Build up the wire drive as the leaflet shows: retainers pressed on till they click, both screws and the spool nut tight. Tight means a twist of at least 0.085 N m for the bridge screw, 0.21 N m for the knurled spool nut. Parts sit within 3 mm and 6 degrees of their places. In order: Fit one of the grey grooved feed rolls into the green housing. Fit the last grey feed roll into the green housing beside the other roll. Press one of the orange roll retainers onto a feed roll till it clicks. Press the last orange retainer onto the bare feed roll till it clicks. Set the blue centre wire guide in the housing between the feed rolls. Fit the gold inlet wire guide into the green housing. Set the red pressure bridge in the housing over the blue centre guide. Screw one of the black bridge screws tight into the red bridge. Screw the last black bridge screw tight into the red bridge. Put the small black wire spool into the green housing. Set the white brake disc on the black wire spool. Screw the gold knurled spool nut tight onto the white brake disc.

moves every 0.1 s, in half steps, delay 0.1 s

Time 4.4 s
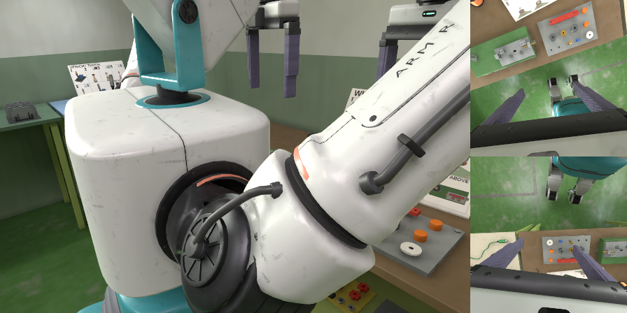C522 R569532367500600500455500589128e550478295 L517526422500600500545500411128e453477457

hold
B500500502
B500500507
B500500514
B500500521
B500500528
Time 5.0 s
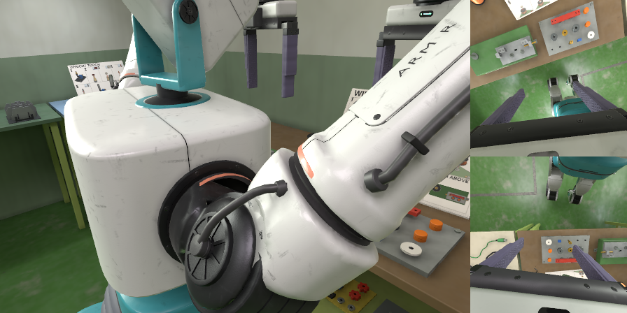C522 R568532369500600500453500588128e551478297 L515526423500600500547500412128e451477457

R500500502 B500500534
B500500540
L498500502 B500500546
B500500552
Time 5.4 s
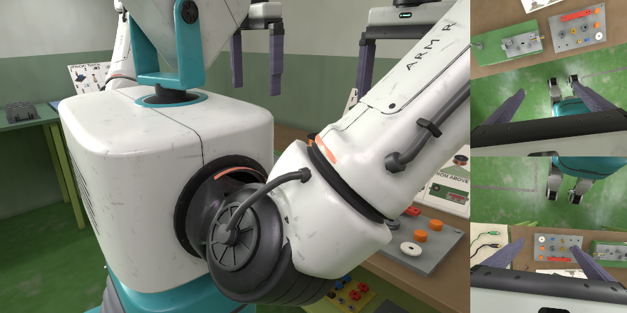C522 R566532380500600500444500583128e556478307 L507526429500600500556500417128e440477456

B500500558
B500500563
B500500567
B500500570
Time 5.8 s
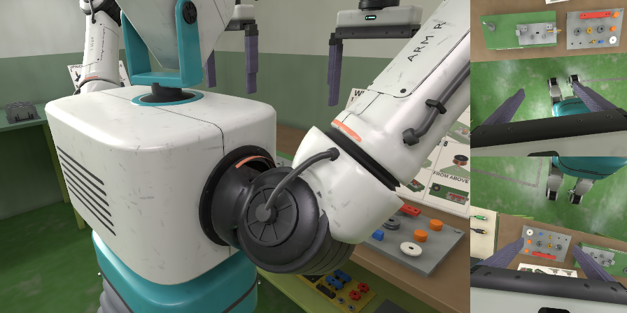C522 R558532398500600500430500572128e562478324 L492526436500600500570500428128e421477451

B500500574
R498500502 B500500577
B500500579
B500500581
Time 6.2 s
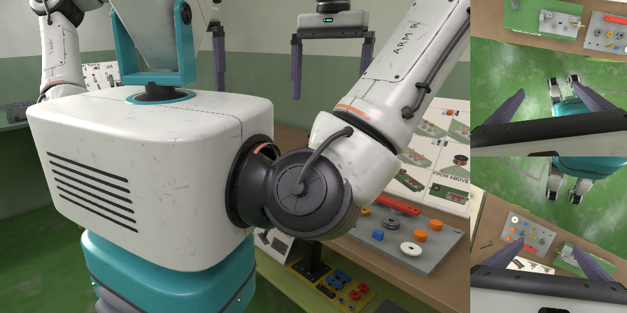C522 R544532419500600500416500554128e564478348 L472526441500600500584500446128e399477439

B500500582
B500500582
B500500582
B500500582
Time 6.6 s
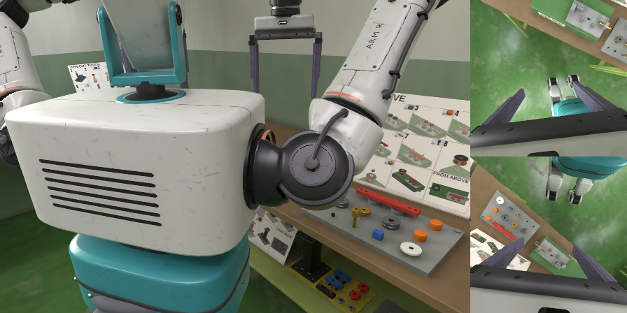C522 R524532438500600500405500531128e561478374 L448526441500600500595500468128e378477421

B500500581
B500500579
B500500577
B500500574
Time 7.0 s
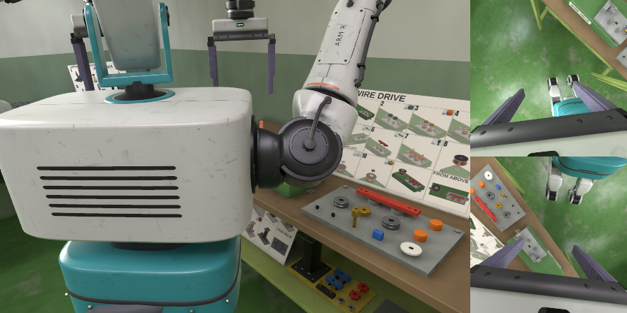C522 R499532451500600500400500507128e551478399 L425526435500600500600500493128e362477398

B500500570
R502500500 B500500566
B500500562
B500500558
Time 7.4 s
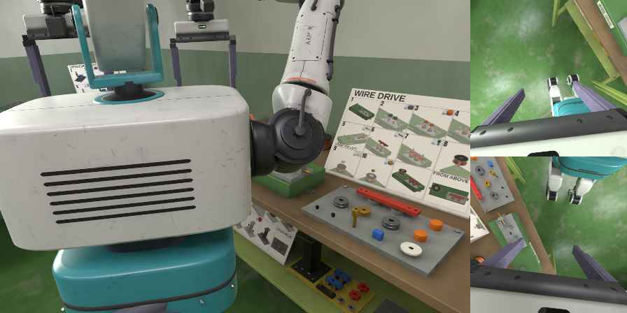C522 R479532457500600500401500487128e538478417 L409526426500600500599500513128e354477375

B500500552
B500500546
B500500540
R502500500 B500500534
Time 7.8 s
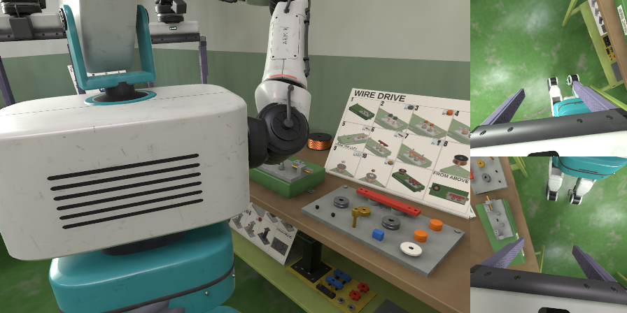C522 R458532458500600500405500469128e526478429 L395526415500600500595500531128e351477358

B500500527
B500500521
L502500502 B500500514
R502500500 B500500507
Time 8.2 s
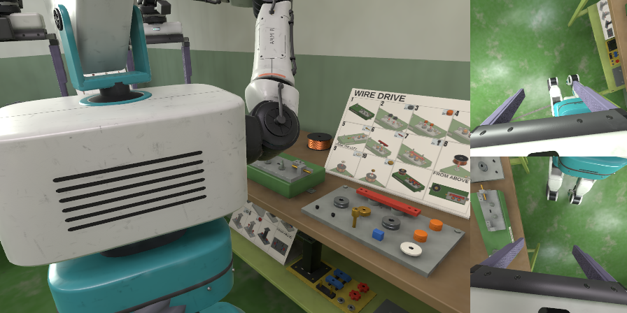C522 R449532458500600500408500461128e519478435 L390526409500600500592500539128e350477348

B503500502
B510500500
B520500500
B530500500
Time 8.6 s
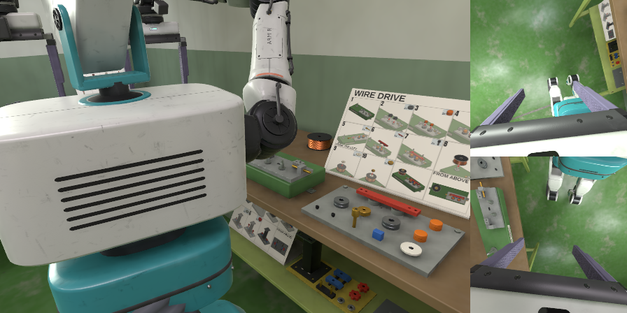C522 R447532459500600500409500460128e517478437 L389526410500600500591500540128e350477349

B540500500
B547500500
B554500501
B559500501
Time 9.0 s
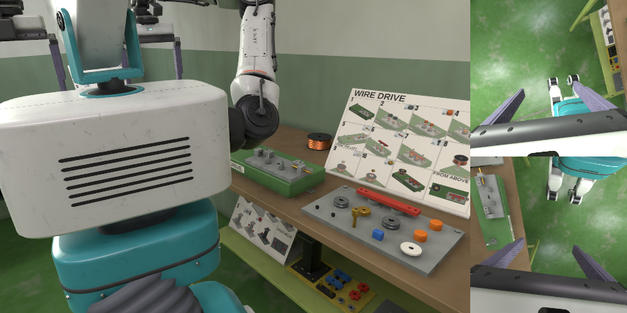C522 R440532474500600500409500460128e511478452 L382526425500600500591500540128e343477364

B563500501
B565500501
B566500500
B566500500
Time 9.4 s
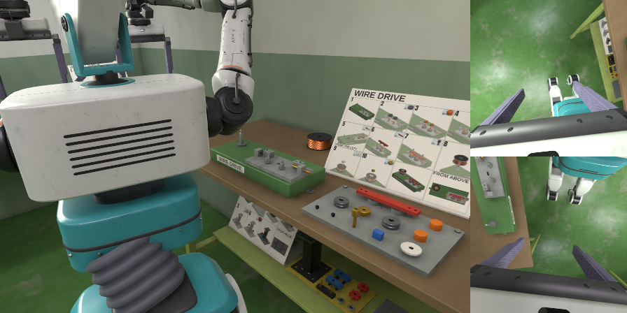C522 R429532499500600500409500459128e499478477 L370526451500600500591500541128e332477388

B564500501
B560500501
B554500500
B548500500
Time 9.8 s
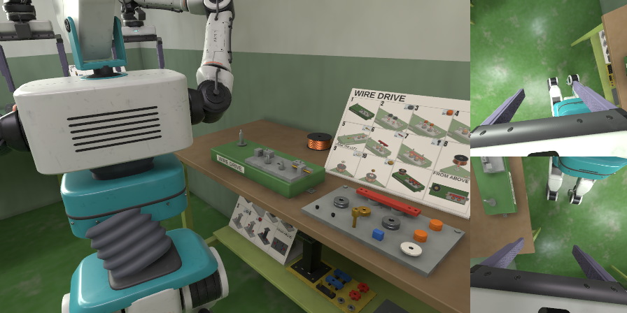C522 R417532526500600500409500459128e487478504 L359526477500600500591500541128e321477414

B541500501
B532500501
B522500500
B513500500
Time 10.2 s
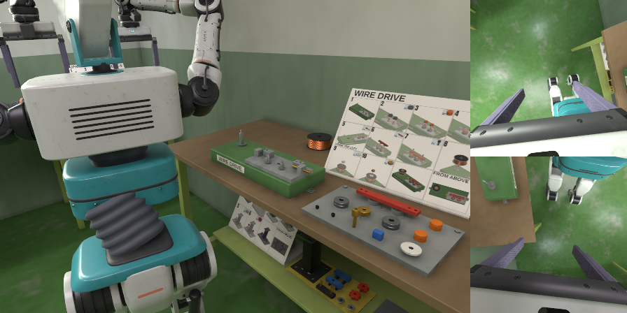C522 R409532543500600500409500459128e480478521 L351527494500600499591500541128e313477431

B504500499
B500500494
B499500485
B500500476
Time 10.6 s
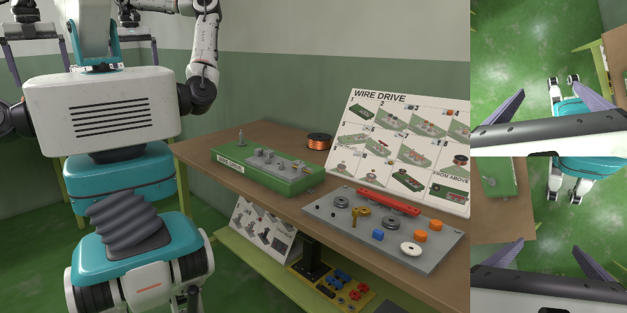C522 R408532546500600500409500459128e479478523 L350526497500600499591500541128e312477435

L502500502 B501500468
R502500500 B501500460
B500500453
B500500446
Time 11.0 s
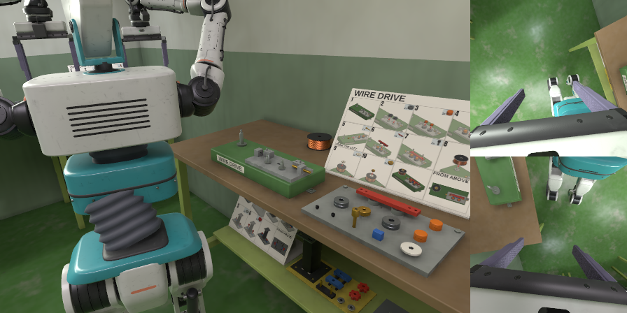C522 R417532546500600500406500467128e487478517 L355526502500600500594500533128e312477445

L502500500 B500500439
B500500434
R502500500 B500500430
B500500426
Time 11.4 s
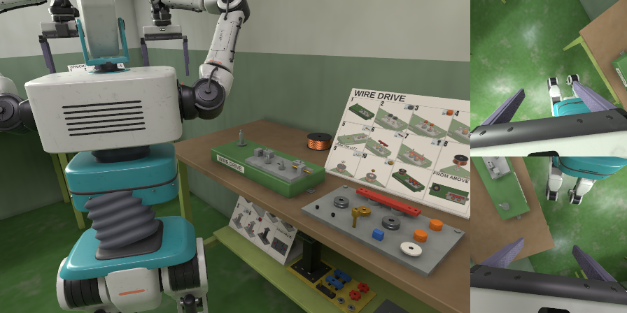C522 R439532544500600500401500486128e501478504 L370526514500600500599500513128e316477465

L500500500 B500500423
B500500420
B500500419
B500500420
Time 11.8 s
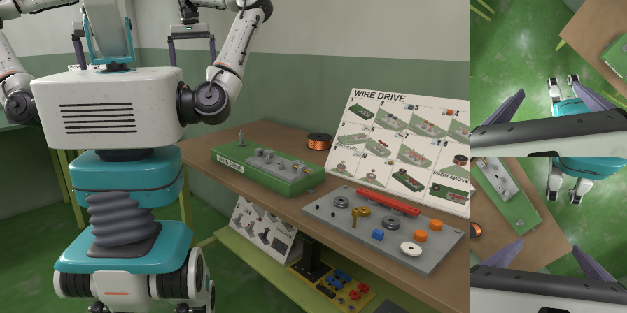C522 R461532538500600500400500507128e515478483 L387526523500600500600500493128e326477489

B500500421
B500500422
B500500425
B500500428
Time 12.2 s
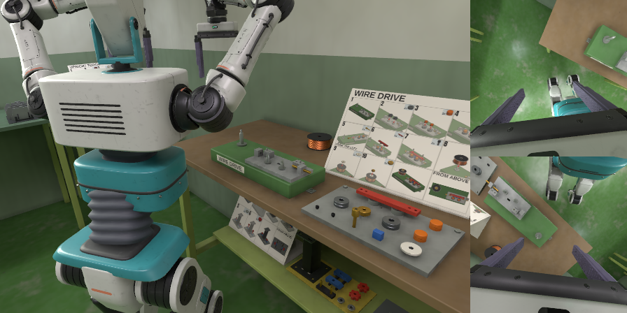C522 R485532525500600500405500531128e524478458 L410526529500600500595500469128e342477511

B500500433
B500500438
B500500444
B500500451
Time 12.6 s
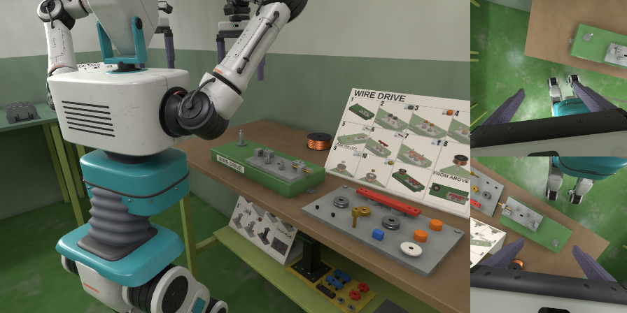C522 R503532509500600500414500551128e526478437 L430526529500600500586500449128e359477526

B500500459
B500500466
R498500502 B500500474
L498500500 B500500483
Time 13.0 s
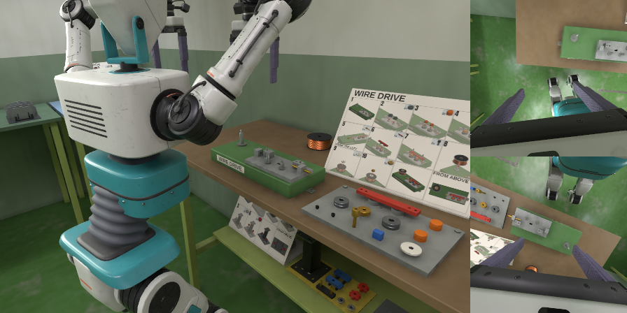C522 R513532497500600500422500563128e525478423 L443526527500600500578500437128e372477533

L498500502 B500500492
R500500502 L498500502
hold
hold
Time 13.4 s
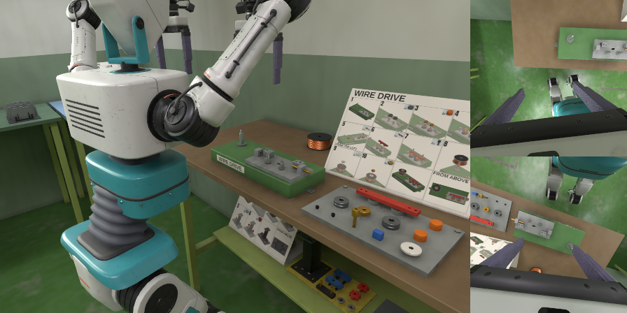C522 R515532493500600500425500566128e525478420 L447526526500600500575500434128e375477535

hold
R505490495500506500500 L490500511
R510482487500512500493 L481500524
R524490469500518500500 L464500542
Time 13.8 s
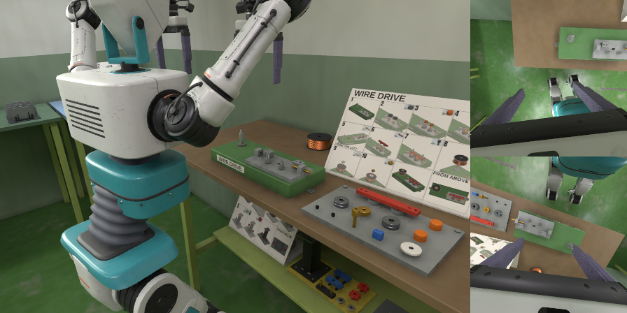C522 R516531493500600500426500568128e524478419 L446526526500600500575500434128e374478535

R541510451500524500485 L452500556e458524514
R556532433500534500500 L450500560e456526514
R563550422500542500488 L452500558e462528513
R568560418500546500500e538544416 L464500546e472522510
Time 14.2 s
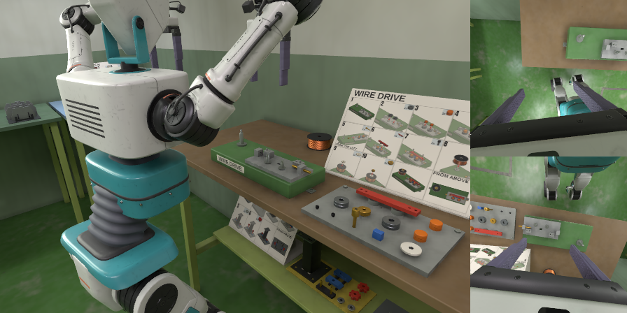C522 R522532485500600500437500578113e528480409 L438526536500600499575500434128e365483539

R570562417498546500492e539556419 L476500529e483512506
R570564417498546500500e539570423 L488500513
R568564416498546500491e531574423
R568564416498546500500e526580427
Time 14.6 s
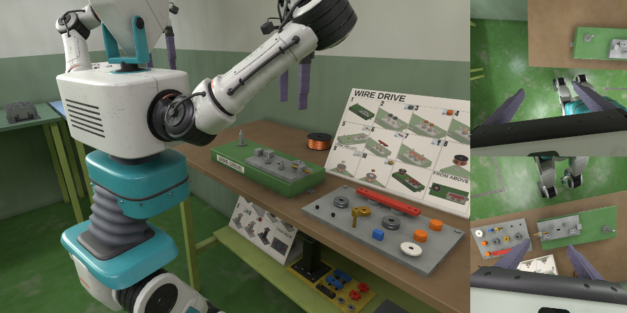C522 R539547464500600501473499596097e537493390 L430526544500600499575500434128e361487540

R568564416498546500492e518582430
R570564417500546500500
R570562419500546500492
R568562418498546500500
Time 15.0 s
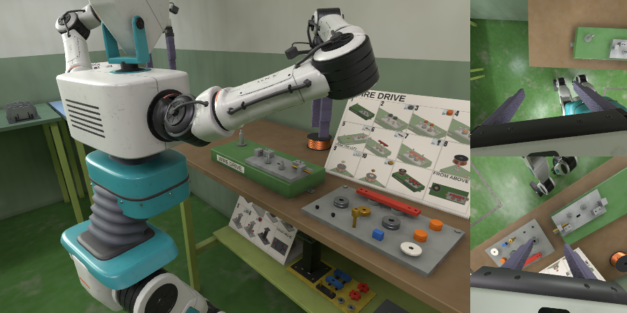C522 R555561446499600501508499600080e541511374 L431526544500600500575500434128e361487540

R568564416498546500492
R570564417498546498500
R570564417498546498492
R567564420498546500500
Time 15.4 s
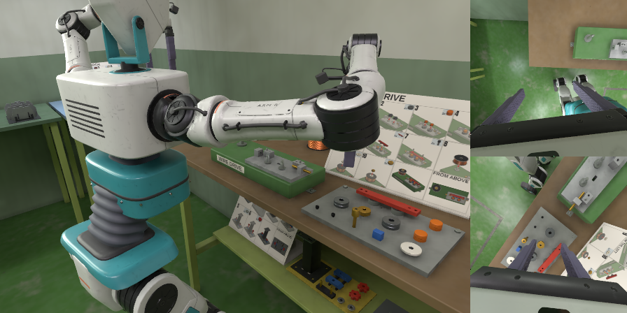C522 R570575428499600501543499590064e538527362 L431526544500600500575500434128e361487540

R563566426498544500500
R553560439498538498500
R540550457498528498500
R526538473498520498500
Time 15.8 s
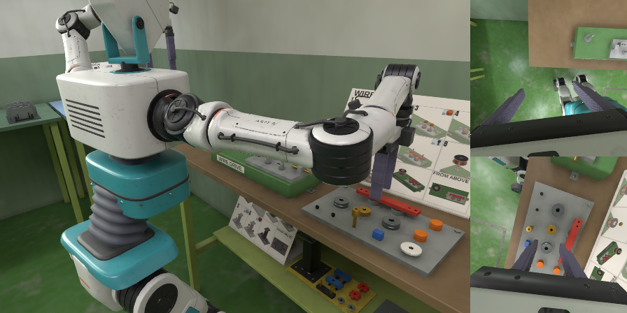C522 R582588413499600501568500574056e535537356 L431526544500600500575500434128e361487540

R514530486498514498497 L500500502
R507522493500508498497
R503514496500506498497
R502508500500504500497
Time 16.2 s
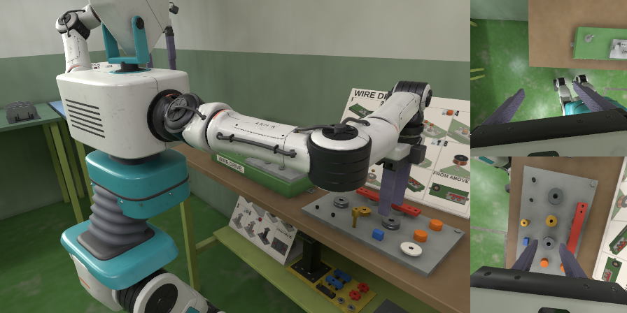C522 R587596408500600500577500563056e534539355 L431526545500600500575500434128e361487540

R502506500
hold
hold
hold
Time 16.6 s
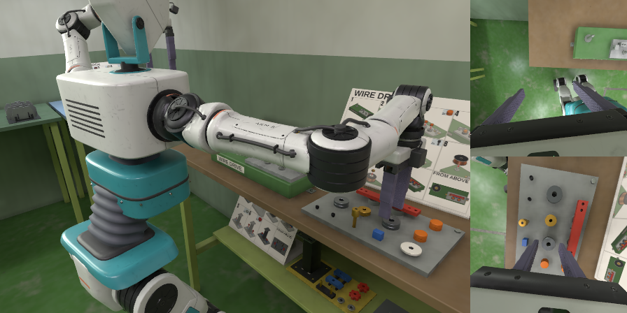C522 R587598407500600500579500562053e534539355 L431526545500600500575500434128e361487540

R500508498
R503518496
R505526497
R502528498
R500526500500502498500
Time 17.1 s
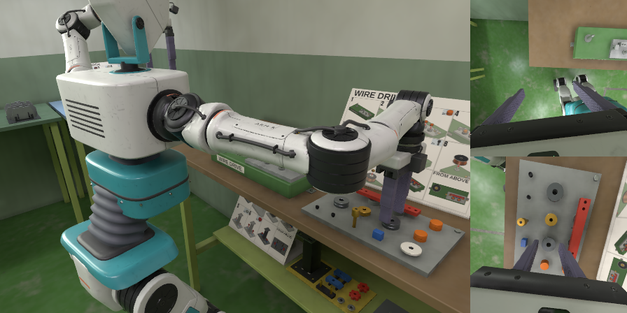C522 R588602407500600500579500562053e534539355 L431526545500600500575500434128e361487540

R500520500
R500510498500500500500
hold
R500500500
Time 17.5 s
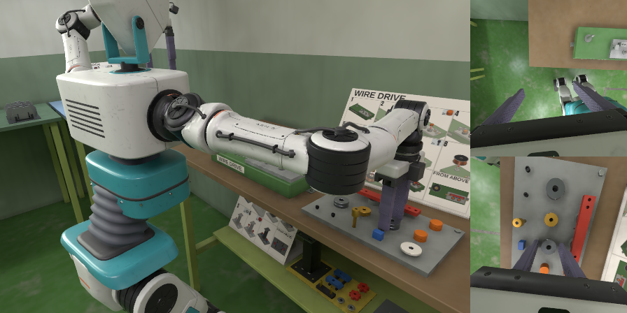C522 R588606407500600500579500561053e533540355 L431526545500600500575500434128e361487540

R500500502500500500475
hold
R500500500
hold
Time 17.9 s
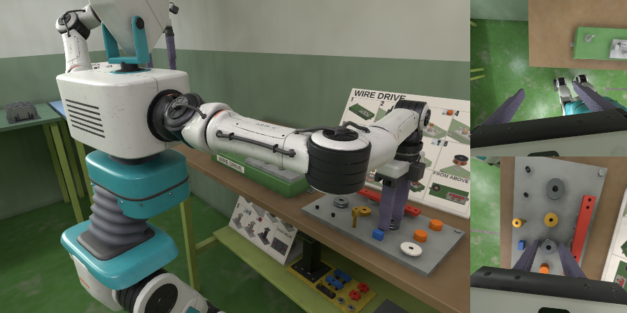C522 R588606407500600500579500561053e533540355 L431526545500600500575500434128e361487540

hold
hold
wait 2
R500484500
R497468504
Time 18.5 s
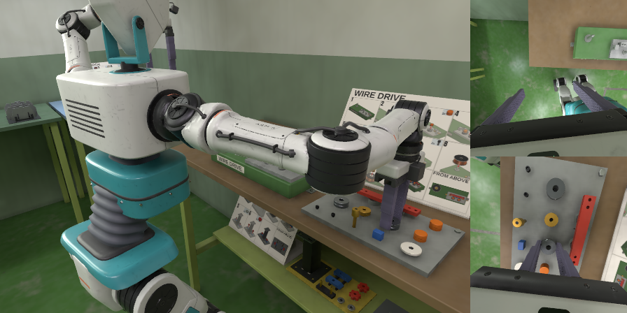C522 R588606407500600500579500561038e533540355 L431526545500600500575500434128e361487540

R481454520
R464446542
R445448563
R427456579
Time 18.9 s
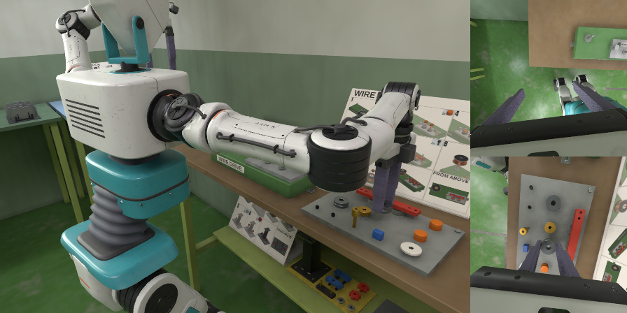C522 R582596413501600500579499561038e534539355 L431526544500600500575500434128e361487540

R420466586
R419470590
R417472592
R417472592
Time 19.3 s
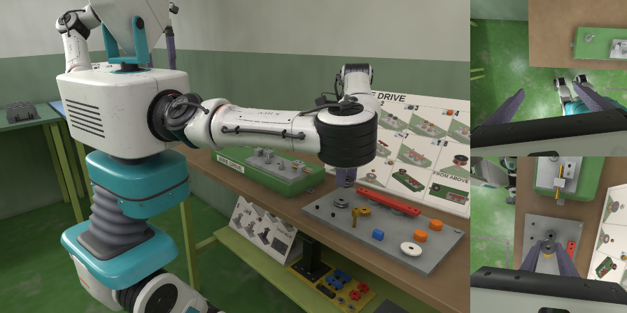C522 R567589429501600499579500561038e538532361 L431526545500600500575500434128e361487540

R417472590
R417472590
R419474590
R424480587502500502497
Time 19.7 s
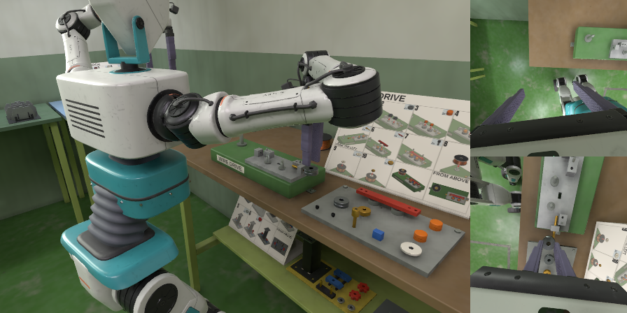C522 R546582451501600499579500561028e544521374 L431526545500600500575500434128e361487540

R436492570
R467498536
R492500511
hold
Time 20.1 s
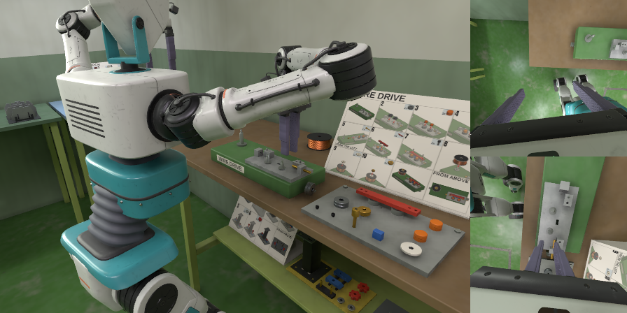C522 R536580463500600499579500561026e547513389 L430526545500600500575500434128e361487540

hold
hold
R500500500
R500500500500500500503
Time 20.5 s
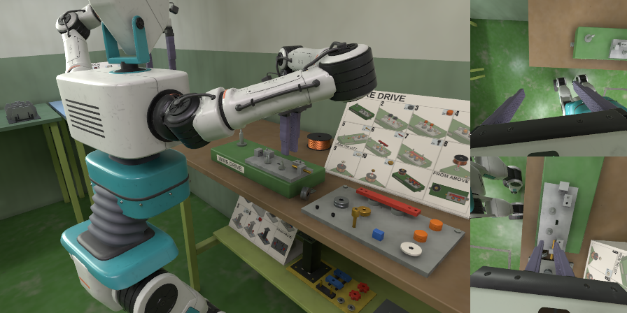C522 R536580463500600500579500561026e547513389 L430526545500600500575500434128e361487540

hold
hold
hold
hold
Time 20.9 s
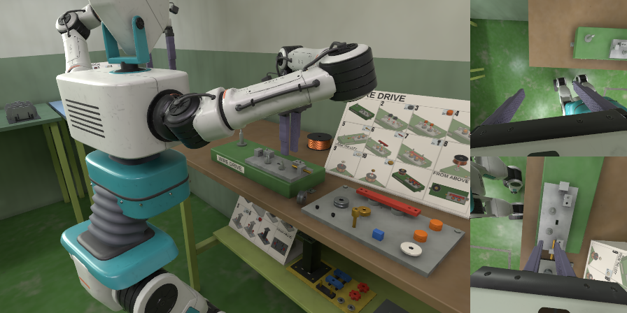C522 R536580463500600500579500561029e547513389 L430526545500600500575500434128e361487540

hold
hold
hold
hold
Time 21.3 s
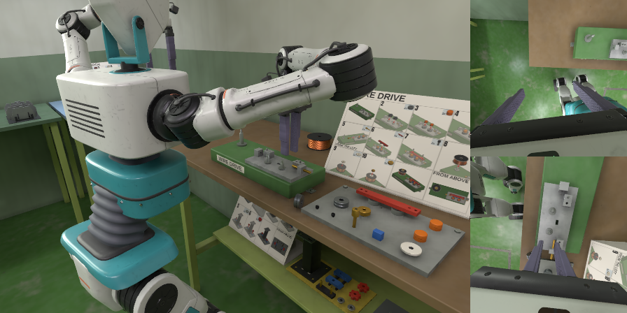C522 R536580463500600500579500561029e547513389 L430526545500600500575500434128e361487540

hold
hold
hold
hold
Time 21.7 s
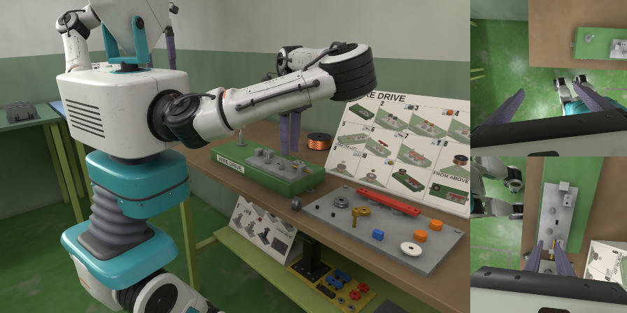C522 R536580463500600500579500561029e547513389 L431526545500600500575500434128e361487540

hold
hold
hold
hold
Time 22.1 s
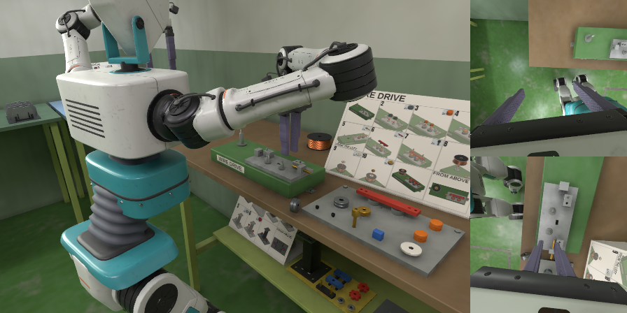C522 R536580463500600500579500561029e547513389 L431526545500600500575500434128e361487540

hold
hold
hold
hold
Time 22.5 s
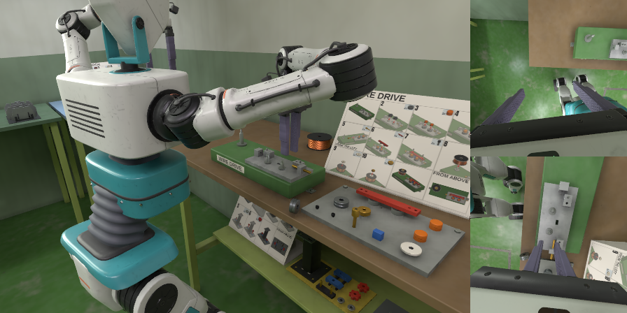C522 R536580463500600500579500561029e547513389 L431526545500600500575500434128e361487540

R499496492503498505500
R500496484509496509506
R500504470516492516500
R498514455521490523512
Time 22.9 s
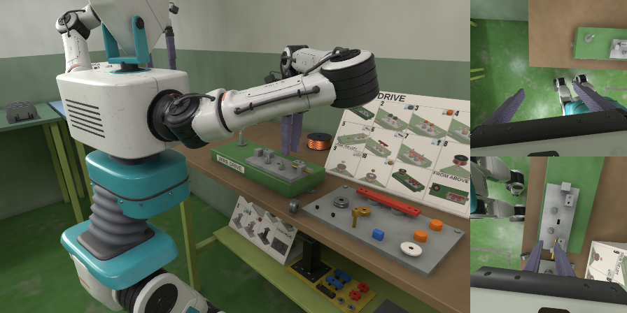C522 R536580461495600505578501563029e546515385 L430526545500600500575500434128e361487540

R498524443527486528500
R501528436532484533519
R499532431534484535500
R499532433532484535506
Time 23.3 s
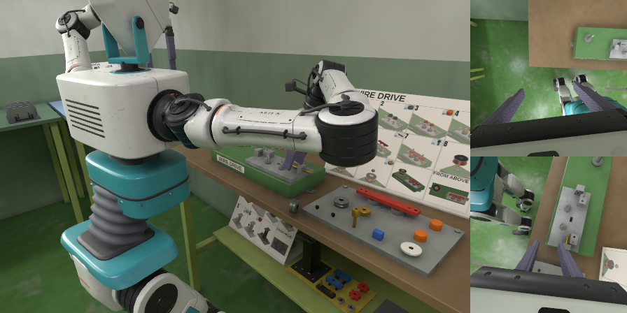C522 R536585447471593524570503571048e539532362 L431526545500600500575500434128e361487540

R498532437530484532500
R500530441528486530500
R500526454523488525500e473526478
R499522466518490519500
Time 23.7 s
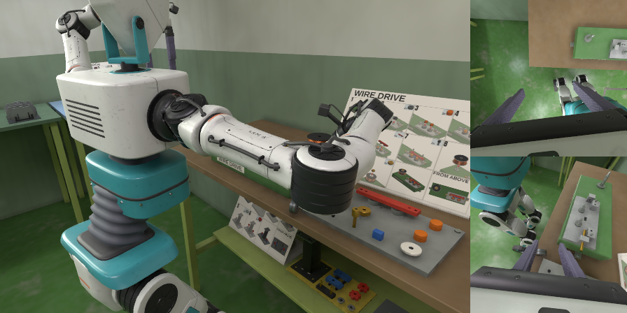C522 R536592434447575540561502579054e527543348 L430526545500600500575500434128e361487540

R499516478511492512500
R500514486507496507500
R499510492505498505500
R499508496501498504500
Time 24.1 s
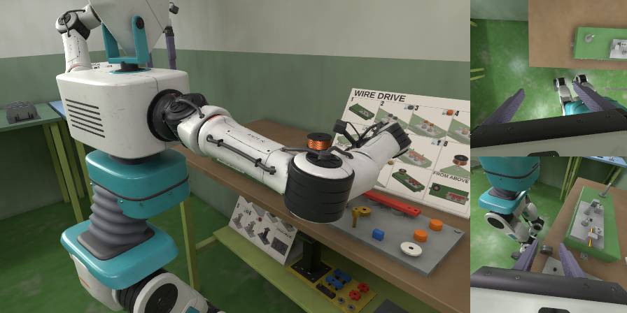C522 R536595430439567543558500582054e525545347 L430526545500600500575500434128e361487540

R500504498500498502500e506488503
R500502500502498502500e506488503
R500502500e502494500
R500502500500500500500
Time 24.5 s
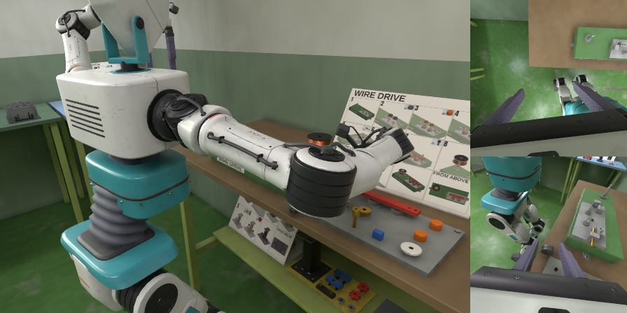C522 R535596429436564543556500583054e525544347 L430526545500600500575500434128e361487540

R500500500
hold
hold
hold
R500512502
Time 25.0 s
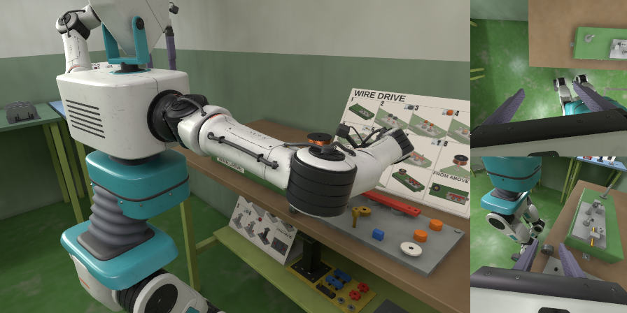C522 R535596429437564543556500583054e526544347 L431526545500600500575500434128e361487540

R498526502
R495534503
R494536503
R495532503
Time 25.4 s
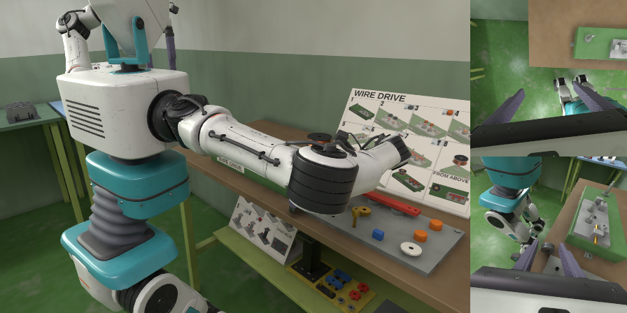C522 R535600429437564543556500583054e526543348 L431526545500600500575500434128e361487540

R495526503
R498514502
hold
hold
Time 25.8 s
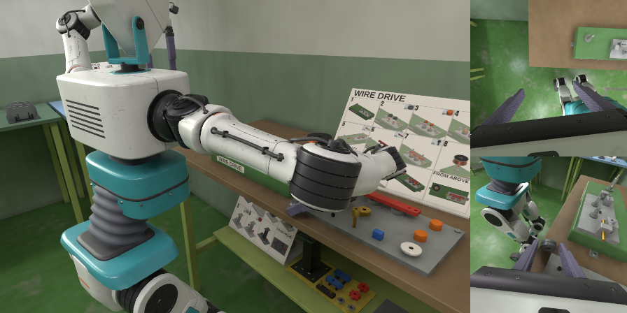C522 R534606430436564543556500583054e527542349 L431526545500600500575500434128e361487540

R500500500500500500474
hold
hold
hold
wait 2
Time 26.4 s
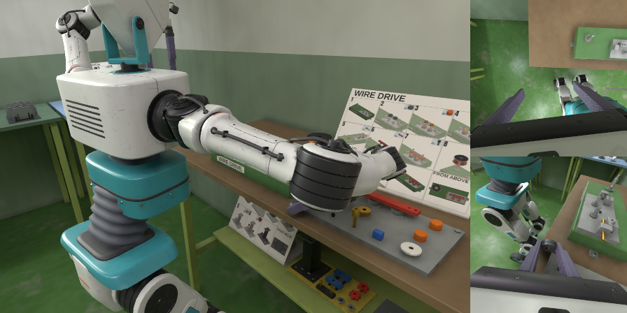C522 R534606430436564543556500583039e527542349 L430526545500600500575500434128e361487540

hold
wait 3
R500490500498502500500
R500478500494506501500
R502472502485514504500
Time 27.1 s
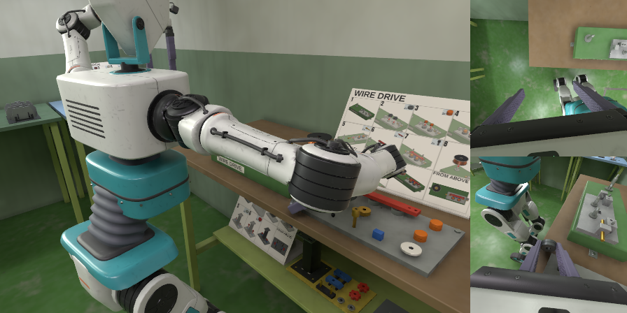C522 R534605430437565543557501582038e527543348 L431526545500600500575500434128e361487540

R501470504477524507500
R501470506469530508500
R501468508464534509500
R500468514464536509500
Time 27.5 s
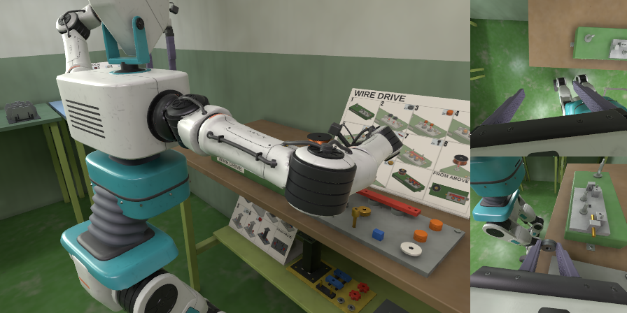C522 R534598431442571541571519567038e525543347 L431526545500600500575500434128e361487540

R500470518464536509500
R499474520462536511500
R501476524462536511500
R500478526462536509500
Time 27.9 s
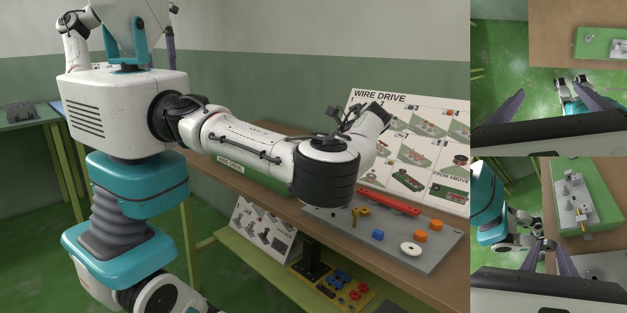C522 R534592435448578535584540537038e527541348 L431526545500600500575500434128e361487540

R498482528462538509500
R498484530464538509500
R498484530464536509500
R498486530462536509500
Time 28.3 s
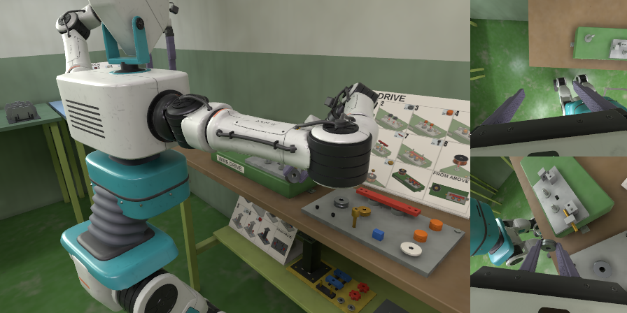C522 R534589441451583527586550504038e534537355 L431526545500600500575500434128e361487540

R498488532462538509500
R496490532462538509500
R496492532464538509500
R495492534464536509500e528474558
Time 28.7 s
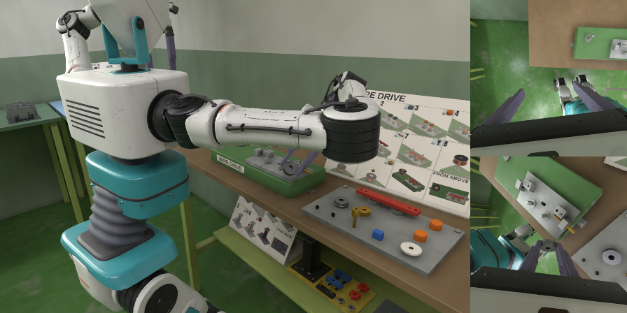C522 R533586449451586515577551461038e541533366 L431526545500600500575500434128e361487540

R495492534462536509500e526470560
R496490532462538509500
R496492532462538509500
R495494534462536509500
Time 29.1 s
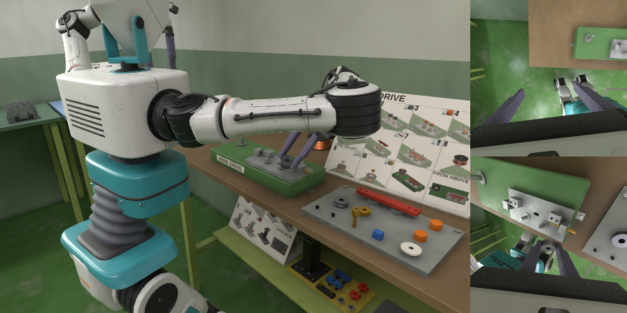C522 R532584456448585504557539428038e547527379 L430526545500600500575500434128e361486540

R495494534464536509500
R493494533464536509500
R494494531467534508500
R496498528471528506500
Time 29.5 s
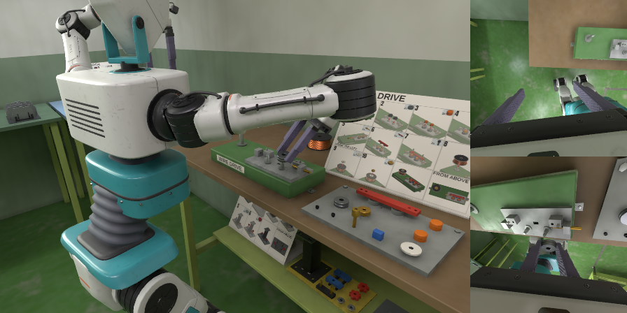C522 R531583463442581496533518407038e550524392 L431526545500600500575500434128e361486540

R497502522477522505500
R498504514483516504500
R499504508490512503500
R497504504494508501500
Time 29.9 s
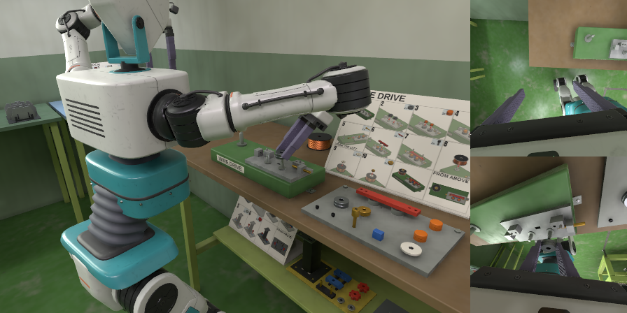C522 R530583467438578492517504402038e551523401 L431526545500600500575500434128e361486540

R500502502496504501500
R500502500498502502500
hold
R500500500498500500500
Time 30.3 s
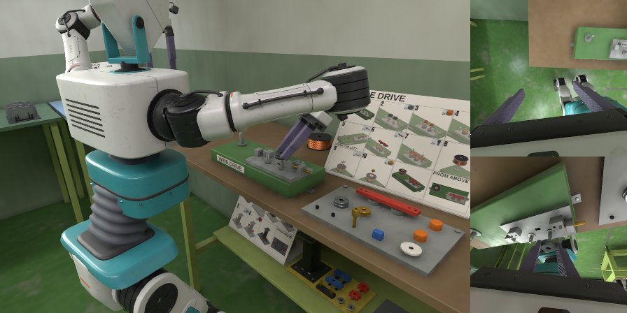C522 R530584468437577492514501401038e551523402 L431526545500600500575500434128e361486540

hold
hold
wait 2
R500502500
R502506500
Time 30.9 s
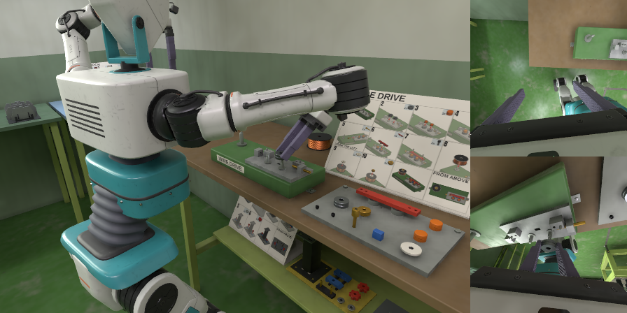C522 R530584468437577491514500401038e551523402 L431526545500600500575500434128e361486540

R504508501e498494500
R504510501
R502508500
R500510500
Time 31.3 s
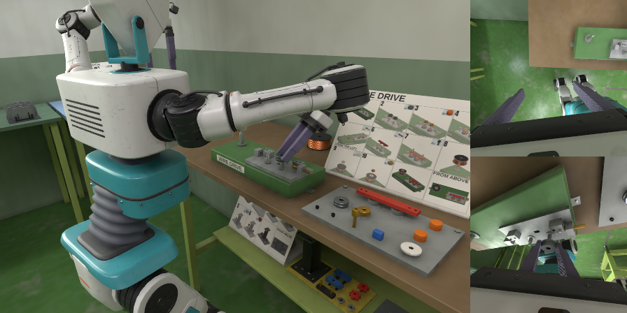C522 R531586468437577491514500401038e551523403 L430526545500600500575500434128e361487540

R500510500
R500510500
R500510500
R500510500
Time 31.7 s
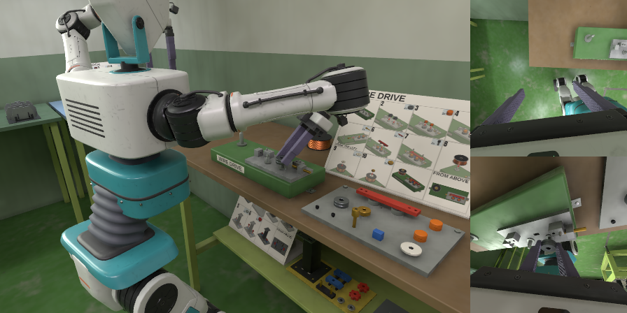C522 R531589468437577491514500401038e551524403 L431526545500600500575500434128e361487540

R500510500
R500510500
R500508500
R500508500
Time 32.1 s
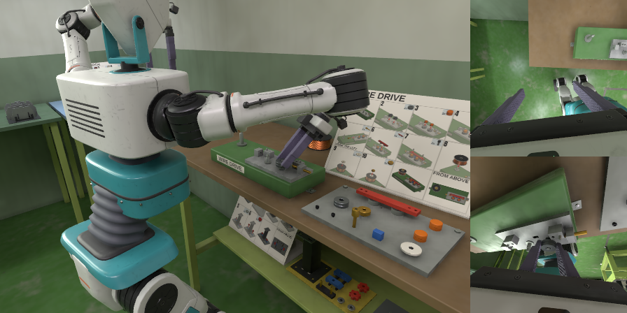C522 R531591468437577491514500401038e551524403 L431526545500600500575500434128e361487540

R500510500
R500510500
R500506500
hold
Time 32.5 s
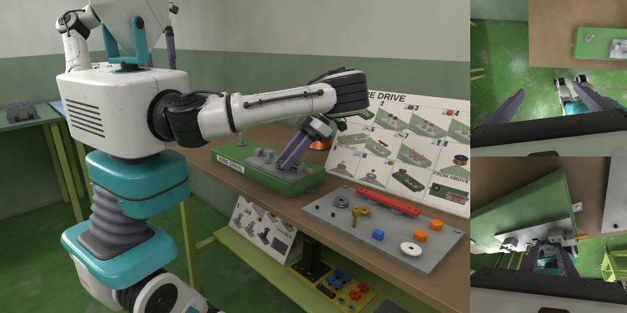C522 R531593468437577491514500401038e551525404 L430526545500600500575500434128e361486540

R500506500
hold
R500506500502500498500
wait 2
R500500500500500500500
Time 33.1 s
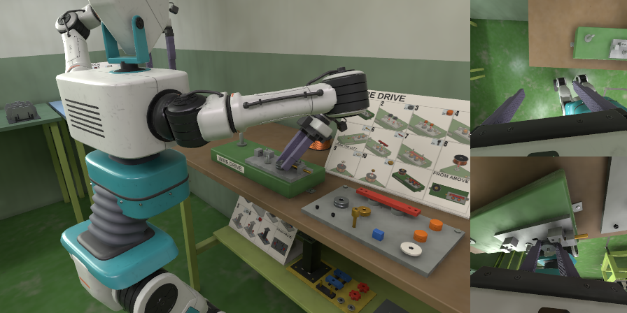C522 R531593468437577492514501401038e552525403 L430526544500600500575500434128e361487540

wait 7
R500500500500500500510
R500500500500500500509
hold
hold
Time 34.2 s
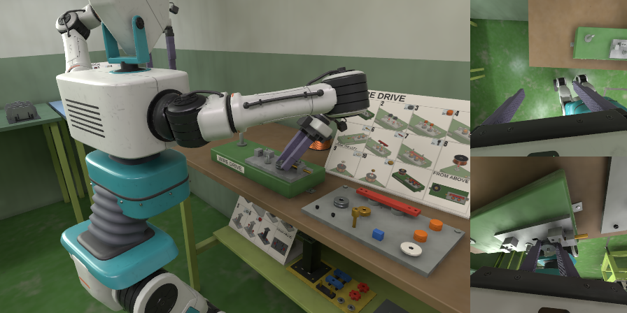C522 R531593468437577492514501401038e552525403 L430526545500600500575500434128e361487540

hold
hold
R500496500
R500486500500500498500
R503472496503498496500
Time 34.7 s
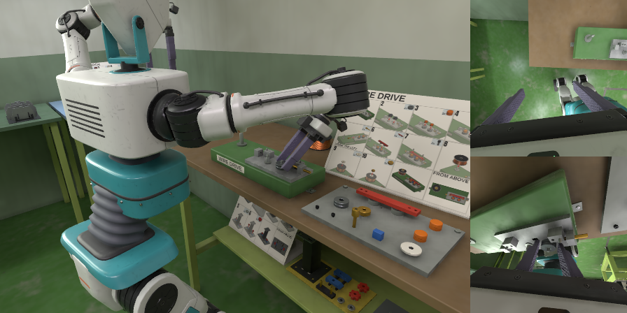C522 R531592468437577492514501401047e552525403 L431526545500600500575500434128e361487540

R514462486507486491500
R528460470510472483503
R545470450515462480500
R559482435517458476504
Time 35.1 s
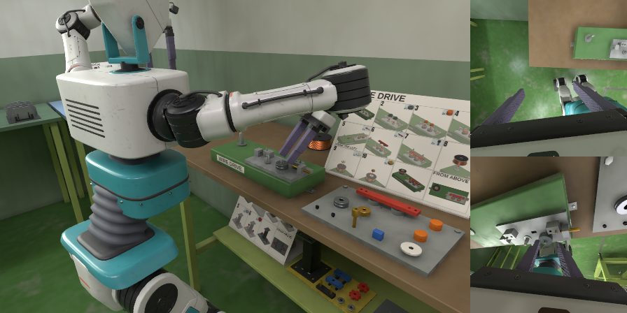C522 R533586466442581490522504402047e551522400 L431526545500600500575500434128e361487540

R566492430518456474500
R566500430518454474500
R566506432518454474500
R566512432518454474503
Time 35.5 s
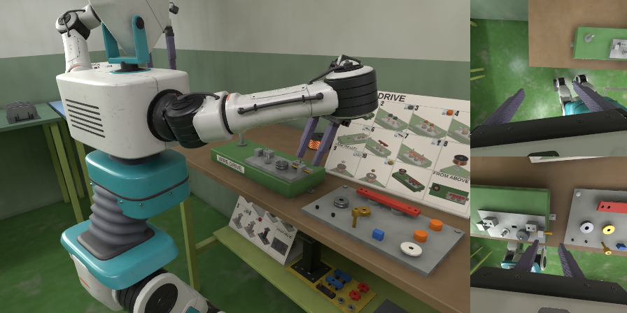C522 R546582452462592487553509415051e549522387 L431526544500600500575500434128e361487540

R563526436518456474500
R556538445517458476500
R542546461515462480500
R527548477512470484500
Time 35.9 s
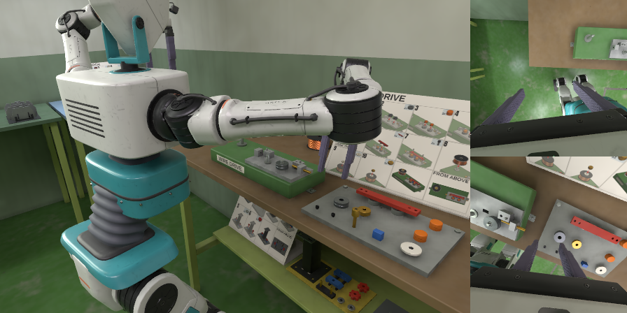C522 R560587437485598491579507440054e544528371 L430526545500600500575500434128e361487540

R516540488510478487500
R509528495505486491500
R502518500503492494500
R500512502503494496500
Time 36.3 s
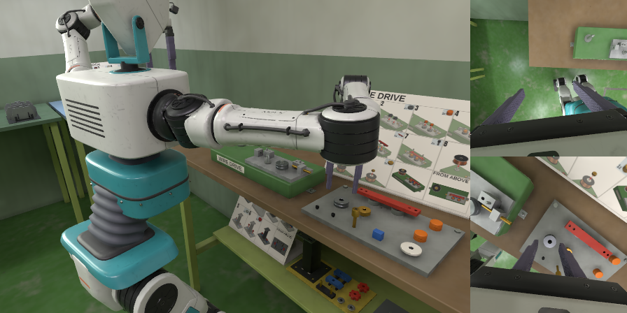C522 R566596433497600498591502458054e540533364 L431526545500600500575500434128e361487540

R500506500502496498500
R502504500
hold
R500502500
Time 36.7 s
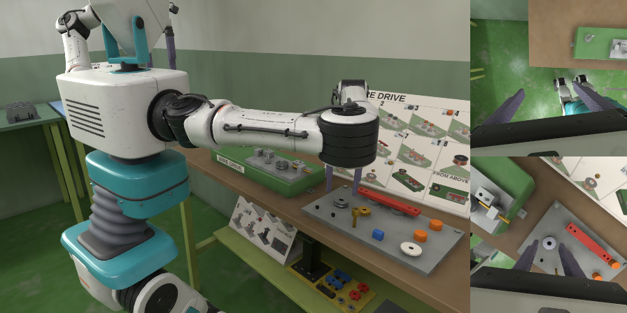C522 R566598433500600500592500462054e540533363 L430526545500600500575500434128e361487540

hold
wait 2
R500508498
R501518496
R501526496
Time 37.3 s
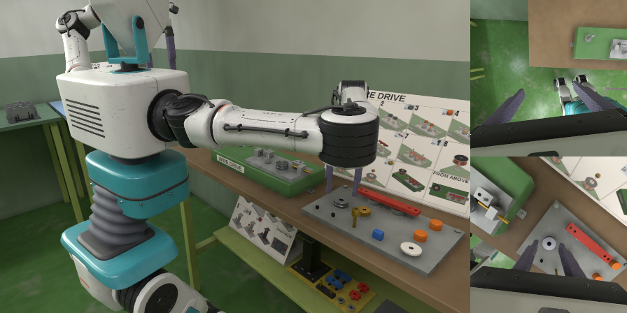C522 R566599433500600500592500462054e539533363 L431526545500600500575500434128e361486540

R502528498
R500526498
R500520500
R500510500
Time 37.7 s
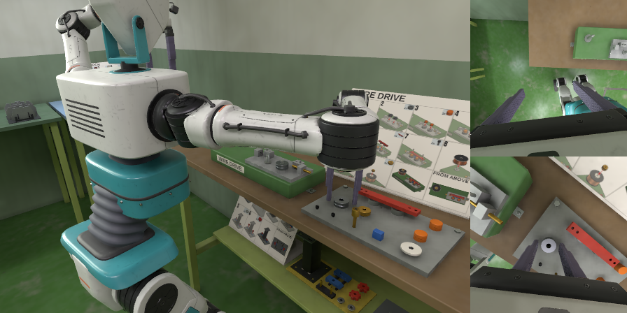C522 R566605432500600500592500462054e539534362 L431526545500600500575500434128e361487540

hold
hold
R500500500500500500474
hold
hold
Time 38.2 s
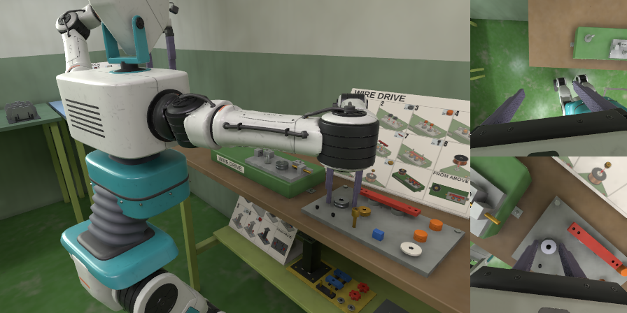C522 R567606432500600500592500462054e539534362 L431526545500600500575500434128e361487540

hold
hold
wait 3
R500484500500496500500
R498464502500492500500
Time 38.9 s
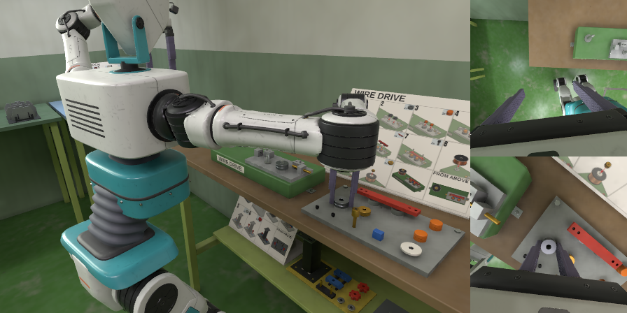C522 R567606432500600500592500462038e539534362 L431526545500600500575500434128e361487540

R490440511500482498500
R481424522500470500500
R462424543500462500500e514470528
R443434563500458500500e522460543
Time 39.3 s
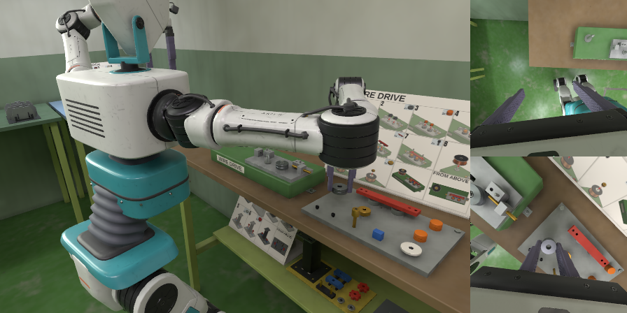C522 R564595434500600500597500475038e540533363 L431526544500600500575500434128e361487540

R429452577500454500500e526454560
R419470588500452502500e529456572
R419480592500454502500e527458584
R417484592500454502500e522458592
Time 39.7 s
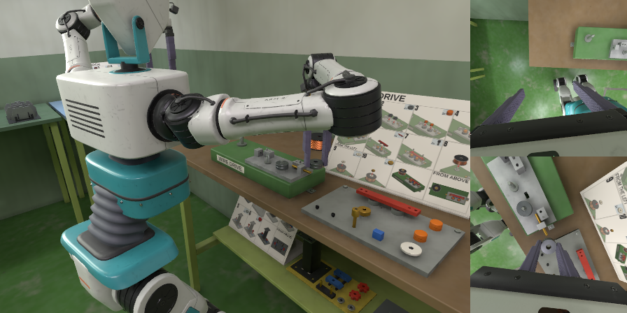C522 R549583451501600500600499510038e545523376 L431526545500600500575500434128e361486540

R417486592502454500500
R421490588502456500500
R433498574502462502500
R448502558502470502500
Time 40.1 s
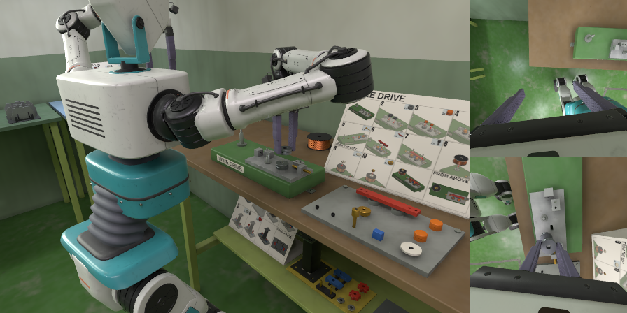C522 R533581468501600499592499540038e549515398 L431526545500600500575500434128e361486540

R464508540502480502500
R478512525502486500500e498494528
R488512515502492500500
R495510507502494500500
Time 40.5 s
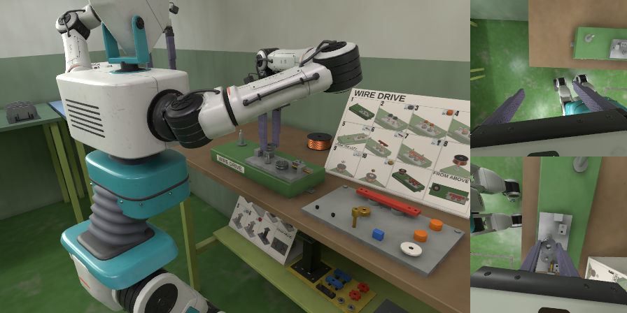C522 R523582480500600500581500558038e549513409 L431526545500600500575500434128e361486540

R497508504
R500506500500498500500
hold
R500500500
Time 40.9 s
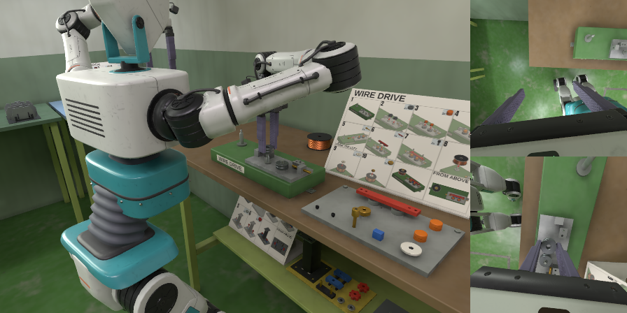C522 R522584481500600500579500561038e549513410 L431526545500600500575500434128e361486540

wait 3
R500502500
R500506500
R498508500
R498510500
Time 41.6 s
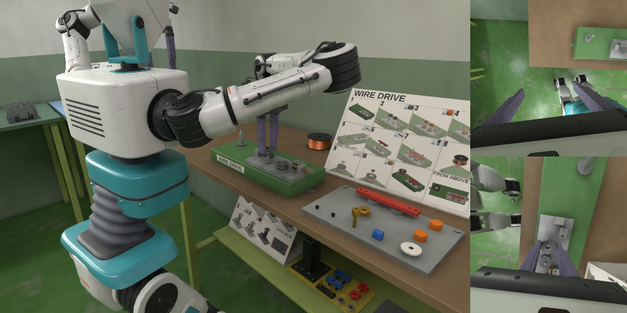C522 R522585481500600500579500561038e549514411 L431526545500600500575500434128e361486540

R500510500
R500510500
R500510500
R500510500
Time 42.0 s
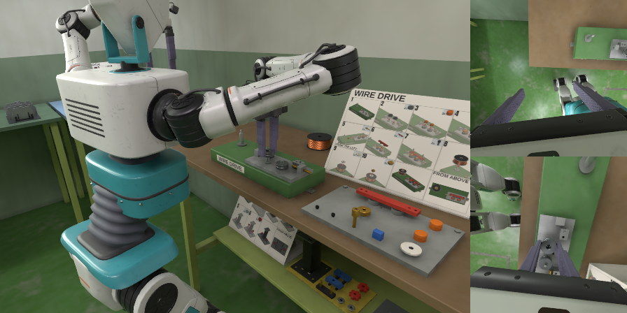C522 R522588481500600500579500561038e549515411 L431526545500600500575500434128e361486540

R500508500
R500508500
R500510500
R500510500
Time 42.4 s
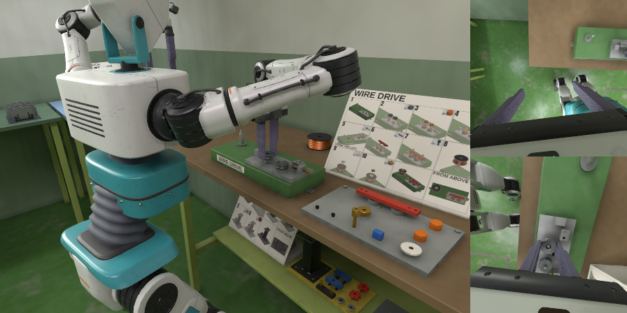C522 R522590481500600500579500561038e549515411 L431526545500600500575500434128e361486540

R500510500
R500510500
R500508500
R500508500
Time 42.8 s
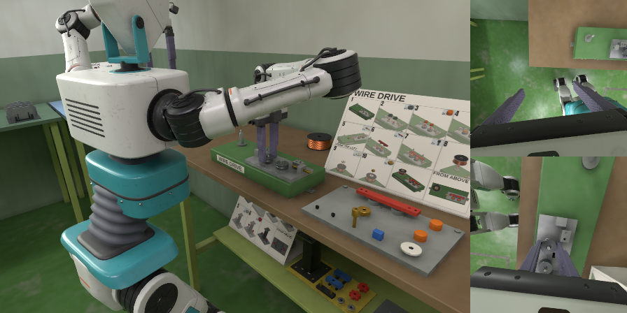C522 R522592481500600500579500561038e550517411 L431526545500600500575500434128e361486540

R500506500
R500504500
hold
hold
R500500500
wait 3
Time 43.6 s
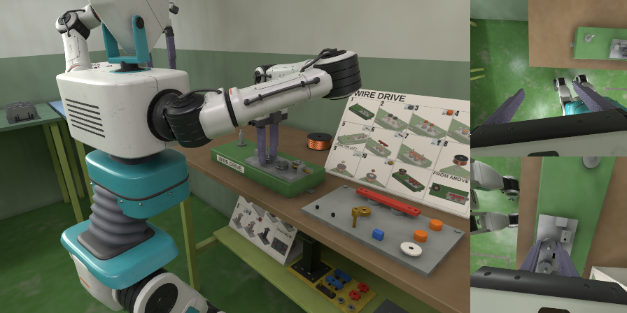C522 R522593481500600500579500561038e550517411 L430526545500600500575500434128e361486540

R500500500500500500510
R500500500500500500509
hold
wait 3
R500496500
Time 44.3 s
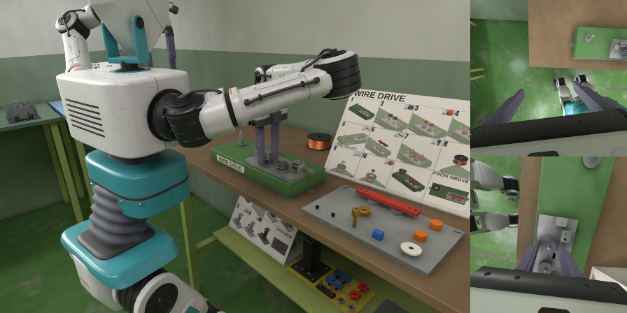C522 R522593481500600500579500561047e550517411 L431526545500600500575500434128e361486540

R500482500
R505468495
R514460484
R529462466
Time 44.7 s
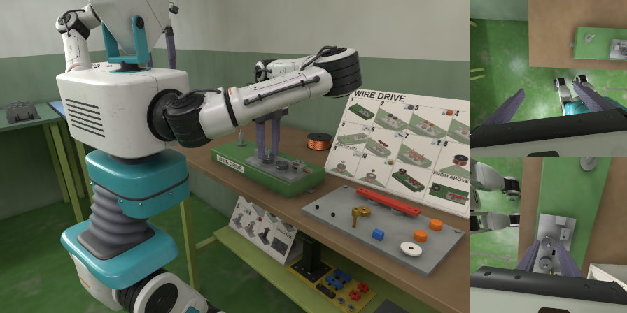C522 R523588480500600500579500561047e549516410 L430526545500600500575500434128e361486540

R548470442
R567480422500500500497
R577492411
R579498408498500500500e483530401
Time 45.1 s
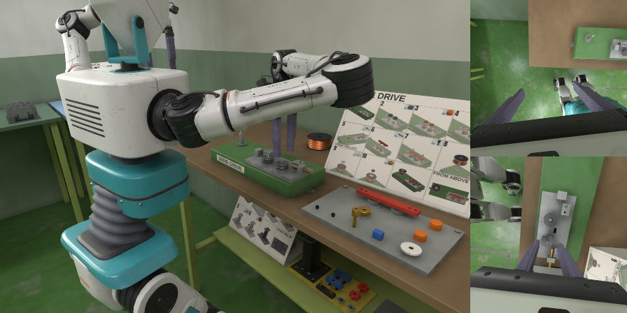C522 R535582466500600501579499561047e549518394 L431526545500600500575500434128e361486540

R579500406e476528408
R581502406
R581502406
R581502406
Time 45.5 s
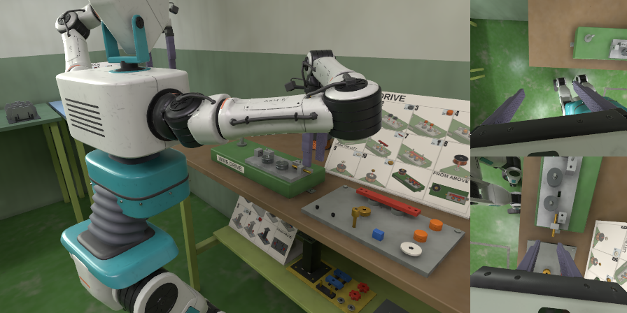C522 R552582445499600501579500561044e544525373 L430526545500600500575500434128e361486540

R581502406
R582502404498500498497
R584500404
R583502406
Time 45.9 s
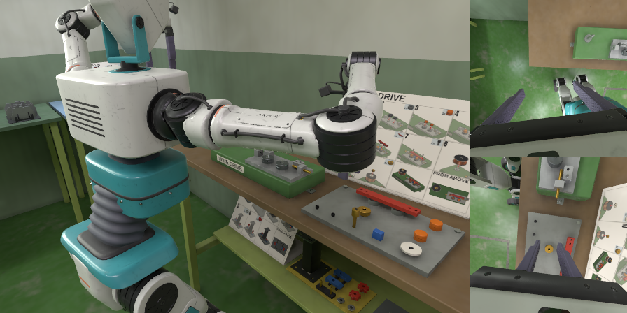C522 R568582427500600501579500561044e538533360 L430526545500600500575500434128e361486540

R583502406
R581508408
R577520411
R569532423
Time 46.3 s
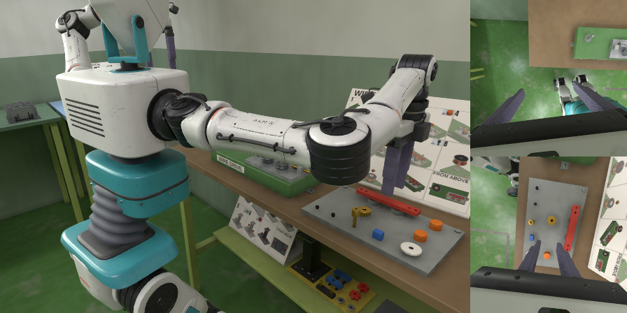C522 R588584404499600501579500561041e534536355 L430526545500600500575500434128e361486540

R552544442
R533548466
R519540482
R509530493
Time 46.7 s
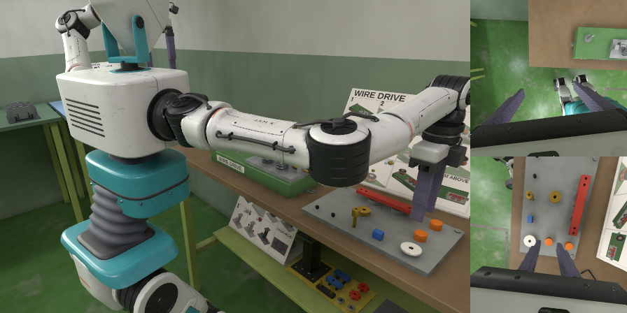C522 R597592394499600501579500561041e534536355 L431526545500600500575500434128e361486540

R502522498498500500500
R500514500
R502508500
R500504500
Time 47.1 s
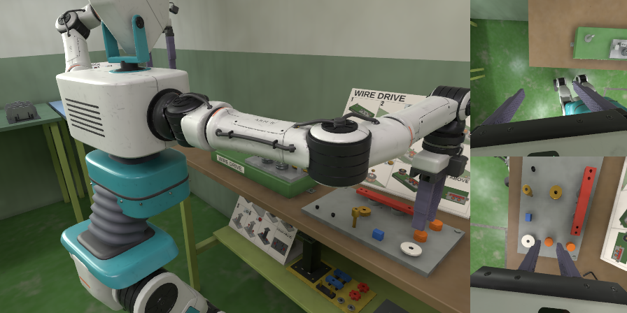C522 R598597393500600500579500561041e534536355 L431526545500600500575500434128e361486540

R500502500
hold
hold
R500510500
R500520502
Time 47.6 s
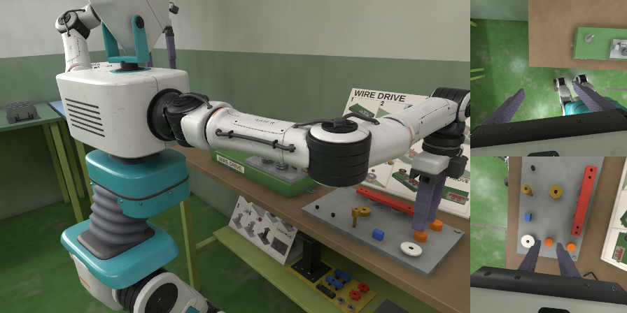C522 R598598393500600500579500561041e534536355 L431526545500600500575500434128e361486540

R500526502
R500530500
R500528500
R500520500
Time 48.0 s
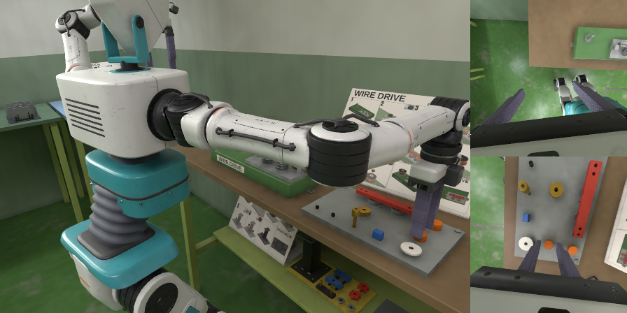C522 R598603393500600500579500561041e534537355 L431526545500600500575500434128e361486540

R500510500
R500504500
hold
R500500500500500500473
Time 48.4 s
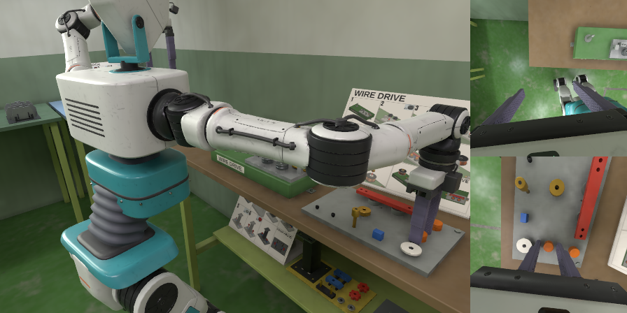C522 R598606393500600500579500561041e533537355 L431526545500600500575500434128e361486540

hold
hold
hold
hold
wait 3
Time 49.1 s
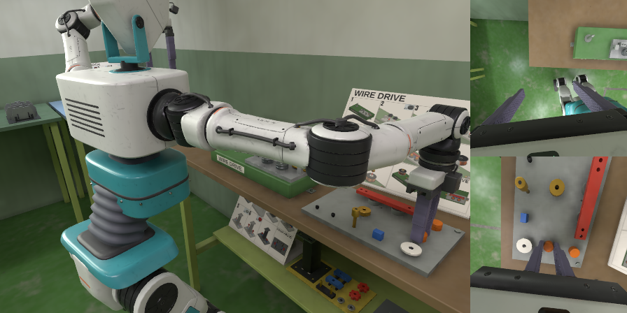C522 R598606393500600500579500561026e533537355 L431526545500600500575500434128e361486540

hold
hold
R500484500
R495466503
R479454521
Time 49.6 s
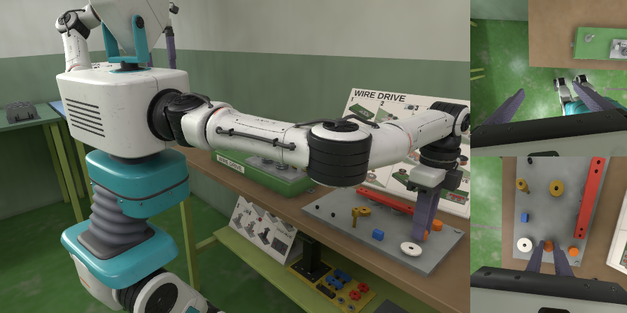C522 R598604393500600500579500561024e533537355 L431526545500600500575500434128e361486540

R462450543500500500500
R445454565
R428462583
R419470592
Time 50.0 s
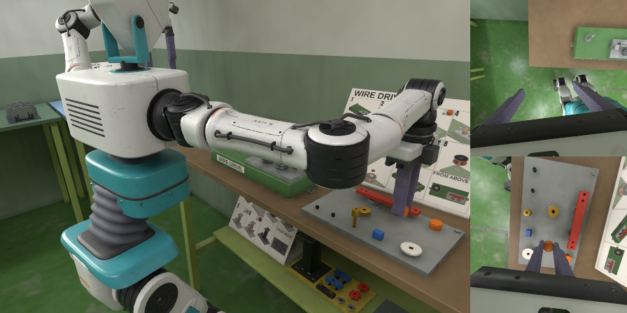C522 R588593404501600500579499561024e533536354 L430526545500600500575500434128e361486540

R417476594
R417478594
R418478596
R418476596
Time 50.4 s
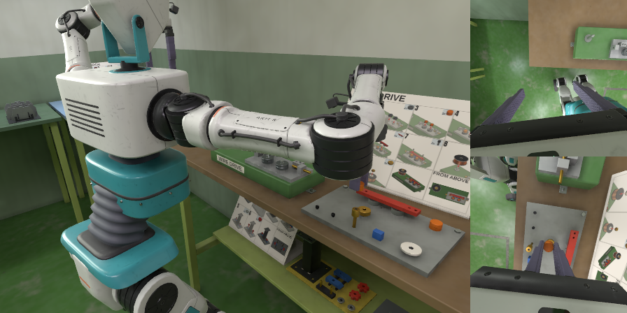C522 R570588424501600500579499561024e536535358 L431526545500600500575500434128e361486540

R416476596e533474555
R416478596e536466565
R417476594e534466573
R417480594e531464581
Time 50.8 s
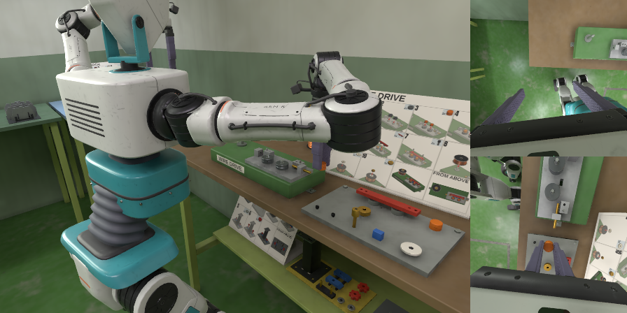C522 R554583443501600499579500561024e543529370 L431526545500600500575500434128e361486540

R423482592
R433492578
R445504561
R464512542
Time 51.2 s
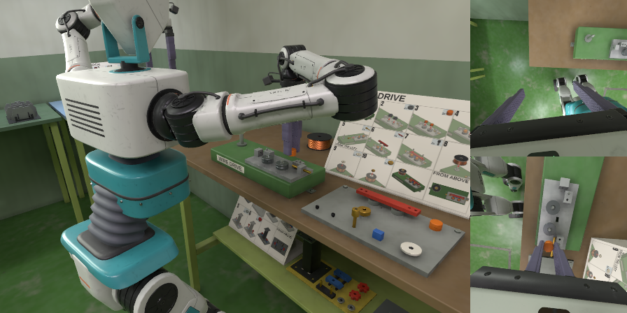C522 R537579461501600499579500561024e549522388 L430526545500600500575500434128e361486540

R478516525
R490516513
R495512505
R497508504
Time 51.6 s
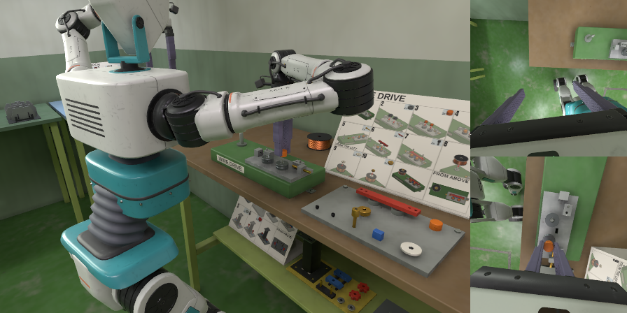C522 R531583468500600500579500561024e550521395 L431526545500600500575500434128e361486540

R500506502
hold
R500502500
hold
hold
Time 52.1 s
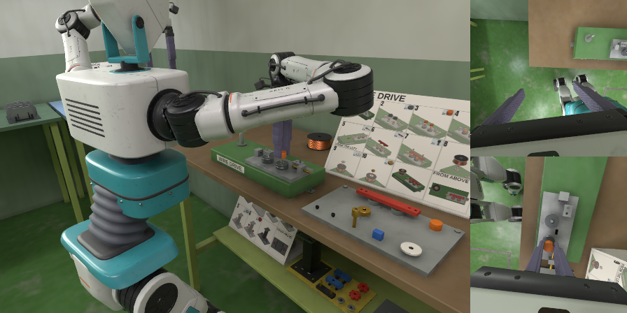C522 R531584468500600500579500561024e550522396 L431526545500600500575500434128e361486540

hold
R500506498
R500512498
R500516500
R500516500
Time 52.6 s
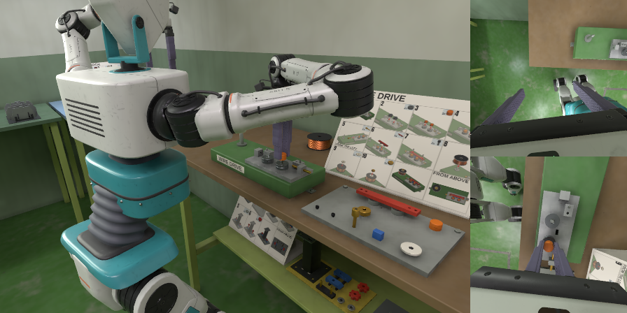C522 R531586468500600500579500561024e551522396 L431526545500600500575500434128e361486540

R500516500
R500516500
R500516500
R500518500
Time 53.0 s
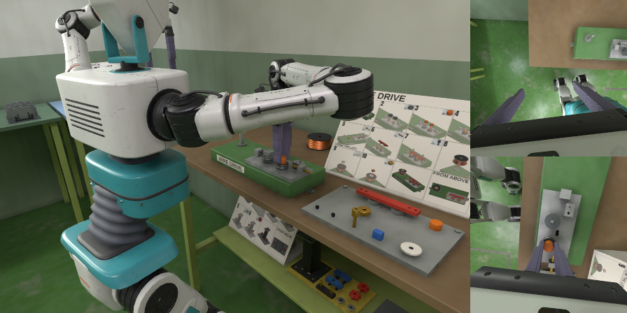C522 R531588468500600500579500561024e551524396 L430526544500600500575500434128e361486540

R500512500
R500506500e498492498
R500500500e498492498
R500496500
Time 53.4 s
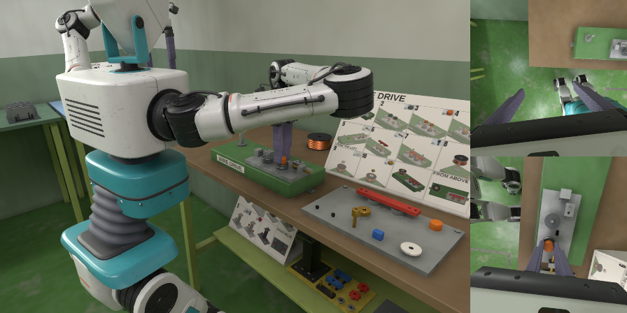C522 R531589468500600500579500561024e551523396 L430526545500600500575500434128e361486540

hold
hold
R500496500500500500510
R500496500500500500509
hold
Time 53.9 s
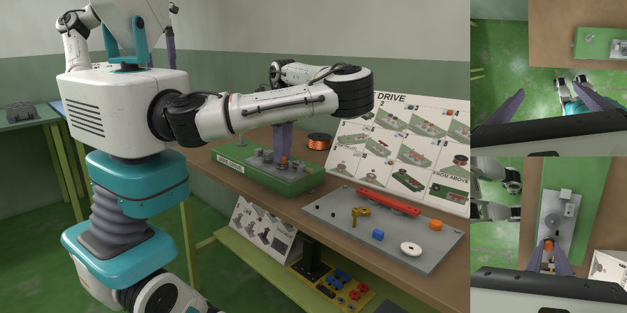C522 R531589468500600500579500561024e551523395 L431526545500600500575500434128e361486540

hold
R500496500
R500484500
R500472498
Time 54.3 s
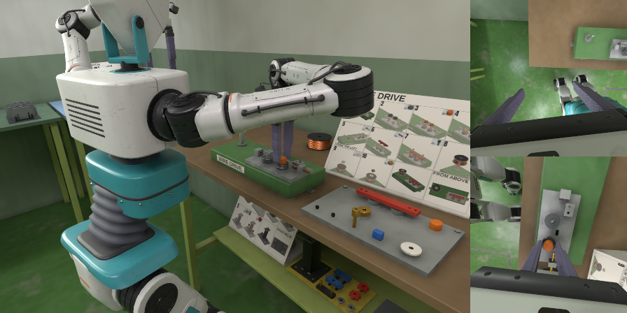C522 R531587468500600500579500561033e550523395 L431526545500600500575500434128e361486540

R512464489
R527464477
R552476457
R573490439500500500503
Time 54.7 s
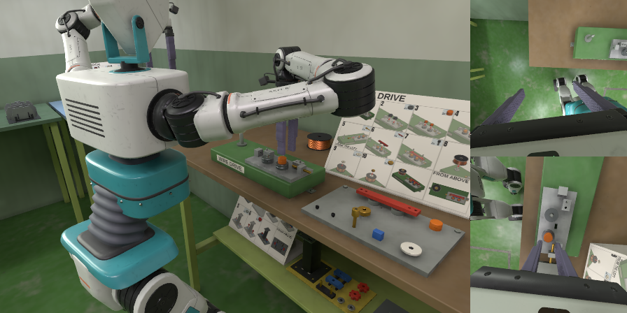C522 R536580464500600500579500561033e550521392 L430526545500600500575500434128e361486540

R586502429
R591512426
R593516424
R595516422
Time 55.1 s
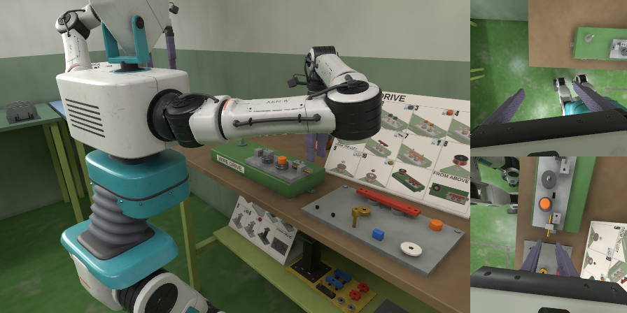C522 R552580451499600501579500561036e546527377 L431526545500600500575500434128e361486540

R595516422
R593516422
R593516424
R595516424498500498503
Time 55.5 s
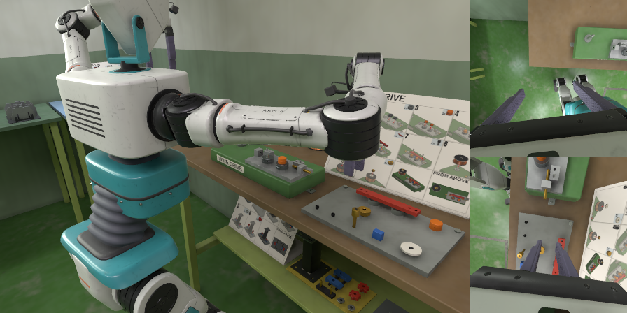C522 R576584432499600501579500561036e542531367 L431526545500600500575500434128e361486540

R595516422e493498493
R595516424500500498504
R593518428
R586524433
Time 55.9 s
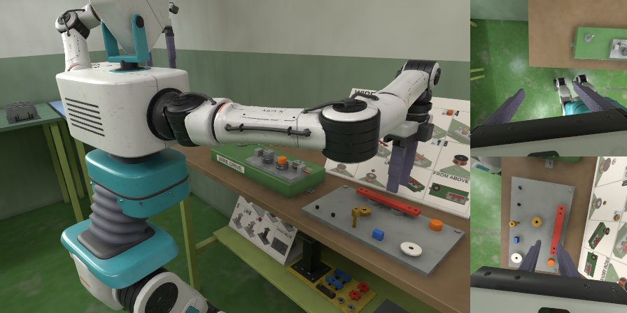C522 R596588415499600501579500561040e541532365 L430526544500600500575500434128e361486540

R570526445
R554528459
R536526475
R522522487
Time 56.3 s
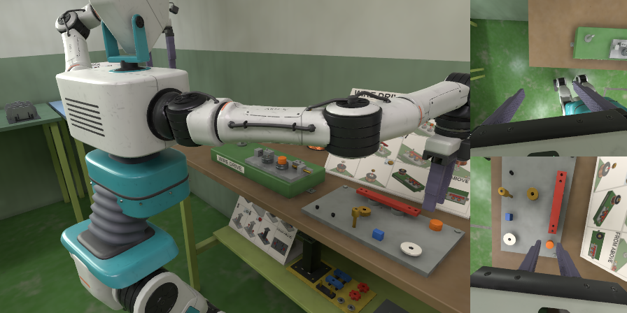C522 R610594403499600501579500561040e543532369 L430526545500600500575500434128e361486540

R511518495
R504514499498500498500
R502508500
R502504500
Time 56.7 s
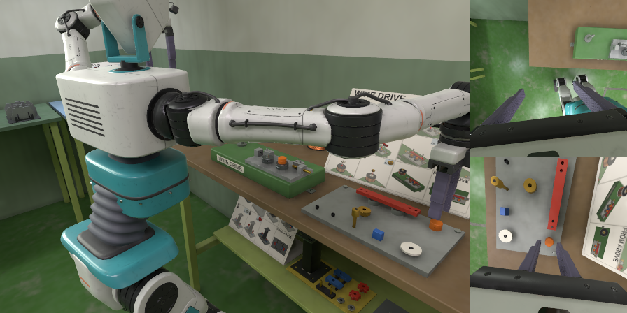C522 R612597402500600500579500561040e544532371 L430526545500600500575500434128e361486540

hold
R500502500
hold
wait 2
R500510502
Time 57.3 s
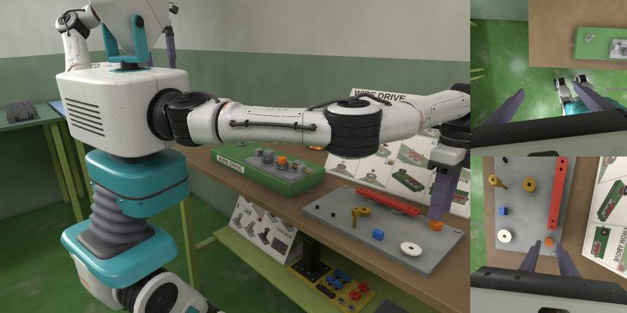C522 R612598402500600500579500561040e544533371 L431526545500600500575500434128e361486540

R500520502
R502526502
R502530502
R500528500
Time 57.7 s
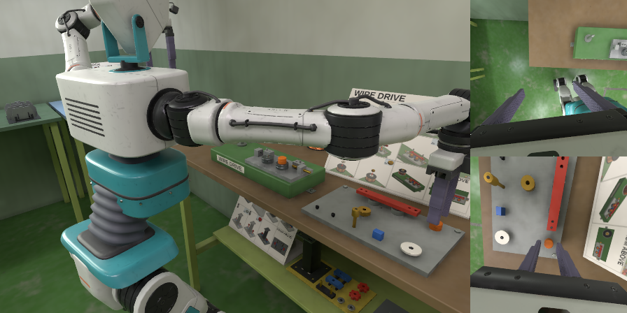C522 R612602402500600500579500561040e544533371 L431526545500600500575500434128e361486540

R500520498
R500510500
hold
hold
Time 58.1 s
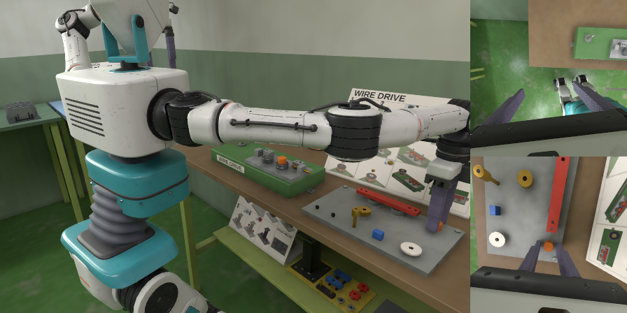C522 R613606402500600500579500561040e544534371 L431526545500600500575500434128e361486540

R500500500500500500474
hold
hold
hold
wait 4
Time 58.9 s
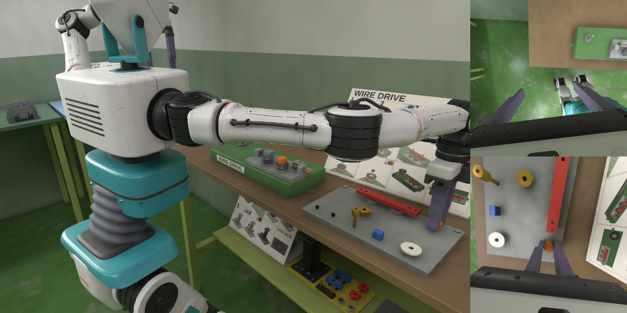C522 R612606402500600500579500561025e544534371 L430526545500600500575500434128e361486540

hold
hold
R500484500
R498468502
R484452514
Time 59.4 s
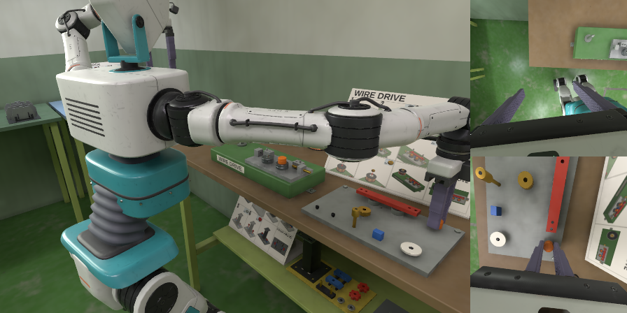C522 R612604402500600500579500561024e544534371 L431526545500600500575500434128e361486540

R466444530
R443448551
R424460566
R413472575
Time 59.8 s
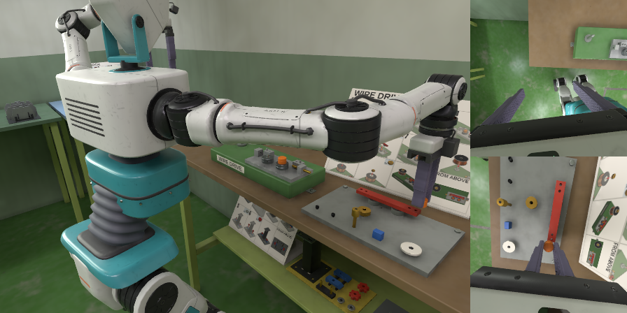C522 R605594409501600500579499561024e542533367 L430526545500600500575500434128e361486540

R409480578
R408482580e501490504 Le500502500
R408484580
R408484582
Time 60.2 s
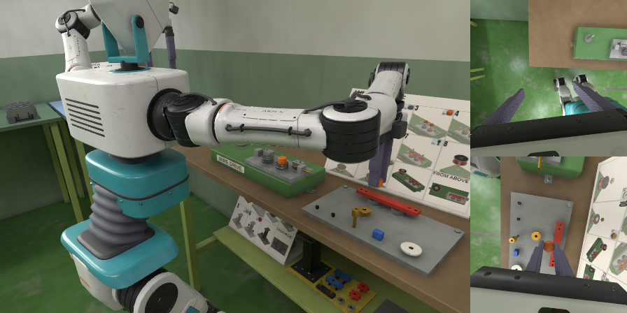C522 R586588425501600499579499561024e541532366 L431526545500600500575500434128e361486540

R406486580
R406484580
R408484582
R408484582e522472560
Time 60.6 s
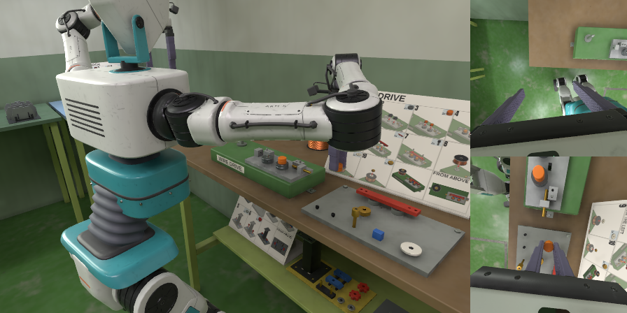C522 R563584445501600500579499561024e544529372 L431526545500600500575500434128e361486540

R406484582e520468561
R408484580e518470573
R408484580e516470579
R411486579
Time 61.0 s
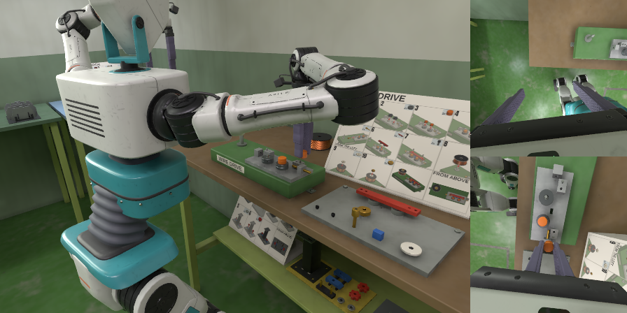C522 R543581463501600499579500561024e549523386 L430526545500600500575500434128e361486540

R415492573
R431502561
R449508548
R466514530
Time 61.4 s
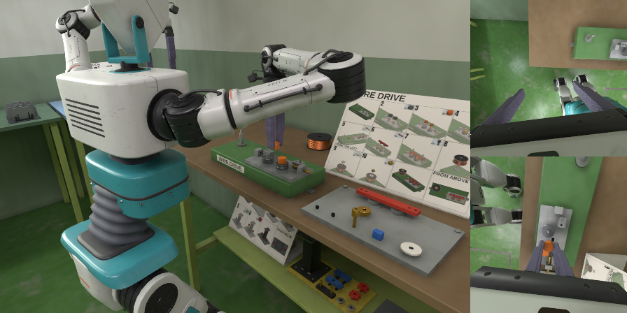C522 R527579476501600499579500561024e550518405 L430526545500600500575500434128e361486540

R479518517
R491516509
R495512503
R498510502
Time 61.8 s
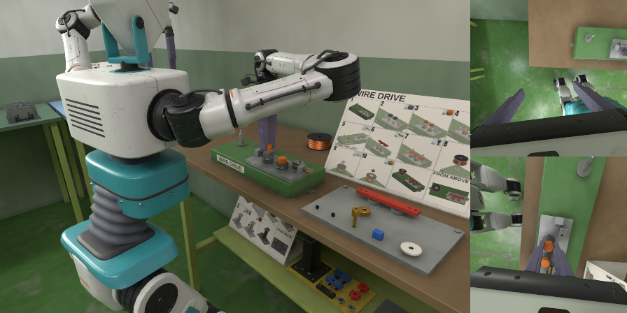C522 R522583481500600500579500561024e550518411 L431526545500600500575500434128e361486540

R500506500
hold
hold
R500500500
hold
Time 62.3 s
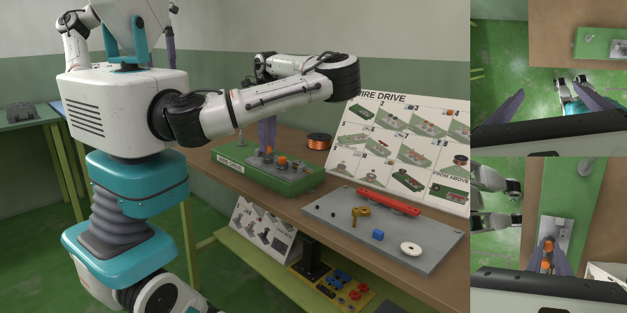C522 R521584481500600500579500561024e550519411 L430526545500600500575500434128e361486540

hold
R500508500
R500514500
R502516500
R500514500
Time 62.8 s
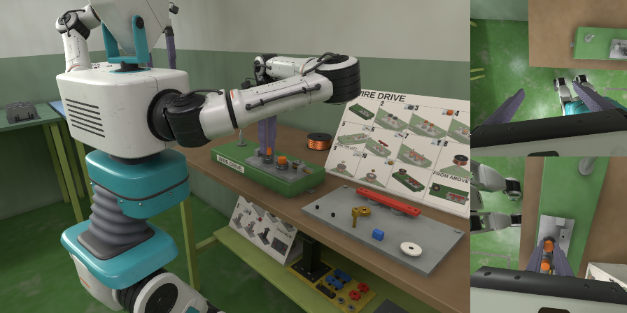C522 R521586481500600500579500561024e550520411 L430526545500600500575500434128e361486540

R500516500
R500516500
R500516500
R500518500
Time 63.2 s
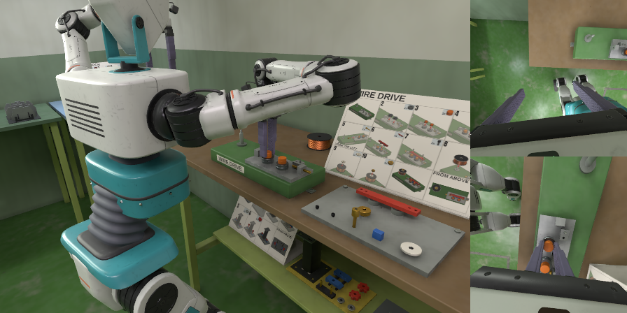C522 R521588481500600500579500561024e551521411 L430526544500600500575500434128e361486540

R500512500e500498500
R500506500
R500502500
R500496500
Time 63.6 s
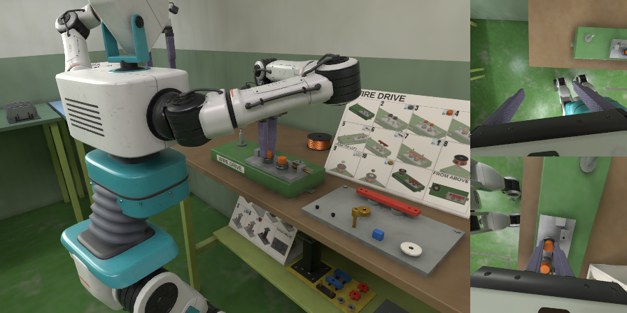C522 R522589481500600500579500561024e551520411 L430526544500600500575500434128e361486541

hold
hold
hold
R500500500
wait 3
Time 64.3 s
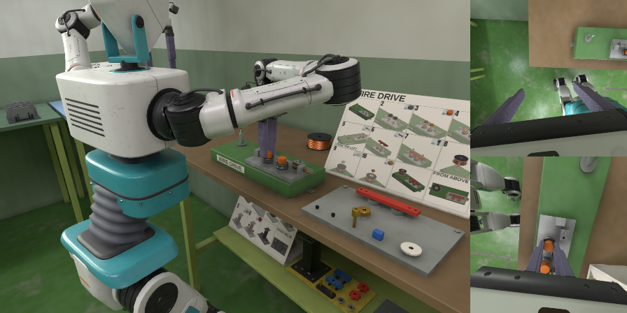C522 R522589481500600500579500561024e551520411 L431526545500600500575500434128e361486541

R500500500500500500510
R500500500500500500509
hold
hold
R500492500
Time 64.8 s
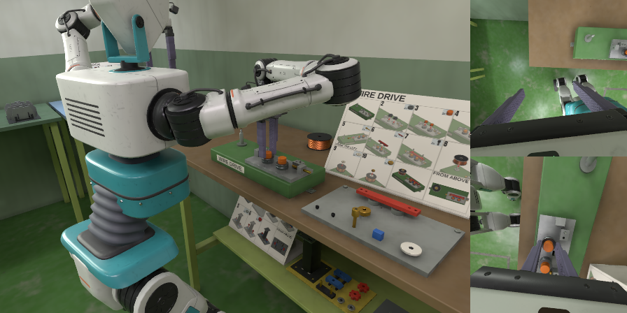C522 R522589481500600500579500561034e551520411 L431526545500600500575500434128e361486541

R500476500
R503462494500506500500
R513460478500518500500
R530466456500528500500
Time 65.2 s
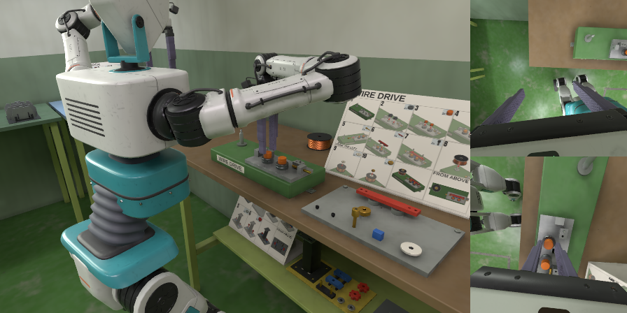C522 R522585481500600500579500561033e550519411 L431526545500600500575500434128e361486541

R548482428500540500500
R561498407500548500500
R569510396498552500500
R571514393498554500500
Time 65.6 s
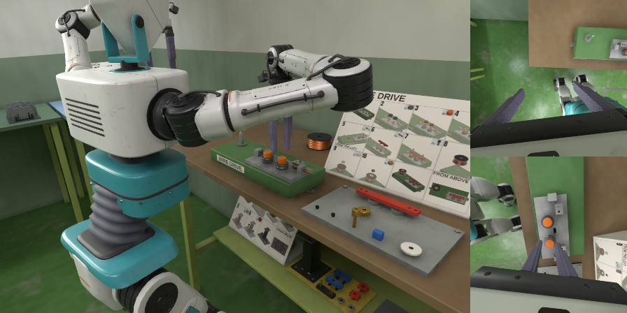C522 R530579469500600501592500539033e550521393 L430526545500600500575500434128e361486541

R571516393498556500500
R571516393498556500500
R571518393498554500500
R571518393498554500500
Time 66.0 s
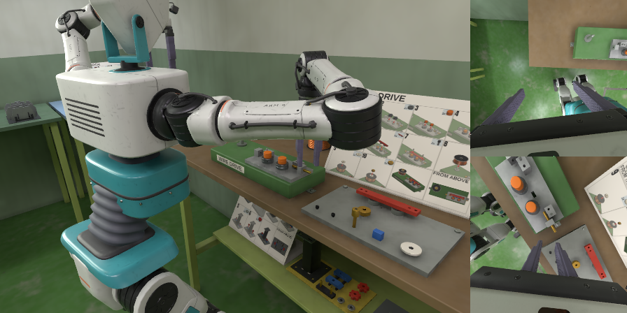C522 R547583442500600501600500492033e543530368 L431526545500600500575500434128e361486541

R571516391498556500500
R571518393498556498503
R571520395498554498500e457528458
R568522400498550500500e466526469
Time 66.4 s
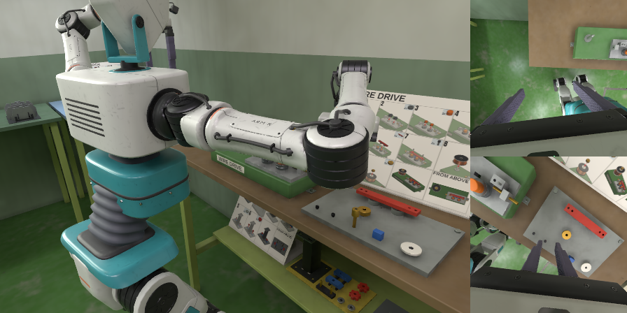C522 R561586421499600501590501457033e531537352 L431526545500600500575500434128e361486541

R557526419498544500500e475518478
R543528439498534498503
R527528461498522498500
R515524478498516498500
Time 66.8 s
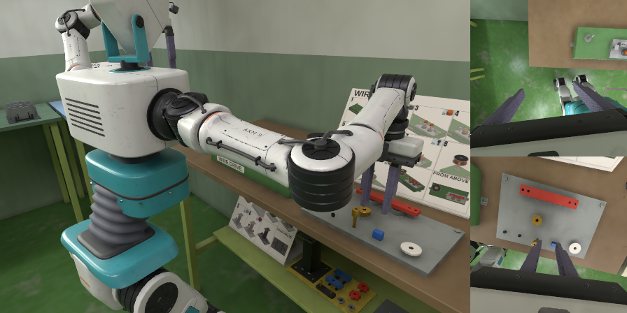C522 R574591402499600501569501428036e525541347 L431526544500600500575500434128e361486541

R507518491498510498500
R505514497498506500500
R502510498500504500500
hold
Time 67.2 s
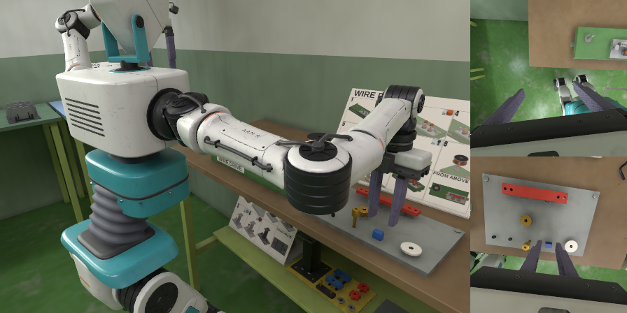C522 R577597397500600500560500420036e524541346 L430526545500600500575500434128e361486541

R500502500
hold
hold
R500510500500498500500
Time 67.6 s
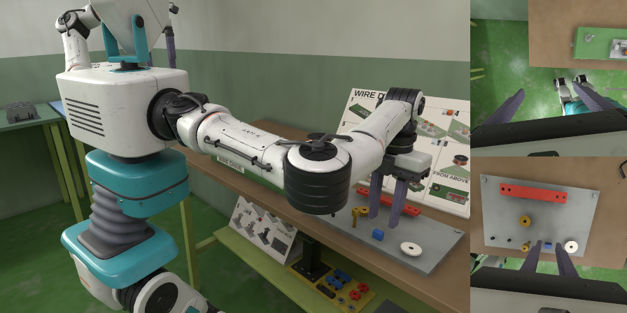C522 R578597397500600500560500420036e524541346 L431526545500600500575500434128e361486541

R500520500500496500500
R500526500500496500500
R498528500
R500526500500498500500
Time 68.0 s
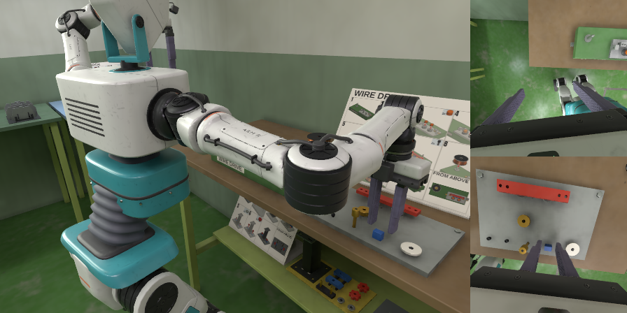C522 R578601397500600500561500421036e524541345 L431526545500600500575500434128e361486541

R500522500
R500512500
hold
hold
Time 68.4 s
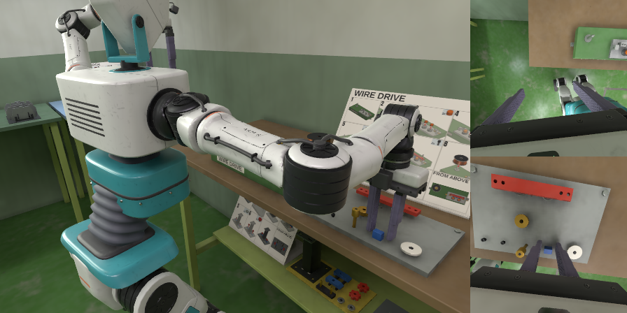C522 R578606397500600500562500422036e523541345 L431526545500600500575500434128e361486541

R500500500500500500473
hold
hold
hold
hold
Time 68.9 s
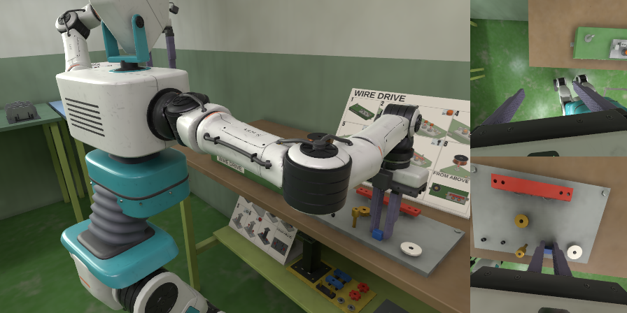C522 R577606397500600500562500422020e523541345 L431526545500600500575500434128e361486541

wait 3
R500484500
R500462500
R500436502e505504505
R497416508500500500500e515502512
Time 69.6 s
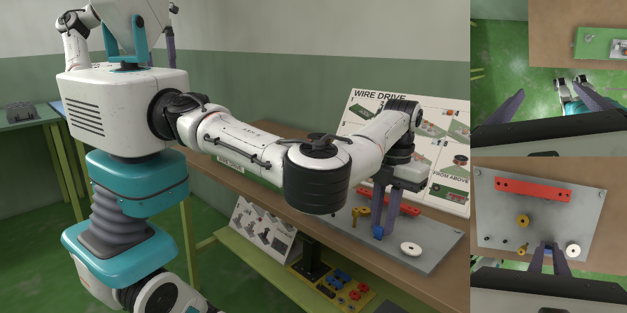C522 R578603397500600500562500422020e523541345 L431526545500600500575500434128e361486541

R489404521
R478406539
R465424564
R454448585
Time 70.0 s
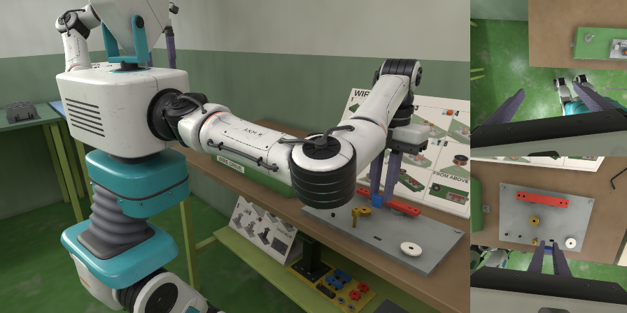C522 R575582402501600500562500421020e527539349 L430526544500600500575500434128e361486541

R446472600
R443490609
R440500613
R440502613
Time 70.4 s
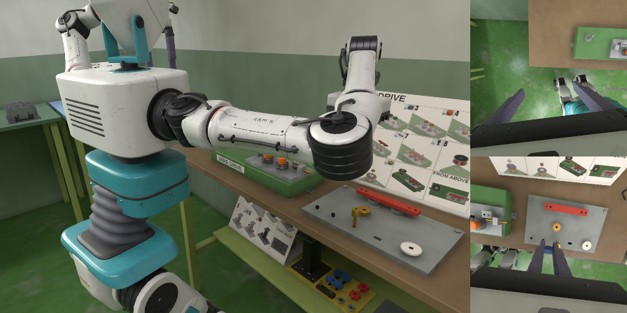C522 R565574419501600499562499422020e536533358 L430526545500600500575500434128e361486540

R440502613e539462570
R440502613502502500500
R440500613502502500500
R441502611
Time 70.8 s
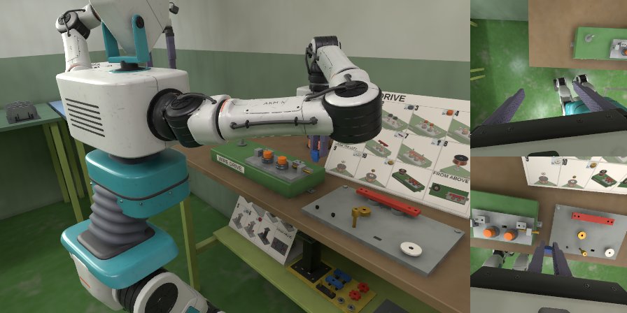C522 R552574444501600499562499421020e545525375 L431526545500600500575500434128e361486540

R443512609
R446522604e513478599
R456536583
R472544559
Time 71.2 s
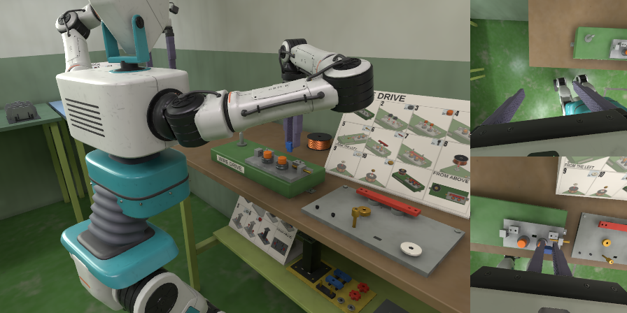C522 R537577470500600499561499421020e550519398 L431526545500600500575500434128e361486540

R485544534
R494536515
R497524506
R500516502
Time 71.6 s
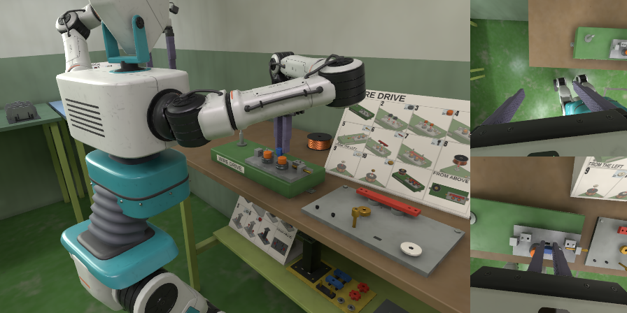C522 R533586479500600500561500421020e551521406 L431526545500600500575500434128e361486540

R500510500
R500506500
R500504500
hold
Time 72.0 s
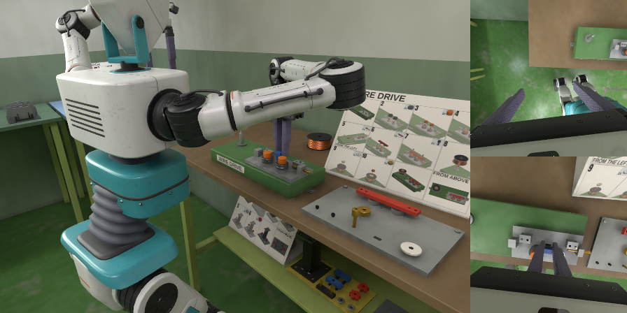C522 R533588479500600500561500421020e551522406 L431526545500600500575500434128e361486540

hold
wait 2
R500502500
R500506500
R500510500
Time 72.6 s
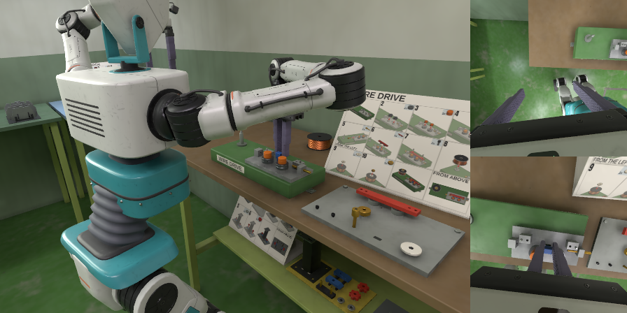C522 R533588479500600500561500421020e551522406 L430526545500600500575500434128e361486540

R500510500
R502510500
R502510500
R500510500
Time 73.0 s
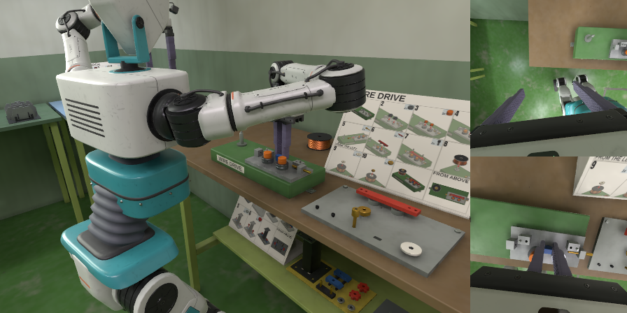C522 R533591479500600500561500421020e551523406 L430526545500600500575500434128e361486540

R500510500
R500510500
R500510500
R500508500
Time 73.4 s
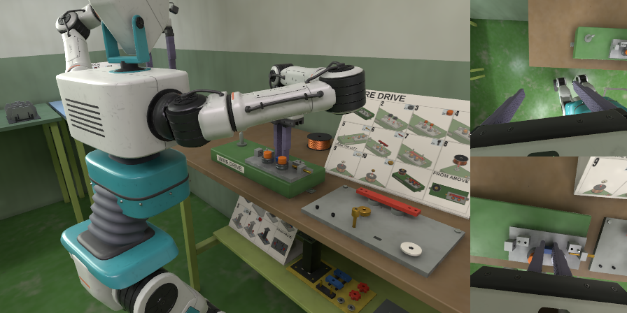C522 R533593479500600500561500421020e551524406 L431526545500600500575500434128e361486540

hold
hold
R500500500
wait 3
R500500500500500500510
R500500500500500500507
hold
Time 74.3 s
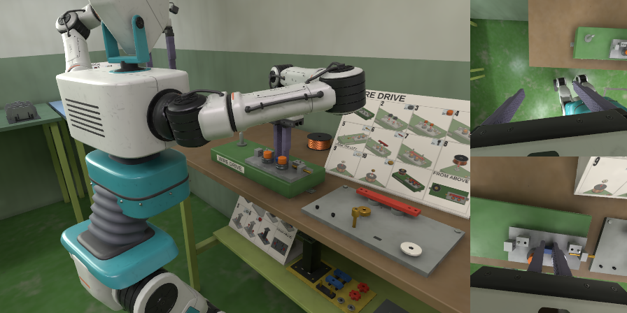C522 R533593479500600500561500421020e551524406 L430526545500600500575500434128e361486540

hold
R500496500
R500482500
R502468498502498500500
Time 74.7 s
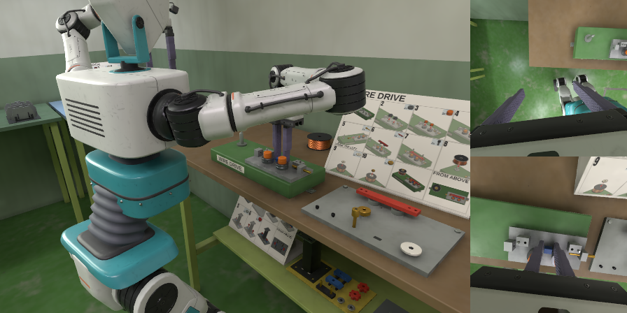C522 R533593479500600500561500421027e551524406 L431526545500600500575500434128e361486540

R503456496506494497500
R510454483515488496500
R524462459523482493500
R535474436530476490503
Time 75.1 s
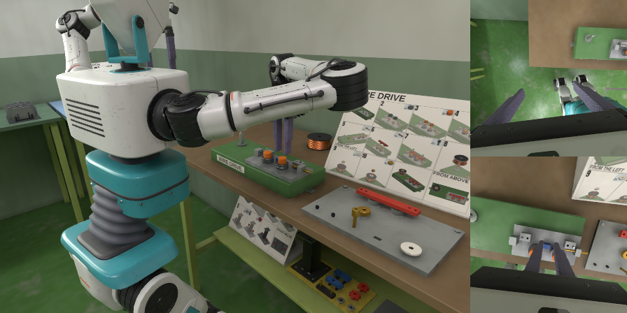C522 R534584478502600506565503424027e551522401 L430526545500600500575500434128e361486540

R541486421536470489500
R542496413538468487500
R542500413536468487500
R542502413536468487500
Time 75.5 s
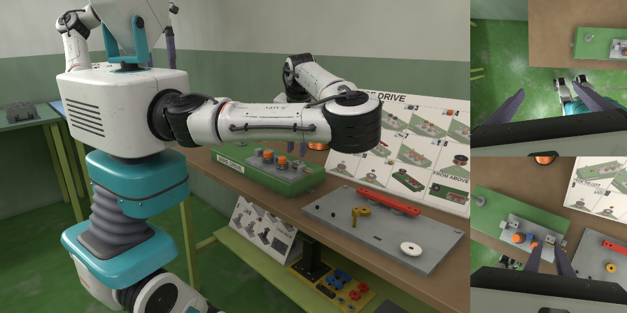C522 R541581464506595529579514440030e541531365 L431526545500600500575500434128e361486540

R542502411538466487500e365564381
R543500409538466487500e370564414
R543500409538466487500e388560445
R543500407538466487503e417554471
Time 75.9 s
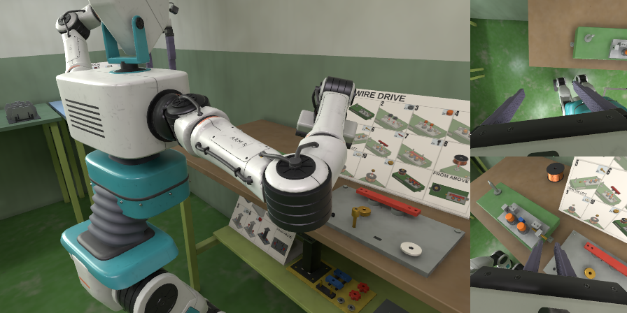C522 R552581442503580560593519470030e513545339 L430526544500600500575500434128e361487540

R541500407538466485500e445552489
R539502406538466485500e475546503
R536508410536468487500e504536513
R531514417534470486500
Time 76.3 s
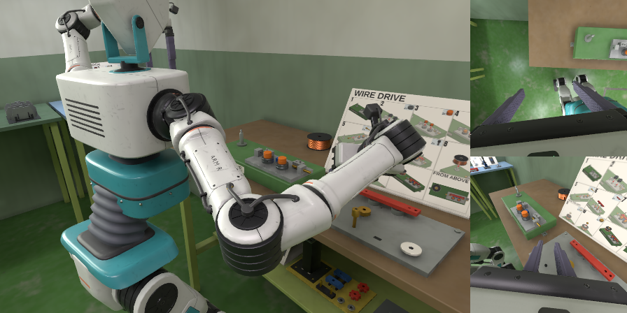C522 R561580421492558581599514500033e500557335 L430526545500600500575500434128e361486540

R525522435528474488500
R518528454519478491500
R509526475513484494500
R504522488509490495500
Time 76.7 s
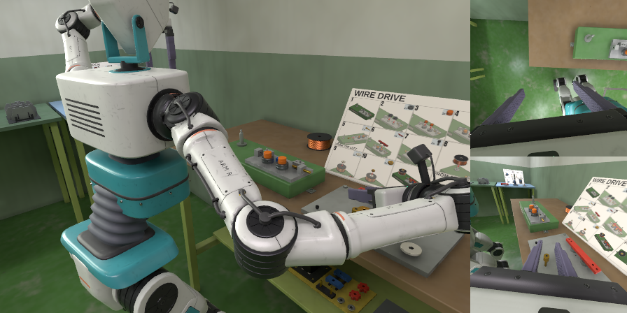C522 R567585406479539590598504521033e506561339 L431526544500600500575500434128e361486540

R501516496505494497500
R500512498502496498500
R500508500
R500504500500498500500
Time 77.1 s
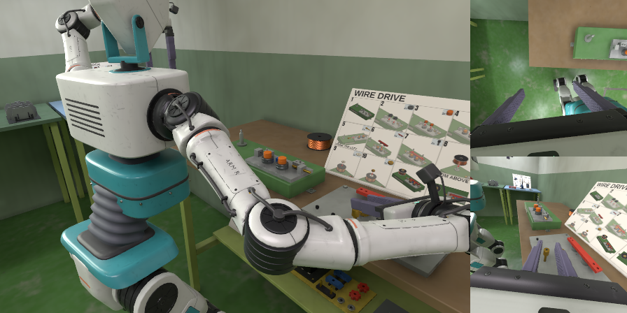C522 R567589405475534591596500526033e509561341 L430526545500600500575500434128e361486540

hold
R500502500
hold
hold
R497508506
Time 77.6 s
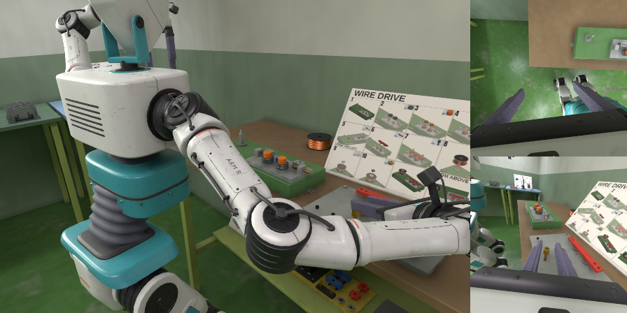C522 R567589405474534590596500527033e510561341 L431526545500600500575500434128e361486540

R494516511
R492522513
R494524515
R496522516e495518505
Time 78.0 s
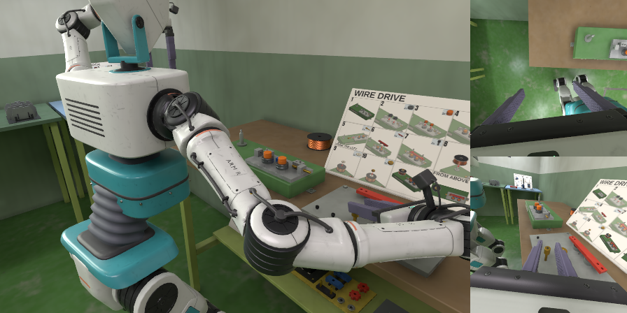C522 R566592407474534590596500527033e509562341 L431526545500600500575500434128e361486540

R496516512e495514503
R497508506
hold
hold
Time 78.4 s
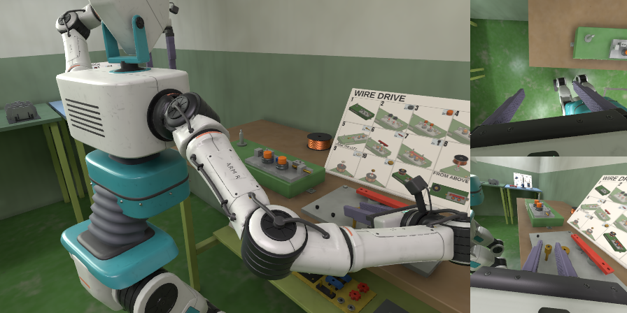C522 R565596409474534590596500527033e508565342 L431526545500600500575500434128e361486540

R500500500500500500475
hold
hold
hold
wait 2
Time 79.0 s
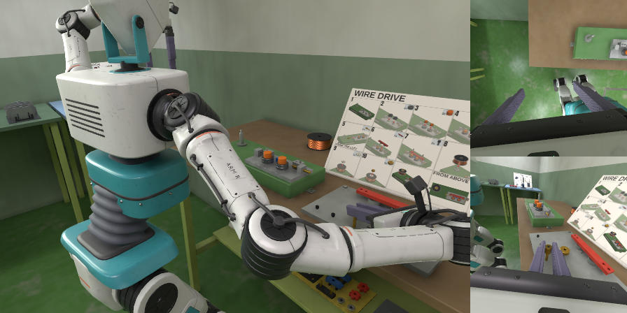C522 R565596409474534590596500527016e508565342 L431526545500600500575500434128e361486540

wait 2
R500484500
R500464500
R497440504491498495500
R492424511481496489500
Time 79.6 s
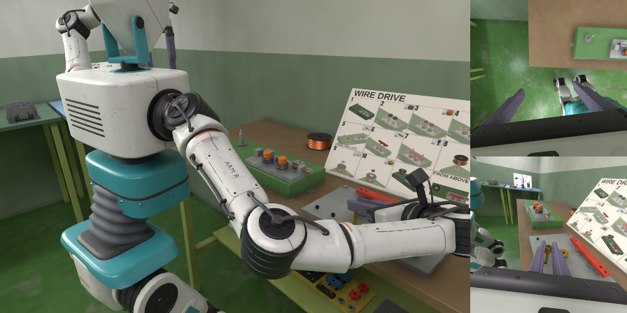C522 R565591409475536590596500527016e508563341 L431526545500600500575500434128e361486540

R482420530473494488500e501470490
R469424550473494488500e507474495
R456446573472492486500e514476500
R445472591470492484500e524474505
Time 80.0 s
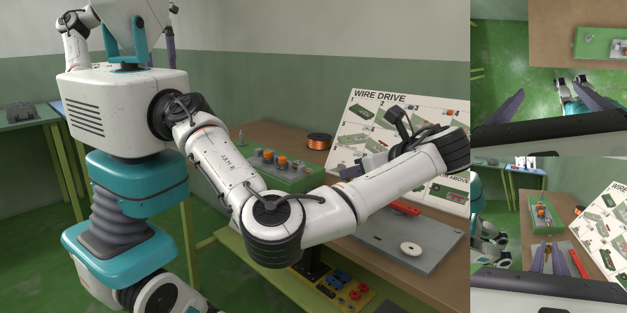C522 R561575415476553581595497531016e508557338 L431526545500600500575500434128e361486540

R442492601468494484500e535470511
R439502605468494486500e550460519
R437506605470492486500e570452536
R439506605470492484500
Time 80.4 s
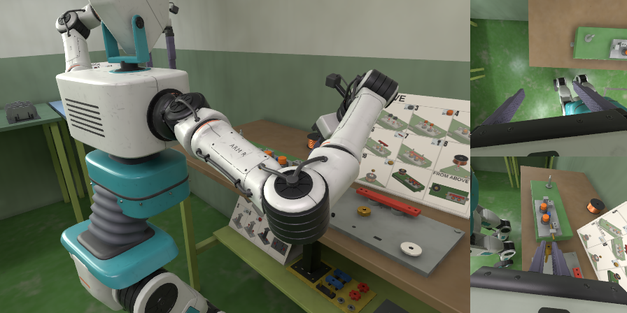C522 R549572437480575563593494537016e516549341 L430526545500600500575500434128e361486540

R439506605468494484500
R439504605468494484500
R440504603468492486500e594404638
R442504601470492486500
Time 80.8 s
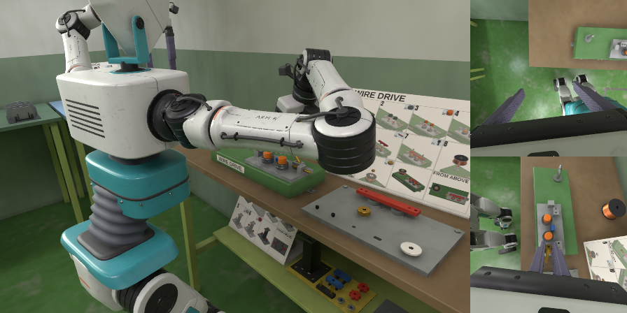C522 R533574462488592539589492545016e537533359 L431526544500600500575500434128e361487540

R446502600470494484500
R444504599470494484500
R444502599470494484500
R442500599470494484500
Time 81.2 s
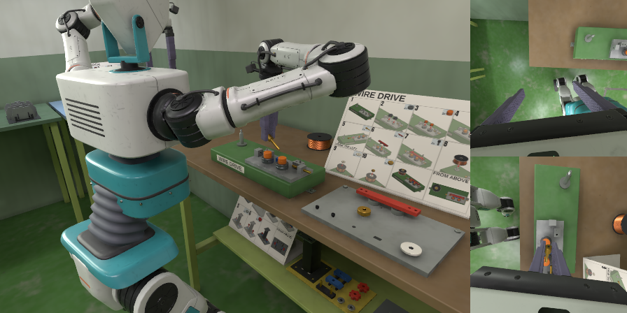C522 R520575484499599515585494552016e549513399 L431526545500600500575500434128e361486540

R442504599470494484500
R444510599468494484500
R452522586472494486500
R463538564478494487500
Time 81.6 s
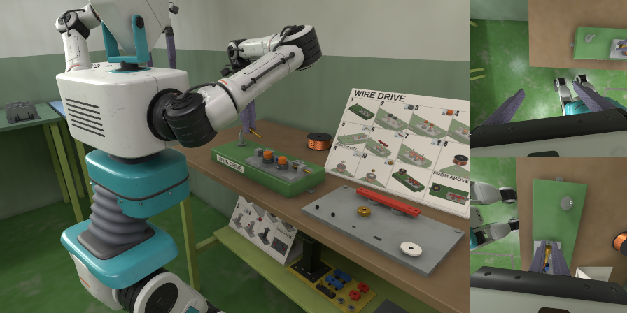C522 R507576506510599490582497557016e536505441 L430526545500600500575500434128e361486540

R483550536481494489500
R498560512483496492500
R504556501487498492500
R504544499491498495500
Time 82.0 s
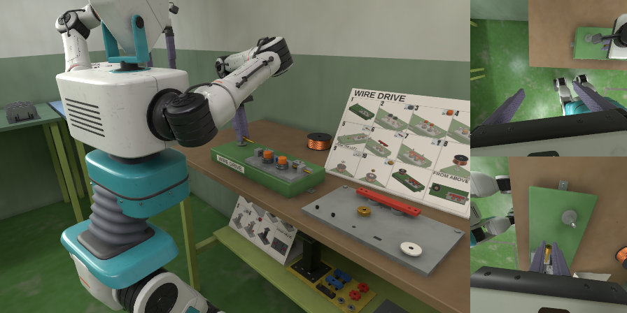C522 R504588512518595476580500560016e523511461 L431526545500600500575500434128e361486540

R502528498494498497500
R500518500
R500512500
R500508500
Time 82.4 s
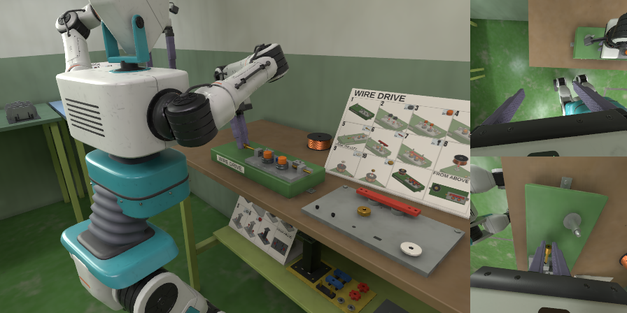C522 R504594512521594472580500561016e521515464 L431526545500600500575500434128e361486540

hold
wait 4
R502500498
R505500495
R505500493
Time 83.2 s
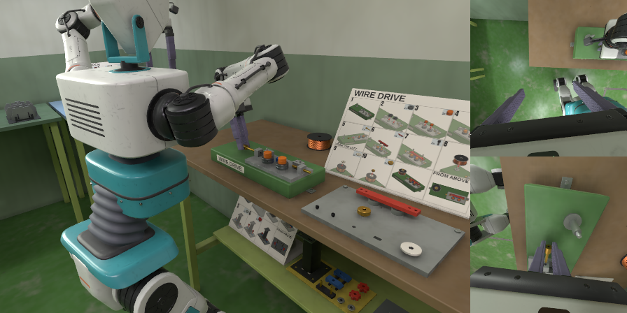C522 R504594512521594473580500561016e522516464 L431526545500600500575500434128e361486541

R505500493
R507500491
R507500491
R507500493
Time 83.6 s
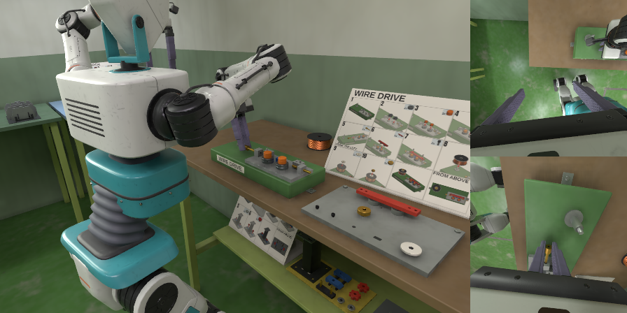C522 R505594510521594473580500561016e523515462 L430526545500600500575500434128e361486540

R505500493
R507500491
R507500491
R507500493
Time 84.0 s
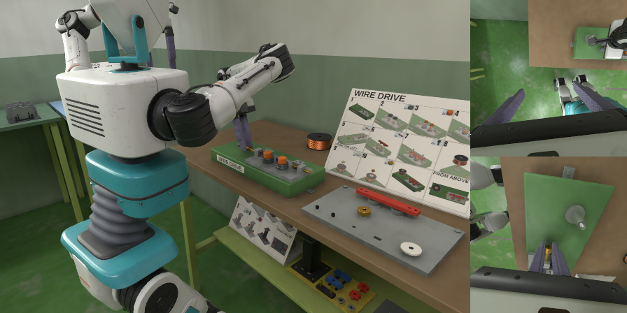C522 R507594508521594473580500561016e525515461 L430526545500600500575500434128e361486540

R505500493
R505500491
R507500491
R507500493
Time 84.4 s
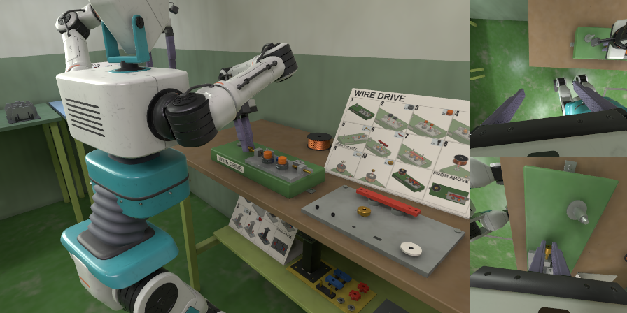C522 R508594506521594473580500561016e526515459 L431526545500600500575500434128e361486540

R505500493
R507500491
R507500491e503490492
R505500493e503492492
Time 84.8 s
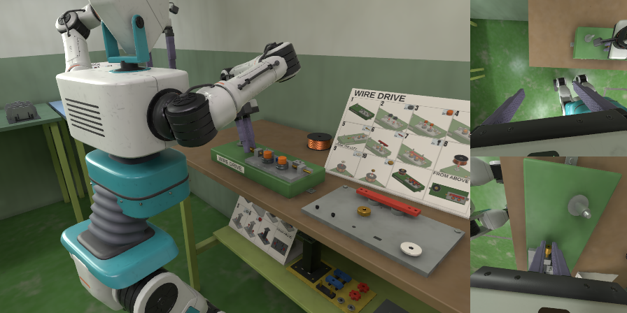C522 R510594505521594473580500561016e528514457 L430526545500600500575500434128e361486540

R505500493
R507500491
R507500491
R507500491
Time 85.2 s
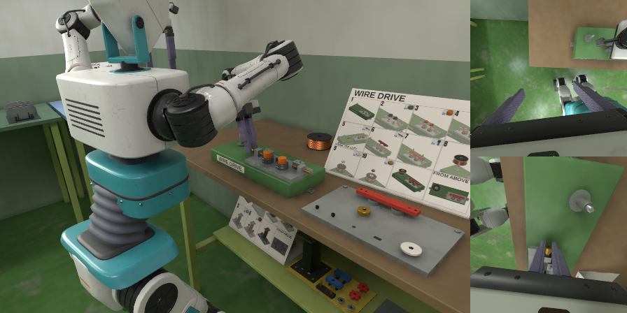C522 R511594503521594473580500561016e529513456 L431526545500600500575500434128e361486540

R507500493
R505500493
hold
hold
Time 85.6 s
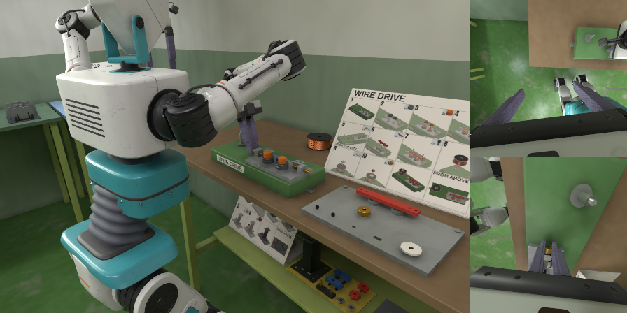C522 R512594502520594473580500561016e530513454 L430526545500600500575500434128e361486540

hold
R500500500500500500500
hold
hold
hold
R500500498500500500512
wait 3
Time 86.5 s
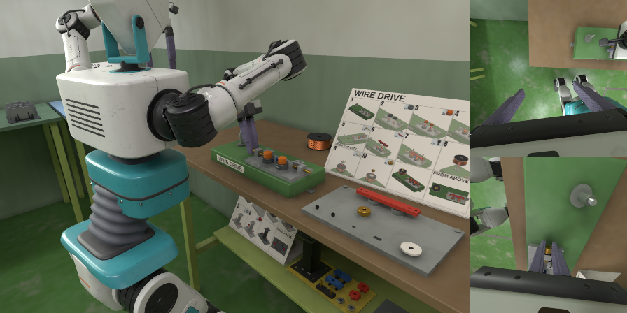C522 R512594502520594473580500561016e531513454 L430526545500600500575500434128e361486540

R500498500
R502484500
R505468497
R507448491
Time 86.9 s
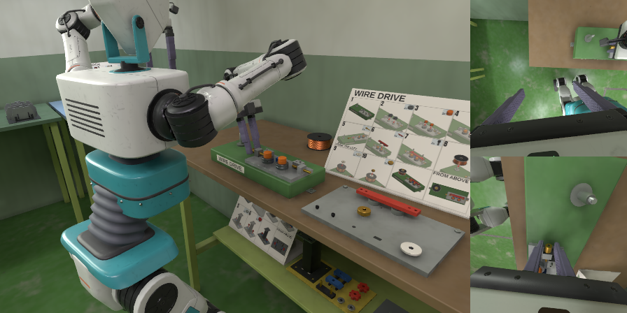C522 R512594501520594473580500561028e531512454 L431526545500600500575500434128e361486540

R514436484502500502500
R537440467506500503500
R560454446507500505503
R576472428505500507500
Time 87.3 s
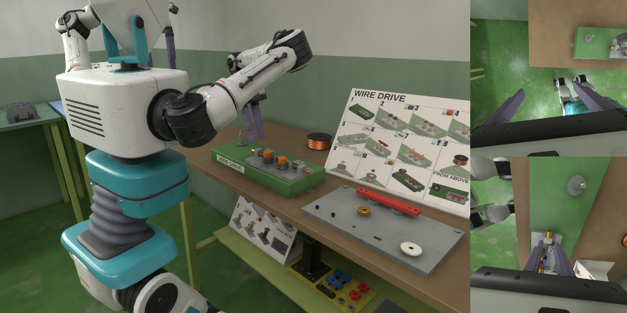C522 R517581497519595476579499561028e534506446 L430526545500600500575500434128e361486540

R586486419505500505504e548502387
R590496415507500505500e540510380
R590500415507500507500e532520381
R590502415505500505500e522526386
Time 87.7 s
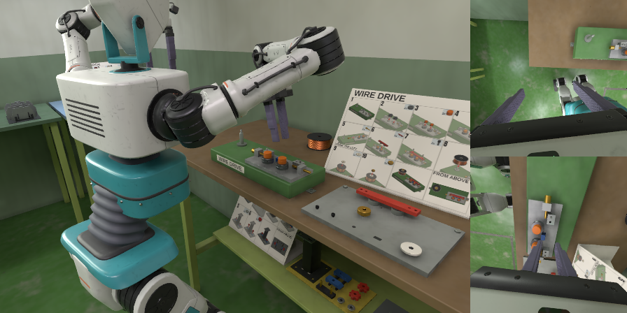C522 R535577480515597481579499561032e545507420 L430526545500600500575500434128e361487540

R590502415505500505500e511528390
R590500415505500505500
R590500415505500505504
R590500415505500505500
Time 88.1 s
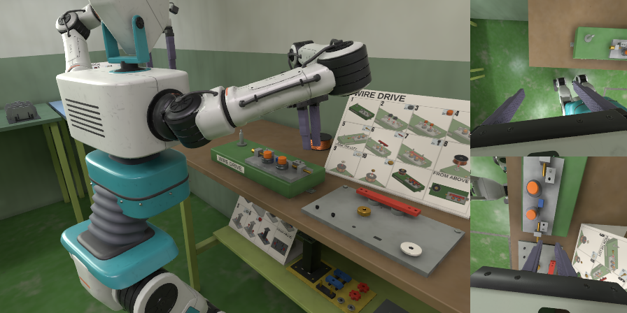C522 R555577462510599487579500561032e548513395 L430526545500600500575500434128e361487540

R590500417507500505505
R590502417507500505500
R590506417505500505506
R583522422505500505500
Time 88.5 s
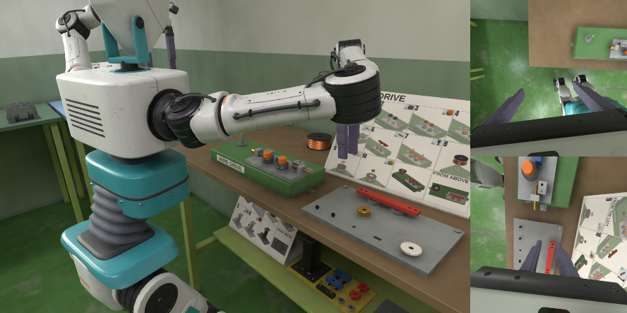C522 R575577443505600493579500561037e546522378 L430526545500600500575500434128e361486540

R574538431506500503500e490520470
R555554451506500503500e493512481
R536560471e496516487
R518550486502502500500e499516494
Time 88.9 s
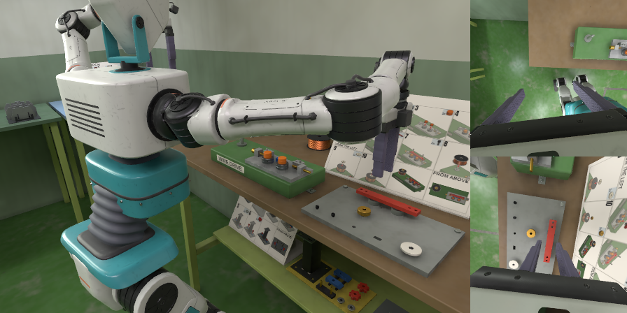C522 R591585428501600498579501561038e544526371 L431526544500600500575500434128e361486540

R507538495502502500500e499508496
R502526498
R502516500
R500510500
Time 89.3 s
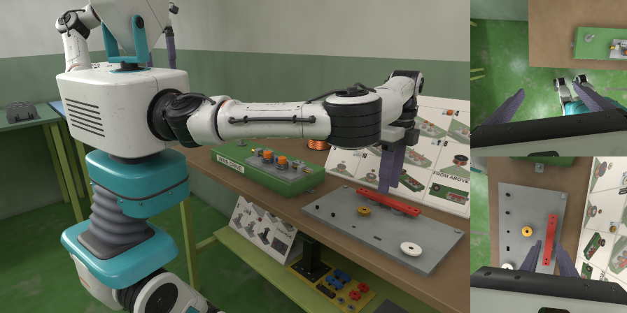C522 R594594426500600500580500561038e544529370 L430526545500600500575500434128e361486540

R500506502502500500500
hold
R500502500
hold
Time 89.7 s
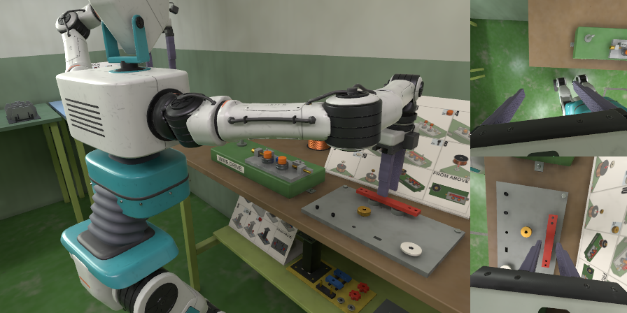C522 R594596426500600500580500561038e543529370 L431526545500600500575500434128e361486540

R500500500
hold
hold
R502514500
R504528499500498500500
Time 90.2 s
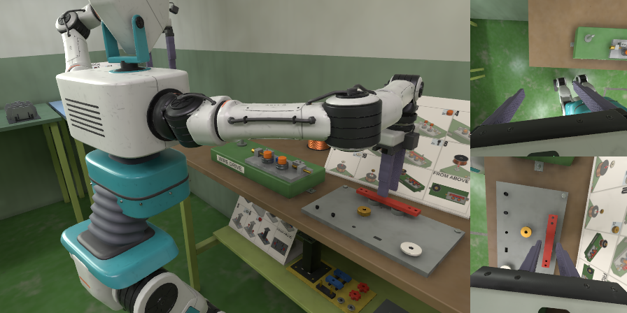C522 R594596426500600500580500561038e543529370 L430526545500600500575500434128e361486540

R502532498
R500528500
R500518500
hold
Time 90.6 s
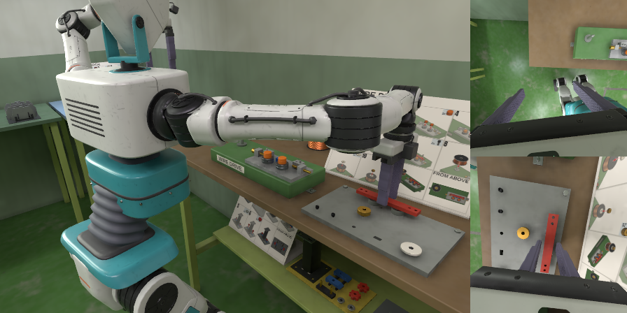C522 R594602426500600500579500561038e544530370 L431526545500600500575500434128e361486540

R500500500
R500500500500500500474
hold
hold
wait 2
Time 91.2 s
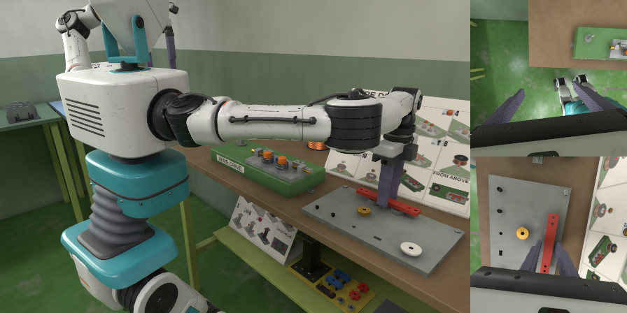C522 R594603426500600500579500561028e544530370 L431526545500600500575500434128e361486540

hold
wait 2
R500482500
R498460502
R493432509
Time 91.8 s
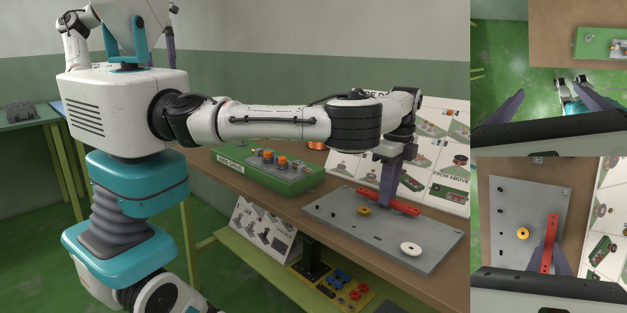C522 R594602426500600500579500561023e544530370 L431526545500600500575500434128e361486540

R482412516
R463410533
R445424551e504476515
R426450569e507472523
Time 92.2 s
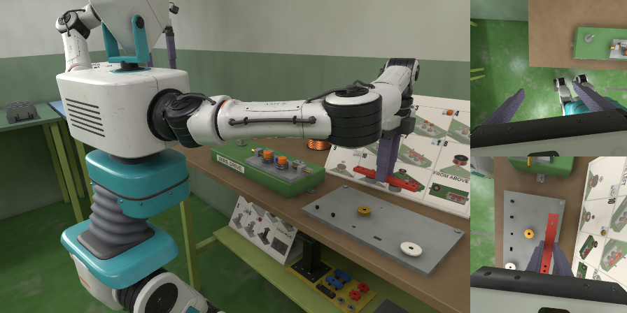C522 R590585430500600500579499561023e544527371 L431526544500600500575500434128e361486540

R410474581e508476527
R404488586e511476536
R403494588
R403498588
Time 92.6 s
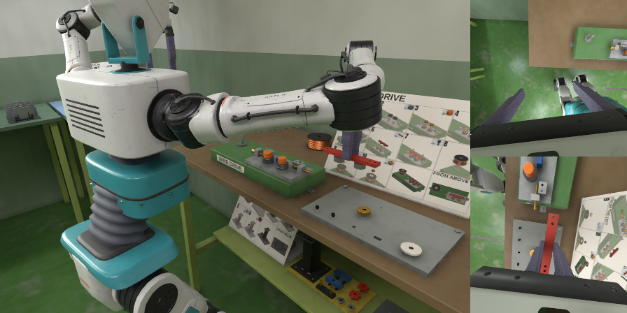C522 R571578446501600500579500561023e545522377 L431526545500600500575500434128e361486540

R403500588
R403500588
R406502584e506466577
R420510572
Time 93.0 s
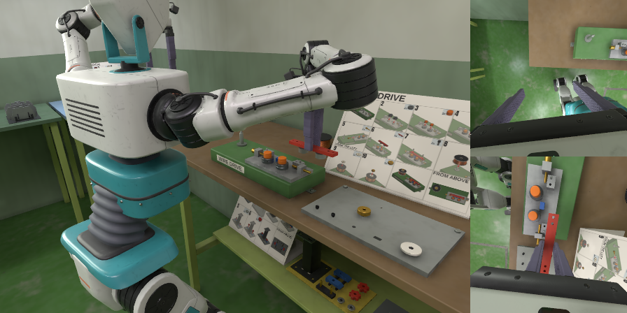C522 R550577465501600499579500561023e548516391 L431526545500600500575500434128e361486540

R438516558
R458520541
R474520525
R486516512
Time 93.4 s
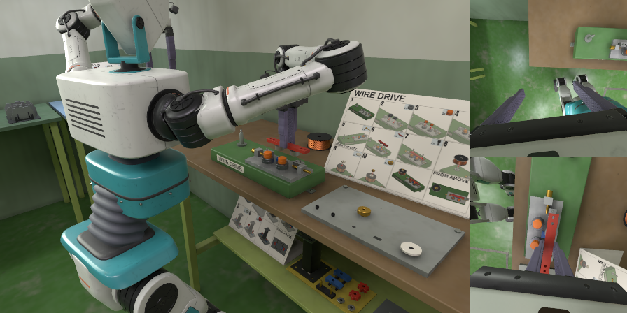C522 R536581478500600499579500561023e549512404 L431526545500600500575500434128e361486540

R493514505
R497510504
R500504502
hold
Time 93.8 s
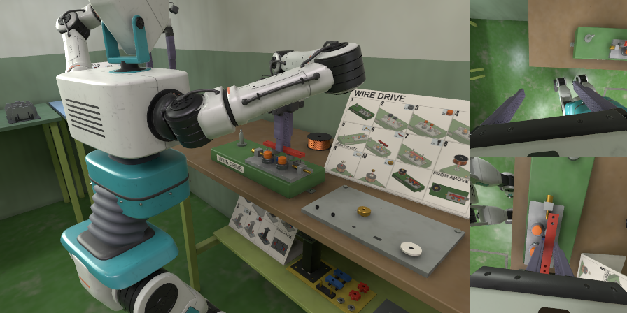C522 R534584480500600500579500561023e549513406 L431526545500600500575500434128e361486540

R500500500
hold
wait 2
R500500498
R500504500
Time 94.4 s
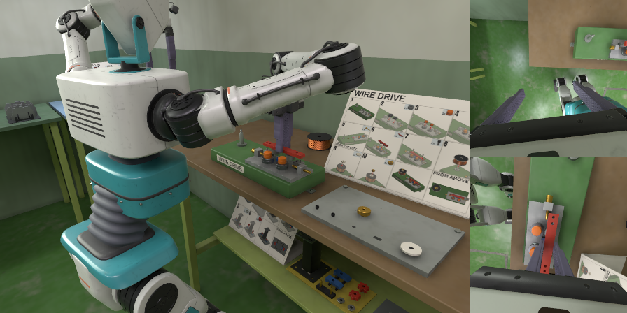C522 R534584480500600500579500561023e549513406 L431526545500600500575500434128e361486540

R500508500
R500508500
R500508500
R500508500
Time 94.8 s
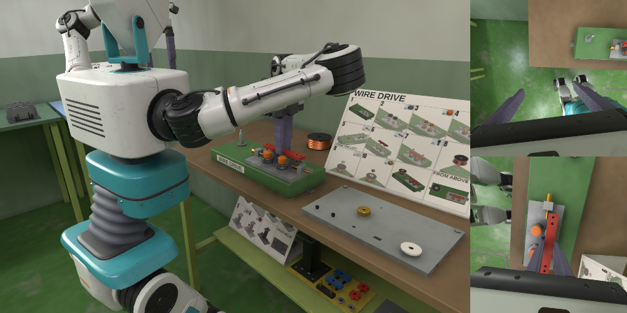C522 R534586480500600500579500561023e549514406 L431526545500600500575500434128e361486540

R500508500
R500508500
R500508500
R500508500
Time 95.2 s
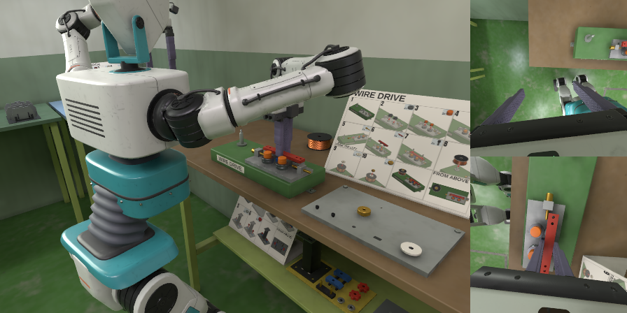C522 R534589480500600500579500561023e549515406 L431526545500600500575500434128e361486540

R500506500
hold
hold
R500498500
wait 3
R500500500500500500510
R500500500500500500508
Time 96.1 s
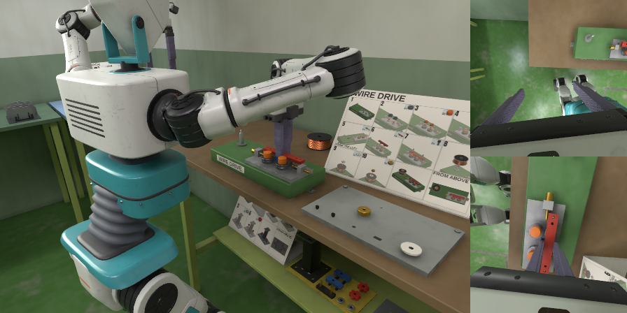C522 R534589480500600500579500561023e550515406 L431526545500600500575500434128e361486540

hold
hold
R500496500
R500486500
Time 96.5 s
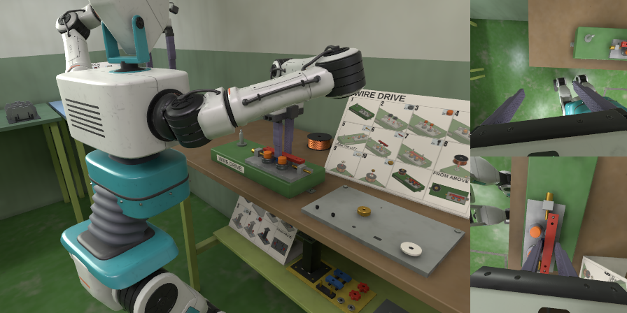C522 R534589480500600500579500561032e550515406 L431526545500600500575500434128e361486540

R501474494500498500500
R505468480500490500500
R512470457500482500497
R520478430500474500500
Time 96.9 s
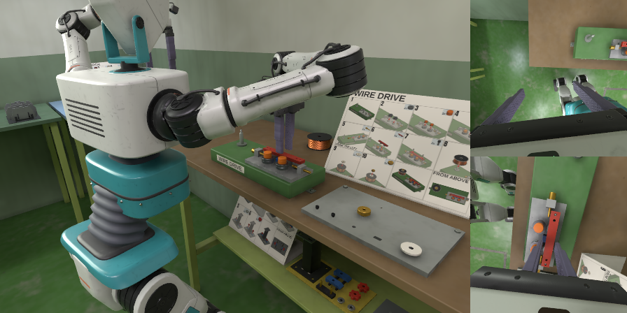C522 R534584478500600500577500564031e549514404 L430526545500600500575500434128e361486540

R529484407498468500500
R533492393498466500500
R533500387498464500497
R534508385498462500500
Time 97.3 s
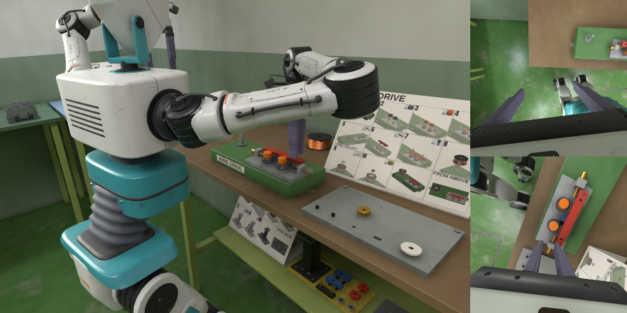C522 R541581456500600501558499582025e547520384 L431526545500600500575500434128e361487540

R531520391498462500500
R527540407498466500500
R522556428496470499500
R514560455496474499500
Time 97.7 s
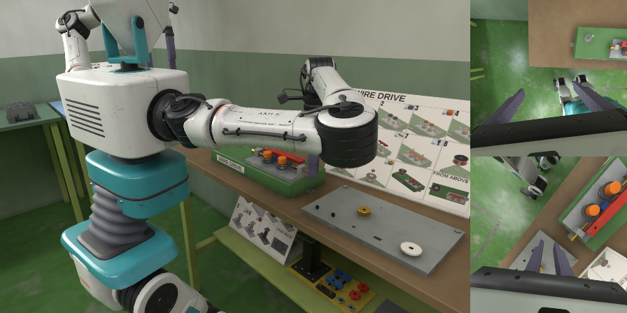C522 R548587434500600501534499594025e539532362 L430526544500600500575500434128e361487540

R507554477498480500500
R504542488500486500500
R501530494500492500500
R500518498500496500500
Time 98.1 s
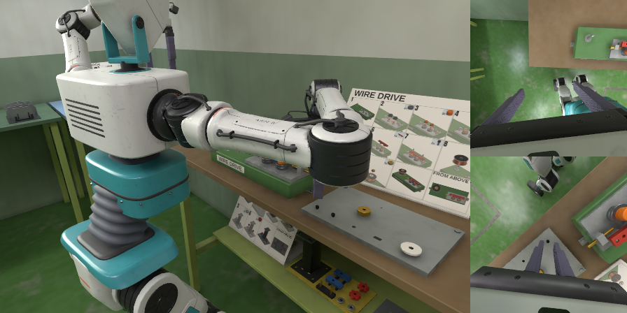C522 R549598429500600500520500598025e534536356 L430526545500600500575500434128e361486540

R502512500500496500500
R500508500
R500504500
R500502500
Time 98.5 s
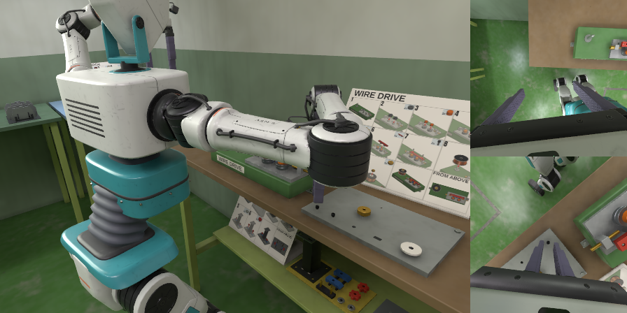C522 R549600429500600500518500598025e534537355 L431526545500600500575500434128e361486540

hold
hold
R500512500
R500526498
R500530498
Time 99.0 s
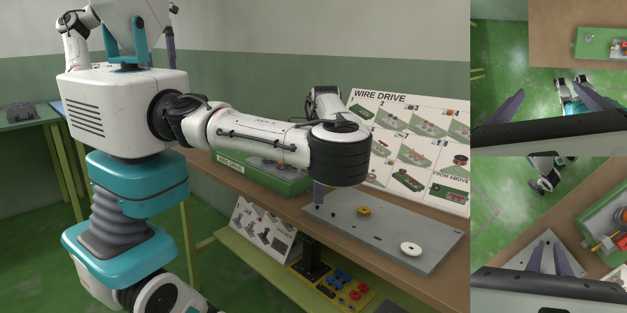C522 R549601429500600500518500598025e534537355 L430526545500600500575500434128e361486540

R500526498
hold
R500504500
hold
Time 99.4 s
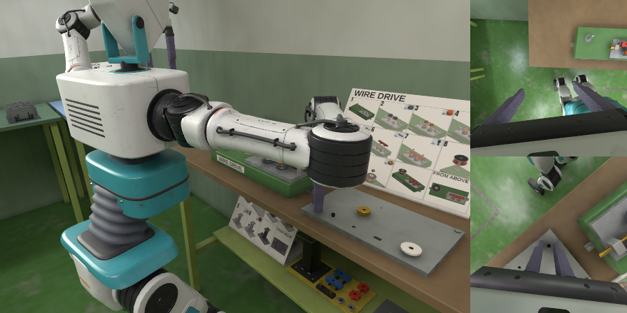C522 R549606429500600500518500598025e534537355 L431526545500600500575500434128e361486540

R500500500500498500475
hold
hold
hold
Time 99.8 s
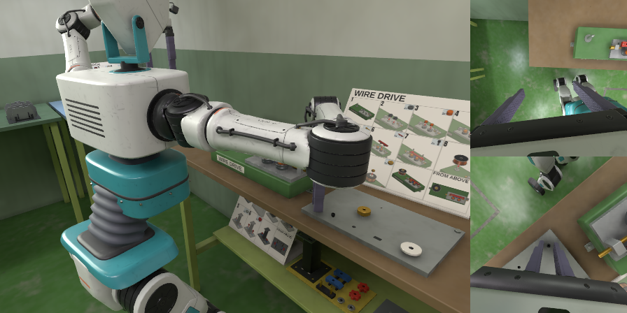C522 R549607429500600500517500599025e534537355 L431526545500600500575500434128e361486540

hold
hold
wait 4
R500484500
R500464502500498500500
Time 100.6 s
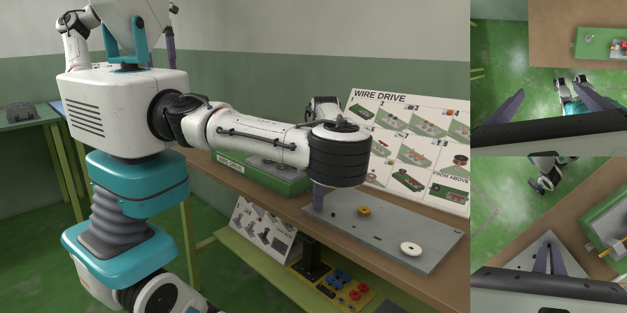C522 R549606429500600500517500599009e534537355 L431526545500600500575500434128e361486540

R499440510500484500500
R497424526498470500500
R490420555498460500500
R487426583500452500500e548442579
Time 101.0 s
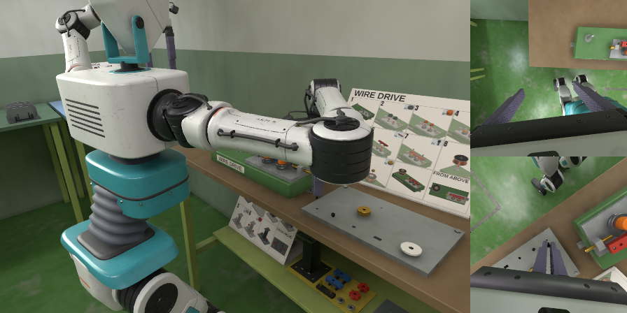C522 R549594431500600500505500600009e536535358 L430526544500600500575500434128e361486540

R484444603500450500500
R483460611500452500500
R482476601500456500500
R485484583502466500500
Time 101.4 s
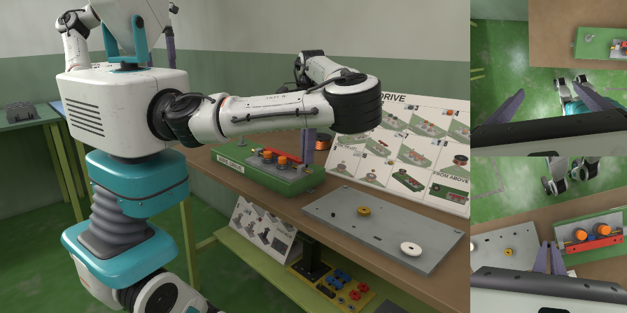C522 R546582449500600499473501596009e546522378 L430526545500600500575500434128e361486540

R490494557502476500500
R495500538502484500500
R497504524502490500500
R498504516502494500500e499490508
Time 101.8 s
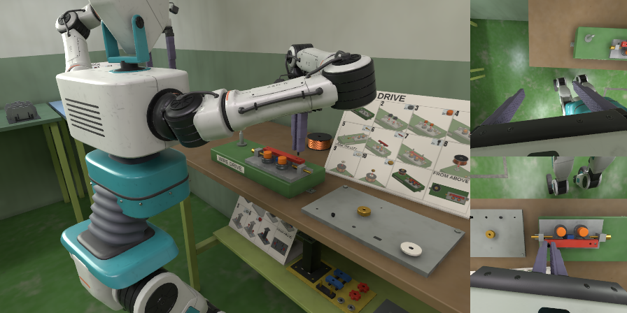C522 R543579466500600499450501587009e549518392 L430526545500600500575500434128e361486540

R499506508502496500500e499496506
Re500500502
R500504500
hold
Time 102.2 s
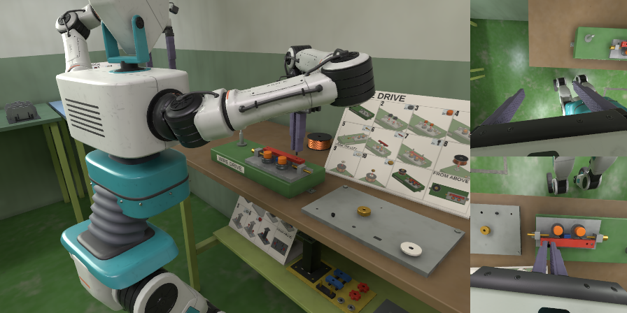C522 R542580468500600500447500585009e549517393 L430526545500600500575500434128e361486540

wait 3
R500502498
R500506498
R500510500498498500500
R502510500
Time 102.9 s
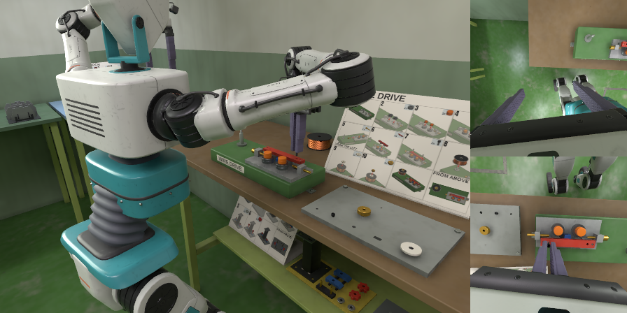C522 R542581468500600500447500585009e549517393 L430526545500600500575500434128e361486540

R502510500500500500500
R500510500
R498510500
R500510500
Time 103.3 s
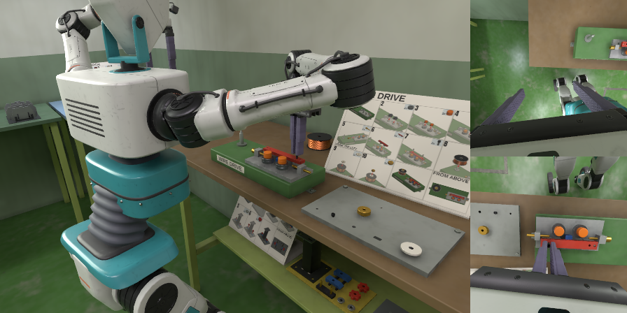C522 R543583468500600500446500584009e549518394 L431526545500600500575500434128e361486540

R500510500
R500510500
R500506500
hold
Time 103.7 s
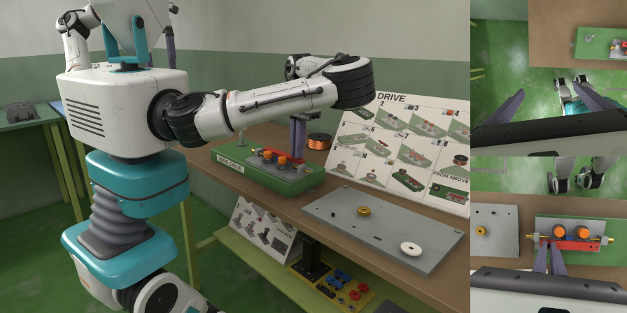C522 R543585468500600500446500584009e549518394 L431526545500600500575500434128e361486540

hold
R500504500500546500500
R500504500500592500500
R500504500500608500500e498492500
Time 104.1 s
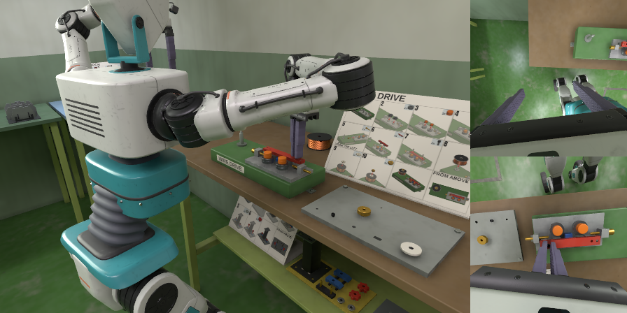C522 R543586468500600500468500595009e549519394 L430526544500600500575500434128e361486540

R498504500500610500500
R498504500500610500500
R500504500500610500500e498492500
R500504500500612500500
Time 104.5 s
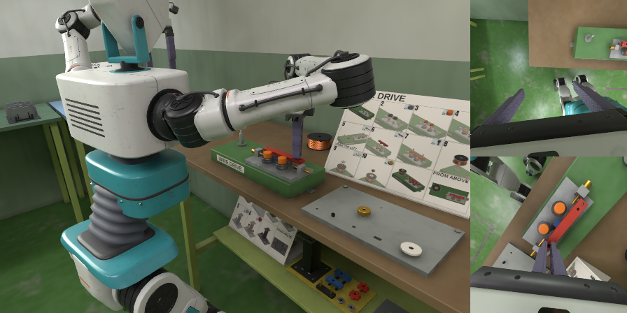C522 R543586468500600500548500588009e549517394 L430526545500600500575500434128e361486540

R500504500500612500500
R500504500500610500500e498492500
R500504500500610500500
R500504500500610500500
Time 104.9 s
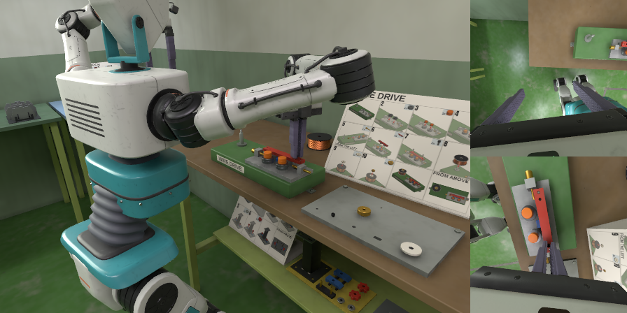C522 R543586468500600500597500523009e549515394 L430526545500600500575500434128e361486540

R500504500500610500500e496488499
R500504500500610500500
R500504500500610500500
R500504500500610500500
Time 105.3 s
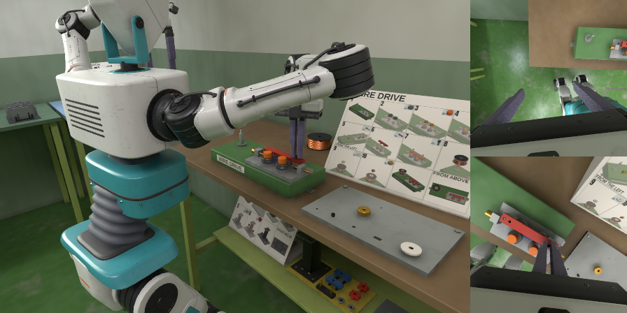C522 R542586468500600500588500452009e548513394 L430526545500600500575500434128e361487540

R500504500500612500500e498492502
R500504500500612500500
R500504500500610500500
R500504500500610500500e496486501
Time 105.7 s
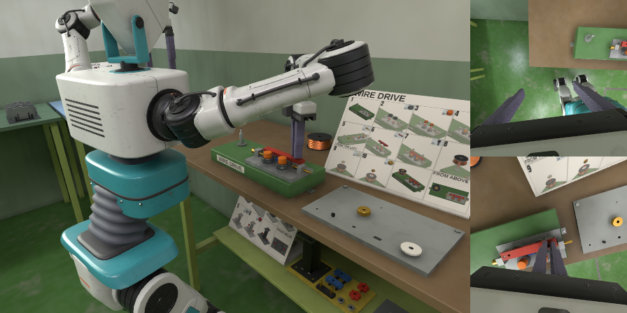C522 R542586468500600500523500403009e548512394 L430526545500600500575500434128e361486540

R500504500500602500510
R500504500500564500508
hold
R500502500500504500500
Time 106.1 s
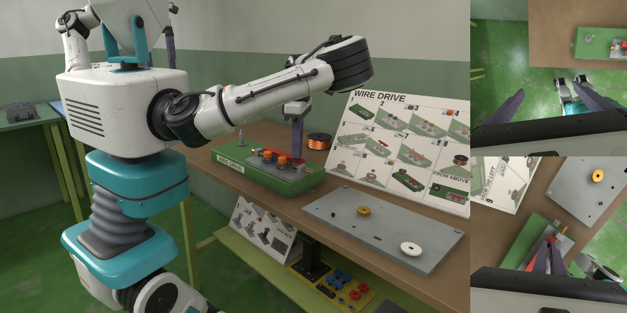C522 R542586468500600500455500411009e547510394 L430526545500600500575500434128e361486540

hold
hold
hold
hold
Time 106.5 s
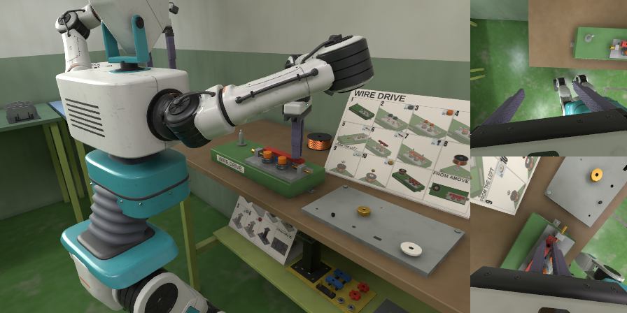C522 R543586468500600500454500411017e547510394 L430526545500600500575500434128e361486540

R500500500500492500500
R500500500500454500500
R500500500500414500500
R500500500500396500500e502506500
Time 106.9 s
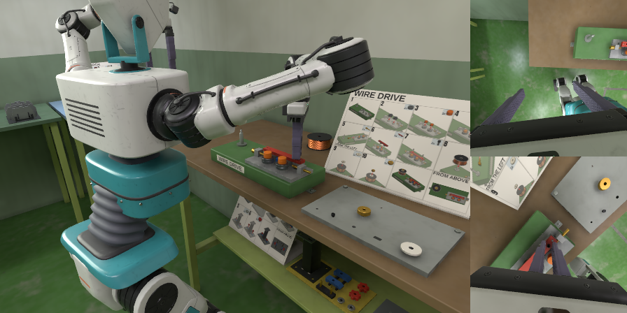C522 R542586468500600500477500403017e547511394 L430526545500600500575500434128e361486540

R500500500500392500500
R500500500500390500500
R500500500500390500500
R500500500500392500500e500502498
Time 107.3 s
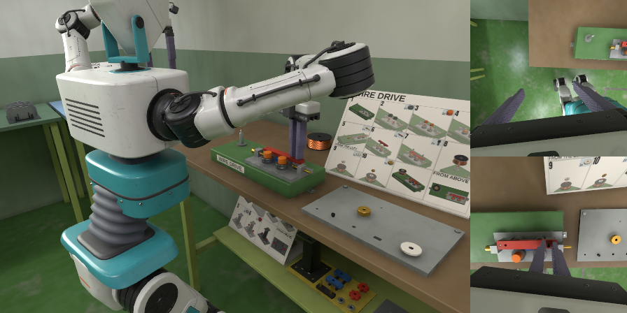C522 R542586468500600500556500417017e548513394 L430526545500600500575500434128e361486540

R500500500500392500500
R500498500500392500500
R500500500500392500500
R500500500500390500500e502506498
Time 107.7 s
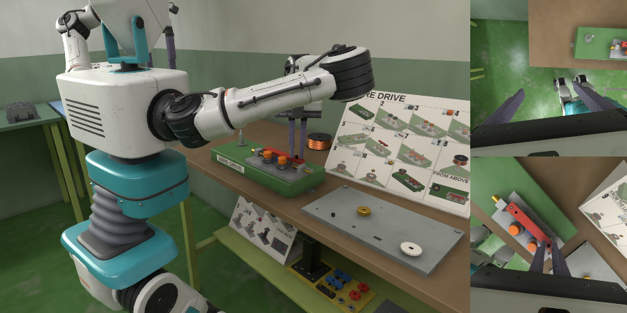C522 R542586468500600500597500476017e548514394 L430526545500600500575500434128e361486540

R500500500500390500500
R500500500500392500500
R500500500500392500500
R500500500500392500500e500502500
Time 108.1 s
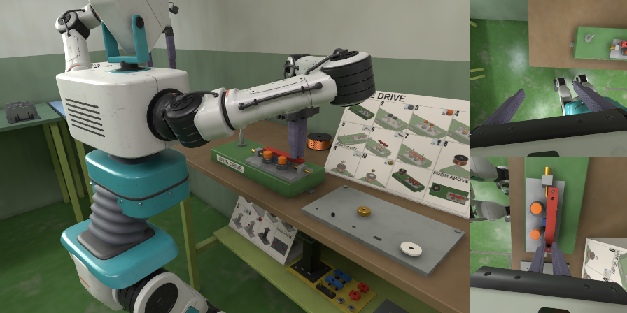C522 R542586468500600500577500564017e549516393 L430526545500600500575500434128e361486540

R500500500500392500500
R500500500500390500500
R500500498498390500500
R500500500498392500500e502504502
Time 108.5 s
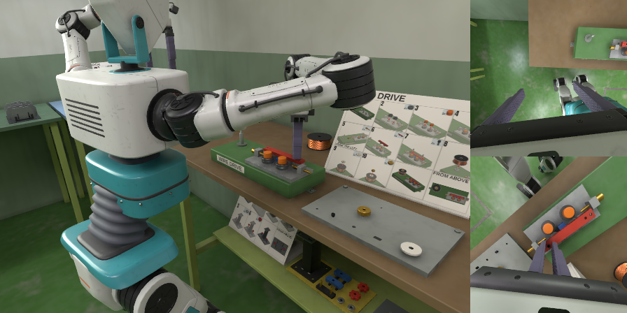C522 R542586468500600500504500600017e549518393 L430526545500600500575500434128e361486540

R500500502500392500500
R500498500500392500500
R500500498500392500500e500502500
R500500500500392500500
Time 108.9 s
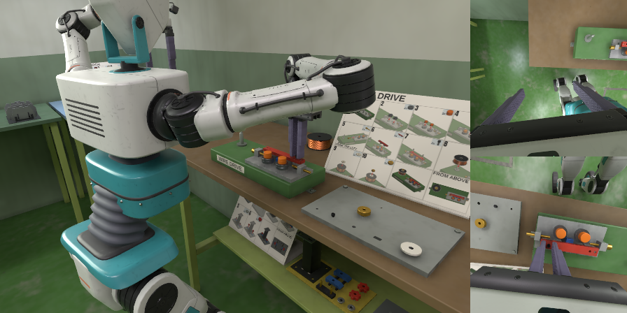C522 R543586468500600500429500571017e550520393 L431526545500600500575500434128e361486540

R500500502500398500500
R500500500498436500500
hold
R500500500500498500500
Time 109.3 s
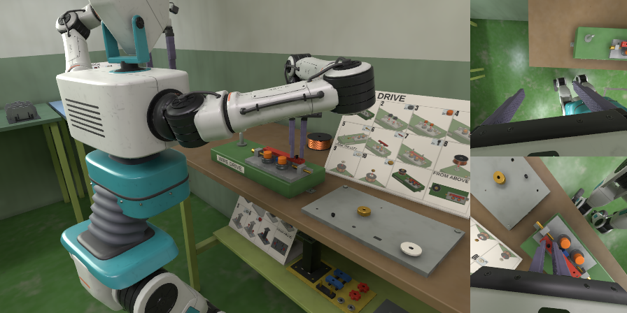C522 R543586468500600500402500520017e550520394 L431526545500600500575500434128e361486540

R500500500500500500483
hold
hold
hold
hold
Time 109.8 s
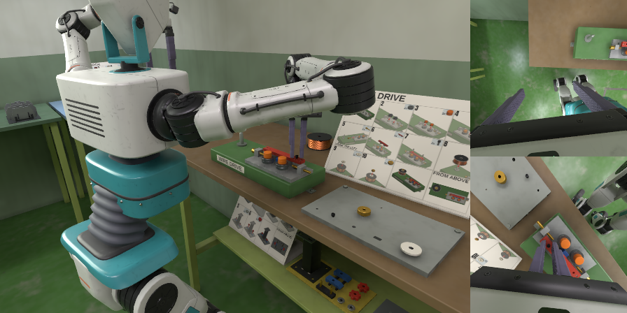C522 R542586468500600500402500519013e550520394 L431526545500600500575500434128e361486540

hold
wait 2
R500500500500546500500e498492498
R500500500500594500500
R500500500500608500500
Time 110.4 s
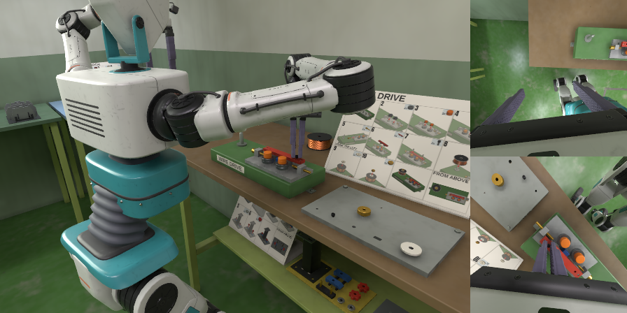C522 R542586468500600500406500533009e550520394 L431526545500600500575500434128e361486540

R500500500500608500500e498492498
R500500500500610500500
R500500500500610500500
R500500500500610500500
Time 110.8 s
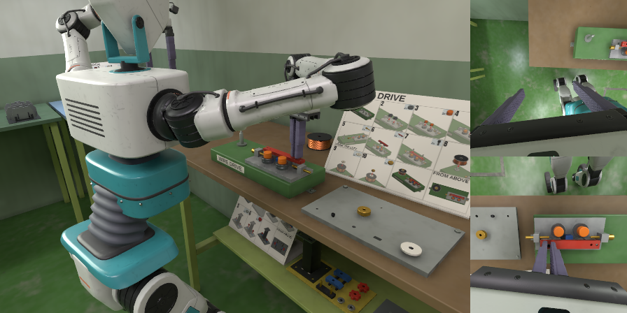C522 R542586468500600500461500592009e549518394 L430526545500600500575500434128e361486540

R500500500500608500500e497488495
R500500500500608500500
R500500500500610500500
R500500498500610500500
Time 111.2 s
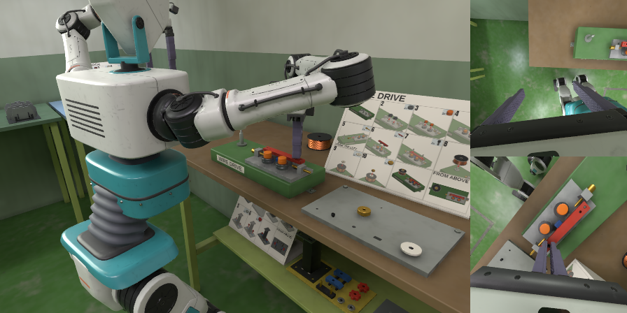C522 R542586468500600500532500595009e549517394 L430526545500600500575500434128e361487540

R500500498500610500500e498492502
R500500498500608500500
R500500498500608500500
R500500498500610500500e496486501
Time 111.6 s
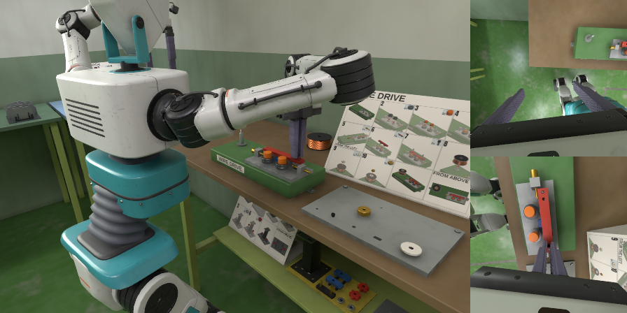C522 R542586468500600500595500530009e549516393 L430526545500600500575500434128e361486540

R500500498498610500500
R498500498498608500500
R498500498500608500500
R498500498500610500500
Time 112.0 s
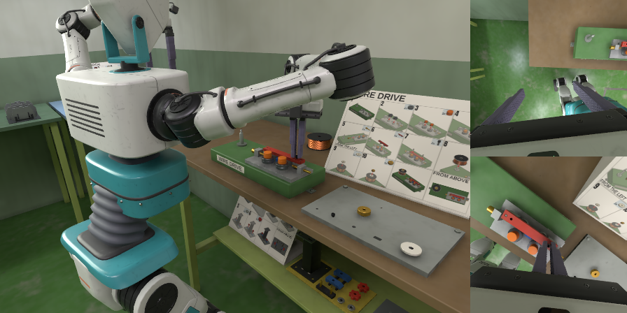C522 R543586468500600500591500458009e548514393 L430526545500600500575500434128e361486540

R498500498498610500500e495484503
R498500500498608500500
R498500500500600500510
R498500500500564500508
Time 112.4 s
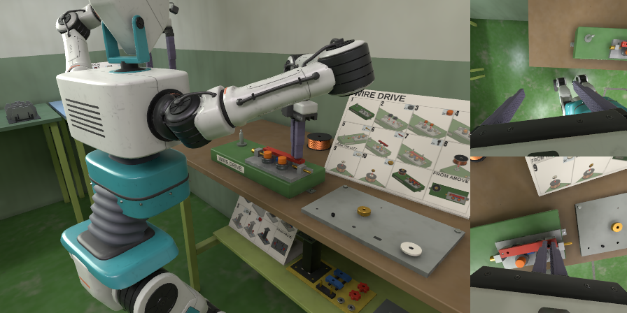C522 R543586468500600500520500402009e547511394 L431526545500600500575500434128e361486540

hold
hold
R500500500500492500500
R502500500500454500500
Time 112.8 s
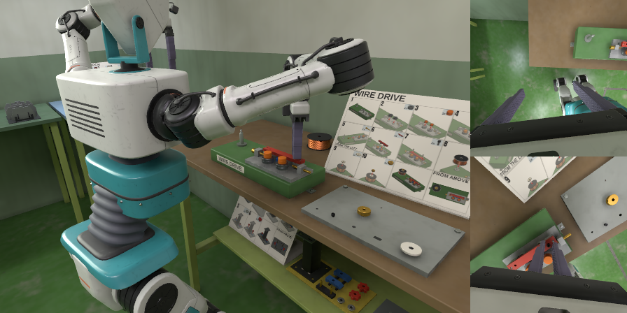C522 R542586468500600500492500400019e547511394 L430526545500600500575500434128e361486540

R500500500500412500500e502506500
R500500500500394500500
R500500500500390500500
R500500500500390500500e502506500
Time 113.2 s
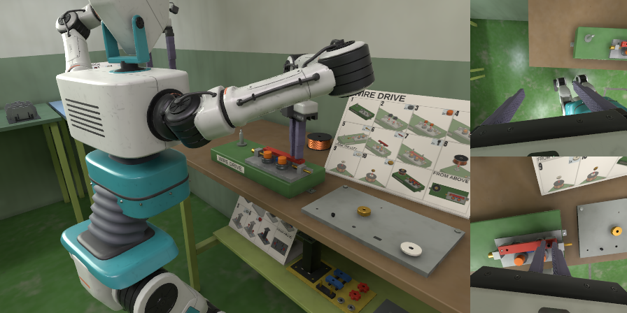C522 R542586468500600500545500411017e548512393 L430526545500600500575500434128e361486540

R500500500500390500500
R500500500500390500500
R500500500500392500500
R500500500500392500500e500502502
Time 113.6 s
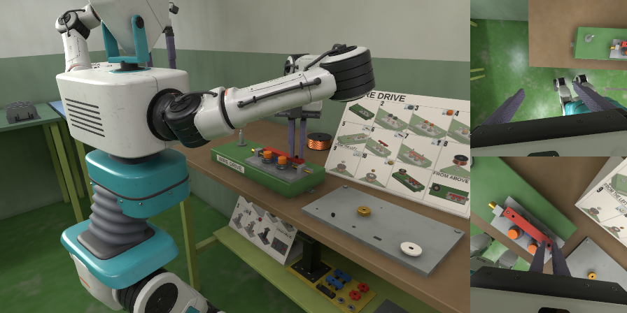C522 R542586468500600500594500465017e548515393 L430526545500600500575500434128e361486540

R500500500498390500500
R500500500500390500500
R500500500500392500500
R500500498500392500500e500502500
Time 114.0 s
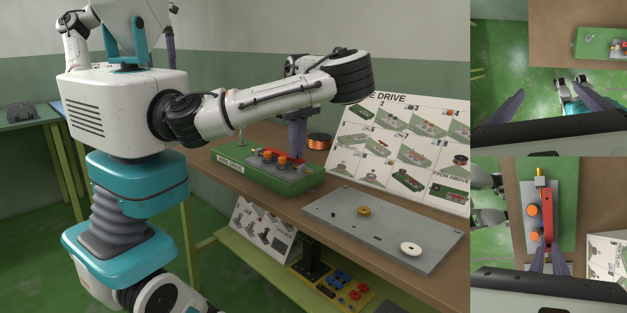C522 R542586468501600500589500546017e549516393 L430526545500600500575500434128e361487540

R500500500498390500500
R500500500498390500500
R500500500500392500500
R500500500500392502500
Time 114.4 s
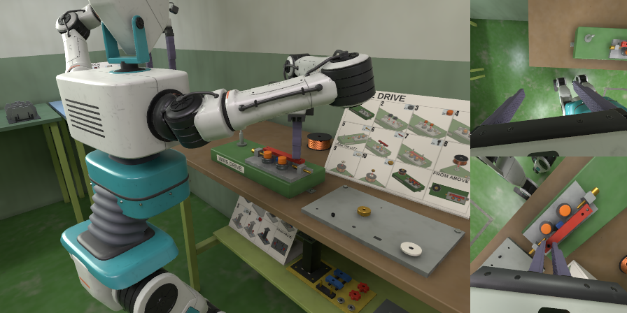C522 R542586468501600500516500599017e549517394 L430526545500600500575500434128e361487540

R500500500500390500500e501504504
R500502500500390500500
R500502500500390500500
R500500500500392500500e500502502
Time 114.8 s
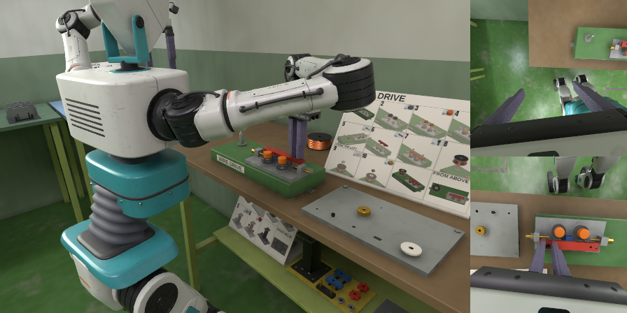C522 R542586468500600500437500578017e550519393 L430526545500600500575500434128e361486540

R500498500500400500500
R500500500500436500500
hold
hold
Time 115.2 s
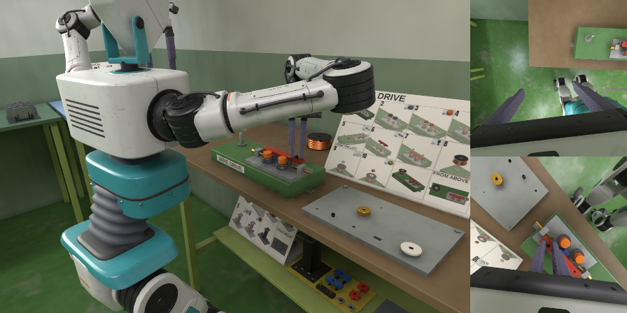C522 R542586468500600500402500520017e550520393 L430526545500600500575500434128e361487540

R500498500500500500483
hold
hold
hold
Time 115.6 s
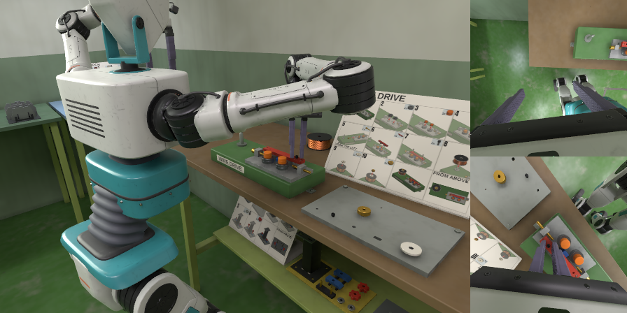C522 R542586468500600500402500519017e550520393 L430526545500600500575500434128e361487540

hold
hold
hold
hold
R500502500500546500500
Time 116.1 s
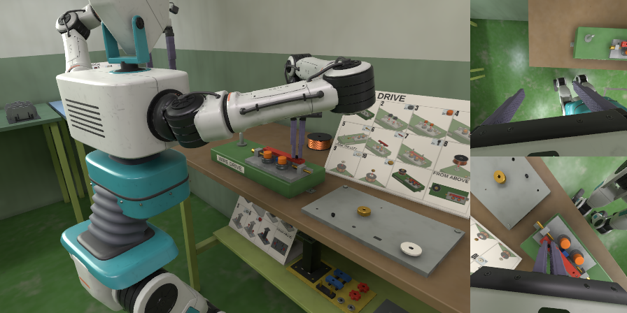C522 R542586468500600500402500519008e550520393 L431526545500600500575500434128e361487540

R500502500500594500500e498490502
R500502500500608500500
R500502500500608500500
R500500500500610500500
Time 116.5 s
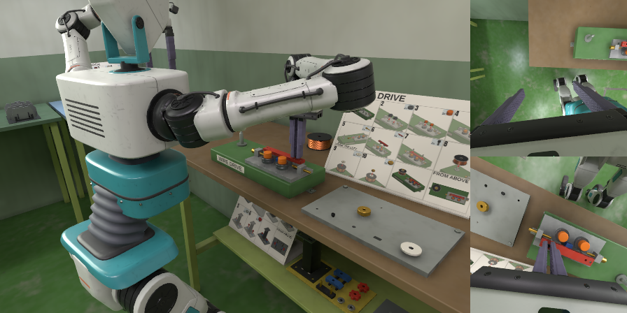C522 R542586468500600500420500560008e549519393 L430526545500600500575500434128e361486540

R500500500500610500500e498492502
R500500500500608500500
R500500500500608500500
R500500500500610500500e498490500
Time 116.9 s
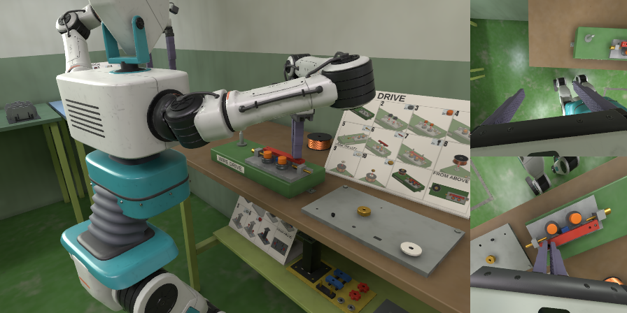C522 R542586468500600500501500600008e549518393 L430526545500600500575500434128e361487540

R500500498500610500500
R500500498500610500500
R500500498500610500500
R500500498500608500500e498492500
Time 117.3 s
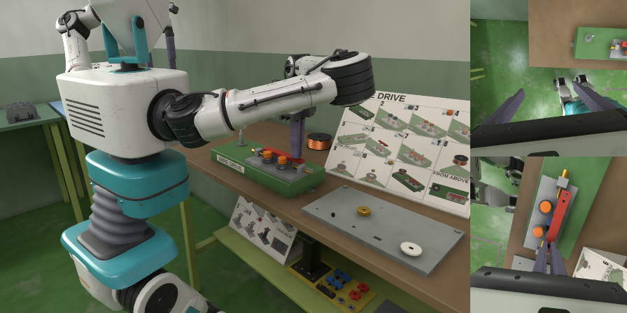C522 R542586468500600500575500566008e549517393 L430526545500600500575500434128e361486540

R500500498500608500500
R500500498500610500500e496488499
R498500498500610500500
R498500498500608500500
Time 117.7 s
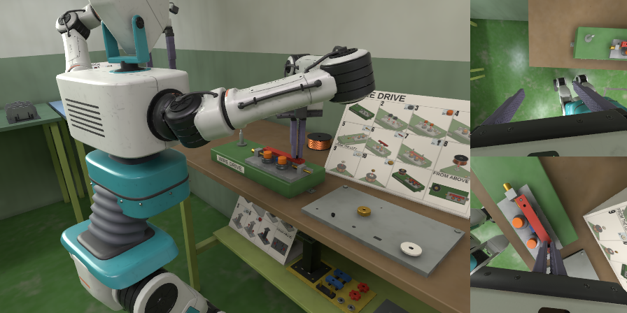C522 R543586468500600500599500488008e548515393 L431526545500600500575500434128e361487540

R498500498500608500500e498490502
R498500498500610500500
R498500498500610502500
R498500498500608502500e495488503
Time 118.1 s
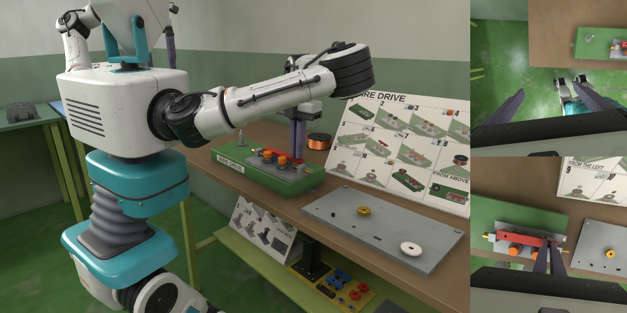C522 R543586468501600501558500418007e548513393 L431526545500600500575500434128e361486540

R498500498498600500510
R498500500498562500500
R498500500500522502500
hold
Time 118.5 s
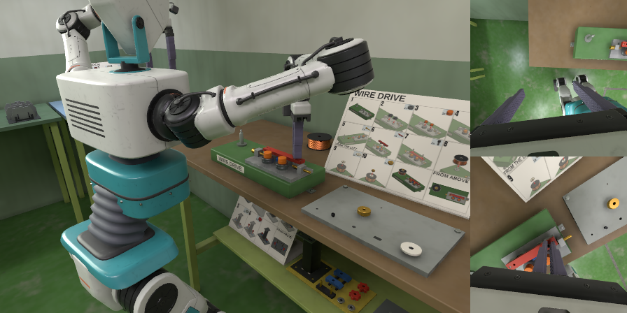C522 R543586468501600500494500400008e547511394 L431526545500600500575500434128e361487540

R500500500500492500500
R500500500500454500500
R500500500500412500500
R500500500500394500500e502506500
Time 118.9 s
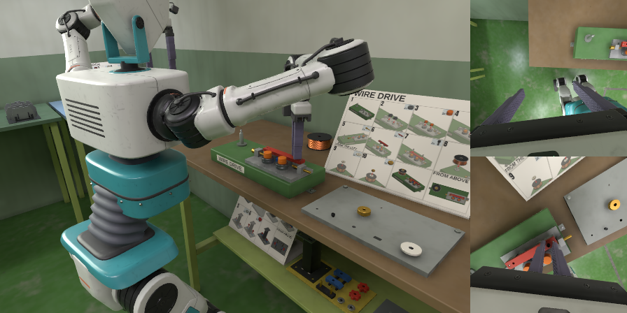C522 R542586468500600500507500400018e547512394 L430526545500600500575500434128e361486540

R500500500500390500500
R500500500500390500500
R500500500500392500500
R500500500500390500500e502506502
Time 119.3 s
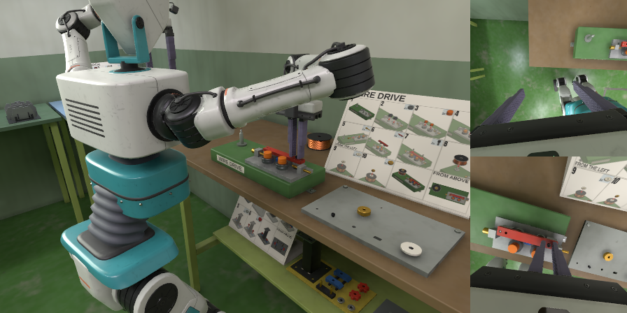C522 R542586468500600500578500437018e548514394 L430526545500600500575500434128e361486540

R500500500500390500500
R500500500500392500500
R500502500500392500500e501502496
R500500500500390500500
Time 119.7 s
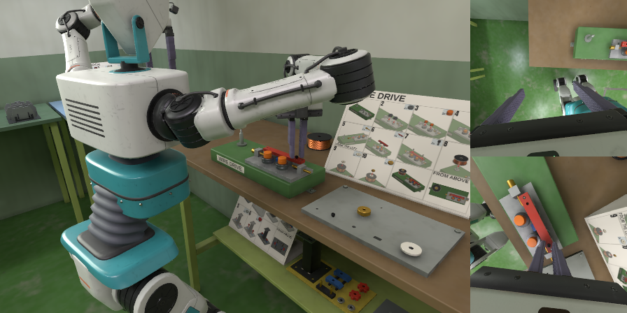C522 R542586468500600500599500515018e549516393 L430526545500600500575500434128e361486540

R500500500500390500500
R500500500500390502500
R500500500500392500500e500502500
R500500500500392500500
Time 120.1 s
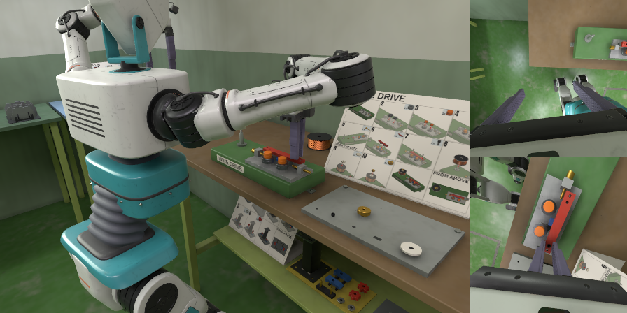C522 R542586468500600500554500584018e549517393 L430526545500600500575500434128e361486540

R500500500500390500500
R500502498498390500500
R500500500500392500500e502504502
R500500502500392500500
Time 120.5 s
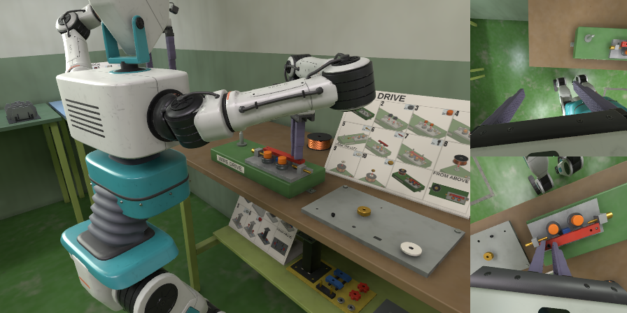C522 R542586468500600500474500597018e549519393 L431526545500600500575500434128e361487540

R500500500500390500500
R500500500500390500500e500502500
R500500500500398500500
R500500500500438500500
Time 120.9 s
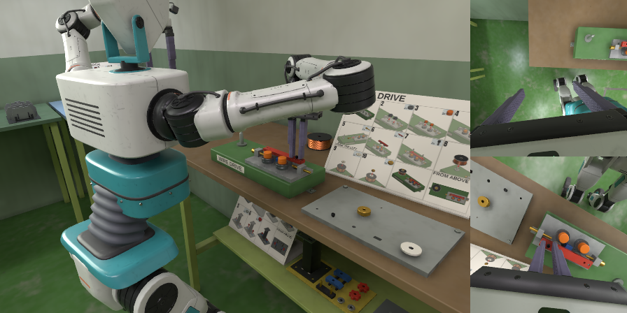C522 R542586468500600500411500546018e550520393 L431526545500600500575500434128e361486540

R500500500500478500500
hold
R500500500500500498482
hold
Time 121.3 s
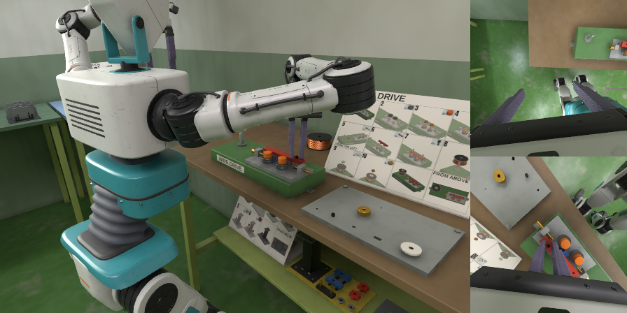C522 R542586468500600500402500519018e550520393 L431526545500600500575500434128e361486540

R500500500500502500500
hold
hold
hold
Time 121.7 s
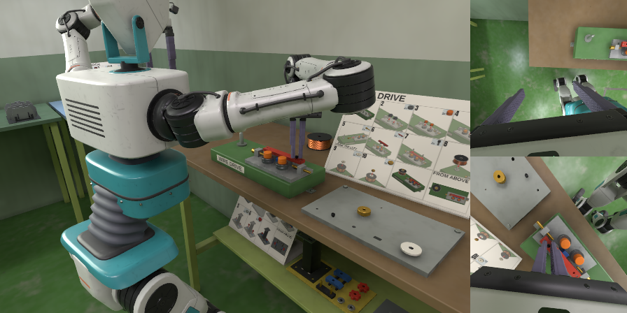C522 R543586468500600500402500520009e550520393 L431526545500600500575500434128e361486540

hold
hold
R500500500500546500500
R500500500500592500500
R500500500500608500500e498492500
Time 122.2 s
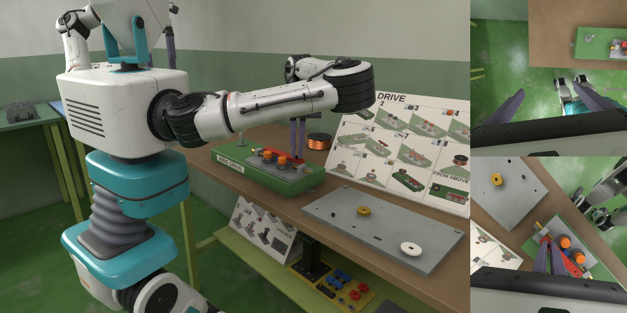C522 R542586468500600500406500533008e550520393 L431526545500600500575500434128e361486540

R500500500500608500500
R500500500500608500500
R500500500500610500500e498490498
R500500500500610500500
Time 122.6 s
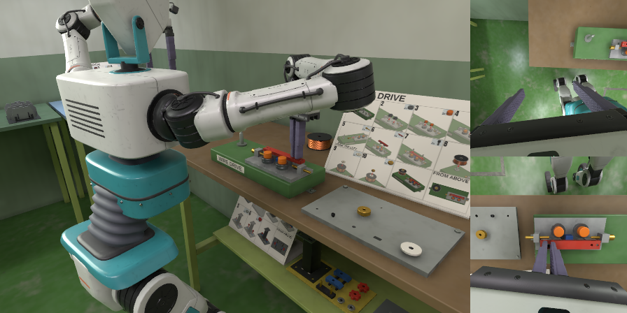C522 R542586468500600500460500592008e549519394 L431526545500600500575500434128e361487540

R500500500500610500500
R500500500500610500500
R500500500502608500500e496490497
R500500500502608500500
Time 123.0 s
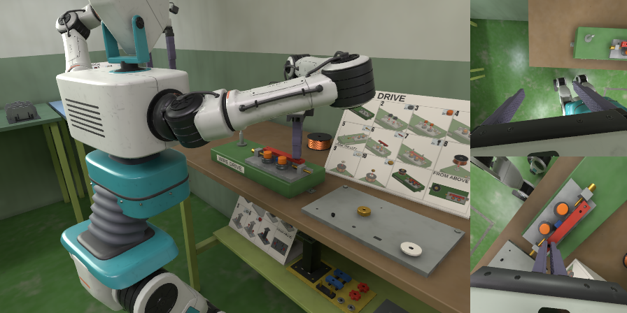C522 R542586468500600500533500595008e549518394 L431526545500600500575500434128e361486540

R500500498500610500500
R500500498500610500500
R500500498500608500500e498490502
R500500498500608500500
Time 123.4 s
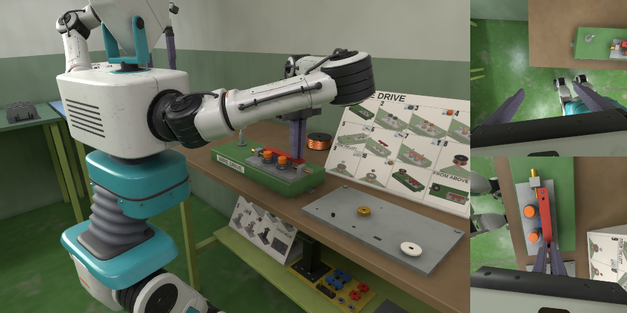C522 R542586468500600500596500530008e549516393 L431526545500600500575500434128e361487540

R500500498500610500500
R498500498500610500500e496488501
R498500498498610500500
R498500498498608500500
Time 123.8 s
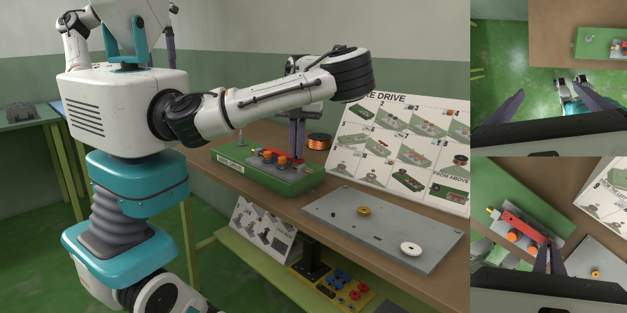C522 R543586468500600501586500449008e548514393 L431526545500600500575500434128e361486540

R498500498500608500500
R498500500500610500500e496486499
R498500500500602502510
R498500500500562502509
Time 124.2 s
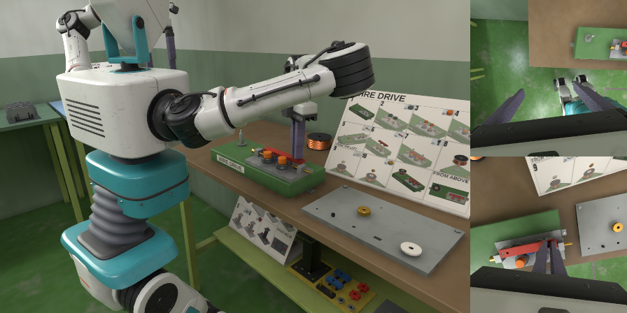C522 R543586468501600500520500402008e548512393 L431526545500600500575500434128e361486540

R498500500500522500500
hold
hold
hold
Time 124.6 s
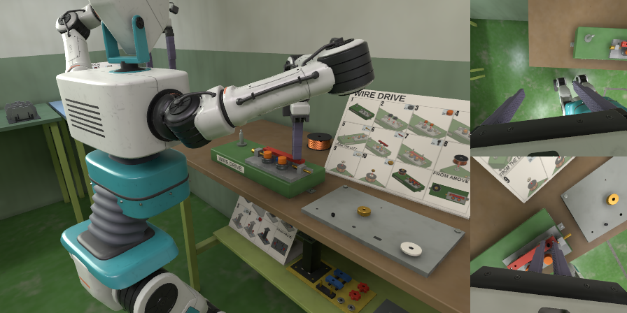C522 R542586468500600500491500400017e547511393 L430526545500600500575500434128e361486540

R502500500500490500500
R500500500500452500500
R500500500500412500500
R500500500500394500500e502506500
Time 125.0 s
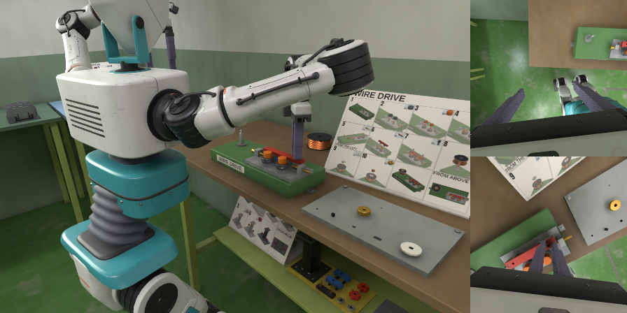C522 R542586468500600500507500400017e548512393 L430526545500600500575500434128e361486540

R500500500500392500500
R500500500500392500500
R500500498500390500500
R500500500500390500500e502506502
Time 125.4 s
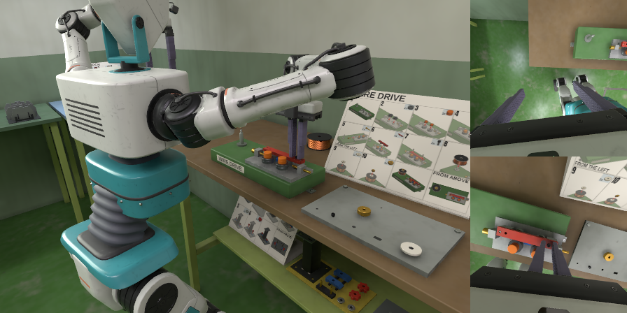C522 R542586468500600500571500429017e548514393 L430526545500600500575500434128e361486540

R500500500498390500500
R500500500500392500500
R500500500500392500500e500504498
R500500500500390500500
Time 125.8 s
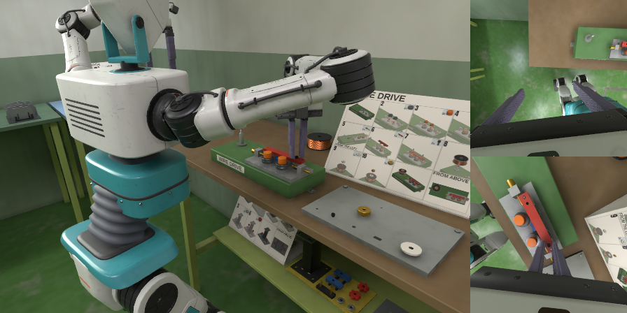C522 R542586468500600500599500516017e549516393 L430526545500600500575500434128e361486540

R500500502500390500500
R500502500500392500500e502506500
R500500500500392500500
R500500500498390500500
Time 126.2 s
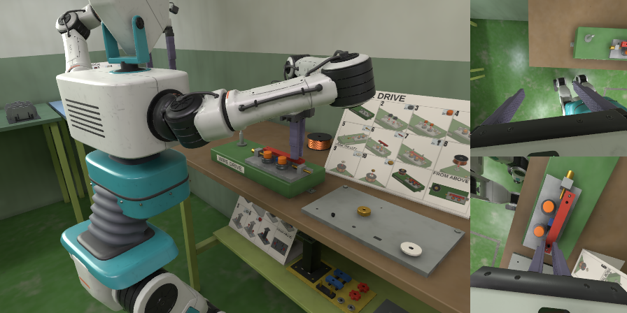C522 R542586468500600500563500578017e549517393 L430526545500600500575500434128e361486540

R500500500498390500500
R500500500500392500500e500502500
R500500498500392500500
R500500500500390500500
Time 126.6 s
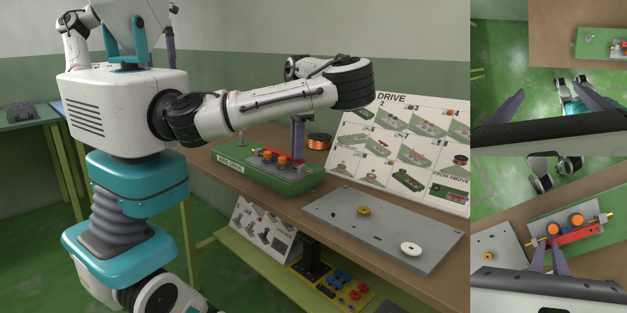C522 R542586468500600500475500597017e549519393 L431526545500600500575500434128e361486540

R500500500500390500500
R500500500498390500500e502504502
R500500500498398500500
R500500500500438500500
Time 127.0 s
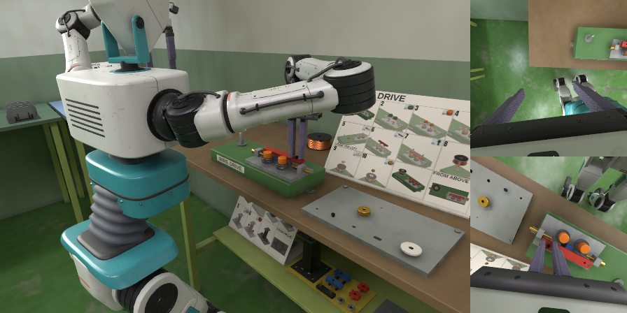C522 R542586468500600500411500546017e550520393 L431526545500600500575500434128e361486540

R500500500500480500500
hold
R500500500500500500483
hold
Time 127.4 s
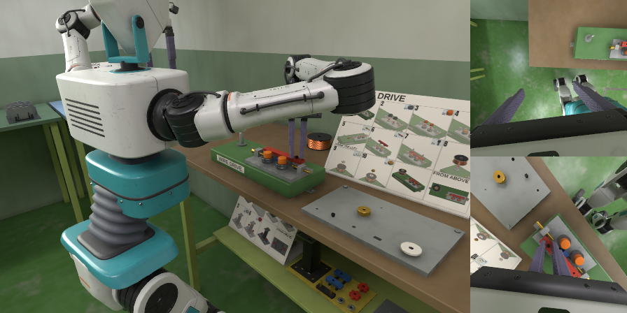C522 R542586468500600500402500519017e550521394 L430526545500600500575500434128e361486540

hold
hold
hold
hold
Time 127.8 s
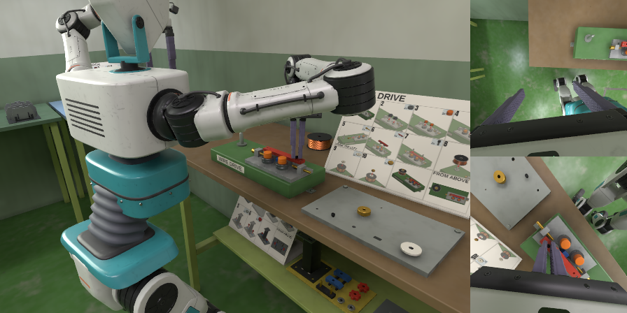C522 R542586468500600500402500519008e550521393 L431526545500600500575500434128e361486540

hold
hold
R500500500500546500500e498492500
R500500500500592500500
R500500500500608500500
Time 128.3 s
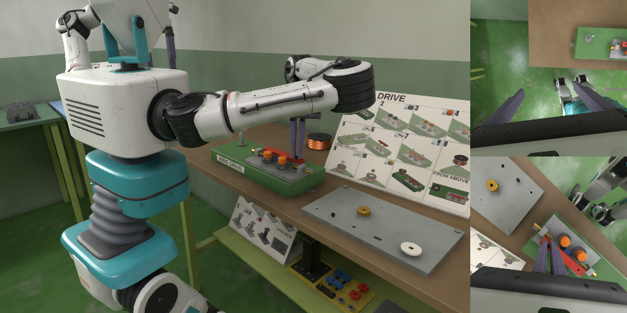C522 R542586468500600500409500542008e550520393 L430526545500600500575500434128e361486540

R500500500500610500500e498492500
R500500500500610500500
R500500500500608500500
R500500500500608500500e498492500
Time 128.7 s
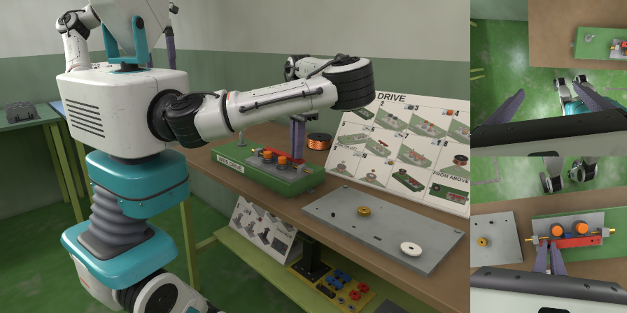C522 R542586468500600500471500596008e549519393 L430526545500600500575500434128e361487540

R500500500500610500500
R500500500500610500500
R500500498500610500500e498492498
R500500498500610500500
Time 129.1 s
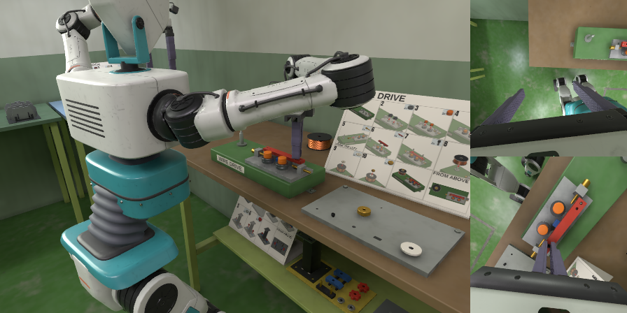C522 R542586468500600500551500586008e549518394 L431526545500600500575500434128e361487540

R500500498500608500500
R500500498500608500500e496488499
R500500498500610500500
R500500498498610500500
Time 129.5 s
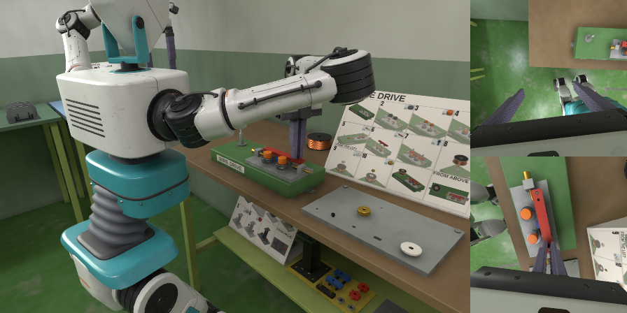C522 R542586469500600500598500520008e549516393 L431526545500600500575500434128e361486540

R500500498498608500500
R498500498500608500500
R498500498500610500500e496488499
R498500498500610500500
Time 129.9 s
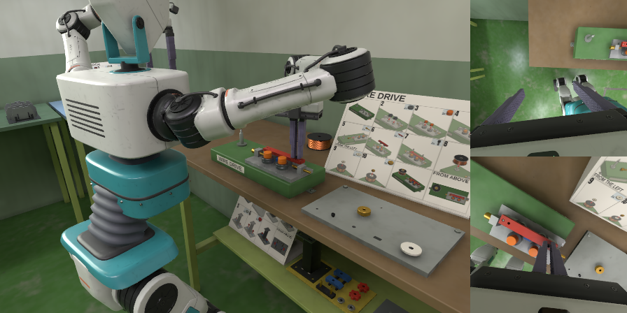C522 R543586468500600501580500440008e548515393 L431526545500600500575500434128e361487540

R498500498498608500500
R498500498498608500500e497488504
R498500498500602500510
R498500500500564500509
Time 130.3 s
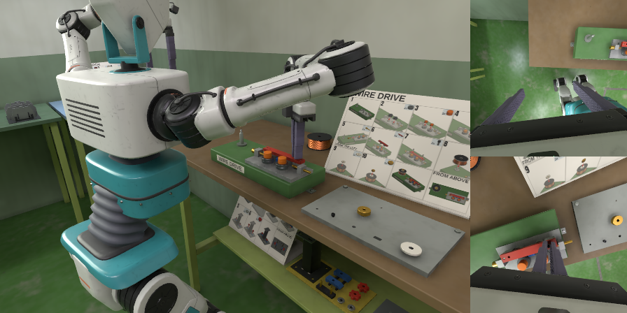C522 R543586468501600500511500401008e548512394 L431526545500600500575500434128e361486540

hold
R498500500500502502500
hold
hold
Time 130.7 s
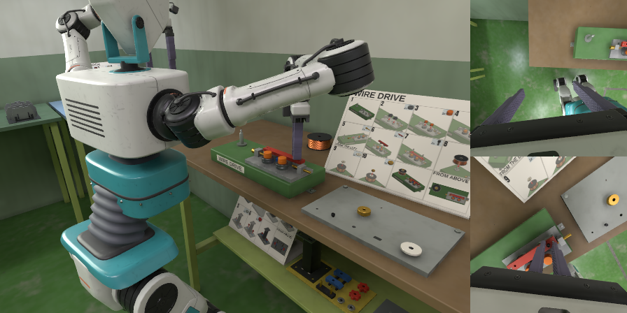C522 R542586468500600500492500400017e547512394 L430526545500600500575500434128e361486540

R500500500500492500500
R500500500500454500500
R500500500500412500500e502506500
R500500500500394500500
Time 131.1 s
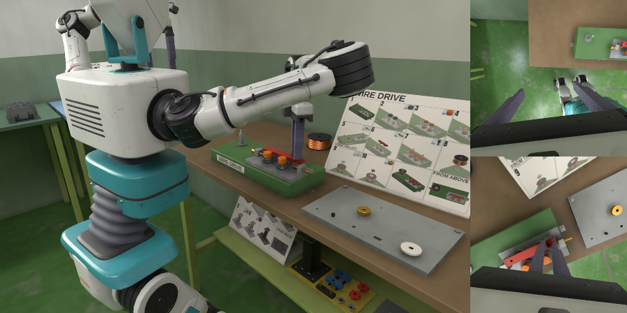C522 R542586468500600500516500401017e548512393 L430526545500600500575500434128e361486540

R500500500500390500500
R500500500500390500500e502506502
R500500500500392500500
R500500500500392500500
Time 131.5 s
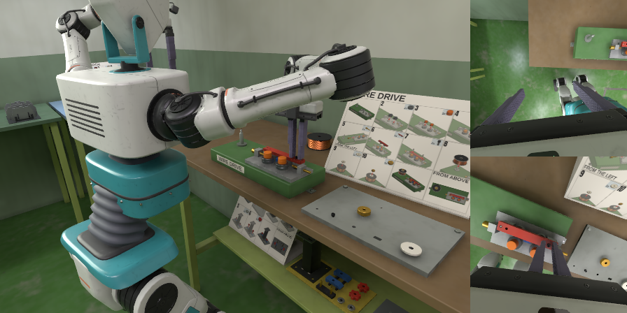C522 R542586468500600500584500446017e548514394 L431526545500600500575500434128e361486540

R500500500500390500500e502508498
R502500500500390500500
R500500500500392500500e501502496
R500500500500392500500
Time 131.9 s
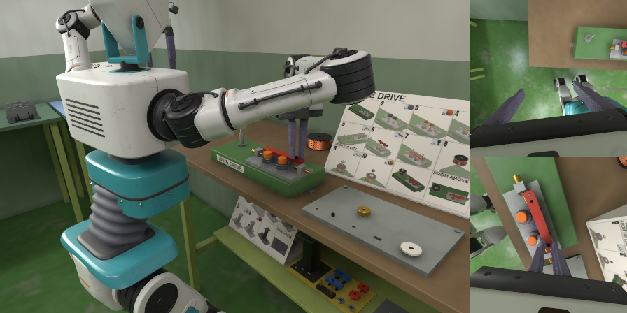C522 R543586468500600500597500526017e549516394 L430526545500600500575500434128e361486540

R500500500500390500500
R500502500500390500500
R500500500500390500500e500502500
R500500500500392500500
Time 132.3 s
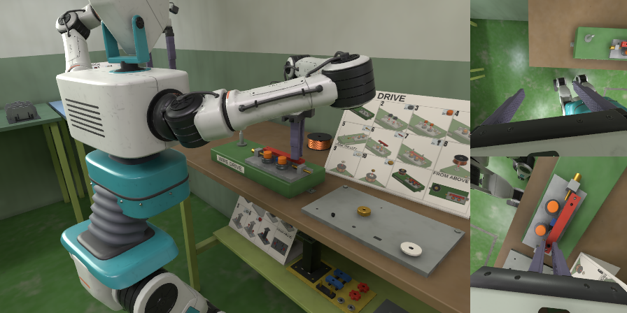C522 R542586468500600500545500589017e549518393 L431526545500600500575500434128e361486540

R500500500500392500500
R500500498498390500500
R500500500498390500500e501502504
R500500502500392500500
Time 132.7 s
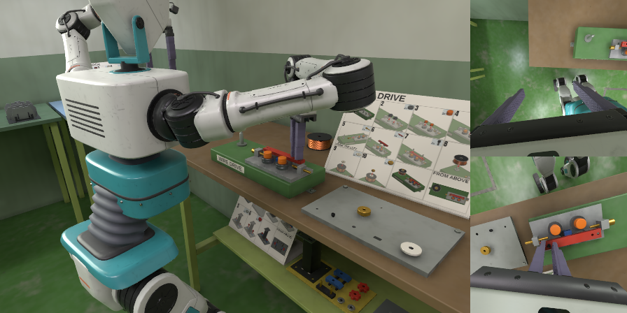C522 R542586468500600500474500597017e549519393 L431526545500600500575500434128e361487540

R500500500500392500500
R500500498500390500500
R500500500500398500500e500500502
R500502502500438500500
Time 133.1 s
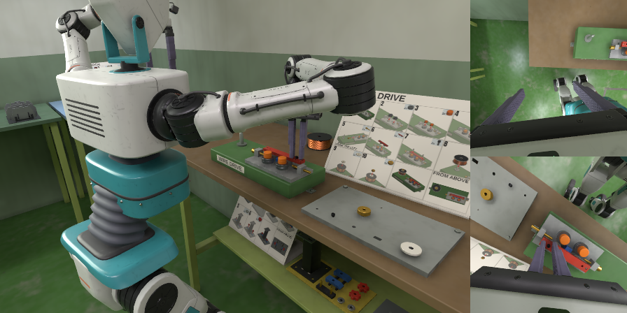C522 R542586468500600500411500546017e550521393 L431526545500600500575500434128e361486540

R500500502500478500500
hold
R500500498500500500483
hold
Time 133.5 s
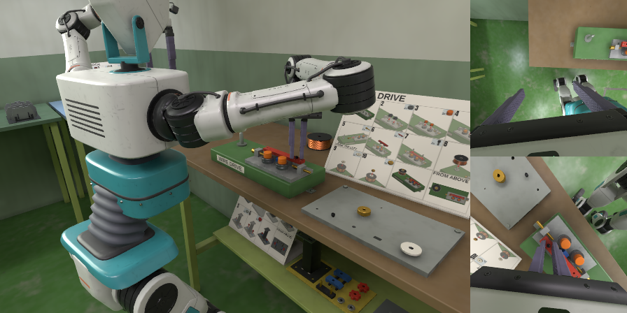C522 R542586468500600500402500519017e550520393 L431526545500600500575500434128e361487540

R500500500
hold
hold
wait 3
R500500500500546500500
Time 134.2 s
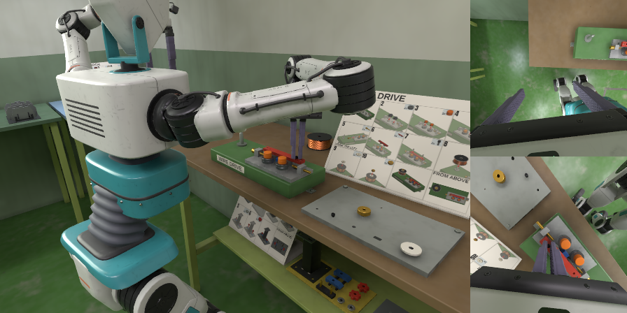C522 R542586468500600500402500519008e550520393 L431526545500600500575500434128e361486540

R500500500500594500500
R500500500500608500500
R500500500500608500500e498490502
R500500500500610500500
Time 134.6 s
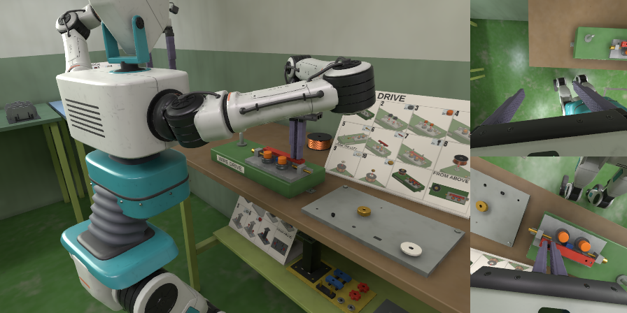C522 R542586468500600500427500568008e550520393 L430526545500600500575500434128e361486540

R500500500500610500500
R500500500500608500500e498490502
R500500500500608500500
R500500500500610500500
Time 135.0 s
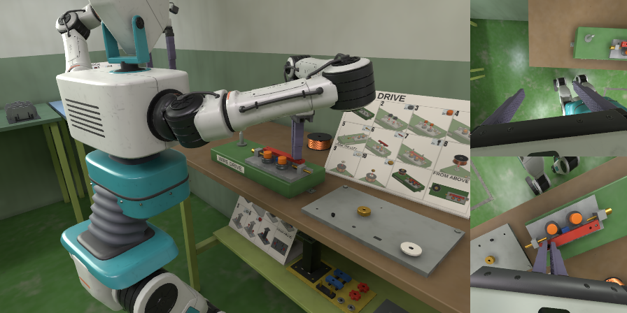C522 R542586468500600500491500600008e549518393 L430526545500600500575500434128e361486540

R500500498500610500500
R500498498500610500500e498492500
R500498498500610500500
R500498498500608500500e496486499
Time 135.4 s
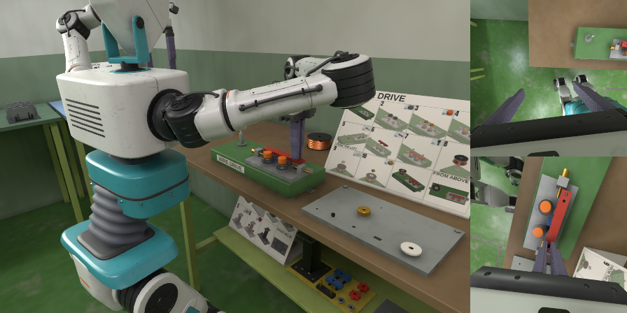C522 R542586468500600500575500566008e549517393 L431526545500600500575500434128e361486540

R500498498500608500500
R500498498500610500500
R500498498500610500500
R498498498500610500500e498492502
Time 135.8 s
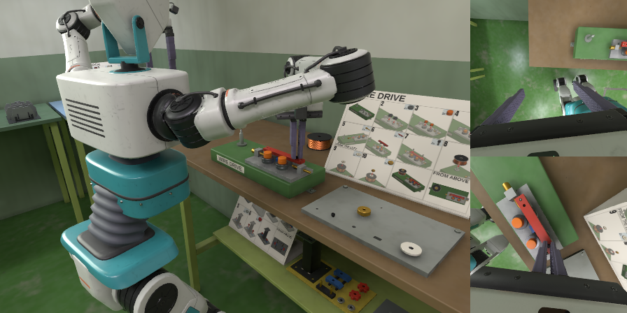C522 R543587468500600500599500488008e549515393 L431526545500600500575500434128e361487540

R498498498500608500500
R498498498500608500500e496486501
R498498498500610500500
R498498498500610502500
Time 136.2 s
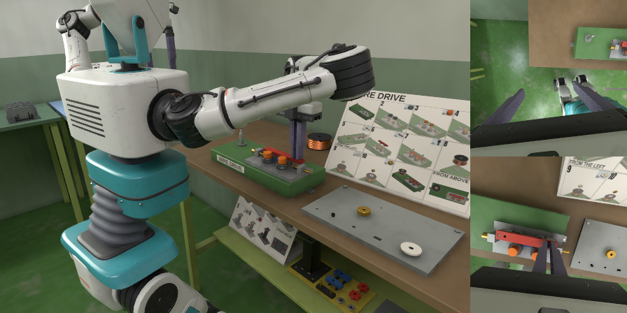C522 R543587468500600500558500419008e548513393 L431526545500600500575500434128e361486540

R498498498500608502500
R498498500500608500500e496486501
R498498500500610500500
R498498500500610500500
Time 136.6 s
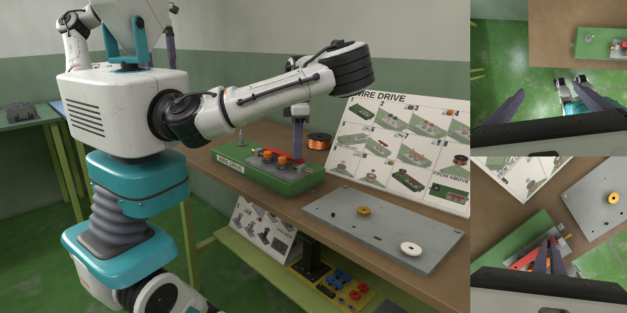C522 R543587468500600500489500401008e547511393 L431526545500600500575500434128e361486540

R498498500500602500510e496488501
R498498500500562500509
R498498500500520500500
hold
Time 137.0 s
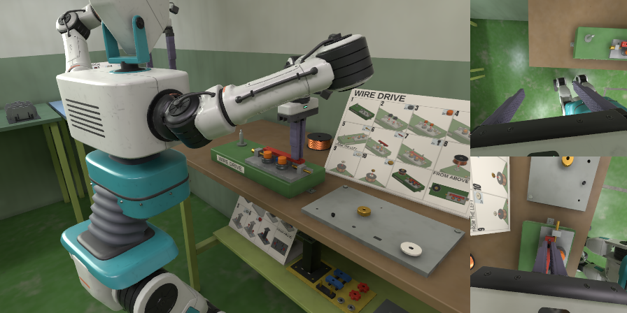C522 R543587468501600500421500438008e547509394 L431526545500600500575500434128e361487540

R500500500500492500500
R500500500500454502500
R500500500500414502500
R500500500500396500500e502506498
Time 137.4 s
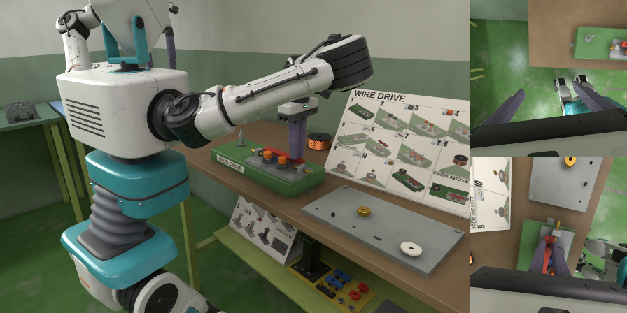C522 R542586468500600500425500434017e547510394 L430526545500600500575500434128e361487540

R500502500500392498500
R500500500500392500500
R502500500500394500500
R502500500500394500500e502506498
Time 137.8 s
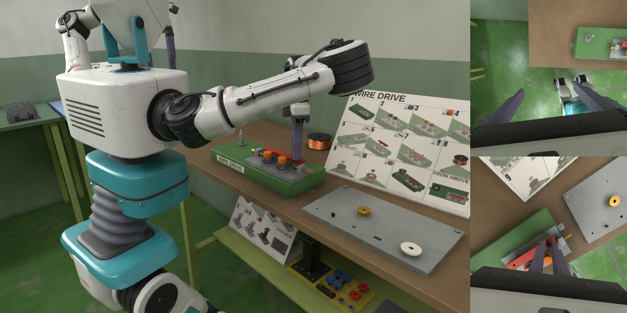C522 R542586468500600500504500400017e548512394 L430526545500600500575500434128e361486540

R500500500500392500500
R498500500500392500500
R500502500500392500500
R500500500500392500500e500502500
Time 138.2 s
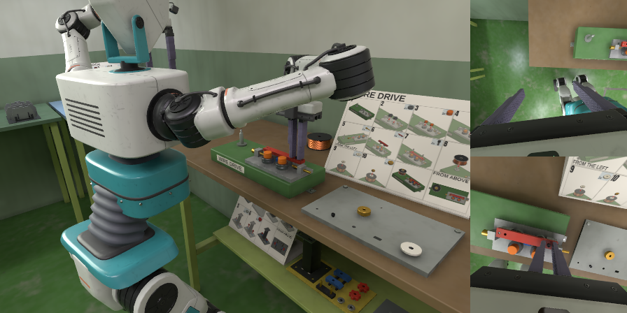C522 R542586468500600500569500428017e548514394 L430526545500600500575500434128e361486540

R500500500500392500500
R500500500500392500500
R500500500500394500500
R500500500500394500500e502506502
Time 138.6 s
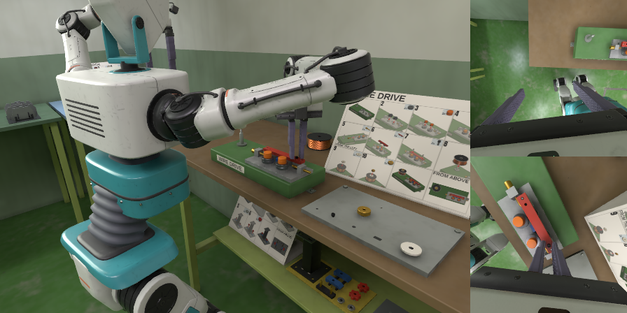C522 R542586468500600500599500512017e549516393 L430526545500600500575500434128e361487540

R500500500500392500500
R500500500500394500500
R500502500500406500500e500502500
R500500500500440500500
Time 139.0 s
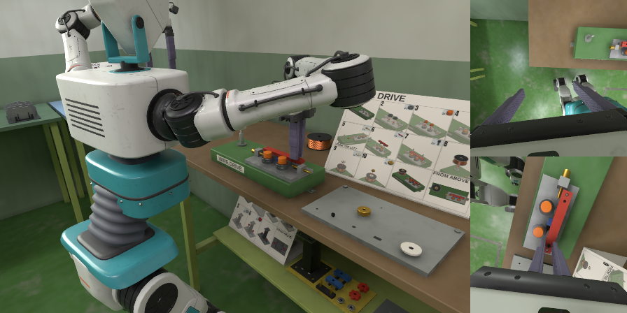C522 R542586468500600500559500580017e549518393 L430526545500600500575500434128e361486540

R500498500500474500500
hold
hold
hold
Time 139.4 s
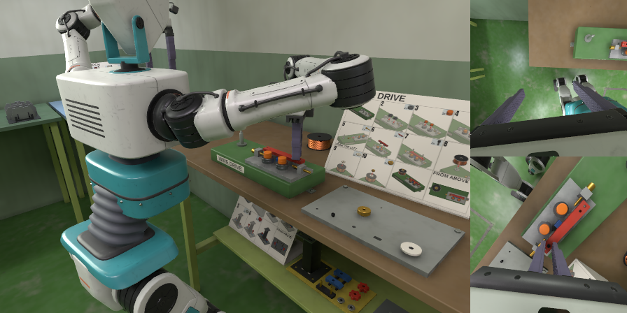C522 R542586468500600500534500594017e549518393 L431526545500600500575500434128e361487540

R500500500498474500500
R500500500498452500483
R500500500500464500500
hold
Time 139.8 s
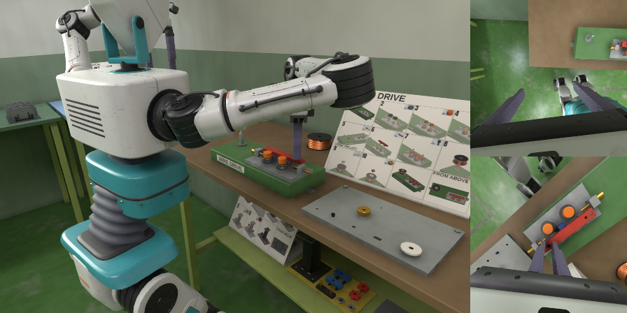C522 R542586468500600500513500599015e549518394 L431526545500600500575500434128e361487540

hold
R500502500500508500500
R500502500500546500500
R500502500500586500500e498492500
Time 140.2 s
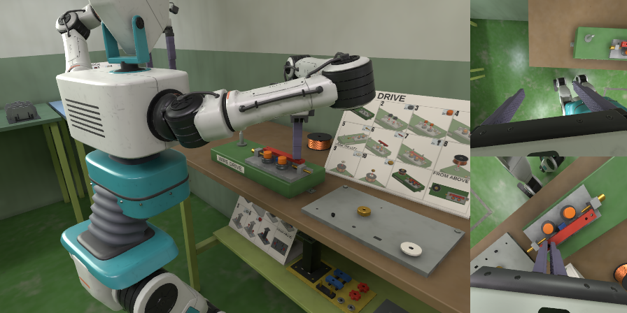C522 R542586468500600500513500599007e549518393 L430526545500600500575500434128e361486540

R500502500500604500500
R500502498500608500500
R500502498500606500500e498492498
R500502498500606500500
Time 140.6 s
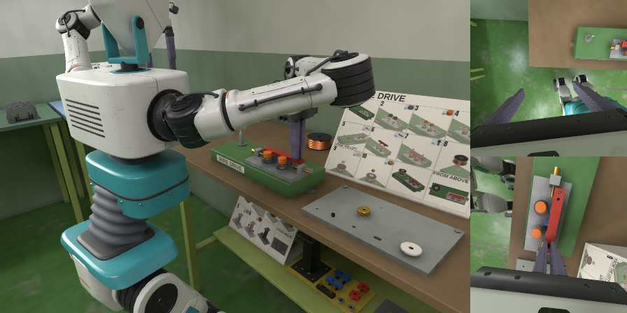C522 R542586468500600500582500557007e549517394 L430526545500600500575500434128e361487540

R500502498500608500500
R500502498500608500500e498494500
R498500498500606500500
R498500498500606500500
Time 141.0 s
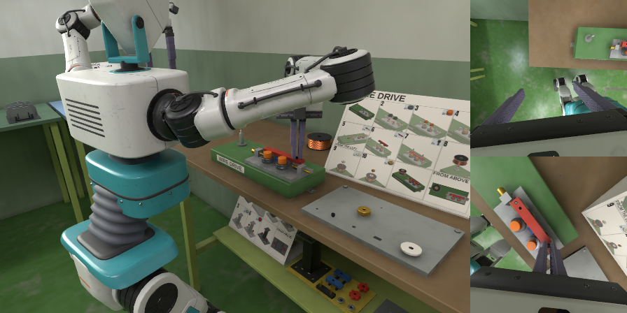C522 R543586468500600500598500479007e549515394 L430526545500600500575500434128e361486540

R498500498500606500500e496488499
R498500498500608500500
R498500498500608500500
R498500498500606500500e496486501
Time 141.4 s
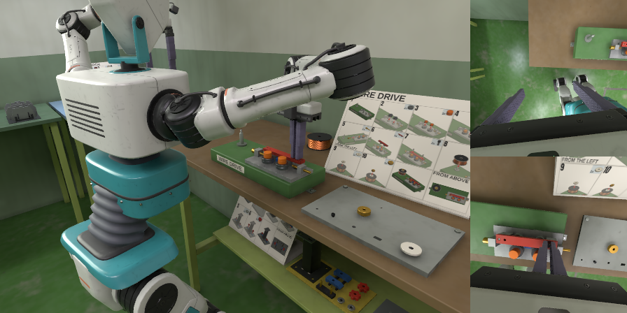C522 R543586468500600500551500414007e548514393 L430526545500600500575500434128e361487540

R498500500500606500500
R498500500500608500500
R498500500500608500500
R498500500500606500500
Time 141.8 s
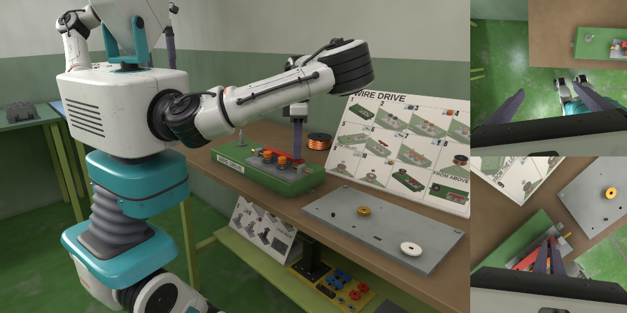C522 R543586468501600500472500404008e547511394 L431526545500600500575500434128e361486540

R498500500500604502500e496486501
R498500500500596502500
R500500500500562500500
R500500498500526500500
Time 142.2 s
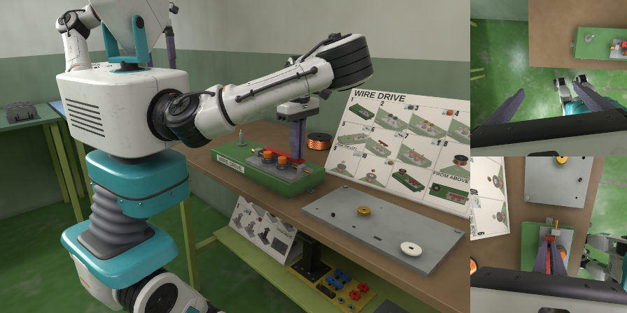C522 R542586468500600500416500446008e547509394 L430526545500600500575500434128e361486540

R500500498500508500500
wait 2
R500500498500500500510
R500500498500500500509
hold
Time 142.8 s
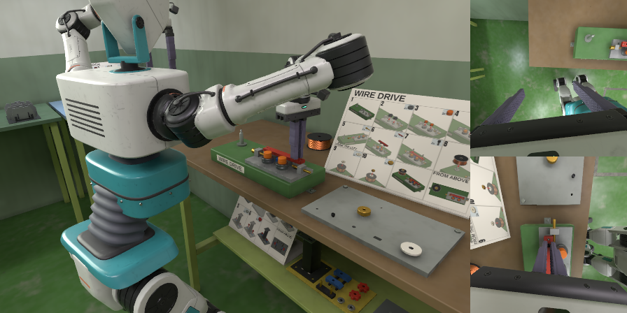C522 R542586468500600500413500452008e547509394 L430526545500600500575500434128e361486540

hold
R500498500500476500500
R500498502500432500500
R500496502500400500500
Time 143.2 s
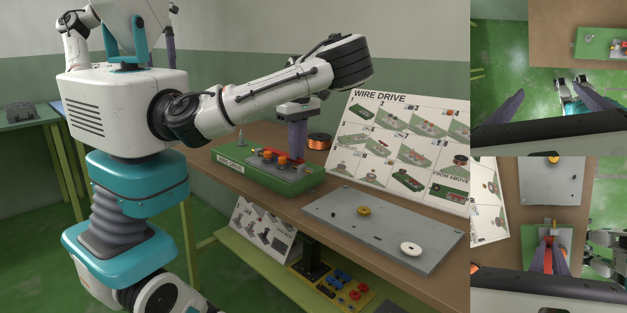C522 R542586468500600500416500445017e547509393 L431526545500600500575500434128e361486540

R500496500500392500500e502506502
R500496500500392500500
R500496500500390500500
R502496500500390500500e502506498
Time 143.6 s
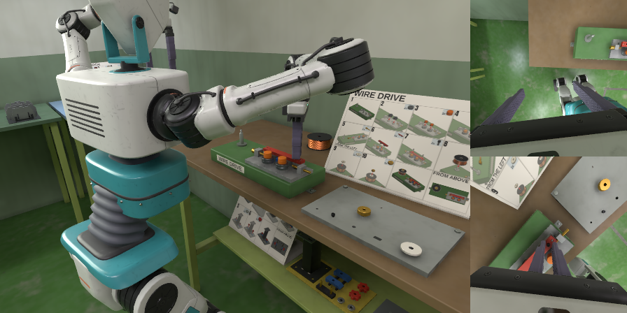C522 R542586468500600500480500402017e547511394 L430526545500600500575500434128e361486540

R502496500500392500500
R500496500500392500500
R500496500500390500500e501504494
R500496500500390500500
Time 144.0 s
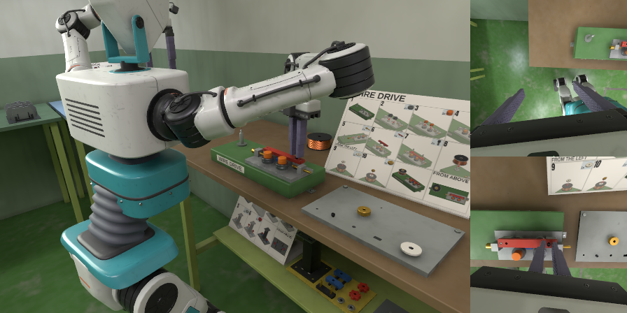C522 R542585468500600499559500419017e548513394 L430526545500600500575500434128e361486540

R500496500500390500500
R501494496500412500500
R501486492500452500500
R505486476500474500500
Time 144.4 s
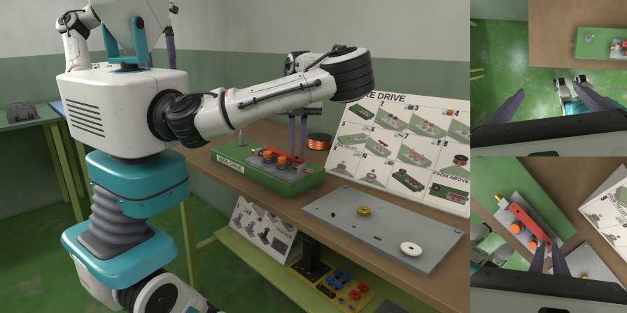C522 R543584468500600500598500478017e548515393 L430526545500600500575500434128e361487540

R512496457500472502500
R519508438500460502503
R522516424500452500500
R523522418500450500504
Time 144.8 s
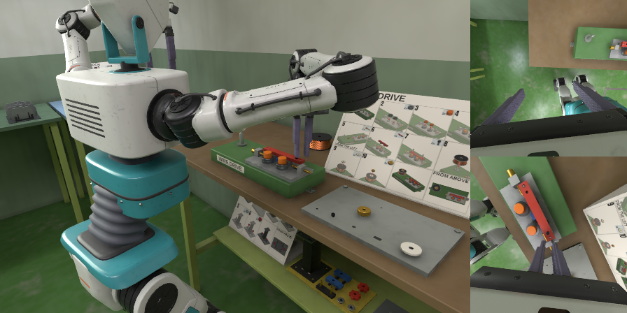C522 R545583459500600500600500509017e547518384 L431526545500600500575500434128e361487540

R523524420500448500500
R523528418498446500500
R523528418498446500500
R521530420498448500503
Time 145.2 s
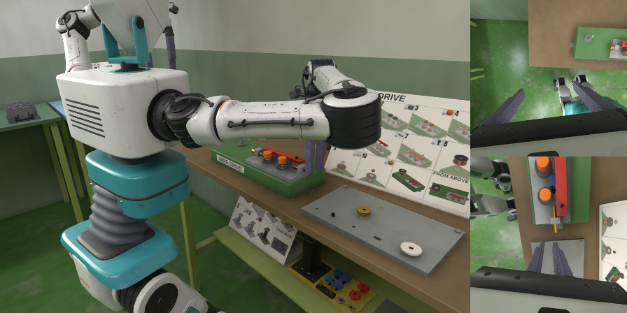C522 R550587444500600501591500543021e542529367 L431526545500600500575500434128e361487540

R520530424498450500500
R519530434498454500500
R515528450498462500500
R511524465498472500500
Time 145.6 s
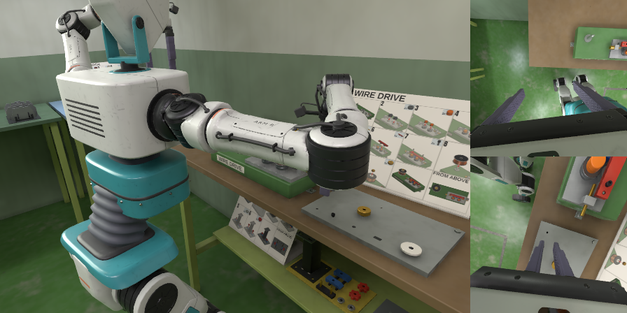C522 R555595425500600500564500577024e533538354 L431526544500600500575500434128e361487540

R507518477500482500500e484520488
R504514486500488500500
R503510494500492500500
R500508498498496500500
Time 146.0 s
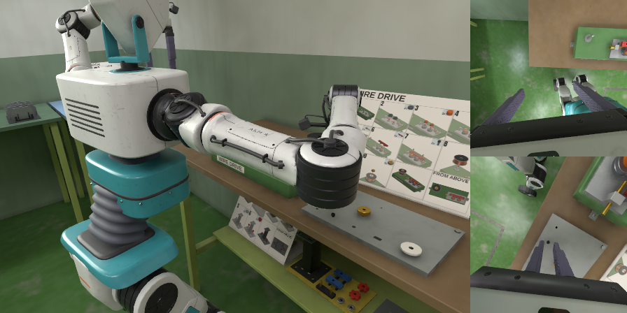C522 R557599419500600500551500586024e529542350 L431526544500600500575500434128e361486540

R500506500500498498500
R500504500500498498500
hold
hold
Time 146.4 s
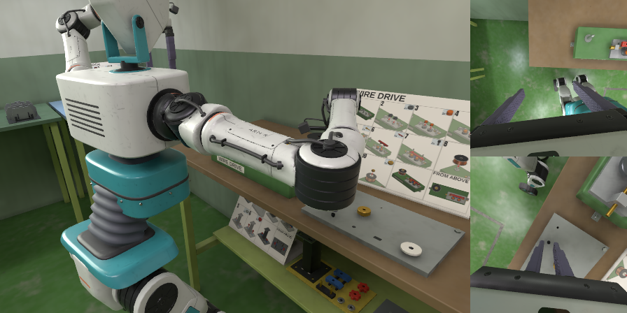C522 R557600419500600500549500587024e528542350 L431526545500600500575500434128e361486540

hold
R500512500
R500524500500500502500
R500528500
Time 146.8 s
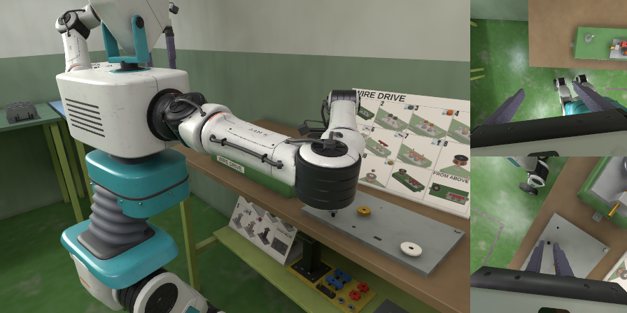C522 R557601419500600500549500587024e528542350 L430526545500600500575500434128e361486540

R500526500
R500516500
hold
hold
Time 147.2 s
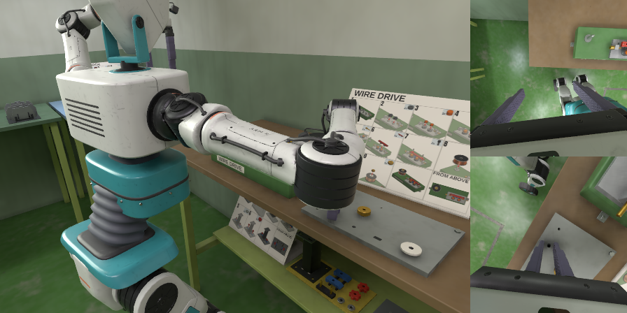C522 R557607419500600500549500587024e528542350 L431526545500600500575500434128e361486540

R500500500500500500476
hold
hold
hold
hold
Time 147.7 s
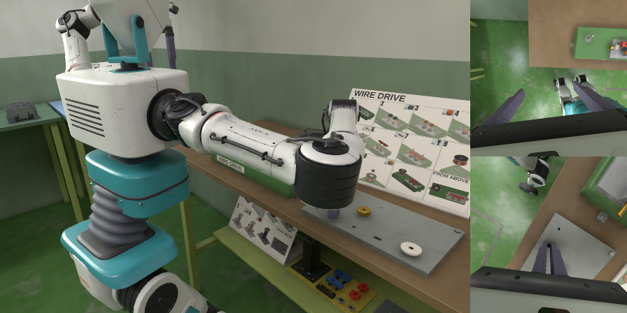C522 R557607419500600500549500587009e528542350 L430526545500600500575500434128e361486540

hold
R500482500
R500462502500496500500
R495440507500484500500
R491422519500470500500
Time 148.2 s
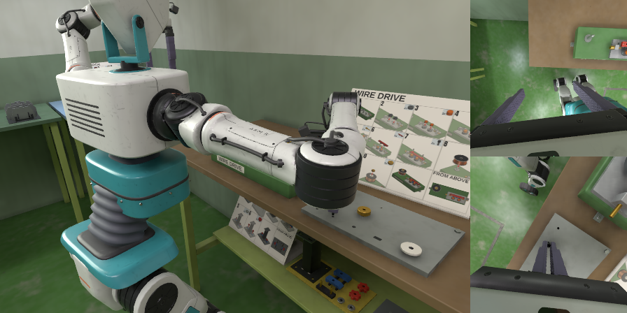C522 R557601419500600500546500589009e528542350 L431526545500600500575500434128e361486540

R482418544500460500500
R471424569500456500500
R459444591498452500500
R453464607500450502500
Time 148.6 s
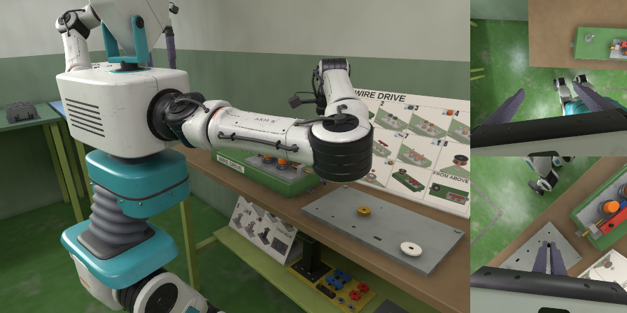C522 R553585428500600500521500598009e535535357 L431526544500600500575500434128e361486540

R450476614502448502500e545428597
R450482618502448502500
R450484618502450500500
R450486618502450500500
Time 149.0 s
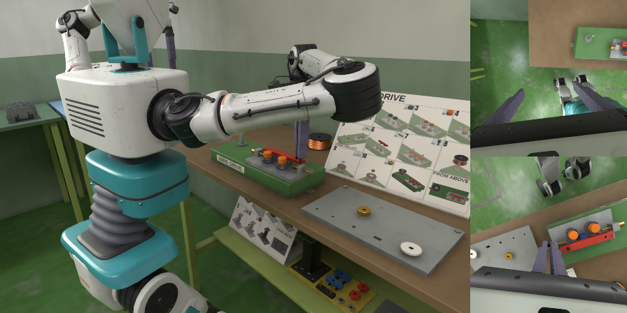C522 R540578456500600499477501597009e546519379 L430526545500600500575500434128e361486540

R452486617504450501500e506454616
R452490613504452503500
R459498597502458500500
R467508578502466500500
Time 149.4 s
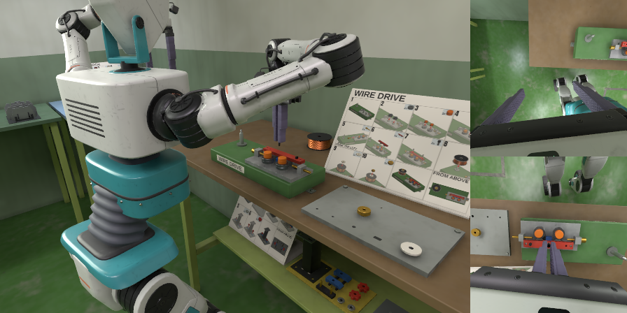C522 R529576480500600499443501582009e548509405 L430526545500600500575500434128e361486540

R481514554504476501500
R489516533502484500500
R494516517502490500500
R497514508502494500500
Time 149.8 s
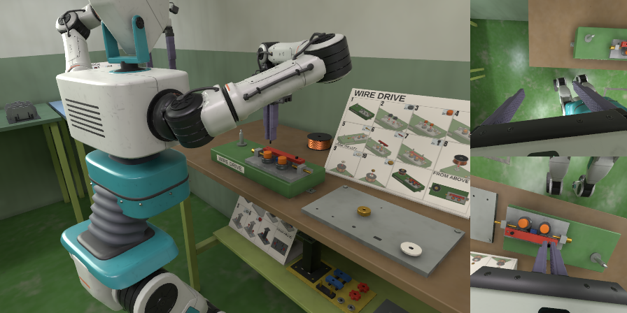C522 R525579491500600499430500571009e546509418 L431526545500600500575500434128e361486540

R500510502
R502506500500498500500
hold
hold
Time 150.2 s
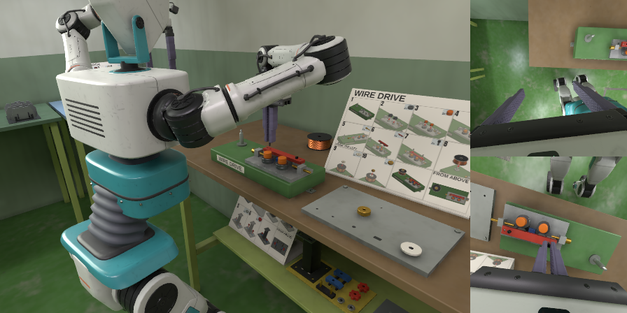C522 R525580491500600500428500570009e547511419 L431526545500600500575500434128e361486540

R500500500
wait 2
R500502500
R502506500
R502510500
R502512500
R500510500
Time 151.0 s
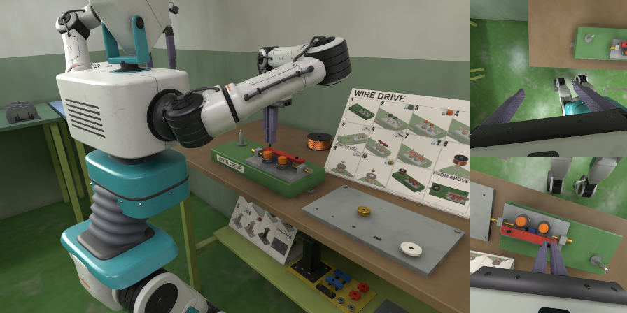C522 R525582491500600500428500570009e547511419 L431526545500600500575500434128e361486540

R500510500
R500510500
R500510500
R498510500
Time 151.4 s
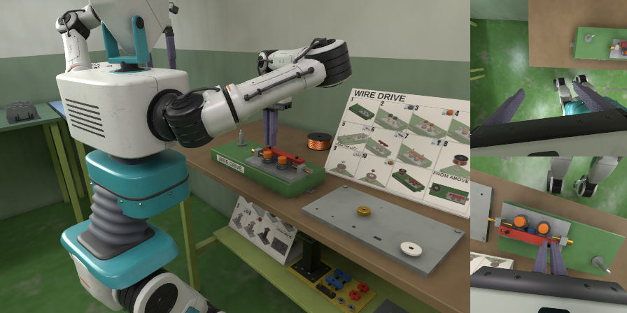C522 R525584491500600500428500570009e547512420 L430526545500600500575500434128e361486540

R498510500
R500508500
hold
hold
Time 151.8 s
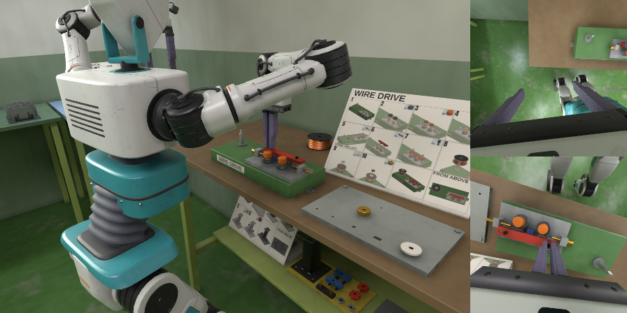C522 R525586491500600500428500570009e547513420 L430526544500600500575500434128e361486540

hold
R500504500500546500500e496488501
R500504500500592500500
R498504500500608500500
R498504500500610500500e494484501
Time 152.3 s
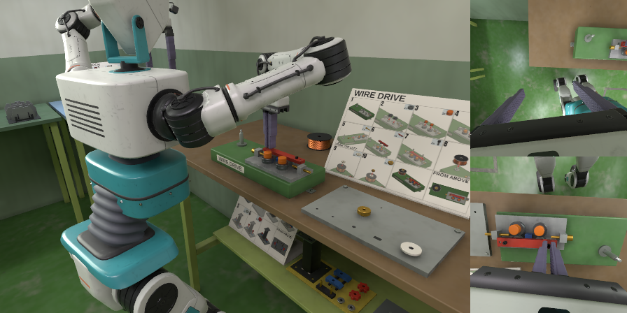C522 R525586491500600500456500590009e547511420 L430526544500600500575500434128e361486540

R498504500500610500500
R498504500500610500500
R498504500500610500500e494484501
R498504500500610500500
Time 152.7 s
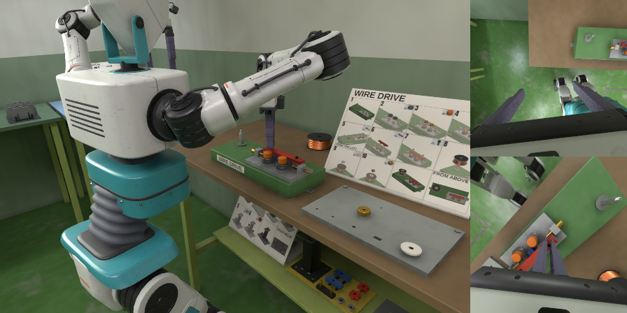C522 R525586491500600500527500596009e546508420 L430526545500600500575500434128e361486540

R500504500500610500500
R500504502500612500500e492482501
R500504502500612500500
R500504502500610500500e488476500
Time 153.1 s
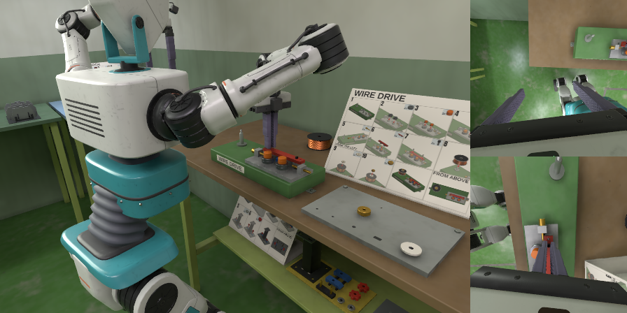C522 R525586491500600499594500535009e544504420 L430526544500600500575500434128e361486540

R500504502500610500500
R500504502500610500500
R500504502500610498500
R500504502500610498500e485474504
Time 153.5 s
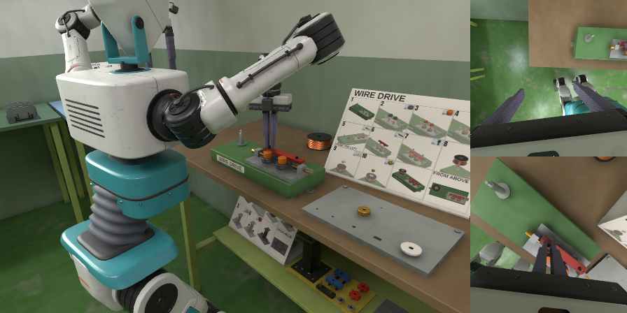C522 R525586491500600500589500454009e541500421 L430526544500600500575500434128e361487540

R502504500500610500500e494488501
R502504500500610500500
R502504500500612500500e502504500
R502504500500604498510
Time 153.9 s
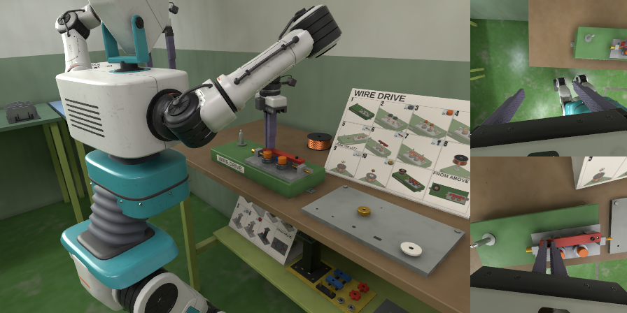C522 R525586491500600500526500403009e539496421 L430526544500600500575500434128e361486540

R502504500500564500508
R502504500500522500500
hold
hold
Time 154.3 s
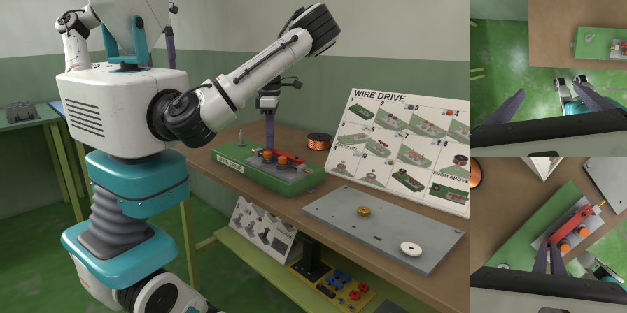C522 R525586491500600500476500403009e539496421 L430526545500600500575500434128e361486540

hold
R498498500500492500500
R498498500500454500500
R500500500500414500500
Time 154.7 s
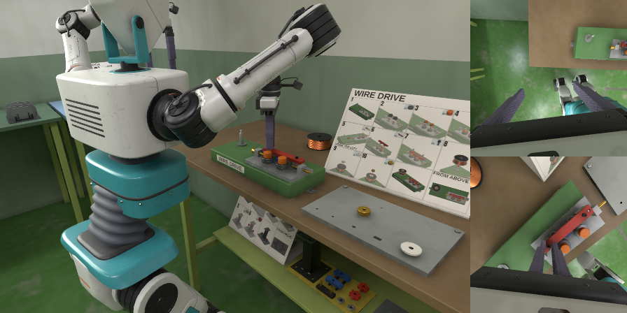C522 R525586491500600500479500402017e539496421 L430526545500600500575500434128e361486540

R500500500500396500500
R500500500500392500500
R500500500500392500500
R500500500500392500500
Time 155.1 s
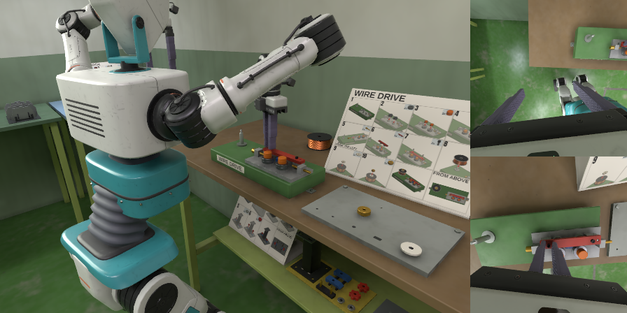C522 R525586491500600500540500408017e542501420 L431526545500600500575500434128e361486540

R502500500500392500500e508516497
R500500500500392500500
R500500500500392500500
R500500498500392500500e506514499
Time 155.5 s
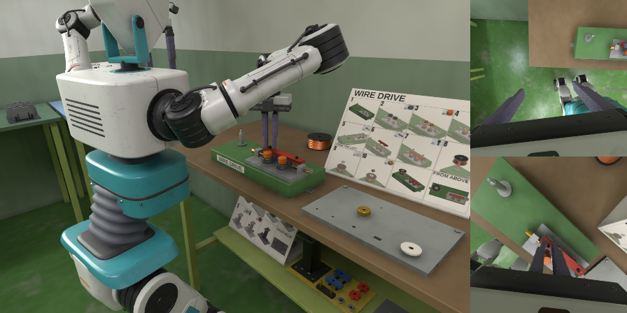C522 R525586491500600500595500468017e545505420 L431526545500600500575500434128e361486540

R500500500500392500500
R500498500500392500500
R500500500500392500500
R500500500500392500500e504512501
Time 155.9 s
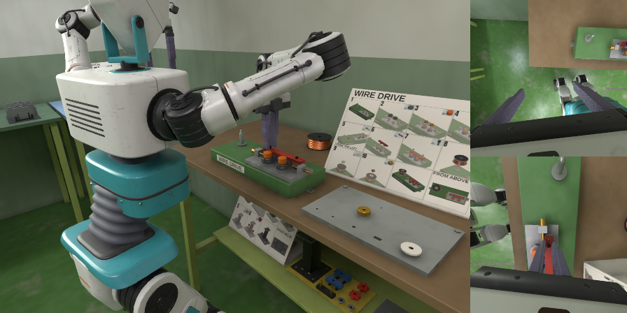C522 R525586491500600500588500548017e546509420 L430526545500600500575500434128e361486540

R500500500498392500500
R500500500500392500500
R500500500500392502500e504512499
R500500500500392500500
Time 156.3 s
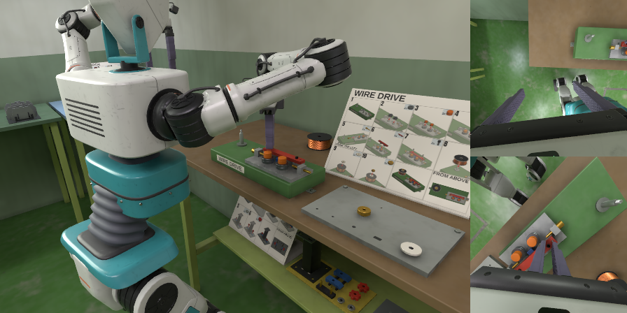C522 R525586491500600500524500597017e547513420 L430526545500600500575500434128e361486540

R498500500500392500500
R498500500498392500500
R502500500500392500500e502508502
R500500500500390500500
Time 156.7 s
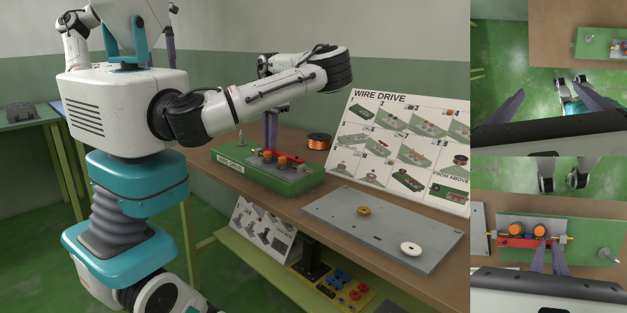C522 R525586491500600500445500583017e548516420 L430526545500600500575500434128e361486540

R500500500500392500500
R500500500500400500500
R500500500500438500500
R500500500500478500500
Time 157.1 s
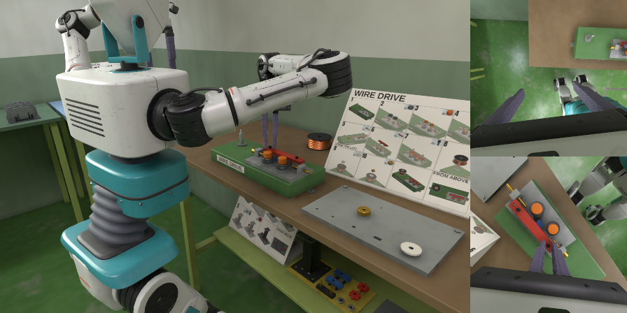C522 R525586491500600500401500516017e549518420 L430526545500600500575500434128e361486540

hold
R500500500500500500483
hold
hold
hold
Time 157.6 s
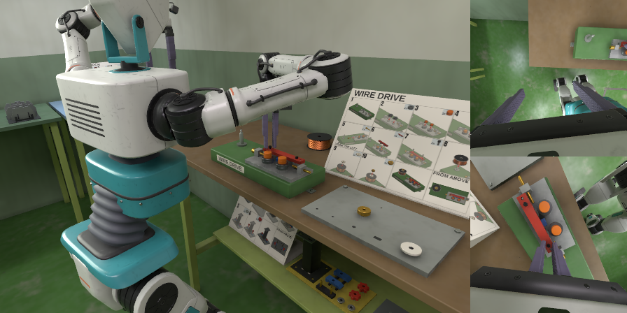C522 R525586491500600500400500497017e549519420 L431526545500600500575500434128e361486540

hold
hold
hold
hold
R500500500500548500500e496486499
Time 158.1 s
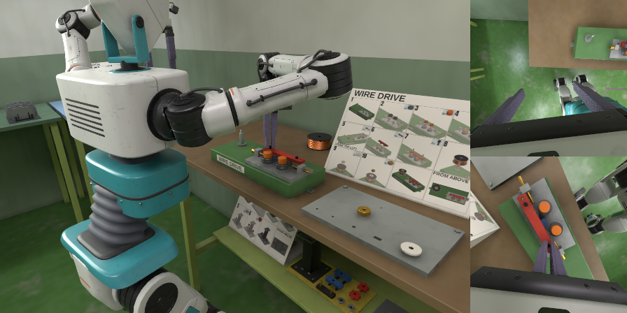C522 R525585491500600500400500498008e549519420 L431526545500600500575500434128e361486541

R500500500500594500500
R500500500500608500500
R500500500500608500500
R500500500500608500500e496486501
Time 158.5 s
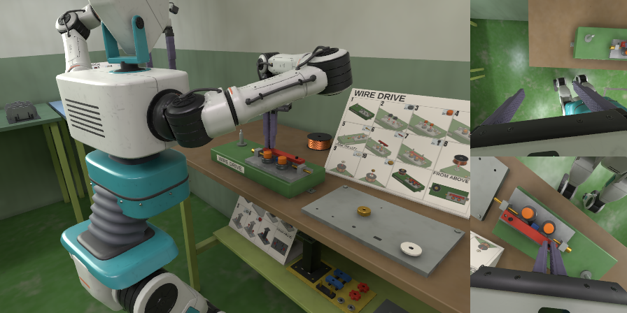C522 R525586491500600500414500551008e548516420 L430526545500600500575500434128e361487540

R500500500500608500500
R500500500500610500500
R500500500500610500500e496486499
R500500500500610500500
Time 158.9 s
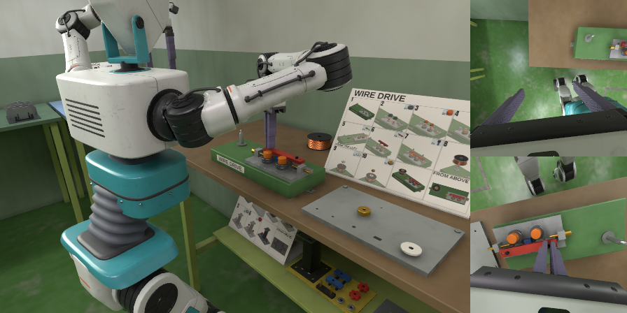C522 R525586491500600500470500595008e548514420 L430526545500600500575500434128e361486540

R500500500500608500500
R500500500500608500500e494482499
R500500500500610500500
R500500500500610500500
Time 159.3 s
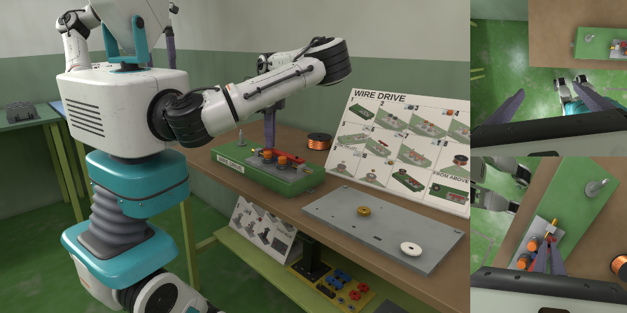C522 R525586491500600500559500581008e547510420 L431526545500600500575500434128e361486540

R500500500500608500500e494482499
R500500500500608500500
R500500500500610500500
R500500498500610500500e490480501
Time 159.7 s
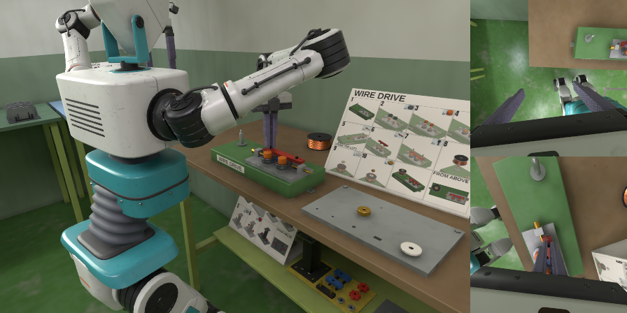C522 R525586491500600500598500520008e545507420 L431526545500600500575500434128e361486540

R498500500500608500500
R498500500500608500500
R498500500500610500500
R498500500500610500500e487476504
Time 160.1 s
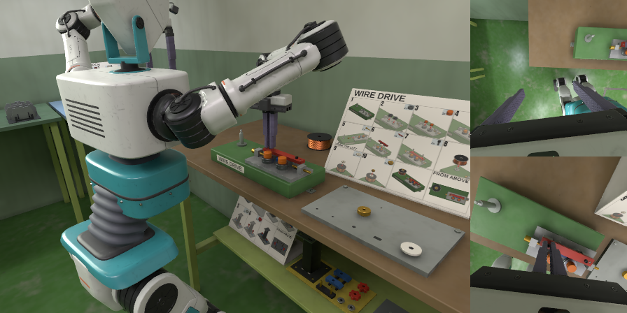C522 R525586491500600500581500441008e543503420 L430526545500600500575500434128e361487540

R498500500500602500510
R498500500500562500500
R498500500498520500500
hold
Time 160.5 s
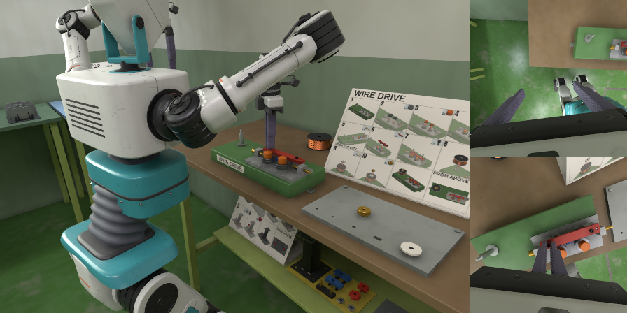C522 R525586491500600500515500401017e541499420 L431526545500600500575500434128e361486540

R502500500500492500500
R502500498500454500500
R500500498500412500500
R500500502500394500500e510518497
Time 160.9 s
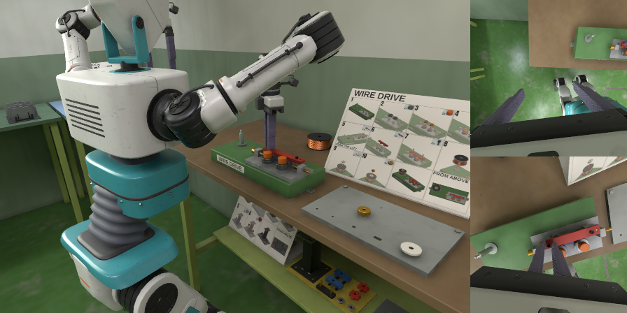C522 R525586491500600500528499404018e542500421 L430526545500600500575500434128e361486540

R500500500500392500500
R500500500500390502500
R500500500500390502500e508518497
R502500500500392500500
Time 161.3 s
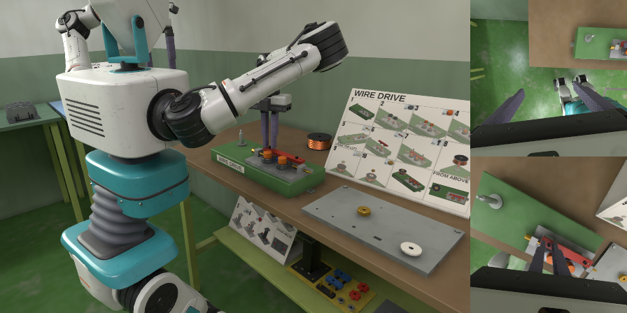C522 R525586491500600500590500455018e544505420 L430526545500600500575500434128e361486540

R500500500500392500500
R500500500500390500500
R500500500500390500500e504510499
R498500500500390500500
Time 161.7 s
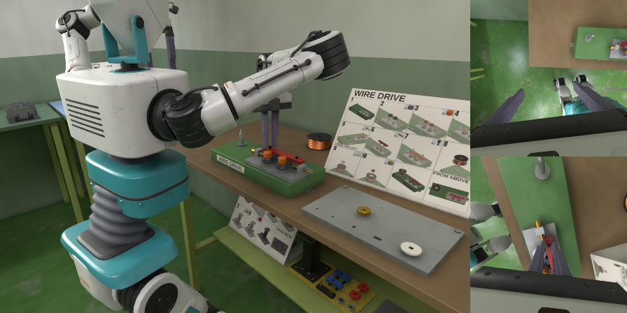C522 R525586491500600500593500536018e546509420 L430526545500600500575500434128e361486540

R500500500500390500500
R500502500500392502500
R500502500500392502500e504512501
R502500500500392500500
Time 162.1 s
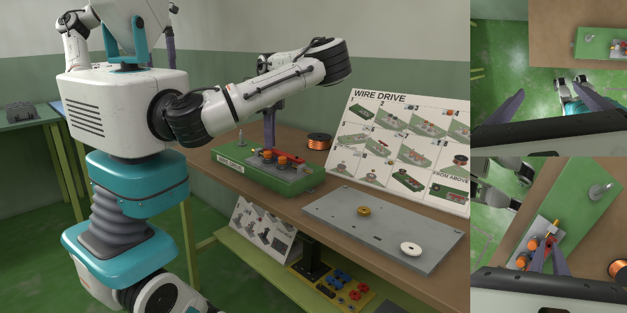C522 R525586491500600500535500594018e547512420 L431526545500600500575500434128e361486540

R500498500500390500500
R500500500500390500500
R500502500500392500500e502510502
R500502500500392500500
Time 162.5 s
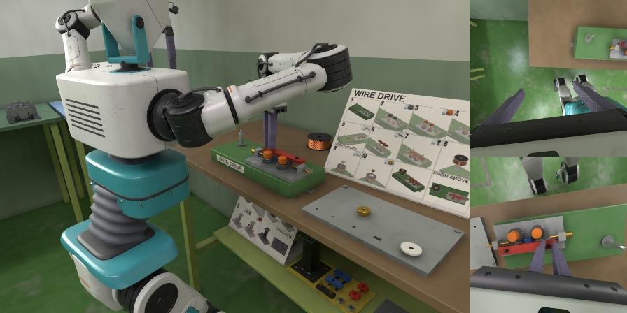C522 R525586491500600500454500589018e548515420 L431526545500600500575500434128e361486540

R500500502500390500500
R500500500500390500500e502508502
R500500500500398500500
R500500500500438500500
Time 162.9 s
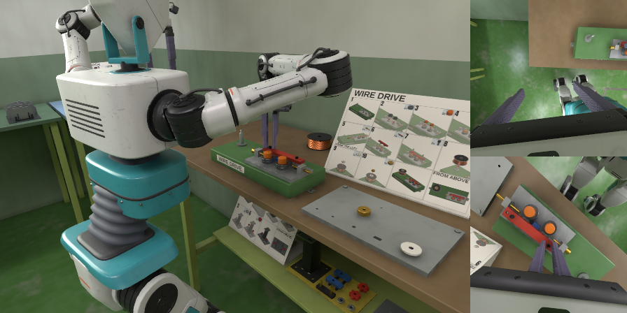C522 R525586491500600500407500536018e549517420 L431526545500600500575500434128e361487540

R500500500500478500500
hold
R500500500500502498482
hold
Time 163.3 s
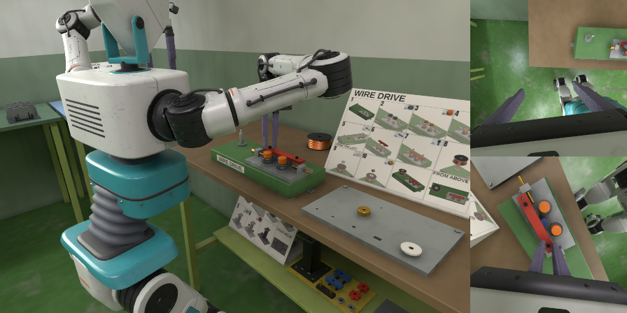C522 R525586491500600500400500497018e549518420 L431526545500600500575500434128e361487540

R500500500500500500500
hold
hold
hold
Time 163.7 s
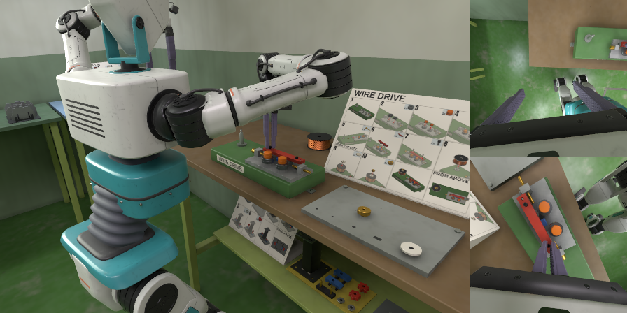C522 R525586491500600500400500498009e549518420 L431526545500600500575500434128e361487540

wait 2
R500500500500546500500
R500500500500594500500
R500500500500608500500e496484499
R500500500500608500500
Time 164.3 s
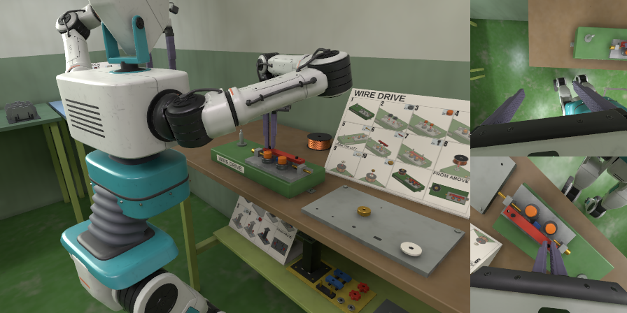C522 R525586491500600500409500542009e549518420 L431526545500600500575500434128e361487540

R500500500500610500500
R500500500500610500500
R500500500500608500500e496484499
R500500500500608500500
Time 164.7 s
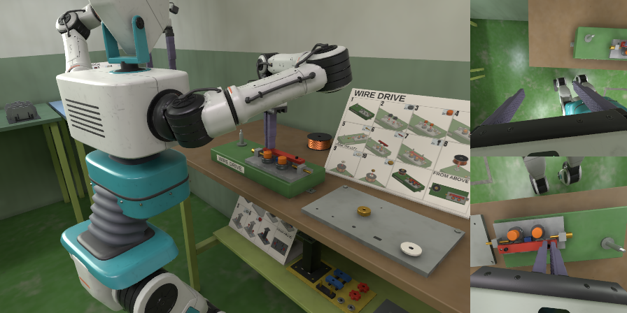C522 R525586491500600500470500595009e548515420 L431526545500600500575500434128e361487540

R500500500500610500500
R500500500500610500500e494482497
R500500500500608500500
R500500498500608500500
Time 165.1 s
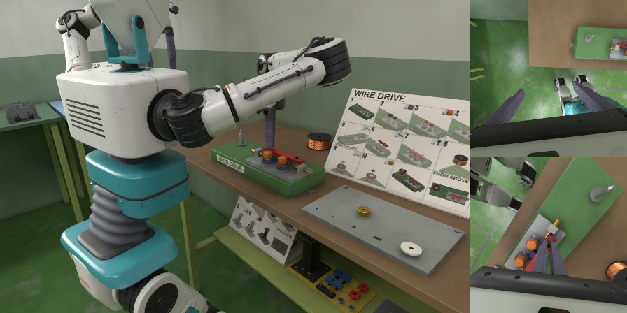C522 R525586491500600500551500586009e547511420 L431526545500600500575500434128e361486540

R500498498500610500500
R500498498500610500500e492480503
R500498498498608500500
R500498498498608500500
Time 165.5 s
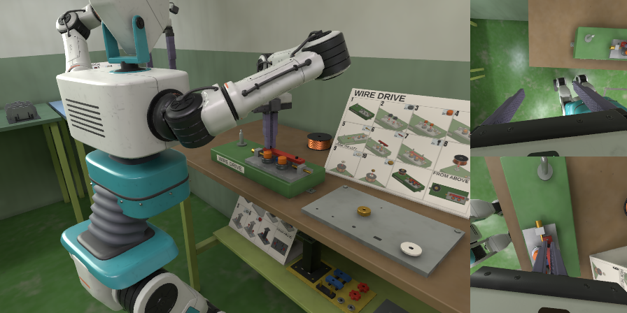C522 R525586491500600500595500530009e546508420 L431526545500600500575500434128e361486540

R500498498500610500500
R498498498500610500500e490478501
R498498498498610500500
R498498498498608500500
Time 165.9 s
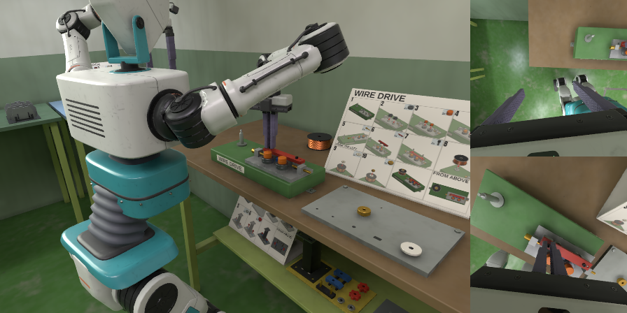C522 R525586491500600500586501450009e544504420 L431526545500600500575500434128e361486540

R498498498498608500500
R498498498500602500510e487476504
R498498498500564500508
hold
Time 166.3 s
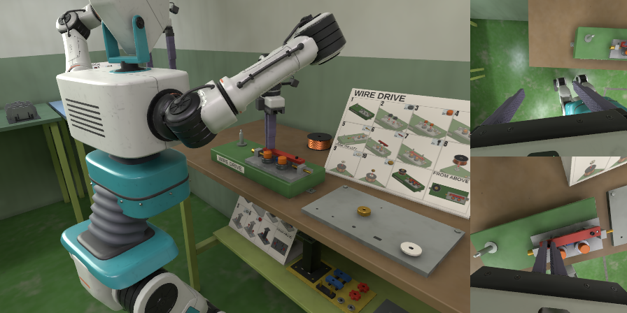C522 R525586491500600501517501401009e542500420 L431526545500600500575500434128e361486540

R498498500498502500500
R500500502498492500500
R500500500500452500500
R500500500500412500500
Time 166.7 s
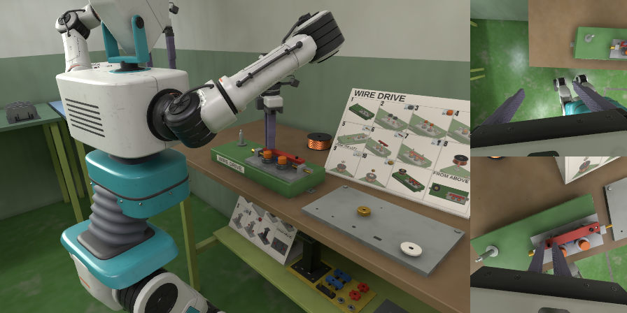C522 R525586491500600500515500401019e541499421 L430526545500600500575500434128e361486540

R500500500500394500500
R502502500500390500500e508518497
R500502500500390500500
R500500500500392500500
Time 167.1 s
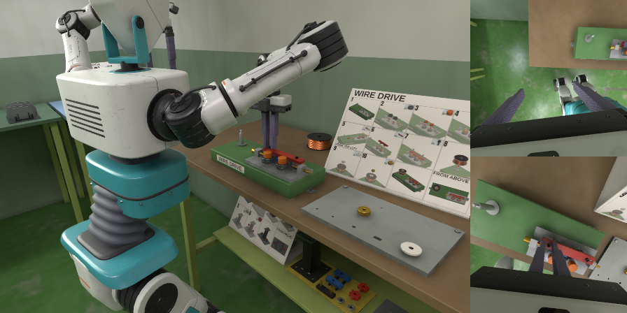C522 R525586491500600500584500446017e544503420 L431526545500600500575500434128e361487540

R500500500500392500500
R500500500500390500500e506514499
R500500500500390500500
R500500500500392500500
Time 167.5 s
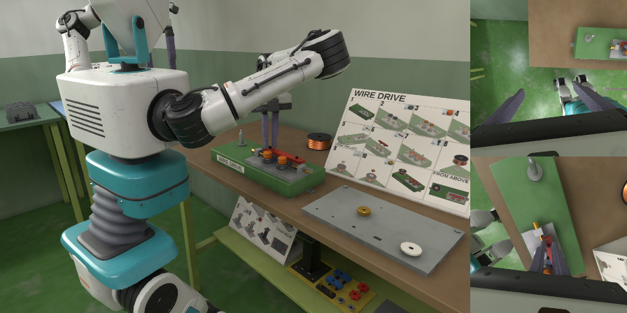C522 R525586491500600500596500527017e545508420 L431526545500600500575500434128e361487540

R500502500500392502500
R500500500500390500500e504512501
R500500500500390500500
R500500500500392500500
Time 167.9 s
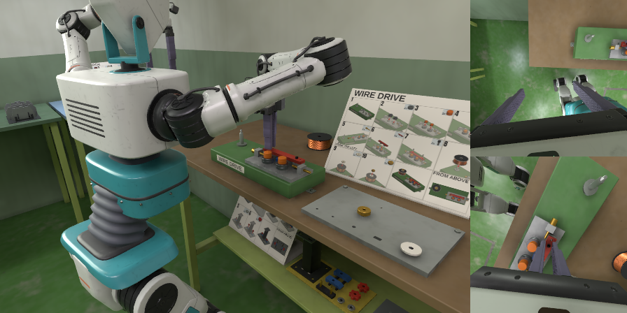C522 R525586491500600500545500589017e547511420 L431526545500600500575500434128e361487540

R500500500500392500500e504512501
R500500500500390500500
R500500500498390500500
R500500500500392500500e502510502
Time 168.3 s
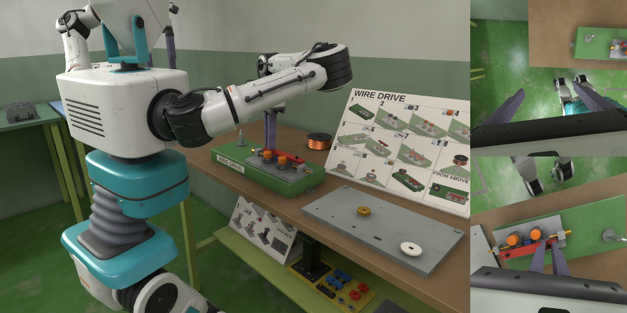C522 R525586491500600500464500593017e548514420 L430526545500600500575500434128e361486540

R500500500500392500500
R500500500500390500500
R500500500500390500500e501508504
R500500500500398500500
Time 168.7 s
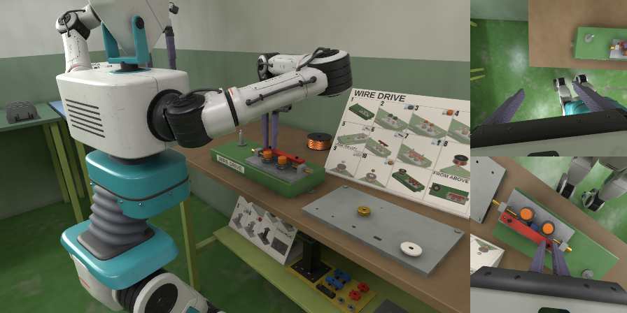C522 R525586491500600500407500536017e549517420 L430526545500600500575500434128e361487540

R500500500500438500500
R500502500500478500500
hold
R500500500500502500483
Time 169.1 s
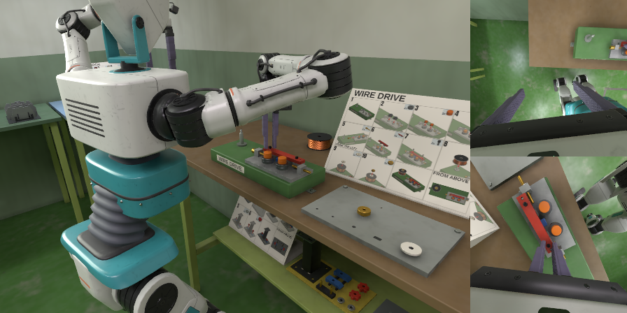C522 R525586491500600500400500497017e549518420 L431526545500600500575500434128e361486540

hold
hold
hold
hold
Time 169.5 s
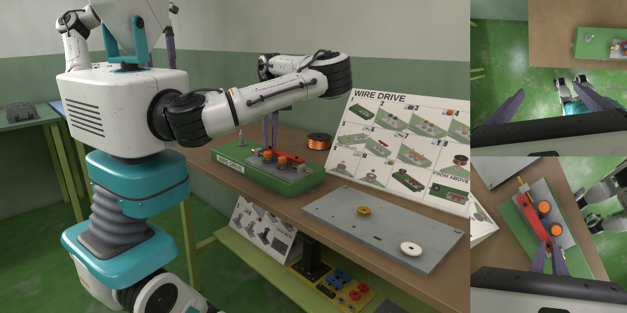C522 R525586491500600500400500498015e549518420 L431526545500600500575500434128e361486540

hold
hold
hold
R500500500500546500500
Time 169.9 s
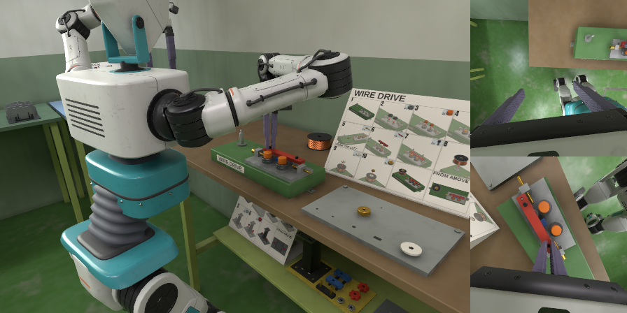C522 R525586491500600500400500498009e549518420 L431526545500600500575500434128e361486540

R500500500500592498500
R500500500500608498500e496484499
R500500500500608500500
R500500500500608500500
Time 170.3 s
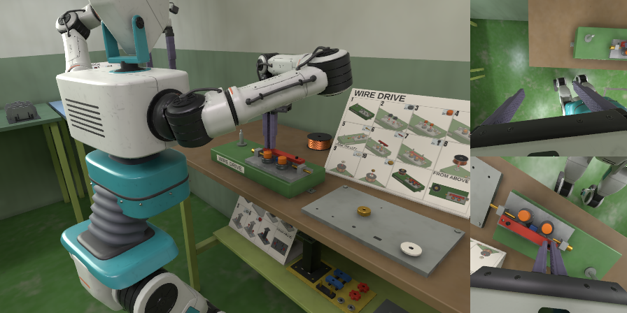C522 R525586491500600500420500560009e548517420 L430526545500600500575500434128e361486540

R500500500500610500500e496486499
R500500500500610500500
R500500500500608500500
R500500500500608500500e496484497
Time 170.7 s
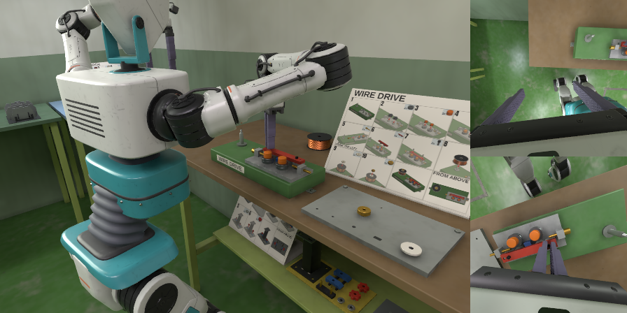C522 R525586491500600500491500600009e548514420 L430526545500600500575500434128e361487540

R500500500500610500500
R500500500500610500500
R500500498500608500500e494484497
R500500498500608500500
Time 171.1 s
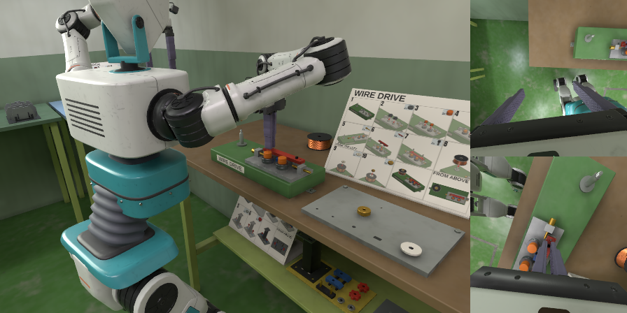C522 R525586491500600500560500580009e547511420 L430526545500600500575500434128e361486540

R500498498500610500500
R500498498500610500500
R500498498500608500500e492478501
R498498498500608500500
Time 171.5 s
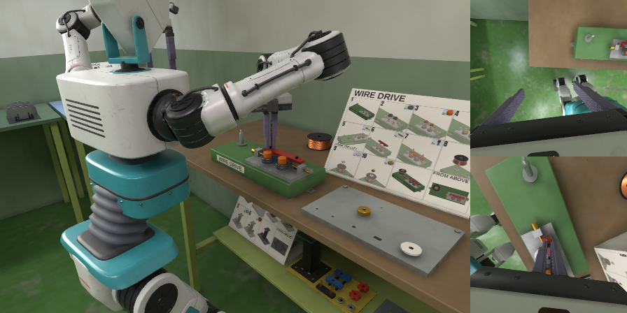C522 R525586491500600500600500499008e546508420 L431526545500600500575500434128e361487540

R498498498500610500500
R498498498498610500500
R498498498498610500500e487476504
R498498498500608500500
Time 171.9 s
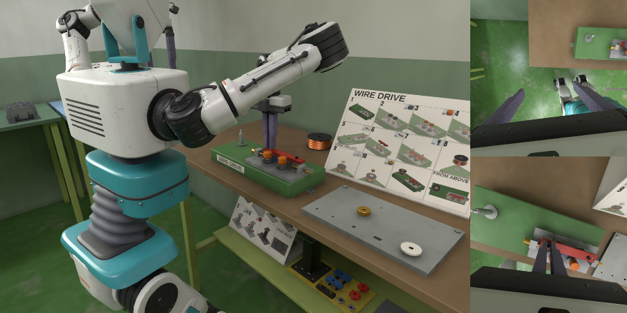C522 R525586491500600500566500425008e544504420 L431526545500600500575500434128e361486540

R498498498500600500510
R498498500498562500508
R498498500498522500500
hold
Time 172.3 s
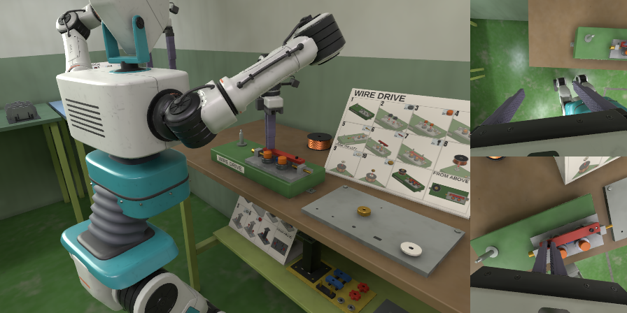C522 R525586491500600500514500401008e542500421 L431526545500600500575500434128e361486540

hold
hold
R500500500500492500500
R500500500500454500500
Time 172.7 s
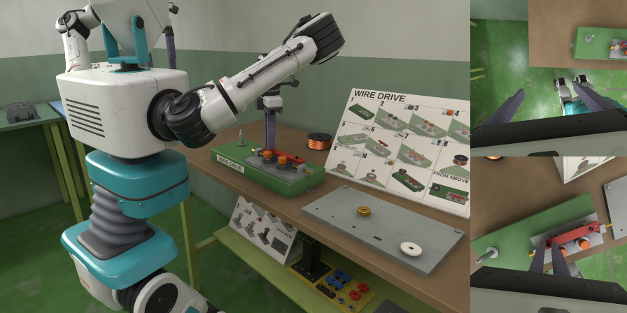C522 R525586491500600500514500401016e542500421 L431526545500600500575500434128e361486540

R500502500500412502500e508514497
R502502498500394502500
R502500500500392500500
R500500500500390500500
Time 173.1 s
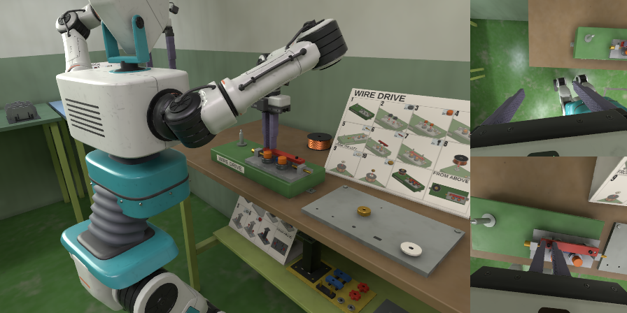C522 R525586491500600500571500430016e543503420 L431526545500600500575500434128e361486540

R500500500500390500500e506514497
R500500500500392500500
R500500500500392500500
R500502500500390500500
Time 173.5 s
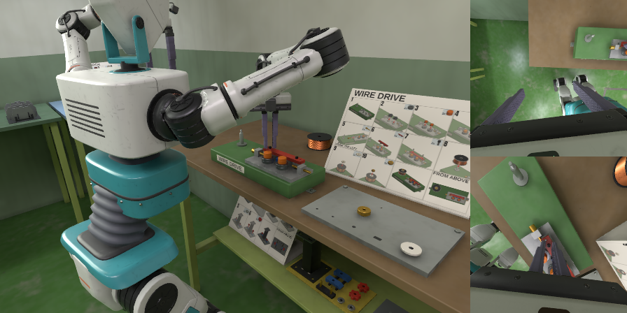C522 R525586491500600500600500495016e545507420 L430526545500600500575500434128e361487540

R500500500500390502500e506514499
R500500500500390502500
R500500500500392500500
R500500500500392500500
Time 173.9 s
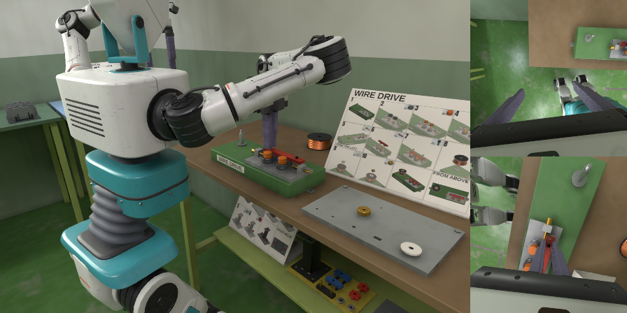C522 R525586491500600500570500571016e547511420 L430526545500600500575500434128e361486540

R500500500500390500500e502508500
R500500500500390500500
R498500500500392500500
R500502500500392500500
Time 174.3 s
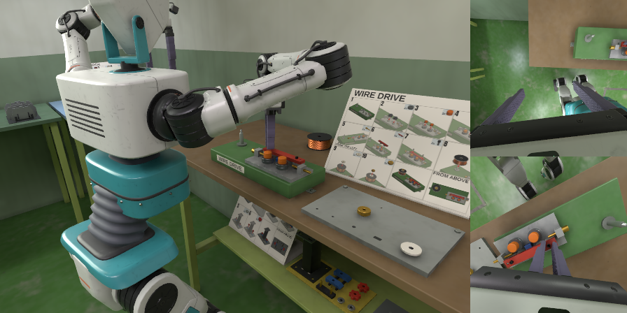C522 R525586491500600500494500600016e548513420 L430526545500600500575500434128e361487540

R500500500500390500500e502508502
R500500500500390500500
R500500500500390500500
R500502500500392500500
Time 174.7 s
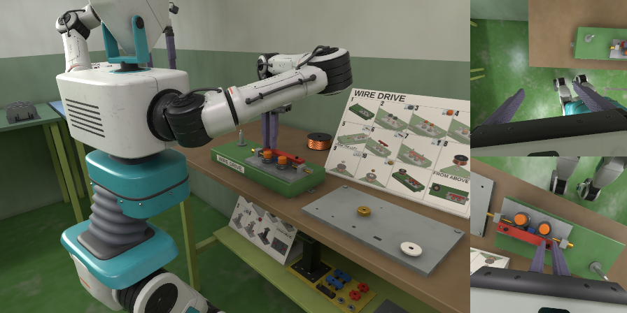C522 R525586491500600500416500554016e548516420 L430526545500600500575500434128e361486540

R500500500500400500500e502508500
R500500500500438500500
R500500500500478500500
hold
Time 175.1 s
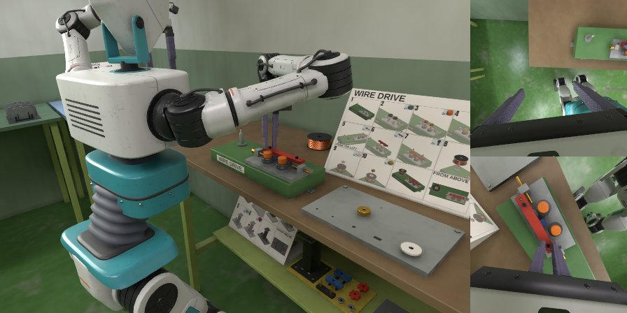C522 R525586491500600500400500498016e549519420 L430526545500600500575500434128e361486540

R500500500500500500483
hold
hold
hold
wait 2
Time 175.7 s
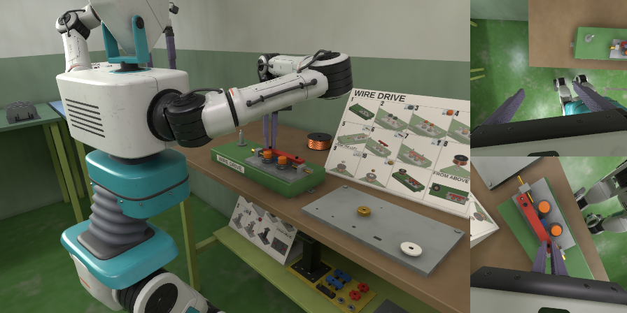C522 R525586491500600500400500498009e549519420 L431526545500600500575500434128e361486540

hold
hold
R500500500500546500500
R500500500500594500500
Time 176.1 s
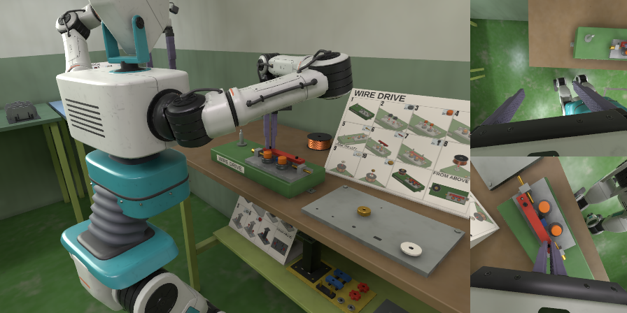C522 R525586491500600500400500498008e549519420 L431526545500600500575500434128e361486540

R500500500500608500500e496486501
R500500500500608500500
R500500500500610500500
R500500500500610500500e496486501
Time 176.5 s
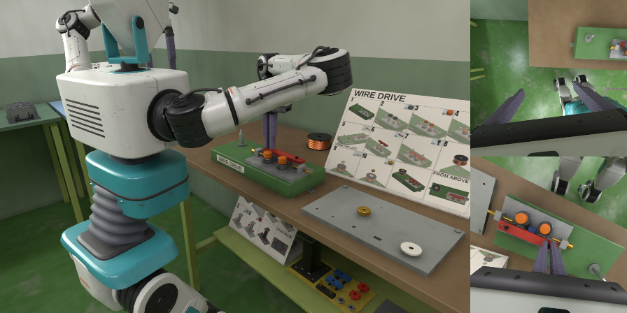C522 R525586491500600500426500568008e548516420 L430526545500600500575500434128e361487540

R500500500500608500500
R500500500500608500500
R500500500500610500500e496484499
R500500500500610500500
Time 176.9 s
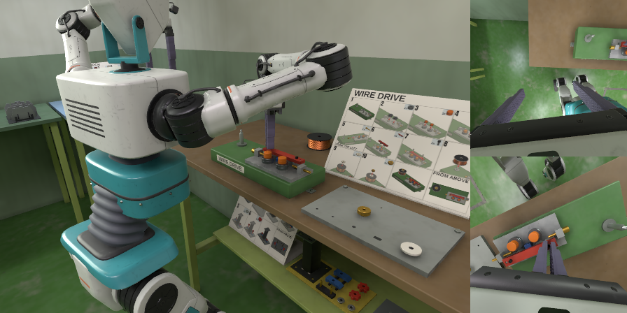C522 R525586491500600500501500600008e548514420 L430526545500600500575500434128e361486540

R500500498500608500500
R500500498500608500500e494484499
R500500498500610500500
R500500498500610500500
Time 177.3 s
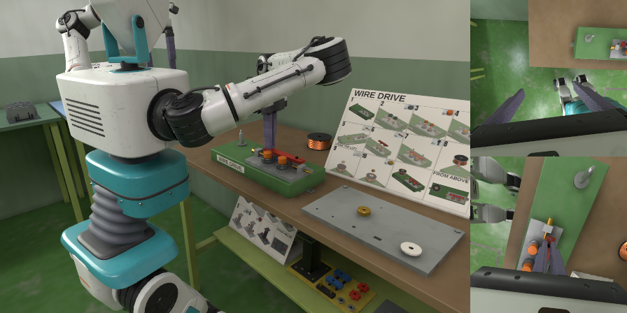C522 R525586491500600500574500567008e547510420 L431526545500600500575500434128e361486540

R500500498500610500500e492480501
R500500498500608500500
R498500498498608500500
R498500498498610500500
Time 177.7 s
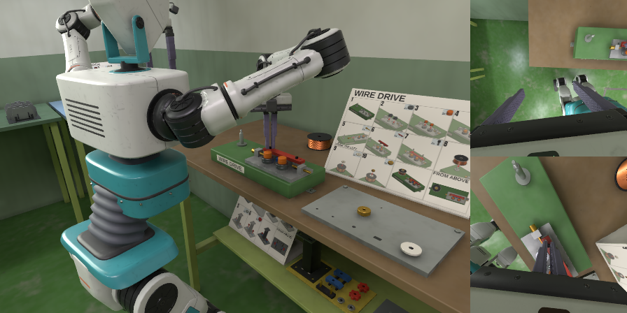C522 R525586491500600500599500489008e545507420 L430526545500600500575500434128e361486540

R498500498500610500500e490478503
R498500498500608500500
R498500498500608500500
R498500498500602500510
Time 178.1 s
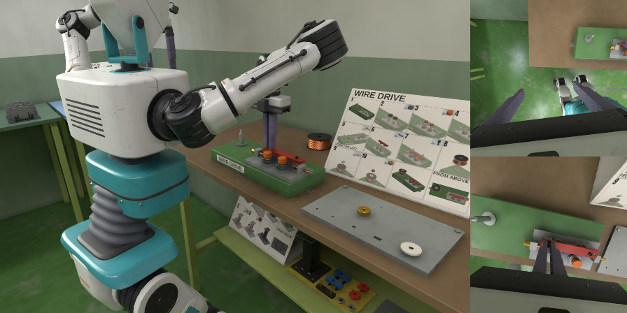C522 R525586491500600500558500419008e543503420 L431526545500600500575500434128e361486540

R498500498500562502500
R498500500498522502500
R500500500
R500500500500492500500
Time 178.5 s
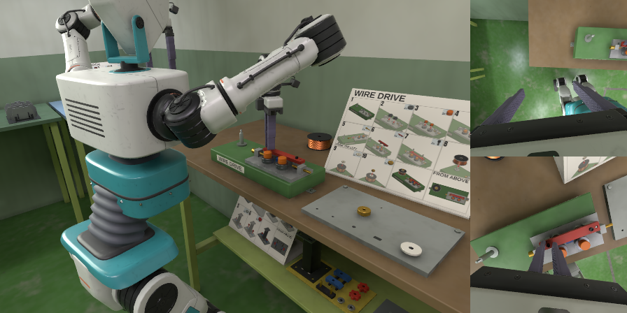C522 R525586491500600500513500401018e542501420 L430526544500600500575500434128e361486540

R500500500500452500500e502504498
R500500500500410500500
R500500500500394500500
R500500500500392500500
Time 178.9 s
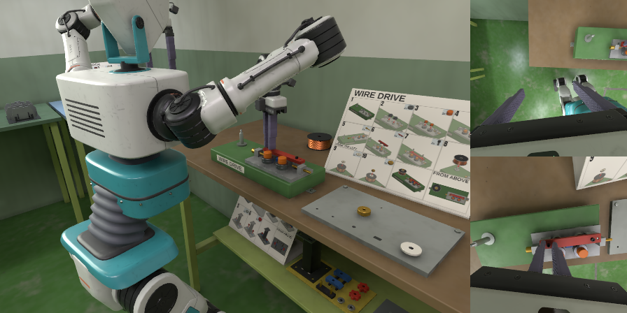C522 R525586491500600499546500411018e543502420 L430526545500600500575500434128e361487540

R500500500500390500500e508516497
R500500500502390500500
R500500500500392500500
R500500500500392500500e506516501
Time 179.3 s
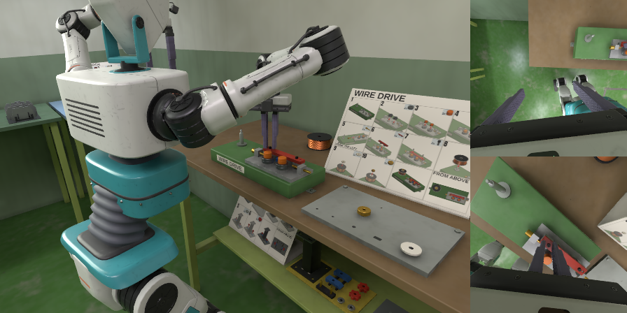C522 R525586491500600500594500465018e545506420 L431526545500600500575500434128e361486540

R500500502500390502500
R500500500500390500500
R502500500500392500500e504512501
R500502500500392500500
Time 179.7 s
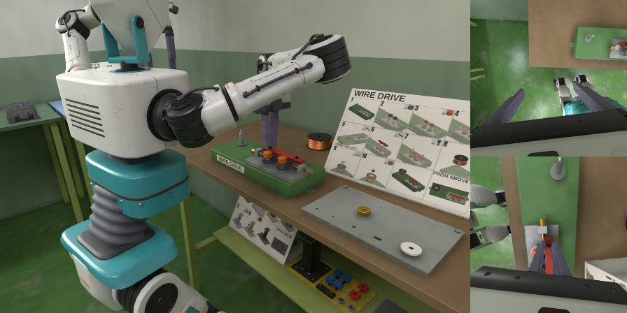C522 R525586491500600500583500555018e547510420 L430526545500600500575500434128e361486540

R500500500500390500500
R500500500500390500500e504512501
R500500500500392500500
R498500500500392500500
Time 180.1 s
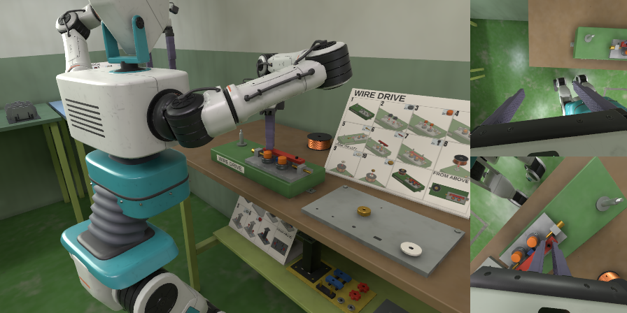C522 R525586491500600500515500599018e548513420 L431526545500600500575500434128e361486540

R500502500500390500500e502510502
R500500500500390500500
R500500500498390500500
R500500500498390500500
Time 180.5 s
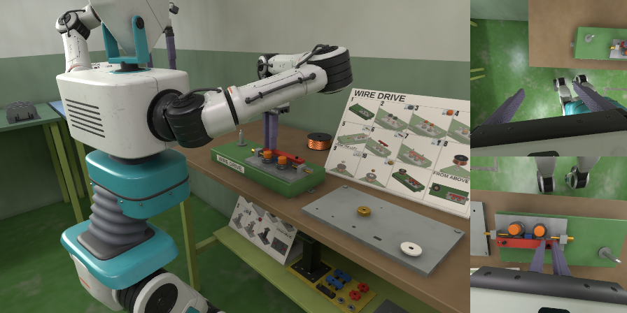C522 R525586491500600500437500578018e548516420 L431526545500600500575500434128e361487540

R500500500500392500500e502508500
R500500500502400500500
R500500500500436500500
hold
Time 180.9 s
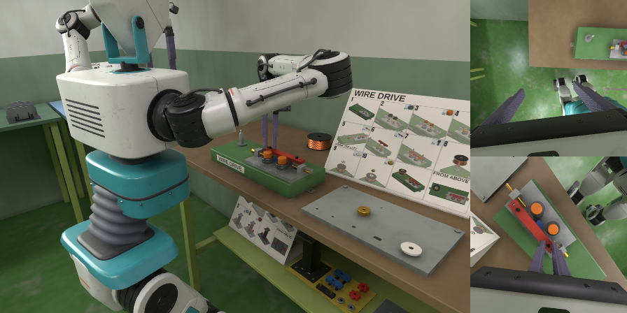C522 R525586491500600500400500508018e549519420 L430526545500600500575500434128e361487540

hold
R500500500500500500482
hold
hold
hold
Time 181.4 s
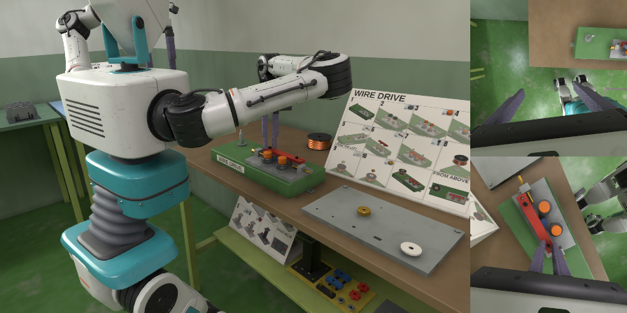C522 R525586491500600500400500497018e549519420 L431526545500600500575500434128e361487540

hold
hold
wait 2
R500500500500548500500
R500500500500594500500e498488498
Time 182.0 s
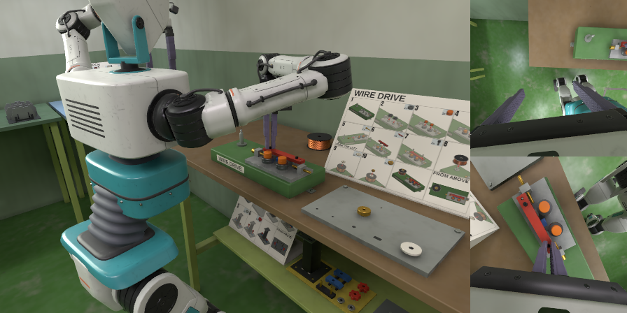C522 R525586491500600500400500498009e549519420 L431526545500600500575500434128e361487540

R500500500500608500500
R500500500500608500500
R500500500500608500500e496486499
R500500500500608500500
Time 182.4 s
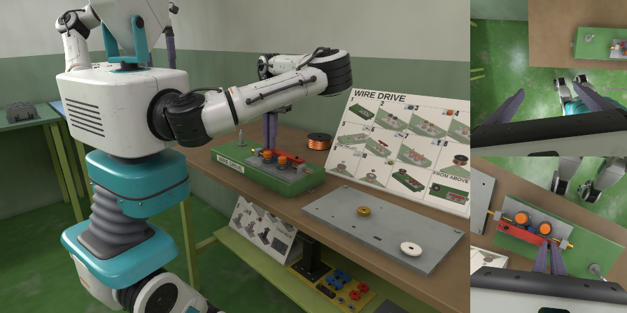C522 R525586491500600500426500568008e549517420 L430526545500600500575500434128e361486540

R500500500500610500500
R500500500500610500500
R500500500500608500500e494482501
R500500500500608500500
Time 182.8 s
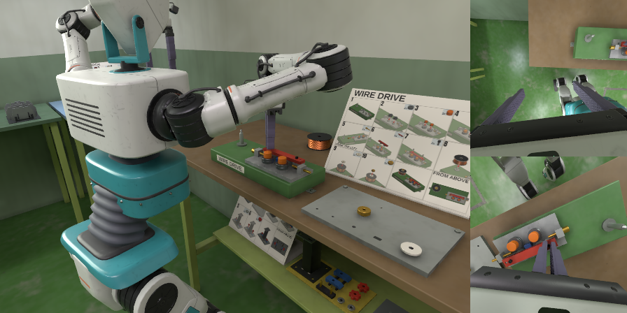C522 R525586491500600500501500600008e548514420 L431526545500600500575500434128e361486540

R500500500500610500500
R500500500500610500500
R500500500500610500500e494482501
R500500500500610500500
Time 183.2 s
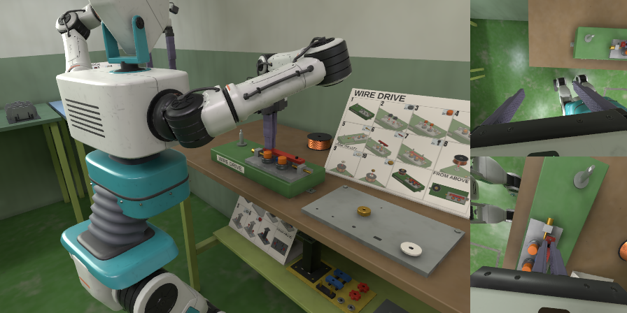C522 R525586491500600500575500566008e547511420 L431526545500600500575500434128e361486540

R500500498500608500500
R500500498500608500500e492482501
R498500500498610500500
R498500500498610500500
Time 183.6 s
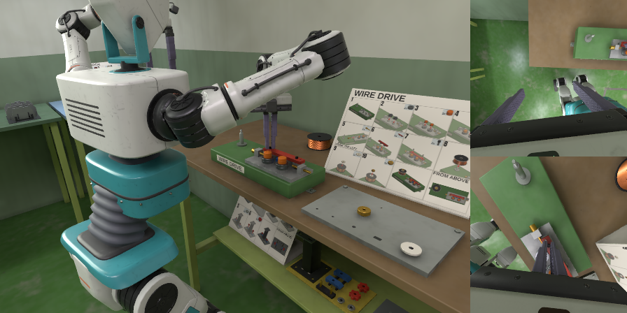C522 R525586491500600500600500500008e545507420 L431526545500600500575500434128e361487540

R498500500500608500500
R498500498500608500500e490476499
R498500498500610500500
R498500500500610500500
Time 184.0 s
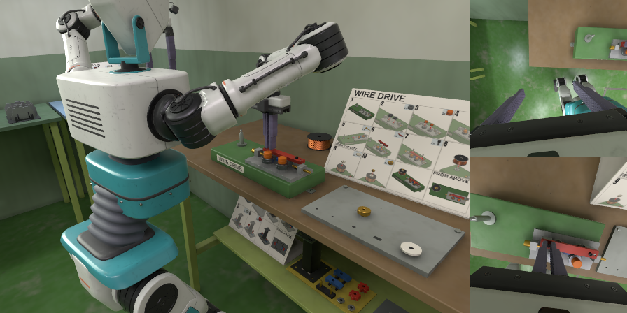C522 R525586491500600500567500425008e543503420 L431526545500600500575500434128e361486540

R498500500500608500500
R498500500500608500500e485476504
R498500500500610500500
R498500500500602500510
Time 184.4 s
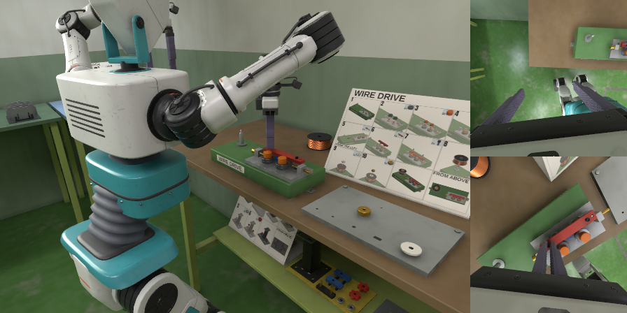C522 R525586491500600500479500402008e541498421 L431526545500600500575500434128e361487540

R498498500500562500508
hold
R498498500500502500500
hold
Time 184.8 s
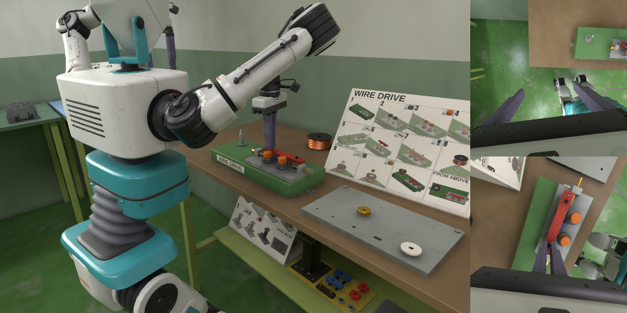C522 R525586491500600500436500424008e539495421 L431526545500600500575500434128e361487540

R502500500
R502500500500492500500
R502500500500454502500
R500500500500412502500
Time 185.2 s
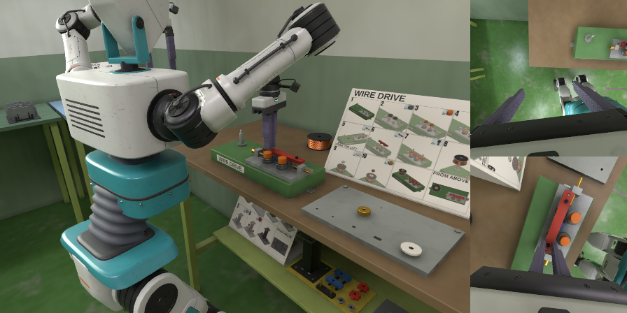C522 R525586491500600500437500422016e539496421 L431526545500600500575500434128e361487540

R500502500500394500500e512518498
R500500500500392500500
R500500500500390500500
R500502500502390500500
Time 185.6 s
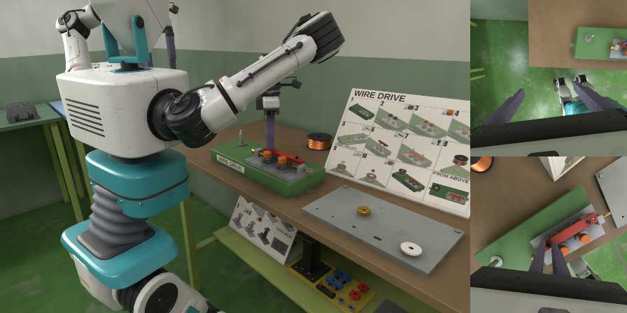C522 R525586491500600499506499400016e542500421 L430526545500600500575500434128e361486540

R500502500500392500500
R500500500500392500500e506514499
R500500500500390500500
R500500500500390500500
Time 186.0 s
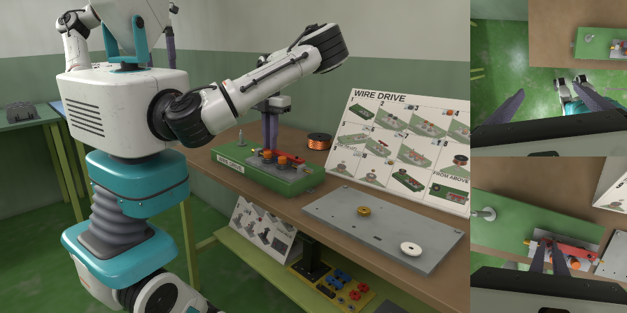C522 R525586491500600500571500430016e544505420 L431526544500600500575500434128e361486540

R500500500500392500500
R500500500500392500500e506514497
R500500500500390500500
R500500500500390500500
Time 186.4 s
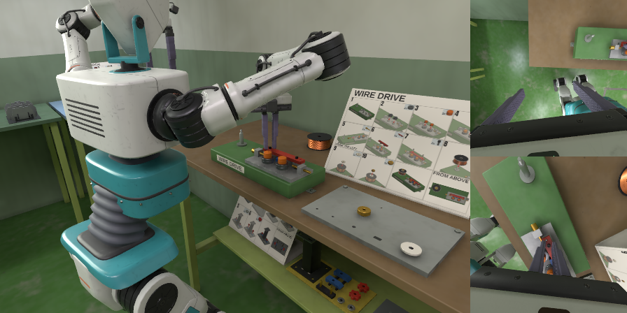C522 R525586491500600500599500516016e546509420 L431526545500600500575500434128e361486540

R500502500500392502500e504512499
R500502500500392502500
R500500500500394500500
R500500500500402500500
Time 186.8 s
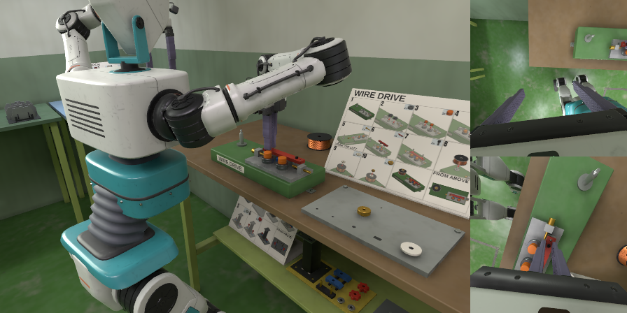C522 R525586491500600500554500584016e547512420 L431526545500600500575500434128e361487540

R500500500500438500500
R500500500500476500500
R500500500500494500500
hold
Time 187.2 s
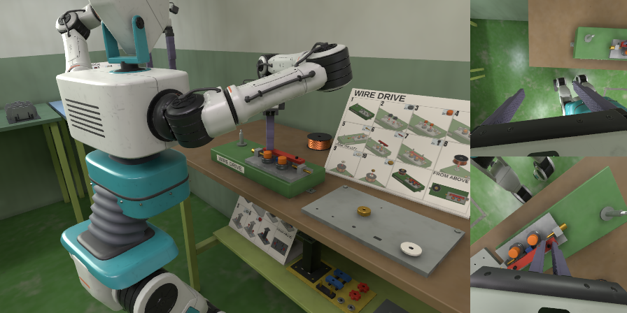C522 R525587491500600500510500600016e548514420 L431526545500600500575500434128e361486540

hold
R500500500500466500500e498494502
R500500500500432500500
R500500500500422500500
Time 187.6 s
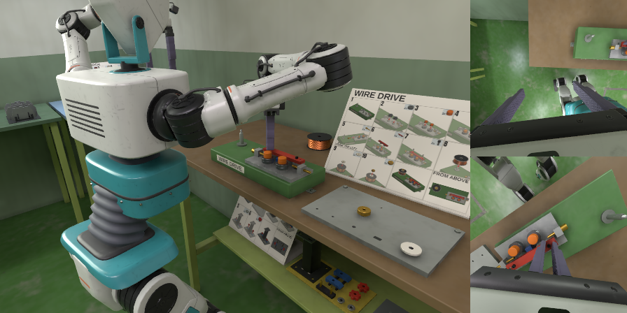C522 R525587491500600500498500600016e548514420 L431526545500600500575500434128e361486540

R500500500500422500500
R500500500500420500500
R500500500500426500500
R500500500500454500500
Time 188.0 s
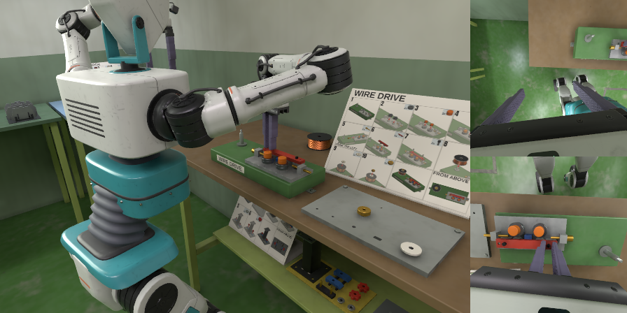C522 R525587491500600500441500581016e548516420 L431526545500600500575500434128e361486540

hold
hold
R500500500500500500483
hold
hold
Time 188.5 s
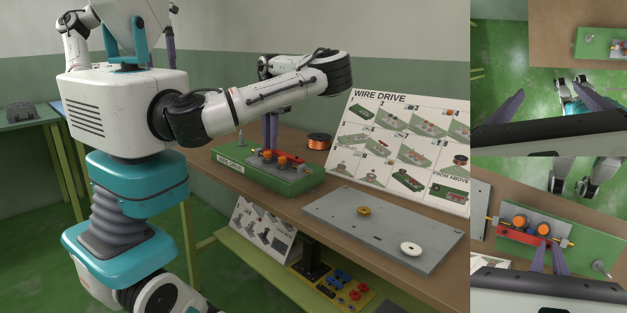C522 R525587491500600500426500567016e549517420 L430526545500600500575500434128e361486540

hold
hold
hold
R500500500500508500500
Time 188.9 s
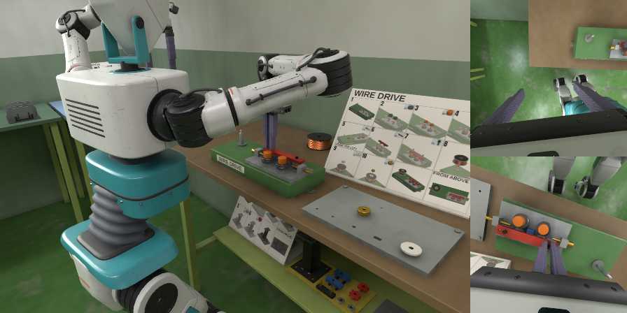C522 R525587491500600500426500567008e549517420 L430526545500600500575500434128e361486540

R500500500500546500500e498490498
R500500500500586500500
R500500500500602500500
R500500500500604500500e496486499
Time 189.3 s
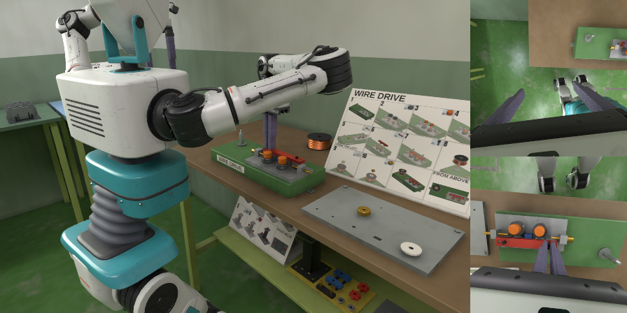C522 R525586491500600500453500588008e548516420 L430526545500600500575500434128e361486540

R500500500500606500500
R500500500500606500500
R500500498500606500500e494484501
R500500498498606500500
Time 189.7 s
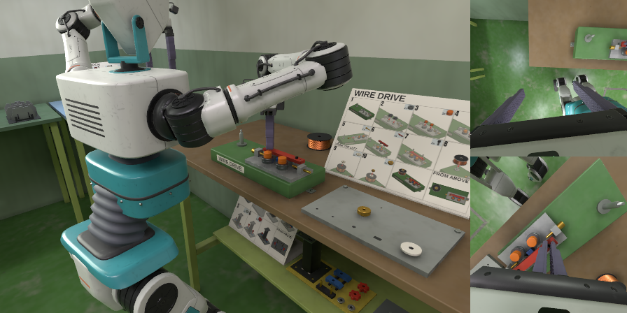C522 R525586491500600500531500595008e548513420 L430526545500600500575500434128e361486540

R500500498498606500500
R500500498500606500500
R500500498500606500500e494482499
R500500498500604500500
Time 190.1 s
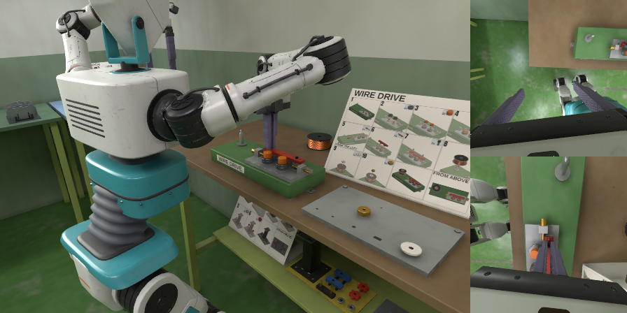C522 R525586491500600500585500552008e547510420 L430526545500600500575500434128e361487540

R500500498498604500500
R498500498498606500500e492480503
R498500498500606500500
R498500498500606500500
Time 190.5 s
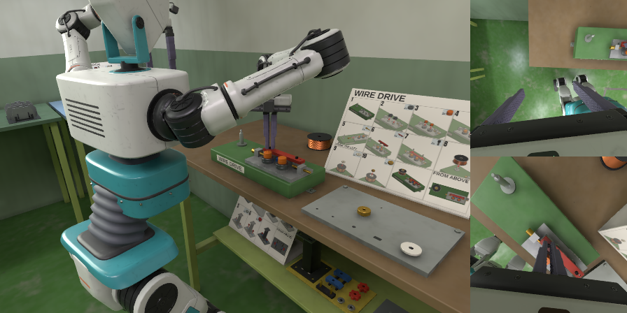C522 R525587491500600500594500465008e545506420 L431526545500600500575500434128e361486540

R498500498498606500500
R498500498498606500500e487476504
R498500498500606500500
R498500498500604500500
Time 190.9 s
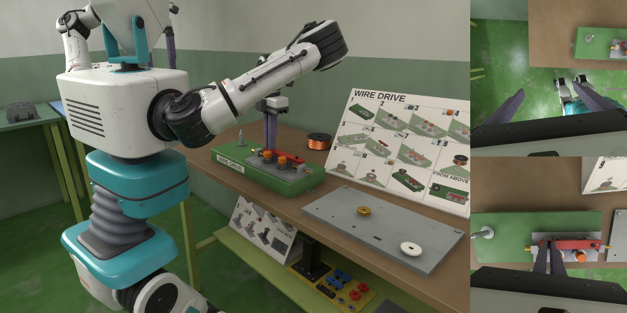C522 R525587491500600500548500412008e543502420 L431526545500600500575500434128e361487540

R498500500500602500500
R498500500498596502500
R498500500500562502500e489484505
R498500500500526500500
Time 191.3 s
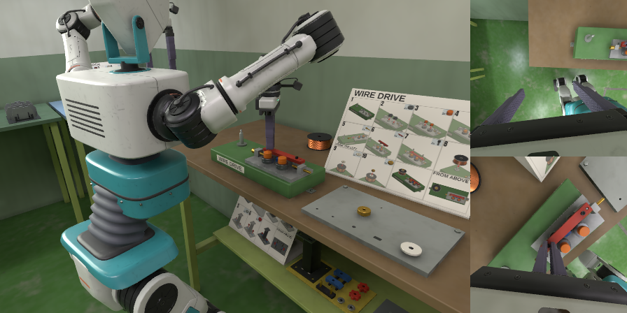C522 R525587491500600500464500407008e541499421 L431526545500600500575500434128e361487540

hold
hold
hold
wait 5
R500500500500530500500
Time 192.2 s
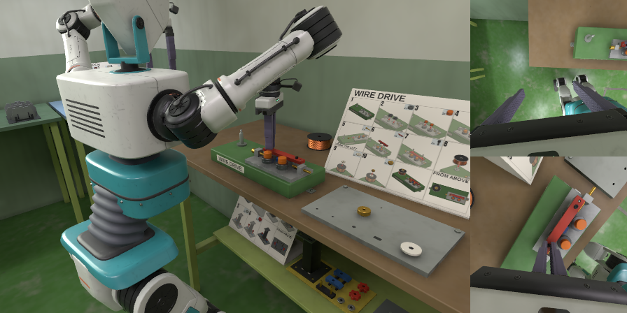C522 R525587491500600500454500411008e540497421 L431526545500600500575500434128e361487540

R500500500500554500500
R500500498500540500500
R500500498500518500500
hold
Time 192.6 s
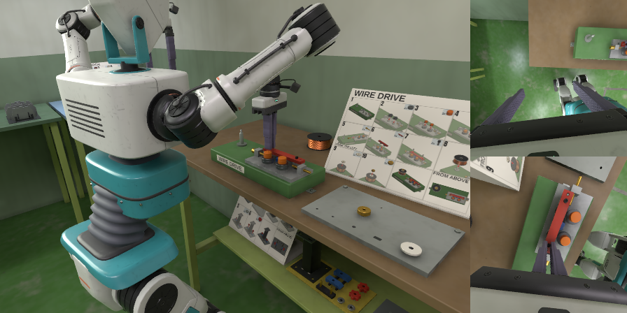C522 R525586491500600500434500424009e539496421 L430526545500600500575500434128e361487540

hold
R500500498500500500510
R500500498500500500509
hold
hold
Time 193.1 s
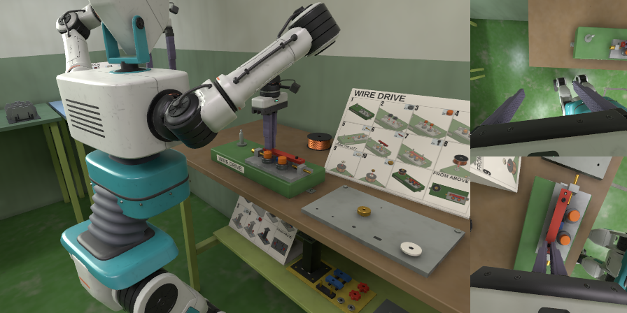C522 R525586491500600500431500427012e539495421 L431526545500600500575500434128e361487540

R500496500
R502484502500498500500
R505472505500494498511
R518466517499484492500
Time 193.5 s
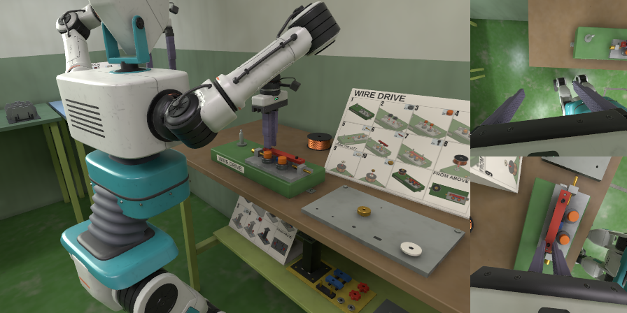C522 R525584491500600500432500427017e539495421 L431526545500600500575500434128e361487540

R536470531500472488526
R556482550500462484500
R572496564501454480531
R577506571501450478500
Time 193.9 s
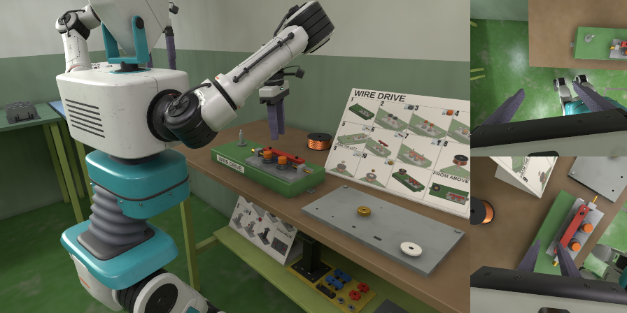C522 R534579500510599501451506413054e537494425 L430526545500600500575500434128e361487540

R579512573501450478515
R581514574501450476500e494522548
R581516576501450476516e492524545
R579514575501450476500
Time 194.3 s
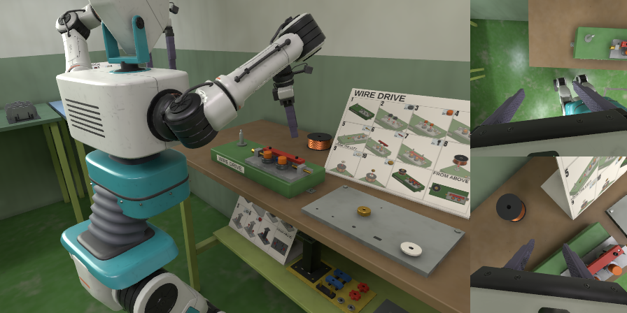C522 R552581516525597508489511401085e536499436 L431526545500600500575500434128e361486540

R579514575501450476515
R578514577503450476500
R576516577503448478515
R574518577503450478500
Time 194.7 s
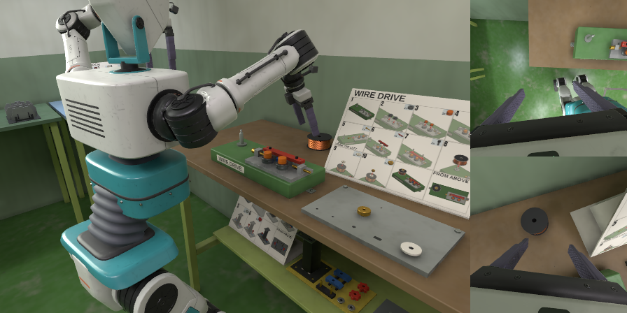C522 R566584530534592518523510403105e535508445 L430526545500600500575500434128e361487540

R571520572503452476504
R560524561503458480500
R544526546502466484500
R528524532502476488500
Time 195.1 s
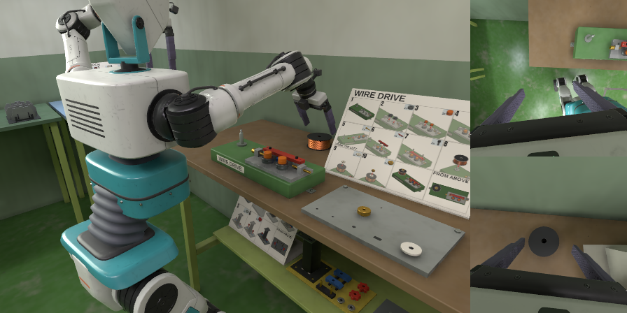C522 R582589547539586532559503420124e534520453 L431526545500600500575500434128e361487540

R518520519501486490500
R509516509503490494500
R505512505503494496500
R502508502500496498500
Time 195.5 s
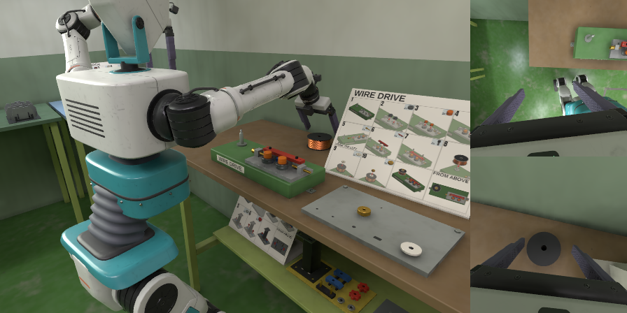C522 R586594550540584537568500427124e533525455 L430526545500600500575500434128e361487540

R500506502
hold
hold
hold
R495514507
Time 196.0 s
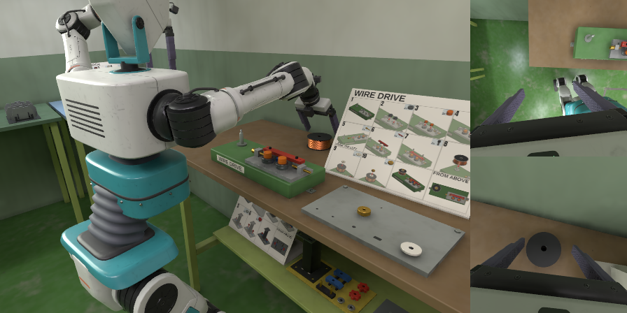C522 R586595550540584538569500428124e533526456 L431526545500600500575500434128e361487540

R492528513
R492538515
R498540512502500498500
R501540508
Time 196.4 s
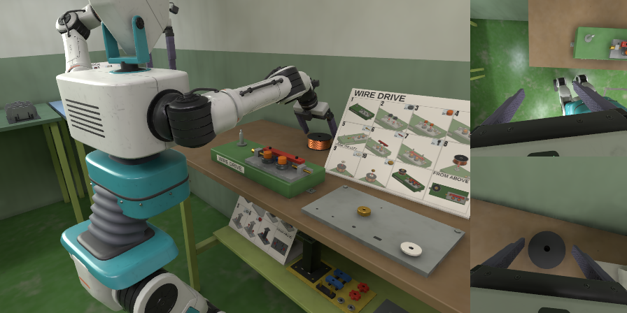C522 R585600553540584538569500428124e531530458 L430526545500600500575500434128e361487540

R506534503
R504518503
hold
hold
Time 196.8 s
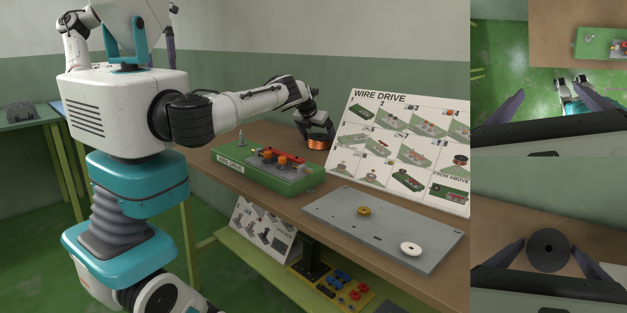C522 R585607554540583538569500428124e530535460 L431526545500600500575500434128e361487540

R500500500500500500460
R500500498500500500460
R500500500500500500460
hold
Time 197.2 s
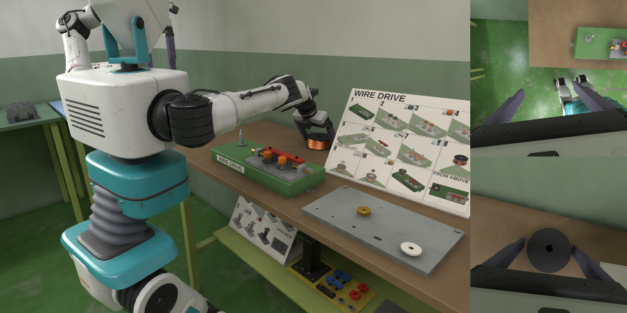C522 R585607554540583538569500428124e530535460 L431526545500600500575500434128e361487540

hold
R500500500500500500473
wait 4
R498484500
R494466499
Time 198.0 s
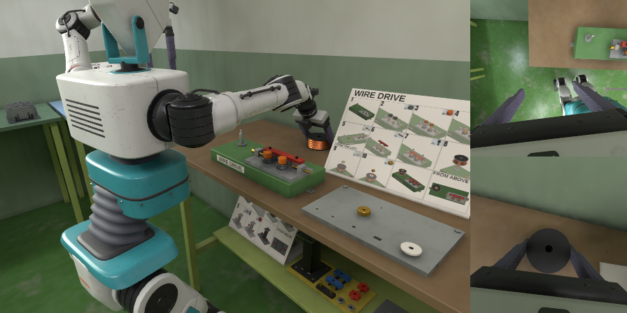C522 R585607554540583538569500428098e530535460 L431526545500600500575500434128e361487540

R474440497500498500500
R447422489
R416422481502496498500e520406458
R397432474e510406457
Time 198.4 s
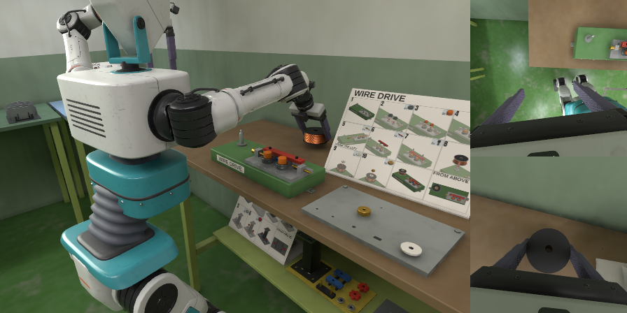C522 R579598553539584538570500428098e533526456 L431526545500600500575500434128e361487540

R387442473500496500500e496416467
R384448474500494502500e487428476
R382448474e480434481
R383448472500496500500e476438487
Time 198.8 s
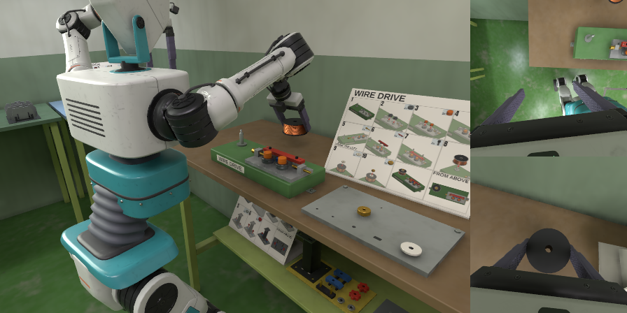C522 R555586547538583540572500431098e533507448 L431526545500600500575500434128e361487540

R382448474e471444492
R382448474500496500500e468450496
R384452474500496500500e464452497
R388456477502496500500e462456501
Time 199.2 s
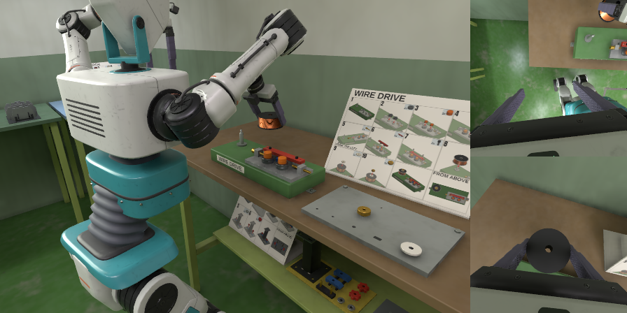C522 R530577541537584541574500433098e527495446 L431526545500600500575500434128e361486540

R404468479502496500500e465466505
R424482484e471478508
R449496489500498500500e479488509
R467504493
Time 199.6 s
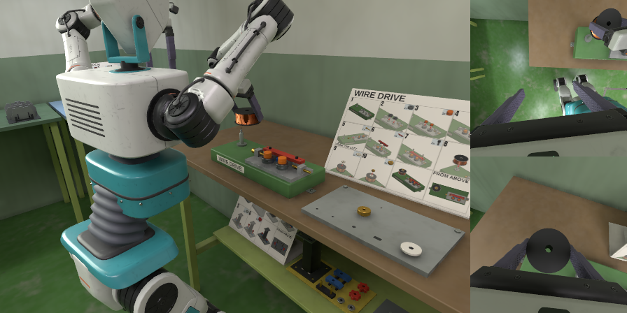C522 R509571536536583542576500435098e519488447 L431526545500600500575500434128e361486540

R480506495
R490504497
R496502497
R498500498
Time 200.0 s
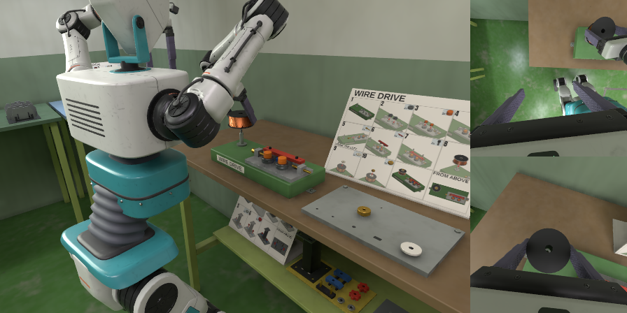C522 R504574535536583542576500435098e517488449 L431526545500600500575500434128e361486540

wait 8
R498492498
hold
hold
hold
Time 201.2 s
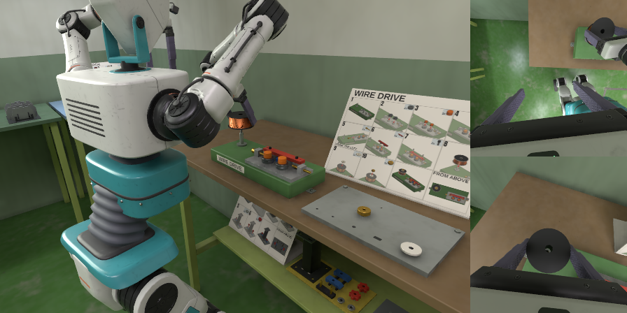C522 R504575535536583542576500435098e517488449 L431526545500600500575500434128e361486540

R498496500
R498500498
R498504498
R498504498
R498504498
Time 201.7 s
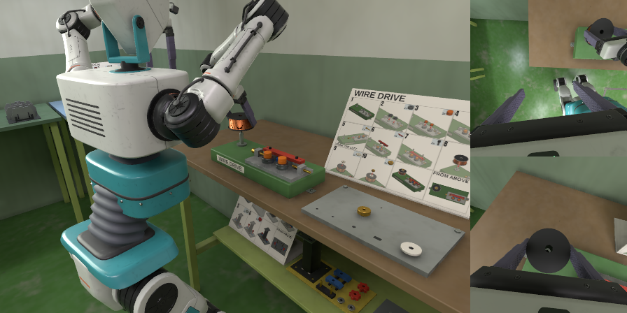C522 R504576535536583542576500435098e518488449 L431526545500600500575500434128e361486540

R498504498
R498504500
R498504500
R498504498
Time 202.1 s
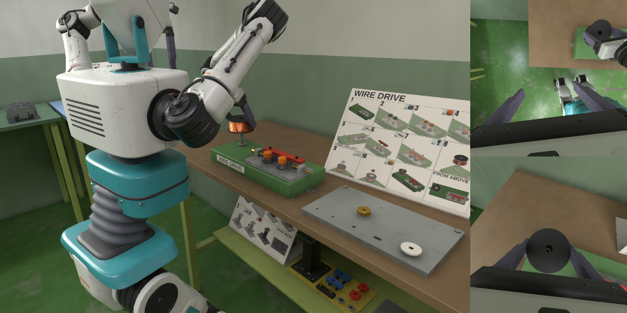C522 R504578535536583542576500435098e518489450 L431526545500600500575500434128e361486540

R498504498
R498504498
R498502498
R498502498
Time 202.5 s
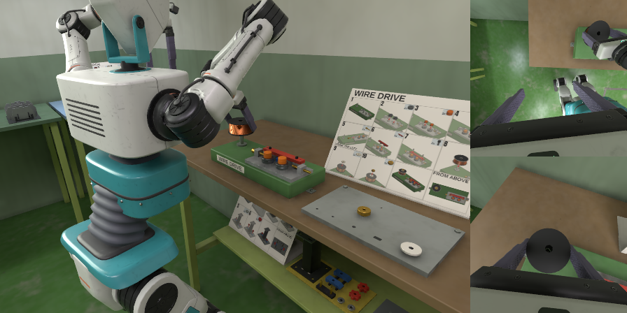C522 R504581535536583542576500435098e518490451 L431526545500600500575500434128e361486540

R498504498
R498504498
R498506498
R498504498
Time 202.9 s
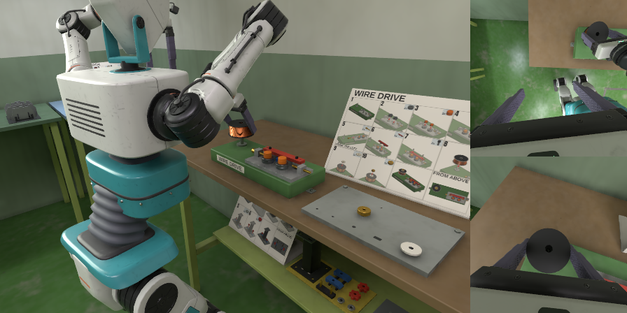C522 R504583535536583542576500435098e518491452 L431526545500600500575500434128e361486540

R498504498
R498504498
R498504498
R498504498
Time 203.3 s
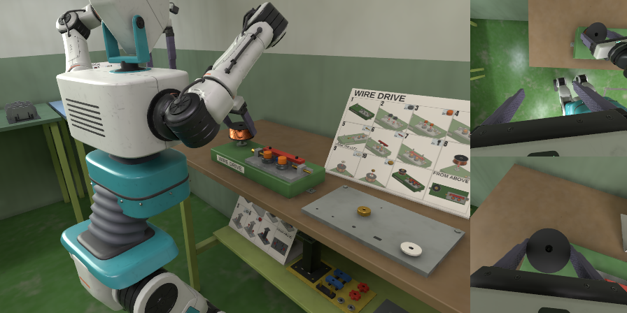C522 R504586535536583542576500435098e518492453 L431526545500600500575500434128e361486540

R498504498
R498504498
R498504498
R498504498
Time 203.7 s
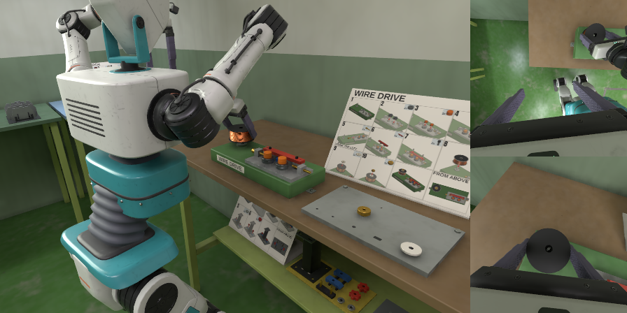C522 R504588535536583542576500435098e518493454 L431526545500600500575500434128e361486540

R498504498
R498504498e491498505
R498504498
R498502498
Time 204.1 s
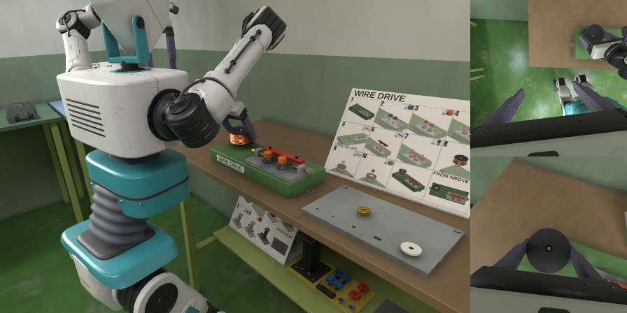C522 R504590535536583542576500435098e517494455 L431526545500600500575500434128e361486540

R498502498
R498504498
R498504498
R498502498
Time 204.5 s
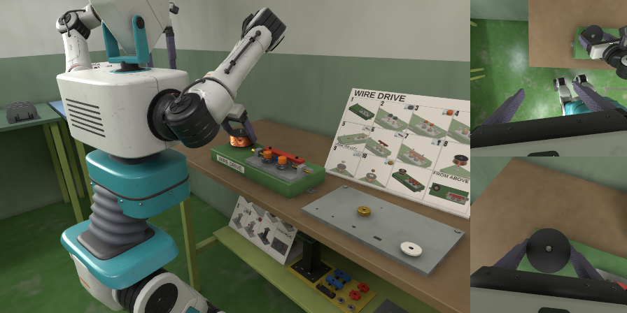C522 R504592535536583542576500435098e517495456 L431526545500600500575500434128e361486540

hold
hold
R498494498
hold
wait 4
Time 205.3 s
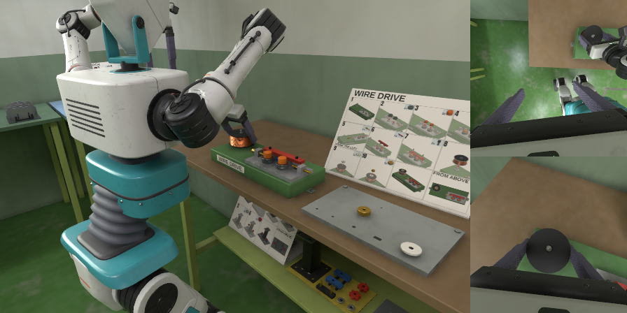C522 R504593535536583542576500435098e517495456 L431526545500600500575500434128e361486540

hold
hold
R498494498500500500517
R500500500
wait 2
R498502498
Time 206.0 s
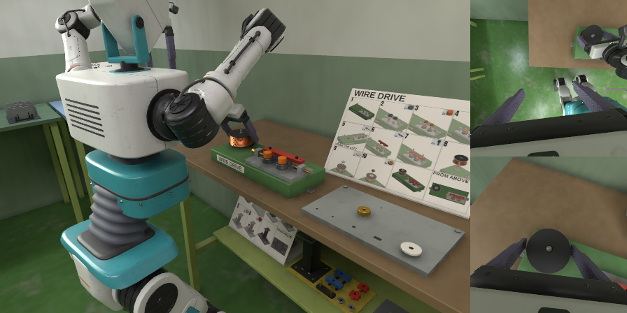C522 R504592535536583542576500435115e517495456 L430526544500600500575500434128e361486540

R498492498
R500478498
R500464498
R500452498500498500497
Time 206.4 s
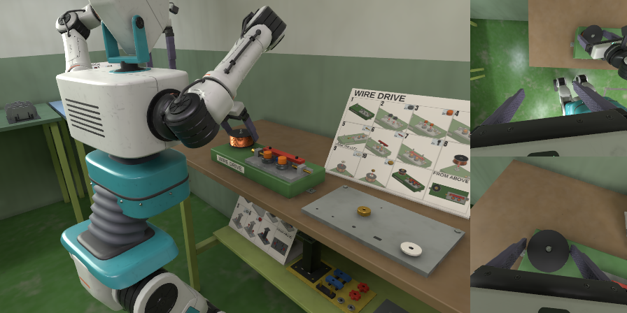C522 R504589535536583542576500435115e517494455 L430526545500600500575500434128e361486540

R508448487498498500500
R516454468496496501500
R532466440494496503495
R546480413491494505490e549482410
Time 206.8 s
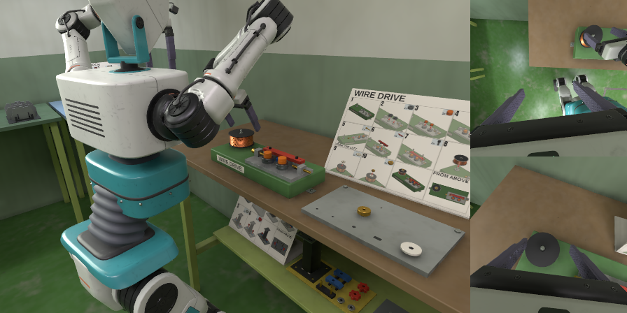C522 R507579530534584541578499437107e520489448 L430526545500600500575500434128e361486540

R554492398491492507500e553490394
R559500391489492507496
R559504389489494505500
R559504389487494504495
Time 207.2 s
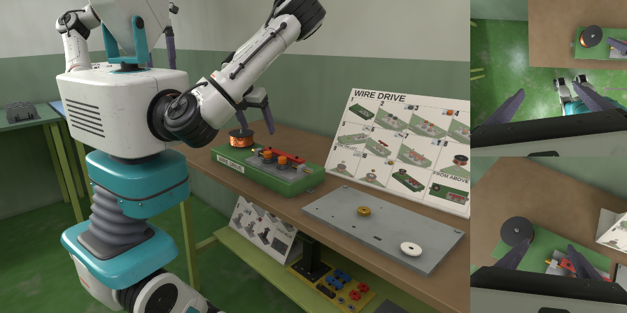C522 R519577507528588538581499442098e532488425 L431526545500600500575500434128e361487540

R559504389487494504500e544548373
R559506389489492507495e542578366
R562506387487492506500e528590367
R562506387487494504495e511596376
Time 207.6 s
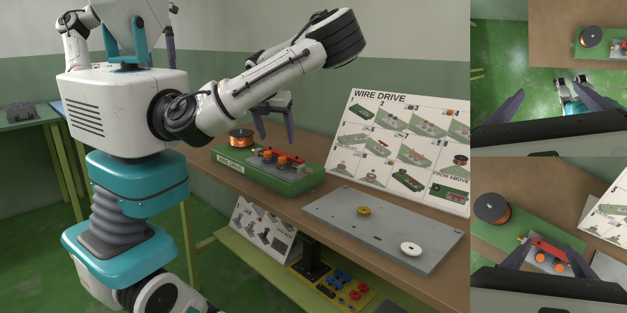C522 R532578483522592533585498447088e542499396 L431526545500600500575500434128e361486540

R562504387487494504500e494594384
R562504385487494504495e478590394
R562506385487494504500
R562506387487494504495
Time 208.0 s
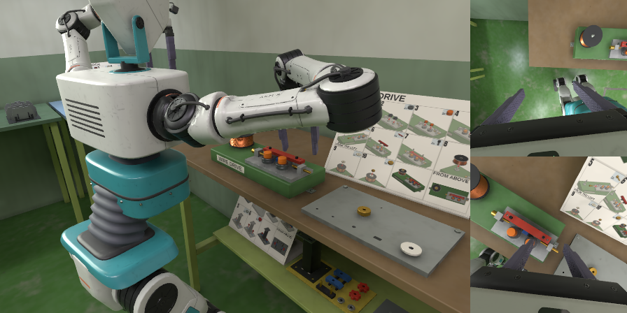C522 R544578462518595527587498452078e541520369 L431526545500600500575500434128e361487540

R562504387487492504500
R562504385485492504495
R564504386485494504500
R562504385485494504495
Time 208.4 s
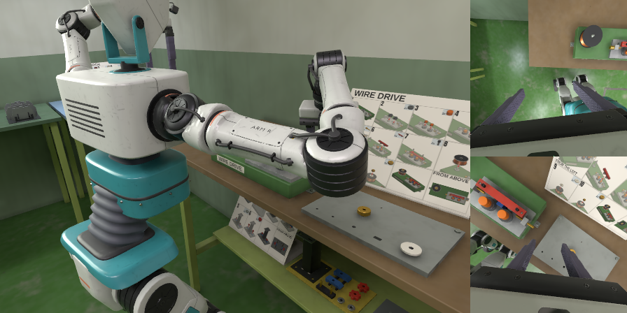C522 R559579434512597520591498458068e533539354 L430526545500600500575500434128e361487540

R562504385487494506500
R562502385487494506496
R562504385487494504500e482498483
R562506385485494504496e481480479
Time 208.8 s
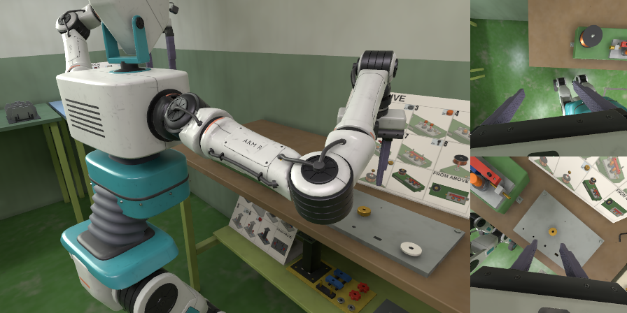C522 R572580410506599513593499464059e527547349 L431526545500600500575500434128e361487540

R559518391485492504500e488480486
R554536400487492504500
R543552421490494503500
R529562447490496501500
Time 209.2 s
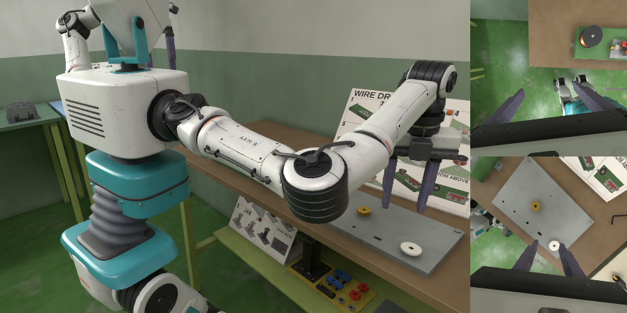C522 R584585388502600506595500469055e524544346 L431526545500600500575500434128e361487540

R516556470492498501500
R508542485494498501500
R503528492
R501520496
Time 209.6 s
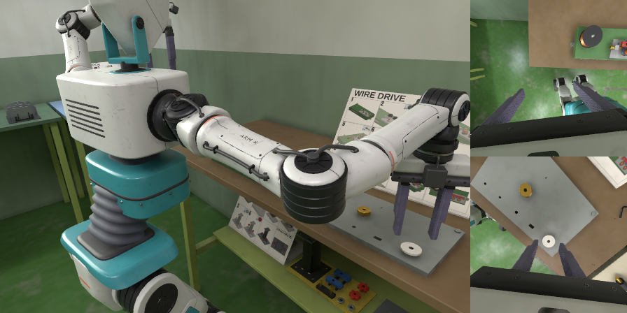C522 R587596382500600501596500472055e523544345 L431526545500600500575500434128e361487540

R502512500498500500500
R500508500
R500504500
hold
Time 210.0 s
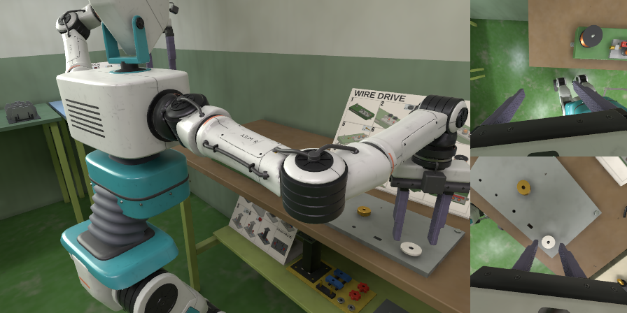C522 R587599382500600500596500472055e523544345 L431526545500600500575500434128e361487540

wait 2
R500502500
R500504500
R500514502
R500524502e498508500
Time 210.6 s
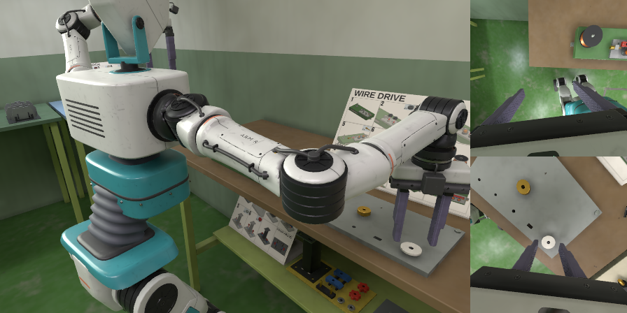C522 R587599382500600500596500472055e522544345 L430526545500600500575500434128e361487540

R500528502
R500524502
R498514500
R500504500
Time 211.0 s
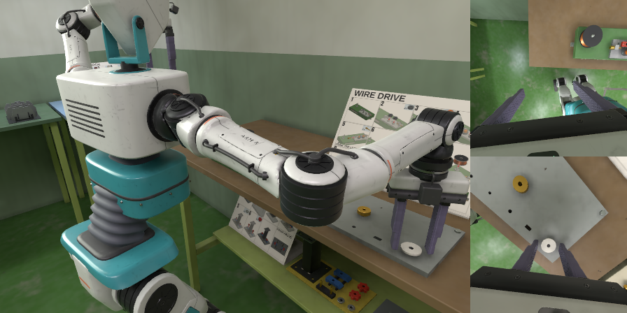C522 R587605382500600500596500472055e522545345 L431526545500600500575500434128e361487540

hold
R500500500500498500473
hold
hold
hold
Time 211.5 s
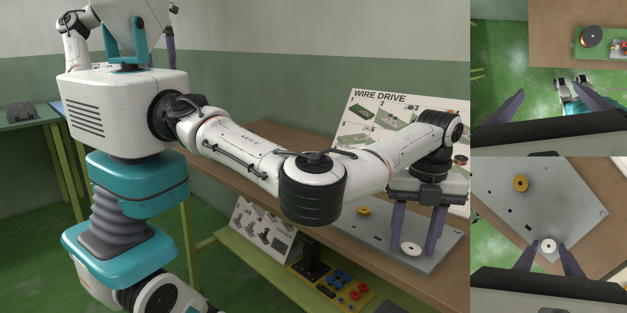C522 R587605382500600500596500473055e522545344 L431526545500600500575500434128e361487540

hold
hold
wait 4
R502500502
hold
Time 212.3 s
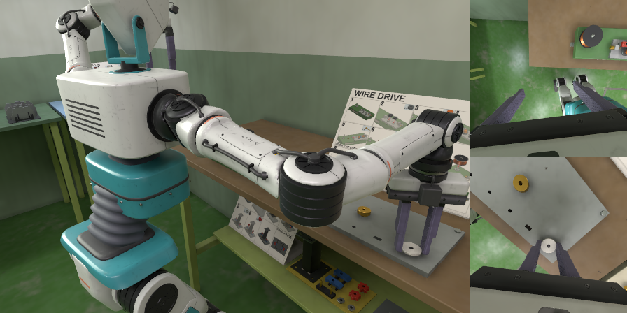C522 R587605382500600500596500473038e522545344 L431526545500600500575500434128e361487540

hold
R500498500
R500484500
R499466504
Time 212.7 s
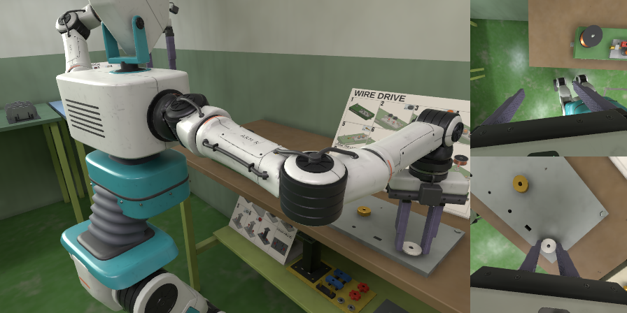C522 R587605382500600500596500473038e522545345 L431526545500600500575500434128e361487540

R492450517500498500500
R479442536500496500500
R463448566500494500500
R449458594500492502500
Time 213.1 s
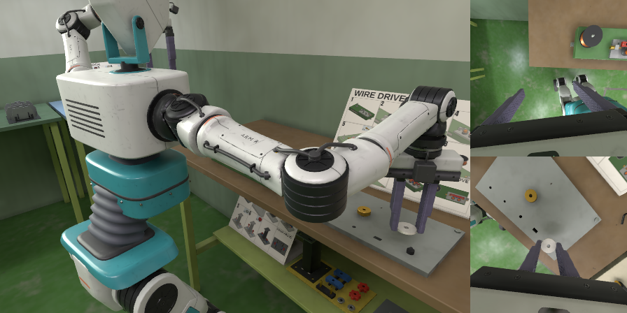C522 R585595386501600500597499474038e523544345 L431526545500600500575500434128e361487540

R441472607500490502500
R439482611500492502500
R436486612502492502500
R436486614502490502500
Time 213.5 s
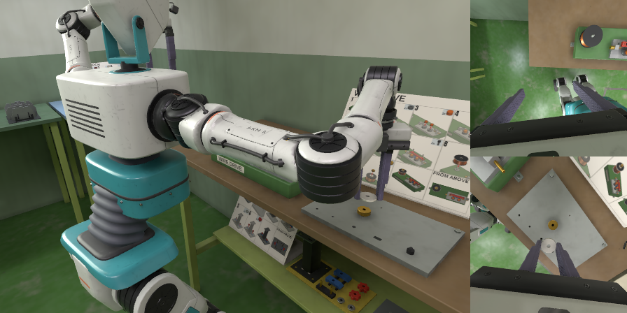C522 R571588411501600499598499481038e529539350 L430526545500600500575500434128e361487540

R436486614502492502500
R436488614502492502500e546460565
R436488614502492502500e545452571
R438486615502492500500e543448585
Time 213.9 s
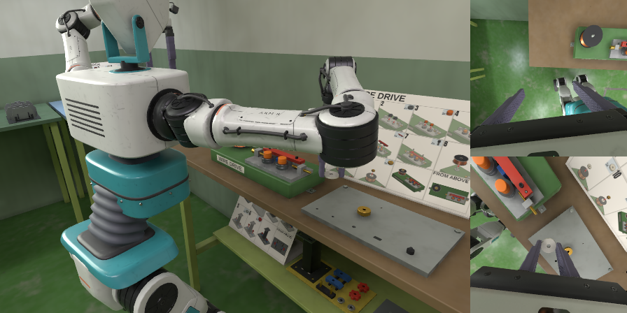C522 R557585436500600499599500487038e539532362 L431526545500600500575500434128e361486540

R438486615502492500500e538448594
R438486615502490500500
R438486615502490502500
R438486615504492503500
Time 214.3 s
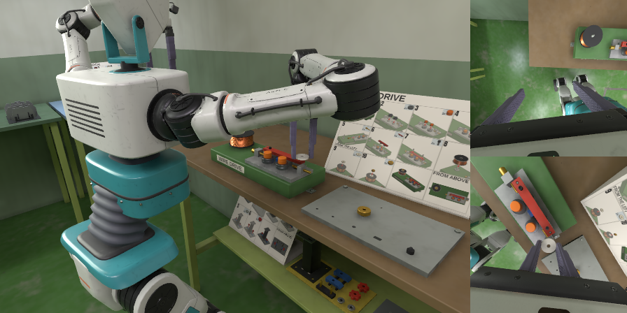C522 R544582458501600499600499493038e548520384 L431526545500600500575500434128e361486540

R438486615504492501500
R438486617502492500500e494466622
R436486616502492500500e481466623
R438486617502492500500
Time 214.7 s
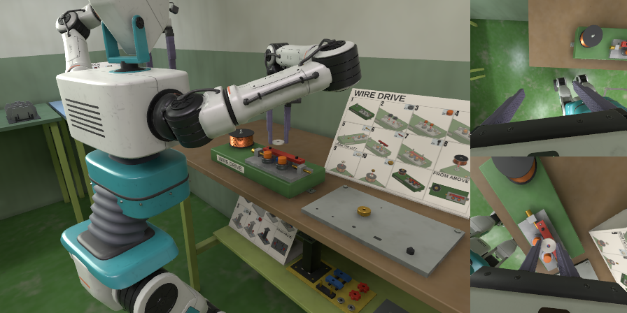C522 R528578486500600499600500501038e549513410 L431526545500600500575500434128e361486540

R438486615502492500500
R438486615502492500500
R438488615504490501500
R441492611504492501500
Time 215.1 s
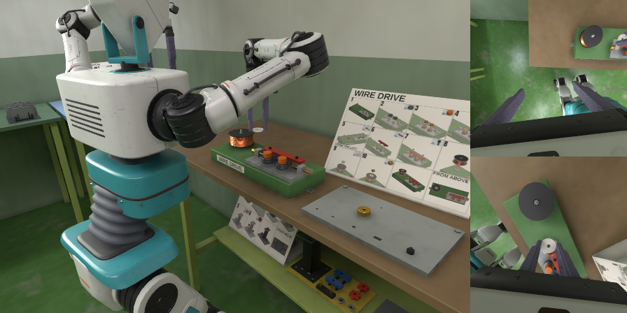C522 R516576507500600499600500506038e540509437 L431526545500600500575500434128e361486540

R451500596502494500500
R461508577502494498500
R475514553
R486518532504496501500
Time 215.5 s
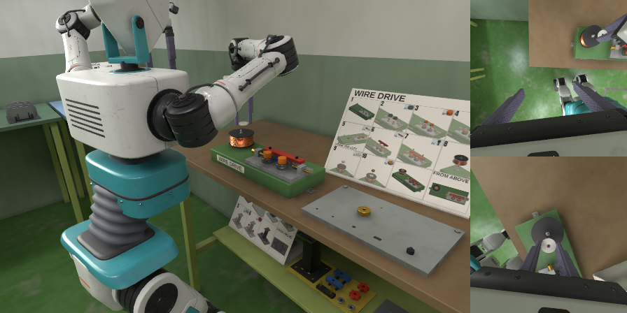C522 R503576529500600499599500512038e527510457 L430526545500600500575500434128e361486540

R494518517
R497514508
R499510504
R500506502
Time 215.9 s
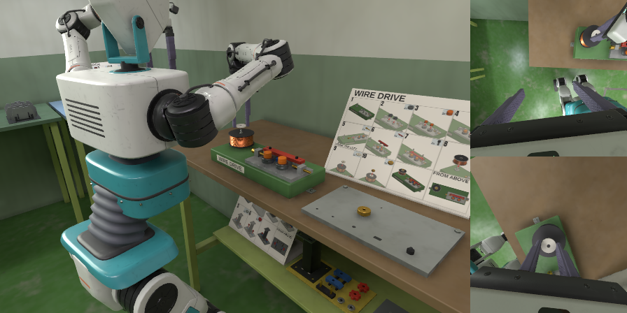C522 R502579532500600500599500514038e524513460 L431526545500600500575500434128e361486540

R502504500
hold
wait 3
R500502500
R500506500
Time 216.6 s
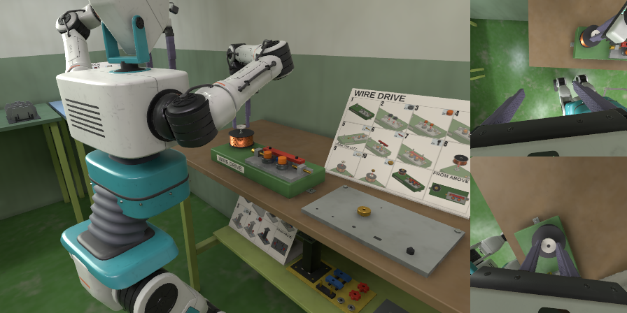C522 R502580532500600500599500514038e524513460 L430526545500600500575500434128e361486540

R500510500
R500510500
R500510500
R500510500
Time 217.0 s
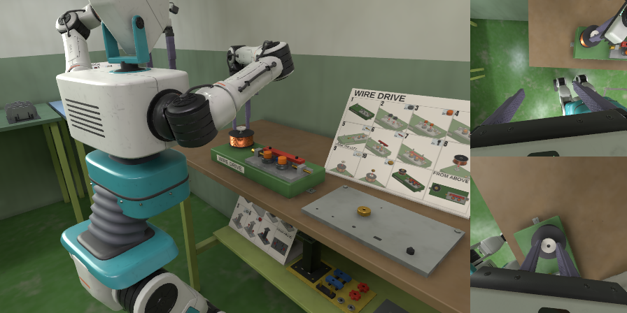C522 R502582533500600500599500513038e525514461 L431526545500600500575500434128e361486540

R500510500
R500510500
R500510500
R500508500
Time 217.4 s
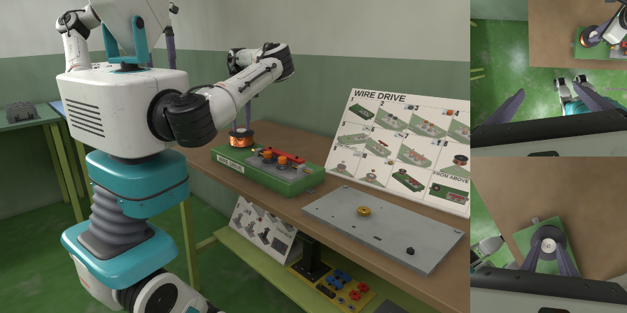C522 R502584533500600500599500514038e525515461 L431526545500600500575500434128e361486540

R500506500
hold
hold
R500502500500500500510
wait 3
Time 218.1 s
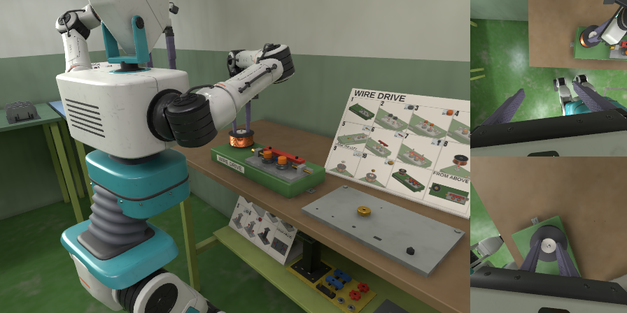C522 R502585533500600501599500514038e525516461 L430526545500600500575500434128e361486540

hold
hold
R500492500
R500476500
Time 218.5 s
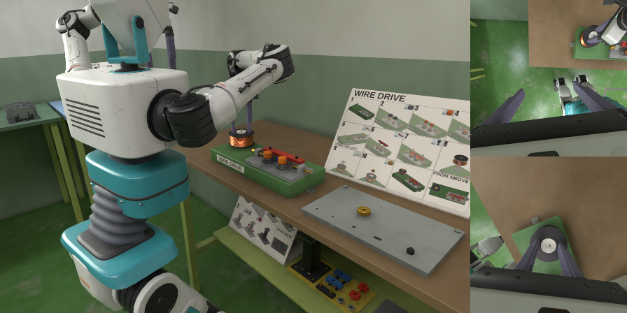C522 R502585532500600500599500514048e525516461 L430526545500600500575500434128e361486540

R505464491500498500500
R515460476498494500500
R533468452500490500500e532474454
R551482424500486500500
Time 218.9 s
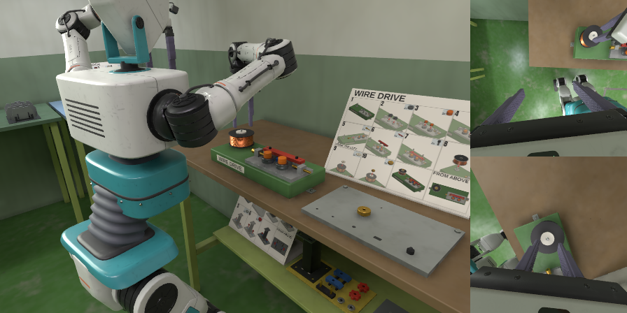C522 R504578529500600500599500517048e526512458 L430526545500600500575500434128e361486540

R561494405500486500500
R566504398498484500500
R569508394498484500500
R569510394498484502500
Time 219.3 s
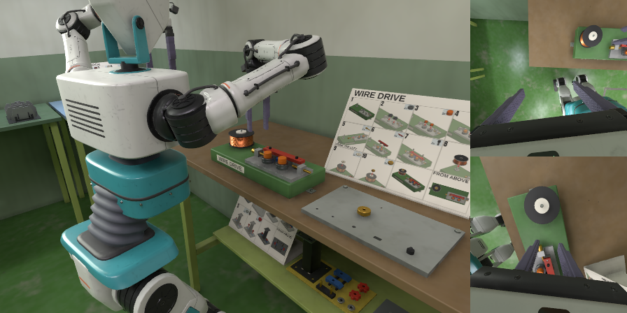C522 R518577508500600501596499528048e540510439 L431526545500600500575500434128e361487540

R569512394498484502500
R569514392498484500500e527518389
R569512392498484500500e517518387
R569510394498484500500e509526392
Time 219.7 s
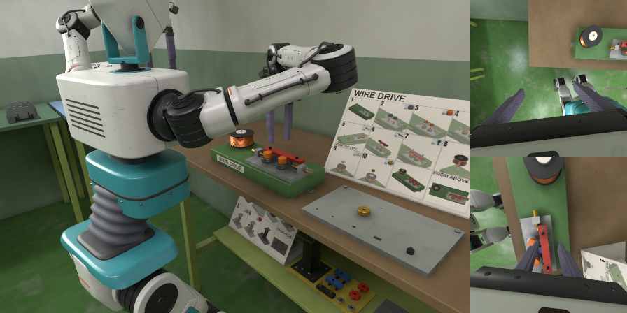C522 R534579485500600501592499539048e549514414 L431526545500600500575500434128e361487540

R569512394498484500500e500532395
R569512394498484500500e490530394
R569510394498482500500
R569510394498482500500
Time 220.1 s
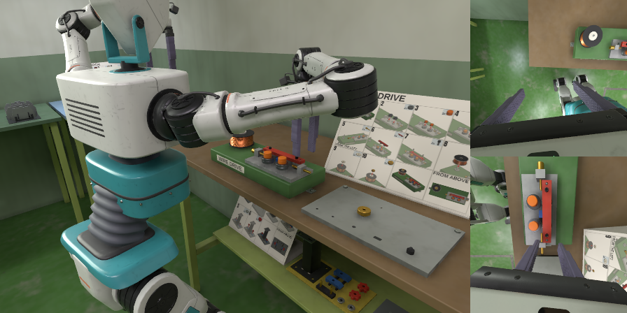C522 R549582462500600501586500551048e549521389 L431526545500600500575500434128e361486540

R571512395498484500500
R571512395498486500500
R569516396496484497500
R566524400498484498500
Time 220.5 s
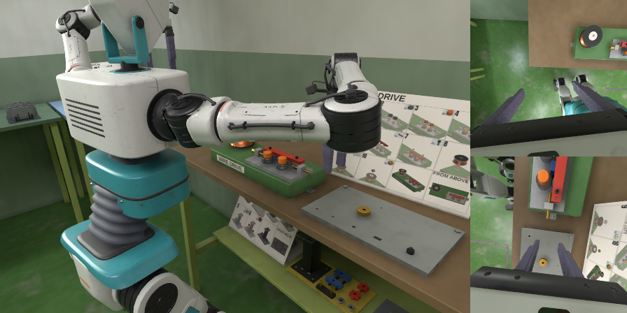C522 R564584438499600501579500561048e543529369 L431526545500600500575500434128e361486540

R556532415498486500500
R543542435498488500500
R528544459498492498500
R515536478498494498500
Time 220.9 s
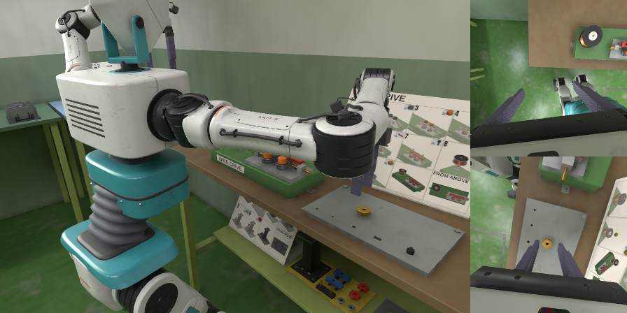C522 R575592421499600501572500569048e537535359 L431526545500600500575500434128e361486540

R507526491
R503520496500498500500
R500514498
R500508500
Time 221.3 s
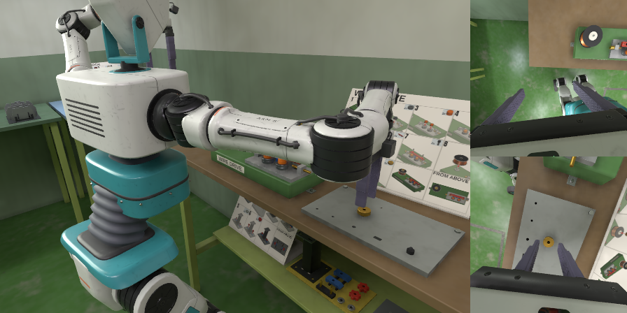C522 R577598419500600500570500571048e535536357 L431526545500600500575500434128e361486540

hold
R500502500
hold
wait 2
R500514500
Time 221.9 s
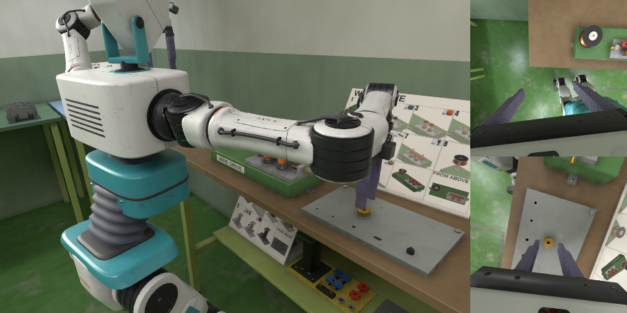C522 R577599419500600500571500571048e535536357 L431526545500600500575500434128e361486540

R500528500
R500534500
R500530500
R500518500
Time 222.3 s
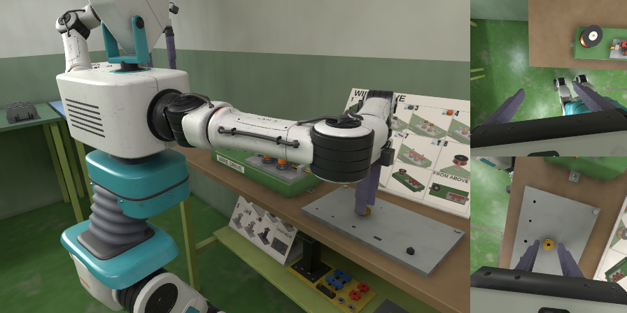C522 R577603419500600500571500571048e535536357 L431526545500600500575500434128e361486540

hold
hold
R500500500500500500472
hold
hold
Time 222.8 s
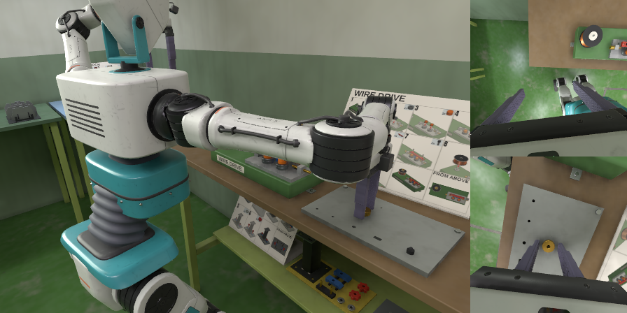C522 R577606419500600500571500571048e535536357 L430526545500600500575500434128e361486540

hold
hold
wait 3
R500484500500498500500
R500464502500496500500
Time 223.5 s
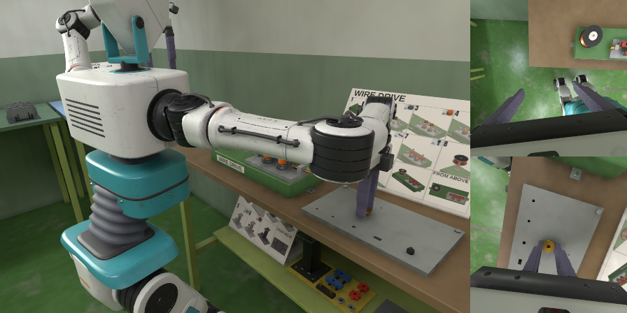C522 R577606419500600500571500571030e535536357 L431526545500600500575500434128e361486540

R492438511500494500500
R485420524500490500500
R469420546498488500500
R454432570498486500500
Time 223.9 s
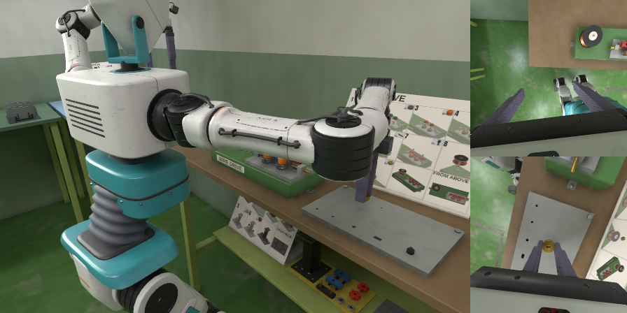C522 R575594422500600501567499574030e536535358 L431526544500600500575500434128e361486540

R443452589500484500500e531466553
R436470600500484502500e532460559
R433480604500484500500
R431486606502484500500
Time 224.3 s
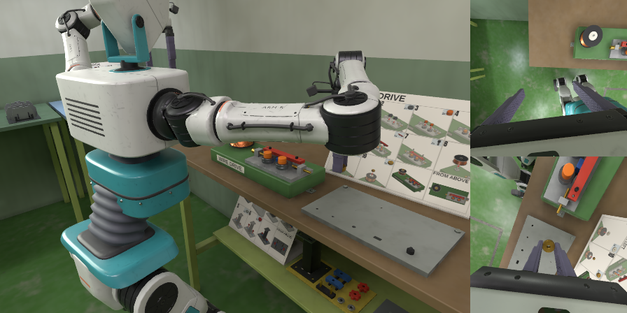C522 R563582440500600500558500582030e543528369 L430526544500600500575500434128e361486540

R431486606502484502500
R431488606502486502500
R431488606502486500500e515466601
R431488606502484500500e506464604
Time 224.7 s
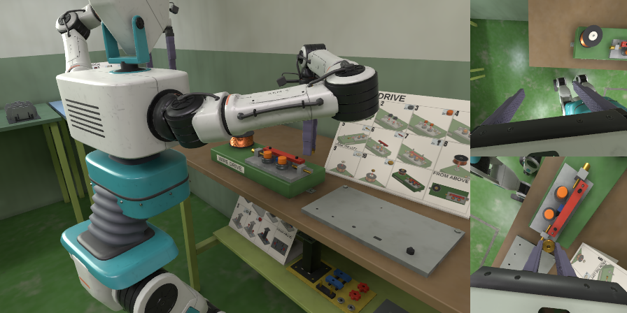C522 R548579463500600499548500588030e549521389 L431526544500600500575500434128e361486540

R431486606502484500500e498468607
R431486606502484500500e489474610
R431486606502484500500e481480610
R433486606502484500500e471482609
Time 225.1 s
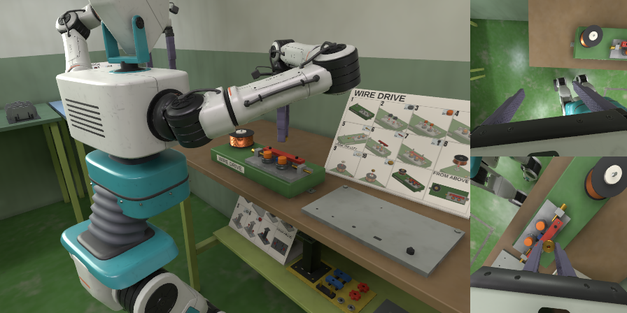C522 R534577484501600499538501592030e548514414 L431526545500600500575500434128e361486540

R433486606502484500500e461484610
R431486606502484500500
R433490604502484500500
R436494600502484500500
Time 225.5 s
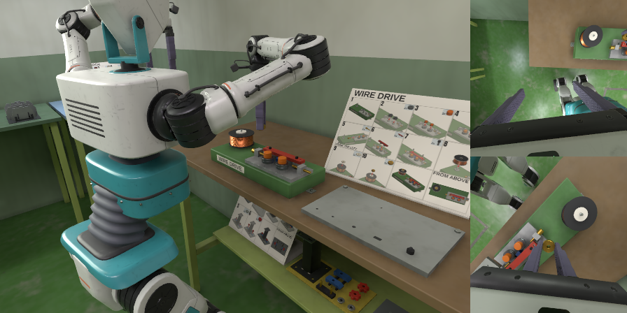C522 R517573510500600499525501597030e540510439 L431526545500600500575500434128e361486540

R446502586502488500500
R459510567504490501500
R476514545504492501500
R488518527
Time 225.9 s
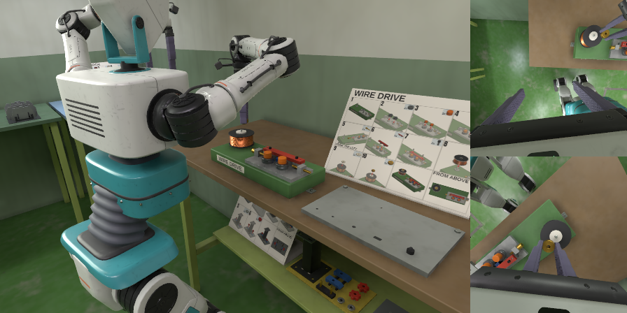C522 R504574529500600499515501599030e527512458 L430526545500600500575500434128e361486540

R494518513500498498500
R497512506500498498500
R500508502
R500506500
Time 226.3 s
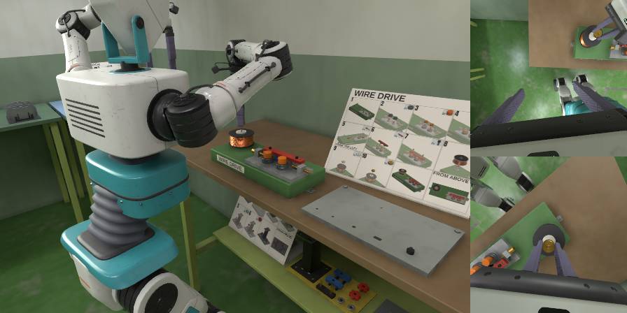C522 R502577532500600500513500599030e524514461 L431526545500600500575500434128e361486540

hold
hold
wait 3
R500502500
R502508500
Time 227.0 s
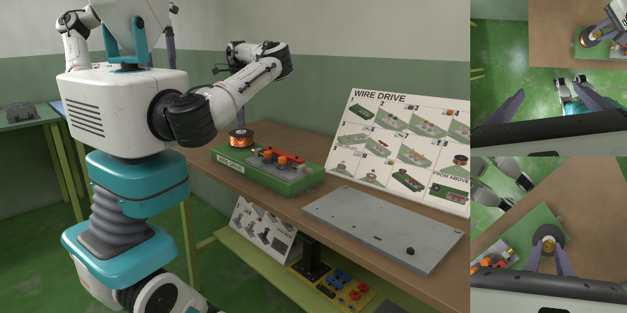C522 R502578533500600500513500599030e524514461 L431526545500600500575500434128e361486540

R502512500
R500510500
R500510500
R500510500
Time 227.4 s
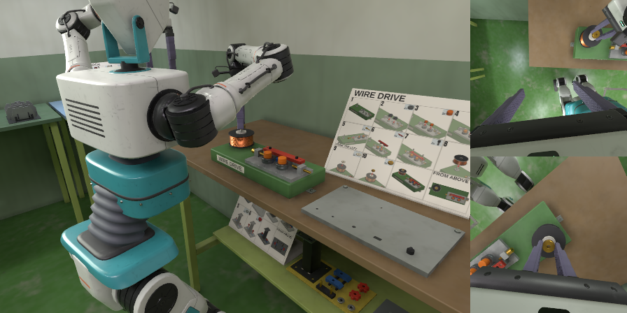C522 R502580533501600500513500599030e525515461 L431526545500600500575500434128e361486540

R500508500
hold
hold
R500502498500546500500
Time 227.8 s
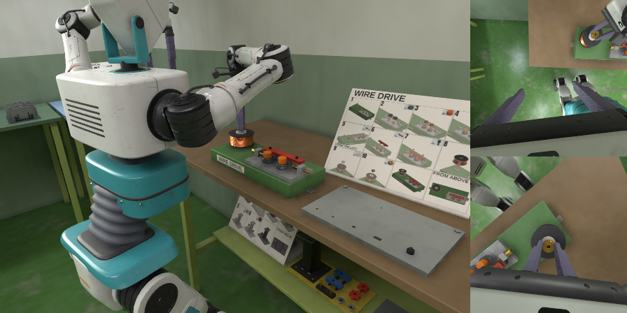C522 R502581533500600500513500599030e525516461 L430526545500600500575500434128e361486540

R500502498500592500500e496486497
R500502500500608500500
R500502500500608500500
R500502500500608500500
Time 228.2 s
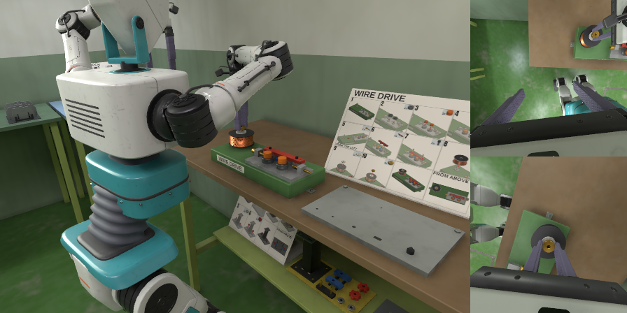C522 R502581533500600500571500571030e524514461 L430526545500600500575500434128e361487540

R500502500500610500500
R500502500500610500500
R500502500500610500500e494482497
R500502500500610500500
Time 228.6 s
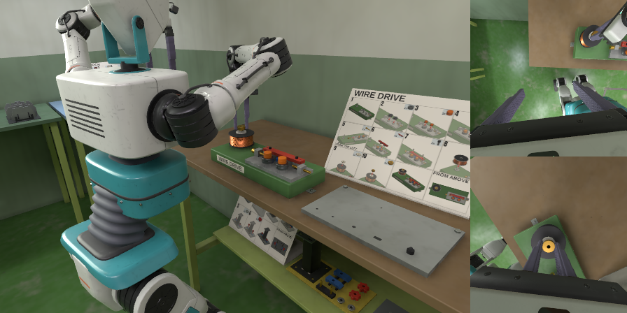C522 R502581533500600500600500495030e523511461 L430526544500600500575500434128e361487540

R500502500500608500500
R500502500500608500500
R500502500500610500500
R500502500500610500500
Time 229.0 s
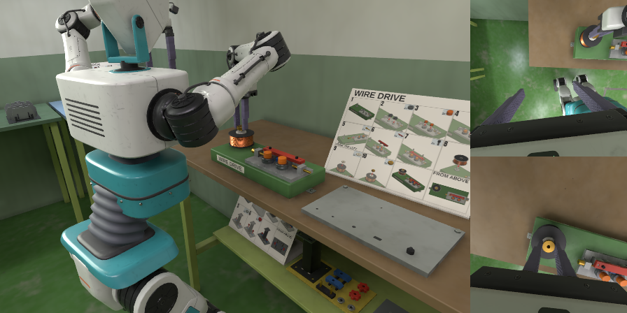C522 R502581533500600500571500430030e522508461 L430526545500600500575500434128e361486540

R500502500500608500500e488478496
R500502498500608500500
R500502498500610500500
R500502498500610500500
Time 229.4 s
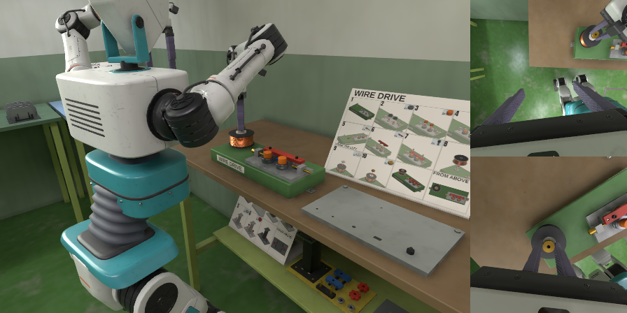C522 R502581533500600500485500401030e519504460 L430526545500600500575500434128e361486541

R500502498500602500510
R500502498500562500509
R500502498500520500500
hold
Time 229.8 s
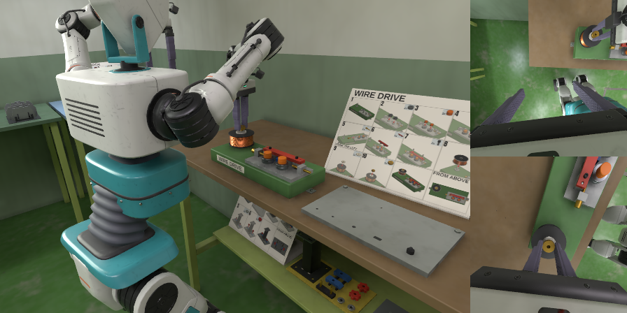C522 R502581533500600500432500426030e517500460 L430526545500600500575500434128e361486541

hold
R500500500500500500500
R500498502500492500500
R500500502500454500500
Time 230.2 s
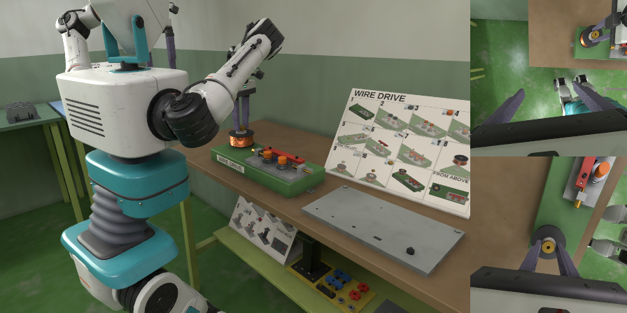C522 R502582532500600500432500427039e517500460 L431526545500600500575500434128e361486540

R500500500500416500500
R500500500500398500500
R500500500500396500500
R502500500502396500500
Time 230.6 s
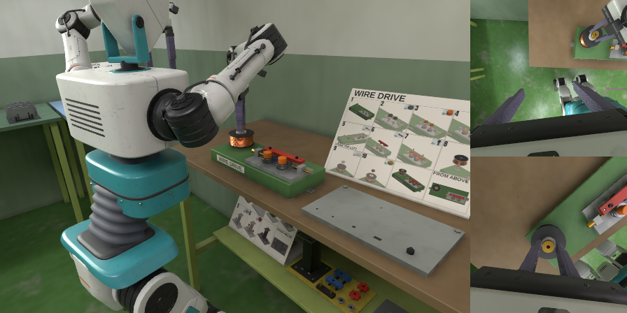C522 R502582532500600500479499402039e519503460 L431526545500600500575500434128e361486540

R502500500502394500500
R500500500500394500500
R498500500500396500500e504510503
R500500500500396500500
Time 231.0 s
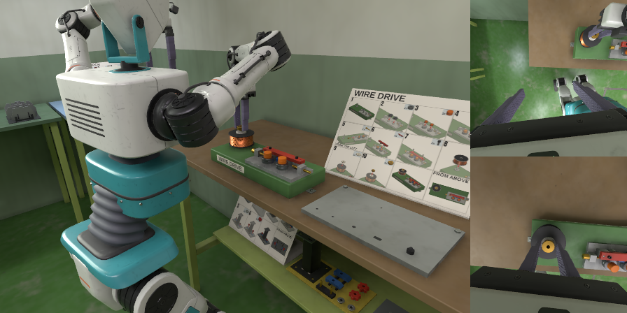C522 R502582532500600500564500423039e522507460 L431526545500600500575500434128e361486540

R500500500500394500500
R500500500500394500500
R500500500500396500500
R500500500500396500500
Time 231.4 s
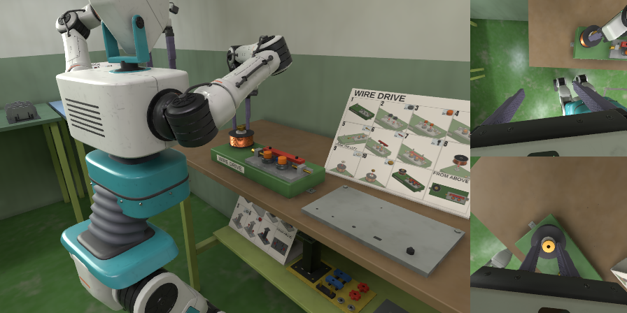C522 R502581533500600500600500493039e523510461 L431526545500600500575500434128e361486540

R500500500500394500500
R500500500500394500500
R500502500500396500500
R500500500500396500500
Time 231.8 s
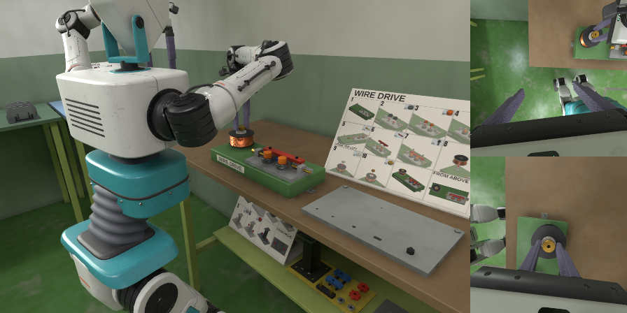C522 R502582532500600500574500567039e524514461 L431526545500600500575500434128e361486540

R500500500500394500500e502506500
R500500500500394500500
R500500500500396500500
R500500500500396500500
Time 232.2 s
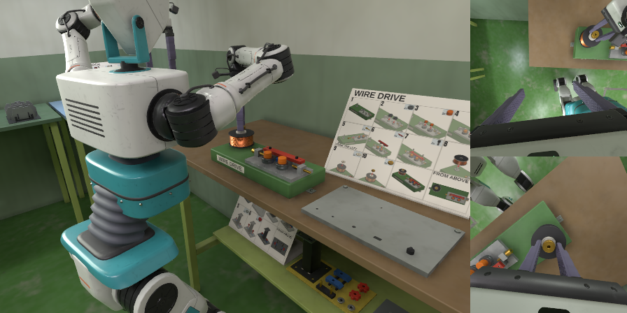C522 R502582533500600500503500600039e525516461 L430526545500600500575500434128e361486540

R500500500500394500500
R500502500498394500500
R500500500498396500500
R500500500500396500500
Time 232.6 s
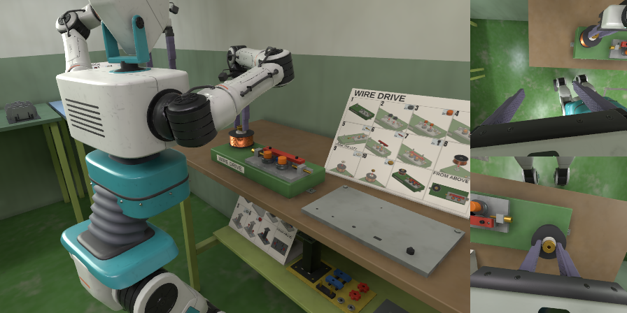C522 R502582533500600500430500571039e526518461 L431526545500600500575500434128e361486540

R500500500500402500500
R500500500500440500500
R500500500500480500500
R500500500
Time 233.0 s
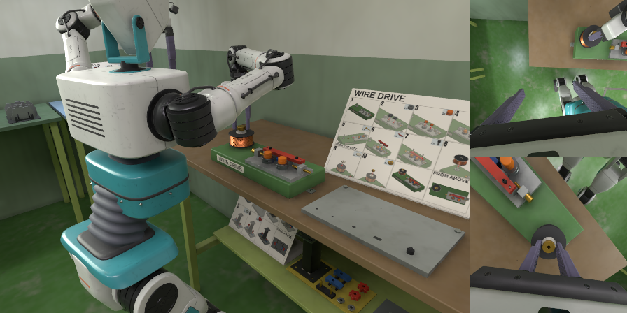C522 R502582533500600500403500522039e526520462 L431526545500600500575500434128e361486540

R500500500500500500461
hold
hold
hold
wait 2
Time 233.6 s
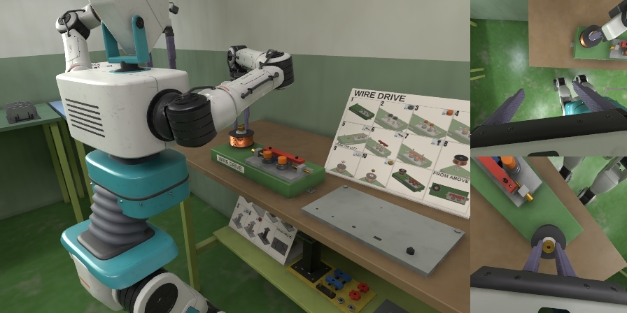C522 R502582533500600500402500522030e526520462 L430526545500600500575500434128e361486540

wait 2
R500500500500546500500e498490498
R500500500500594500500
R500500500500608500500
R500500500500608500500
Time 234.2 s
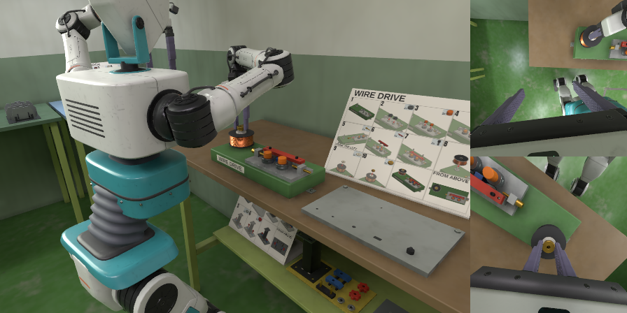C522 R502582533500600500416500554030e526519461 L430526545500600500575500434128e361487540

R500500500500610500500
R500500500500610500500
R500500500500608500500
R500500498500608500500
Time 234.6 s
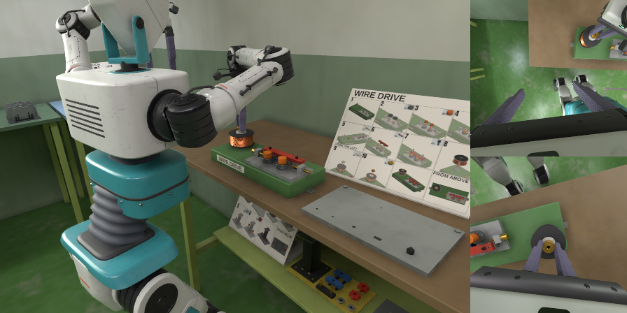C522 R502582533500600500484500599030e525517461 L430526545500600500575500434128e361487540

R500500498500610500500e496482497
R500498498500610500500
R500498498500610500500
R500498498500610500500
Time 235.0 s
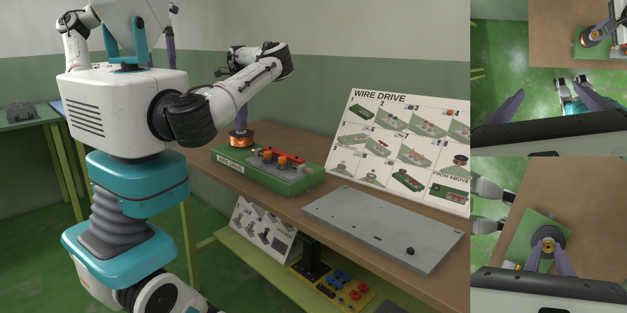C522 R502582533500600500562500578030e524514461 L430526545500600500575500434128e361486540

R500498498500608500500
R500498498500608500500
R500498498500610500500
R500498498500610500500e492480499
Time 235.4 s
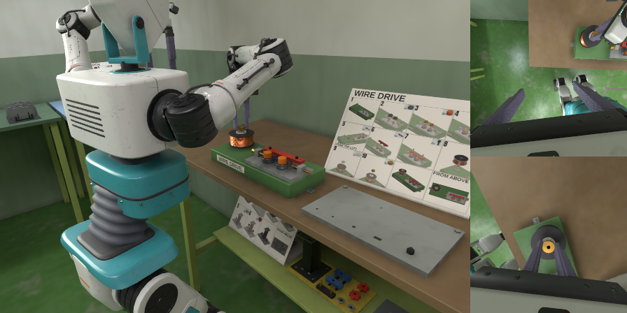C522 R502582533500600500600500507030e524512461 L430526545500600500575500434128e361487540

R500498498500608500500
R498498498500608500500
R498498498500610500500
R498498498500610500500
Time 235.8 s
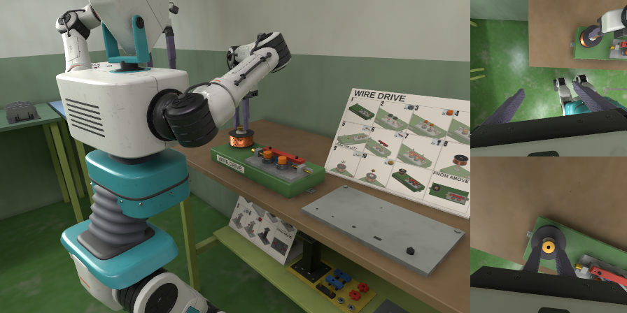C522 R502582533500600500572500431030e522508460 L431526545500600500575500434128e361486540

R498498498500610500500
R498498498500602500510e486478498
R498498498500562500509
R498498500500520500500
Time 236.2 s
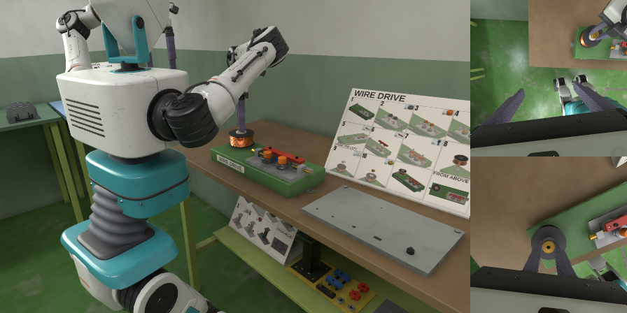C522 R502582533500600500498500400030e520504460 L431526545500600500575500434128e361486540

hold
hold
hold
R500498500500494500500
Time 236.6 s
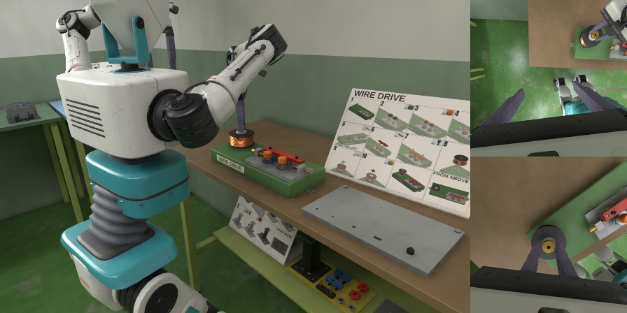C522 R502582533500600500489500401039e519504460 L431526545500600500575500434128e361487540

R500500500500458500500
R500502500500420500500
R500502498500404500500
R500500500500400500500
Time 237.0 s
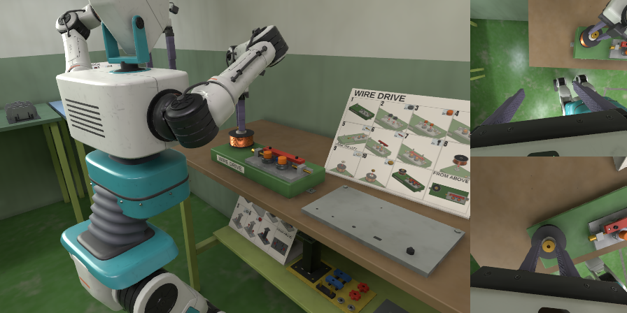C522 R502582533500600500521500402039e520505460 L430526545500600500575500434128e361487540

R500500500500400500500
R502500500500402500500
R500500500500402500500
R500500500500400500500
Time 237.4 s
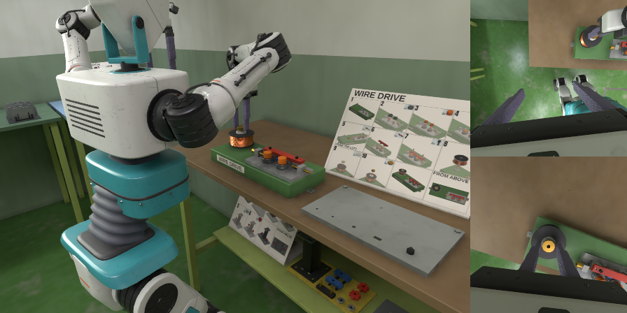C522 R502582533500600500577500436039e522509460 L430526545500600500575500434128e361487540

R500500500500400500500
R500502500500400500500e504508501
R500502500500400500500
R500500500500402500500
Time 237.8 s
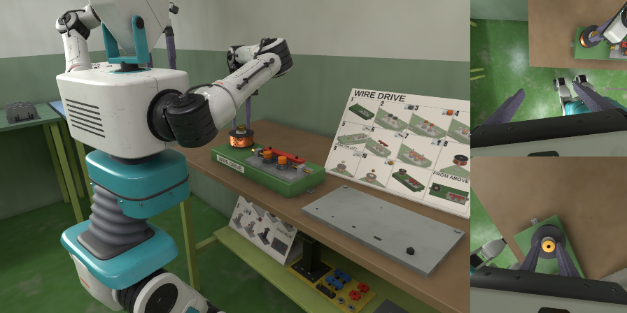C522 R502582533500600500600500507039e524512461 L431526545500600500575500434128e361486540

R500500500500402500500
R500500500500400500500
R500500500500400500500
R500500500500402500500
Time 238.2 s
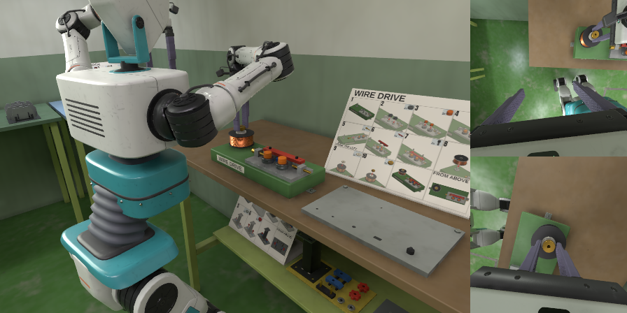C522 R502582533500600500560500580039e525515461 L431526545500600500575500434128e361486540

R500500500500402500500
R500500500500400500500
R500500500500400500500
R500502500500402498500
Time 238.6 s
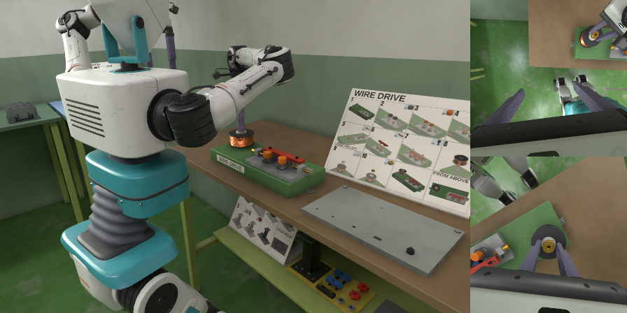C522 R502582533500600500498500600039e526517461 L431526545500600500575500434128e361486540

R500500500500402498500e500502500
R500500500498408500500
R500500500498442500500
R500502500500480500500
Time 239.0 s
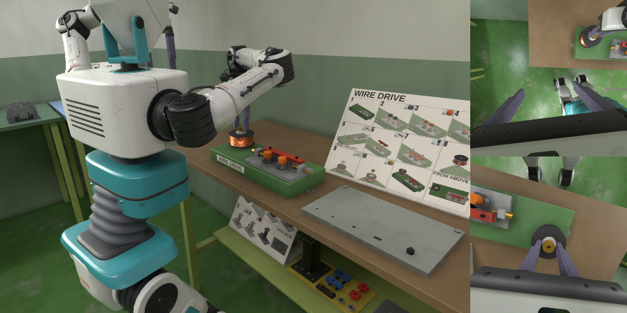C522 R502582533500600500431500572039e526519461 L431526545500600500575500434128e361486540

hold
R500500500500500500461
hold
hold
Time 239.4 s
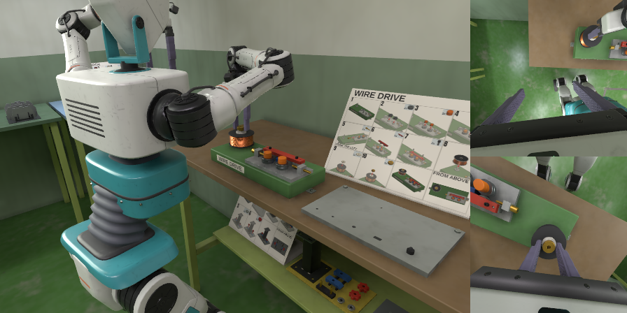C522 R502582533500600500419500559039e526519461 L431526545500600500575500434128e361486540

hold
hold
hold
R500500500500548500500
R500500500500594500500
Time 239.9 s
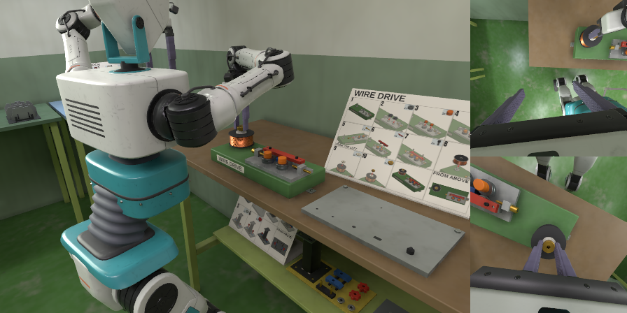C522 R502582533500600500419500559030e526519461 L430526545500600500575500434128e361486540

R500500500500608500500
R500500500500608500500
R500500500500608500500e496484497
R500498498500610500500
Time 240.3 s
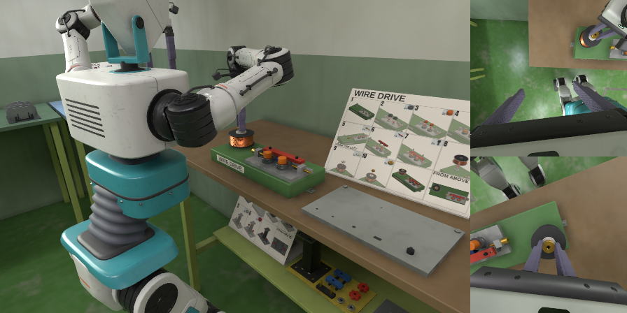C522 R502582533500600500482500598030e525518461 L430526545500600500575500434128e361486540

R500498498500610500500
R500498498500608500500
R500498498500608500500
R500498498500610500500
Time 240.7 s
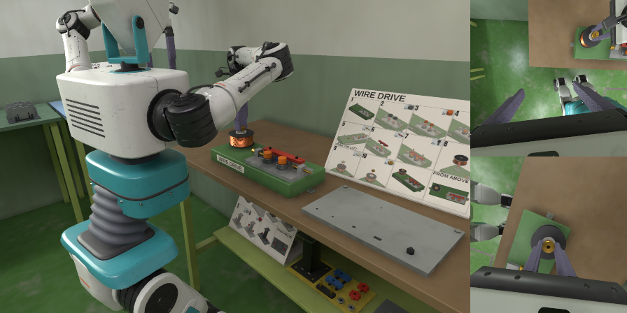C522 R502582533500600500569500572030e524515461 L430526545500600500575500434128e361487540

R500498498500610500500
R500498498500610500500
R500498498500610500500e492480499
R500498498500608500500
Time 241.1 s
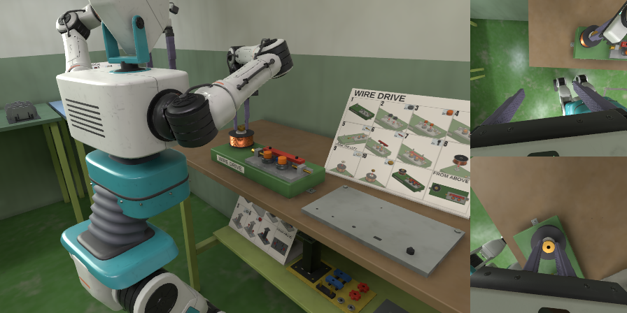C522 R502582533500600500600500497030e524512461 L431526545500600500575500434128e361486540

R500498498500608500500
R500498498500610500500
R498498498500610500500
R498498498500608500500
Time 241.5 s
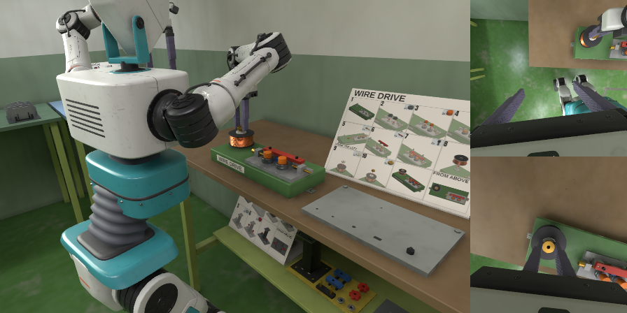C522 R502582533500600500565500424030e522508460 L431526545500600500575500434128e361487540

R498498498500608500500
R498498498500602500510e486478500
R498498498500564500509
hold
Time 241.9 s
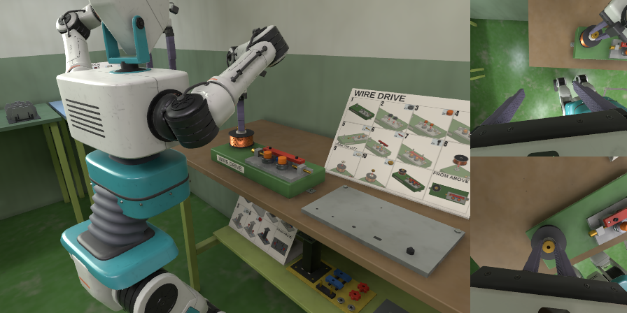C522 R502582533500600500494500400030e520505460 L431526545500600500575500434128e361487540

hold
hold
hold
R500500502500492500500
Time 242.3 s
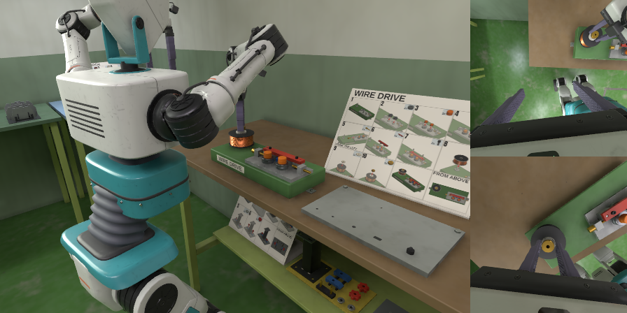C522 R502582532500600500490500400039e519504460 L430526544500600500575500434128e361487540

R500500502500456500500
R500500500500418500500
R502502498500402500500
R500500500500398500500
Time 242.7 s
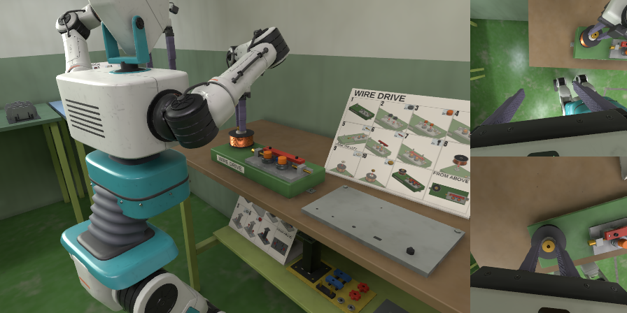C522 R502582533500600500532500405039e520506460 L430526545500600500575500434128e361487540

R500500500500396500500
R500500500500398500500
R500502500500398500500
R500500500500398500500
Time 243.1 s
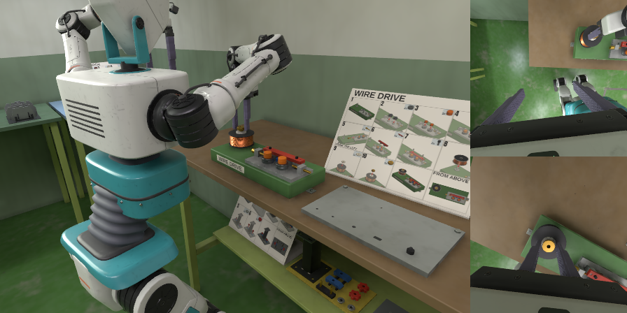C522 R502582533500600500585500447039e523510460 L430526545500600500575500434128e361487540

R500500500500398500500
R500500500500398500500e502506502
R500500500500398500500
R500500500500398500500
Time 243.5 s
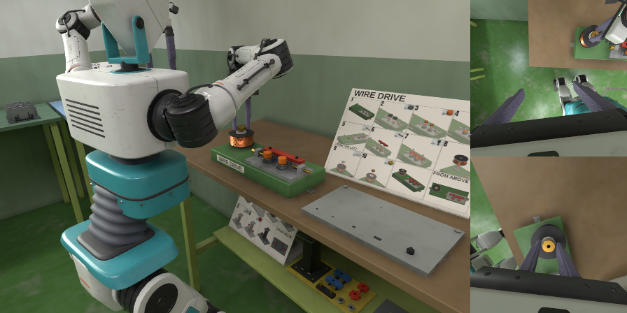C522 R502582533500600500595500532039e524512461 L431526545500600500575500434128e361487540

R500502500500396500500
R500500500500396500500
R500500500500398500500
R500500500500398500500
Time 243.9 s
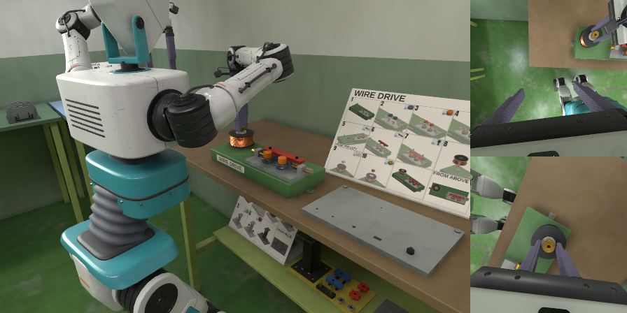C522 R502582533500600500553500585039e525515461 L431526545500600500575500434128e361487540

R500500500500398500500
R500500500500398500500
R500502500500398500500
R500500500500398500500
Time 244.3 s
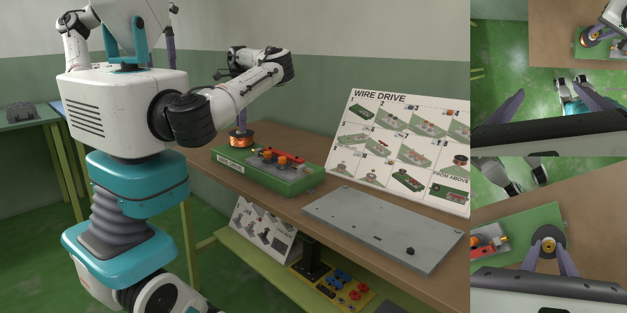C522 R502582533500600500468500595039e526518461 L430526545500600500575500434128e361487540

R500500500500398500500e500502502
R500500500500398500500
R500500500500398498500
R500500500500404498500
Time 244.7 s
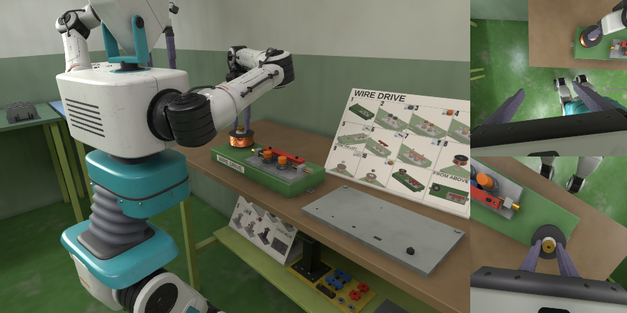C522 R502582533500600500411500545039e526519461 L430526545500600500575500434128e361486540

R500500500500440500500
hold
hold
R500500500500500500461
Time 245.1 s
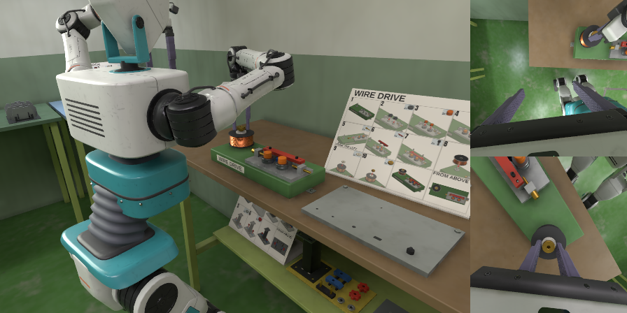C522 R502582533500600500400500510039e526520461 L431526545500600500575500434128e361486540

hold
hold
hold
hold
hold
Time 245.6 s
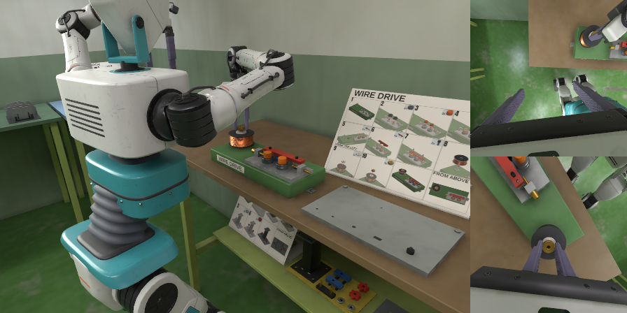C522 R502582533500600500400500510030e526520461 L430526545500600500575500434128e361486540

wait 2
R500500500500546500500
R500500500500594500500
R500500500500608500500
R500500500500608500500
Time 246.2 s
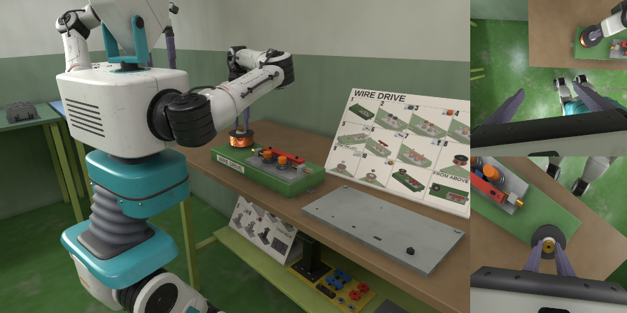C522 R502582533500600500415500552030e526520461 L430526545500600500575500434128e361486540

R500500500500610500500e496486499
R500500500500610500500
R500500500500610500500
R500500500500610500500
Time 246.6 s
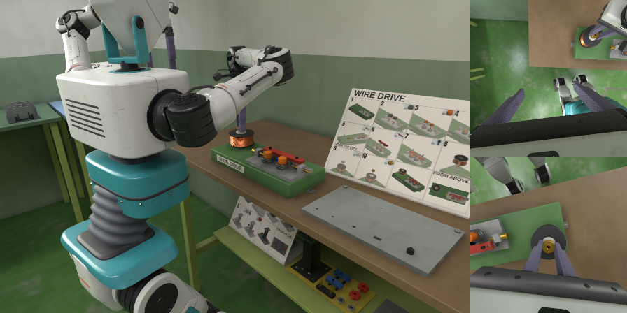C522 R502582533500600500482500598030e525517461 L430526545500600500575500434128e361486540

R500500498500608500500
R500500498500608500500
R500500498500610500500
R500498498500610500500e494482499
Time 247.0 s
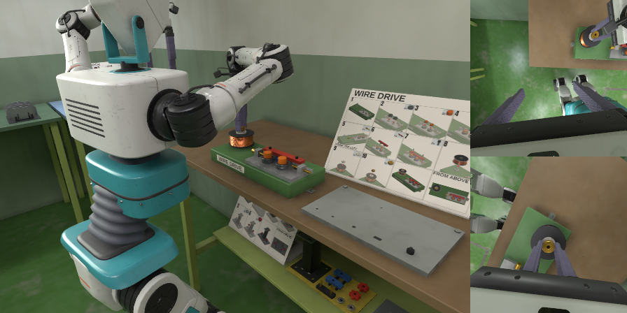C522 R502582533500600500560500580030e525516461 L430526545500600500575500434128e361486540

R500498498500610500500
R500498498500610500500
R500498498500608500500
R500498498500608500500
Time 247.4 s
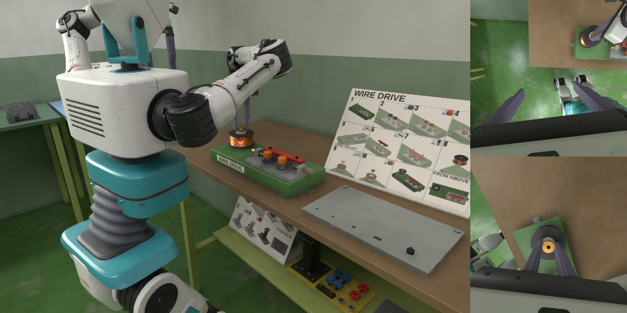C522 R502582533500600500600500508030e524512461 L431526545500600500575500434128e361486540

R500498498500610500500
R500498498500610500500e492478497
R498498498500608500500
R498498498500608500500
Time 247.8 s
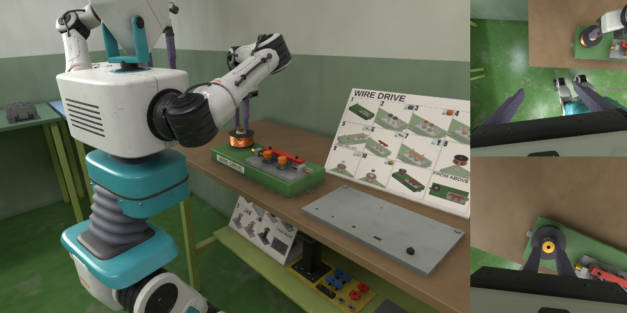C522 R502582533500600500573500432030e522509461 L431526545500600500575500434128e361486540

R498498498500610500500
R498498498500602500510
R498498498500562500509
R498498498500522500500
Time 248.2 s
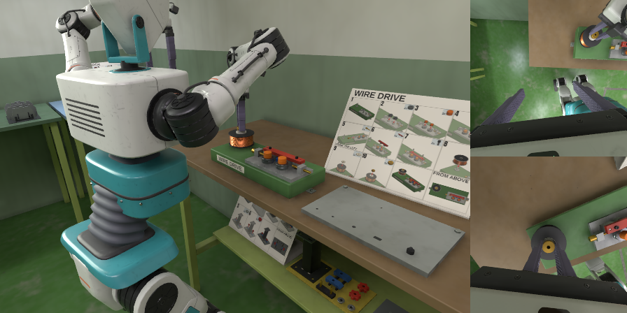C522 R502582533500600500505500400030e521506460 L431526545500600500575500434128e361486540

hold
hold
hold
R500500502500492500500
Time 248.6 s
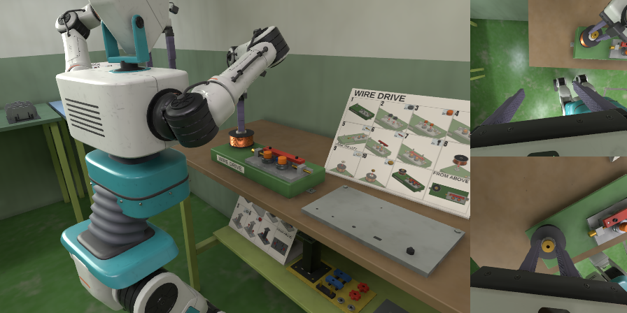C522 R502582532500600500501500400039e520505460 L430526544500600500575500434128e361486540

R500500502500456500500
R500500500500420500500
R500500500500404500500
R500502500500400500500
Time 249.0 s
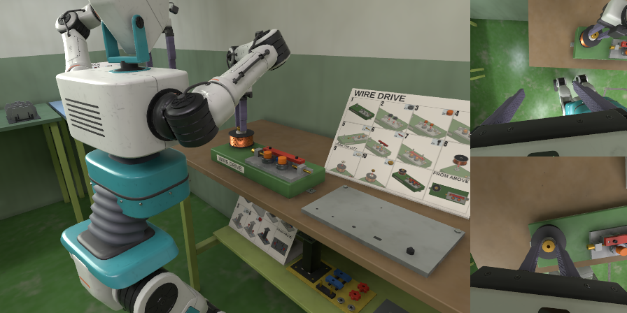C522 R502582533500600500533500405039e521507460 L430526545500600500575500434128e361486540

R502500500500400500500
R500500500500402500500
R500500500500402500500
R500502500500400500500e504508499
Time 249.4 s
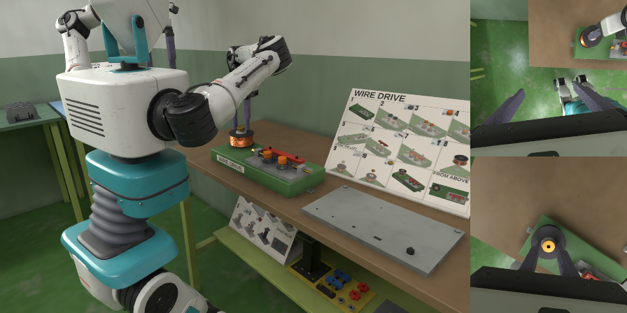C522 R502582533500600500589500454039e523510461 L431526545500600500575500434128e361486540

R500500500500400500500
R500500500500402500500
R500500500500402500500
R500500500500400500500
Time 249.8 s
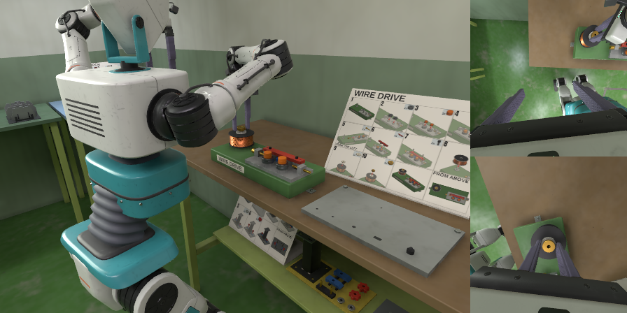C522 R502582533500600500593500537039e524513461 L430526545500600500575500434128e361486540

R500500500500400500500
R500502500500400500500
R500502500500400500500
R500500500500402500500
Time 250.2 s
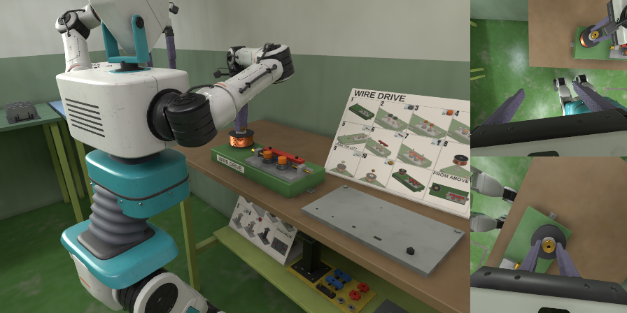C522 R502582533500600500550500587039e525516461 L430526545500600500575500434128e361486540

R500500500498402500500
R500500500498400500500
R500500500500400500500
R500500500500402500500e503504496
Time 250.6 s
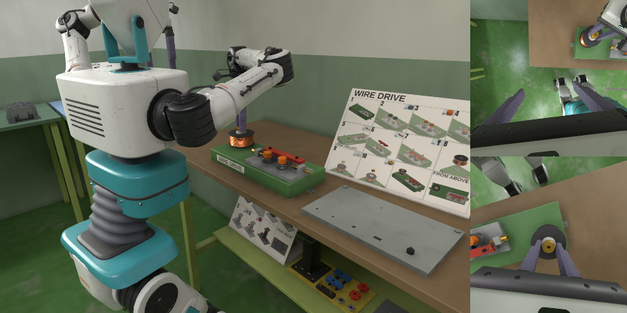C522 R502582533500600500476500597039e525518461 L430526545500600500575500434128e361486540

R500500500500402500500
R500500500500408500500
R500500500500442500500
R500500500500480500500
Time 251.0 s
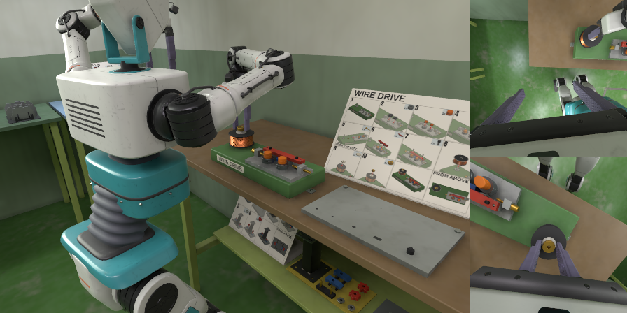C522 R502582533500600500415500552039e526520461 L430526545500600500575500434128e361486540

hold
R500500500500500500461
hold
hold
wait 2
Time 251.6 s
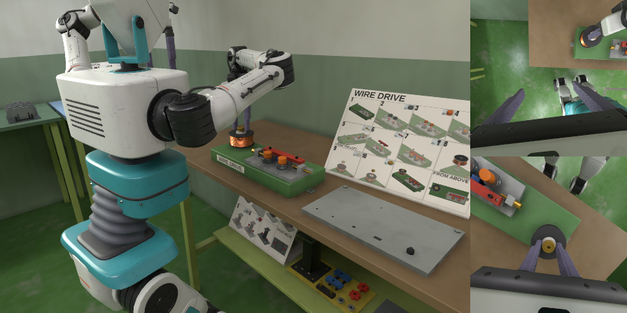C522 R502582533500600500412500548039e526520461 L431526545500600500575500434128e361486540

hold
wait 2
R500500500500548500500
R500500500500594500500
R500500500500608500500
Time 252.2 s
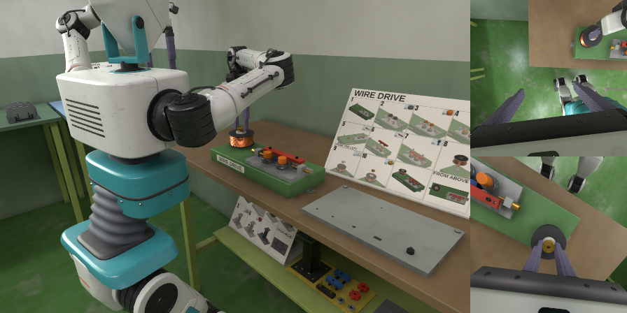C522 R502582533500600500421500561030e526520461 L430526545500600500575500434128e361486540

R500500500500608500500e496486499
R500500500500608500500
R500500500500610500500
R500500498500610500500
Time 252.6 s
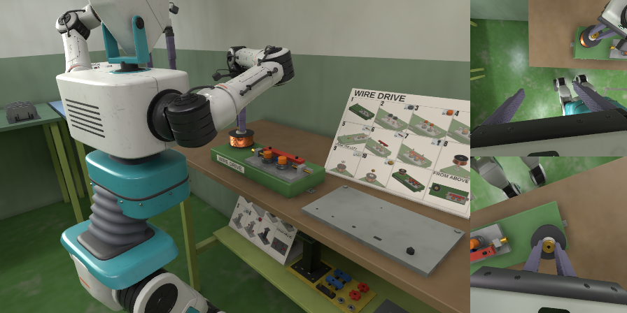C522 R502582533500600500491500600030e525517461 L430526545500600500575500434128e361487540

R500500498500608500500
R500500498500608500500
R500500498500610500500e494482499
R500500498500610500500
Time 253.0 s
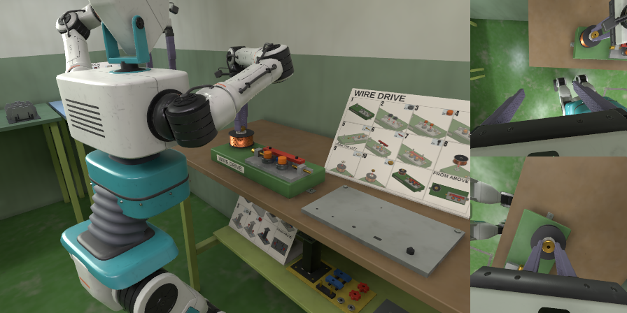C522 R502582533500600500568500574030e525515461 L430526545500600500575500434128e361487540

R500500498500610500500
R500500498500610500500
R500500498500608500500
R500500498500608500500
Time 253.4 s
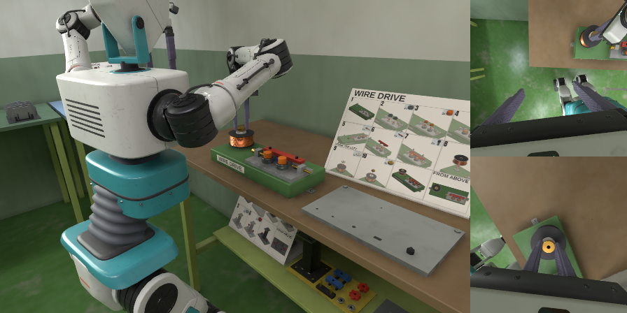C522 R502582533500600500600500499030e523512461 L431526545500600500575500434128e361487540

R500500498500610500500
R500500498500610500500
R498500498500610500500e490478497
R498500498500610500500
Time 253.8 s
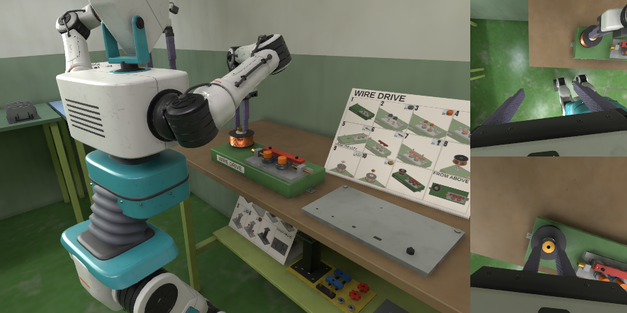C522 R502582533500600500566500425030e522509461 L430526545500600500575500434128e361487540

R498500498500602500510
R498498498500562500509
R498498498500520500500
hold
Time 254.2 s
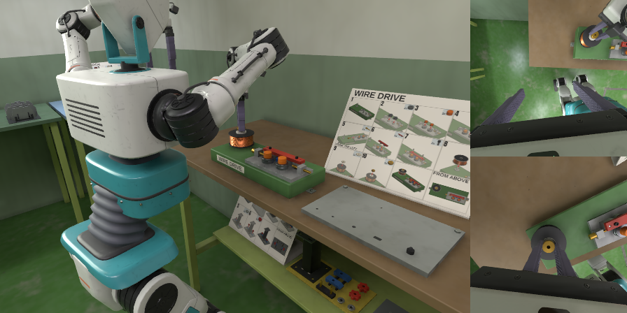C522 R502582533500600500506500400030e520506460 L431526545500600500575500434128e361487540

R500500502500492500500
R500500502500458500500
R500502500500420500500
R500502500500404500500
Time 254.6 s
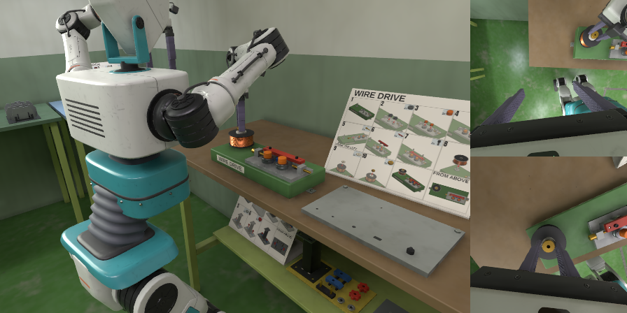C522 R502582533500600500516500401039e520506461 L430526545500600500575500434128e361486540

R500500500500400500500
R500500500500400500500
R500500500500400500500
R502500500500402500500
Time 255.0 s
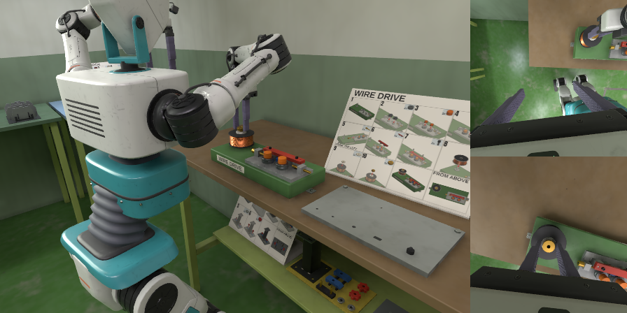C522 R502582533500600500573500432039e522510461 L430526545500600500575500434128e361486540

R500500500500402500500
R500500500500400500500
R500502500500400502500e502504500
R500502500500400502500
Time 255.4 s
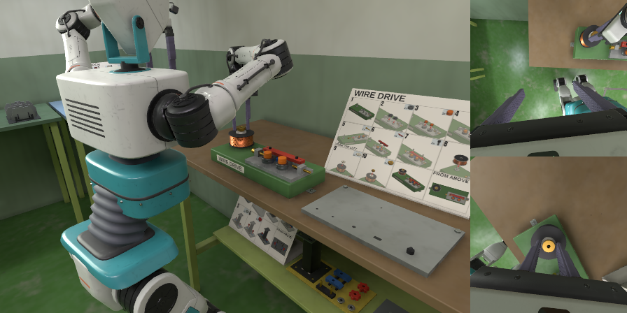C522 R502582533500600500599500510039e524513461 L430526545500600500575500434128e361487540

R500500500500400500500
R500500500500402500500
R500500500500402500500
R500500500500400500500
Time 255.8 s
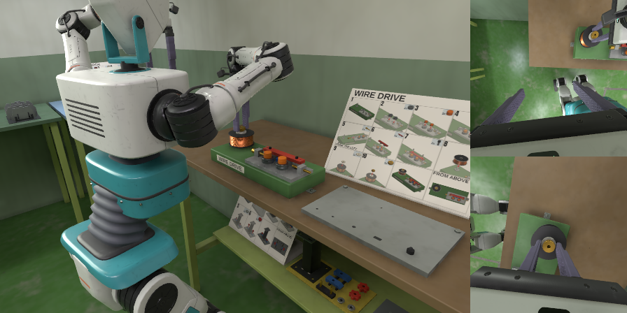C522 R502582533500600500572500570039e525515461 L431526545500600500575500434128e361486540

R500500500500400500500
R500500500500402500500
R500500500500402500500
R500500500500400500500
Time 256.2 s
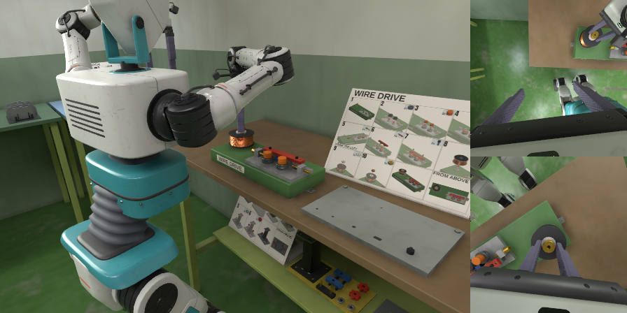C522 R502582533500600500495500600039e525517461 L430526545500600500575500434128e361486540

R500500500500400500500
R500502500500402500500
R500502500500408500500
R500500500500442500500
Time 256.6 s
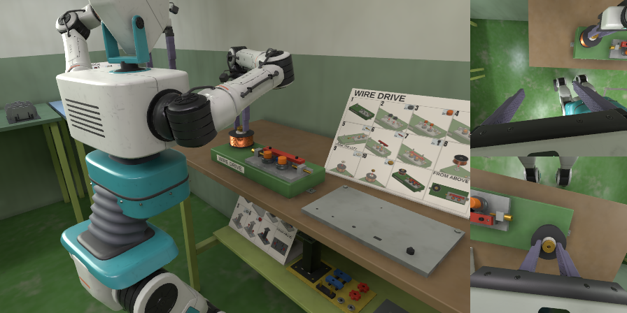C522 R502582533500600500427500569039e526520461 L430526545500600500575500434128e361486540

hold
hold
R500500500500500498461
hold
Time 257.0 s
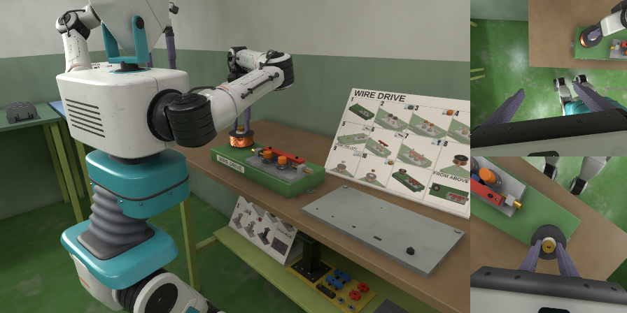C522 R502582533500600500412500548039e526520462 L430526545500600500575500434128e361486540

R500500500500500500500
hold
hold
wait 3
R500500500500544500500
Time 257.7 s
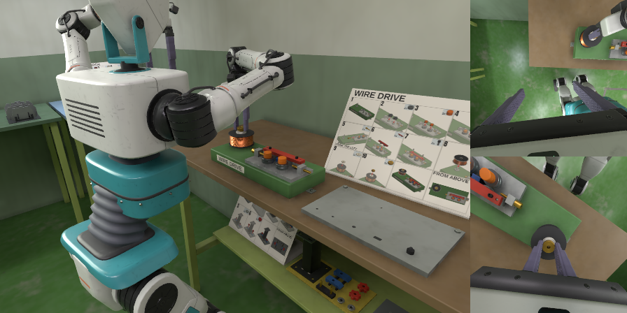C522 R502582533500600500412500548030e526520462 L430526545500600500575500434128e361486540

R500500500500588500500e498488498
R500500500500602500500
R500500500500602500500
R500500500500604500500
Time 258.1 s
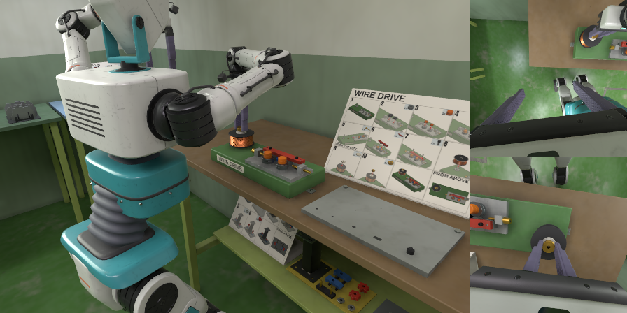C522 R502582533500600500440500580030e525519461 L430526545500600500575500434128e361486540

R500500500500604500500
R500500498500602500500
R500500498500602500500
R500500498500604500500e497484495
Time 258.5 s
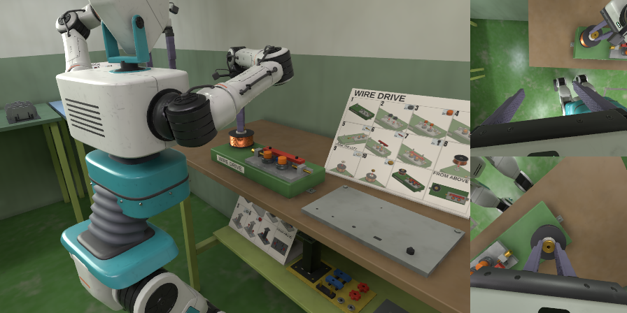C522 R502583533500600500514500599030e525517461 L430526545500600500575500434128e361486540

R500500498500604500500
R500498498500602500500
R500498498500602500500
R500498498500604500500
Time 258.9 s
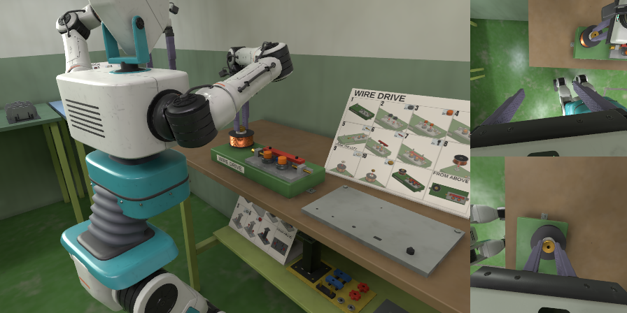C522 R502583533500600500580500560030e524514461 L430526545500600500575500434128e361487540

R500498498500604500500
R500498498500602500500
R500498498500602500500
R500498498500604500500e492478499
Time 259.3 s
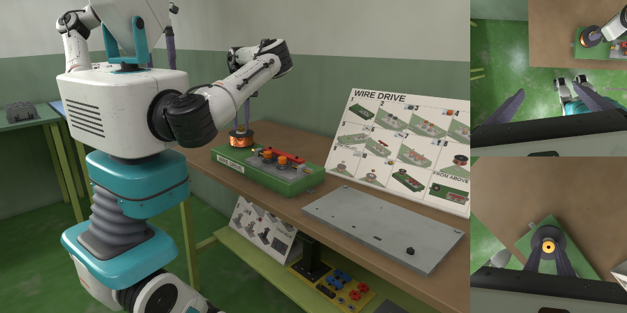C522 R502583533500600500599500485030e523512461 L430526545500600500575500434128e361487540

R500498498500604500500
R500498498500602500500
R498498498500602500500
R498498498500604500500
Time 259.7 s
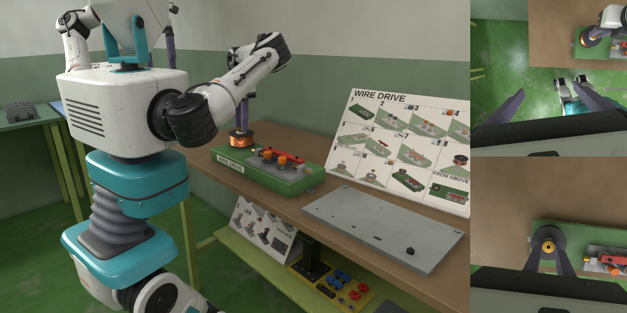C522 R502583533500600500551500414030e522508460 L430526545500600500575500434128e361486540

R498498498500596500500
R500498498500560500500
R500498500498524500500
hold
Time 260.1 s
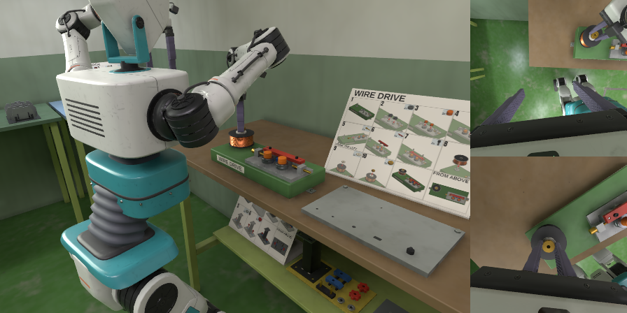C522 R502583533500600501491500400031e521505460 L430526545500600500575500434128e361486540

hold
R500498498500504500500
hold
R500498498500508500500
R500498498500518500500
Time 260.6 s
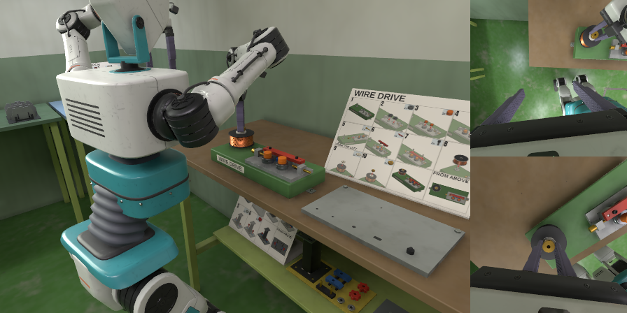C522 R502583533500600500489500401031e520505460 L431526545500600500575500434128e361486540

R500498498500520500500
hold
hold
R500498498500504500510
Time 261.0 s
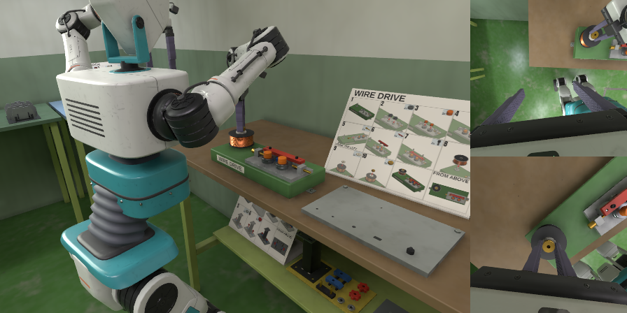C522 R502583533500600500481500402031e520505460 L431526545500600500575500434128e361486540

R500498498500504500508
hold
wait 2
R500500500
R500498502
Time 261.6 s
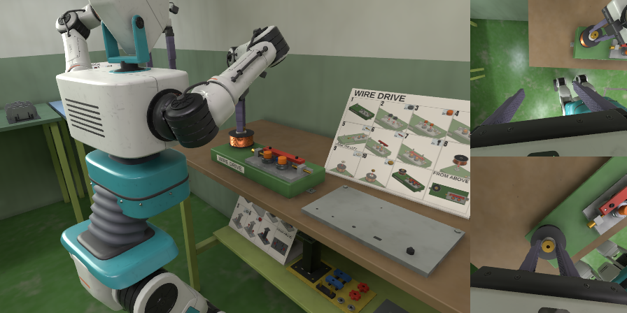C522 R502582532500600500479500402039e520505460 L431526544500600500575500434128e361486540

R500488500
R500474500500500500508
R501462496
R501454490500500500525
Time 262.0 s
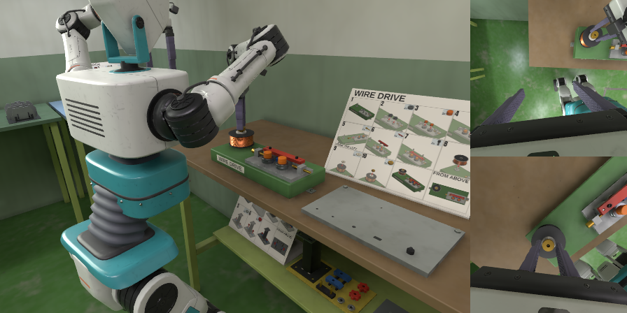C522 R502579533500600500479500402039e520504460 L431526545500600500575500434128e361486540

R505434478
R508418473498500500537
R508418473
R505430476500500500504
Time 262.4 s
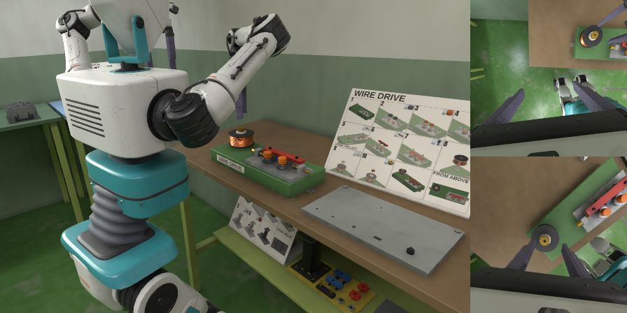C522 R503565529500600500479500402076e520497455 L431526545500600500575500434128e361486540

R504448482
R504466486
R503478492
R501486496
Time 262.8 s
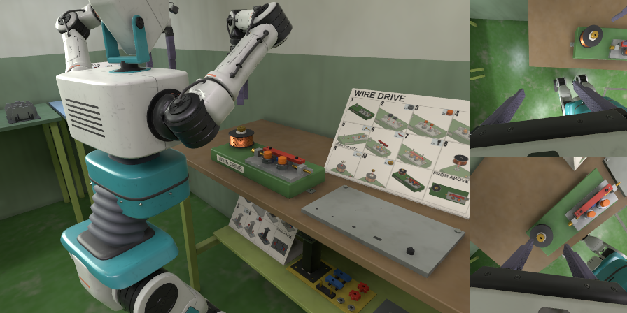C522 R504554525500600501479501402080e520492451 L430526544500600500575500434128e361486540

R501492496
hold
R500498498
hold
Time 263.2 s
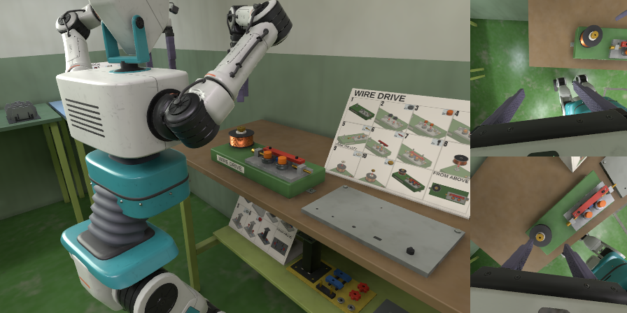C522 R504551523500600500479500402080e520491450 L430526545500600500575500434128e361486540

hold
hold
hold
hold
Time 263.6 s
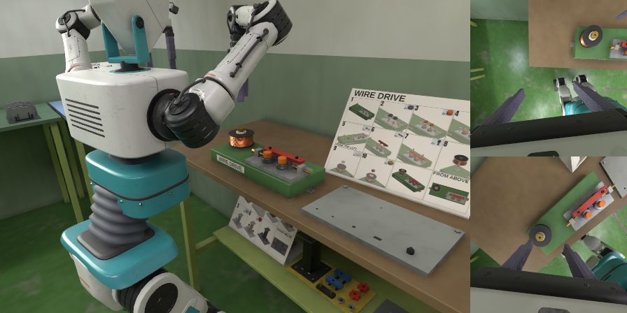C522 R504551523500600500479500402080e520491450 L430526545500600500575500434128e361486540

hold
hold
hold
hold
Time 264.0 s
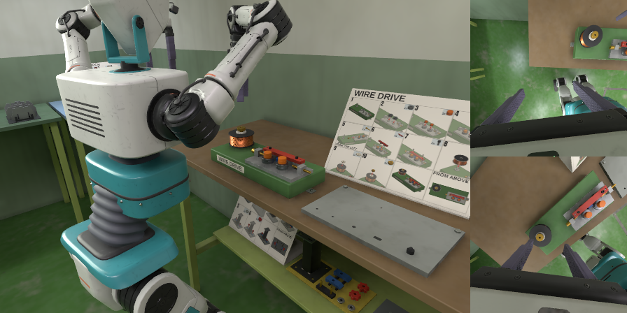C522 R504551523500600500479500402080e520491450 L431526545500600500575500434128e361486540

done
